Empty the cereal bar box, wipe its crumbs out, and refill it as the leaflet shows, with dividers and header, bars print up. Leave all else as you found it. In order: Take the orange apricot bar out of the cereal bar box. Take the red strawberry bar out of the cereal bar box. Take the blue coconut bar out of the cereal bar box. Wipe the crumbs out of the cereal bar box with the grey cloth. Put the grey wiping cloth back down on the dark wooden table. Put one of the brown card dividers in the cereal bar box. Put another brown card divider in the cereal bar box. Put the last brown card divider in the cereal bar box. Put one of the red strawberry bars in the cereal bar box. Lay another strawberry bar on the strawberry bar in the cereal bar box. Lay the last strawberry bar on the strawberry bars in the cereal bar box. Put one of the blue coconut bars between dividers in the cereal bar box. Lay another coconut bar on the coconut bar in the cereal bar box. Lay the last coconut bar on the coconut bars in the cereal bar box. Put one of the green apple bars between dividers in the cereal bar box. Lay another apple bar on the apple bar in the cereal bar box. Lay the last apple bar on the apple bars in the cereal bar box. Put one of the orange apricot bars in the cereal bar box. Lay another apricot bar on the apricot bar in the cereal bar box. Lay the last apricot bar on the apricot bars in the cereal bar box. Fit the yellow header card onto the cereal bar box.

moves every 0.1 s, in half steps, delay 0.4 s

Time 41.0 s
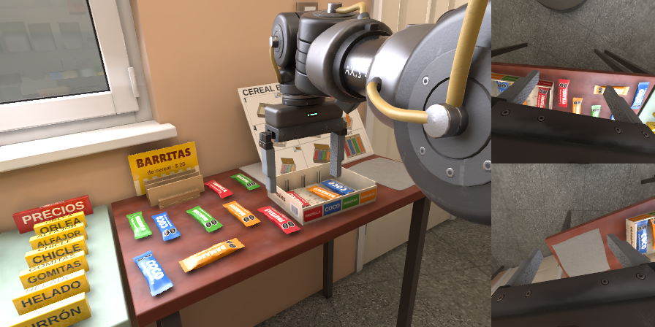C521 R610551415500600500407500464110e644501346 L520551360500600500407500464110e536508285

hold
L499498502
L501494509501506503500
L502488520504514506500
L504480532509524510500
L507470544511532515500
L512462555512542518500
L517456563512550522500
L523452568513558527500
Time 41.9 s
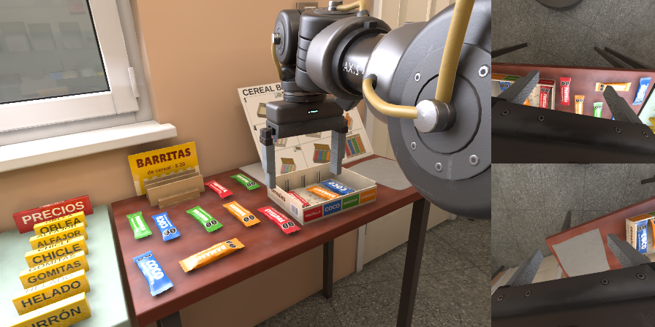C521 R610551415500600500407500464110e644501346 L521549363497600502404498471110e534507287

L530448569513566531500
L537446567513572536500
L542450559512576540500
L546456552507582544500
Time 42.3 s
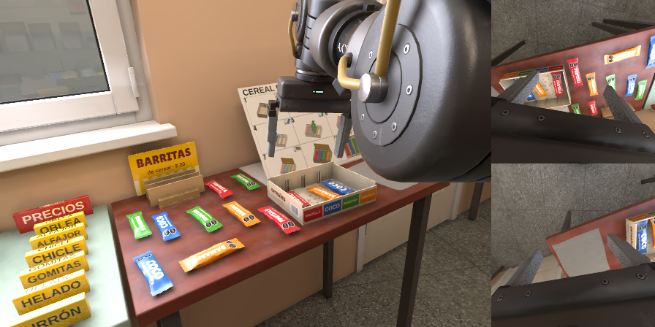C521 R610551415500600500407500464110e644501346 L524541376484598514401483504110e528504293

L548464542504586547500
L546476530500588552500
L541490515495588554500
L539500505492588555500
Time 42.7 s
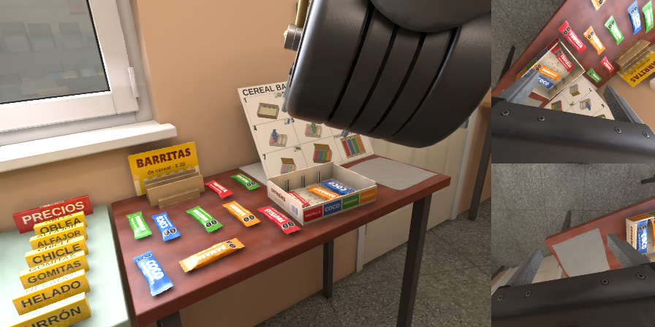C521 R610551415500600500407500464110e644501346 L532530389471589535426455551110e517498302

L538510498492586549500
L540518493492584540500
L543526486488580530500e453434541
L546532474481576518500e462430545
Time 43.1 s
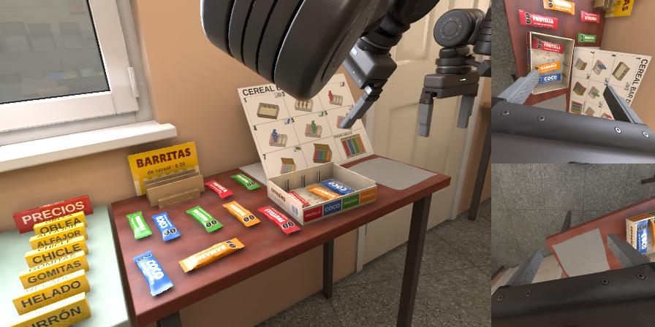C521 R610551415500600500407500464110e644501346 L541526395467577555493440580110e505488311

L539536458475572509500e462422545
L525538441468564504500e465420542
L502538427464552502500e469418537
L479534422460540503500e475418533
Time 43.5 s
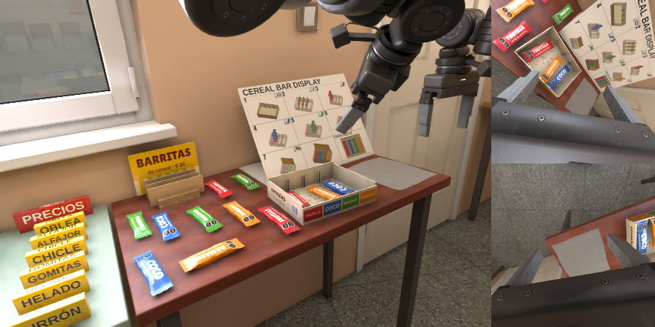C521 R610551415500600500407500464110e644501346 L550530393484573566556452567110e495473321

L462528419456532506500e479422528
L448520417458526508500e482428523
L438514420459518509500e483432519
L435506427464512509500e487438514
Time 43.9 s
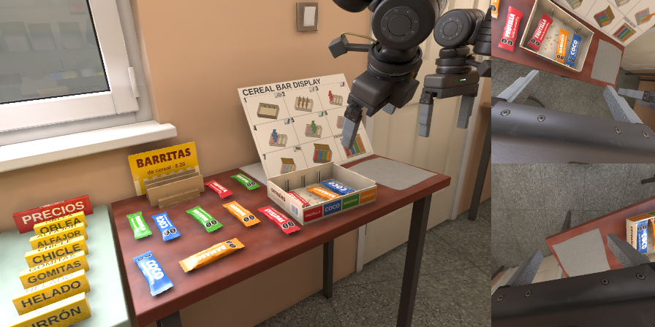C521 R610551415500600500407500464110e644501346 L553538379506587550583468545110e488456329

L438498437466508509500e491448511
L446494447471504507500e494458508
L457494458478502506500e495466507
L469494470485500505500e500474506
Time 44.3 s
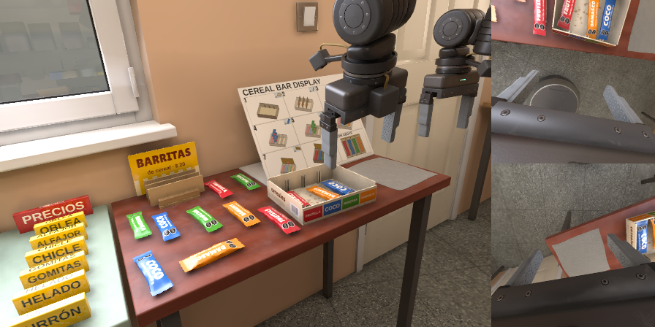C521 R610551415500600500407500464110e644501346 L541542362506597521592486537110e484442333

L484496482490500504500e500486504
L494498493
hold
hold
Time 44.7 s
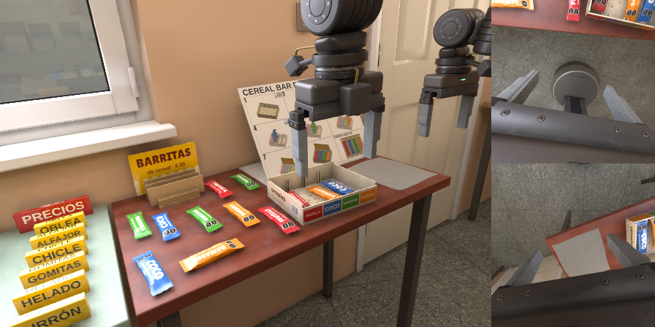C521 R610551415500600500407500464110e644501346 L530541352501600503593498536110e482434334

hold
hold
R496498505503496499500
R491494511507488499500
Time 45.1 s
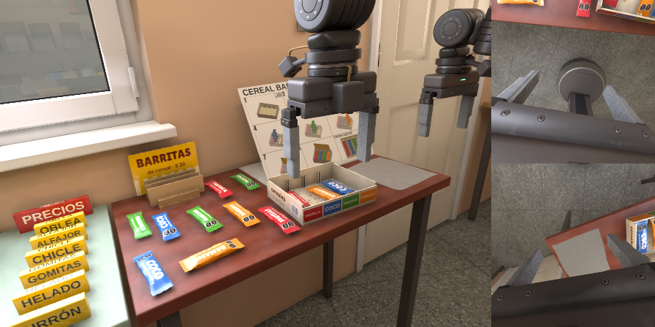C521 R610551415500600500407500464110e644501346 L528541350500600500593500536110e483434334

R484490522512480496500
R475486529517470496500
R466482535521460496500
R458480539525452493500
R452480536526444489500
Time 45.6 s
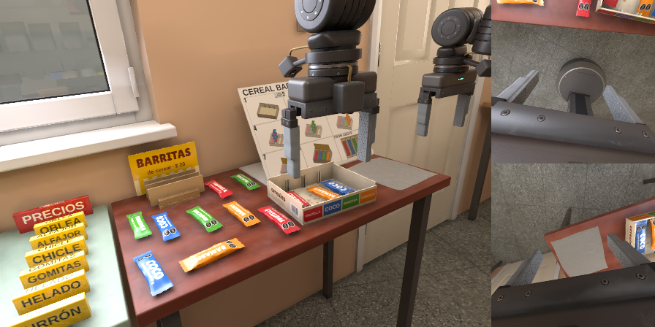C521 R608550418501600505410503457110e645501347 L528541350500600500593500536110e483434334

R445480533526436489500
R439484526527428487500
R439492516526422485500e523476542
R443502502523416481500e524474545
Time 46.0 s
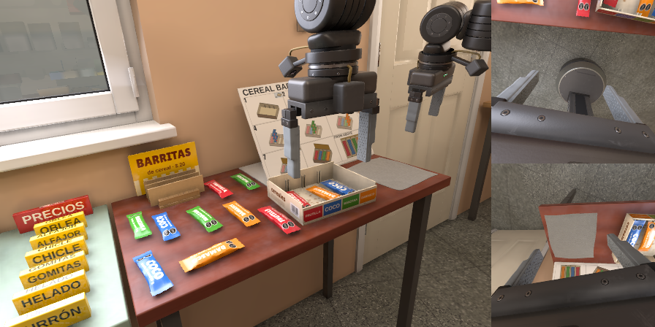C521 R599546426502597523431518430110e647498353 L528541350500600500593500536110e483434334

R444500494521412481500e524470547
R436486488521410481500e517462553
R437478480521410481500e513454557
R446482469517410479500e512448559
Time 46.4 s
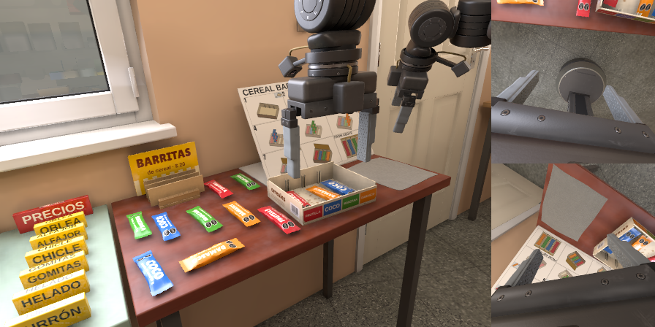C521 R586544429495591541482539410110e651493362 L528541350500600500593500536110e483434334

R449476457515414480500e508442560
R437458448515422489500e498436558
R432450435513428495500e492430555
R445458420509430493500e488426554
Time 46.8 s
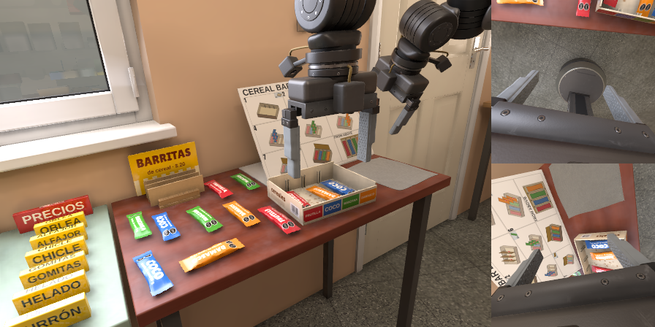C521 R574541425479586546547550427110e654483374 L528541350500600500593500536110e483434334

R475476416507434488500e492426549
R505492415503436484500e497426544
R533504423499442478500e499428539
R557514431496448474500e499428534
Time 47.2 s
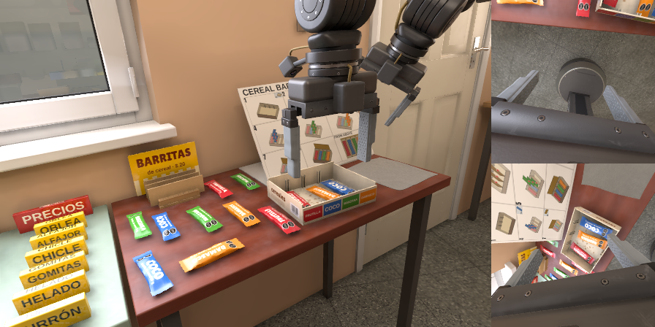C521 R561532412462584539580551469110e653469386 L528541350500600500593500536110e483434334

R581524441493458471500e505432530
R599528450490464468500e509438525
R608528459488470467500e511446520
R611524468487476469500e511454515
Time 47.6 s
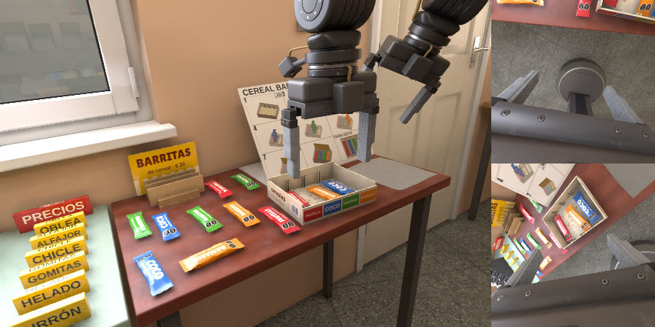C521 R567533395462590523593537508110e652454394 L528541350500600500593500536110e483434334

R609518474488482471500e512456514
R597512480489486474500e508460512
R582506485490488478500e503466508
R566504487493492482500e504476506
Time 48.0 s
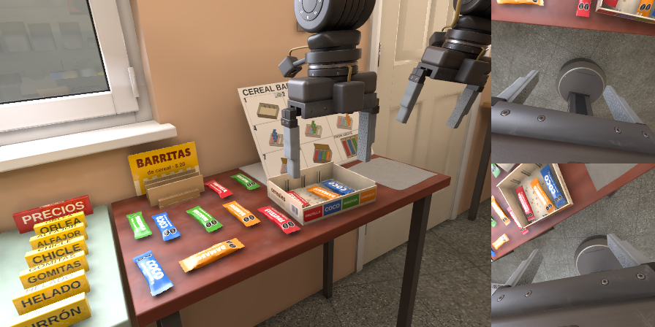C521 R590539386480598509595517527110e655442399 L528541350500600500593500536110e483434334

R550500490495496487500e501484503
R530500495495498491500
R513498499
hold
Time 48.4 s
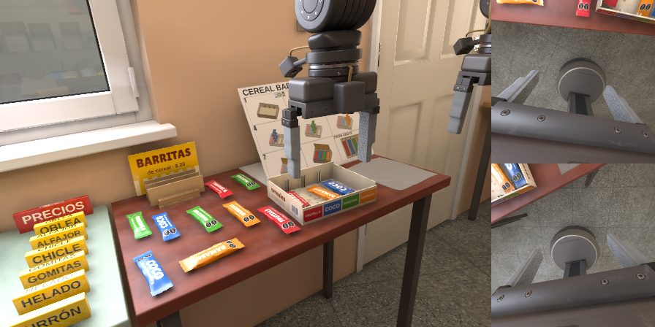C521 R608541383496600502594503535110e657435401 L528541350500600500593500536110e483434334

hold
hold
hold
B501500500
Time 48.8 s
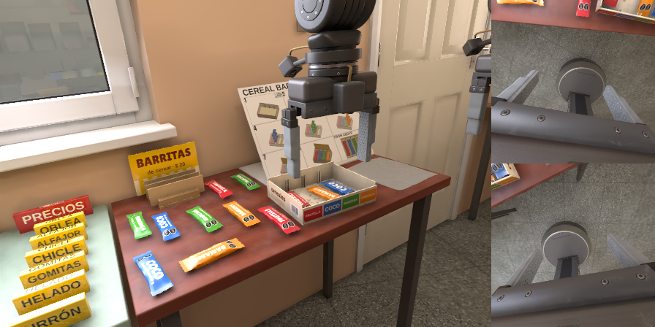C521 R612541383500600500593500536110e658434401 L528541350500600500593500536110e483434334

B509500501
B521500502
B533500503
R496506509 B544500504
B552500505
B557500505
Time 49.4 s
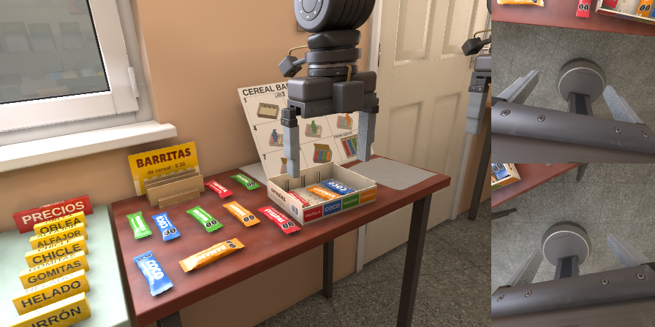C521 R611540384500600500593500536110e656434405 L528541352500600500593500536110e481434338

B560500506
B558500506
B554500505
B547500504
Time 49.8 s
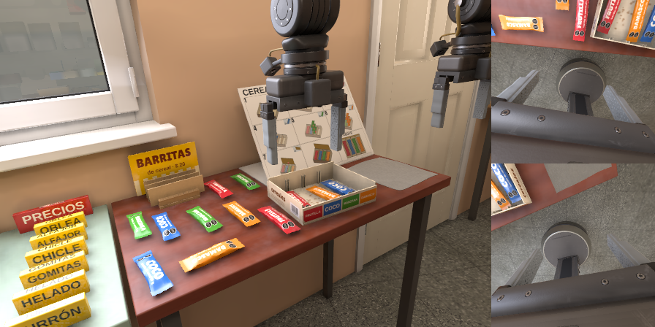C521 R602541404500600500593500537110e646434426 L519541371500600500593500537110e472434357

B538500504
B526500503
B513500501
hold
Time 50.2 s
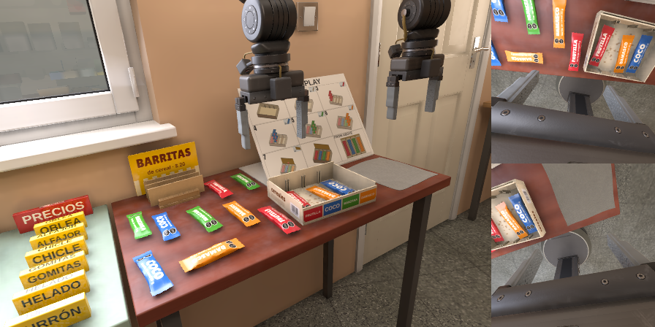C521 R591541427500600499592500538110e635434449 L508541393500600499592500538110e462434377

hold
hold
hold
hold
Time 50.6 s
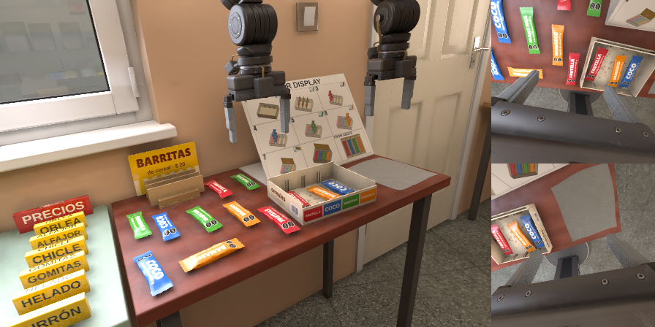C521 R587541436500600499592500539110e631434456 L504541401500600499592500539110e459434383

hold
hold
hold
hold
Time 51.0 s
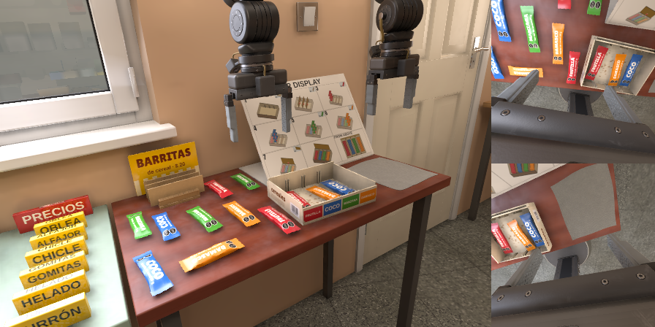C521 R587541435500600500592500539110e632434456 L504541400500600500592500539110e459434383

hold
R499500502e502500501 L499500502e498500499
Re501502503 Le497502501
hold
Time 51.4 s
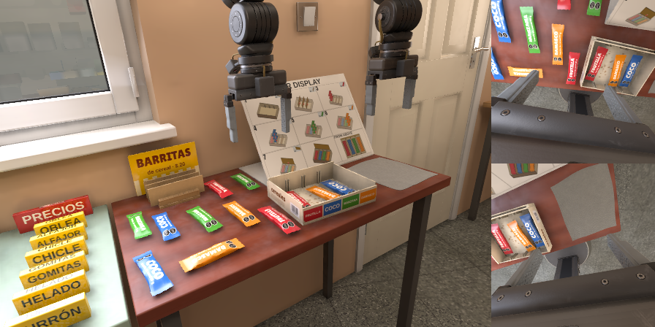C521 R587541435500600500592500539110e632434456 L504541400500600500592500539110e459434383

R501498498e503504503 L501498498e496504500
Re503504503 Le496504500
Re503506503 Le496506500
Re503506503 Le496506500
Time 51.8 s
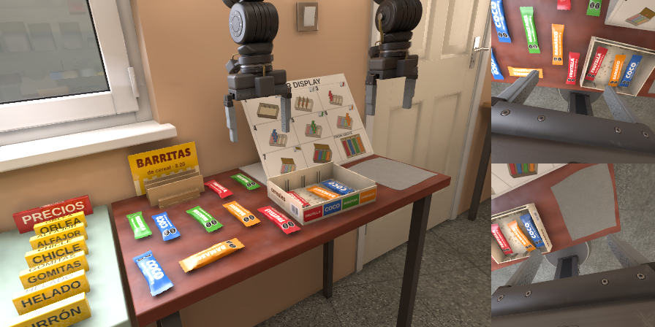C521 R587541436500600500592500539110e632435456 L504541400500600500592500539110e459434383

R500498500e503508503 L500498500e496508500
Re503508503 Le496506500
Re503508503 Le496506500
Re504508502 Le496508500
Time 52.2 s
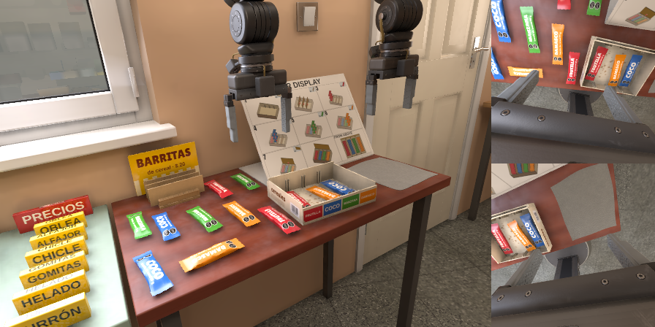C521 R587541435500600500592500539110e633436457 L504541400500600500592500539110e458436383

Re504508502 Le496510498
Re504508502 Le496510498
Re504508502 Le496508498
Re503508499 Le498510499
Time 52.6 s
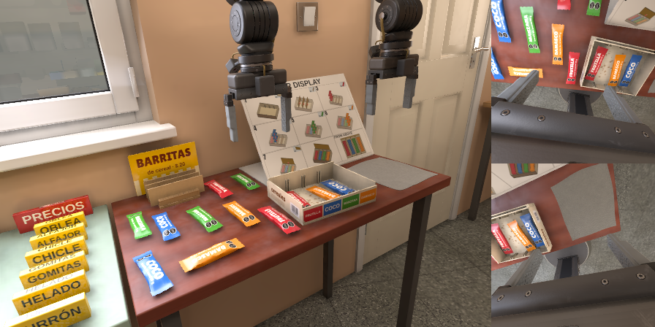C521 R587541435500600500592500539110e633438457 L504541400500600500592500539110e457437383

Re504508500 Le497508497
Re504510500 Le496508494
Re505510498 Le498508495
Re505508498 Le498508495
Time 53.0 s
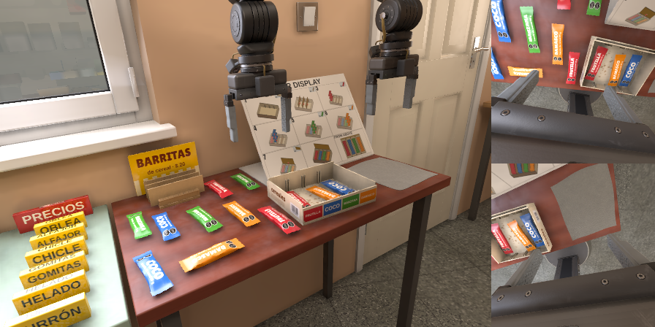C521 R587541435500600500592500539110e634439457 L504541400500600500592500539110e456439382

Re505508498 L500500500e498508495
Re503508497 Le498508495
Re503508497 Le499508493
R500502500e504508495 Le499508493
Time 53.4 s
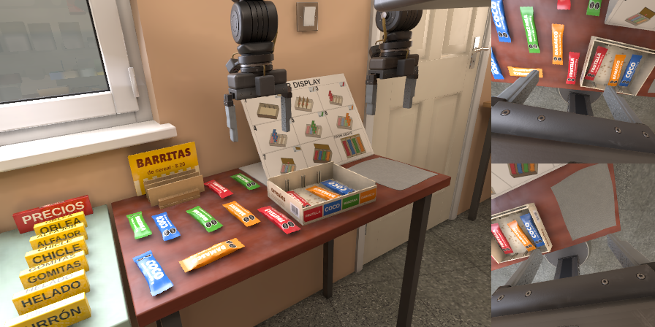C521 R587541435500600500592500539110e636441457 L504541400500600500592500539110e456441381

Re507508494 Le500508491
Re507508494 Le500508491
Re507508494 Le500508491
Re507508494 L500500500e500508491
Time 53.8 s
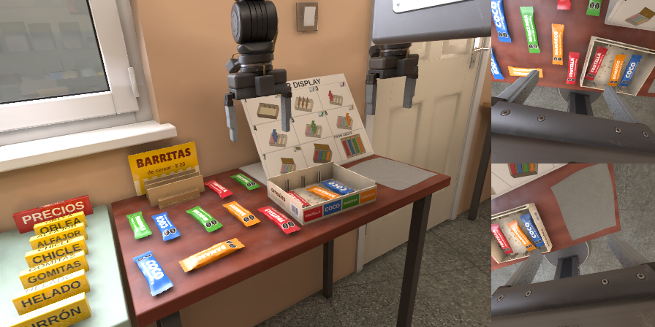C521 R587541435500600500592500539110e637443457 L504541400500600500592500539110e455443380

Re504508495 Le501508494
Re503504497 L500502500e501504494
Re502504496 Le500504496
hold
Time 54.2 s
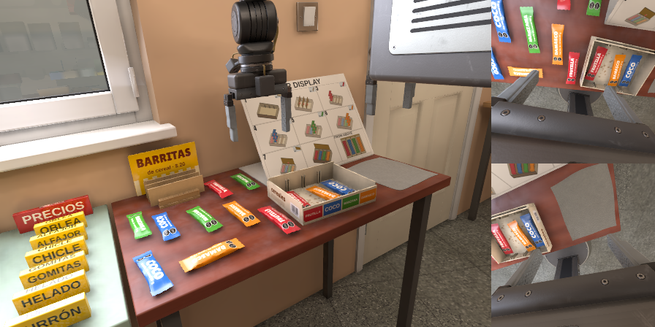C521 R587541435500600500592500539110e638445455 L504541400500600500592500539110e455445378

R500502500e501504498 Le499504497
hold
hold
hold
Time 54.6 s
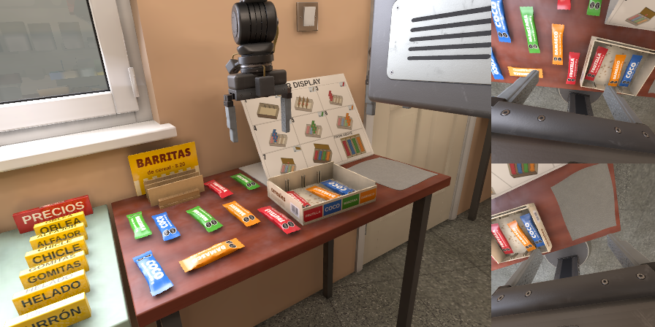C521 R587541435500600500592500539110e639445454 L504541400500600500592500539110e455445377

hold
L488508497
L469518495500498500466
L432536491500494500500
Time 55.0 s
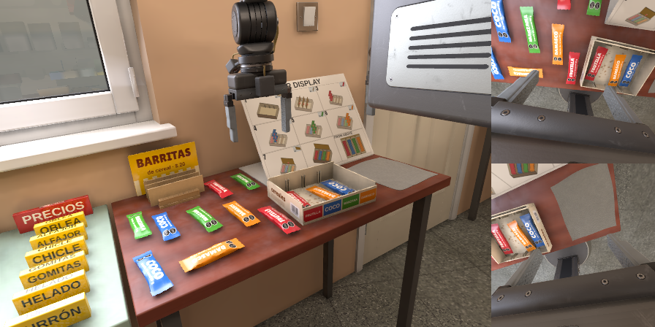C521 R587541435500600500592500539110e639446454 L504541400500600500592500539110e455446376

L395552485500492500500
L370564482500492500500e427546416
L363568481503490499500e435546411
L368570481502490501500
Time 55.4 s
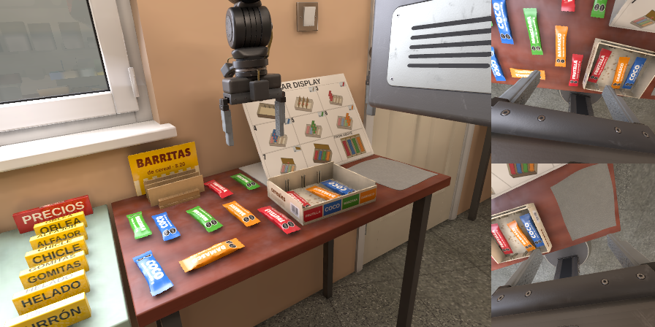C521 R587541436500600500592501539110e639446454 L497545399500600500591500541092e450449372

L383568481502492501500
L418568486500494500500
L455568492
L481568498e498556499
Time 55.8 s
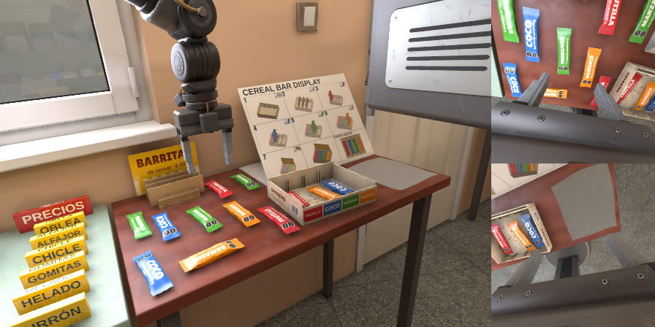C521 R587541435500600500592500539110e639446454 L469559396501600500588500547076e436460354

L495566502501500503500
L499558502
L500548500
L501530498
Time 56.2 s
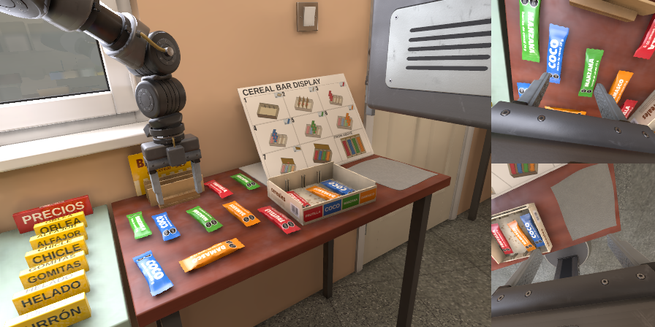C521 R587541435500600500592500539110e639446454 L457574393501600499587499549076e433471349

L503514499
L503504497
L505504494
L510504483
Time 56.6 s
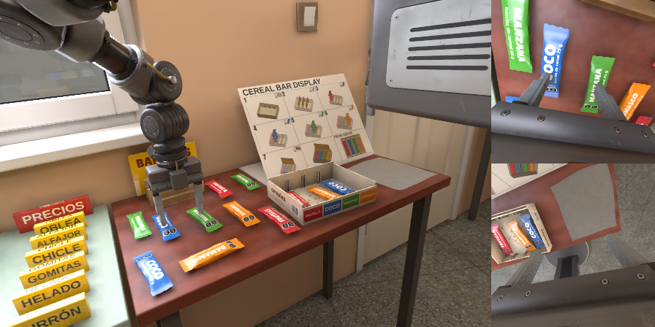C521 R587541435500600500592500539110e639446454 L457585393500600500587500549076e434478351

L515504472
L518504466
L518504466
L518504466
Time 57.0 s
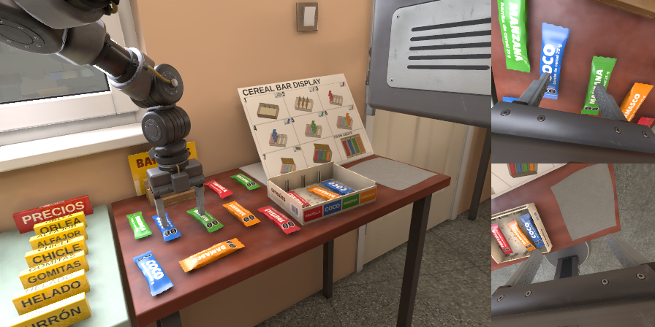C521 R587541435500600500592500539110e639446454 L458585392500600500587500549076e434478350

L516504470
L512504479
L507502490
L504490495
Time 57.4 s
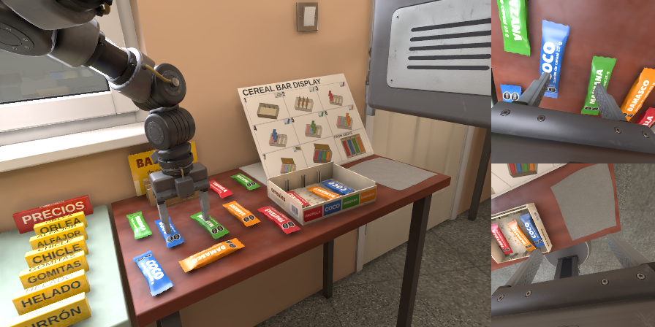C521 R587541435500600500592500539110e639446454 L461585385500600500587500549076e432479346

L506474501
L526446514500498500500
L554428527e514456542
L587440545500498500500e535462582
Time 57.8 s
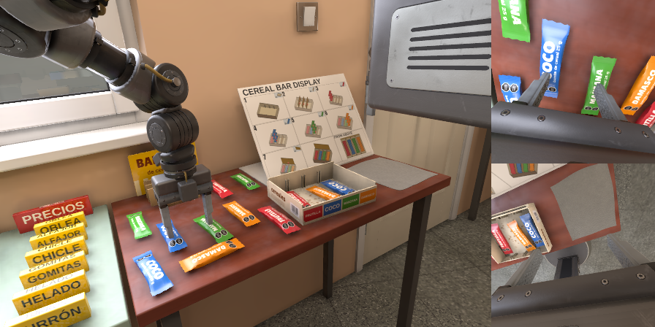C521 R587541435500600500592500539110e639446454 L463584383500600500587500549076e432478345

R504502502 L612468558498496499468e556484614
R508508510 L626488565498496499500e576500626
R516518523500498500460 L629496564500496500500e586508619
R531542543500496500460 L630500562e599510614
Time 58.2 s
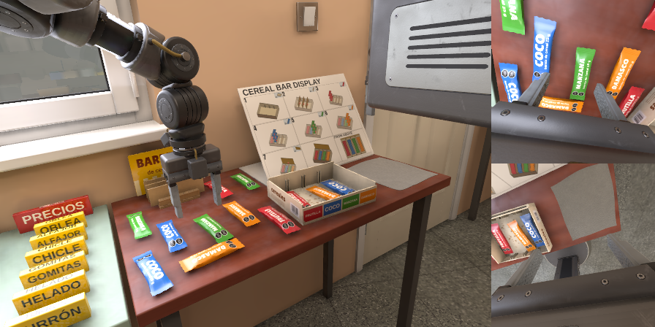C521 R587541435500600500592500539110e639446454 L474572388500600501586500550076e435471353

R541568559500496500460 L630500562500496500500e608510605
R535586549500498500460e527536508 L633498566e613508594
R519590526502498501470e509566509 L626498565500496500500e616508578
R505584509e502578510 L616500560e609508564
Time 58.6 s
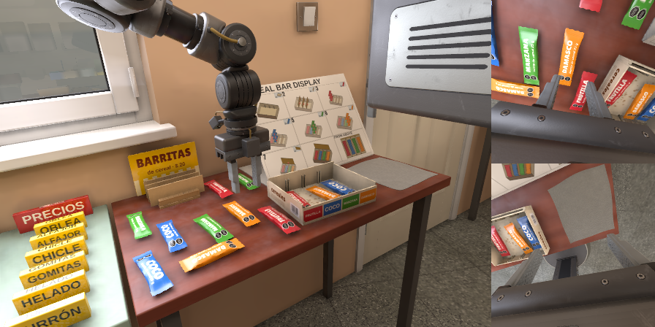C521 R590546440500600500592500540105e643450455 L501570402500600500585500553044e453472379

R501574498 L598500550501496498500
R499548497 L565498532
R499526497 L535498516
R498508499 L513500506
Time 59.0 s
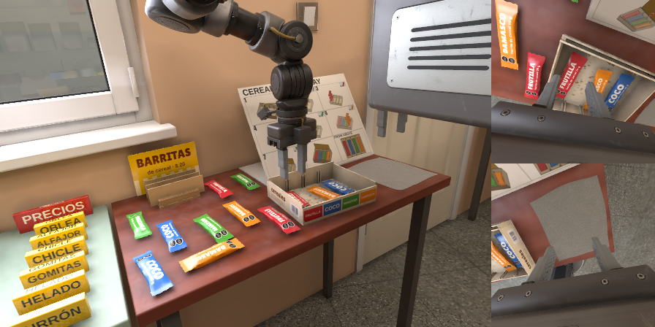C521 R596564447500600499591500542060e647464457 L529570416499600500583501555044e478474397

hold
hold
hold
L500506500500502500500
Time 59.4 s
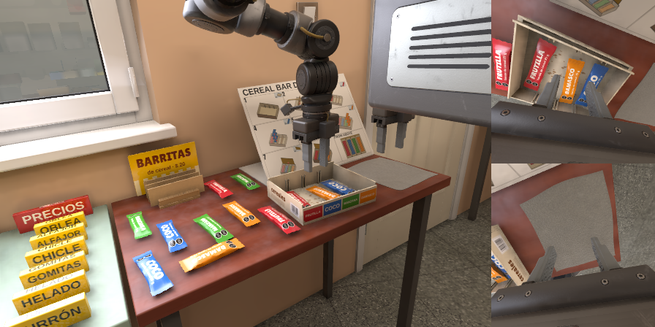C521 R596572447500600500591500542060e646469458 L538570420500600500583500556044e487475401

L499518502
L499540502
L498558499
L498564499
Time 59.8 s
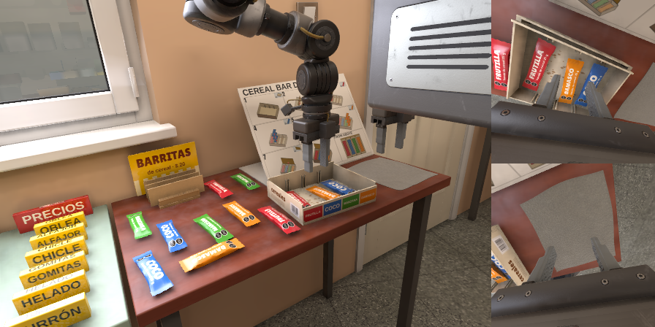C521 R596571447500600500591500542060e646469458 L538571420500600500583500556044e487475401

L499556502
L500536500
L498516499502500501483
L498506499
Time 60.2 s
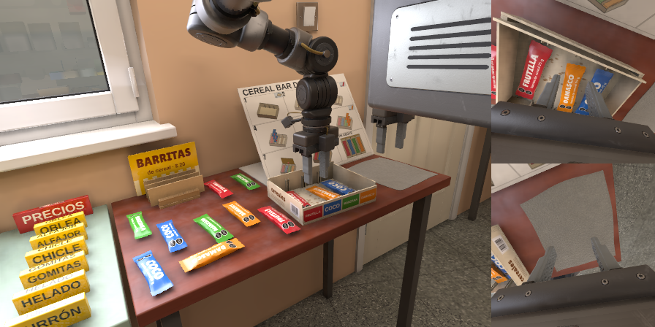C521 R595571447500600500591500542060e646469458 L538582421500600500583500555044e488483401

hold
hold
L500498500
L500484500
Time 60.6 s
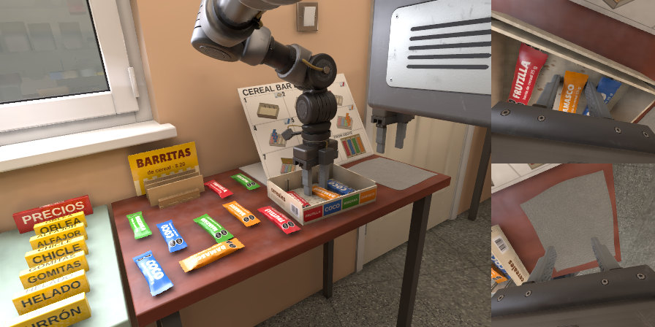C521 R596571447500600500591500542060e646469458 L538587421500600500583500555034e489487401

L500466500500500500490
L498434499e491446505
L493412497
L467418491
L433440487498502499500
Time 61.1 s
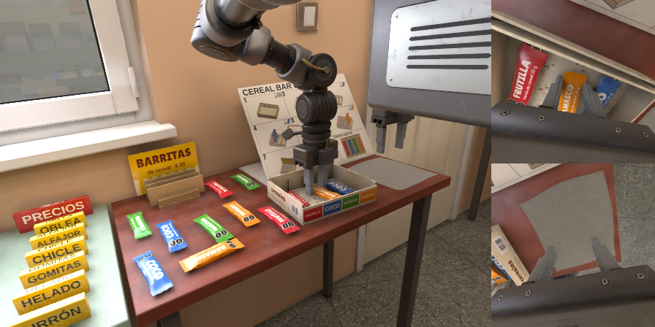C521 R595572447500600500591500542060e646469458 L538585421500600501583500555033e489485401

L397468484498504499500
L370490480
L361510476500502500500
L368524476500502500500e409504430
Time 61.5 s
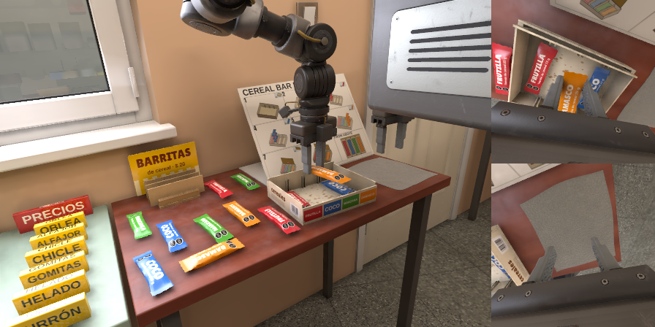C521 R596571447500600500591500542060e646469458 L533568420500600501583500555033e480472398

L392536481e436510442
L421540486499502502500
L459528492
L486512498
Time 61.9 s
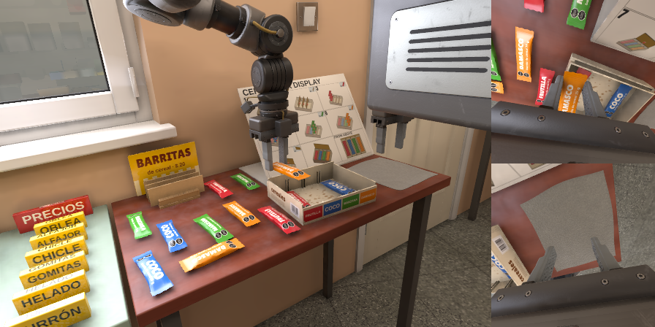C521 R595571447500600500591500542060e646469458 L506568415500600500585500553033e458471384

hold
hold
hold
L500500500
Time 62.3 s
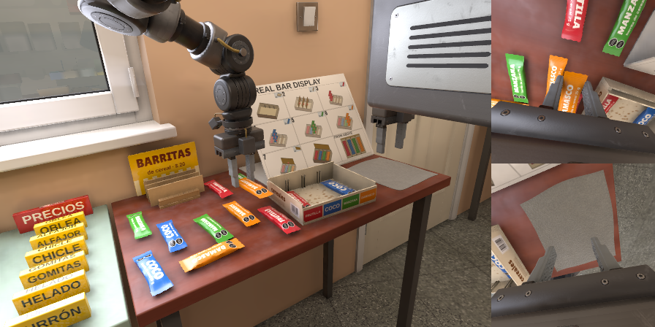C521 R595571447500600500591500542060e646469458 L491574413500600500585500552033e452473378

L498502499
L488508492
L477516483
L468532479501500498500
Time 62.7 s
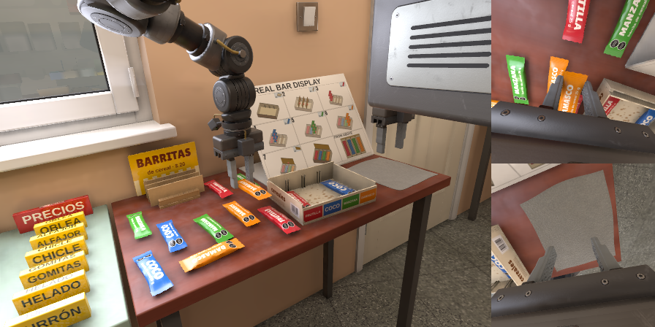C521 R595571447500600500591500542060e646469458 L491575413500600500585500552033e452473378

L467542480
L480536486
L495524496
L500512500
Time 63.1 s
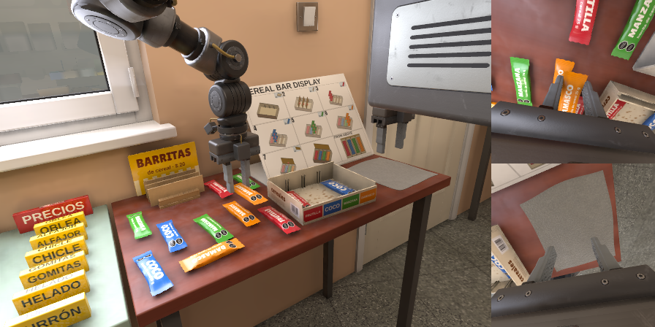C521 R596571447500600500591500542060e646469458 L487578410500600500585500552033e449476375

L502504501500500500514
L500500500500500500510
hold
hold
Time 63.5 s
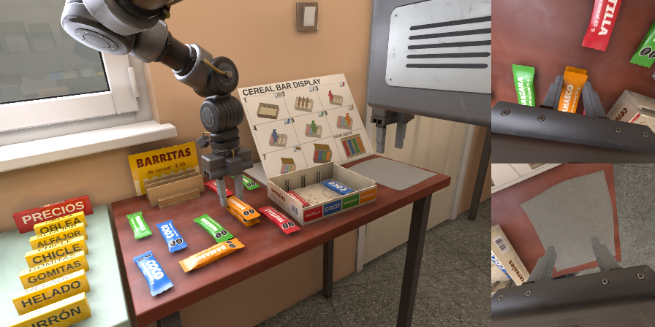C521 R596571447500600500591500542060e646469458 L484584408500600500585500552033e448480373

L502496501
L503482499
L503464499
L511444501500502500500
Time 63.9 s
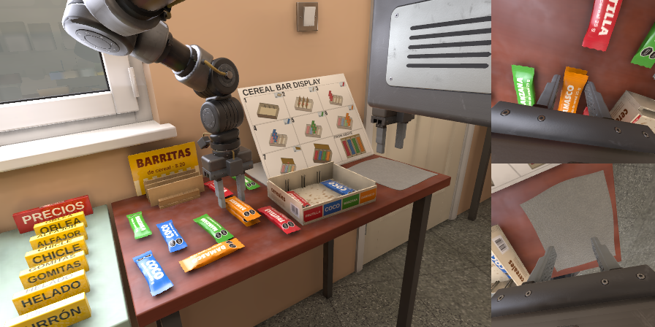C521 R595571447500600500591500542060e646469458 L484584408500600500585500552043e448480373

L529434504500506500500
L568450516500514500500e534466542
L604476524500520500500e565484565
L623492528499522502500e587498580
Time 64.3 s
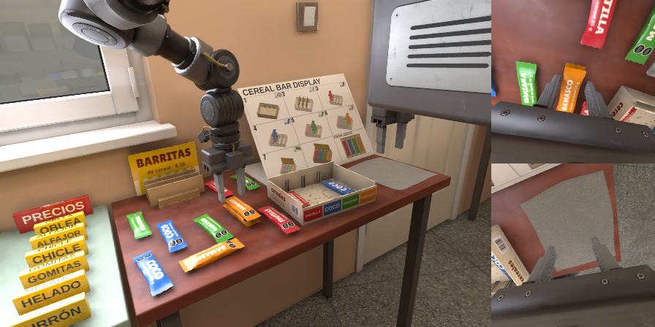C521 R595571447500600500591500542060e646469458 L485577408500600500585500552043e448475373

L627498525500522500500e592504578
L602500518500518500500
L567498511500512500500
L534500507
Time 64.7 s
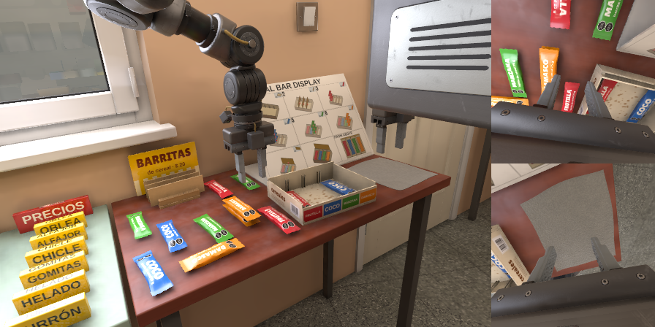C521 R595571447500600500591500542060e646469458 L505570413500600500591500540043e460471385

L512502503
hold
hold
hold
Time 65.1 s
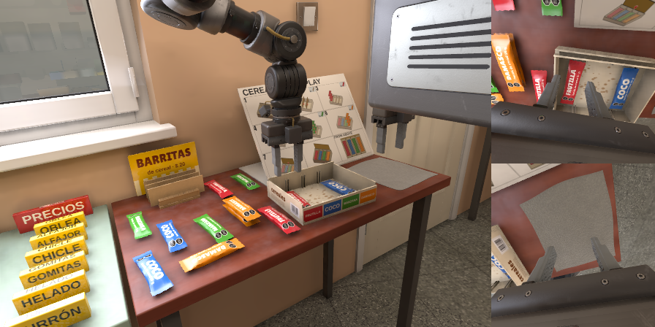C521 R596571447500600500591500542060e646469458 L521570416500600500595500532043e472472394

L500506500
L500518500
L500540500
L501560498
L499564497
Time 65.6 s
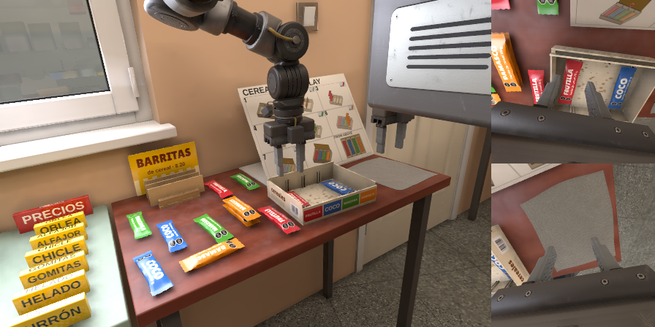C521 R596571447500600500591500542060e646469458 L521570416500600500595500532043e472472394

L500556500
L500536500
L500518500500500500484
hold
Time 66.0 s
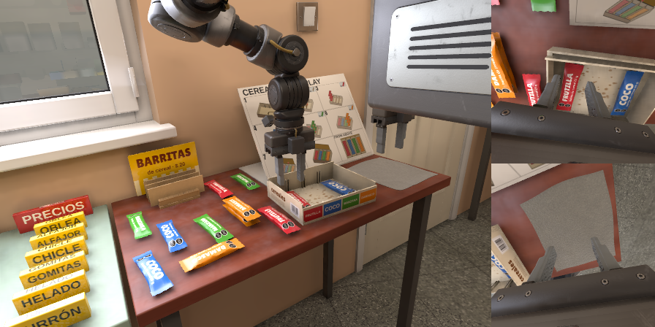C521 R596571447500600500591500542060e646469458 L521580416500600500595500532043e474481394

hold
hold
L500498500
L500484500
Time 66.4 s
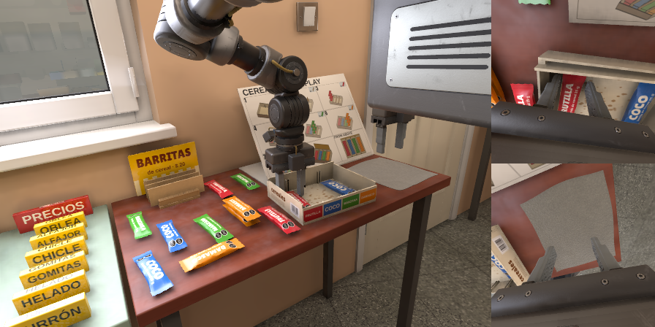C521 R596571447500600500591500542060e646469458 L521587416500600500595500532035e475485394

L500464500500500500490
L500432500
L499404497e486428498
L494398493500492500500e481420493
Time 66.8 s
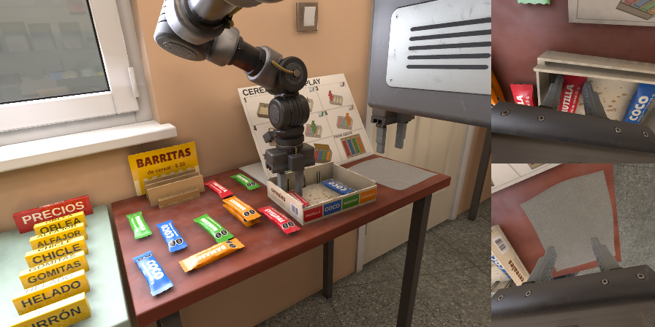C521 R595571447500600500591500542060e646469458 L521586416500600500595500532033e474484394

L482410481500480500500e471430482
L454442457498456499500e447458462
L425472433498430499500e418484440
L402492415498414499500e403500418
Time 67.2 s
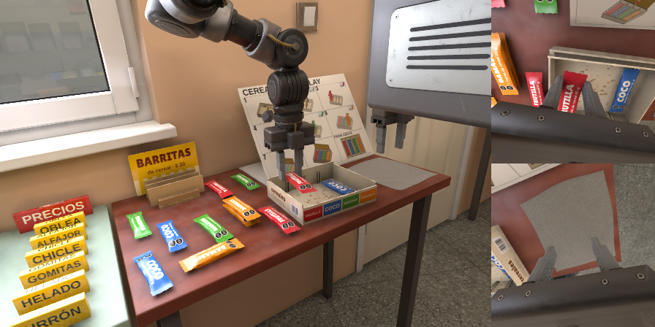C521 R596572447500600500591500542060e646469458 L521568415500600501594500534033e471471393

L393500407498408499500e398504400
L393504402498404499500e401506386
L394504405500404500500e410504375
L395524403497404501500e422520369
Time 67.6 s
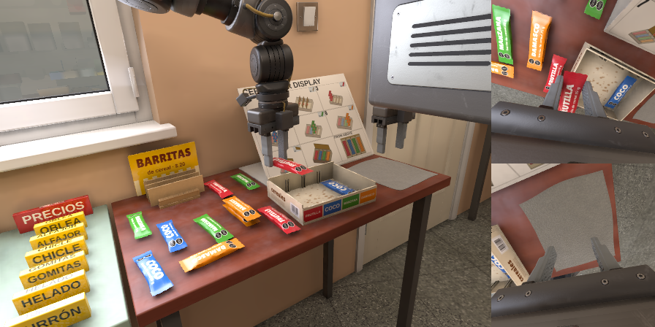C521 R595571447500600500591500542060e646469458 L506560403500600501569499572033e455465381

L398542407498406499500e433532363
L407558415500414500500
L422562426500428500500
L449544452499452502500
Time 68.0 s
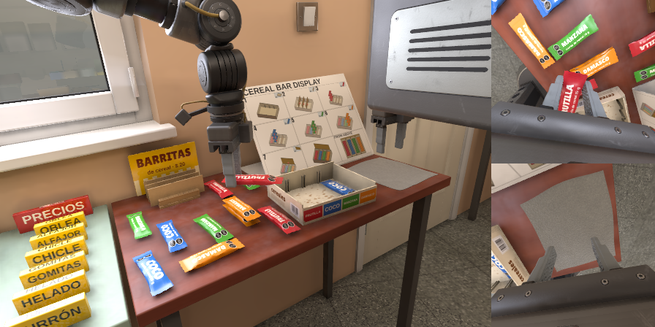C521 R596571447500600500591500542060e646469458 L483562382500600501504499600033e435468354

L475522478499476502500
L492506494
L498502499500498500500
hold
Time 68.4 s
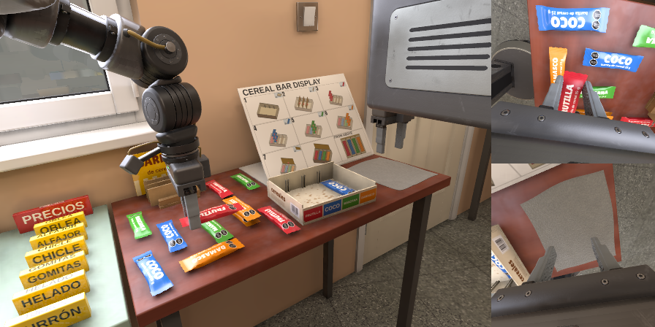C521 R595571447500600500591500542060e646469458 L467574366500600500452500588033e427475330

hold
L507506485
L514516474500498500500
L517530468
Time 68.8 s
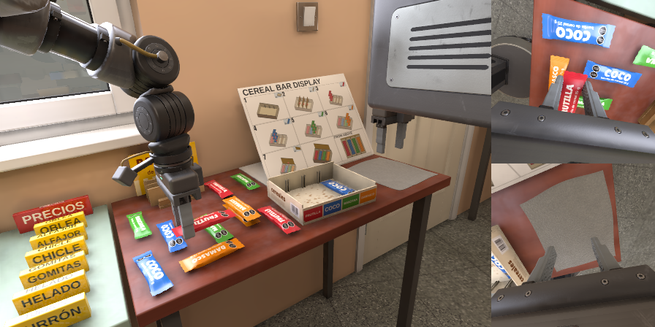C521 R596571447500600500591500542060e646469458 L465575366500600500449500586033e427476328

L516540470500498500500
L509536480500498500500
L503524493
L501512498
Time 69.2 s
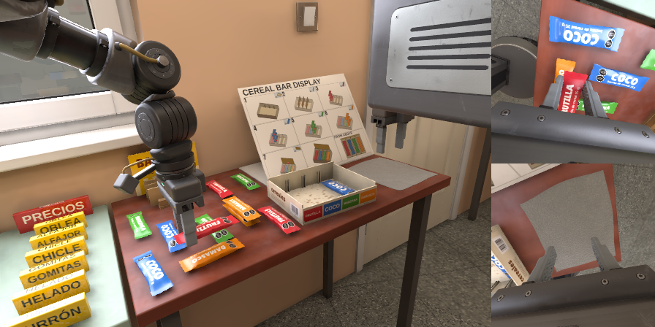C521 R596571447500600500591500542060e646469458 L468578361500600500448500585033e427479327

L500502500500500500514
L500500500500500500510
L500500500
hold
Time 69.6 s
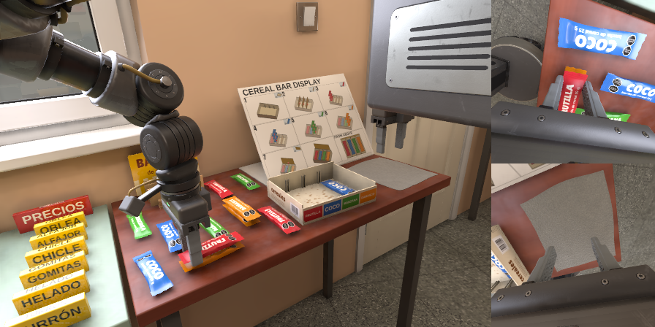C521 R595571447500600500591500542060e646469458 L469584358500600500447500585033e427483326

L500496500
L500482500
L502466501
L512444508500506500500e496466509
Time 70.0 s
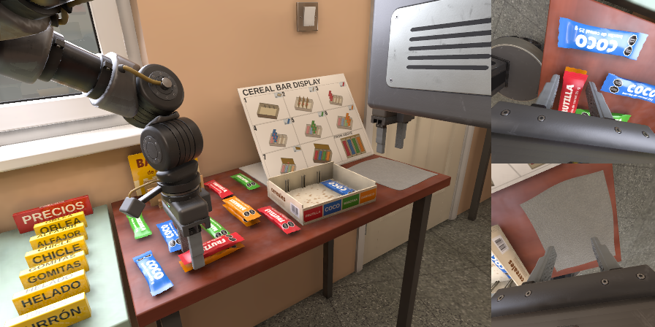C521 R595571447500600500591500542060e646469458 L469584358500600500447500585043e427483326

L527434519500516500500e500460533
L555450543500534500500e515470586
L584474567500550500500e539486639
L602492580497558501500
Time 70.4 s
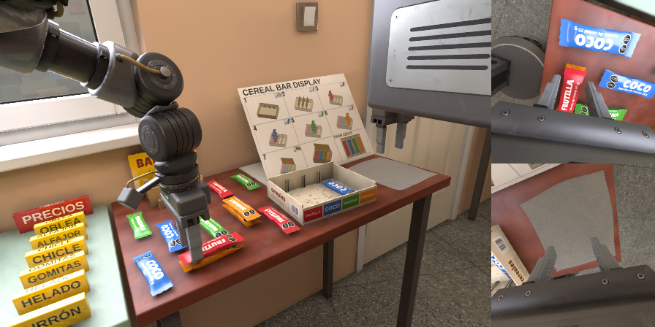C521 R595571447500600500591500542060e646469458 L470577359500600500449500586043e427479327

L611498589500562500500
L612500587500564500500
L615498586500564500500
L615498586500562500500e608498618
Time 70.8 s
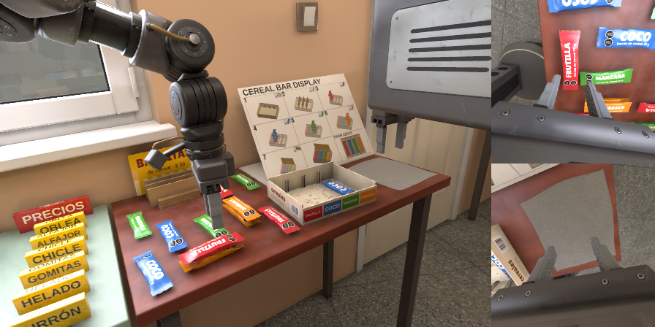C521 R595571447500600500591500541060e646469458 L486570372500600500479500598043e435475353

L614500588500562500500e610494601
L614500588501564498500e615496586
L612500587501564498500
L612498587503562499500
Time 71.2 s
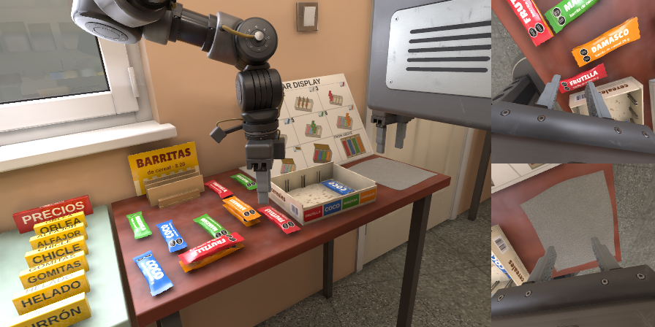C521 R595571447500600500591500542060e646469458 L510570390500600500527500596043e456476382

L611498584503560499500
L596498573502554501500
L578498560502546501500
L544498538501528498500
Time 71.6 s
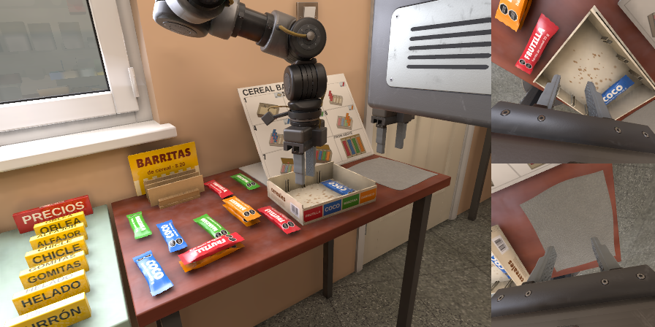C521 R595571447500600500591500542060e646469458 L535570410500600500568500573043e481475399

L517498516501512498500
L502500505
hold
hold
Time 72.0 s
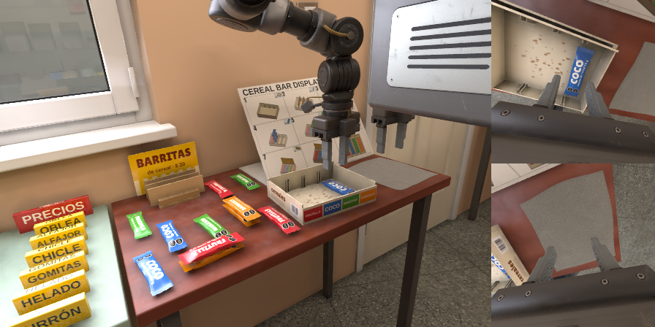C521 R596572447500600500591500542060e646469458 L552570422500600499588501547043e500474405

hold
L500508500
L500518500
L500540500e509522500
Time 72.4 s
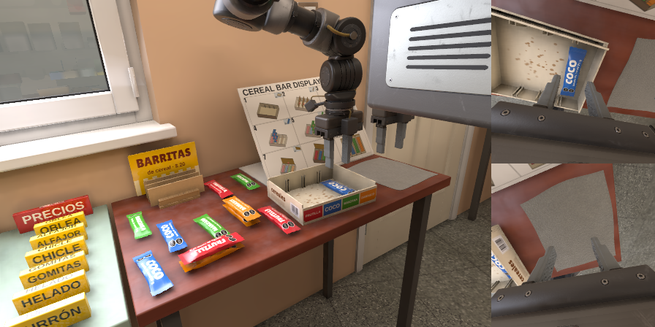C521 R595571447500600500591500542060e646469458 L552570423500600500589500546043e501474405

L500558500
L500562500
L501558498
L500538500
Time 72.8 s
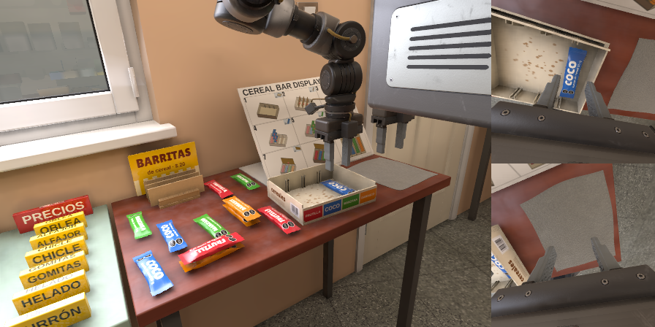C521 R595571447500600500591500542060e646469458 L552574423500600500589500546043e501477405

L500518500502498501484
L500506500
L500502500500500500500
hold
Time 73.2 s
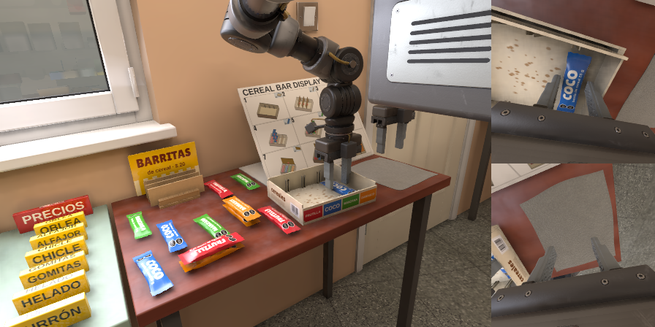C521 R595572447500600500591500542060e646469458 L552586423500600500589500546043e504485404

L500496500
L498484499
L498466499500500500490
L498436499
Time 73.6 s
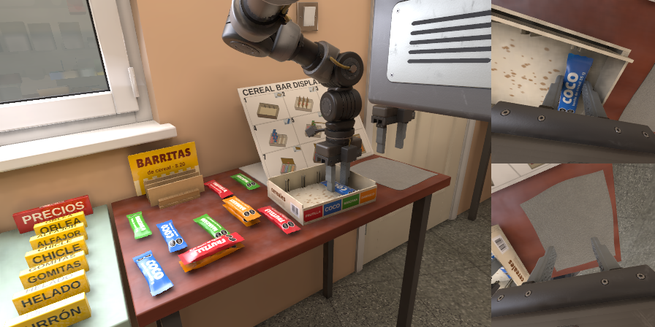C521 R596571447500600500591500542060e646469458 L552587423500600500589500546033e504486404

L493410497
L467416485500498500500
L437440473500496500500e430448485
L402470459498494499500e400468469
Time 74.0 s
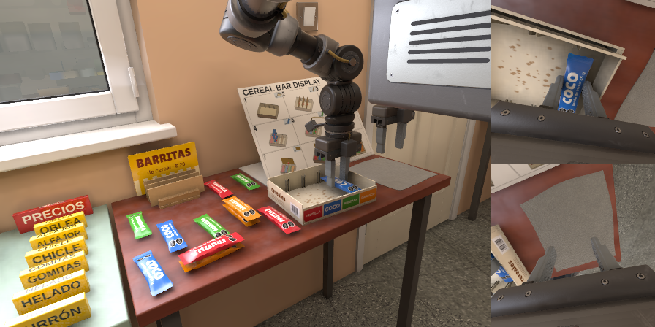C521 R596572447500600500591500542060e646469458 L552579423500600500589500546033e502481405

L376490449498492499500e381486452
L369500446498492499500e376490440
L367502445498492499500
L369500446499492502500
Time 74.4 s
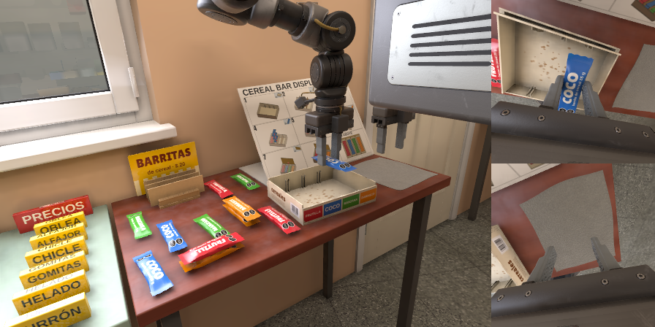C521 R596572447500600500591500541060e646469458 L540566418500600501587500549033e487470401

L367502445499492502500
L369512446500492500500
L373524450500492500500e414508401
L396536459499494502500
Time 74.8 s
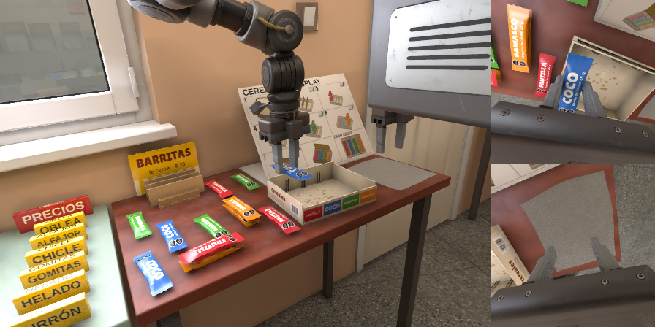C521 R595571447500600500591500542060e646469458 L511566406500600501584499554033e461468386

L424542469499496502500
L457530483500496500500
L485512495500498500500
L497502501
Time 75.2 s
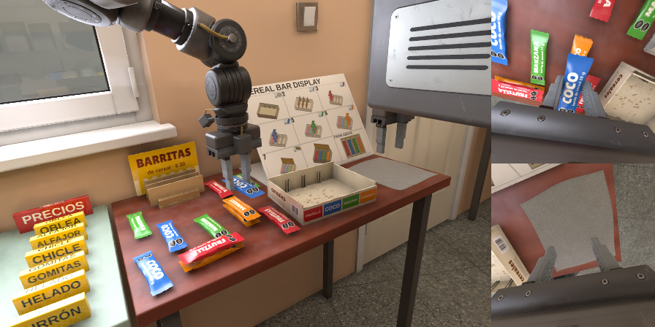C521 R595571447500600500591500542060e646469458 L485570396500600500581500558033e442470366

L500500500
hold
hold
L485500493500508500500
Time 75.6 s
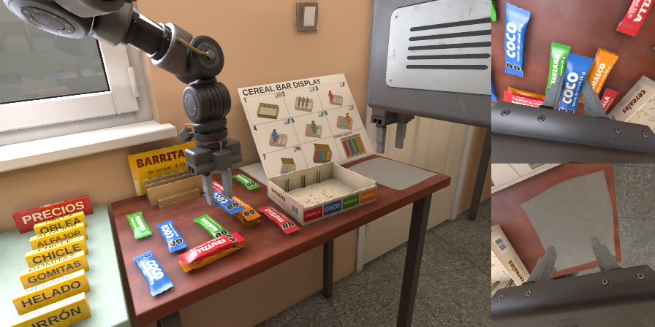C521 R595571447500600500591500542060e646469458 L479575394500600500580500559033e439473361

L471502487500518500500
L465512484500522500500
L466526482500520500500
L479538488500512500500
L493542497
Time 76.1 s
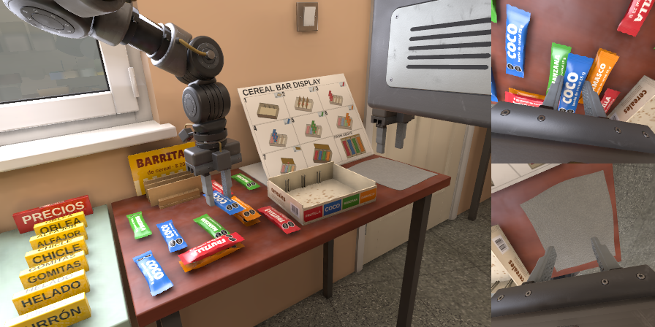C521 R596572447500600500591500542060e646469458 L477575393500600500583500556033e437473358

L499528502
L502514501500500500514
L500504500502500501510
hold
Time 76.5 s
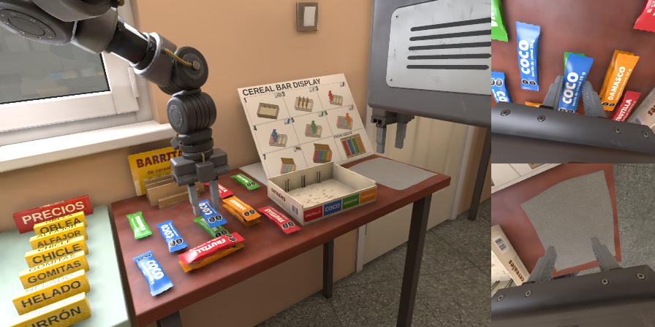C521 R595571447500600500591500542060e646469458 L471581390500600500589500546033e436477355

L500500500500500500500
L500498500
L500484500
L501464503e496472498
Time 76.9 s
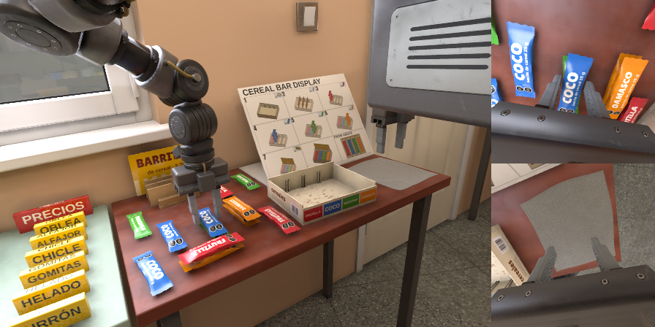C521 R596571447500600500591500542060e646469458 L471584390500600500589500546043e436479355

L503444512500498500500e498456504
L506434529
L510450569500494500500
L515476606500490500507
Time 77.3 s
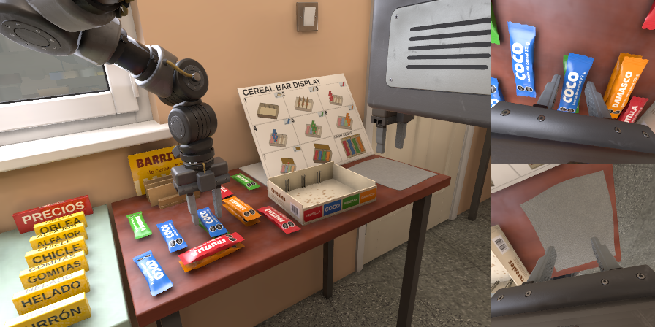C521 R595572447500600500591500542060e646469458 L471582390500600500589500546043e436476355

L518492627498490499500
L518498627498490499500
L513498601500492500500e558498571
L508498568502494501500e542496548
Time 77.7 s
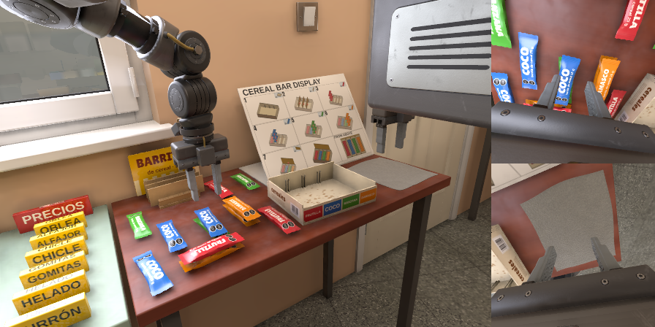C521 R596571447500600500591500542060e646469458 L473571401500600501587500549043e440470363

L503498537e522502523
hold
hold
hold
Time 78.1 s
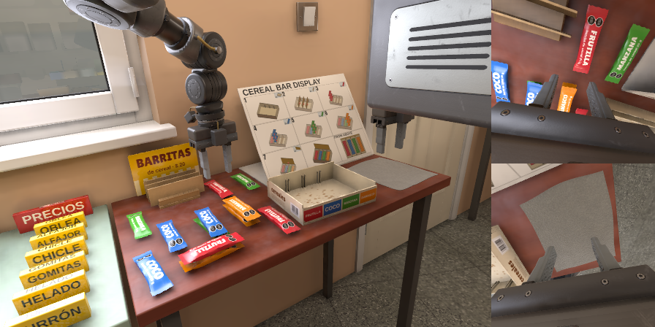C521 R596572447500600500591500542060e646469458 L476570425501600499584500554050e453470379

hold
R500508496 L505500494501508503500
R497518492 L509500486505522504466
R497540492 L514500475511548505500
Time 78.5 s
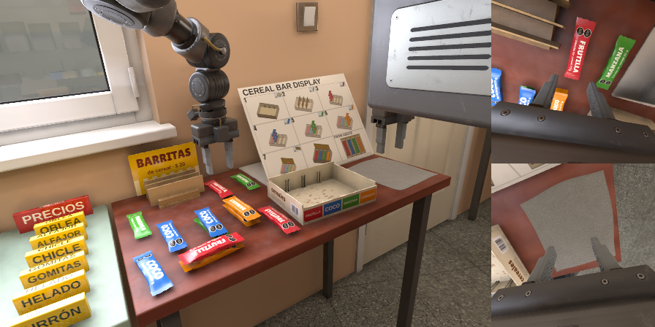C521 R595571447500600500591500542060e646469458 L476570428501600500583499555050e453470380

R499556497 L517502468517572506500
R501564498 L515512478522586504500
R500558500 L507524499524592500500e468510463
R498542499e498524499 L494544522522594495500e475524469
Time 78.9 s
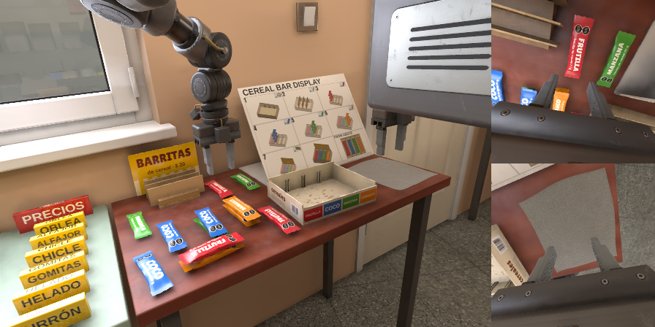C521 R595574446500600500591500542060e644473458 L478570426498600503590500545050e452469378

R497522501e500508500 L484554543521592492500e485540480
R500508500 L472552560519584491500e494556489
R500506500500500500490 L468540565518570490500
R500506500500500500490 L477524549510546492500
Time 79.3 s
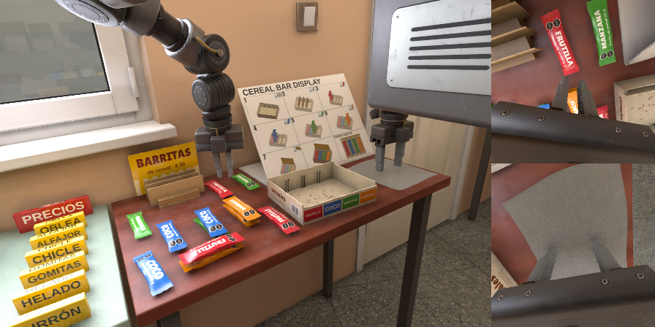C521 R595587446500600500591500542060e643482457 L480574423504598519598500481016e445471370

R500506500500500500490 L488510530506522496500
R503506499500500500490 L499504513
R503506499498500499490 L506502505
R502506501498500499490 L516502509
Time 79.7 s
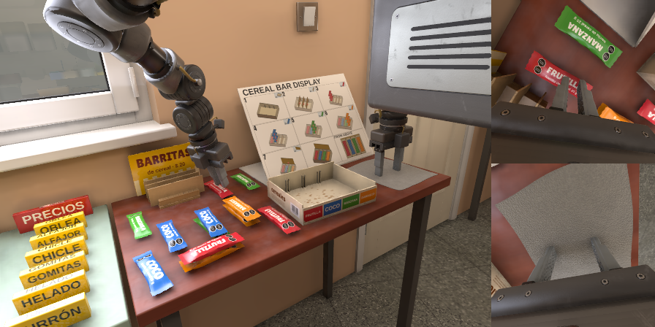C521 R595588446500600500591500541055e642482457 L475584435523594524572500431016e446480371

R502506501500500500490 L520502514
R502506501500500500490 L516502509
R502506501500500500490 L508500506
R502506501500500500490 L504492502
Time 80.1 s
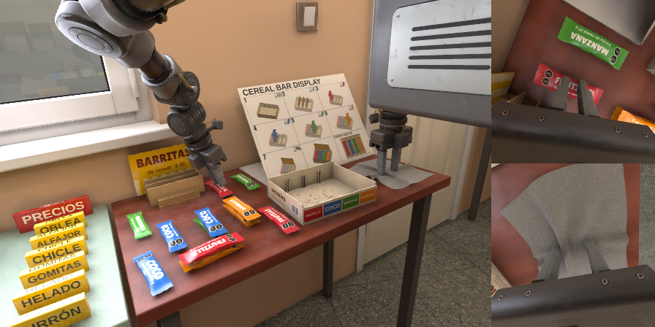C521 R595588446500600500591500542034e642482457 L475584438525594524568501427016e448481372

R500504500500500500490 L501476494497502501500
R503492499500500500494 L496440461493506506500
R503472499500500500494 L487414428491510511500
R500432500 L455418411485518519500
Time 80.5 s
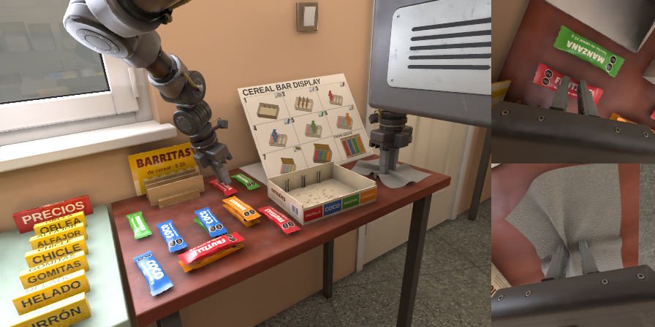C521 R595588446500600500591500542015e642482457 L478584439525594524568501427016e449481374

R499398497 L423442414479524526500e481440469
R498382499 L396470452479524528500e500464496
R496382498498500499500 L384490493481520527500e515494520
R488400479 L409500520485514517500e521510532
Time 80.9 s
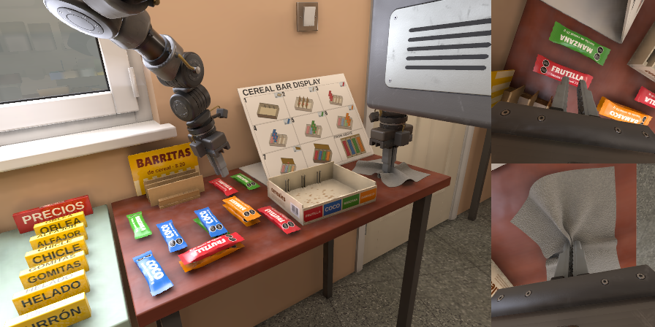C521 R595584446500600500591500541003e644477457 L475570429520596518564501423016e443467367

R476422452 L444500527491508511500e523516532
R450454417e426460494 L473500516
R425482395e383482492
R405494395e359496486 L496500500
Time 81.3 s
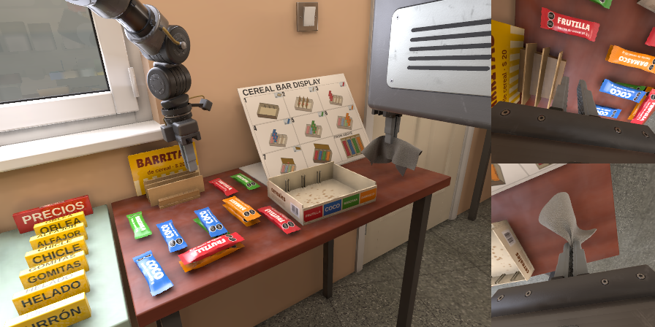C521 R594560445499600500591500541003e646459457 L454565422503600503551501414016e444464368

R393500411e356502473
R382502432
R373500450
R370498471
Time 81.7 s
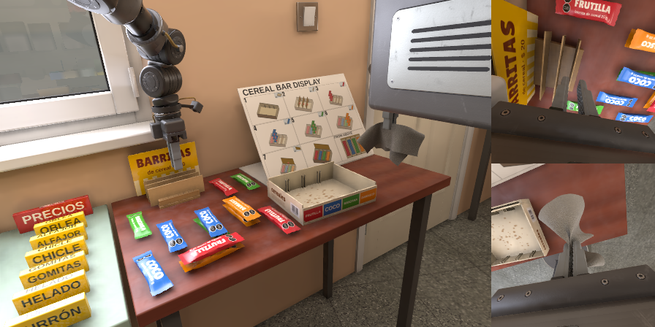C521 R582551427500600500591500542003e624454455 L449564424500600500549500413016e446465371

R380500489
R410500500
R451500506
R480498506
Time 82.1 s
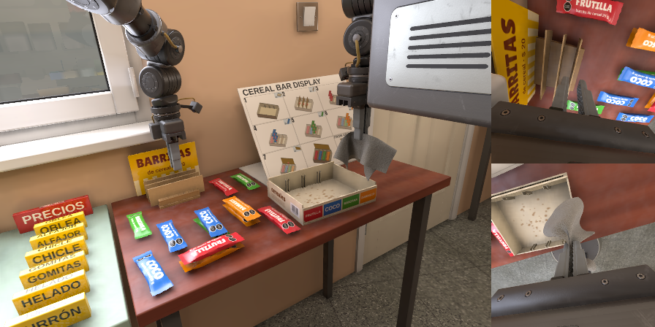C521 R556551414500600500591500542003e596455445 L449565425500600500549500413016e446465371

hold
hold
hold
hold
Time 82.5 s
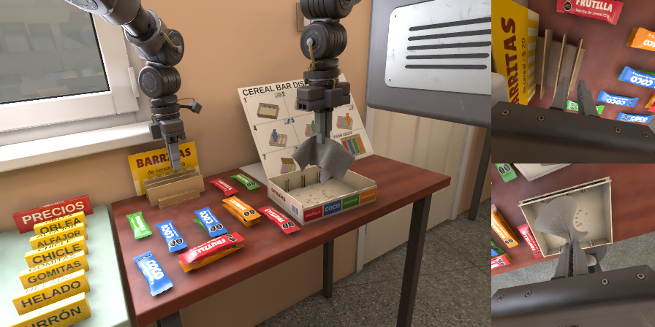C521 R539551413501600500591500541003e588456440 L449565425500600500549500413016e446465371

hold
hold
hold
hold
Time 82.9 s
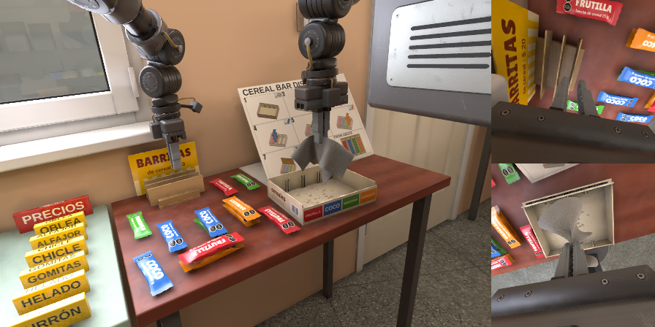C521 R539551413500600500591500542003e588456440 L449565425500600500549500413016e446465371

hold
hold
hold
hold
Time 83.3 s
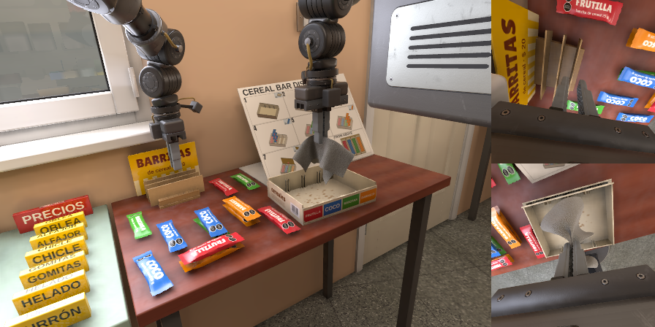C521 R539551414500600500591500542003e588456440 L449565425500600500549500413016e446465371

hold
hold
hold
hold
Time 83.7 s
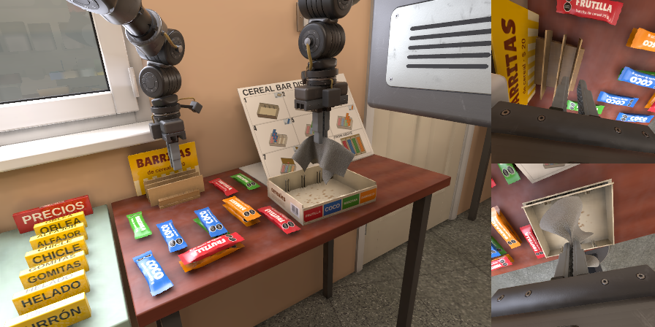C521 R539551414500600500591500542003e588456440 L449565425500600500549500413016e446465371

hold
hold
hold
hold
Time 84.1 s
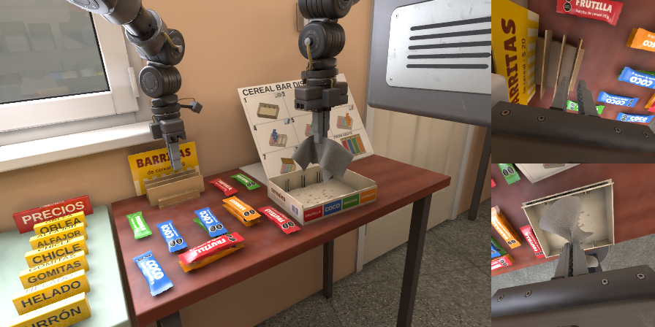C521 R539551414500600500591500542003e588456440 L449565425500600500549500413016e446465371

hold
hold
R500502500
R501508503
R504520506
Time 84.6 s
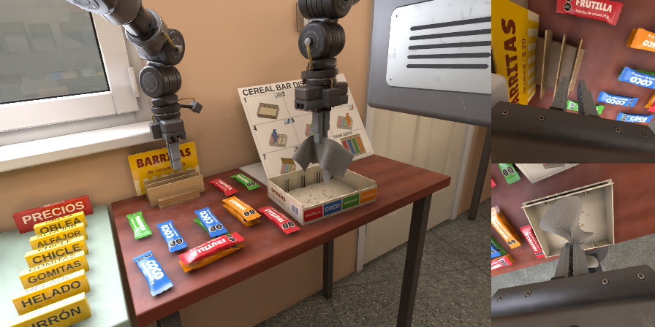C521 R539551414500600500591500542003e588456440 L449565425500600500549500413016e446465371

R508544512e502526505
R510568516e503544508
R511582518e503554508
R515586520e507562510
R521580527e515560511
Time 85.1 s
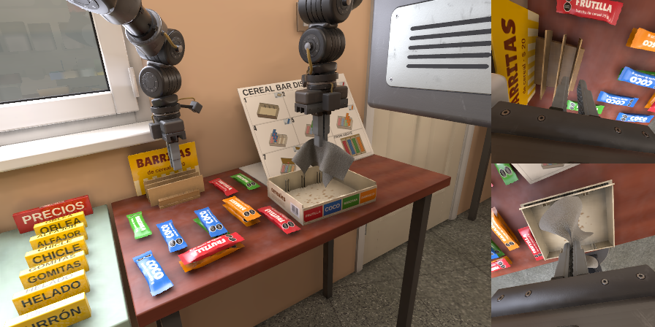C521 R540556415500600500591500542003e588460441 L449565425500600500549500413016e446465371

R528574539e524554515
R538562551e539536520
R542552552e543530522
R531540538
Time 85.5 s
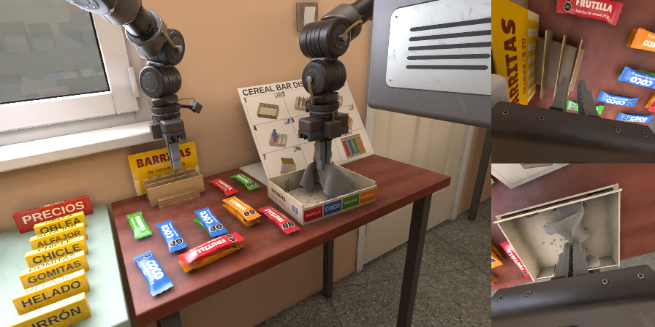C521 R543574420500600499591500542003e589472443 L449565425500600500549500413016e446465371

R516534518
R487516500
R461510484
R434512472
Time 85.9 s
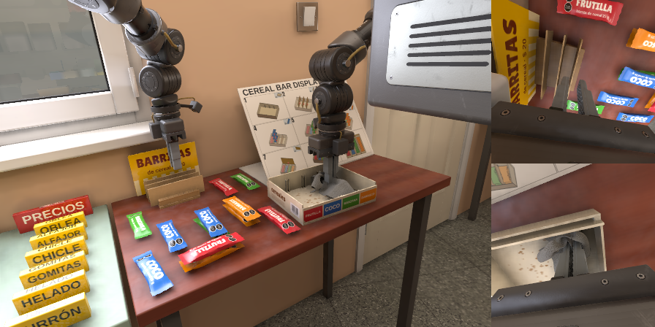C521 R551586429500600499591500542003e597480447 L449565425500600500549500413016e446465371

R418512462
R412512457
R411512455
R413510454
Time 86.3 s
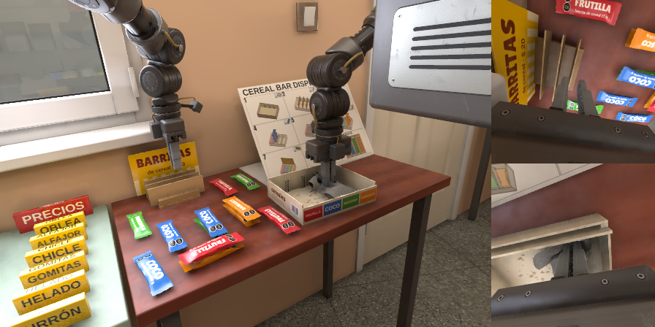C521 R544587428500600500591500541003e591482443 L449564425500600500549500413016e446465371

R425510452e445530442
R470510451e481532474
R523510455e521534512
R562510485
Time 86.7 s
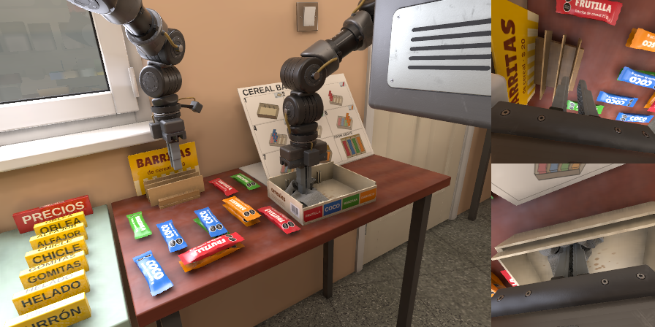C521 R526587419501600500591499541003e576485431 L449564424500600500549500413016e446465371

R582510518
R589510537
R590510539
R592510540
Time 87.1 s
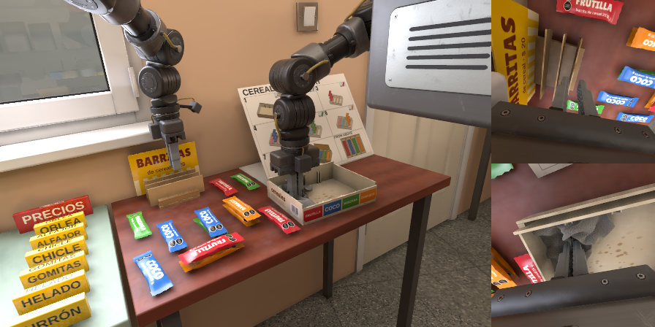C521 R527587412500600500591500542003e578489432 L449565424500600500549500413016e446465371

R590510535
R569508499
R539508463
R486508449
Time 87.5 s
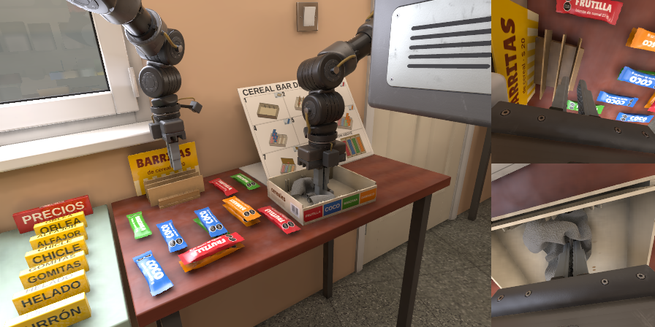C521 R545587420499600500591501542003e594489444 L449565424500600500549500413016e446465371

R441508451
R417508455e418508449
R412508457e419504445
R412508457
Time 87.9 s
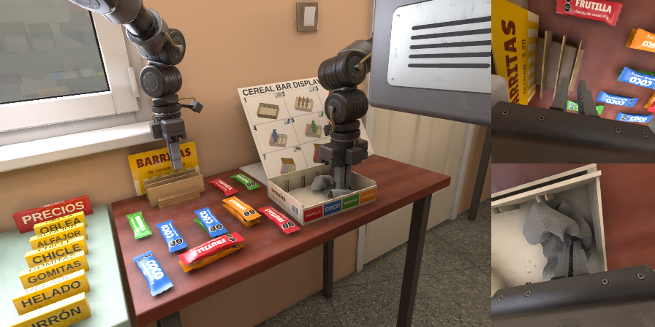C521 R552587416499600500591501541003e598490445 L449564425500600500549500413016e446465371

R418510453
R448510445
R484510440
R529510470
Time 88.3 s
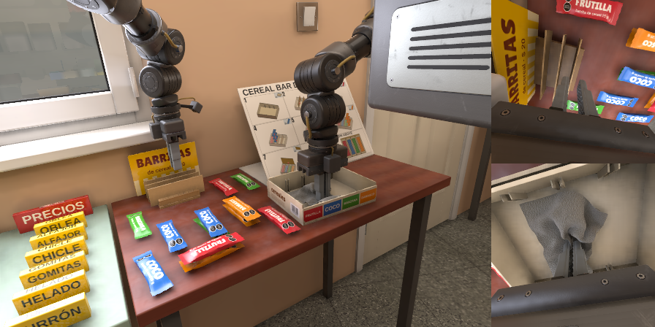C521 R535587408501600500591499542003e581490434 L449565425500600500549500413016e446465371

R567510507
R589510532e561494554
R592510540e563488554
R591512542e569492552
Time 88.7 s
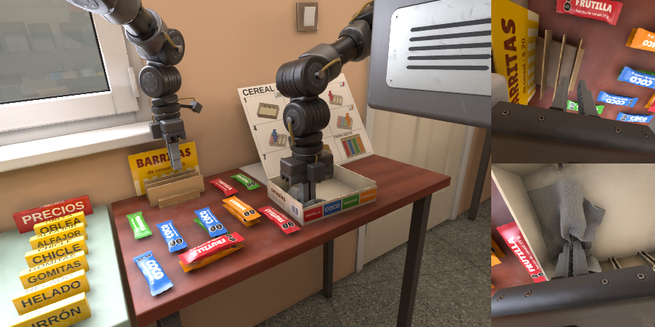C521 R530587398500600500591500542003e576492429 L449565424500600500549500413016e446465371

R588510538e571500546
R577508533
R556500526
R519472516
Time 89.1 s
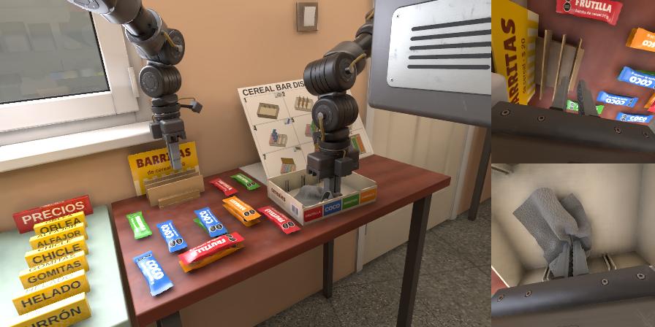C521 R548587406499600500591501542003e589489441 L449565424500600500549500413016e446465371

R482436505
R464406501
R465392504e478406496
R479380512e489374495
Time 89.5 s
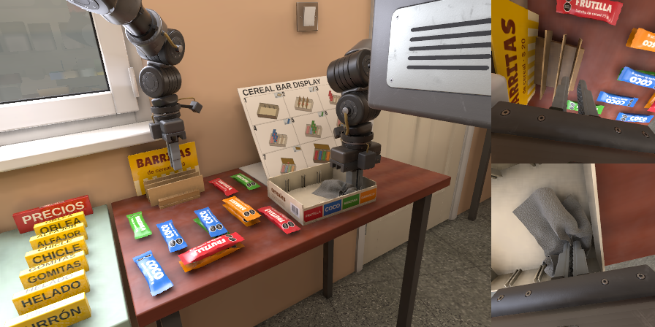C521 R559585411499600500591501541003e599487447 L449565425500600500549500413016e446465371

R501378522e515378500
R538402542e560410519
R575432561
R604464576
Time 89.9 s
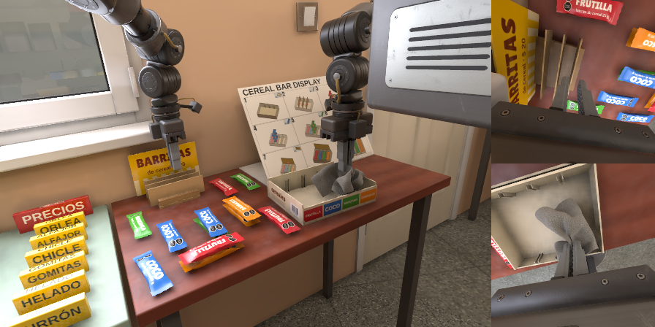C521 R552562413500600500591500542003e595466446 L449565425500600500549500413016e446465371

R615490584
R617510585
R611522580e629512516
R593536567
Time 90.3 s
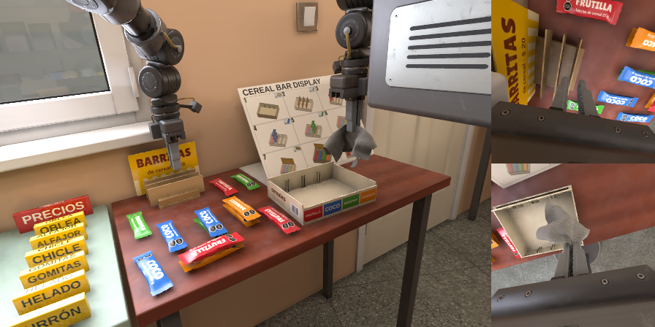C521 R566546425500600500591500542003e614452452 L449565425500600500549500413016e446465371

R572544553
R542534533
R517516515
hold
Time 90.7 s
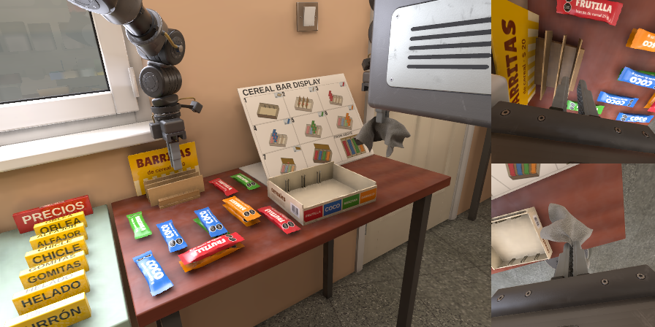C521 R589550441500600499591501542003e642455456 L449565425500600500549500413016e446465371

R501502498
hold
hold
hold
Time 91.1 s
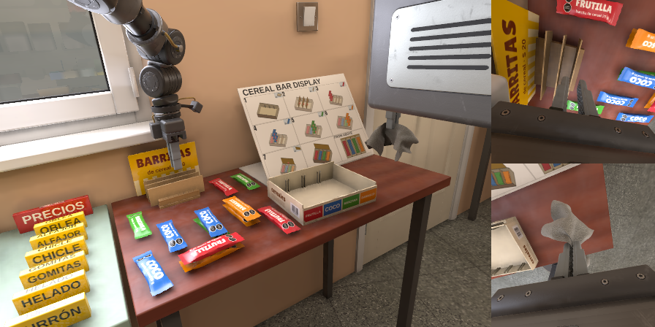C521 R595555446500600499591500542003e648459457 L449565425500600500549500413016e446465371

hold
hold
hold
hold
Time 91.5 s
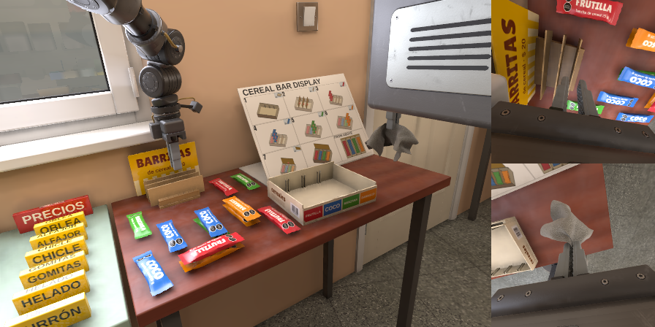C521 R595555446500600500591500542003e648459457 L449565425500600500549500413016e446465371

hold
hold
hold
hold
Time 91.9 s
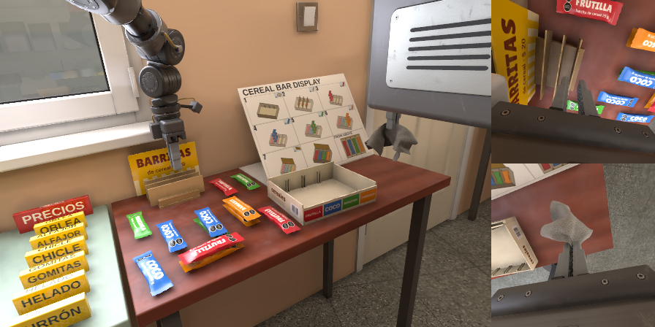C521 R595555446500600500591500542003e648459457 L449565425500600500549500413016e446465371

hold
hold
hold
hold
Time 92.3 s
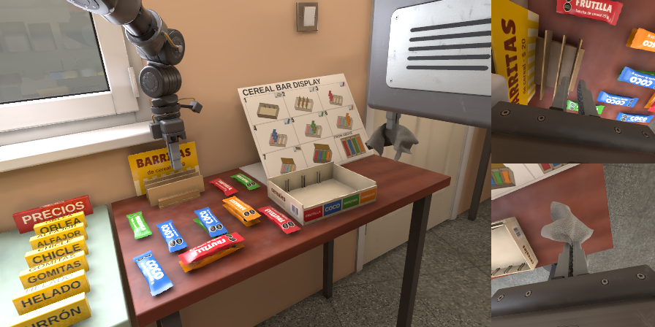C521 R595555446500600500591500542003e648459457 L449565425500600500549500413016e446465371

hold
hold
hold
hold
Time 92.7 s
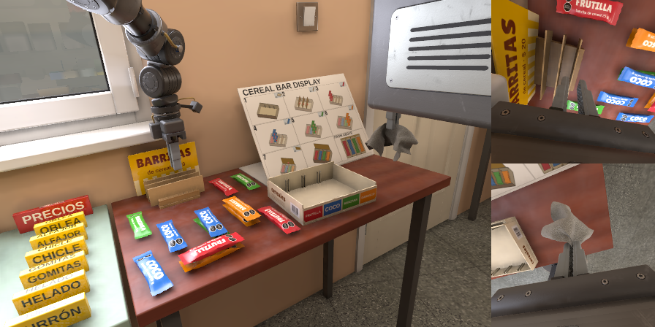C521 R595555446500600500591500542003e648459457 L449565425500600500549500413016e446465371

hold
hold
hold
R500508500 L500508500
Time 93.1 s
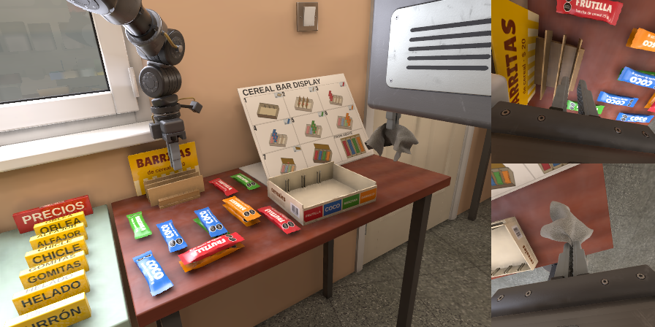C521 R595555446500600500591500542003e648459457 L449565425500600500549500413016e446465371

R500520500 L499520502
R499546502 L499538502
R499570502 L500552500
R499586502 L500548500
R499588502 L500532500
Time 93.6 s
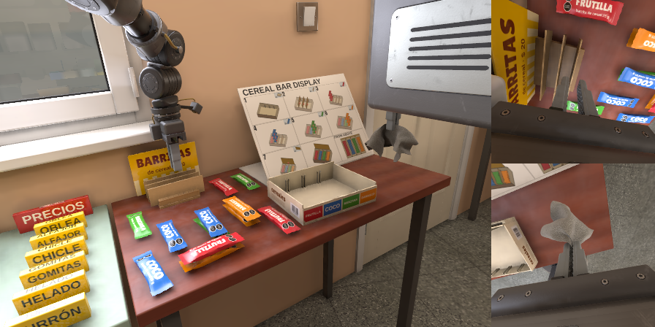C521 R595557446500600500591500541003e648460457 L449567425500600500549500413016e446466371

R500578500e489554499 L500516500
R501560498e492540498 L501506498500500500484
R501536498e498524499
R501516498502500501540e498510499
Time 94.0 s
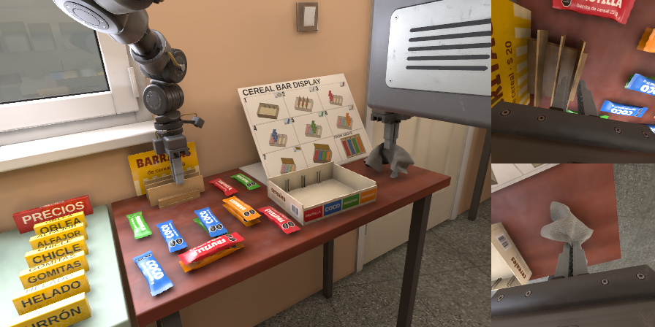C521 R595575446500600499591500542003e646473458 L449576425500600500549500413016e448472373

R500504500502500501540
R500500500500500500540
R500500500500500500540
R500498500500500500535
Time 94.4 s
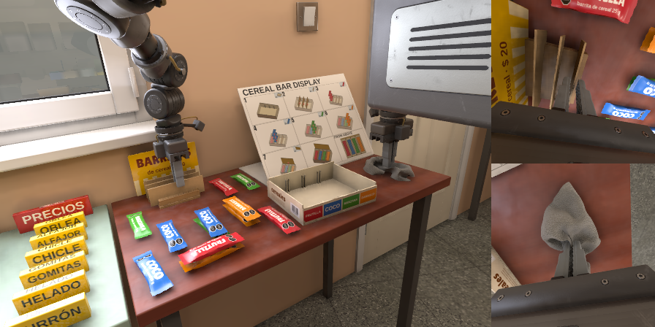C521 R595583446500600500591500542003e644479457 L449577425500600500549500413003e448473373

hold
R500500500
hold
hold
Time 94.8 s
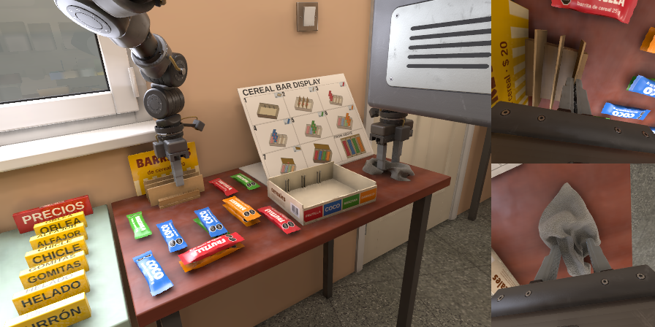C521 R595584446500600500591500542059e644479457 L449577425500600500549500413002e448473373

hold
L501498498
L503500495
L506500487
R500498500 L512500479
R501490498 L515498472
R502460496 L520498467
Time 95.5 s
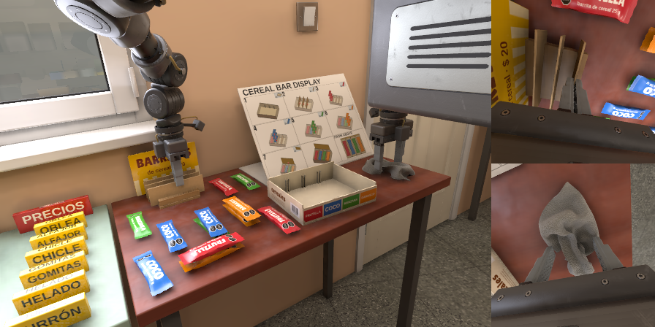C521 R595584446500600500591500542065e644479457 L449577425500600500549500413002e447473373

R507428494 L520500465
R524404476 L520500467
R542396456 L518500466
R542412456e541434492 L520498467
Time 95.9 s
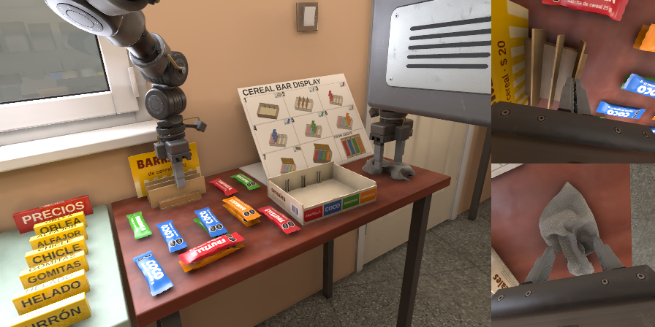C521 R595582446500600500591500542065e645477457 L451577420500600500549500413002e444472369

R530440468e528452493 L516498470
R514470484e511474496 L511500481
R504490495e503488499 L504496491
L502474496500500500500
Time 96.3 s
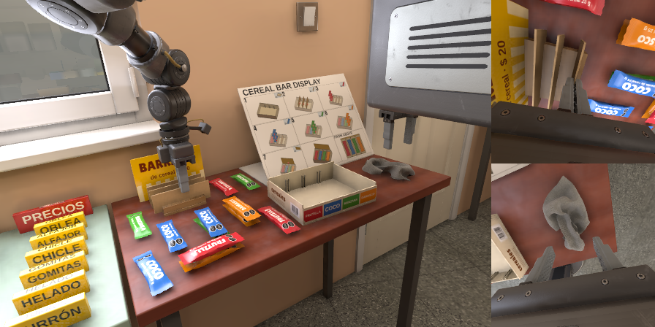C521 R601562440499600501591500542065e653463456 L455577413500600500549500413002e441471364

L504450500500498500500
L523436502500488500500
L549436507500476500500
L587456512500460500500
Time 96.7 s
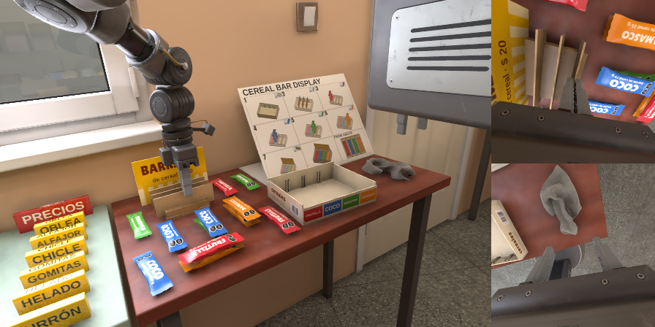C521 R604556437500600500591500542065e654459456 L457576409500600500549500413002e440470362

L619482513498446499500e539494558
L636496514498438499500e552502573
L643500515500434500500
L641500514500434500500
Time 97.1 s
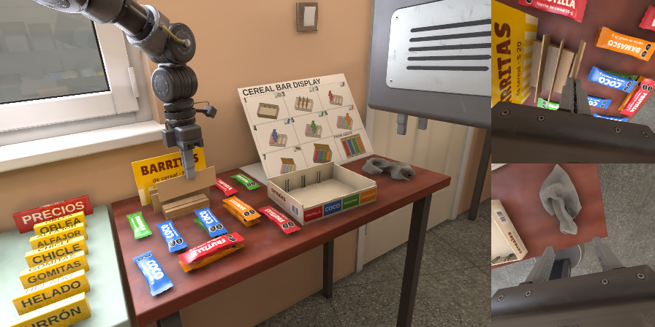C521 R604556437500600500591500542065e654459456 L465563410500600501560501420002e441464364

L641498514500436500500
L643500515501436498500
L642500517501436498500e611496575
L641500514500436500500e619488570
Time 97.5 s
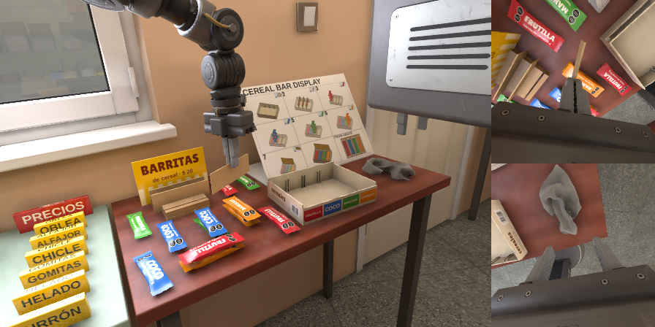C521 R604556437500600500591500542065e654459456 L494562413499600500589501455002e455466381

L638498515500436500500
L620500511501444498500e602502542
L592500510501454498500e588488529
L555500505500472500500
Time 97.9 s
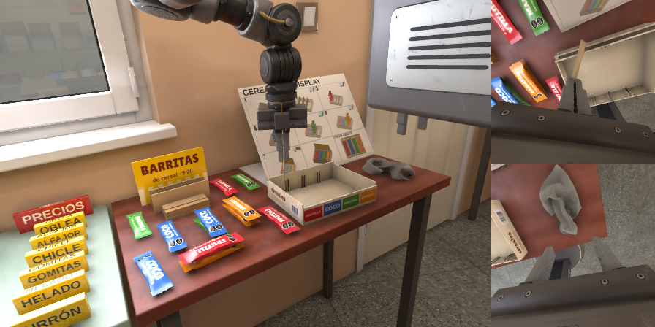C521 R604556437500600500591500542065e654459456 L525562417500600500600500502002e478466397

L523500502500488500500
hold
hold
hold
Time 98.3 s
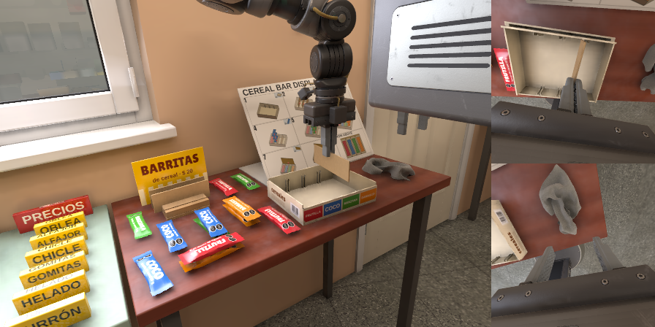C521 R604556437500600500591500542065e654459456 L549562419500600500592500539002e497466404

L500500500500498500500
hold
hold
L500504500
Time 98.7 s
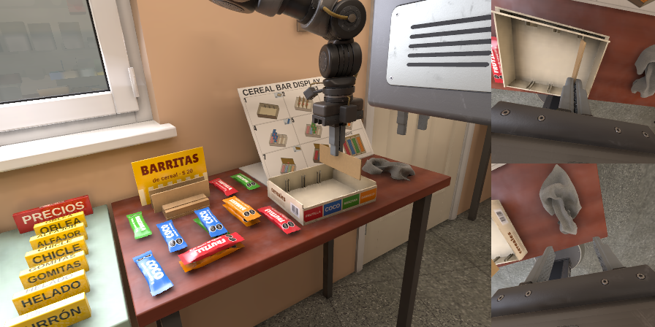C521 R604556437500600500591500542065e654459456 L550562419500600500591500541002e497466404

L500510500
L500518500
L500522500
L497518505
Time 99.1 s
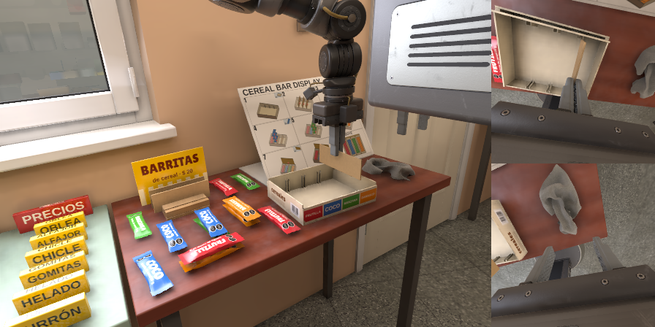C521 R604556437500600500591500542065e654459456 L550562420500600500591500542002e498467404

L496514509
L497514505
L499518502
L500524500
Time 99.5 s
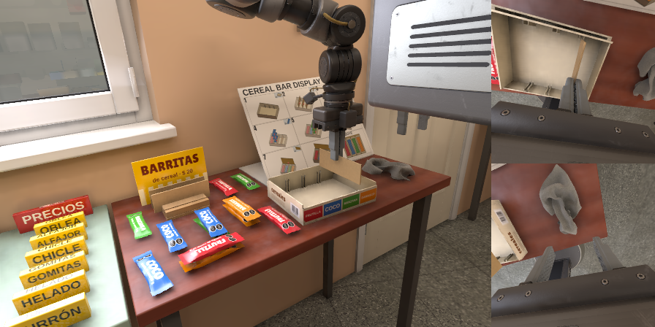C521 R604556437500600500591500542065e654459456 L550566420500600500591500542002e498470405

L501530498
L501532498
L499532497
L501526498
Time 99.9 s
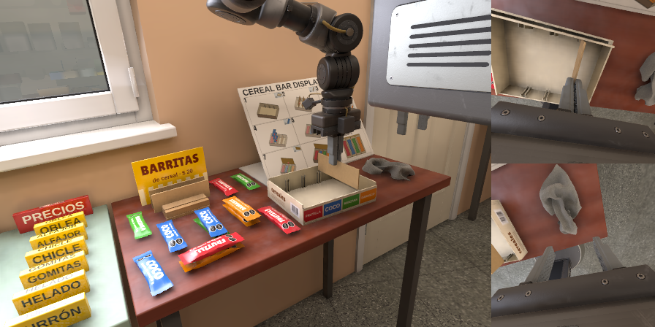C521 R604556437500600500591500542065e654459456 L550569421500600500591500542002e498473405

L501516498
L500508500
L500502500500500500514
L500500500
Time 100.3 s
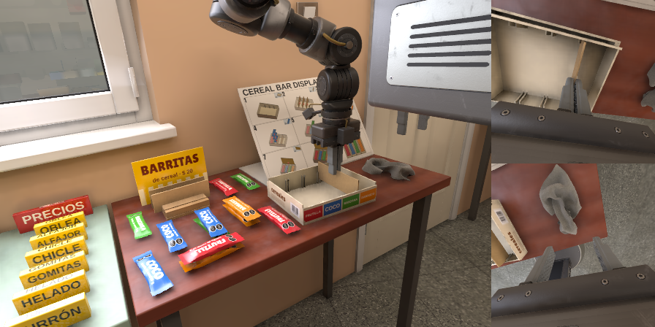C521 R604556437500600500591500542065e654459456 L550576420500600500591500542002e499478405

hold
hold
L498498499
L498484499
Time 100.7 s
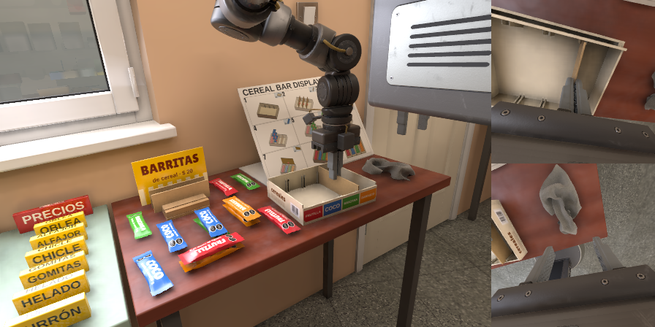C521 R604556437500600500591500542065e654459456 L550578420500600500591500542006e499479405

L498466499
L489446499500506500500
L470438497500516500500
L432454495500532500500
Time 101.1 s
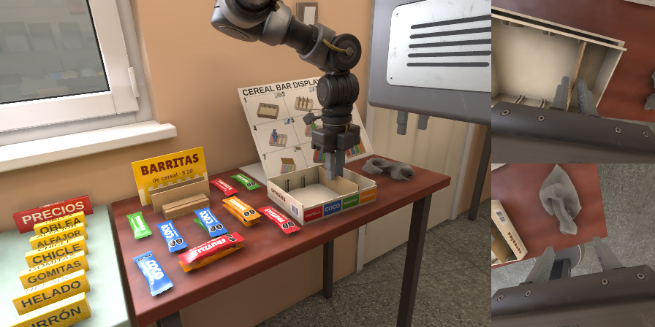C521 R604556437500600500591500542065e654459456 L550577420500600500591500542016e499478404

L395480493500548500500e413462469
L370496491498558499500e403470457
L359500490498562499500e393476446
L356500493500562500500e398476440
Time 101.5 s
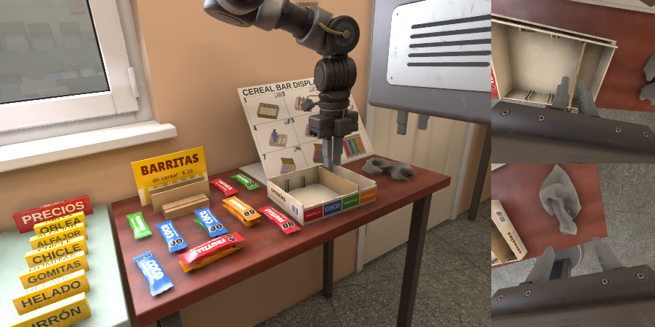C521 R604556437500600500591500542065e654459456 L545566420500600501594500534016e491468403

L358500494500564500500
L358500494500564500500
L355500495500562500500
L355500495499562502500e430500432
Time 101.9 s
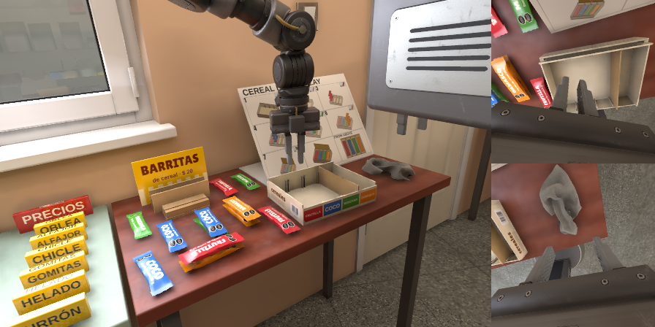C521 R604556437500600500591500542065e654459456 L517565418500600500600500491016e469462391

L361500495502562501500e438510434
L365500493500562500500e445514437
L376498491499556502500e458512448
L413498493499542502500e471514462
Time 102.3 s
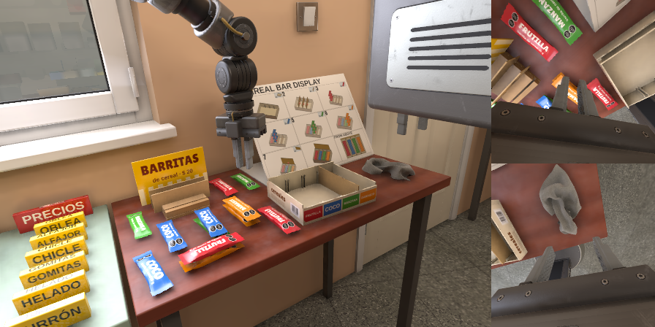C521 R604556437500600500591500542065e654459456 L486565417500600500585500447016e452460377

L449498496502526501500e487506481
L480498500502512501500e493500490
hold
L500500500
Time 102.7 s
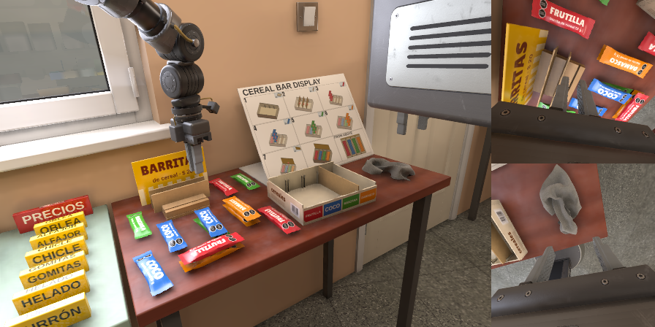C521 R604556437500600500591500542065e654459456 L458565416500600500556500417016e442463365

hold
L500502500
L501508503
L501518503
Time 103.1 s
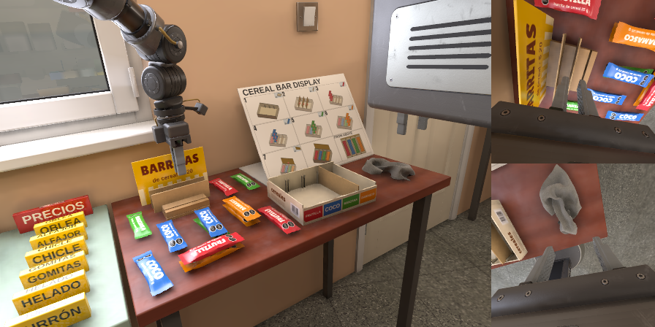C521 R604556437500600500591500542065e654459456 L454565415500600501549501413016e441463364

L501536503
L500550500
L498546499
L501532498
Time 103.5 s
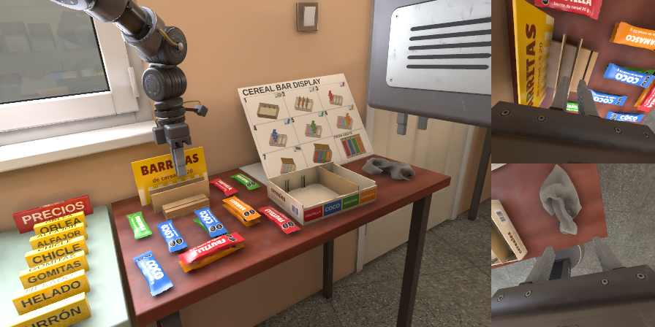C521 R604556437500600500591500542065e654459456 L454567416500600501549501413016e442465365

L502516501500500500500
L500504500500500500484
L500500500
hold
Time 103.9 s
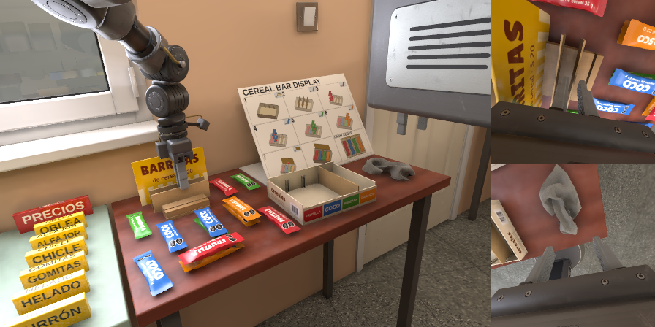C521 R604556437500600500591500542065e654459456 L454576416500600500549500413016e443471367

hold
hold
hold
L500496500
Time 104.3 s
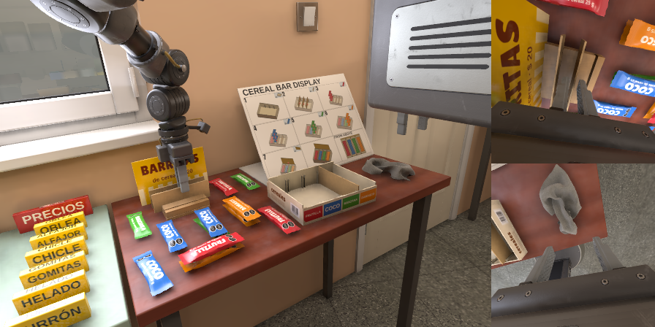C521 R604556437500600500591500542065e654459456 L454577416500600500549500413003e443471367

L500482500
L503466499
L513442500500494500500
L531428499500482500500
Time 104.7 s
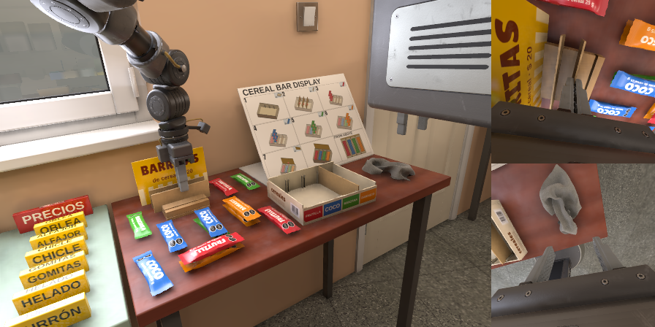C521 R604556437500600500591500542065e654459456 L454576416500600500549500413002e443471367

L569446499498462499500
L606472498498446499500e522490530
L631490499498436499500e534502546
L641498499500430500500e546512558
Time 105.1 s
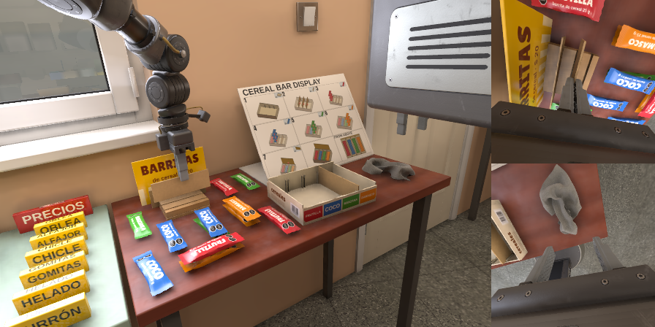C521 R604556437500600500591500542065e654459456 L457565416500600501554501416002e442464365

L643502495500428500500e558516566
L643500495500430500500
L644498494498430499500
L645498496499428497500e592506573
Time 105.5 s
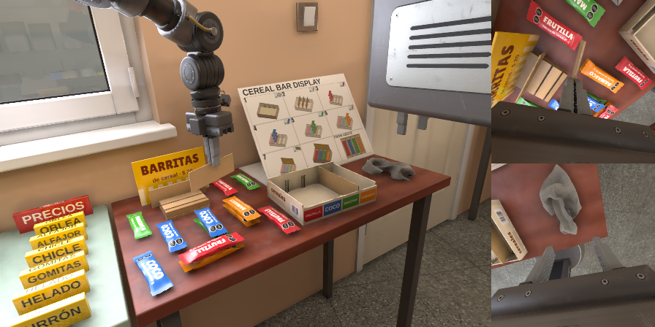C521 R604556437500600500591500542065e654459456 L483562416500600500586500449002e449464374

L640498498501428498500e604494570
L631498499500432500500e601500562
L606498498500446500500e586502546
L573500499500462500500e567488531
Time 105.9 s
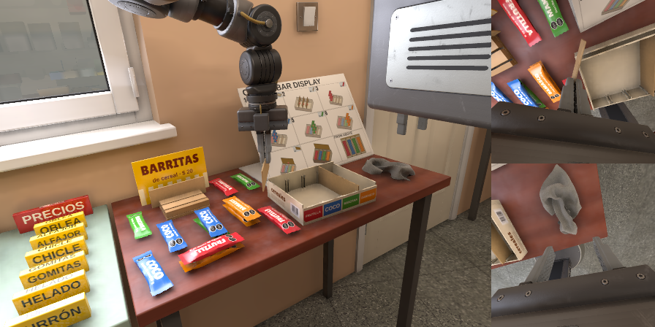C521 R604556437500600500591500542065e654459456 L514561415500600500600500499002e465467389

L537502497500478500500e539486516
L512500499
L501500498
hold
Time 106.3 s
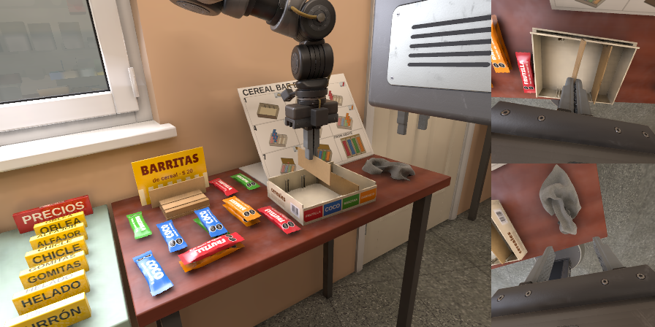C521 R604556437500600500591500542065e654459456 L537561414499600500592501538002e485466400

hold
hold
L500506500
L500512500500498500500
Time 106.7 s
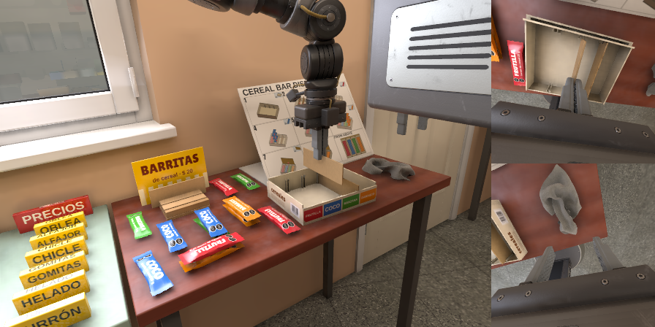C521 R604556437500600500591500542065e654459456 L539561414500600500591500542002e486465401

L500518500
L500522500
L498520504
L496516509
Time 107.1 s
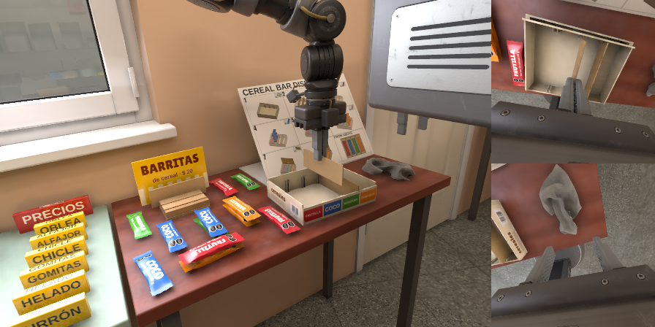C521 R604556437500600500591500542065e654459456 L539563414500600500591500542002e487466401

L497514507
L499518502
L501524498
L501532498
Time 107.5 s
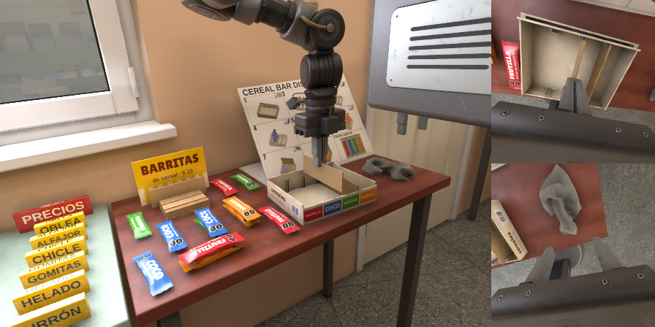C521 R604556437500600500591500542065e654459456 L538567415500600500591500542002e487469401

L501534498
L501532498
L500524500
L499516497
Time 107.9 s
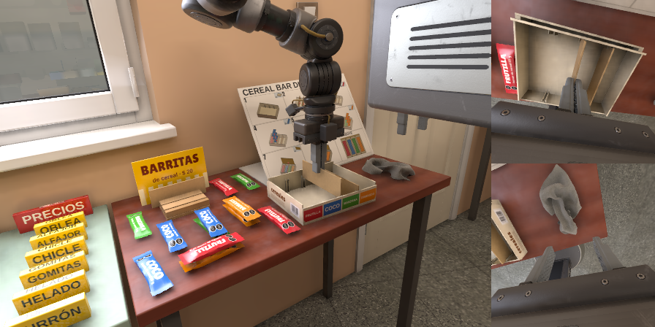C521 R604556437500600500591500542065e654459456 L538572415499600500591501542002e487473401

L501508498
L500502500501500498514
hold
L500502500500500500500
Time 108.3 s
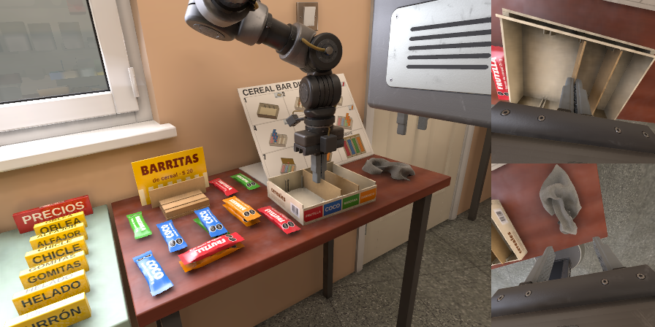C521 R604556437500600500591500542065e654459456 L538578415500600500591500542002e488478401

hold
L500496500
L500484500
L497466501500502500500
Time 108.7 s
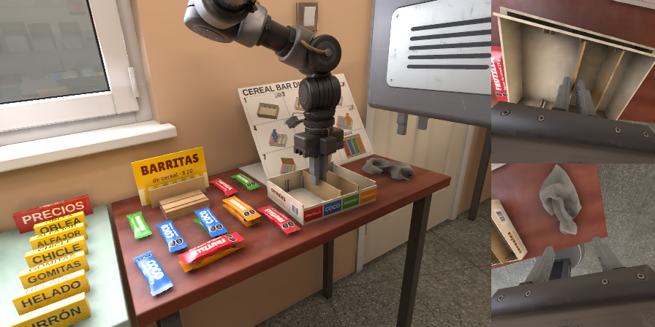C521 R604556437500600500591500542065e654459456 L538578415500600500591500542016e488478401

L487432500500508500500
L471404500500516500500e466414487
L432404504500534500500
L393420508500552500500
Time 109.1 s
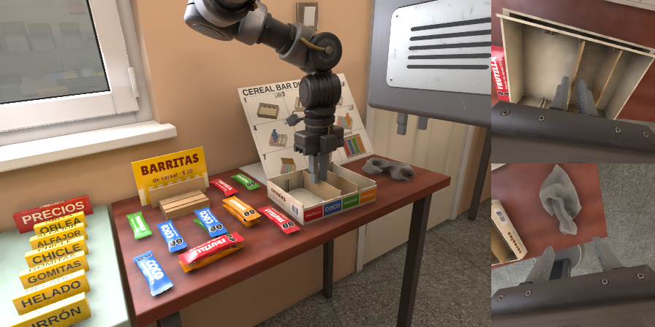C521 R604556437500600500591500542065e654459456 L538574415500600500591500542016e487476401

L368452510498562499500
L358480512498568499500
L358496512500568500500
L356498511499568502500e429478434
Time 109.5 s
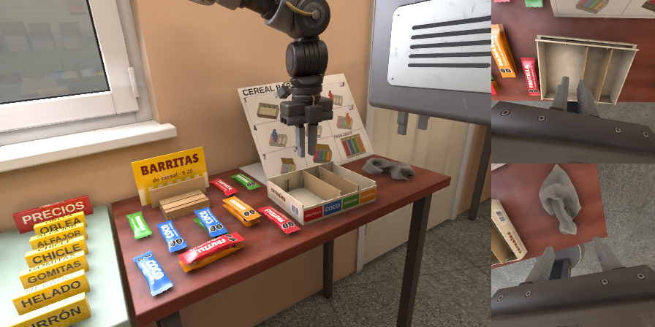C521 R604556437500600500591500542065e654459456 L525555416500600501598500519016e475458395

L359498510499568502500
L359498510499570502500
L363500512500568500500
L362500513502568501500e460518457
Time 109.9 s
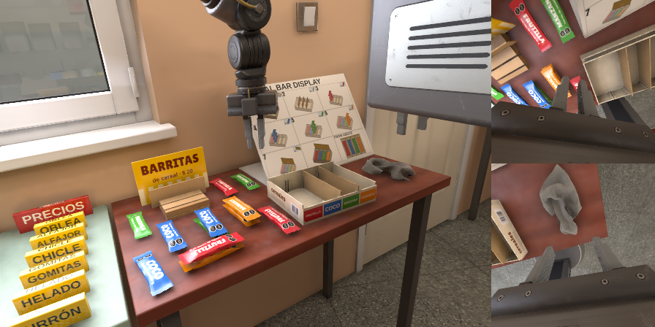C521 R604556437500600500591500542065e654459456 L494553419500600500595500469016e456453380

L383500510502558501500e469526468
L409500506500546500500e482514481
L447498504499528502500
L479498503501512503500
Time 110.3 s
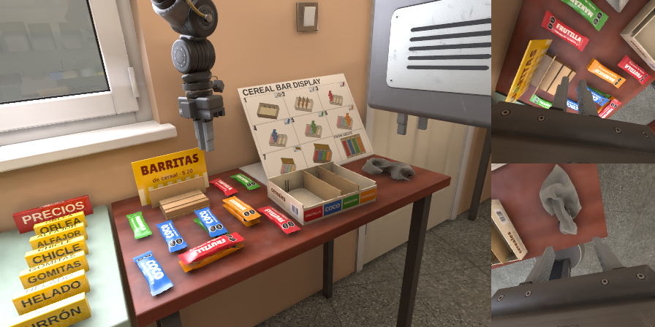C521 R604556437500600500591500542065e654459456 L464553421500600500568500426016e447453370

hold
hold
L502500501500500500500
hold
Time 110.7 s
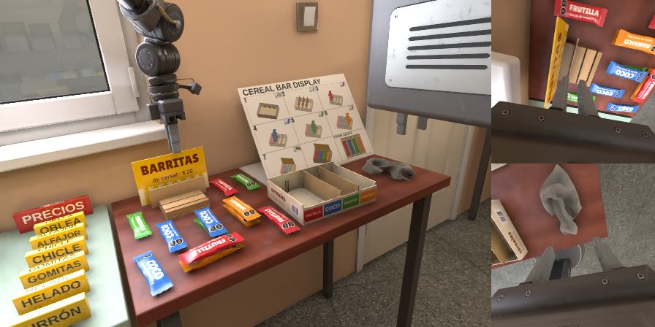C521 R604556437500600500591500542065e654459456 L450553422500600500549500413016e445455367

L500502500
L500508500
L500518500
L500540500e495540502
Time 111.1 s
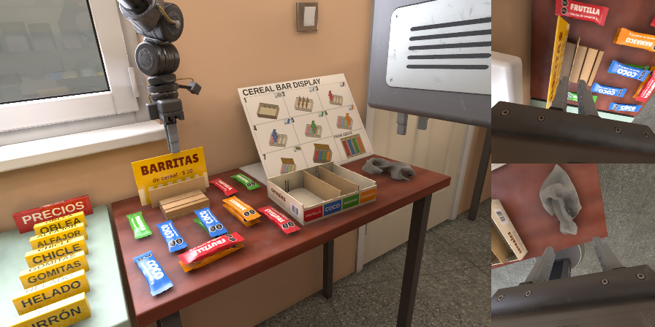C521 R604556437500600500591500542065e654459456 L450553422500600500549500413016e445455367

L500560500e496552505
L498574499e500554509
L500574500
L503564499
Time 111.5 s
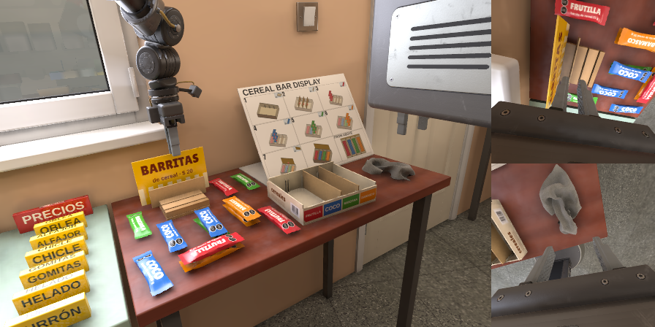C521 R604556437500600500591500542065e654459456 L450557422500600500549500413016e444459368

L501552498
L500532500
L498514499
L500504500
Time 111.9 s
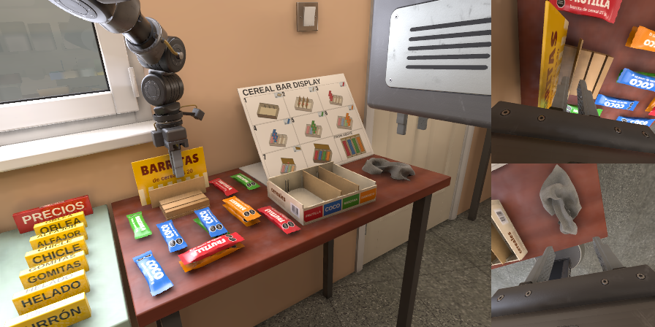C521 R604556437500600500591500542065e654459456 L450572422500600500549500413016e445470370

L500500500500500500484
hold
hold
hold
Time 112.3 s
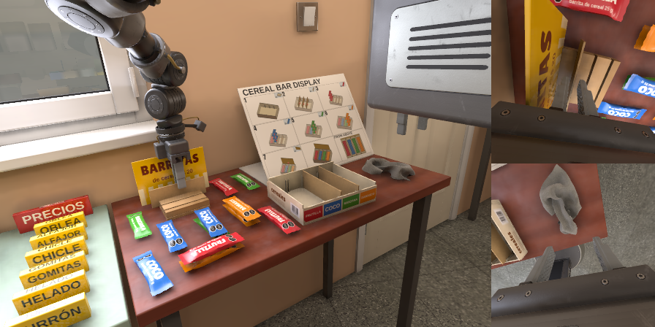C521 R604556437500600500591500542065e654459456 L450577422500600500549500413016e446473371

L500496500
L500484500
L503466499
L512442497500492500500
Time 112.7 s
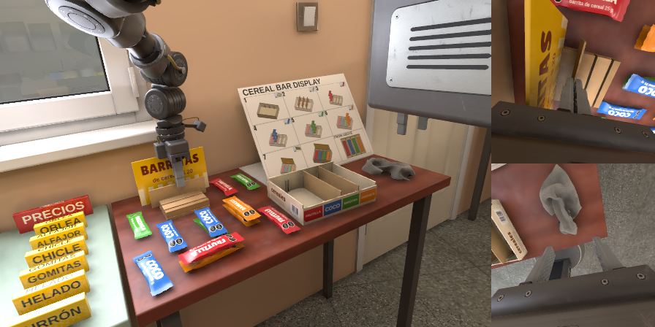C521 R604556437500600500591500542065e654459456 L450577422500600500549500413002e446473371

L529430494500480500500
L569444488500460500500
L606472481498442499500
L629488478498430499500
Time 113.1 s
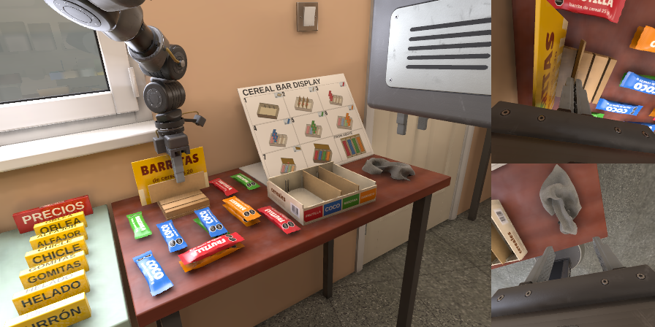C521 R604556437500600500591500542065e654459456 L451570422500600500551500414002e445468369

L637496475498426499500e526514534
L640500474498424499500e538516546
L639500476500424500500e550502558
L641502477500424500500e566496568
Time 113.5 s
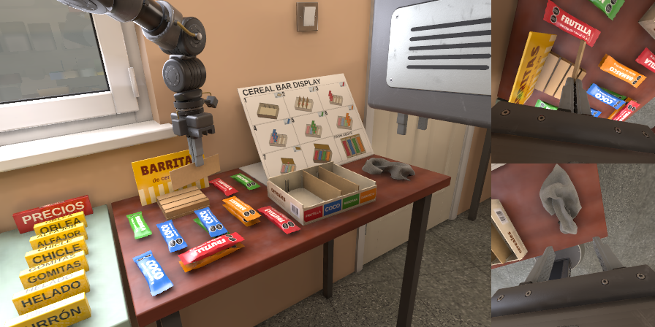C521 R604556437500600500591500542065e654459456 L471561419500600500580500440002e445466370

L641504477500424500500e576506570
L632502477499426497500e584496565
L612498481499434497500e584488556
L576500484500454500500
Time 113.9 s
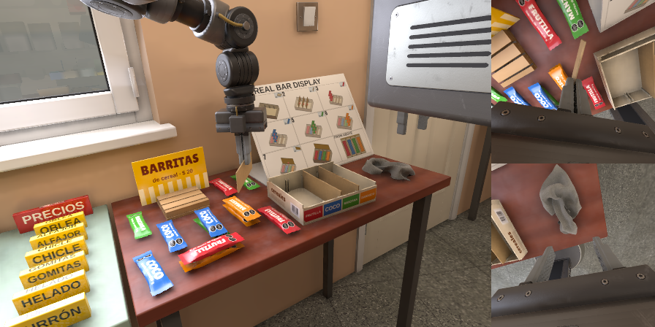C521 R604556437500600500591500542065e654459456 L502561413499600501600501493002e457467382

L540500490500474500500
L515500496
hold
hold
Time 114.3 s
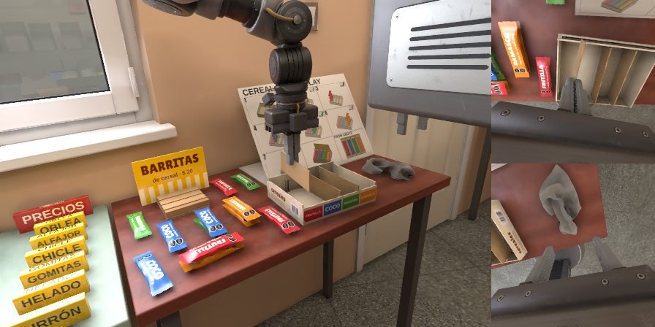C521 R604556437500600500591500542065e654459456 L525562409499600500593500538002e473467394

hold
L502504501
L501510503
L501518503
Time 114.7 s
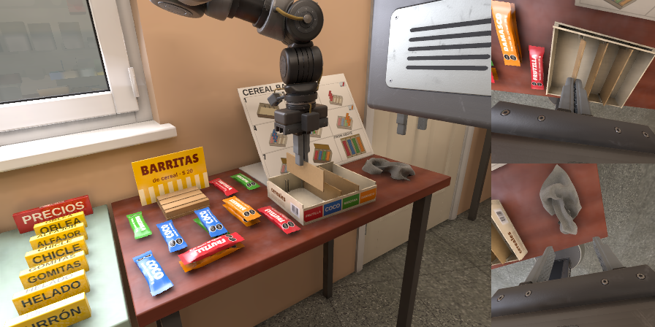C521 R604556437500600500591500542065e654459456 L527562409500600500591500542002e474467395

L499522502
L497518505
L496514509
L497514505
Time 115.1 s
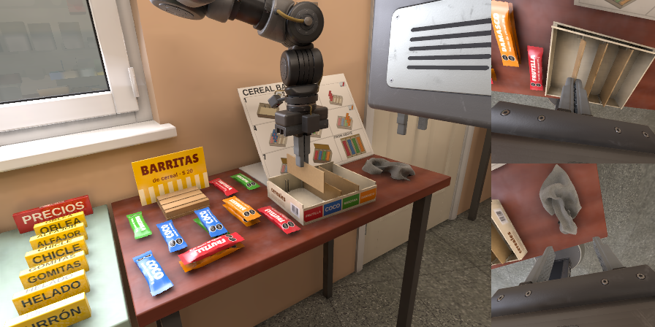C521 R604556437500600500591500542065e654459456 L528564409500600500591500542002e475469395

L499516502
L500524500
L501530498
L501534498
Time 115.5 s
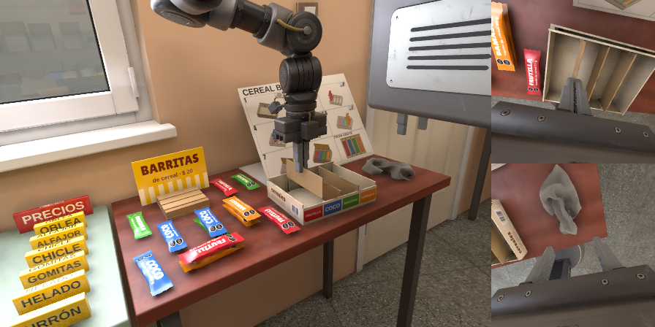C521 R604556437500600500591500542065e654459456 L527568410500600500591500542002e475472396

L501534498
L499526497
L501516498
L501508498
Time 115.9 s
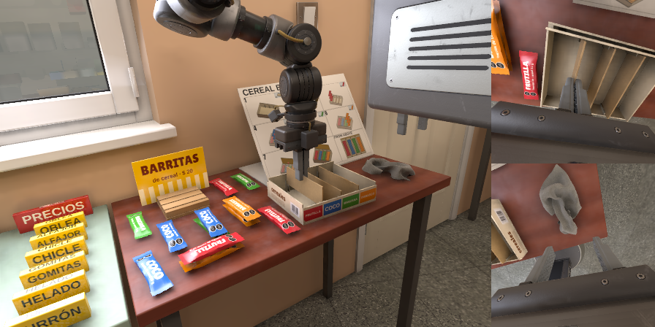C521 R604556437500600500591500542065e654459456 L527574410500600500591500542002e475477396

L501502498500498500514
L500502500
L500502500500500500500
hold
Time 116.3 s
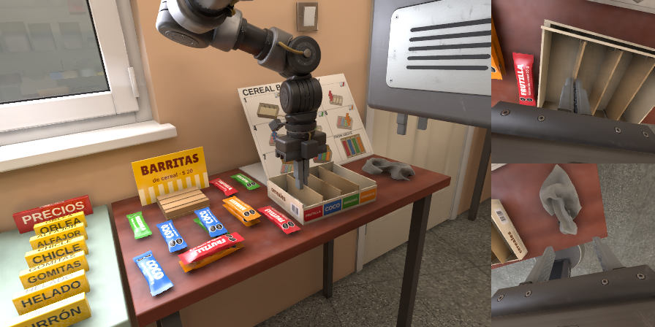C521 R604556437500600500591500542065e654459456 L527578410500600500591500542002e476480396

hold
hold
L500496500
L500482500
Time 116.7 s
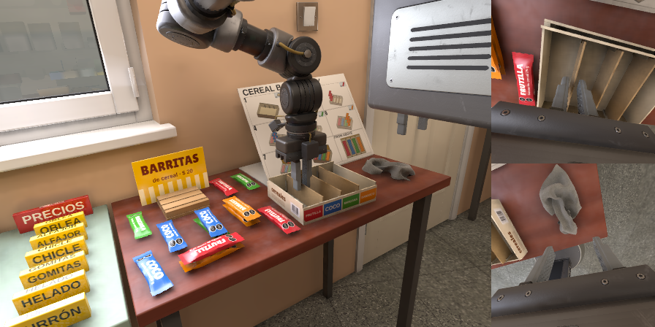C521 R604556437500600500591500542065e654459456 L527578410500600500591500542016e476480396

L498464499500498500500
L491446491500492500500
L479436479500480500500e471448487
L451454453500456500500e444462468
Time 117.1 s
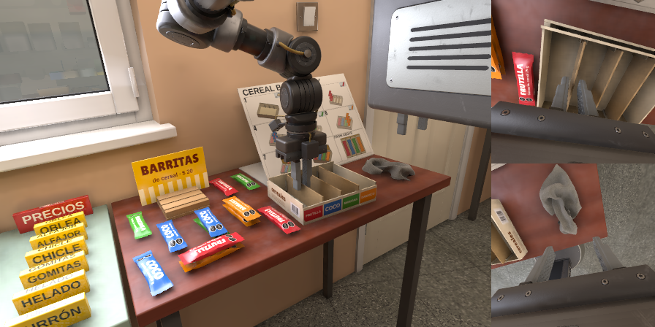C521 R604556437500600500591500542065e654459456 L527577410500600500591500542016e476479396

Re500498500 L421478428500434500534e418484444
Re500498500 L401496413498420499500e400500421
Re498498499 L393502407498416499500e394504405
Re500498500 L391502401500414500500e395502388
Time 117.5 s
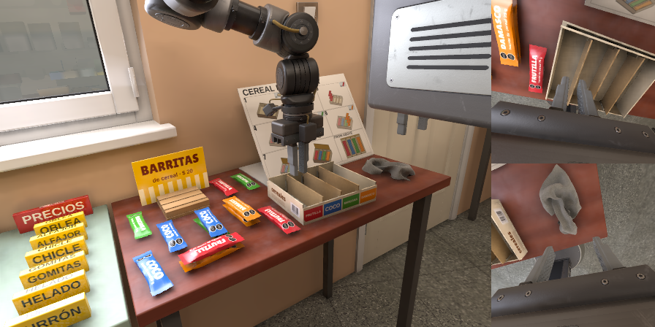C521 R604556437500600500591500542065e654459456 L522565405500600501582500557016e469470392

L391502401500414500500e400500373
L392502404498414499500
L395506408498416499500
L401522413499420502500
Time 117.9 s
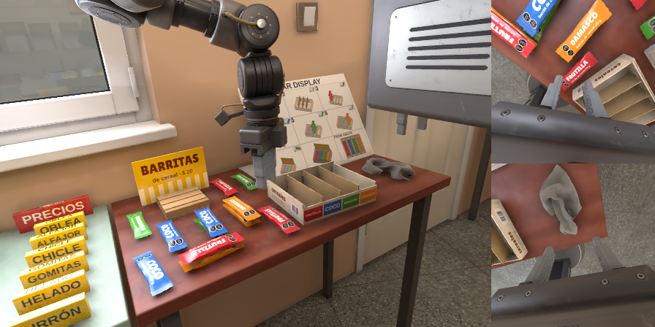C521 R604556437500600500591500542065e654459456 L500565385500600501534499594050e446470372

L414538423499428502500
L439538446497448501500
L468528470500472500500
L486516487500488500500
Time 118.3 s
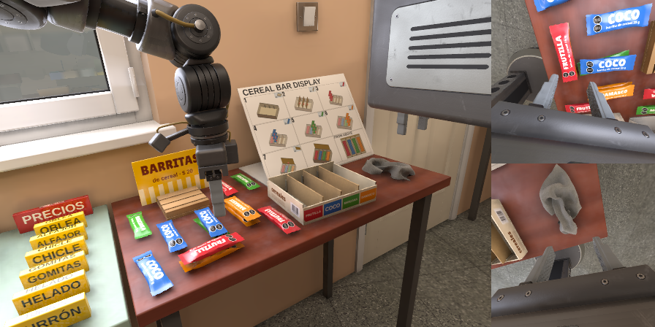C521 R604556437500600500591500542065e654459456 L477567365500600501471499596050e429472338

hold
hold
hold
hold
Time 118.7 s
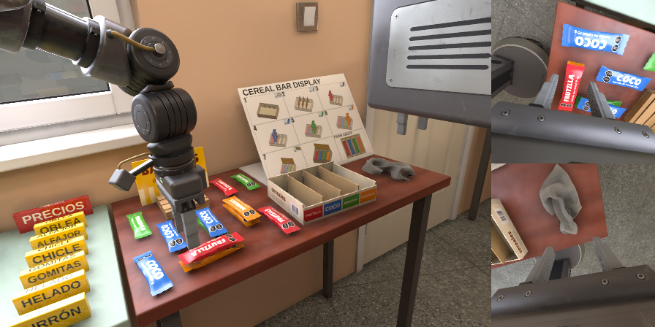C521 R604556437500600500591500542065e654459456 L468573357500600500447500585050e426476322

L501508503
L503518503500498500500
L501536503
L500548500e504520515
L500542500e501516512
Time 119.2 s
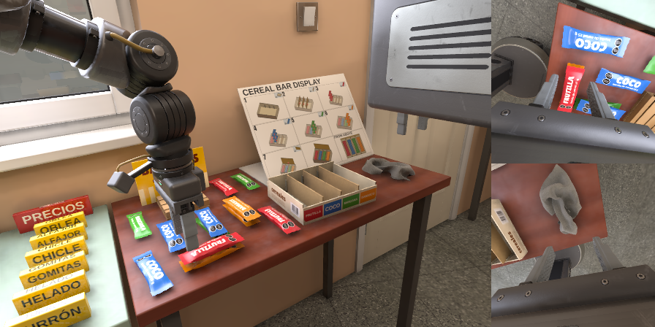C521 R604556437500600500591500542065e654459456 L468574357500600500447500585050e426476323

L500528500502500501477e503516503
L500514500
L500504500500500500500
hold
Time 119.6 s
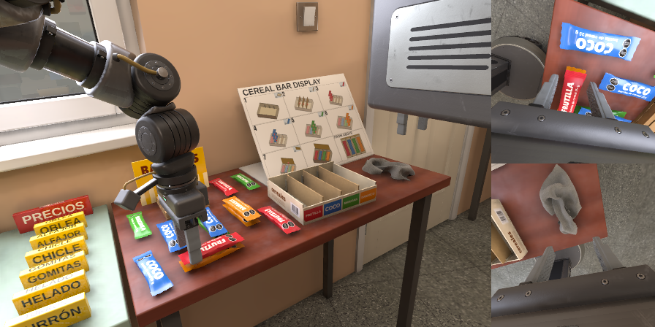C521 R604556437500600500591500542065e654459456 L468583358500600500446500584050e427480326

hold
hold
L501496498
L501484498500502500490
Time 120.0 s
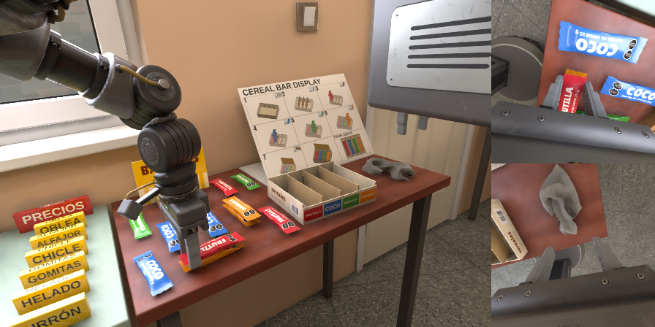C521 R604556437500600500591500542065e654459456 L468585358500600500446500584033e427482326

L505466504499506502500
L523432522497522507500
L542404542493542515500
L560396565492562523500e560426686
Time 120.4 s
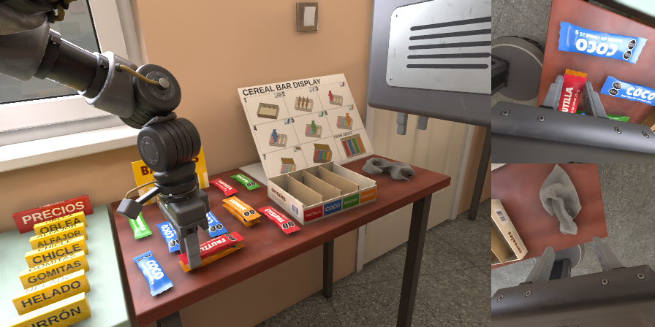C521 R604556437500600500591500542065e654459456 L468583357500600500447500585033e427481325

L575404581491576529500e604416724
L585426592496584533500
L589454598502586534500e674450697
L592476602507588532500e696452663
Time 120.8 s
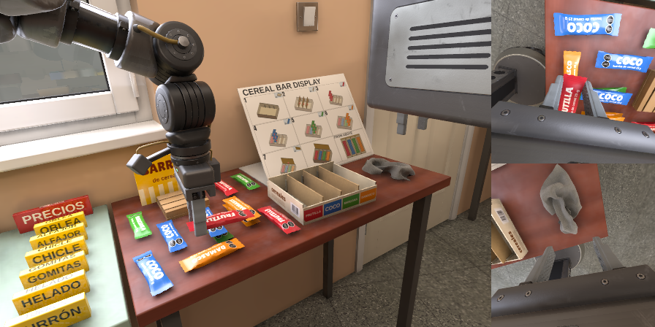C521 R604556437500600500591500542065e654459456 L476565366491600499473499596033e432470348

L594490603513588530500e714442627
L594496601519586526500e715442588
L597496600522586523500e691464555
L584504585520574518500e627504530
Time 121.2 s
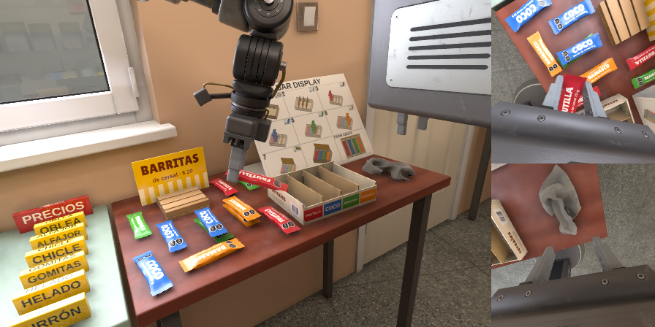C521 R604556437500600500591500542065e654459456 L495554387469594512536500593033e468457390

L562516562516556512500e567534518
L534520536511534505500e526536510
L513512515
hold
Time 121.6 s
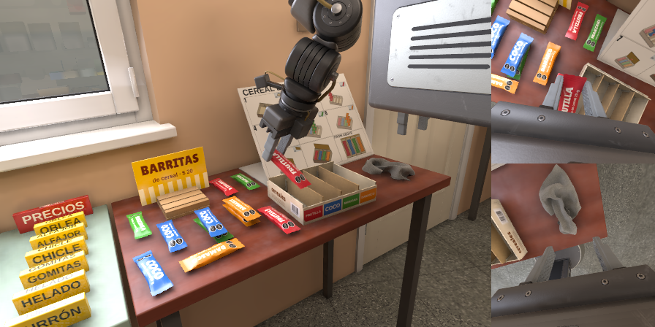C521 R604556437500600500591500542065e654459456 L515554407470584545583501556033e507450404

hold
L501500498500500500500
hold
hold
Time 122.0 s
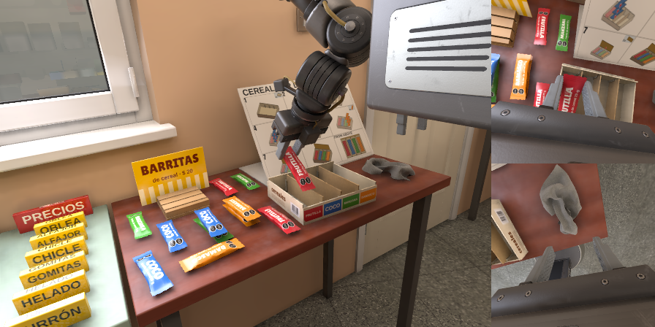C521 R604556437500600500591500542065e654459456 L519557412475581553591500542033e510455405

L498506499
L498514499
L500532500
L499554502
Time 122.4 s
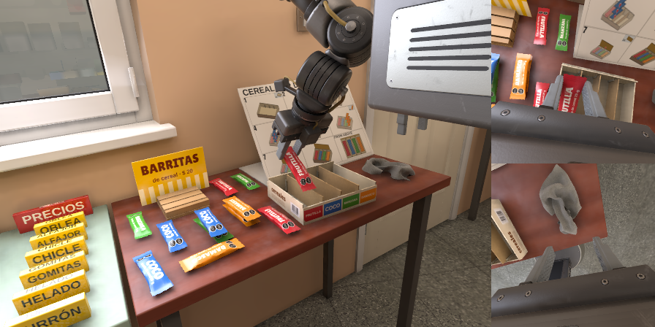C521 R604556437500600500591500542065e654459456 L519557412475581553591500542033e510455405

L500562500
L501556498
L501540498
L501522498500500500514
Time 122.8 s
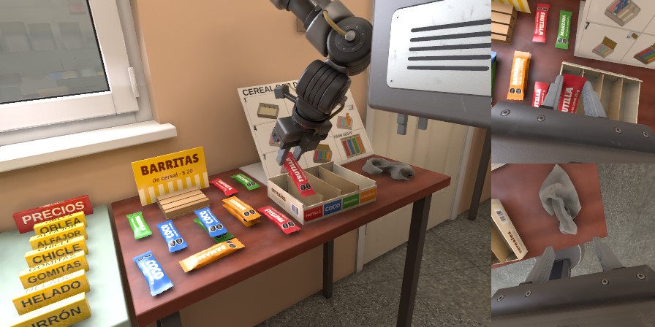C521 R604556437500600500591500542065e654459456 L519564412475581553591500542033e509463406

L500508500500500500513
hold
hold
hold
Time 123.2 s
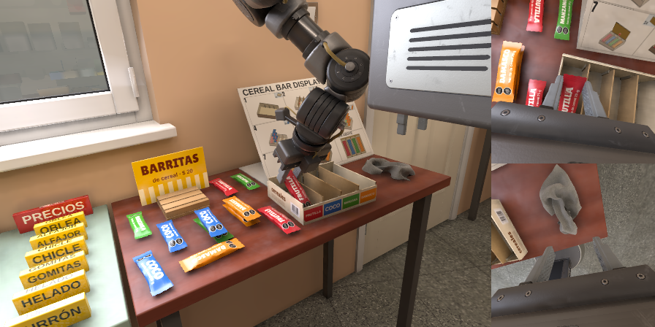C521 R604556437500600500591500542065e654459456 L519573412475581553591500543033e509472407

L501490498
L499476497498500499500
L485478489484498492500
L469490477465496484500
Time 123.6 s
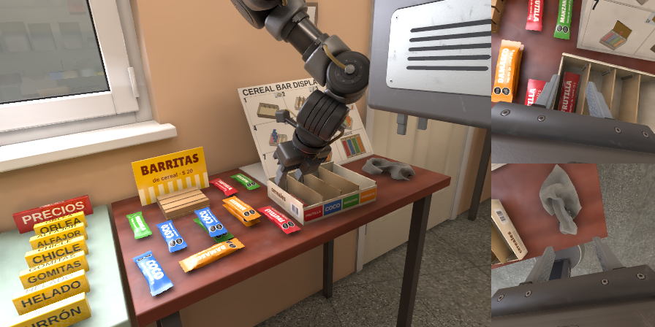C521 R604556437500600500591500542065e654459456 L519573412475581553591500542046e509472407

L452500467448494474500
L441508460436494466500e291496399
L451512462441496466494
L469518472459498474500
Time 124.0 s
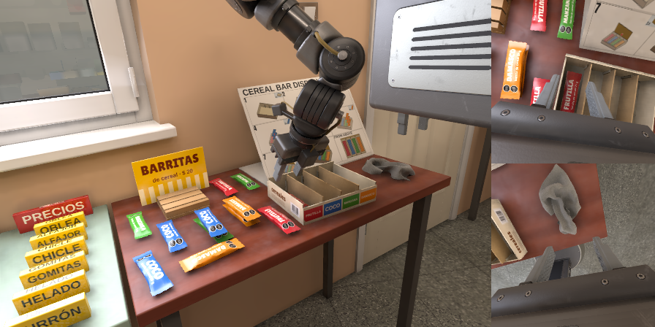C521 R604556437500600500591500542065e654459456 L516569410478588542590501544046e493465403

L486516487478498485500
L495510496
hold
L498500499
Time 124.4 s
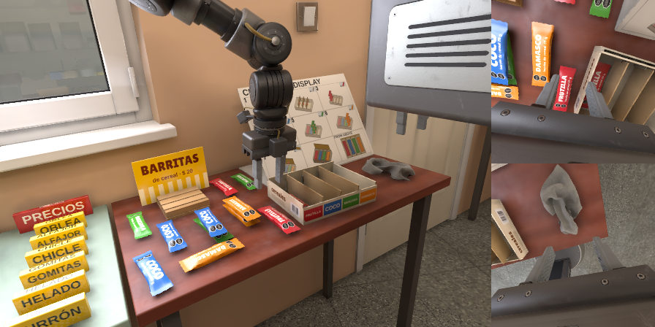C521 R603556437500600500591500542065e654459456 L506572402498600504588500547040e461466386

hold
hold
hold
L499508502500498500500
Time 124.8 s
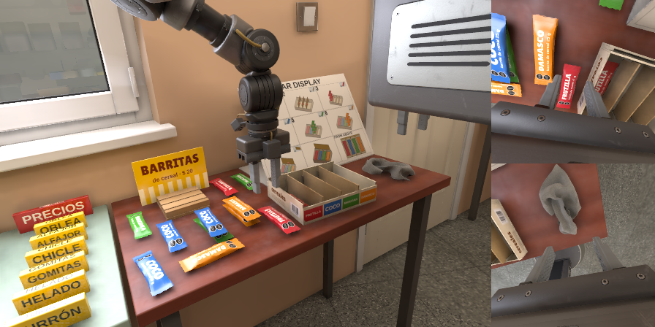C521 R604556437500600500591500542065e654459456 L505573402500600500588500547040e460467385

L496520500
L496540498500498500500
L499556497
L500558500e496564494
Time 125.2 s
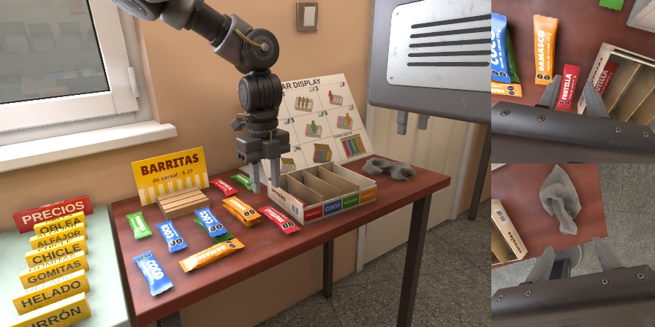C521 R604556437500600500591500542065e654459456 L505574402500600500588500548040e459467385

L500548500e497558492
L498528499
L500510500500500500487
hold
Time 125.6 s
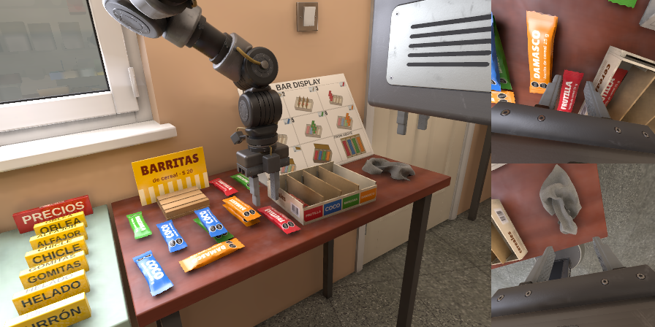C521 R604556437500600500591500542065e654459456 L505584402500600500588500548040e459477385

hold
L500500500
L500498500
L500486500
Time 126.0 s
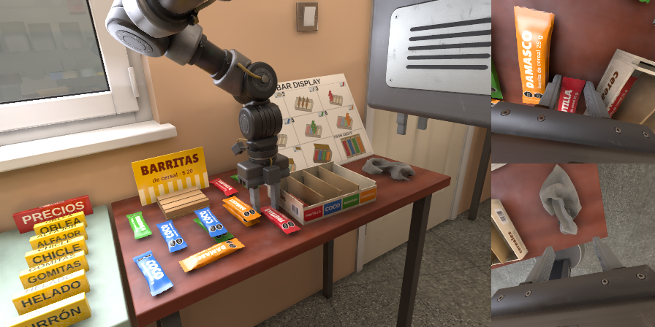C521 R604556437500600500591500542065e654459456 L505588402500600500587500549034e459481384

L500466500500500500490
L501432498
L503404499502500501500
L507398508507502503500
L518408519517504510500e526422516
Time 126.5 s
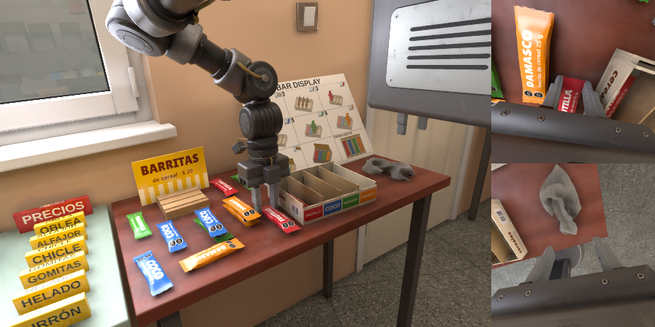C521 R604556437500600500591500542065e654459456 L505586402500600500587500549033e459479384

L539442540536506521500e575446552
L557470557551508528500
L557486553546508524500
L542494537535506516500e613494556
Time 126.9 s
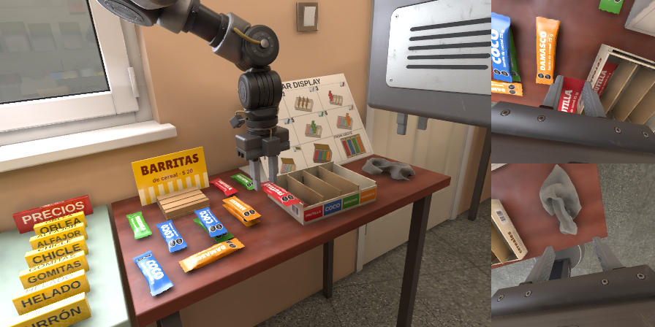C521 R604556437500600500591500542065e654459456 L506567403498600505588499548033e459463385

L520500518518504508500
L505500504507502503500
hold
hold
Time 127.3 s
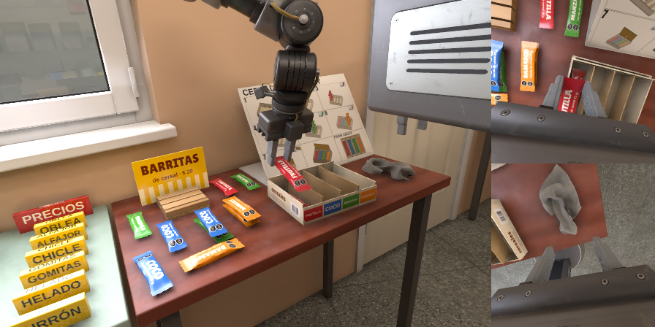C521 R604556437500600500591500542065e654459456 L517560413483592536590500543033e483459399

L502508501
L502520501
L501540498
L498556499
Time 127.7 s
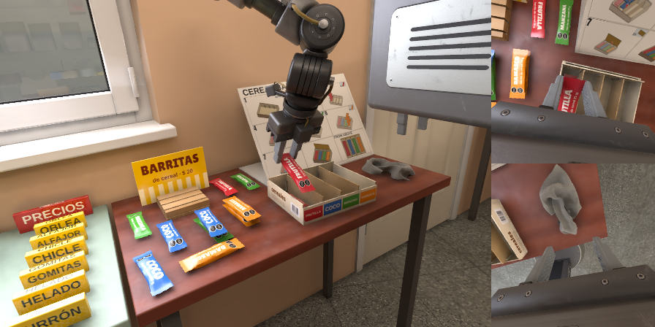C521 R604556437500600500591500542065e654459456 L518560415481589541591500542033e487459400

L498552499
L498538499
L501518498
L501506498500500500514
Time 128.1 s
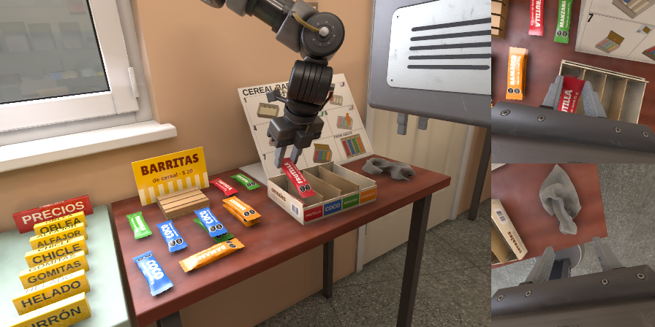C521 R604556437500600500591500542065e654459456 L518567415481589541591500542033e487467401

L500500500500500500513
L500500500
hold
L500498500
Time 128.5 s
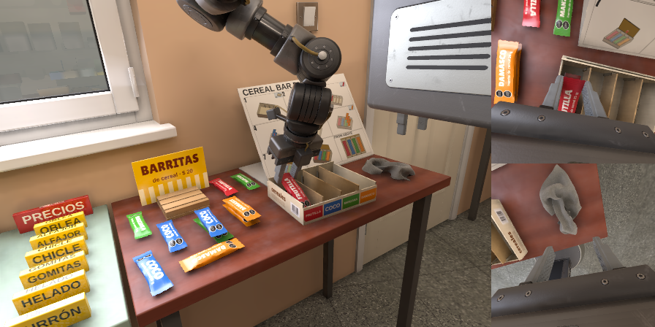C521 R604556437500600500591500542065e654459456 L518573415481589541591500542033e486472401

L500486500
L494476504
L468478512496496498500
L439488523495494497500e425476463
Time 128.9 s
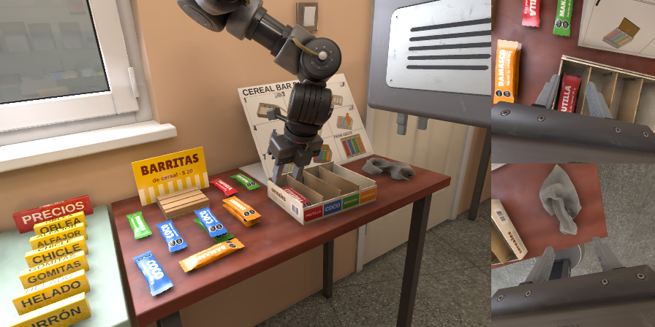C521 R604556437500600500591500542065e654459456 L518573415481589541591500542046e486472401

L405496538494490495500e396480443
L383498549492488494504e384490427
L378502550490490493500e396502425
L390508542492490494500
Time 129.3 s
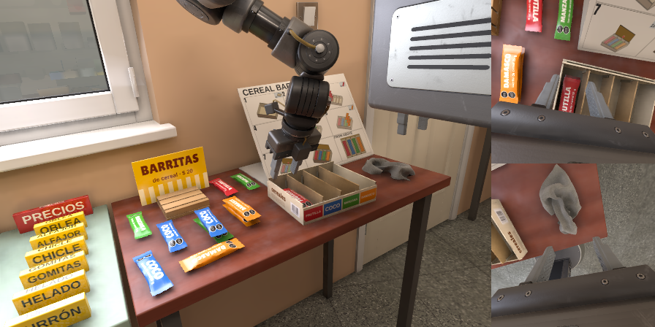C521 R604556437500600500591500542065e654459456 L514569416481590539590500544046e478467397

L424514531495492497500
L457522517496496498500
L481516507
hold
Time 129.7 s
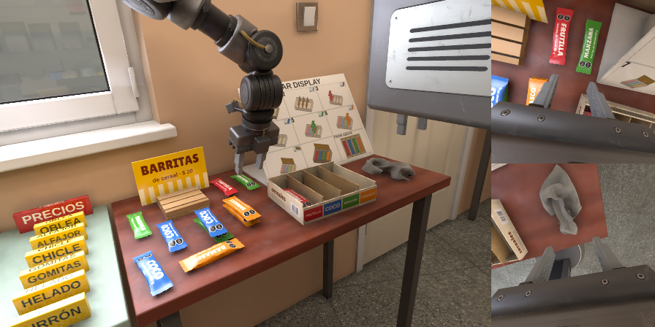C521 R604556437500600500591500542065e654459456 L489570426482593531586500551050e457467383

hold
hold
hold
hold
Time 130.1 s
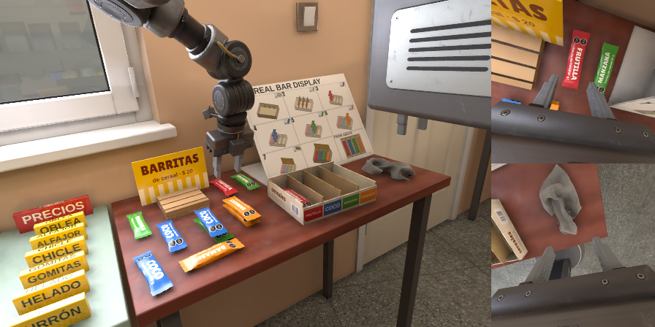C521 R604556437500600500591500542065e654459456 L481573430482594529585500553050e455469381

L505508498
L506518496500498500500
L505538498e500542500
L503554499e498562495
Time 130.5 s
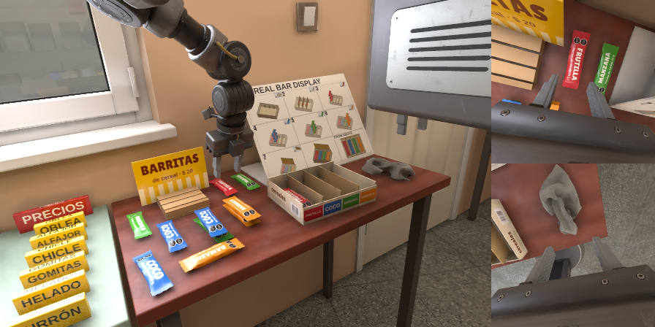C521 R604556437500600500591500542065e654459456 L481573430482594529585500553050e455469381

L499556497e502554496
L498544499
L500526500
L501512498500500500477
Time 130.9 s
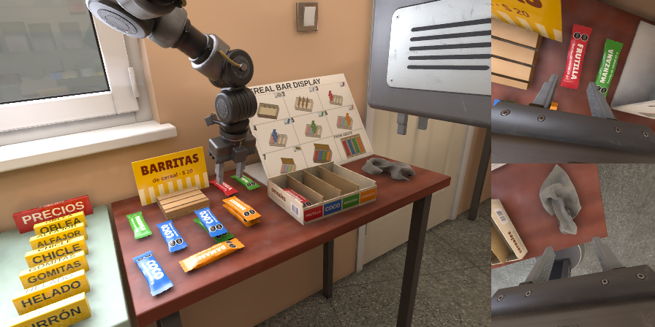C521 R604556437500600500591500542065e654459456 L482581429482594528584500554050e455477381

hold
L500500500
hold
L500496500
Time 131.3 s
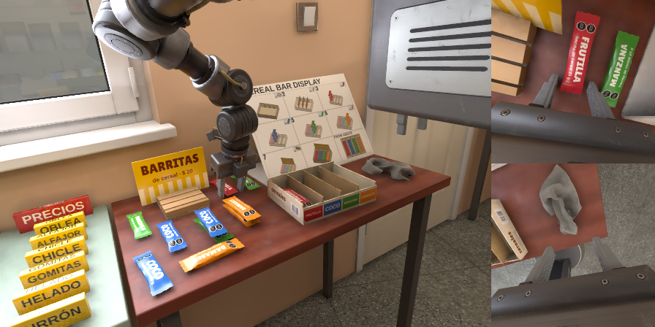C521 R604556437500600500591500542065e654459456 L482588429482594528584500554048e456483381

L500484500
L504466495500500500490
L526432481497502497500
L553404461492504494500
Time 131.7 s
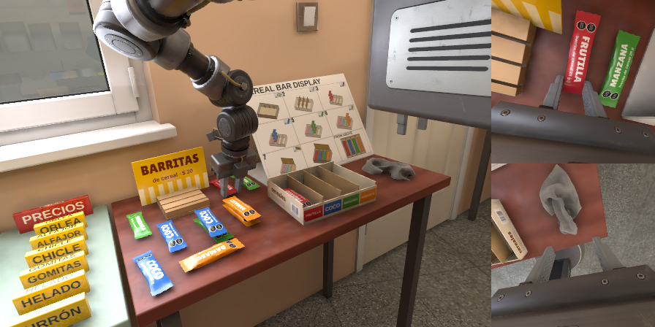C521 R604556437500600500591500542065e654459456 L482587429482594528584500554033e456482381

L585398440487508494500e521422521
L608412424484510492500e541424534
L618442416480510491500
L616474415480510491500
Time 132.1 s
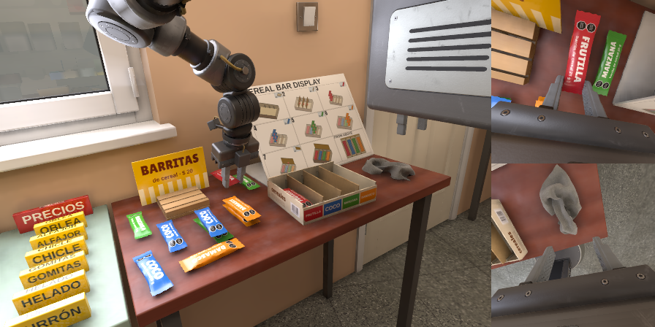C521 R604556437500600500591500542065e654459456 L487574425485595527585499553033e454473380

L608498418482510492500
L596512425484508492500
L568520448487506494500
L537520473493504497500
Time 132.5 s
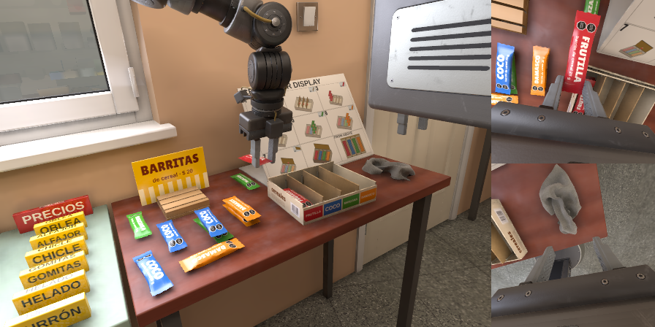C521 R604556437500600500591500542065e654459456 L511561408492598516589500546033e465462389

L514514489
hold
L501500498
hold
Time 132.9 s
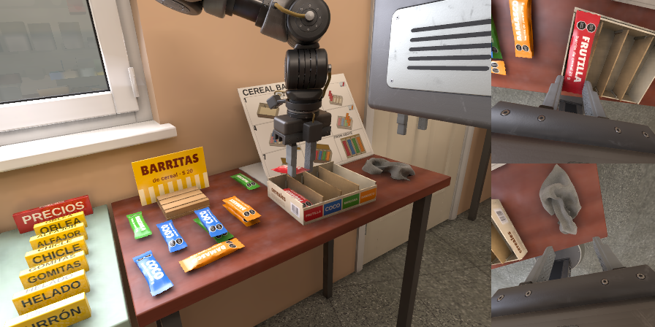C521 R604556437500600500591500542065e654459456 L526564397496600508591500542033e475467396

L502502501
L500510500
L501520498
L501536498e503528503
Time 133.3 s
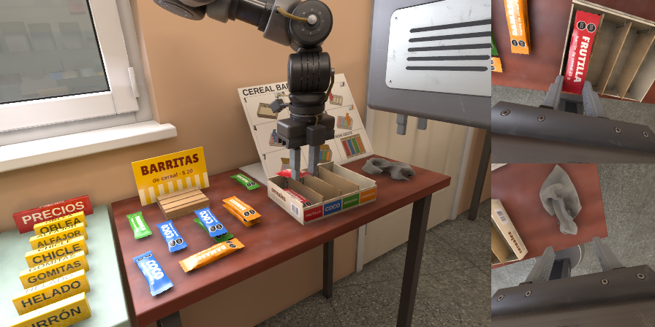C521 R604556437500600500591500542065e654459456 L526565396497600508591500542033e476468396

L500544500e504534502
L500534500
L500518500500500500514
L501506498500500500513
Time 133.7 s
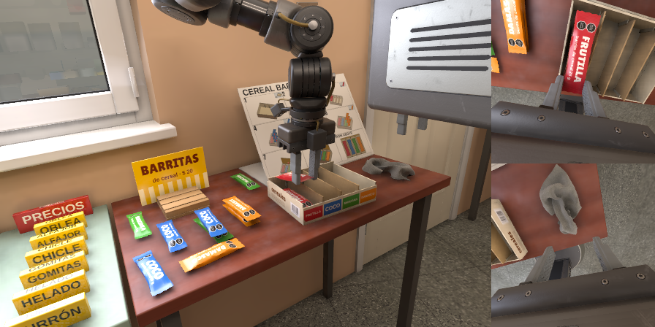C521 R604556437500600500591500542065e654459456 L527569396497600508591500542033e476471396

L501502498
hold
L500498500
L497486501
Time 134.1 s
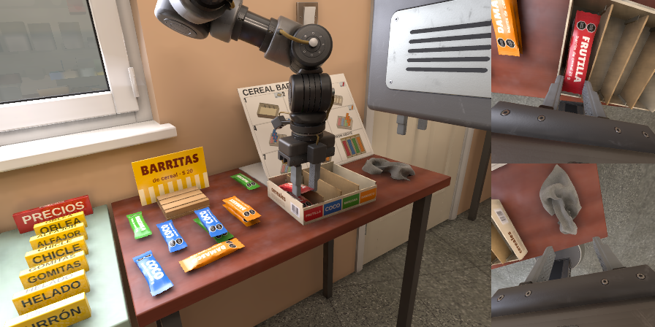C521 R604556437500600500591500542065e654459456 L527574396497600507591500542037e476476396

L491472500
L465476499498498499500
L434486500496498498500
L396494501496496498500
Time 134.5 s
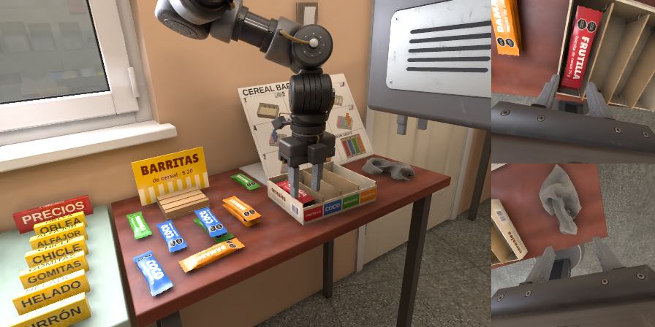C521 R604556437500600500591500542065e654459456 L526573396497600508591500542046e476475396

L370500500495496497504e386486408
L358502498495496497500e391484397
L361500500496496498500
L363502501496496498500
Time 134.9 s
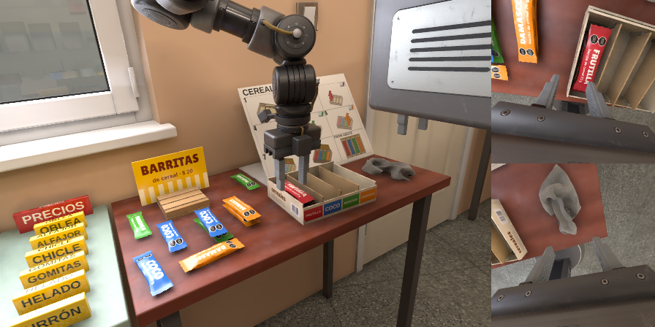C521 R604556437500600500591500542065e654459456 L513569396497600506590500543046e462471387

L372506500495498497500
L402514501
L439520503498498499500
L472516503
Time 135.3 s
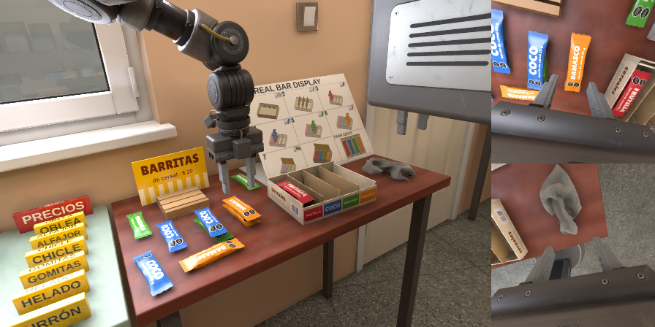C521 R604556437500600500591500542065e654459456 L483570396499600502589500546050e442468365

L493506501
hold
hold
hold
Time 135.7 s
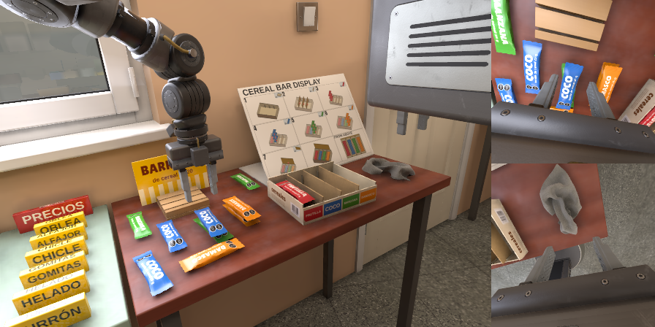C521 R604556437500600500591500542065e654459456 L468573397501600500588500547050e437470357

hold
L503508503500502500500
L503518503500504500500
L502536501
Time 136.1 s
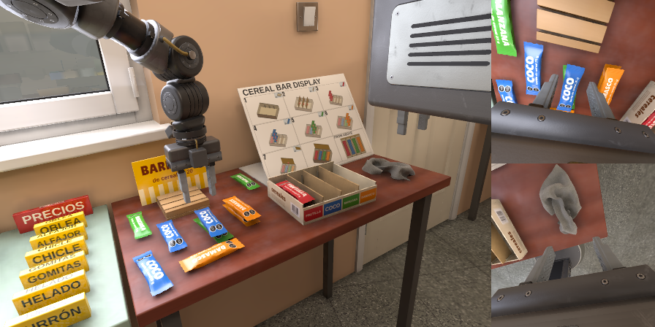C521 R604556437500600500591500542065e654459456 L468573397500600500588500547050e437470357

L501548498
L501544498e507526510
L500528500502500501477e507516510
L502512501e503508503
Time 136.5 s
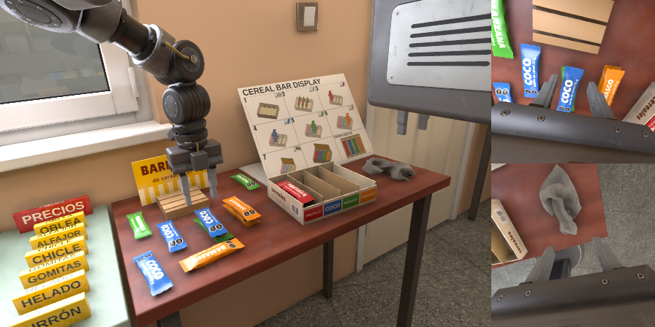C521 R604556437500600500591500542065e654459456 L468577397500600500589500545050e437473358

L500504500e500502500
hold
hold
hold
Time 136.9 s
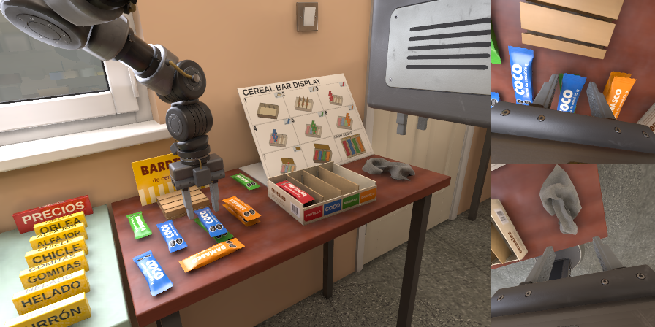C521 R604556437500600500591500542065e654459456 L468584397500600500589500545044e438477359

L500498500
L501486498500500500490
L506466501502500501500
L531428510507502503500
L559398521514502509500
L595388533523502513500e537426554
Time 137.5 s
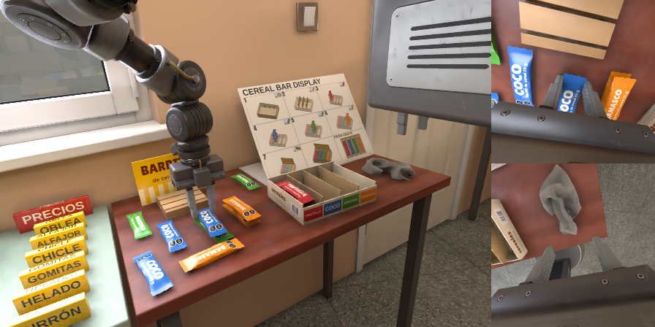C521 R604556437500600500591500542065e654459456 L468584397500600500589500546033e438476359

L623398539530502516500
L635426542532502517500
L634460544532502517500
L635482547535502516500e687482643
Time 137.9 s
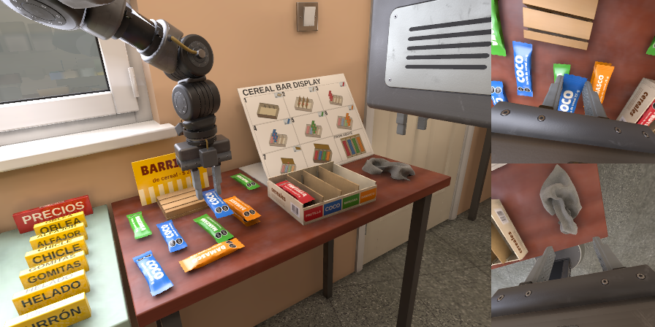C521 R604556437500600500591500542065e654459456 L477567400496600509589500545033e441464364

L634494544535502516500e721488628
L620504536531502514500e735484593
L599510528525502512500e722478554
L560512517516500508500e648494522
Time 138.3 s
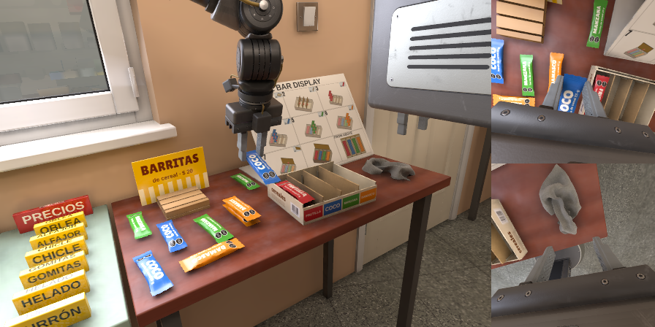C521 R604556437500600500591500542065e654459456 L505554410484593532590500543033e471456392

L525514507507500503500e572508507
L505510503e526508501
L500504500e504504500
L501500498501500498500
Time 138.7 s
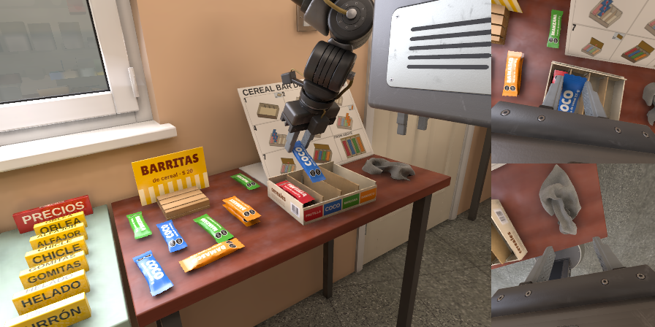C521 R604556437500600500591500542065e654459456 L529555417476582551591500542033e514454405

hold
hold
L499510502
L499522502
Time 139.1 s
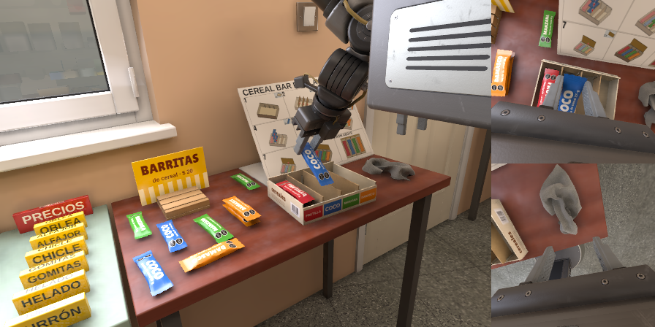C521 R604556437500600500591500542065e654459456 L531556417476581553591500542033e517455406

L499542502
L500560500
L500562500
L501554498
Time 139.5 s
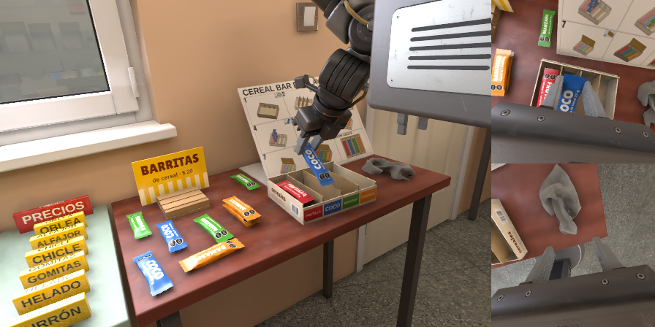C521 R604556437500600500591500542065e654459456 L531558418476581553591500542033e517457406

L501532498
L500514500500500500514
L500504500499500502513
hold
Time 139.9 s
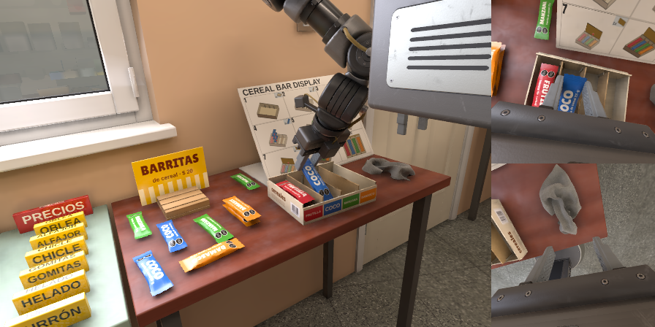C521 R604556437500600500591500542065e654459456 L531570418476581553591500542033e517469407

L500500500500500500500
L498498499
L498486499
L494474495
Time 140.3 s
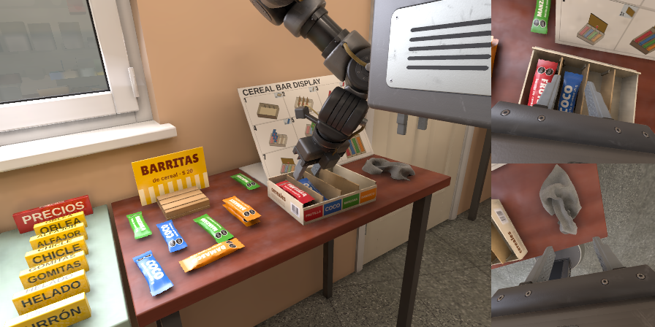C521 R604556437500600500591500542065e654459456 L531573418475581553591500542046e517471407

L471476482496498498500
L443486465493496497500e445476495
L411496446491496496500
L389500431489496495504
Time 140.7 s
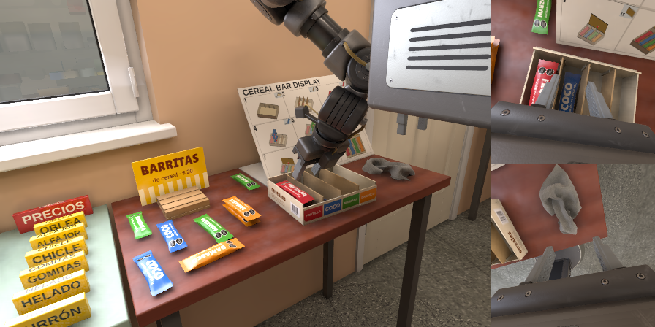C521 R604556437500600500591500542065e654459456 L530571418475581553591500542046e517469407

L377500423487494494500
L379502422490494493500
L386502428490496493500e309498403
L396502434489496495500e313494370
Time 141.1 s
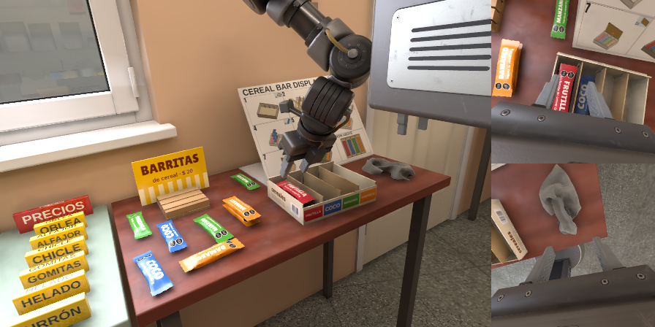C521 R604556437500600500591500542065e654459456 L516569409476584548590500544046e498466404

L402500440491496496500e319504338
L405502439491496496500e340512307
L405506439492496494500e370516286
L404506440492496494500e400532273
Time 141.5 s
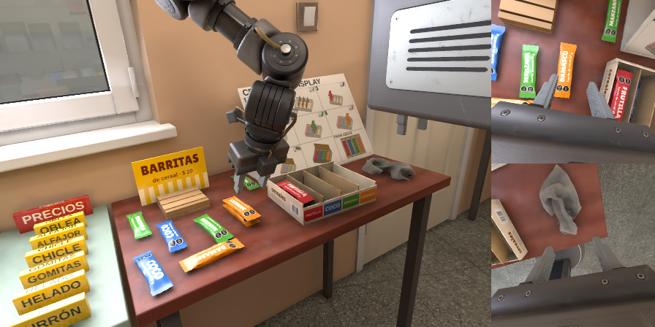C521 R604556437500600500591500542065e654459456 L491569393478589540588500548050e459465384

L410510443492496494500e435542287
L432514457493498497500e469536352
L463518476e491532419
L486512491
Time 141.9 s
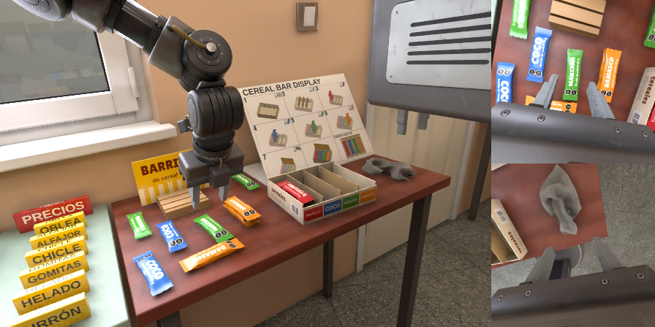C521 R604556437500600500591500542065e654459456 L470570380480592534586500551050e430470340

hold
hold
hold
L499508502
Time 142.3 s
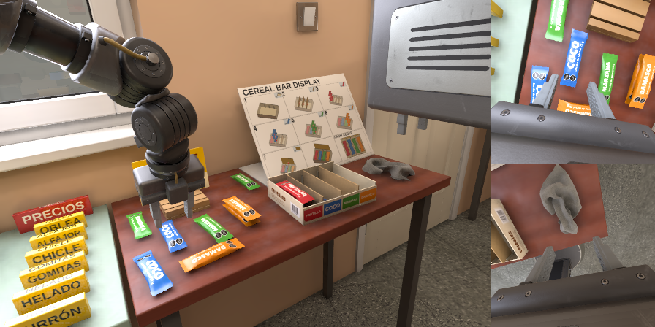C521 R604556437500600500591500542065e654459456 L458573372482594529586500552050e426476319

L498518504500502500500
L499538502e503530495
L499556502e501542494
L500556500
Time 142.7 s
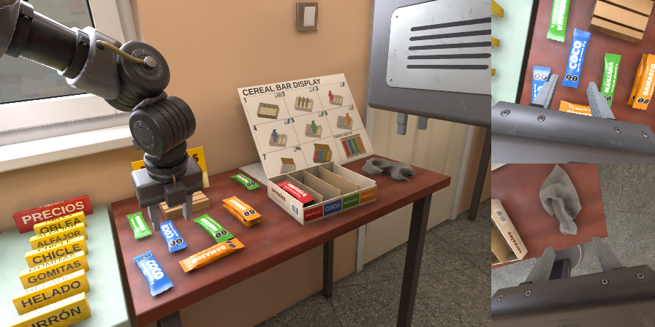C521 R604556437500600500591500542065e654459456 L458573372482594529586500552050e426476319

L501544498
L503526499
L503510499500500500477
L500502500
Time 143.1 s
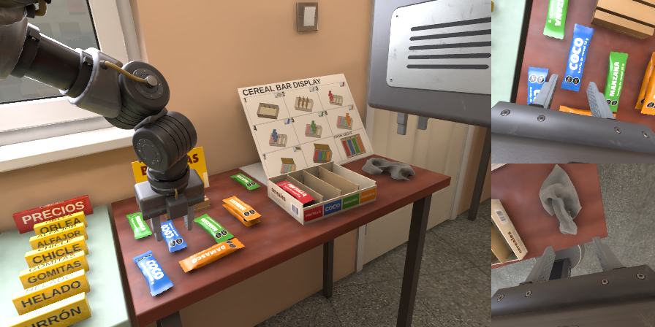C521 R604556437500600500591500542065e654459456 L457583373482594529586500551050e427484319

hold
hold
hold
hold
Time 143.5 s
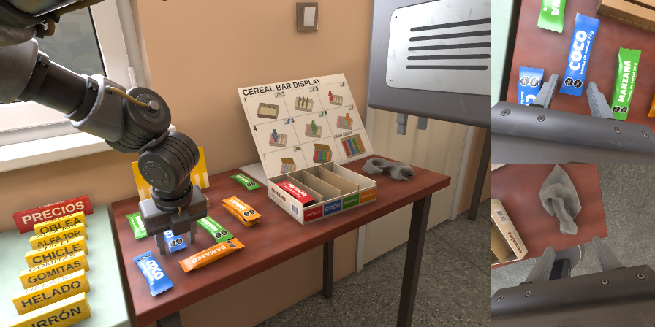C521 R604556437500600500591500542065e654459456 L458587373482594529586500551050e427486319

hold
hold
L501498498
L500484500
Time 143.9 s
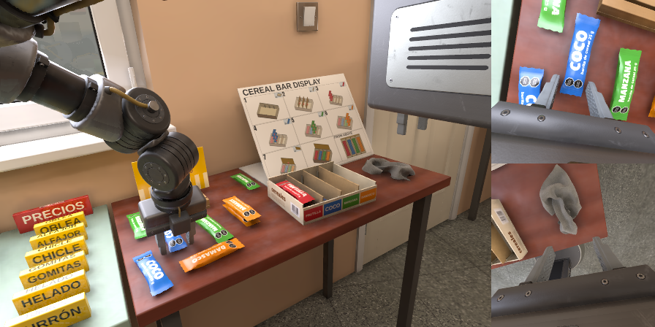C521 R604556437500600500591500542065e654459456 L457588373482594529586500551034e427486319

L504464502500500500490
L515432507499502497500
L532404512495502496500
L569390527489502495500e511430615
L601398540485504495500e537418678
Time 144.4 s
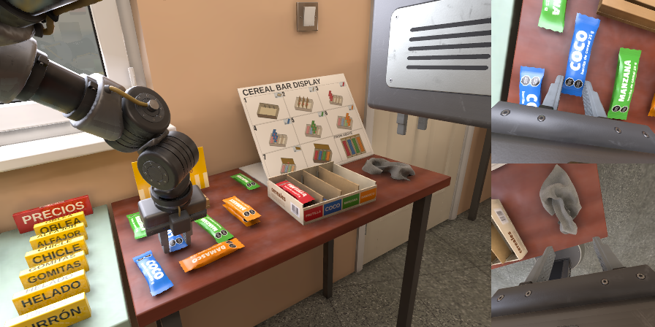C521 R604556437500600500591500542065e654459456 L457585373482594529586500551033e427484318

L619428548481504493500e567422705
L631458551479504493500e592440697
L637480552480504491500e604464671
L638494548483504490500e608486642
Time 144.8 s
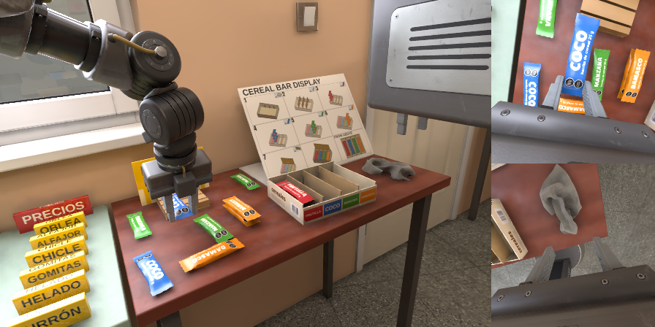C521 R604555436500600500591500542065e654459456 L468565377487596526587498549033e429470338

L638500550483506490500e612496620
L635500551483506490500e609498599
L633500550483504490500
L626502547483504490500
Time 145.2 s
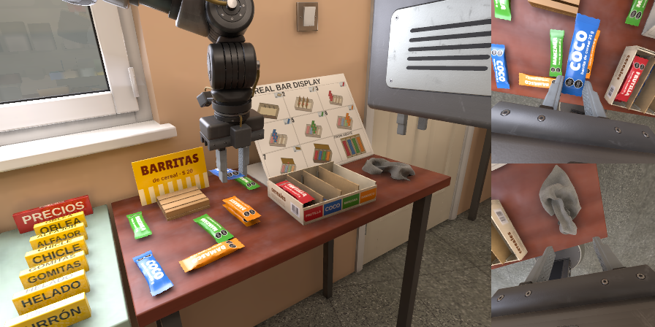C521 R604556437500600500591500542065e654459456 L496557388493599513588500547033e450462376

L600512535486504491500
L568522525492502494500
L534518511
L511508505
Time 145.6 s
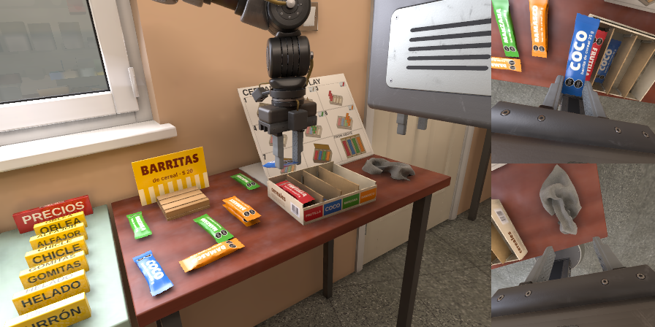C521 R604556437500600500591500542065e654459456 L525557398500600499590501544033e473463394

L500502500500500500500
hold
hold
hold
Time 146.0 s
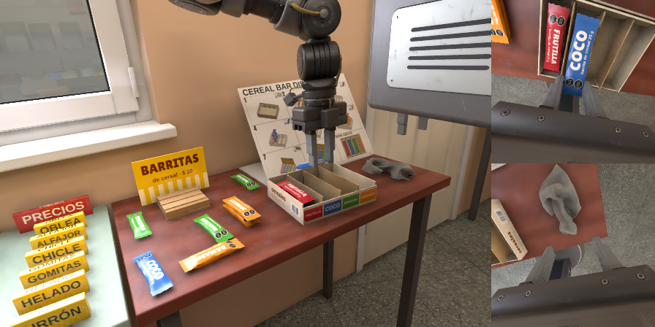C521 R604556437500600500591500542065e654459456 L538561403503600493591500542033e481467399

L498510499
L498522499
L498540499
L498554499
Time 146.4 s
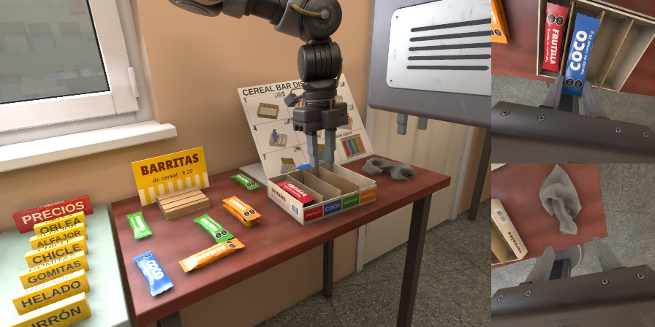C521 R604556437500600500591500542065e654459456 L538561403503600493591500542033e481467399

L498550499
L500538500e506526501
L500520500e502506501
L500506500500502500514e502502501
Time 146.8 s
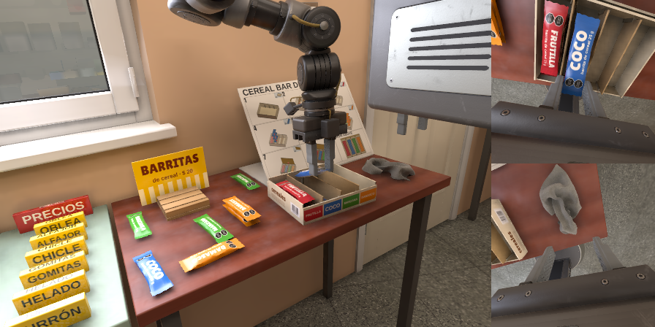C521 R604556437500600500591500542065e654459456 L537569403503600493591501542033e481474399

L500500500500502500513e498504499
L500498500e498500499
Le500500500
hold
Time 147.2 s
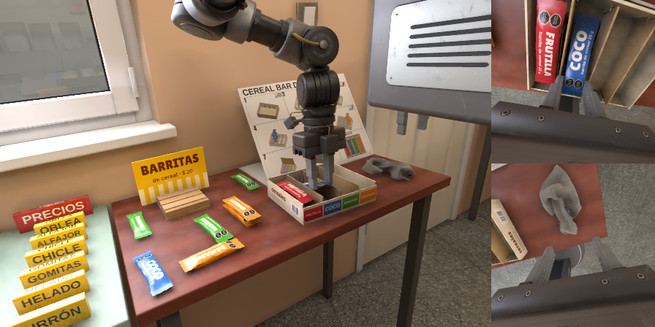C521 R604556437500600500591500542065e654459456 L537574403503600493591500542033e482477399

hold
hold
hold
L500498500
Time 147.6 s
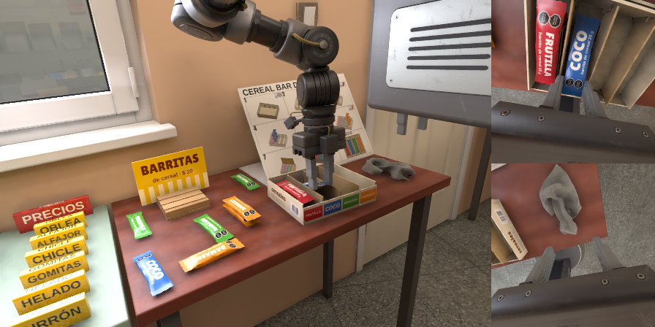C521 R604556437500600500591500542065e654459456 L537574403503600493591500542041e482477399

L498486499
L494474495
L474476479500498500500
L448486460502494501500
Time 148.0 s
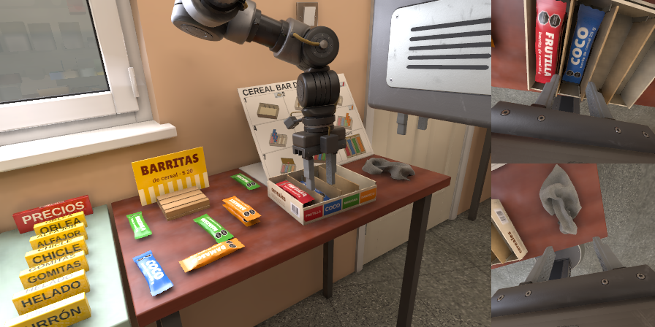C521 R604556437500600500591500542065e654459456 L537574403503600493591500542046e482477399

L415496441502492501500
L394500425502492501504e396492434
L386502417502494501500e390494418
L383502415504494502500e388498400
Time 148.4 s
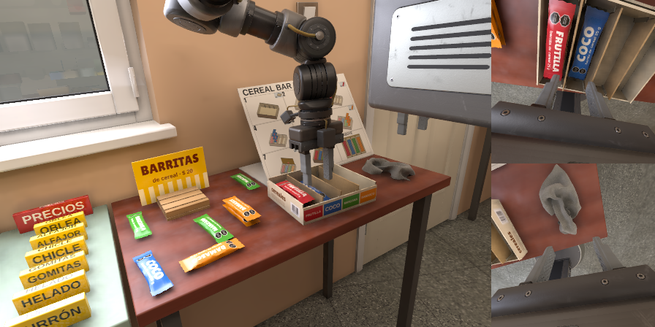C521 R604556437500600500591500542065e654459456 L532570399503600494590500543046e476474396

L383500415504492502500e390498381
L386500417501492503500e397498369
L385500416501492503500e403498347
L381500414501492503500e416496325
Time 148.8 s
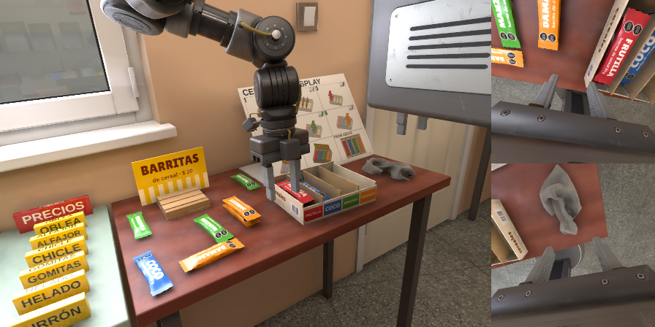C521 R604556437500600500591500542065e654459456 L507570382502600496588500548050e452473378

L384502413502492501500e431496305
L387500419504492502500
L399508427503492503500
L418514438501494503500
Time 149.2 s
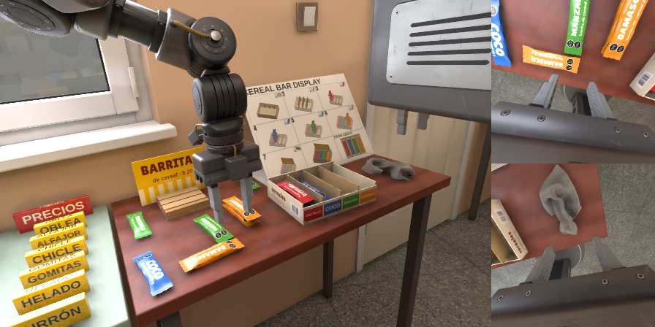C521 R604556437500600500591500542065e654459456 L482570363501600498585500553050e431473345

L447516462
L473514483499498502500
L491508496
hold
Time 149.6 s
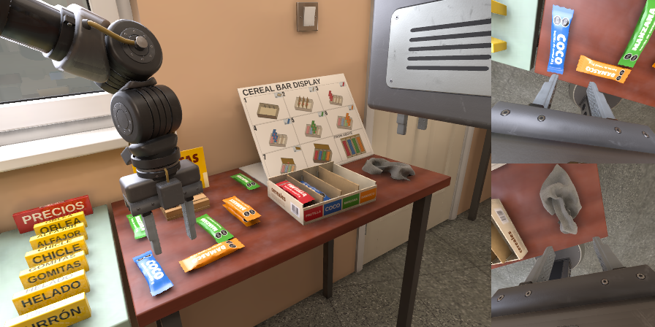C521 R604556437500600500591500542065e654459456 L461572348501600500582499558050e426473307

hold
hold
L500508500
L498520499
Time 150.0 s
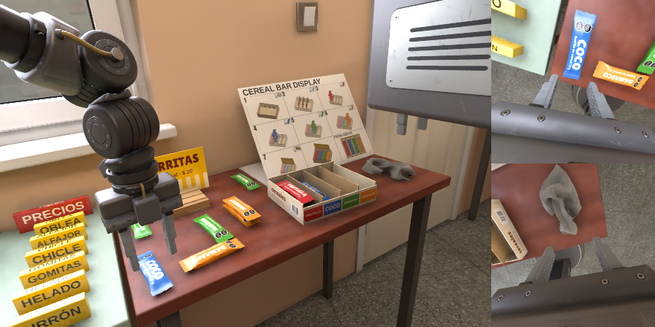C521 R604556437500600500591500542065e654459456 L457574345500600500581500558050e426474302

L498540499
L498556499
L501556498e500528513
L501544498e502528505
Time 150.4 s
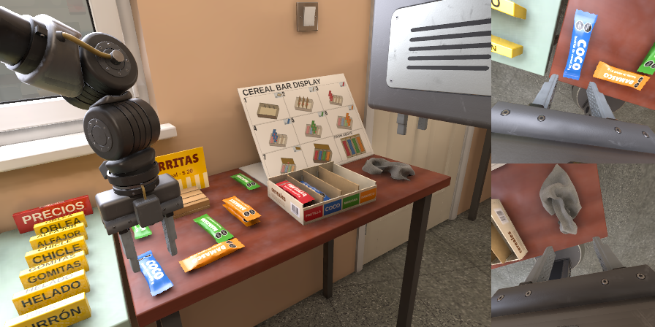C521 R604556437500600500591500542065e654459456 L457576345500600500581500558050e426475303

L500526500e501520498
L500510500502500501477
hold
hold
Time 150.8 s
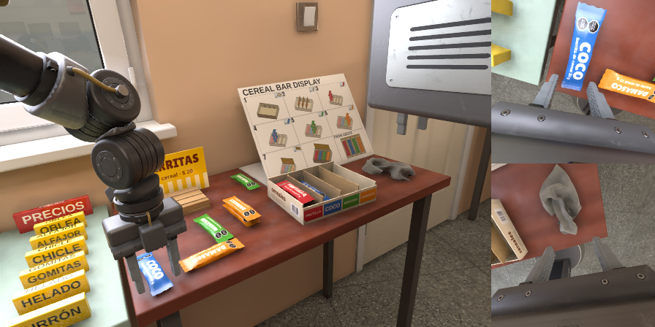C521 R604556437500600500591500542065e654459456 L457587345500600500581500559050e426480306

hold
hold
hold
L502498501
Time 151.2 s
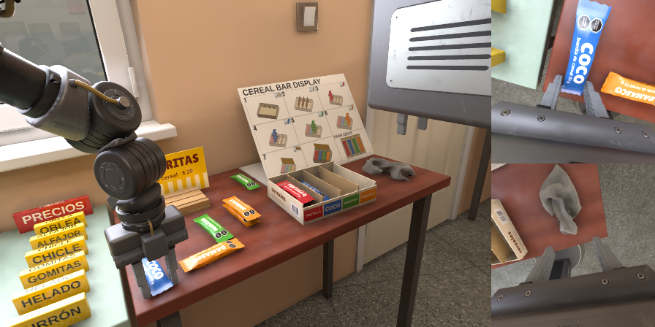C521 R604556437500600500591500542065e654459456 L457588345500600500581500558033e426482306

L502486501500500500490
L506466505498500499500
L527432519497502497500
L551404537495504496500
L581398559491506496500
L604410575487506494500e512454671
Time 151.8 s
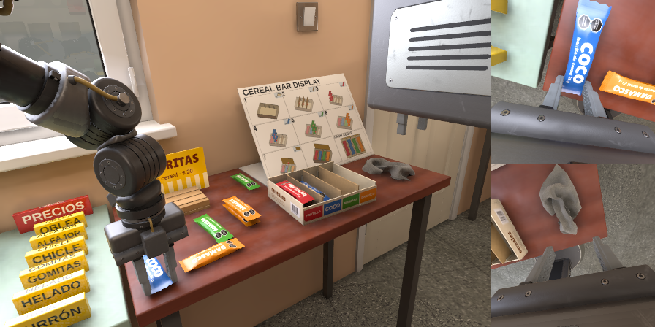C521 R604556437500600500591500542065e654459456 L458585346500600500581500559033e426480305

Re500498500 L614440581487508494500e536444699
L616472582487508494500e555462692
L617488580488508492500e574482673
L618494579488508492500
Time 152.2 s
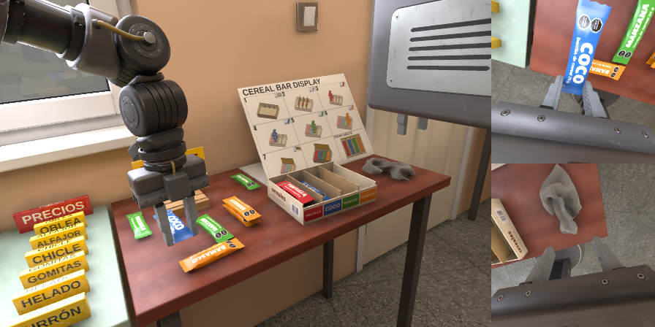C521 R604556437500600500591500542065e654459456 L474565357504600496583499556033e427473327

L619498581490508493500
L618498583490508493500
L618498583490508493500
L618498579490508493500e607502593
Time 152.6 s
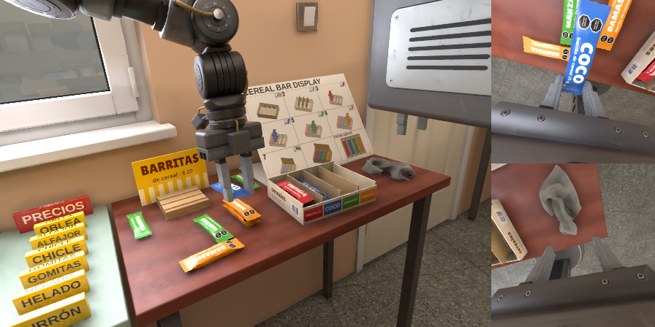C521 R604556437500600500591500542065e654459456 L498561374507599486586501551033e442467365

L606504571492508494500
L591510562492506494500
L559518540495504496500
L528518520499502497500
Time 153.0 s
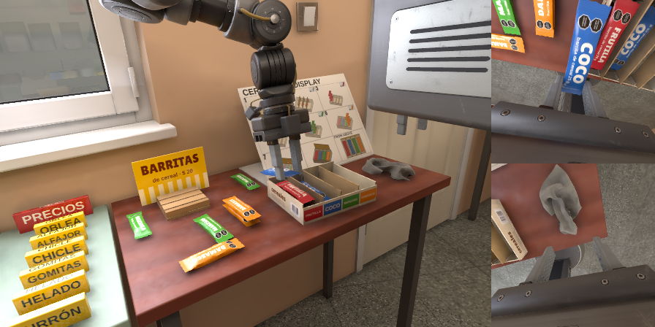C521 R604556437500600500591500542065e654459456 L524561392511597477589501545033e464469389

L508512506
hold
hold
hold
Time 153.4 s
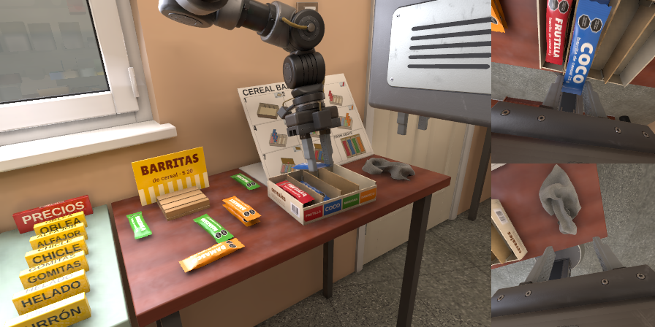C521 R604556437500600500591500542065e654459456 L538564401513595472591500542033e478472397

L500510500
L499522497
L501536498
L500542500
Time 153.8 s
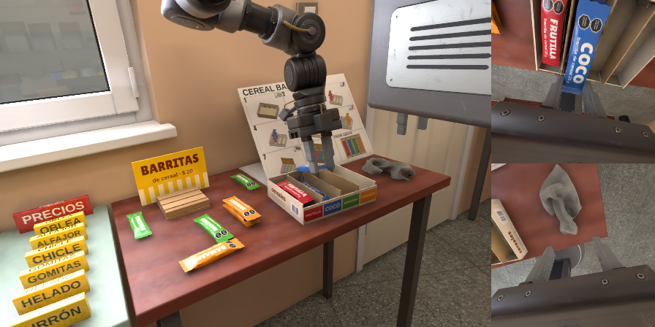C521 R604556437500600500591500542065e654459456 L538564402513595473591500542033e478473397

L503534499
L502518501500500500514
L500506500500500500513
hold
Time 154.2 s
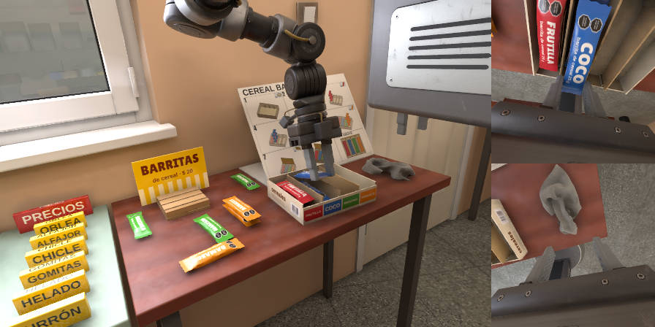C521 R604556437500600500591500542065e654459456 L538571401513595472591500542033e479478398

hold
L500498500
L500486500
L492476498502500501500
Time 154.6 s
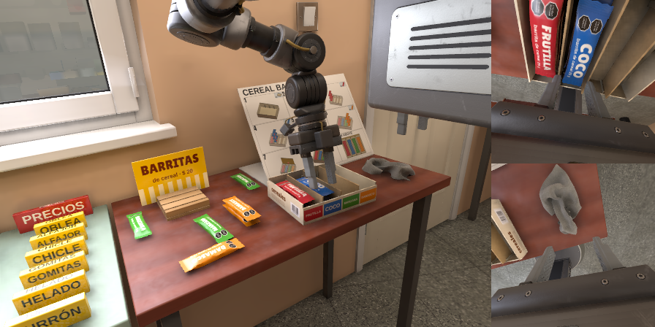C521 R604556437500600500591500542065e654459456 L538574401513595472591500542046e480480398

L466480498505498503500
L434490496507494503500
L396496492511490505500e418478453
L369500488514490509504e406474437
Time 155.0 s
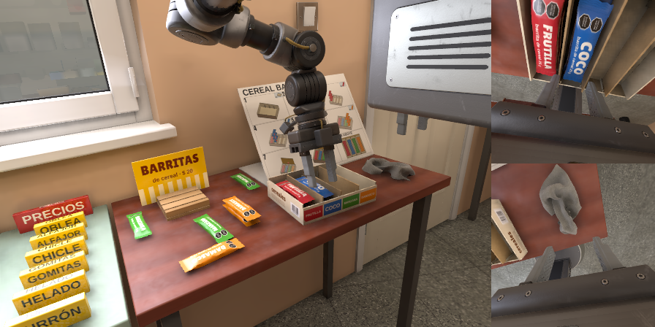C521 R604556437500600500591500542065e654459456 L538571401513595473591500542046e479478397

L358498488516490509500e401476424
L356498487516490509500e403482414
L356500488516488509500e411484406
L359502490516488509500e421488404
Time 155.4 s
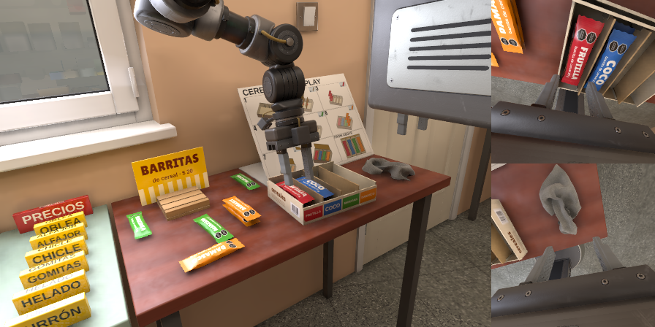C521 R604556437500600500591500542065e654459456 L517570400510598481588500548048e463473388

L369504488513490510500e435494411
L386508489511492509500e453494425
L424516493508494506500
L460518497505496504500
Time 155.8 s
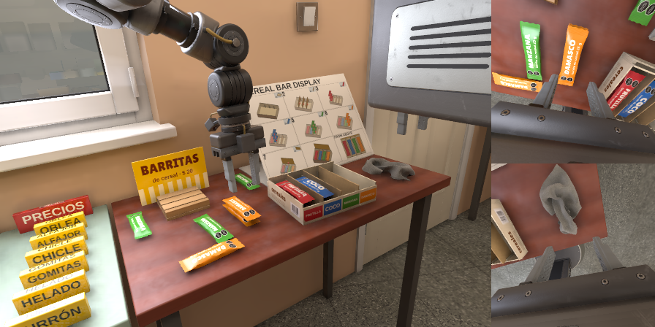C521 R604556437500600500591500542065e654459456 L486570397505600493584500555050e443470367

L485514500
hold
hold
hold
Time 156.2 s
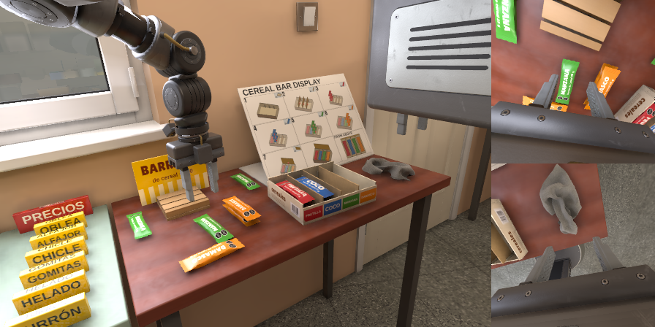C521 R604556437500600500591500542065e654459456 L468573396500600500581500559050e436470356

L501508498
L501520498500502500500
L501540498
L500556500
L500556500
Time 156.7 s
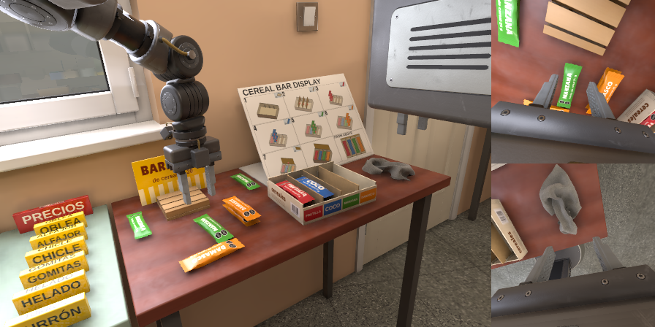C521 R604556437500600500591500542065e654459456 L468573396500600500581500559050e436471356

L500546500
L500526500
L500512500502500501477
hold
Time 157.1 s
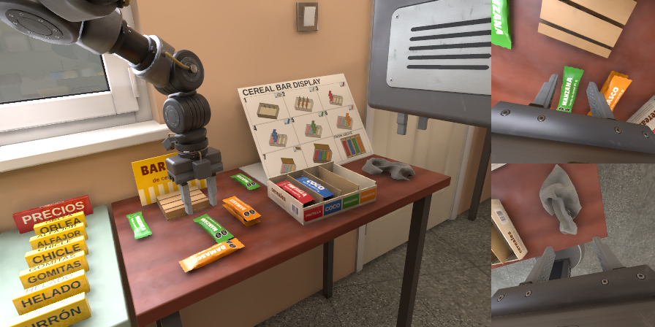C521 R604556437500600500591500542065e654459456 L468583396500600499581500558050e437478357

hold
hold
hold
hold
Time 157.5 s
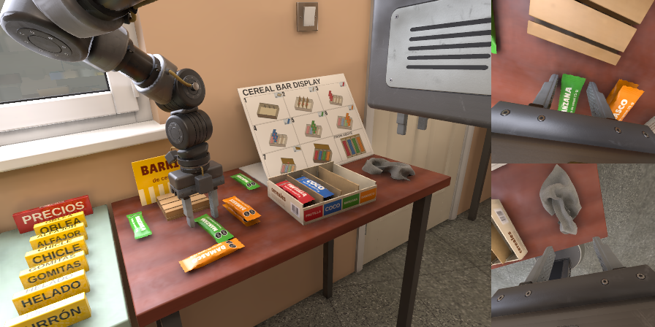C521 R604556437500600500591500542065e654459456 L468588396500600500581500558050e438481358

L500496500
L501484498500500500490
L503466499
L512432503502500501500e495452497
L529402509505502503500e501434507
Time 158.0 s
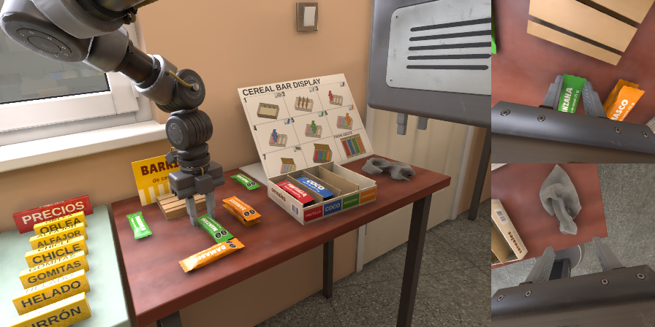C521 R604556437500600500591500542065e654459456 L468588396500600500581500558033e438481358

L564386523513506510500
L600388537519508515500
L620412544523508517500
L631440550526510516500e610448625
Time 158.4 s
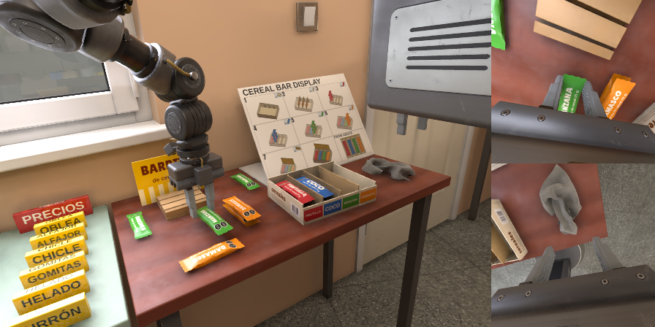C521 R604556437500600500591500542065e654459456 L469577396499600502581500558033e437472357

L638468550526510516500e655446642
L635486547526510516500e681462634
L633492546526510514500e691484610
L633496546527510513500e712478585
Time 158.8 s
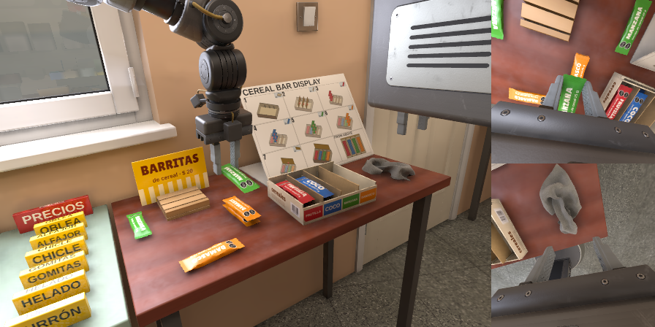C521 R604556437500600500591500542065e654459456 L491556404489598517584500554033e452459377

L625500544527508513500e725466555
L616502540525508512500e705484528
L584512528518506508500e640514512
L548520515511504505500
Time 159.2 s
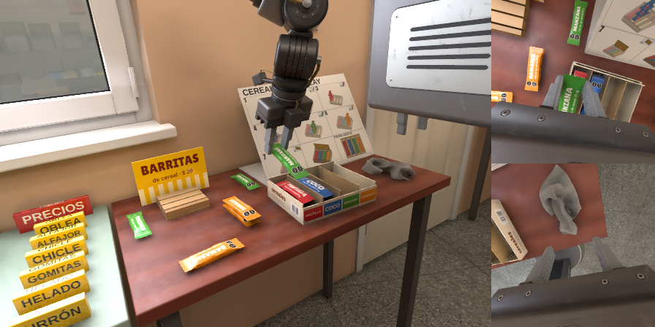C521 R604556437500600500591500542065e654459456 L520553414480591537588500547033e494452401

L517516506
L504506502
hold
hold
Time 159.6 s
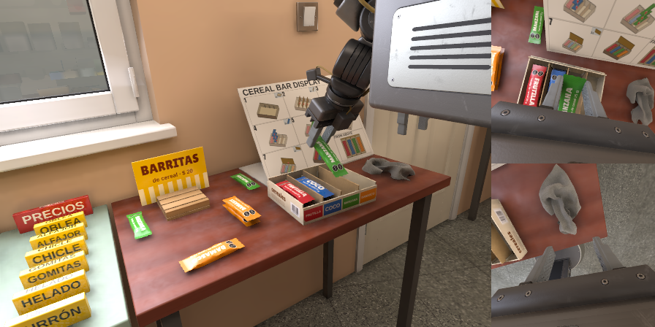C521 R604556437500600500591500542065e654459456 L541555422475582552590500543033e525453405

L502508501
L499522502
L497544503
L498560504
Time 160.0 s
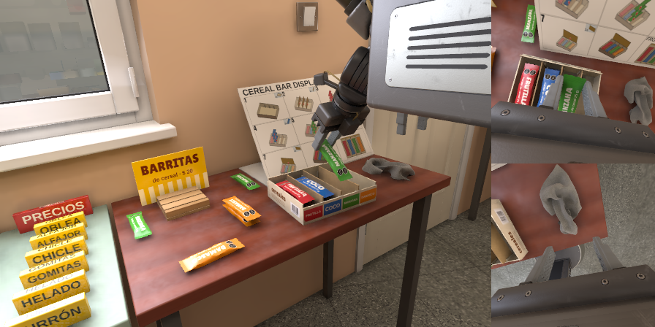C521 R604556437500600500591500542065e654459456 L542556422475581553591500542033e526454406

L499562502e497570507
Re500502500 L500552500e485568504
L501534498e487546500
L499516497500500500514e496520500
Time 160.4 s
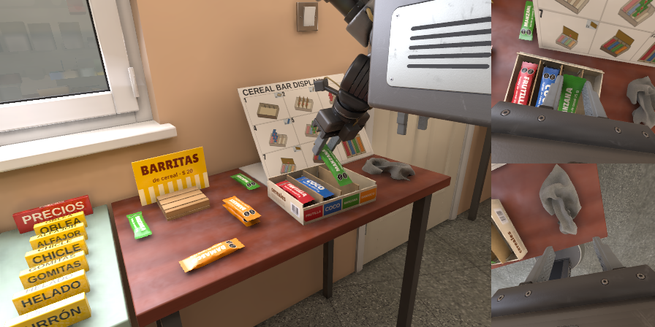C521 R604556437500600500591500542065e654459456 L542563423475581553591500542033e527462407

L501504498500500500513e500506500
hold
hold
L497496501
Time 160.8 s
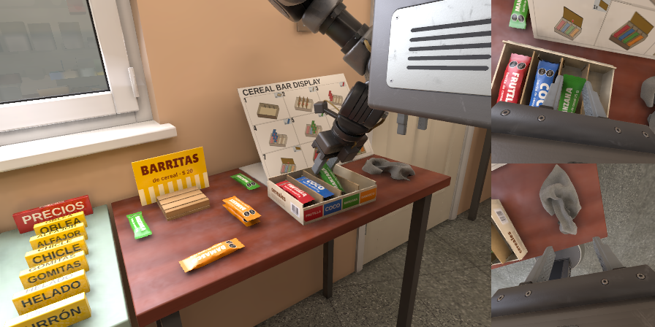C521 R604556437500600500591500542065e654459456 L542573423475581553591500542033e524472407

L496486498
L493474497
L469476490498500499500
L438486478496498498500
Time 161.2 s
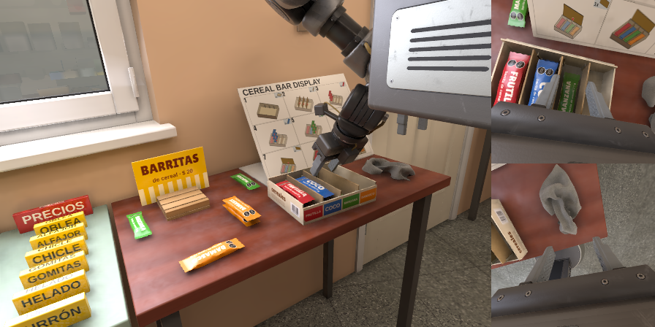C521 R604556437500600500591500542065e654459456 L542573423475581553591500542046e524472407

L401494467493496497500
L376500458491496496504
L367504454491496496500e350486468
L366504451491496496500
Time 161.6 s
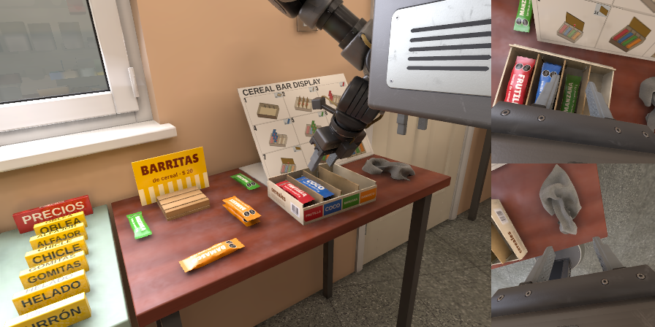C521 R604556437500600500591500542065e654459456 L538569421475582552591500542046e517467407

L368502452491494496500
L368502452491494496500
L364500451492496494500e309494355
L362498450492496494500
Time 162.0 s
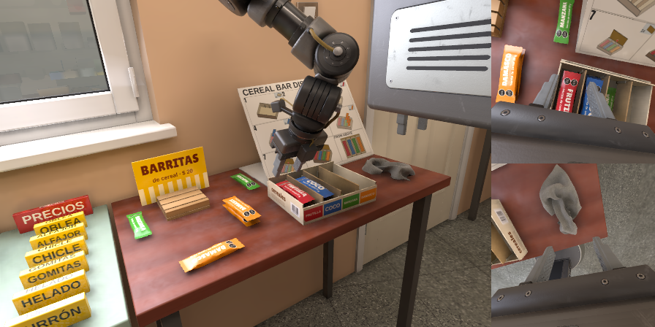C521 R604556437500600500591500542065e654459456 L511569412476586546589500545050e485465400

L366498451492496494500
L371498456494496495500e384526301
L371500456493496497500e417550299
L368502452491496496500e445548318
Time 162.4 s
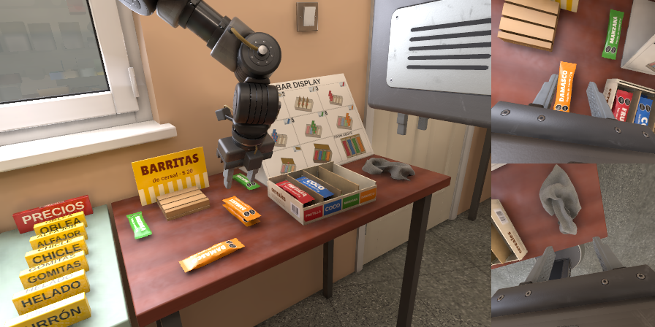C521 R604556437500600500591500542065e654459456 L482569402478589539587500549050e446464371

L377508457491496496500e474530365
L400514465495498497500e488514411
L435518479496498498500
L469516490
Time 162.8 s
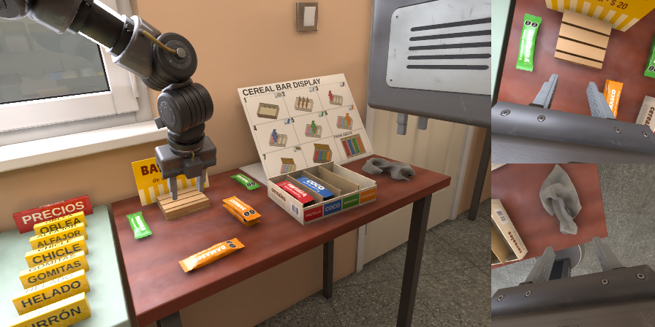C521 R604556437500600500591500542065e654459456 L454569392480592533586500552050e427471330

L490510498
hold
hold
hold
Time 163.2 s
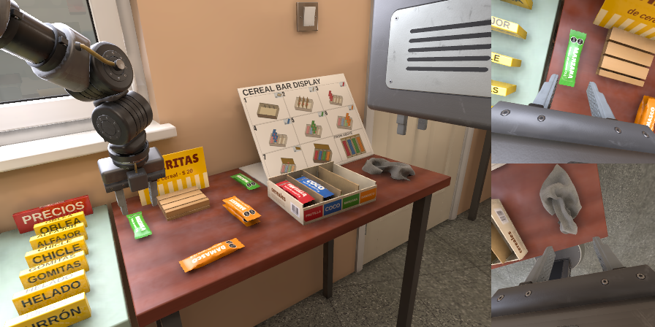C521 R604556437500600500591500542065e654459456 L435572386482594529585500553050e426474317

L503508499500502500500
L503518497500504500500
L503538497
L501556498
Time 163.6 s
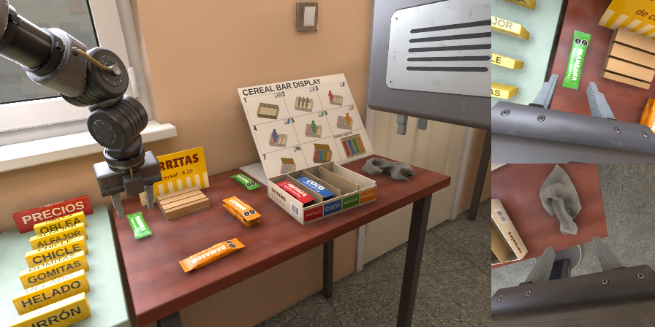C521 R604556437500600500591500542065e654459456 L435573386482594529585500553050e426474317

L500556500
L500544500
L500524500
L501508498500500500477
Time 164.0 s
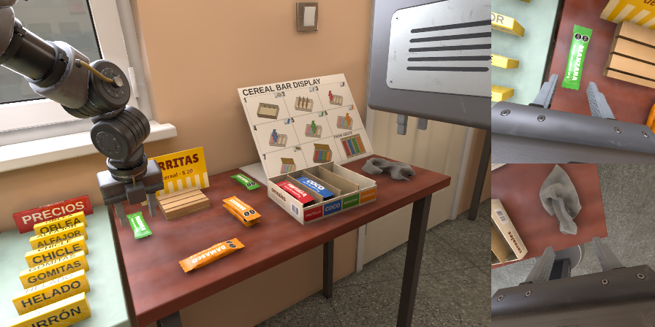C521 R604556437500600500591500542065e654459456 L435581385482594529586500552050e426478319

hold
L500500500
hold
hold
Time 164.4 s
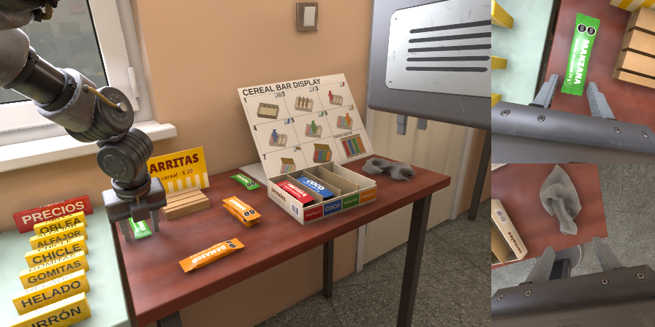C521 R604556437500600500591500542065e654459456 L435587385482594529586500552050e427481321

hold
L500498500
L503486499500500500490
L508466502
L532432508496500498500e497464507
L562402513493502497500e498448528
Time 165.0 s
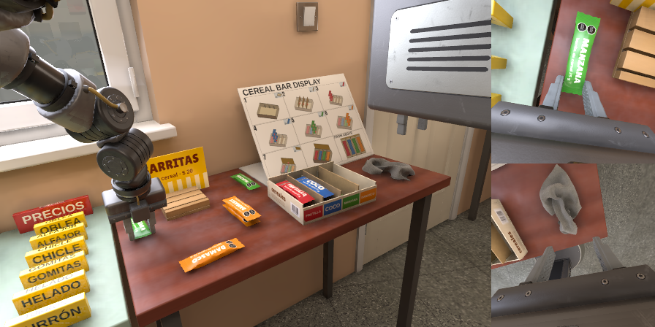C521 R604556437500600500591500542065e654459456 L435587385482594529586500552033e427481321

L599390519489504495500e506440564
L628398524487504494500e519434606
L640426527485504493500e535442635
L641458528484504492500e552458650
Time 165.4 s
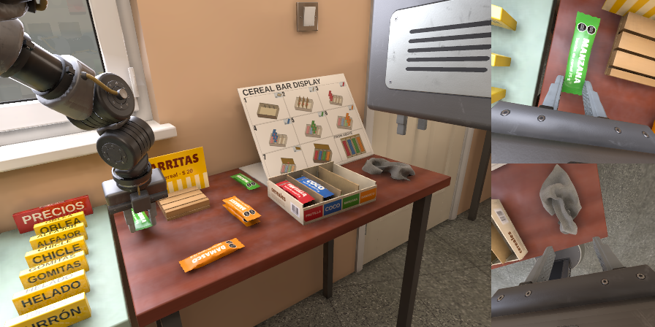C521 R604556437500600500591500542065e654459456 L440577386483594528586500551033e426474322

L641484528484504492500e567474652
L645494529486504491500e586484652
L643500529486504491500e592492635
L643500529486504491500e602498622
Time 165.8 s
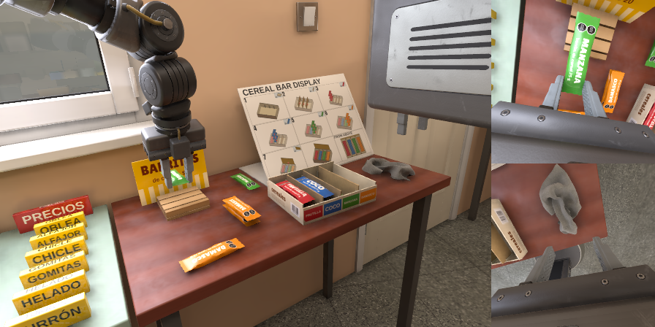C521 R604556437500600500591500542065e654459456 L467558391489597521587500549033e433463348

L643500529485504493500e607500611
L641498530487504494500e614506597
L641500528488504492500e614506581
L638502526488504492500
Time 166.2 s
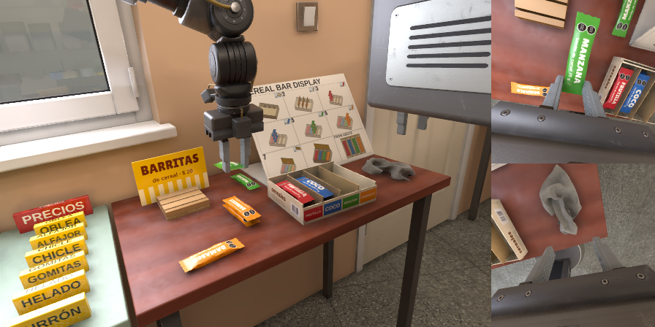C521 R604556437500600500591500542065e654459456 L497557398494599510589500546033e453460378

L629506526488504492500
L610510520490502493500
L573514514494502495500
L538518509
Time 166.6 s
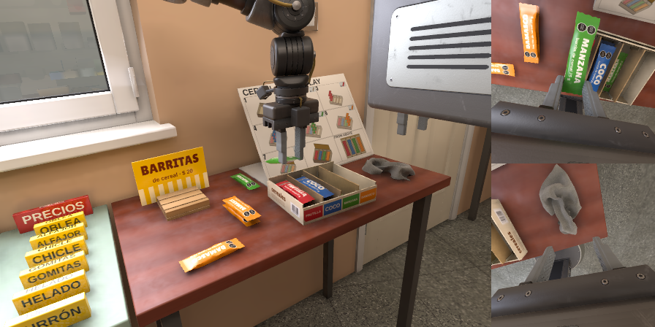C521 R604556437500600500591500542065e654459456 L528557404499600500590501544033e478462397

L512514503
hold
L498500499500500500500
hold
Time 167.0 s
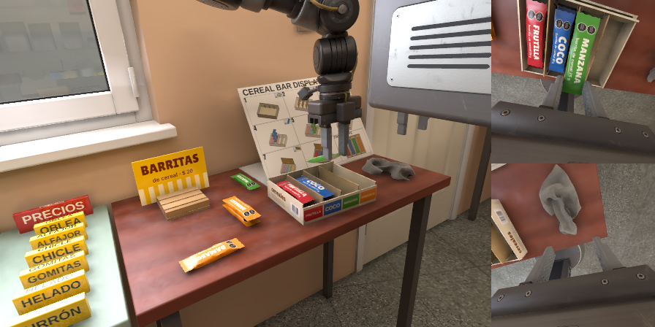C521 R604556437500600500591500542065e654459456 L548560408503600493591500542033e492466403

L500500500
L500508500
L498520499
L498540499
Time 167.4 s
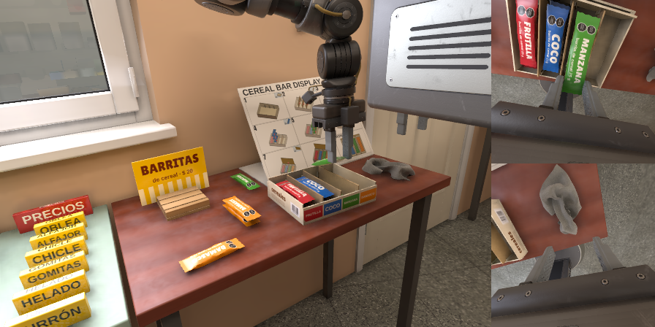C521 R604556437500600500591500542065e654459456 L549561408503600493591500542033e492467403

L500556500
L501552498
L500538500
L500520500
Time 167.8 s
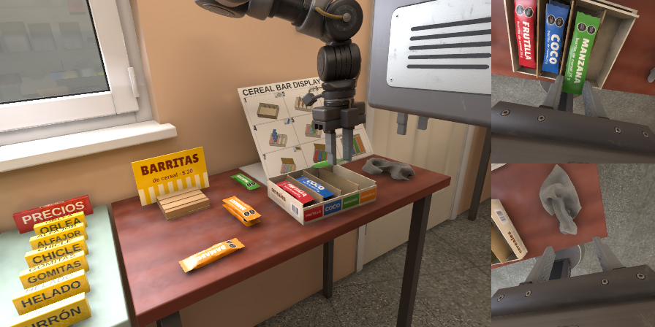C521 R604556437500600500591500542065e654459456 L549564408503600493591500542033e493471403

L500506500500500500514
L500500500500500500513
hold
hold
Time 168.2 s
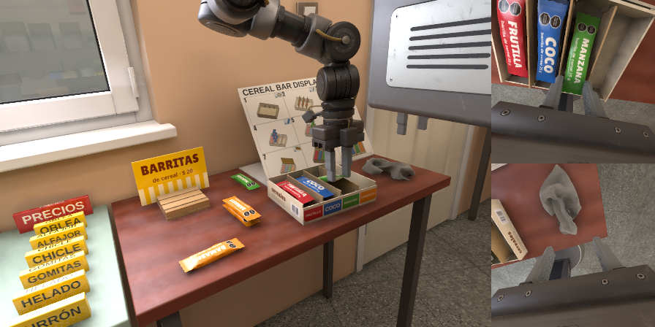C521 R604556437500600500591500542065e654459456 L549574408503600493591500542033e494478403

L500496500
L498482499
L492468503502502501500e494464499
L466460515510508507500e485452500
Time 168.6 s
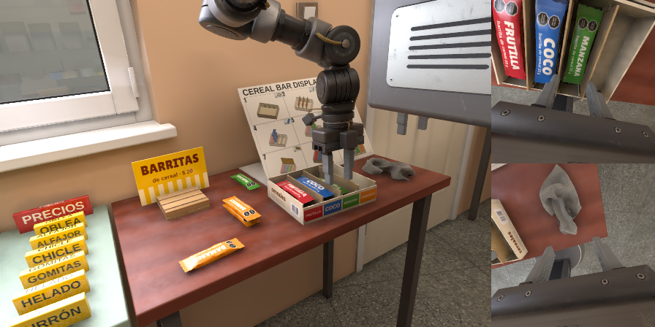C521 R604556437500600500591500542065e654459456 L549574408503600493591500542046e494478403

L435460532517514515500e475450493
L401474547525518518500e455458484
L376490559530522521504e443468476
L365498563533524520500e431476468
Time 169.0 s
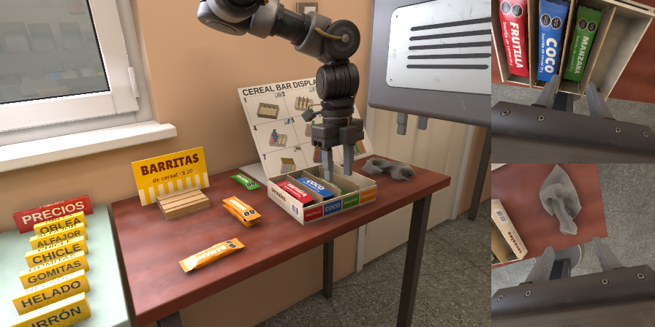C521 R604556437500600500591500542065e654459456 L547570409502600495591500541046e492471403

L363496567535524519500e419490461
L366494566538524518500e405500448
L370498561537522515500e400512436
L387498554534520511500e405516430
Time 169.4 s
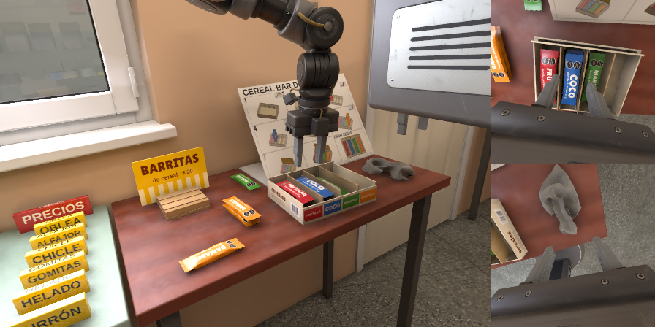C521 R604556437500600500591500542065e654459456 L525565420489598515596506527050e480464398

L407496545529516509500
L441496528520510505500
L475498511510504502500
L496500505
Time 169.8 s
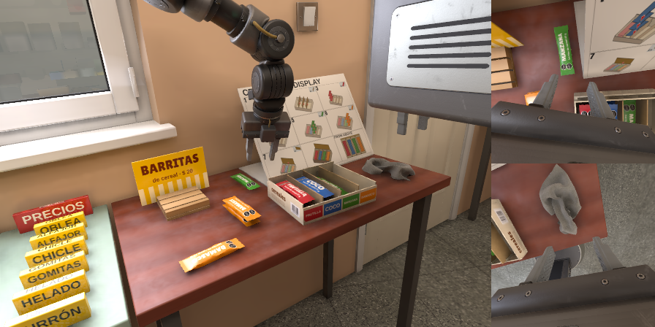C521 R604556437500600500591500542065e654459456 L497564433483589542598513513050e460465385

L501500503
hold
hold
L518502471497494497500
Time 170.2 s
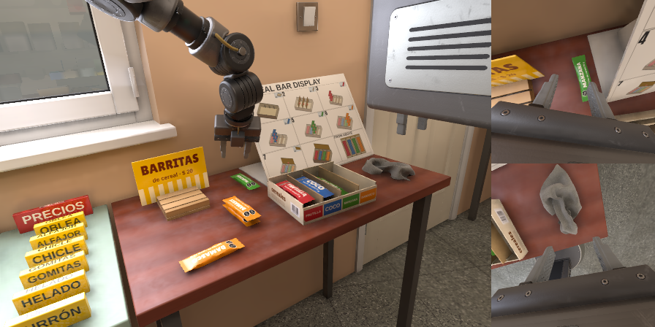C521 R604556437500600500591500542065e654459456 L486564438483583553599515509050e453467379

L539504445493486492500
L554512439485468480500e535496534
L558520450480454471500
L533534495481452469500
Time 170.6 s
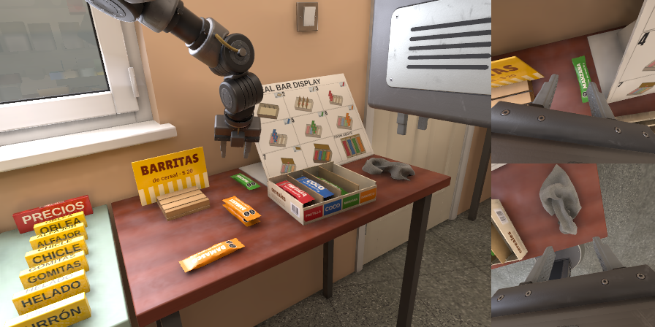C521 R604556437500600500591500542065e654459456 L486564438483583553598515509050e453467379

L504544539486460474500
L491534544492476483500
L490514526497490492500
hold
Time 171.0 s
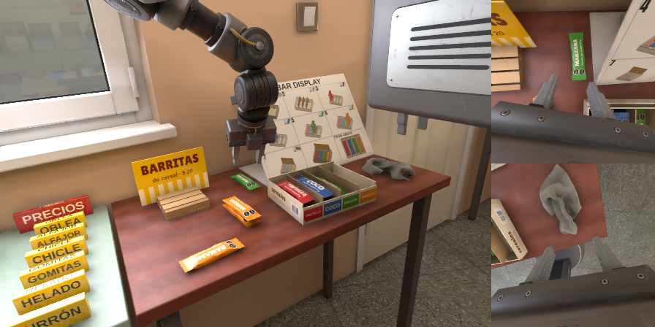C521 R604556437500600500591500542065e654459456 L497567427485590540595501533050e459469385

L499498502
hold
hold
hold
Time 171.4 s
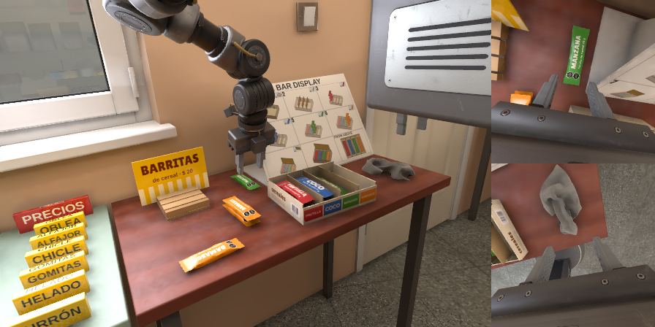C521 R604556437500600500591500542065e654459456 L495573435489594533588493548050e459473385

hold
L501486498503504495500
L501474498507506490500
L500484500506504492500
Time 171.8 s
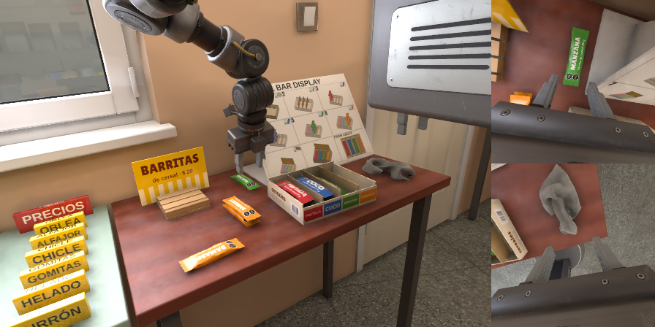C521 R604556437500600500591500542065e654459456 L496573435489594533588493547050e459473385

L500508500
L500536500
L502558501
L502564501
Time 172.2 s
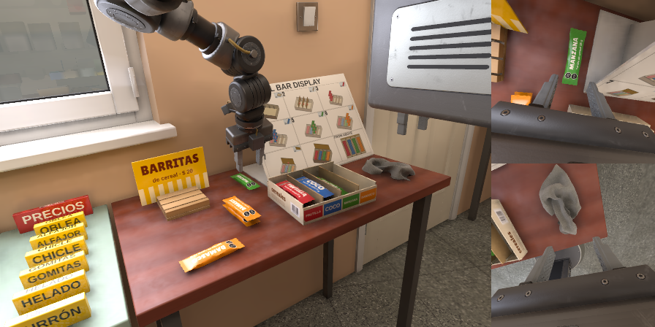C521 R604556437500600500591500542065e654459456 L496570434494593536589488545050e455471381

L498558499e507536503
L499542497501500498500
L501522498
hold
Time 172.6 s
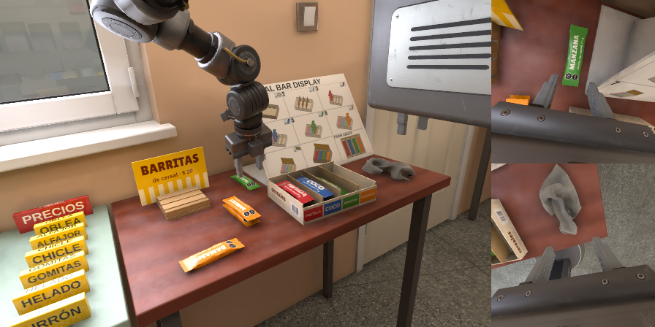C521 R604556437500600500591500542065e654459456 L496579435495593536589488544050e456480382

L500502500500500500477
hold
hold
hold
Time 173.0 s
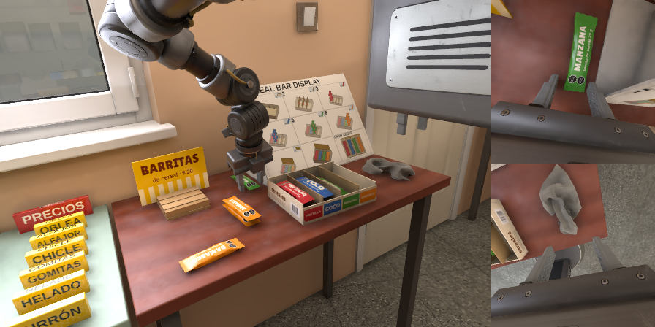C521 R604556437500600500591500542065e654459456 L496586434496593536589487544050e457483382

hold
hold
L500496500
L500484500
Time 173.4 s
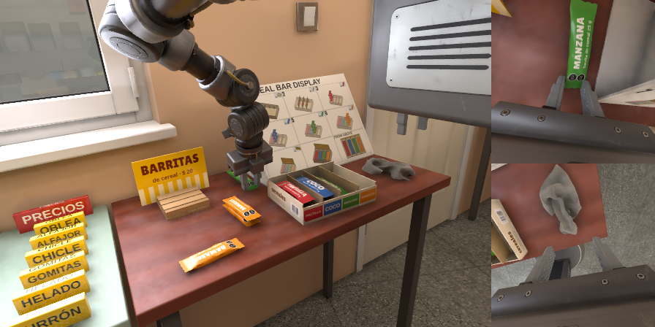C521 R604556437500600500591500542065e654459456 L496586434496593536589487544027e457483382

L500466500
L501432498
L503400499
L500382500e492410494
L499380502
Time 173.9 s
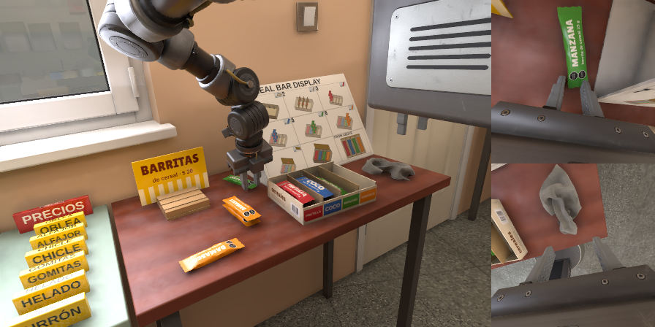C521 R604556437500600500591500542065e654459456 L496584435496593536589487544027e456481381

L499380502
L500380500
L504388495e504414482
L516402485497500501500
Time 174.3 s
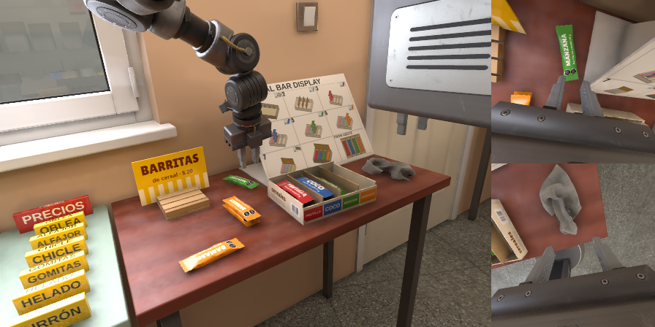C521 R604556437500600500591500542065e654459456 L496563434496593537589486544027e454464380

L554440454493500501500
L592480424488502501500
L623524405484502501500e585486568
L638558401482502501500e619508590
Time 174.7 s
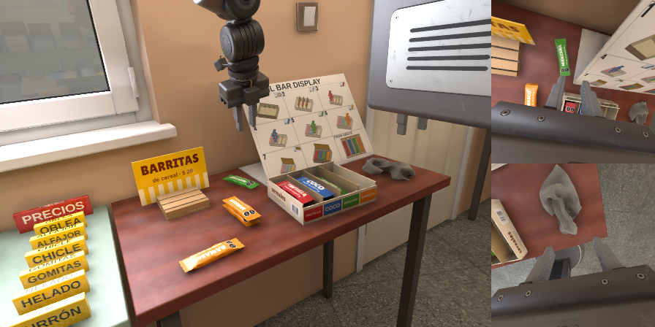C521 R604556437500600500591500542065e654459456 L496538434496593537589487544027e455446376

L633582418482502501500
L621592437482504501500
L609592460482504501500
L593586479484504501500
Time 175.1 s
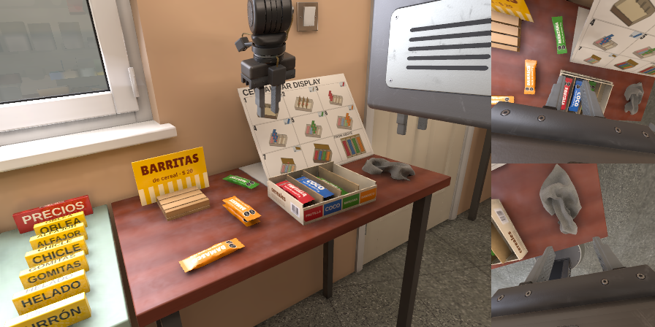C521 R604556437500600500591500542065e654459456 L517537417496596529589491544027e472443389

L566568495488504501500
L539546507493502501500
L516524508496500498500
hold
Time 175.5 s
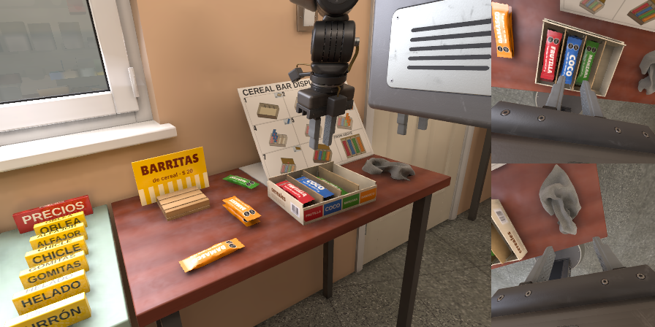C521 R604556437500600500591500542065e654459456 L543556406495598516590497543027e497458404

hold
hold
hold
L493484501
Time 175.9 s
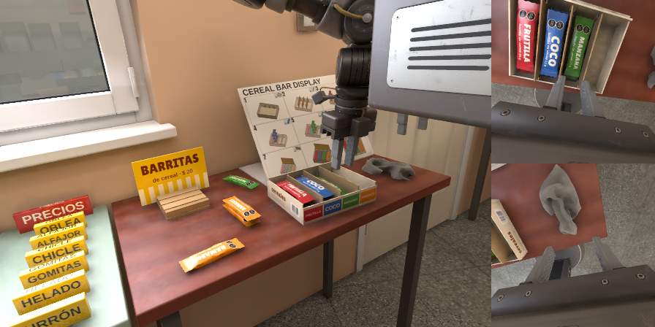C521 R604556437500600500591500542065e654459456 L550565407495599511591500542027e502465405

L482464505502498501500
L456442515505496503500e467440485
L430430523507494503500
L413444530510492502500
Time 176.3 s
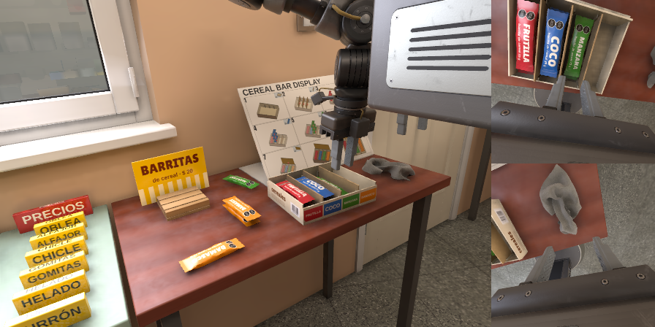C521 R604556437500600500591500542065e654459456 L550564406495599512591500542027e501464405

L404470537510492502523
L395490551509492504500
L388496565509492504500
L381500582509492504500e421506457
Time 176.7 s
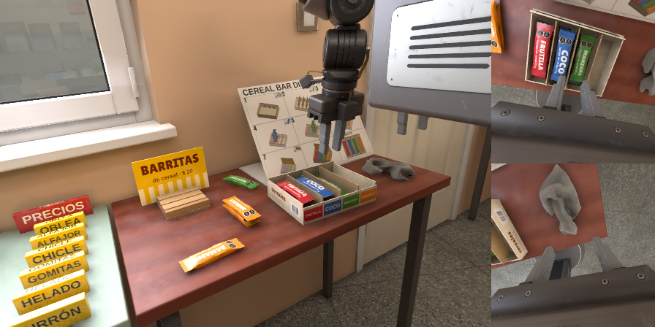C521 R604556437500600500591500542065e654459456 L539552410493598516589499545027e489451400

L372500595511492505500e430504457
L365500607511492505500e444510463
L364508614511492505500e459520474
L384532599509494504500
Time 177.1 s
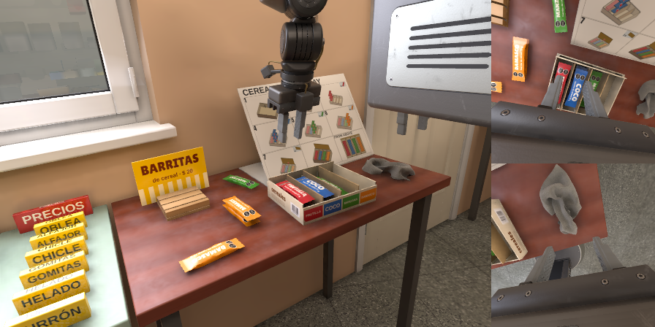C521 R604556437500600500591500542065e654459456 L516549423490597522586498550049e471451391

L414556577507496503500
L451576544
L483582518
L498574504
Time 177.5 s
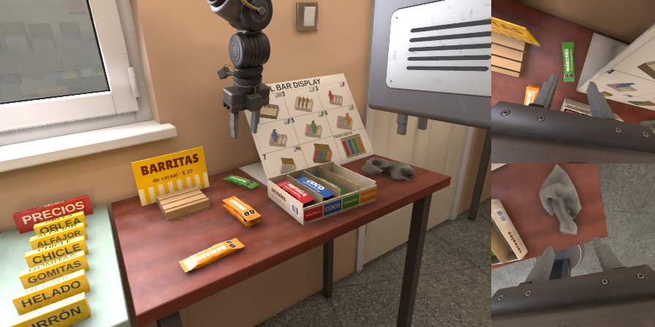C521 R604556437500600500591500542065e654459456 L487551445485595528583497555050e463456386

L504558500
L504532500502500501500
L504512500
hold
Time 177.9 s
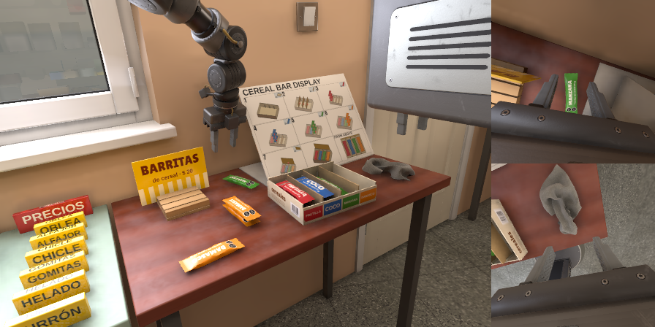C521 R604556437500600500591500542065e654459456 L477567454484594529583497556050e463469388

hold
L501500498
hold
L500502500
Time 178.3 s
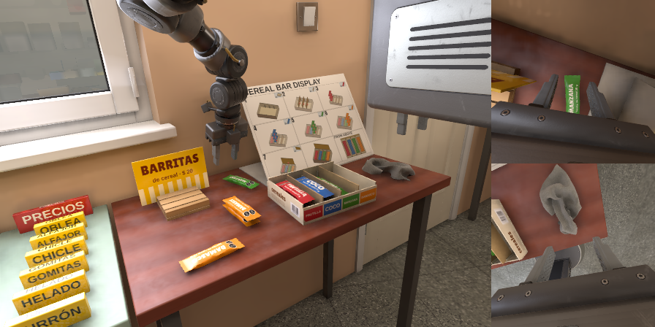C521 R604556437500600500591500542065e654459456 L478573453483594530583497556050e464472389

L504508500
L507518499
L505538498
L503554499
L501556498500502500500
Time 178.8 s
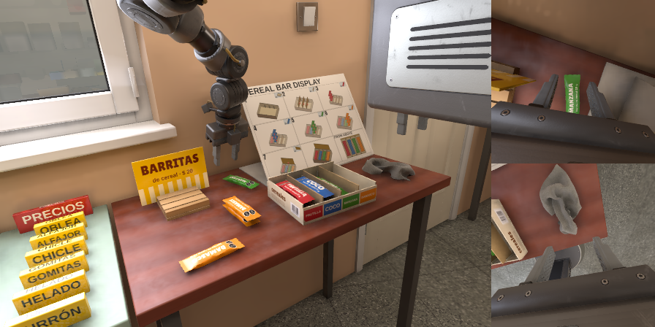C521 R604556437500600500591500542065e654459456 L478573453483594530583497556050e464473389

L500544500e503540497
L500526500e500528496
L500510500500500500477
hold
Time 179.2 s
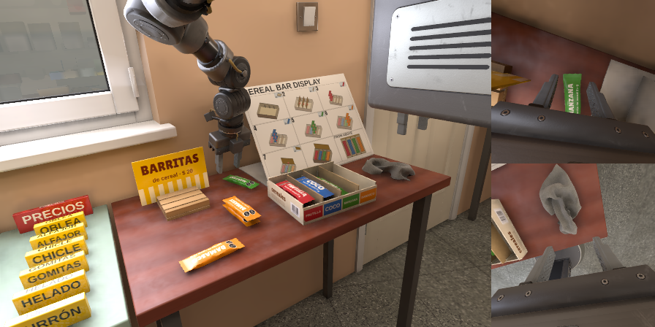C521 R604556437500600500591500542065e654459456 L479582453483594530583497556050e466480390

hold
hold
hold
L498500499
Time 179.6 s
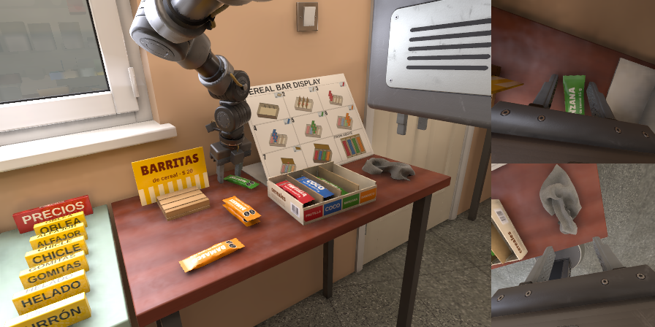C521 R604556437500600500591500542065e654459456 L479587453484594530583497555049e467484389

L498498499
L500486500500500500490
L502466501
L501430498
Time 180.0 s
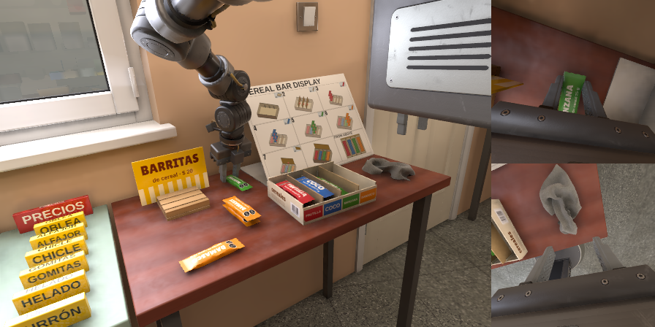C521 R604556437500600500591500542065e654459456 L479587453484594530583497555033e466484389

L501398498
L501382498
L505382498500500500500
L521386492501500503500e498414490
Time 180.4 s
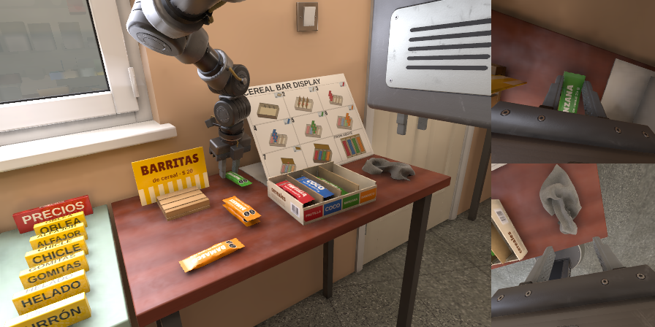C521 R604556437500600500591500542065e654459456 L479579453484594530583497555033e464479389

L543392483505502504500
L579416466507506508500
L610448452511508509500
L626482446513508510500
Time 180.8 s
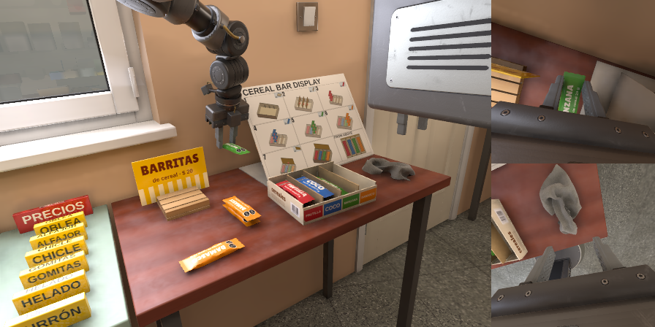C521 R604556437500600500591500542065e654459456 L481554452483593531583497555033e462461386

L629512445513510510500e601482558
L633546445513510510500e637496570
L633568447513508510500e676512572
L624580447511508509500e685544561
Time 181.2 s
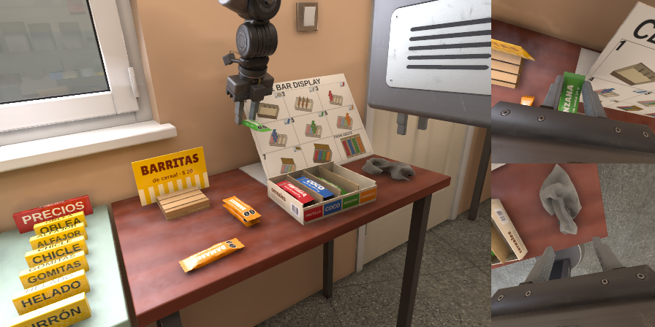C521 R604556437500600500591500542065e654459456 L502542443479589540586498551033e470452390

L606574452512508508500e662564540
L574554464509506504500e619560519
L543532478505502503500
L518514490
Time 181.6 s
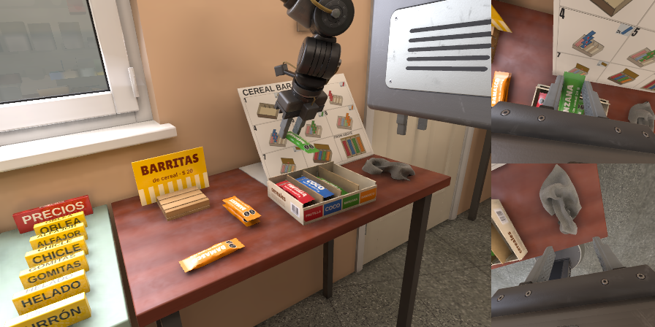C521 R604556437500600500591500542065e654459456 L529555432475583550590500544032e504455404

hold
hold
L500510500
L500522500
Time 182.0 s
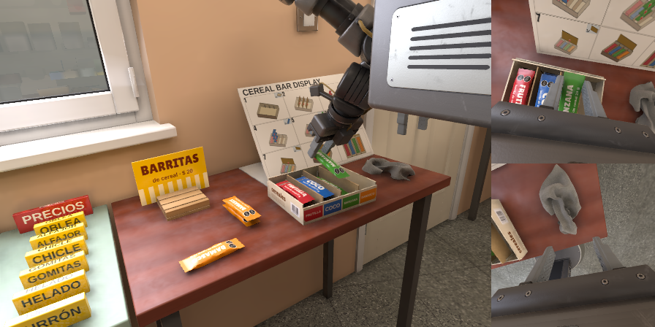C521 R604556437500600500591500542065e654459456 L541563426475580554591500542032e522464407

L500536500
L498544499
L498536499
L500520500500500500514
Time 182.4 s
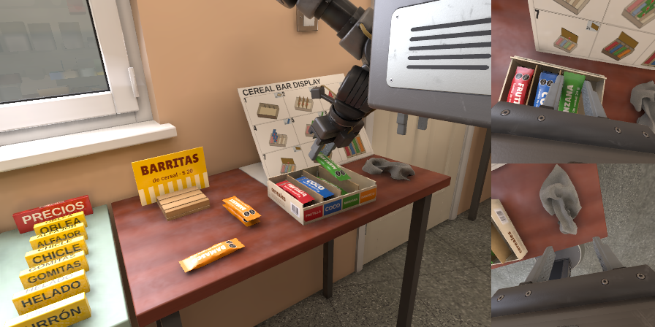C521 R604556437500600500591500542065e654459456 L541566427475580554591500542032e522466407

hold
L500502500
hold
L498498499
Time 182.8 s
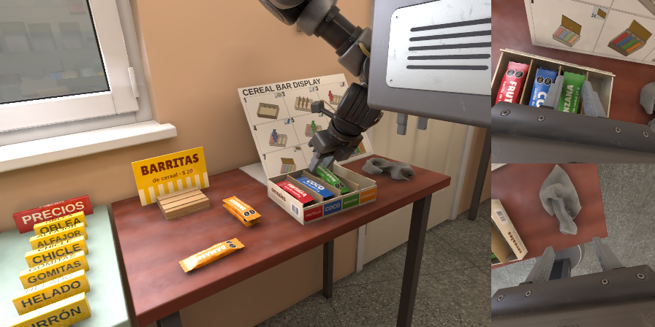C521 R604556437500600500591500542065e654459456 L541573427475580554591500542032e522472407

L498484499
L494472495498500499500
L473476477489498495500
L446488455478496490500
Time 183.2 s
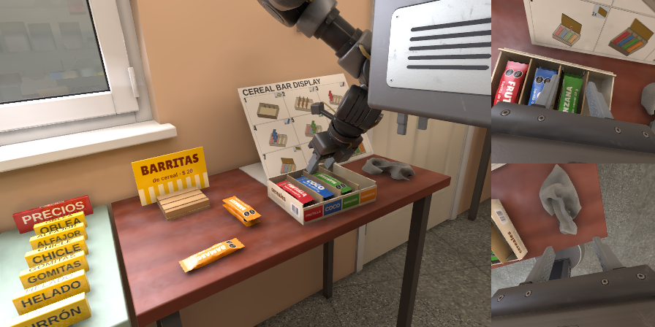C521 R604556437500600500591500542065e654459456 L540573427475580554591500542046e522473407

L416498435470494484500e363468481
L395504417463492481504
L384506407459492479500
L387506406460492477500
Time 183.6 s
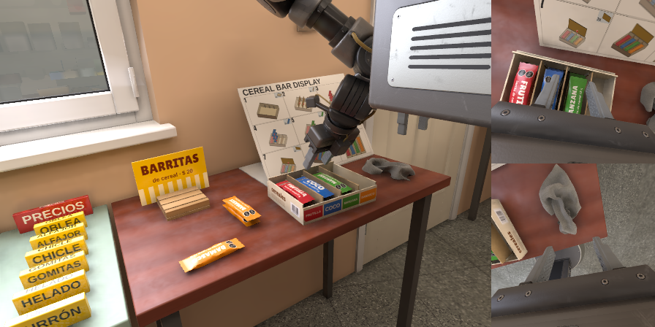C521 R604556437500600500591500542065e654459456 L535568422477585547590500544046e511467407

L393506411460492477500e311518384
L406510422464492479500
L433518445474494484500
L462522467484498491500e449526448
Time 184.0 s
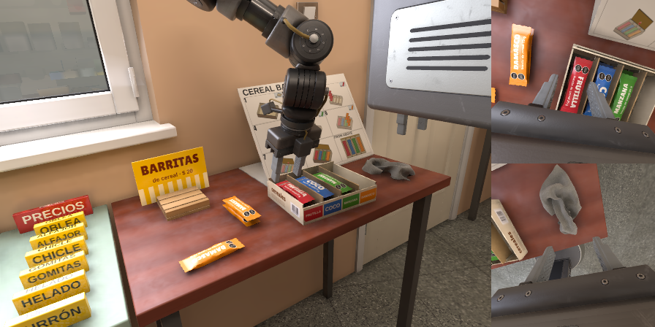C521 R604556437500600500591500542065e654459456 L511569403488597521587500549050e472463394

L484516486e478522477
L495506496e493512492
Le500502500
hold
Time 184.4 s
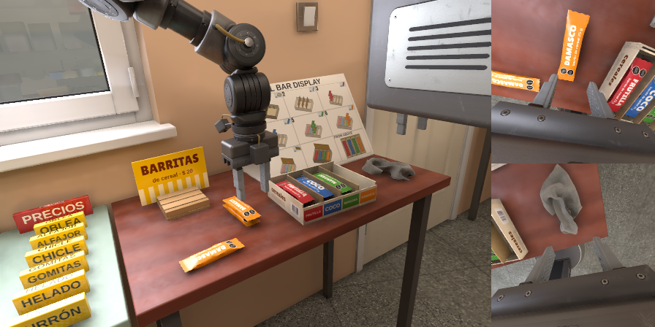C521 R604556437500600500591500542065e654459456 L496573391500600501585500552050e449468375

hold
L501508498500498500500
L499518497
L499536497
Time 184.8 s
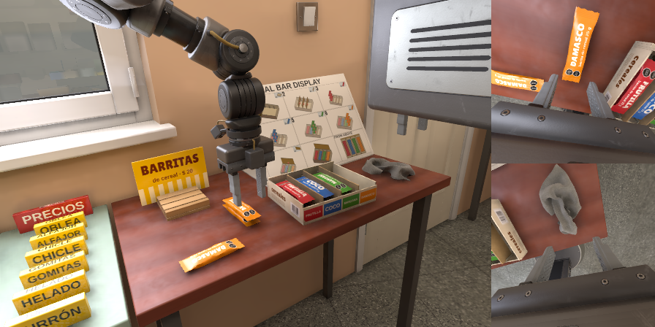C521 R604556437500600500591500542065e654459456 L496574390500600500585500552050e448470374

L500548500
L501542498
L500530500500500500477
L500514500
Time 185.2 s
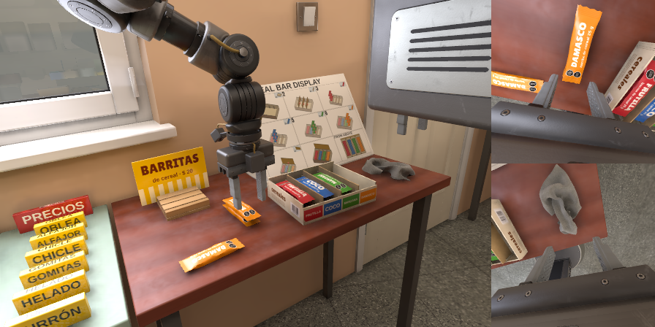C521 R604556437500600500591500542065e654459456 L496578390500600500585500553050e448473374

hold
hold
hold
hold
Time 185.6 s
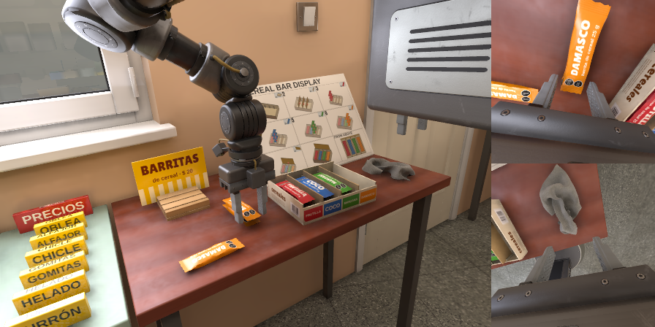C521 R604556437500600500591500542065e654459456 L496585390500600500585500553039e449479374

L500498500
L502484501500500500490
L507466503498500499500
L530432512491500496500
L557404524484504491500e537422539
L592398536477506487500
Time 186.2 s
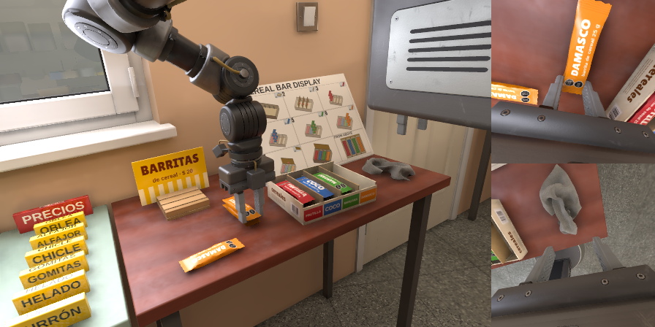C521 R604556437500600500591500542065e654459456 L496584390500600500585500553033e449478374

L620412546472506485500
L635442551466508482500
L636472554467508480500
L634490553467508480500e619520570
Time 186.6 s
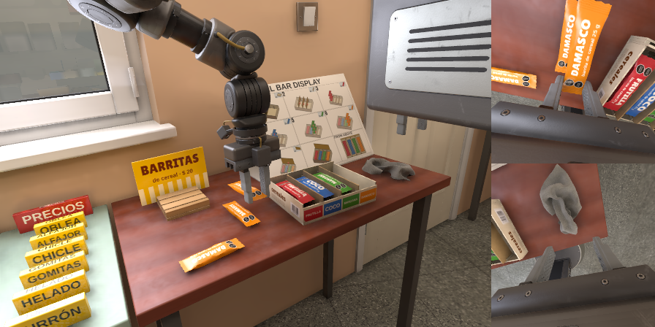C521 R604556437500600500591500542065e654459456 L504568394505600493586500551033e456464381

L631492551468506483500
L621492547472506485500
L608494539475506486500
L572498526484504491500
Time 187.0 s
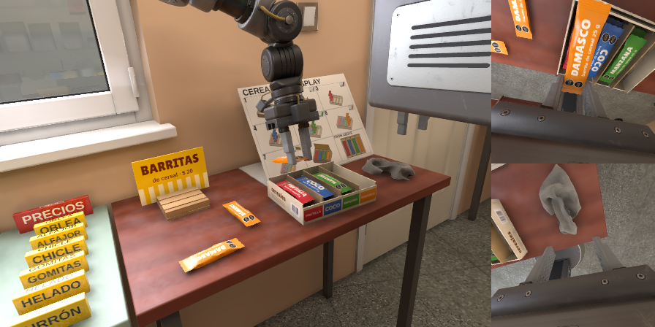C521 R604556437500600500591500542065e654459456 L533558405516594468588500547033e480464398

L535500514492502494500
L511500505
hold
hold
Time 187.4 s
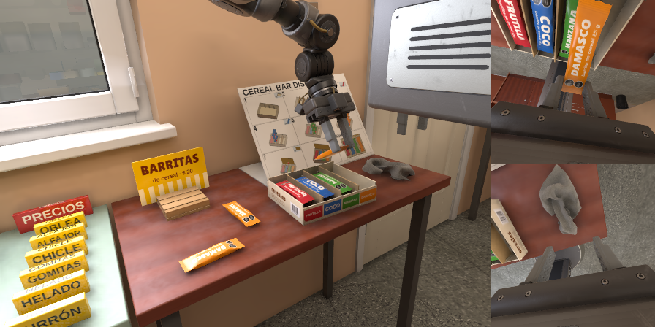C521 R604556437500600500591500542065e654459456 L557556414523583449591500542033e505468406

hold
L500510500
L498522499
L496544498
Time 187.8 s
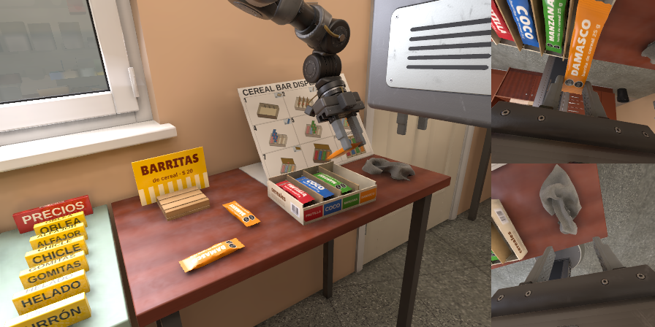C521 R604556437500600500591500542065e654459456 L560556415525581447591500542033e508469406

L496560498500498500500
L498562499
L500552500
L501534498
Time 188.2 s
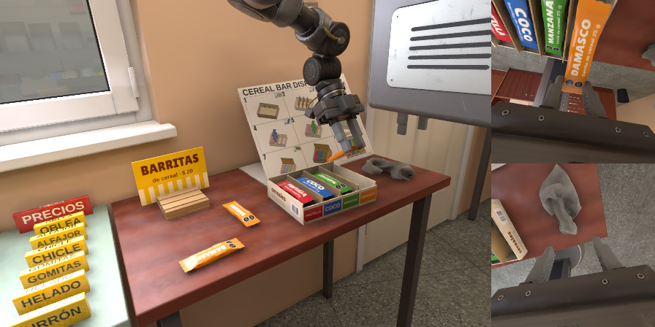C521 R604556437500600500591500542065e654459456 L560560415525581447591500542033e509473407

L500516500500500500514
L500504500500500500513
L500500500
hold
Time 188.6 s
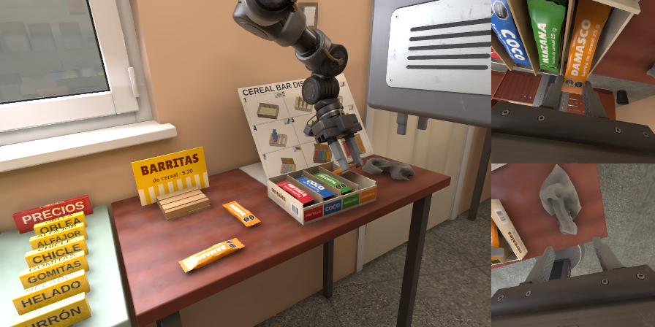C521 R604556437500600500591500542065e654459456 L559572415525581447591500542033e511480406

L500498500
L498486499
L491474500502500501500
L464478497509498504500
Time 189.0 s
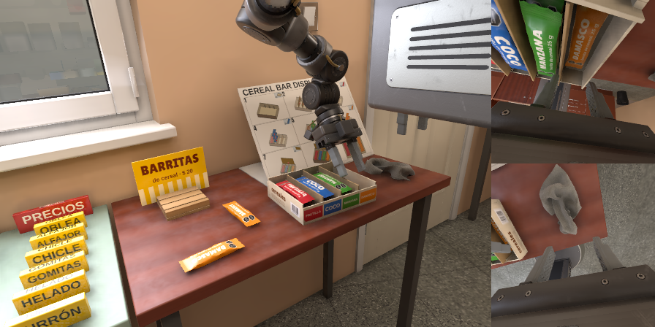C521 R604556437500600500591500542065e654459456 L560573415525581447591500542046e512481406

L432488495516498508500
L395496493522496510500
L370500491526494514504e379462466
L357502489528494515500e377458456
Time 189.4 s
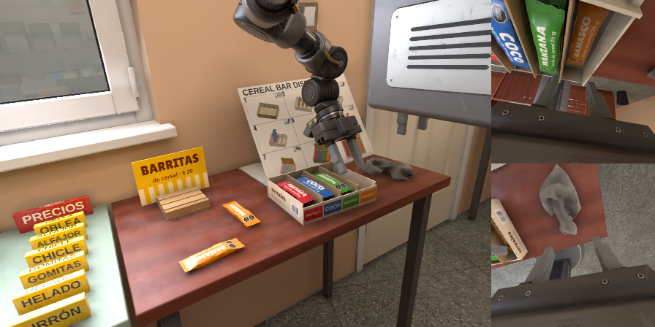C521 R604556437500600500591500542065e654459456 L558570415524582448591500542046e506477406

L357502489528494515500
L356502488528494515500
L354502488530494516500
L357502489529494518500
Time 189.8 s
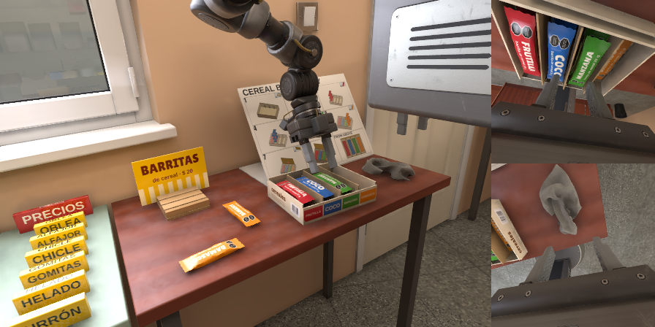C521 R604556437500600500591500542065e654459456 L534569413518592464589500546046e481470399

L368504490526494516500
L400514493518496513500
L435524497514498509500e461524460
L470518499e478524477
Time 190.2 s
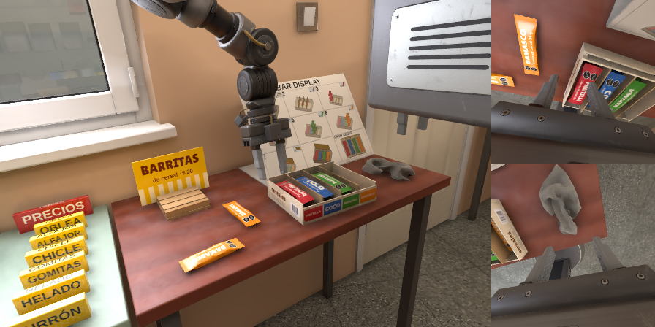C521 R604556437500600500591500542065e654459456 L503570411508599486587499550050e458465384

L489508499
L500502500501500503500
hold
hold
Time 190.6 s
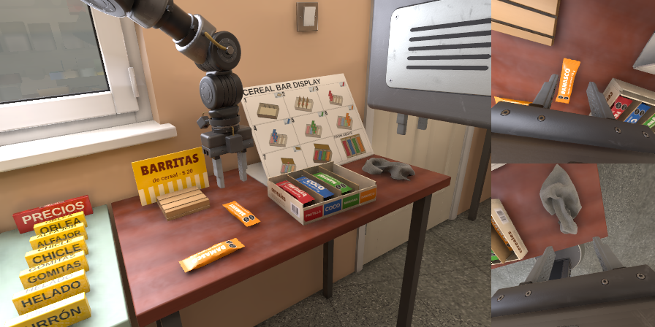C521 R604556437500600500591500542065e654459456 L484573409501600499585500552050e448468374

hold
L500508500
L499518502
L499538502
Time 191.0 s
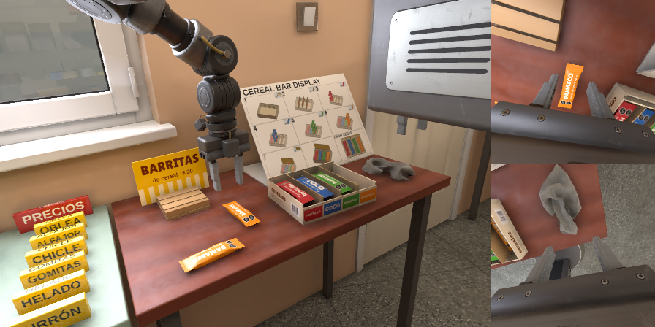C521 R604556437500600500591500542065e654459456 L483573410500600500585500552050e449468374

L500554500
L500558500e503560499
L500546500
L499528497
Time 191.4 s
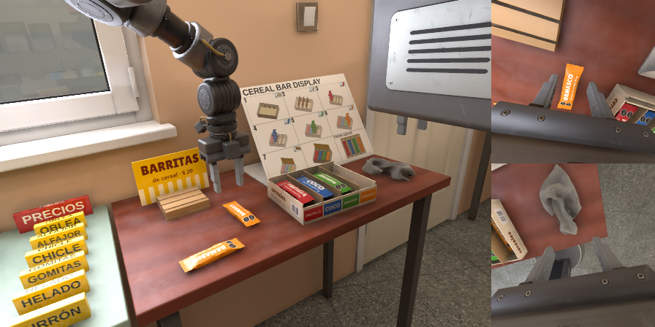C521 R604556437500600500591500542065e654459456 L483576410500600500585500552050e449471375

L501512498500500500477
hold
hold
hold
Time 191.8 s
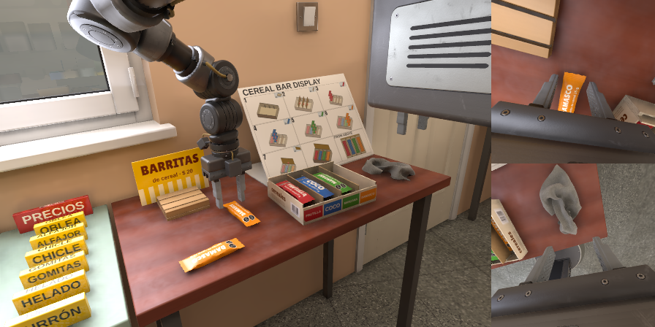C521 R604556437500600500591500542065e654459456 L483587410500600500585500552050e450480375

hold
L500500500
hold
hold
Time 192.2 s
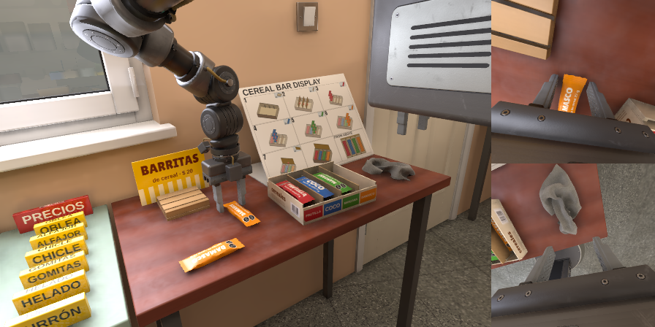C521 R604556437500600500591500542065e654459456 L483588410500600500585500552050e450481375

hold
hold
L500498500
L500484500500500500490
L505466503502500501500
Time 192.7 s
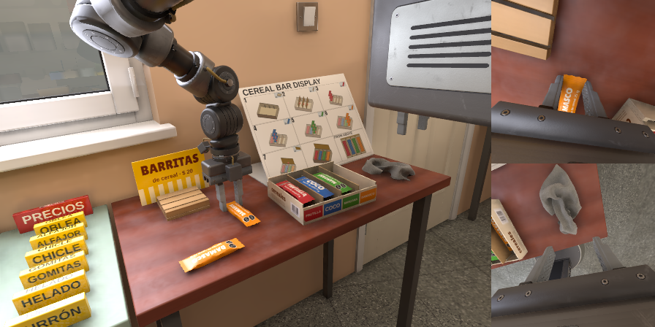C521 R604556437500600500591500542065e654459456 L483588410500600500585500552033e450481375

L530430507505502503500
L558400513511504505500
L594388526516504509500
L622396536520506514500e586426577
L636424540522506515500e618440592
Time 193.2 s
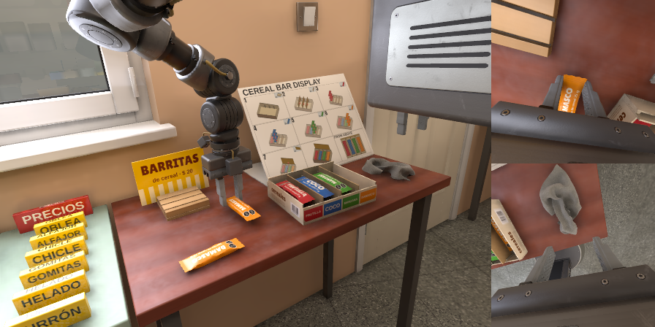C521 R604556437500600500591500542065e654459456 L486580410499600502586500552033e450476375

L638454539523506513500e633466588
L640478540523506513500e662466583
L636494540523506513500e679474571
L632500539524506511500e670496552
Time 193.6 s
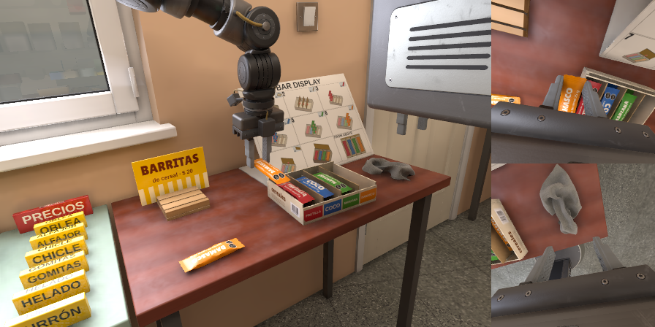C521 R604556437500600500591500542065e654459456 L509559417491598517588500548033e466461389

L621502534522506510500e652512533
L590514524516506508500e615520518
L557522515511504505500
L526516505506502501500
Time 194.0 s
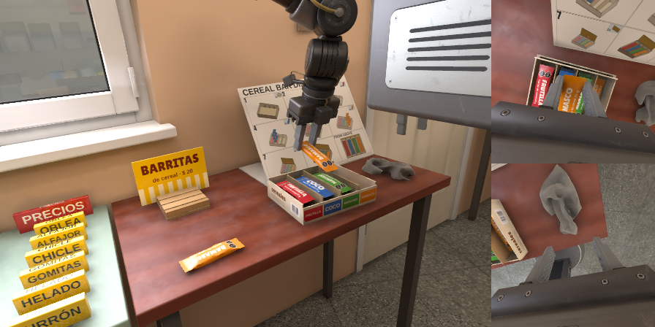C521 R604556437500600500591500542065e654459456 L539557426483593533589500545033e501457404

L506506501
hold
hold
hold
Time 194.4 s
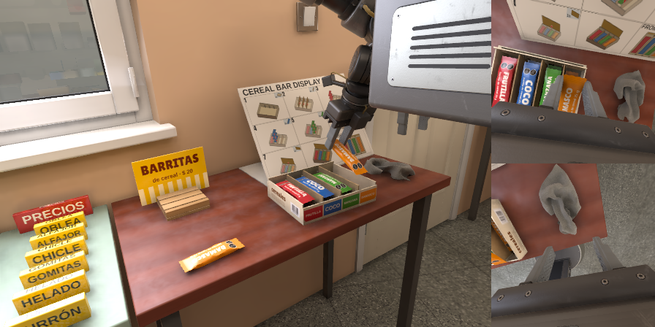C521 R604556437500600500591500542065e654459456 L553560430480589542591500542033e519461407

L500508500
L500520500
L500540500
L500556500
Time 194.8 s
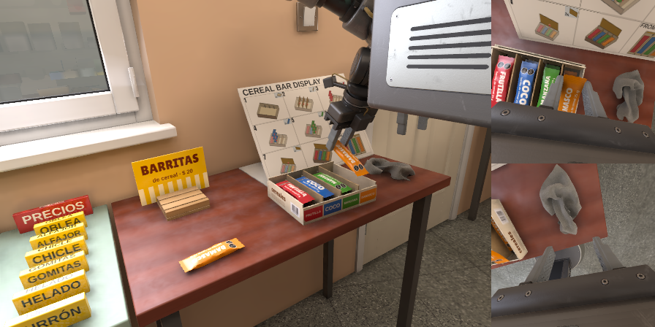C521 R604556437500600500591500542065e654459456 L553560430481589542591500542033e519461407

L500554500
L499538502
L500520500
L500506500500500500514
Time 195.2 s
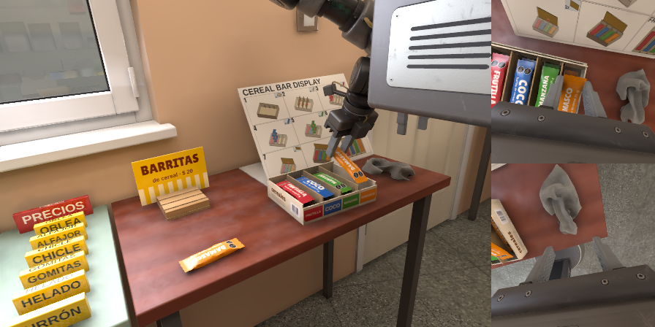C521 R604556437500600500591500542065e654459456 L553568430480589542591500542033e520468407

L500500500500500500513
hold
hold
L498496499
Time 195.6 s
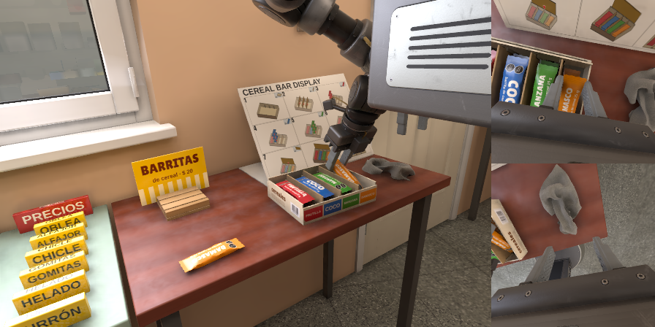C521 R604556437500600500591500542065e654459456 L553574430481589542591500542033e520473407

L499484497
L494474493498504499500
L477478478495518497500
L454490457490534498500e419474494
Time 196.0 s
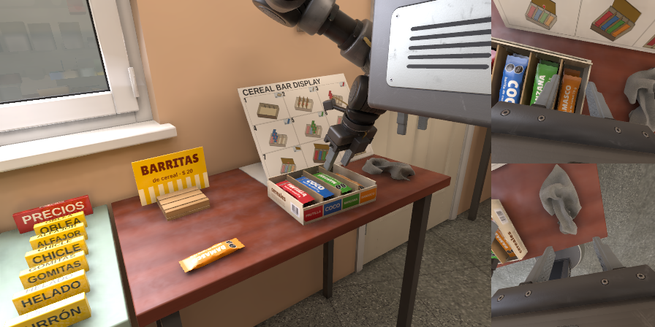C521 R604556437500600500591500542065e654459456 L553573430481589542591500542046e520473407

L426498431484550497500e372476481
L409500412479562497504e336486464
L398502400477566498500e319496443
L396504397476568500500e320502422
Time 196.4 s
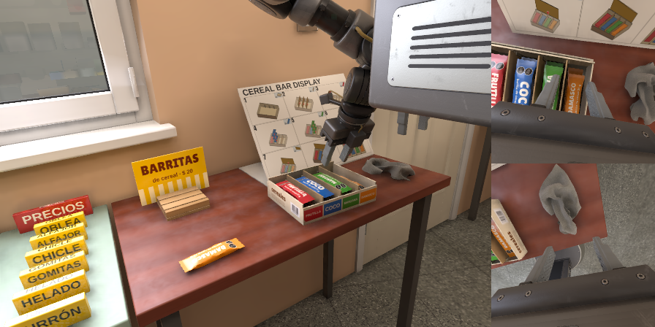C521 R604556437500600500591500542065e654459456 L548569425487590541595501530046e511468407

L395502399477568503500e328510401
L394500400478568505500e344520389
L392502400478568510500e371520388
L391504401482566511500e393518387
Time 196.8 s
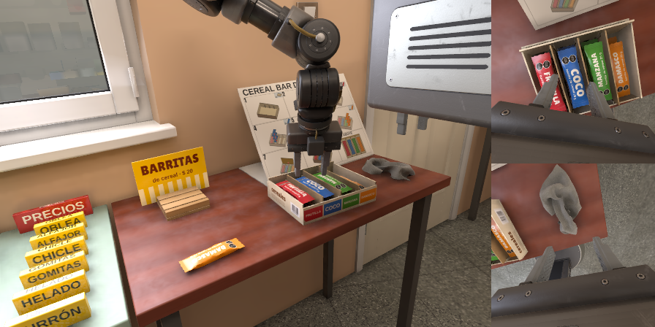C521 R604556437500600500591500542065e654459456 L527569405504596528598501482050e475466395

L396506406483564514500e420510397
L405510414484560515500e439514412
L432516438490544513500e459528435
L457524460494528508500e477528459
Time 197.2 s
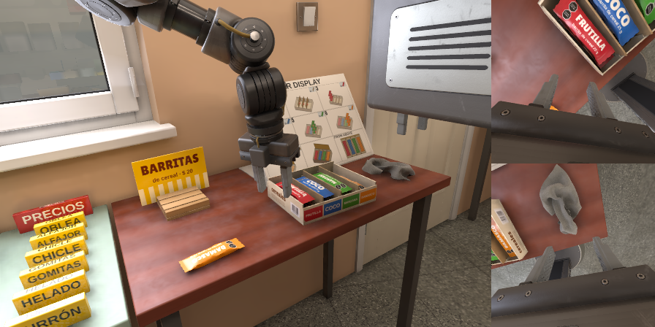C521 R604556437500600500591500542065e654459456 L504570384507599510578501437050e446469371

L479516484496514505500e493514486
L494506495
hold
L500500500
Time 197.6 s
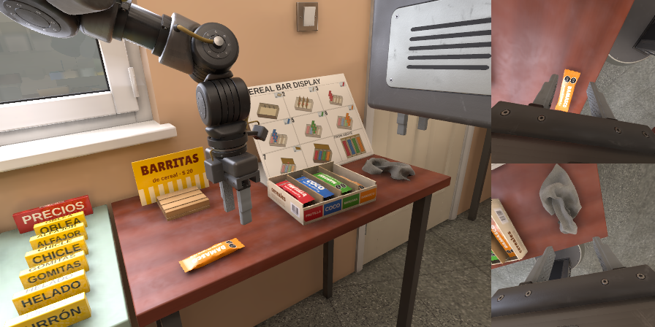C521 R604556437500600500591500542065e654459456 L488573370501600501552500415050e436474356

hold
L500502500
L498508499500496500500
L496518500500494500500
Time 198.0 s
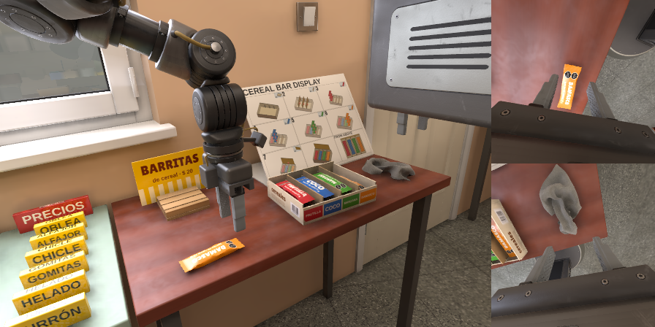C521 R604556437500600500591500542065e654459456 L488574369500600500550500414050e436475355

L496538500
L497554501502498501500
L498556499
L498544499
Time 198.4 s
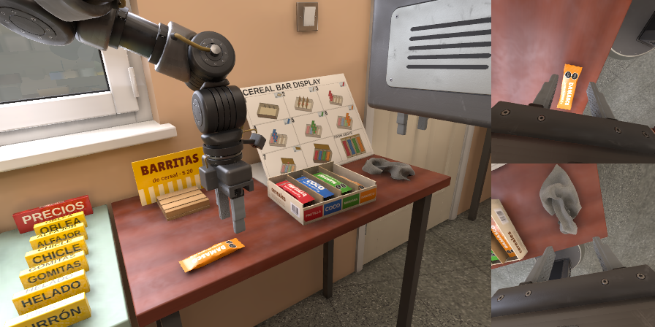C521 R604556437500600500591500542065e654459456 L487576369500600500552500415050e436476355

L500526500
L501510498500500500477
L501502498
L500500500
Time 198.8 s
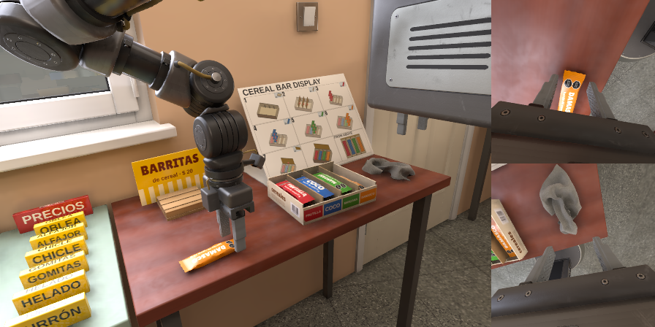C521 R604556437500600500591500542065e654459456 L486587369500600500553500415050e436485354

hold
hold
hold
L500498500
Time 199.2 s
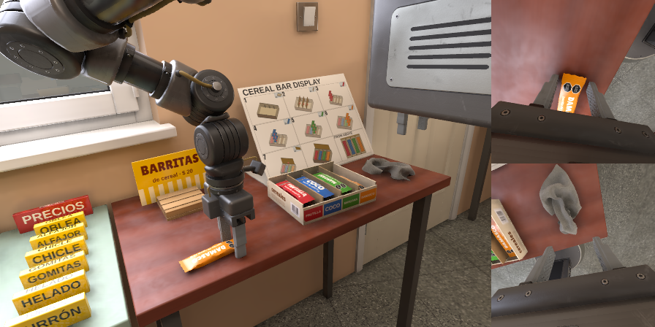C521 R604556437500600500591500542065e654459456 L487588369500600500553500415034e436486354

L502486501
L506466505501496498490
L523430522502484496500e505444527
L544400542504470495500e521420554
Re500498500 L576396568505454494500e547418585
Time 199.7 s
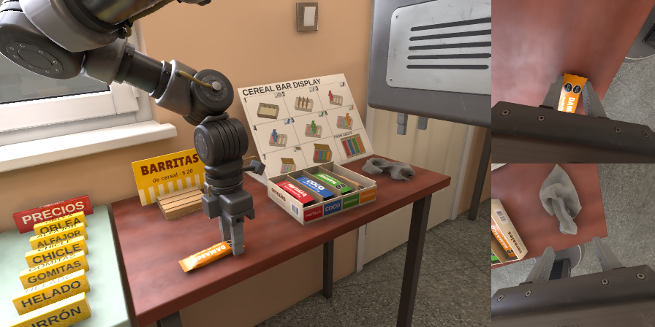C521 R604556437500600500591500542065e654459456 L487587369500600500553500415033e436485354

Re498498499 L600408588508442493500e570426605
L608440596510436493500e587452608
L610470601512434492500e601474606
L606490600514436493500e611486599
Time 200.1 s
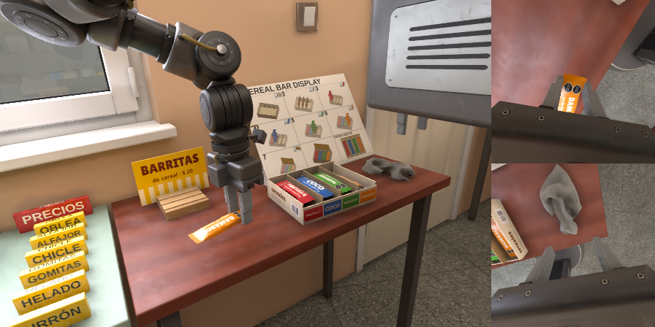C521 R604556437500600500591500542065e654459456 L496569378504600504570500429033e441471364

L603494600515436496500
L602498598515434496500
L603500601516434499500
L601500597515436500500
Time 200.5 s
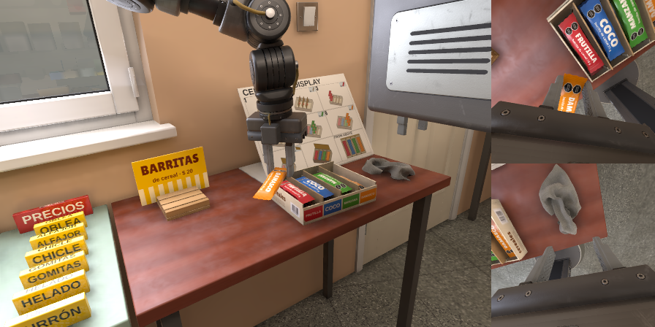C521 R604556437500600500591500542065e654458456 L519560400504599514595501470033e463463387

L592504587514440502500e643496544
L571514566512454503500e623492528
L543522544507470503500e584502514
L520516523504484500500
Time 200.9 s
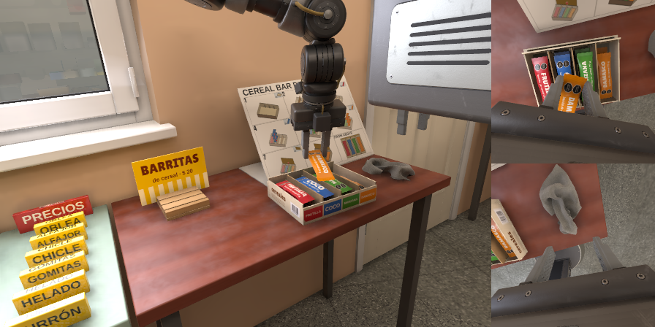C521 R604556437500600500591500542065e654458456 L541560421495597524598500517033e491465402

L503508508503494499500
hold
hold
L501500498
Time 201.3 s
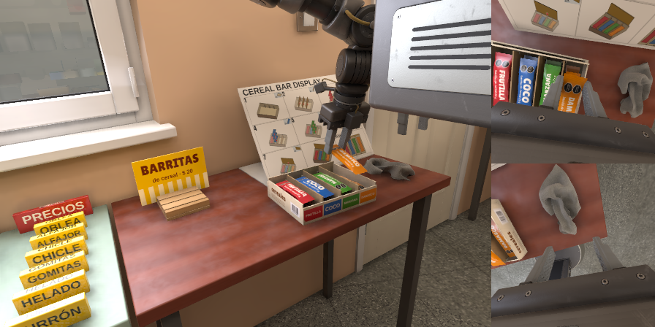C521 R604556437500600500591500542065e654459456 L553564431487595527591500542033e511465407

hold
L500502500
L500510500
L500520500
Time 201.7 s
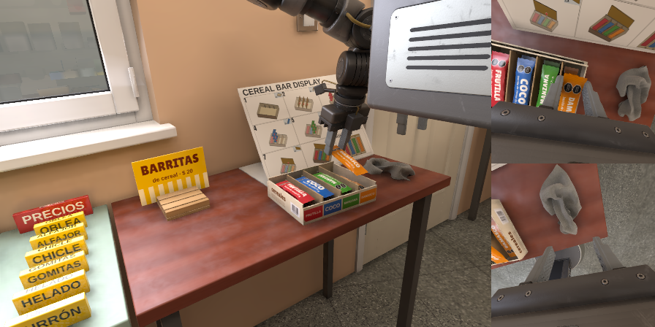C521 R604556437500600500591500542065e654459456 L552564431487595528591500542033e510465407

L500536500
L500544500
L500534500
L498518499500500500514
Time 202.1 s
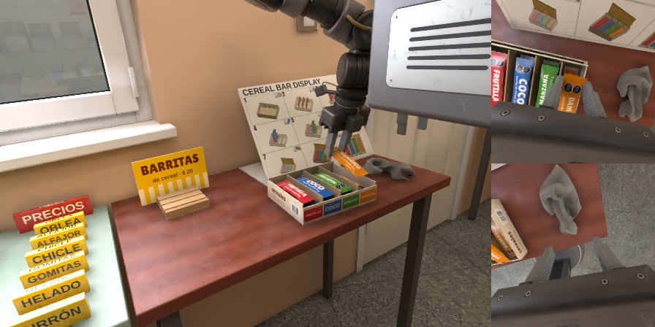C521 R604556437500600500591500542065e654459456 L552566431487595528591500542033e511467407

L498508499500500500513
hold
hold
L500496500
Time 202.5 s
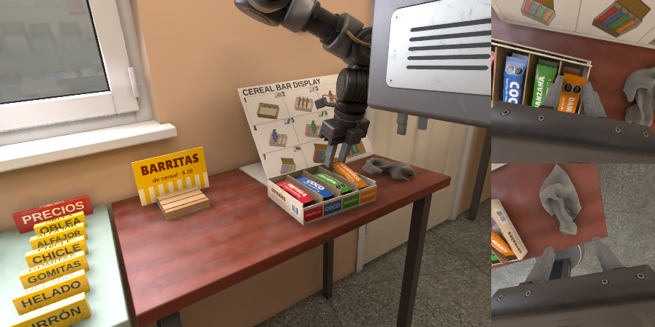C521 R604556437500600500591500542065e654459456 L552573431487595528591500542033e512473407

L500484500
L494466499500502500500
L469434501498514499500
L440408501494528499500
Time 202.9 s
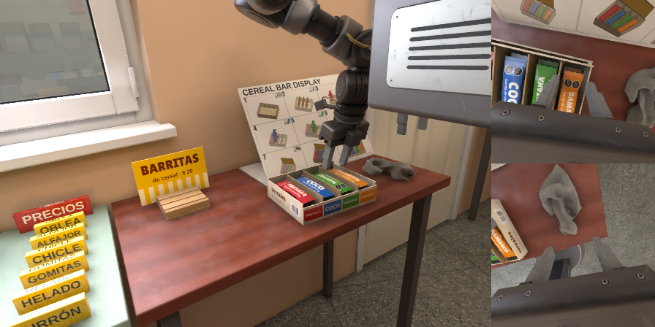C521 R604556437500600500591500542065e654459456 L552574431487595528591500542046e511473407

L402408501490542498500
L375424500488554497484e350424439
L361452500487558499500e348452428
L357478500487560500500e367478425
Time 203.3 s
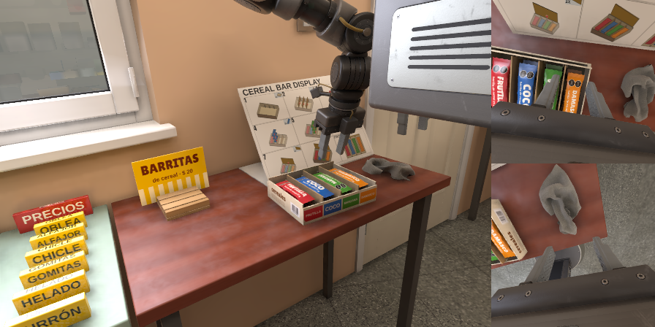C521 R604556437500600500591500542065e654459456 L546561432490596527595500532046e502462405

L359494501487558500500e392488428
L361498500488558501500
L359498499488560503500
L359498499489560506500
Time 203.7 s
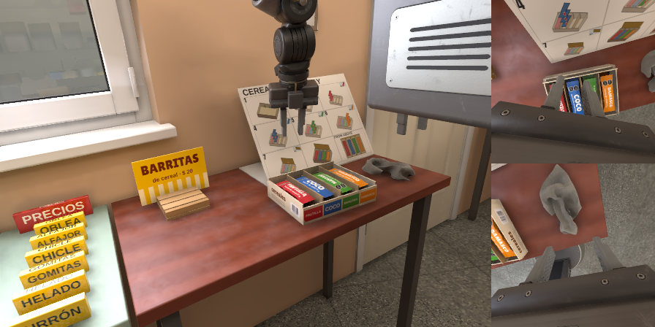C521 R604556437500600500591500542065e654458456 L517549432501598520600501491030e471451391

L359498501490560508500e465502466
L359498501491558509500e470518475
L366498500491556509500e477524483
L378500497491552509500e486524491
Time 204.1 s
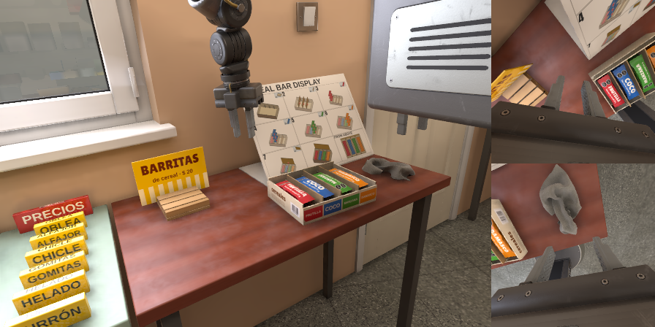C521 R604556437500600500591500542065e654459456 L487549432506599509586500449030e456449378

L410500498495540506500e493520497
L450500499497524505500e499510502
L478500501
hold
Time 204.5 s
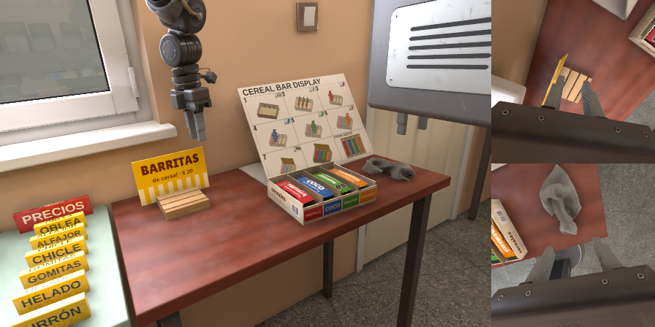C521 R604556437500600500591500542065e654459456 L457549431502600501558500419030e451454374

hold
hold
L501508503
L503518503
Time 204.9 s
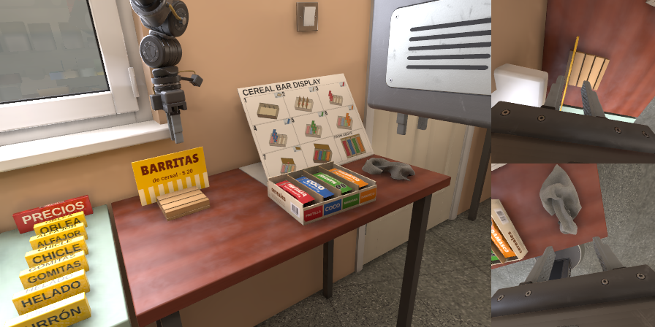C521 R604556437500600500591500542065e654459456 L451549431500600500549500413030e450455374

L501536503
L501550503
L500546500
L498530499
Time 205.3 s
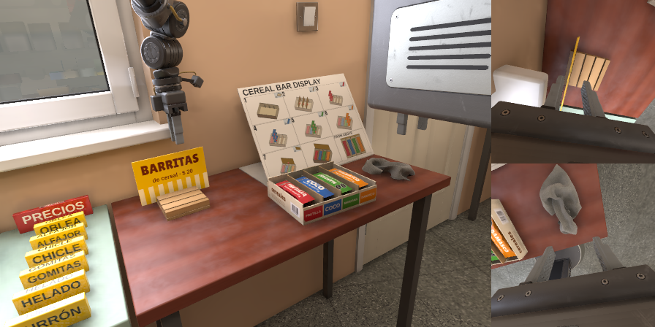C521 R604556437500600500591500542065e654459456 L451551432500600500549500413030e451456375

L498512499
L501504498500502500470
hold
hold
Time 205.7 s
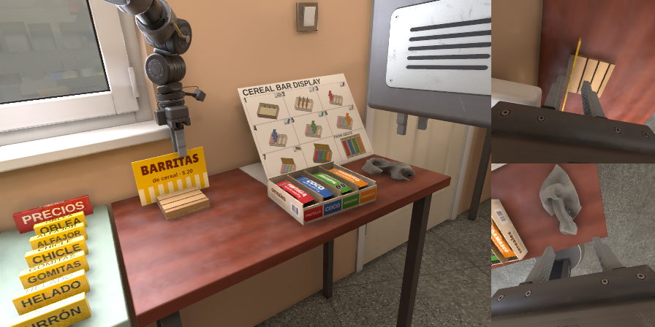C521 R604556437500600500591500542065e654459456 L451560432500600500549500413030e451462377

hold
hold
hold
L500496500
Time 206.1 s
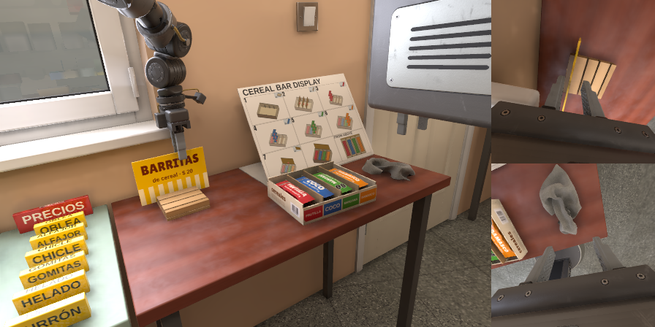C521 R604556437500600500591500542065e654459456 L451560432500600500549500413014e451463377

L500484500
L502466501
L513434500
L531412499
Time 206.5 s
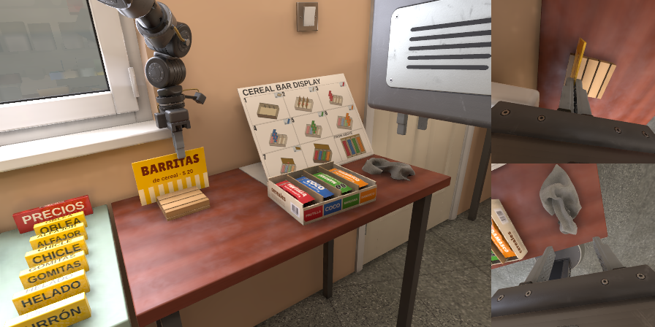C521 R604556437500600500591500542065e654459456 L451560432500600500549500413002e451462377

L570424501499502502500
L607450503
L631474507497504503500
L641490510497504503500
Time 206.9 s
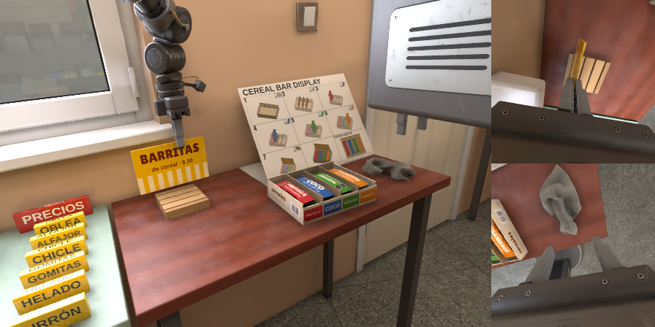C521 R604556437500600500591500542065e654459456 L454547432500600500549500413002e451454375

L643500509
L642502508499504502500
L642502506499504502500e582494556
L642500506499504502500e598480554
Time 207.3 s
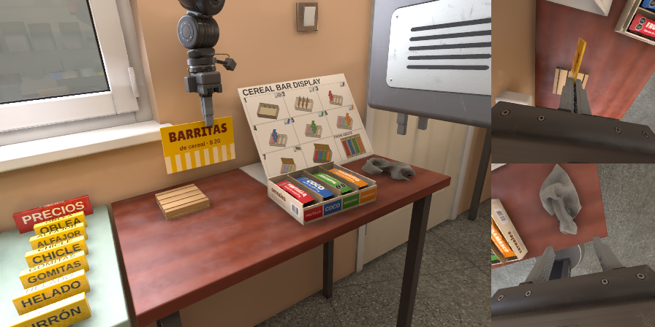C521 R604556437500600500591500542065e654459456 L480540433498600499547500411002e459449381

L638500506499504502500e603482550
L634502505499504502500e603496545
L611512503
L583522501498502499500
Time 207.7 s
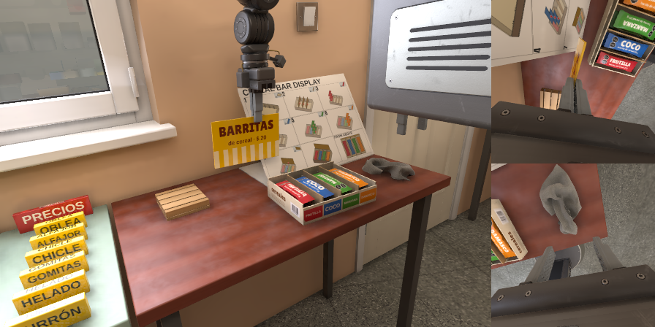C521 R604556437500600500591500542065e654459456 L510540435496600498544501410002e477447393

L548520500
L517510501500500500500
L504504500
hold
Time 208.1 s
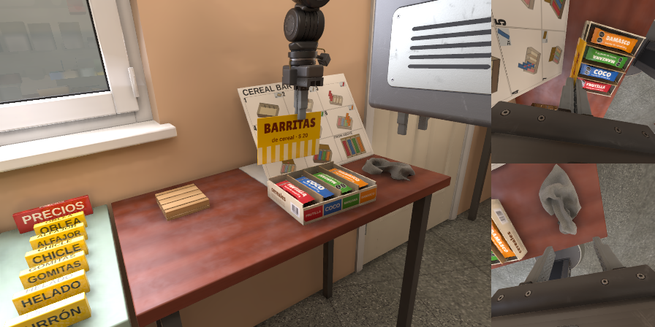C521 R604556437500600500591500542065e654459456 L535543436494600497542500409002e496449401

hold
hold
L498504499
L498510499
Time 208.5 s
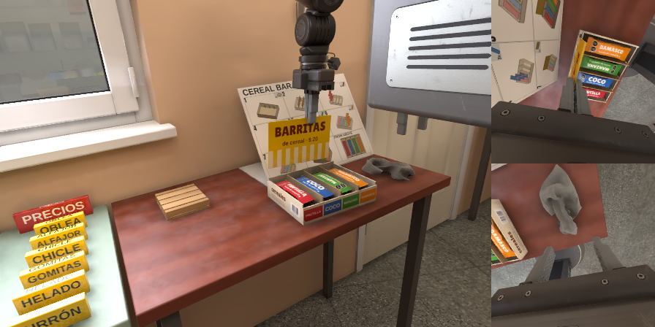C521 R604556437500600500591500542065e654459456 L538544436494600497542500409002e498450402

L498516499
L501518498
L503518495
L504516491
L505516494
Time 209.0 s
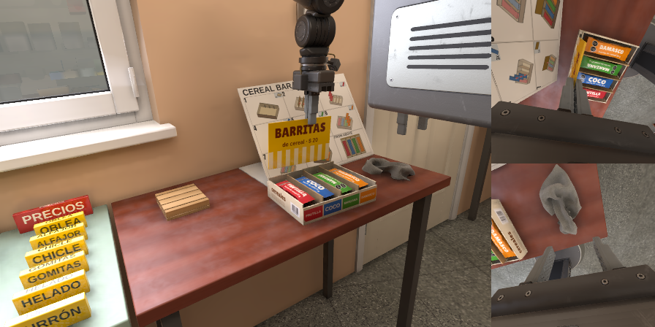C521 R604556437500600500591500542065e654459456 L537546436494600497542500409002e498451402

L505518498
L504516500502500496500
L504514502501500494500
L498514499502500492500
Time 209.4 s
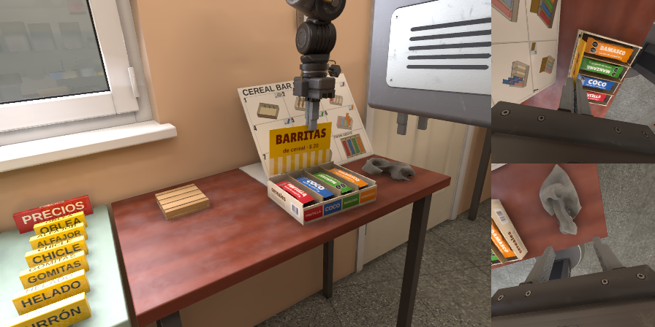C521 R604556437500600500591500542065e654459456 L538550435494600498542500409002e498454403

L493516497503500493500
L495524497503500495500
L496530498
L498530499
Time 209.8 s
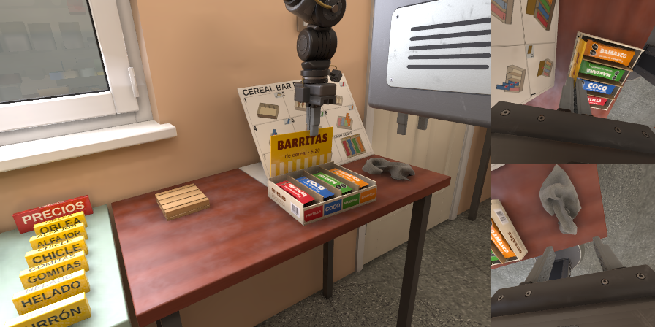C521 R604556437500600500591500542065e654459456 L539553435497600498542500409002e496457403

L498526499
L500516500
L500506500502500501524
hold
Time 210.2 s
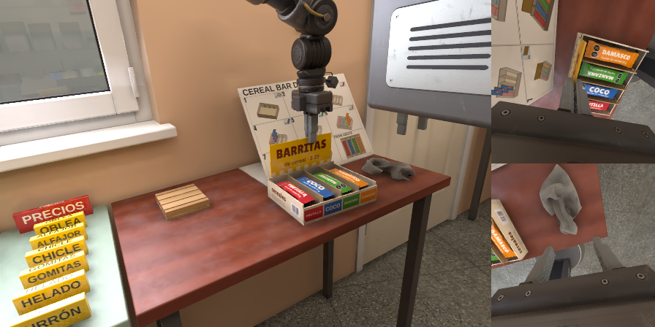C521 R604556437500600500591500542065e654459456 L537559434500600500542500409002e494461403

L500502500500500500500
L500500500
hold
hold
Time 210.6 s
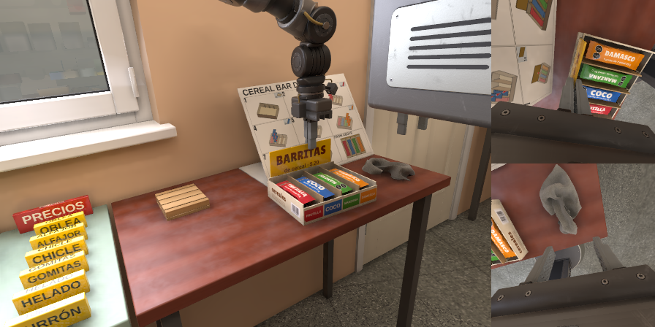C521 R604556437500600500591500542065e654459456 L537561434500600500542501409006e494463403

L500496500
L500482500
L498468499
L493460497
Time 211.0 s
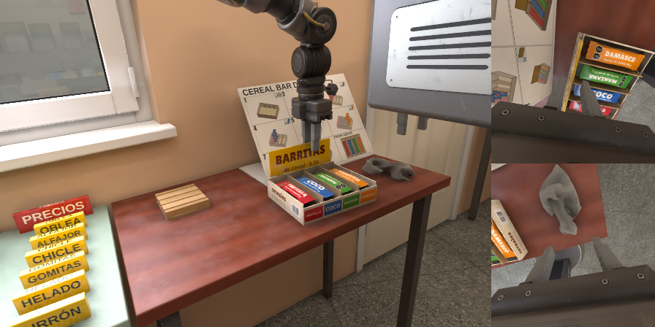C521 R604556437500600500591500542065e654459456 L537562434500600500542500409026e494463403

L480462491
L446476475500498500500
L411492459
L386500447498496499500
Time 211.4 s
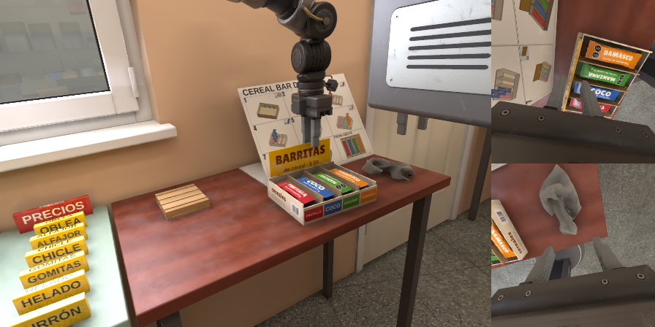C521 R604556437500600500591500542065e654459456 L537557434500600500542500409026e493459402

L376500440498496499500e391486436
L371500436500496500500e389488425
L371502436500496500500e395492417
L372518439
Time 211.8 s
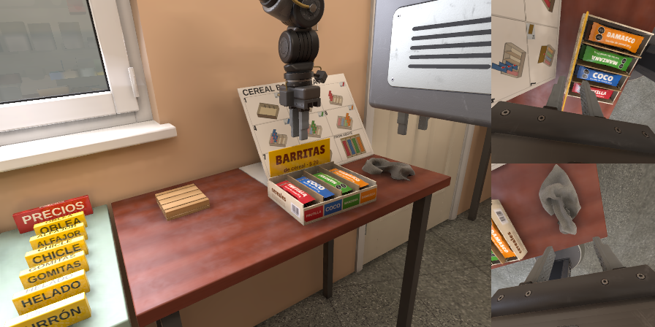C521 R604556437500600500591500542065e654459456 L523553428500600501543501410026e476455395

L369538440500496500500
L369562440500496500500
L376576443500496500500e430562413
L398570453499496502500e448558427
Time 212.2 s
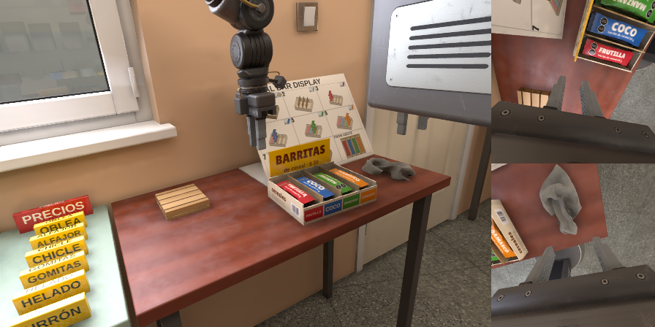C521 R604556437500600500591500542065e654459456 L496553415500600501546500411026e453454377

L425556463
L460532482
L487512494
L498502499
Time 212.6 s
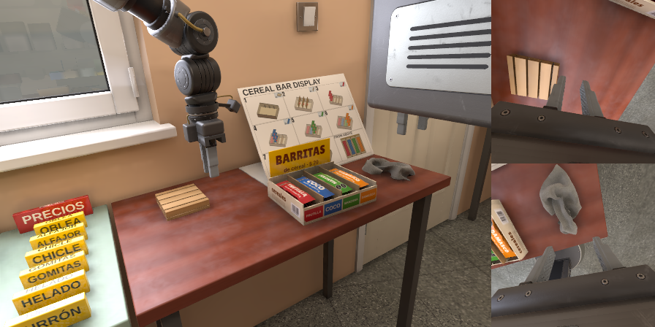C521 R604556437500600500591500542065e654458456 L468567402500600500548500412026e438465359

hold
hold
L500508500
L502518501
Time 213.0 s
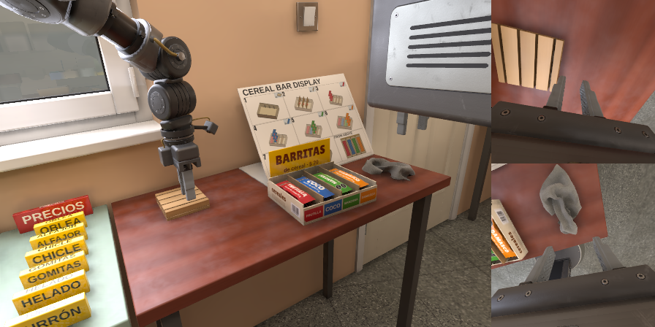C521 R604556437500600500591500542065e654459456 L461573399500600500549500413026e436469355

L502538501
L500554500
L500554500e506544507
L499542502e504544502
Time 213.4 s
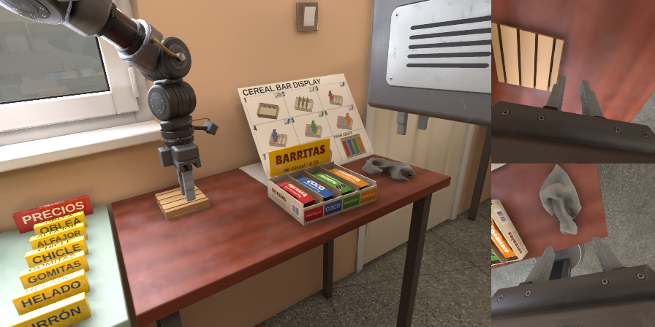C521 R604556437500600500591500542065e654459456 L461574398500600500549500413026e436470356

L497524507e501528498
L493508515
L488500525
L482498534
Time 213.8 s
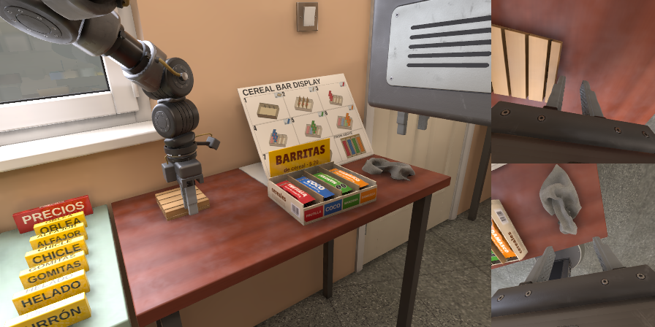C521 R604556437500600500591500542065e654459456 L461585399500600500549500413026e437478357

L479500536
L479500536
L479500536
L479498536
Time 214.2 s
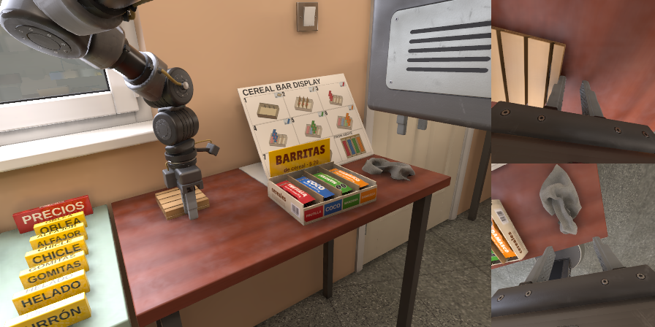C521 R604556437500600500591500542065e654459456 L459587403500600500549500413026e438480359

L481498531
L486498525
L492496512
L501486498
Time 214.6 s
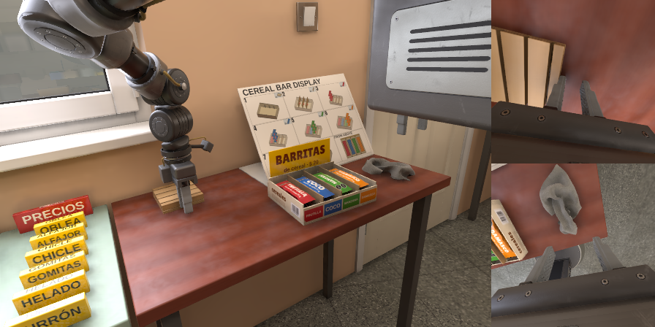C521 R604556437500600500591500542065e654459456 L454587411500600500549500413026e441480364

L511458481
L518432466
L523418460
L525416456
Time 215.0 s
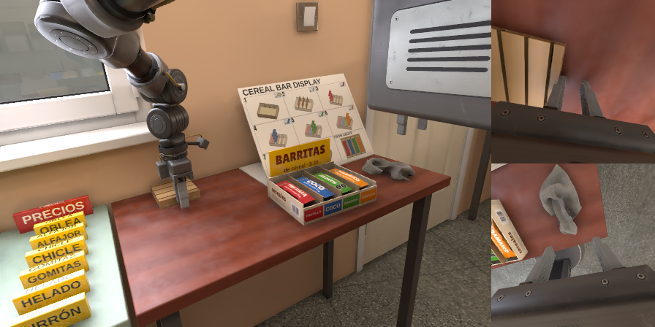C521 R604556437500600500591500542065e654459456 L452586415500600500549500413026e442480366

L525416456
L521422459e485448465
L516446470
L510470483
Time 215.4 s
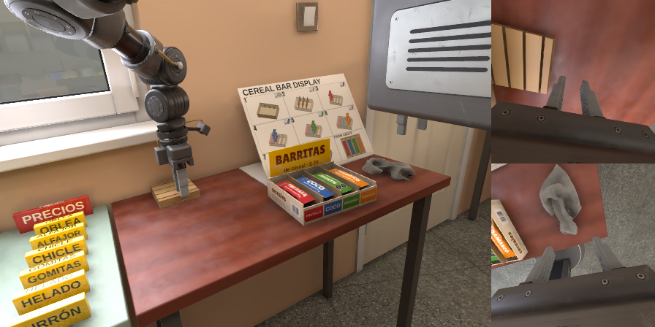C521 R604556437500600500591500542065e654459456 L456571408499600501549501413026e437469357

L503488493
L501496498
hold
hold
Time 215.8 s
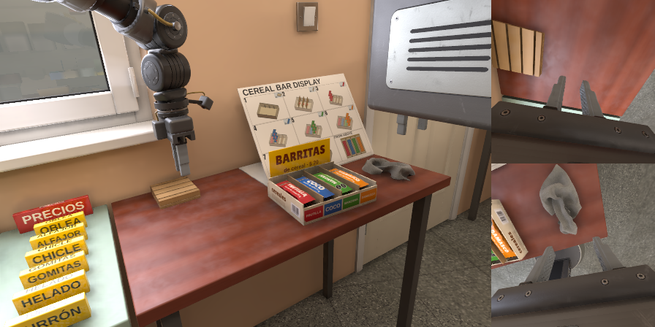C521 R604556437500600500591500542065e654459456 L460558400499600501549501413026e435462352

hold
hold
hold
hold
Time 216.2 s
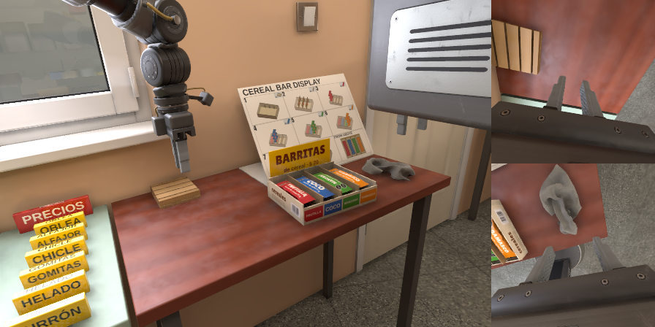C521 R604556437500600500591500542065e654459456 L460557400500600500549500413026e435461351

hold
hold
hold
hold
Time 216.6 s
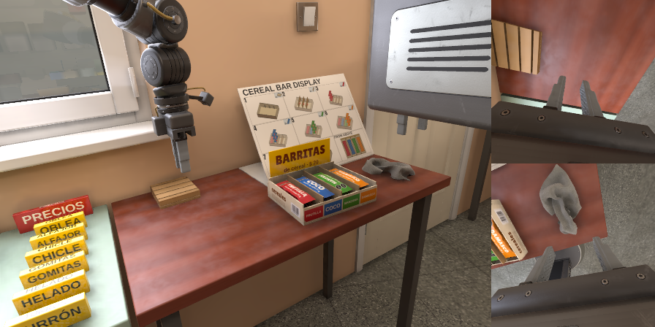C521 R604556437500600500591500542065e654459456 L460557400500600500549500413026e435461351

hold
hold
hold
hold
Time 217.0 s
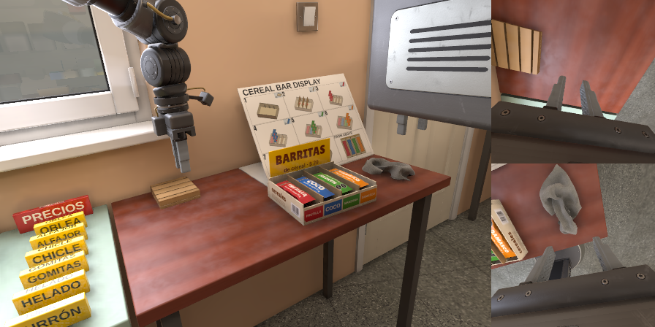C521 R604556437500600500591500542065e654459456 L460557400500600500549500413026e435461351

done
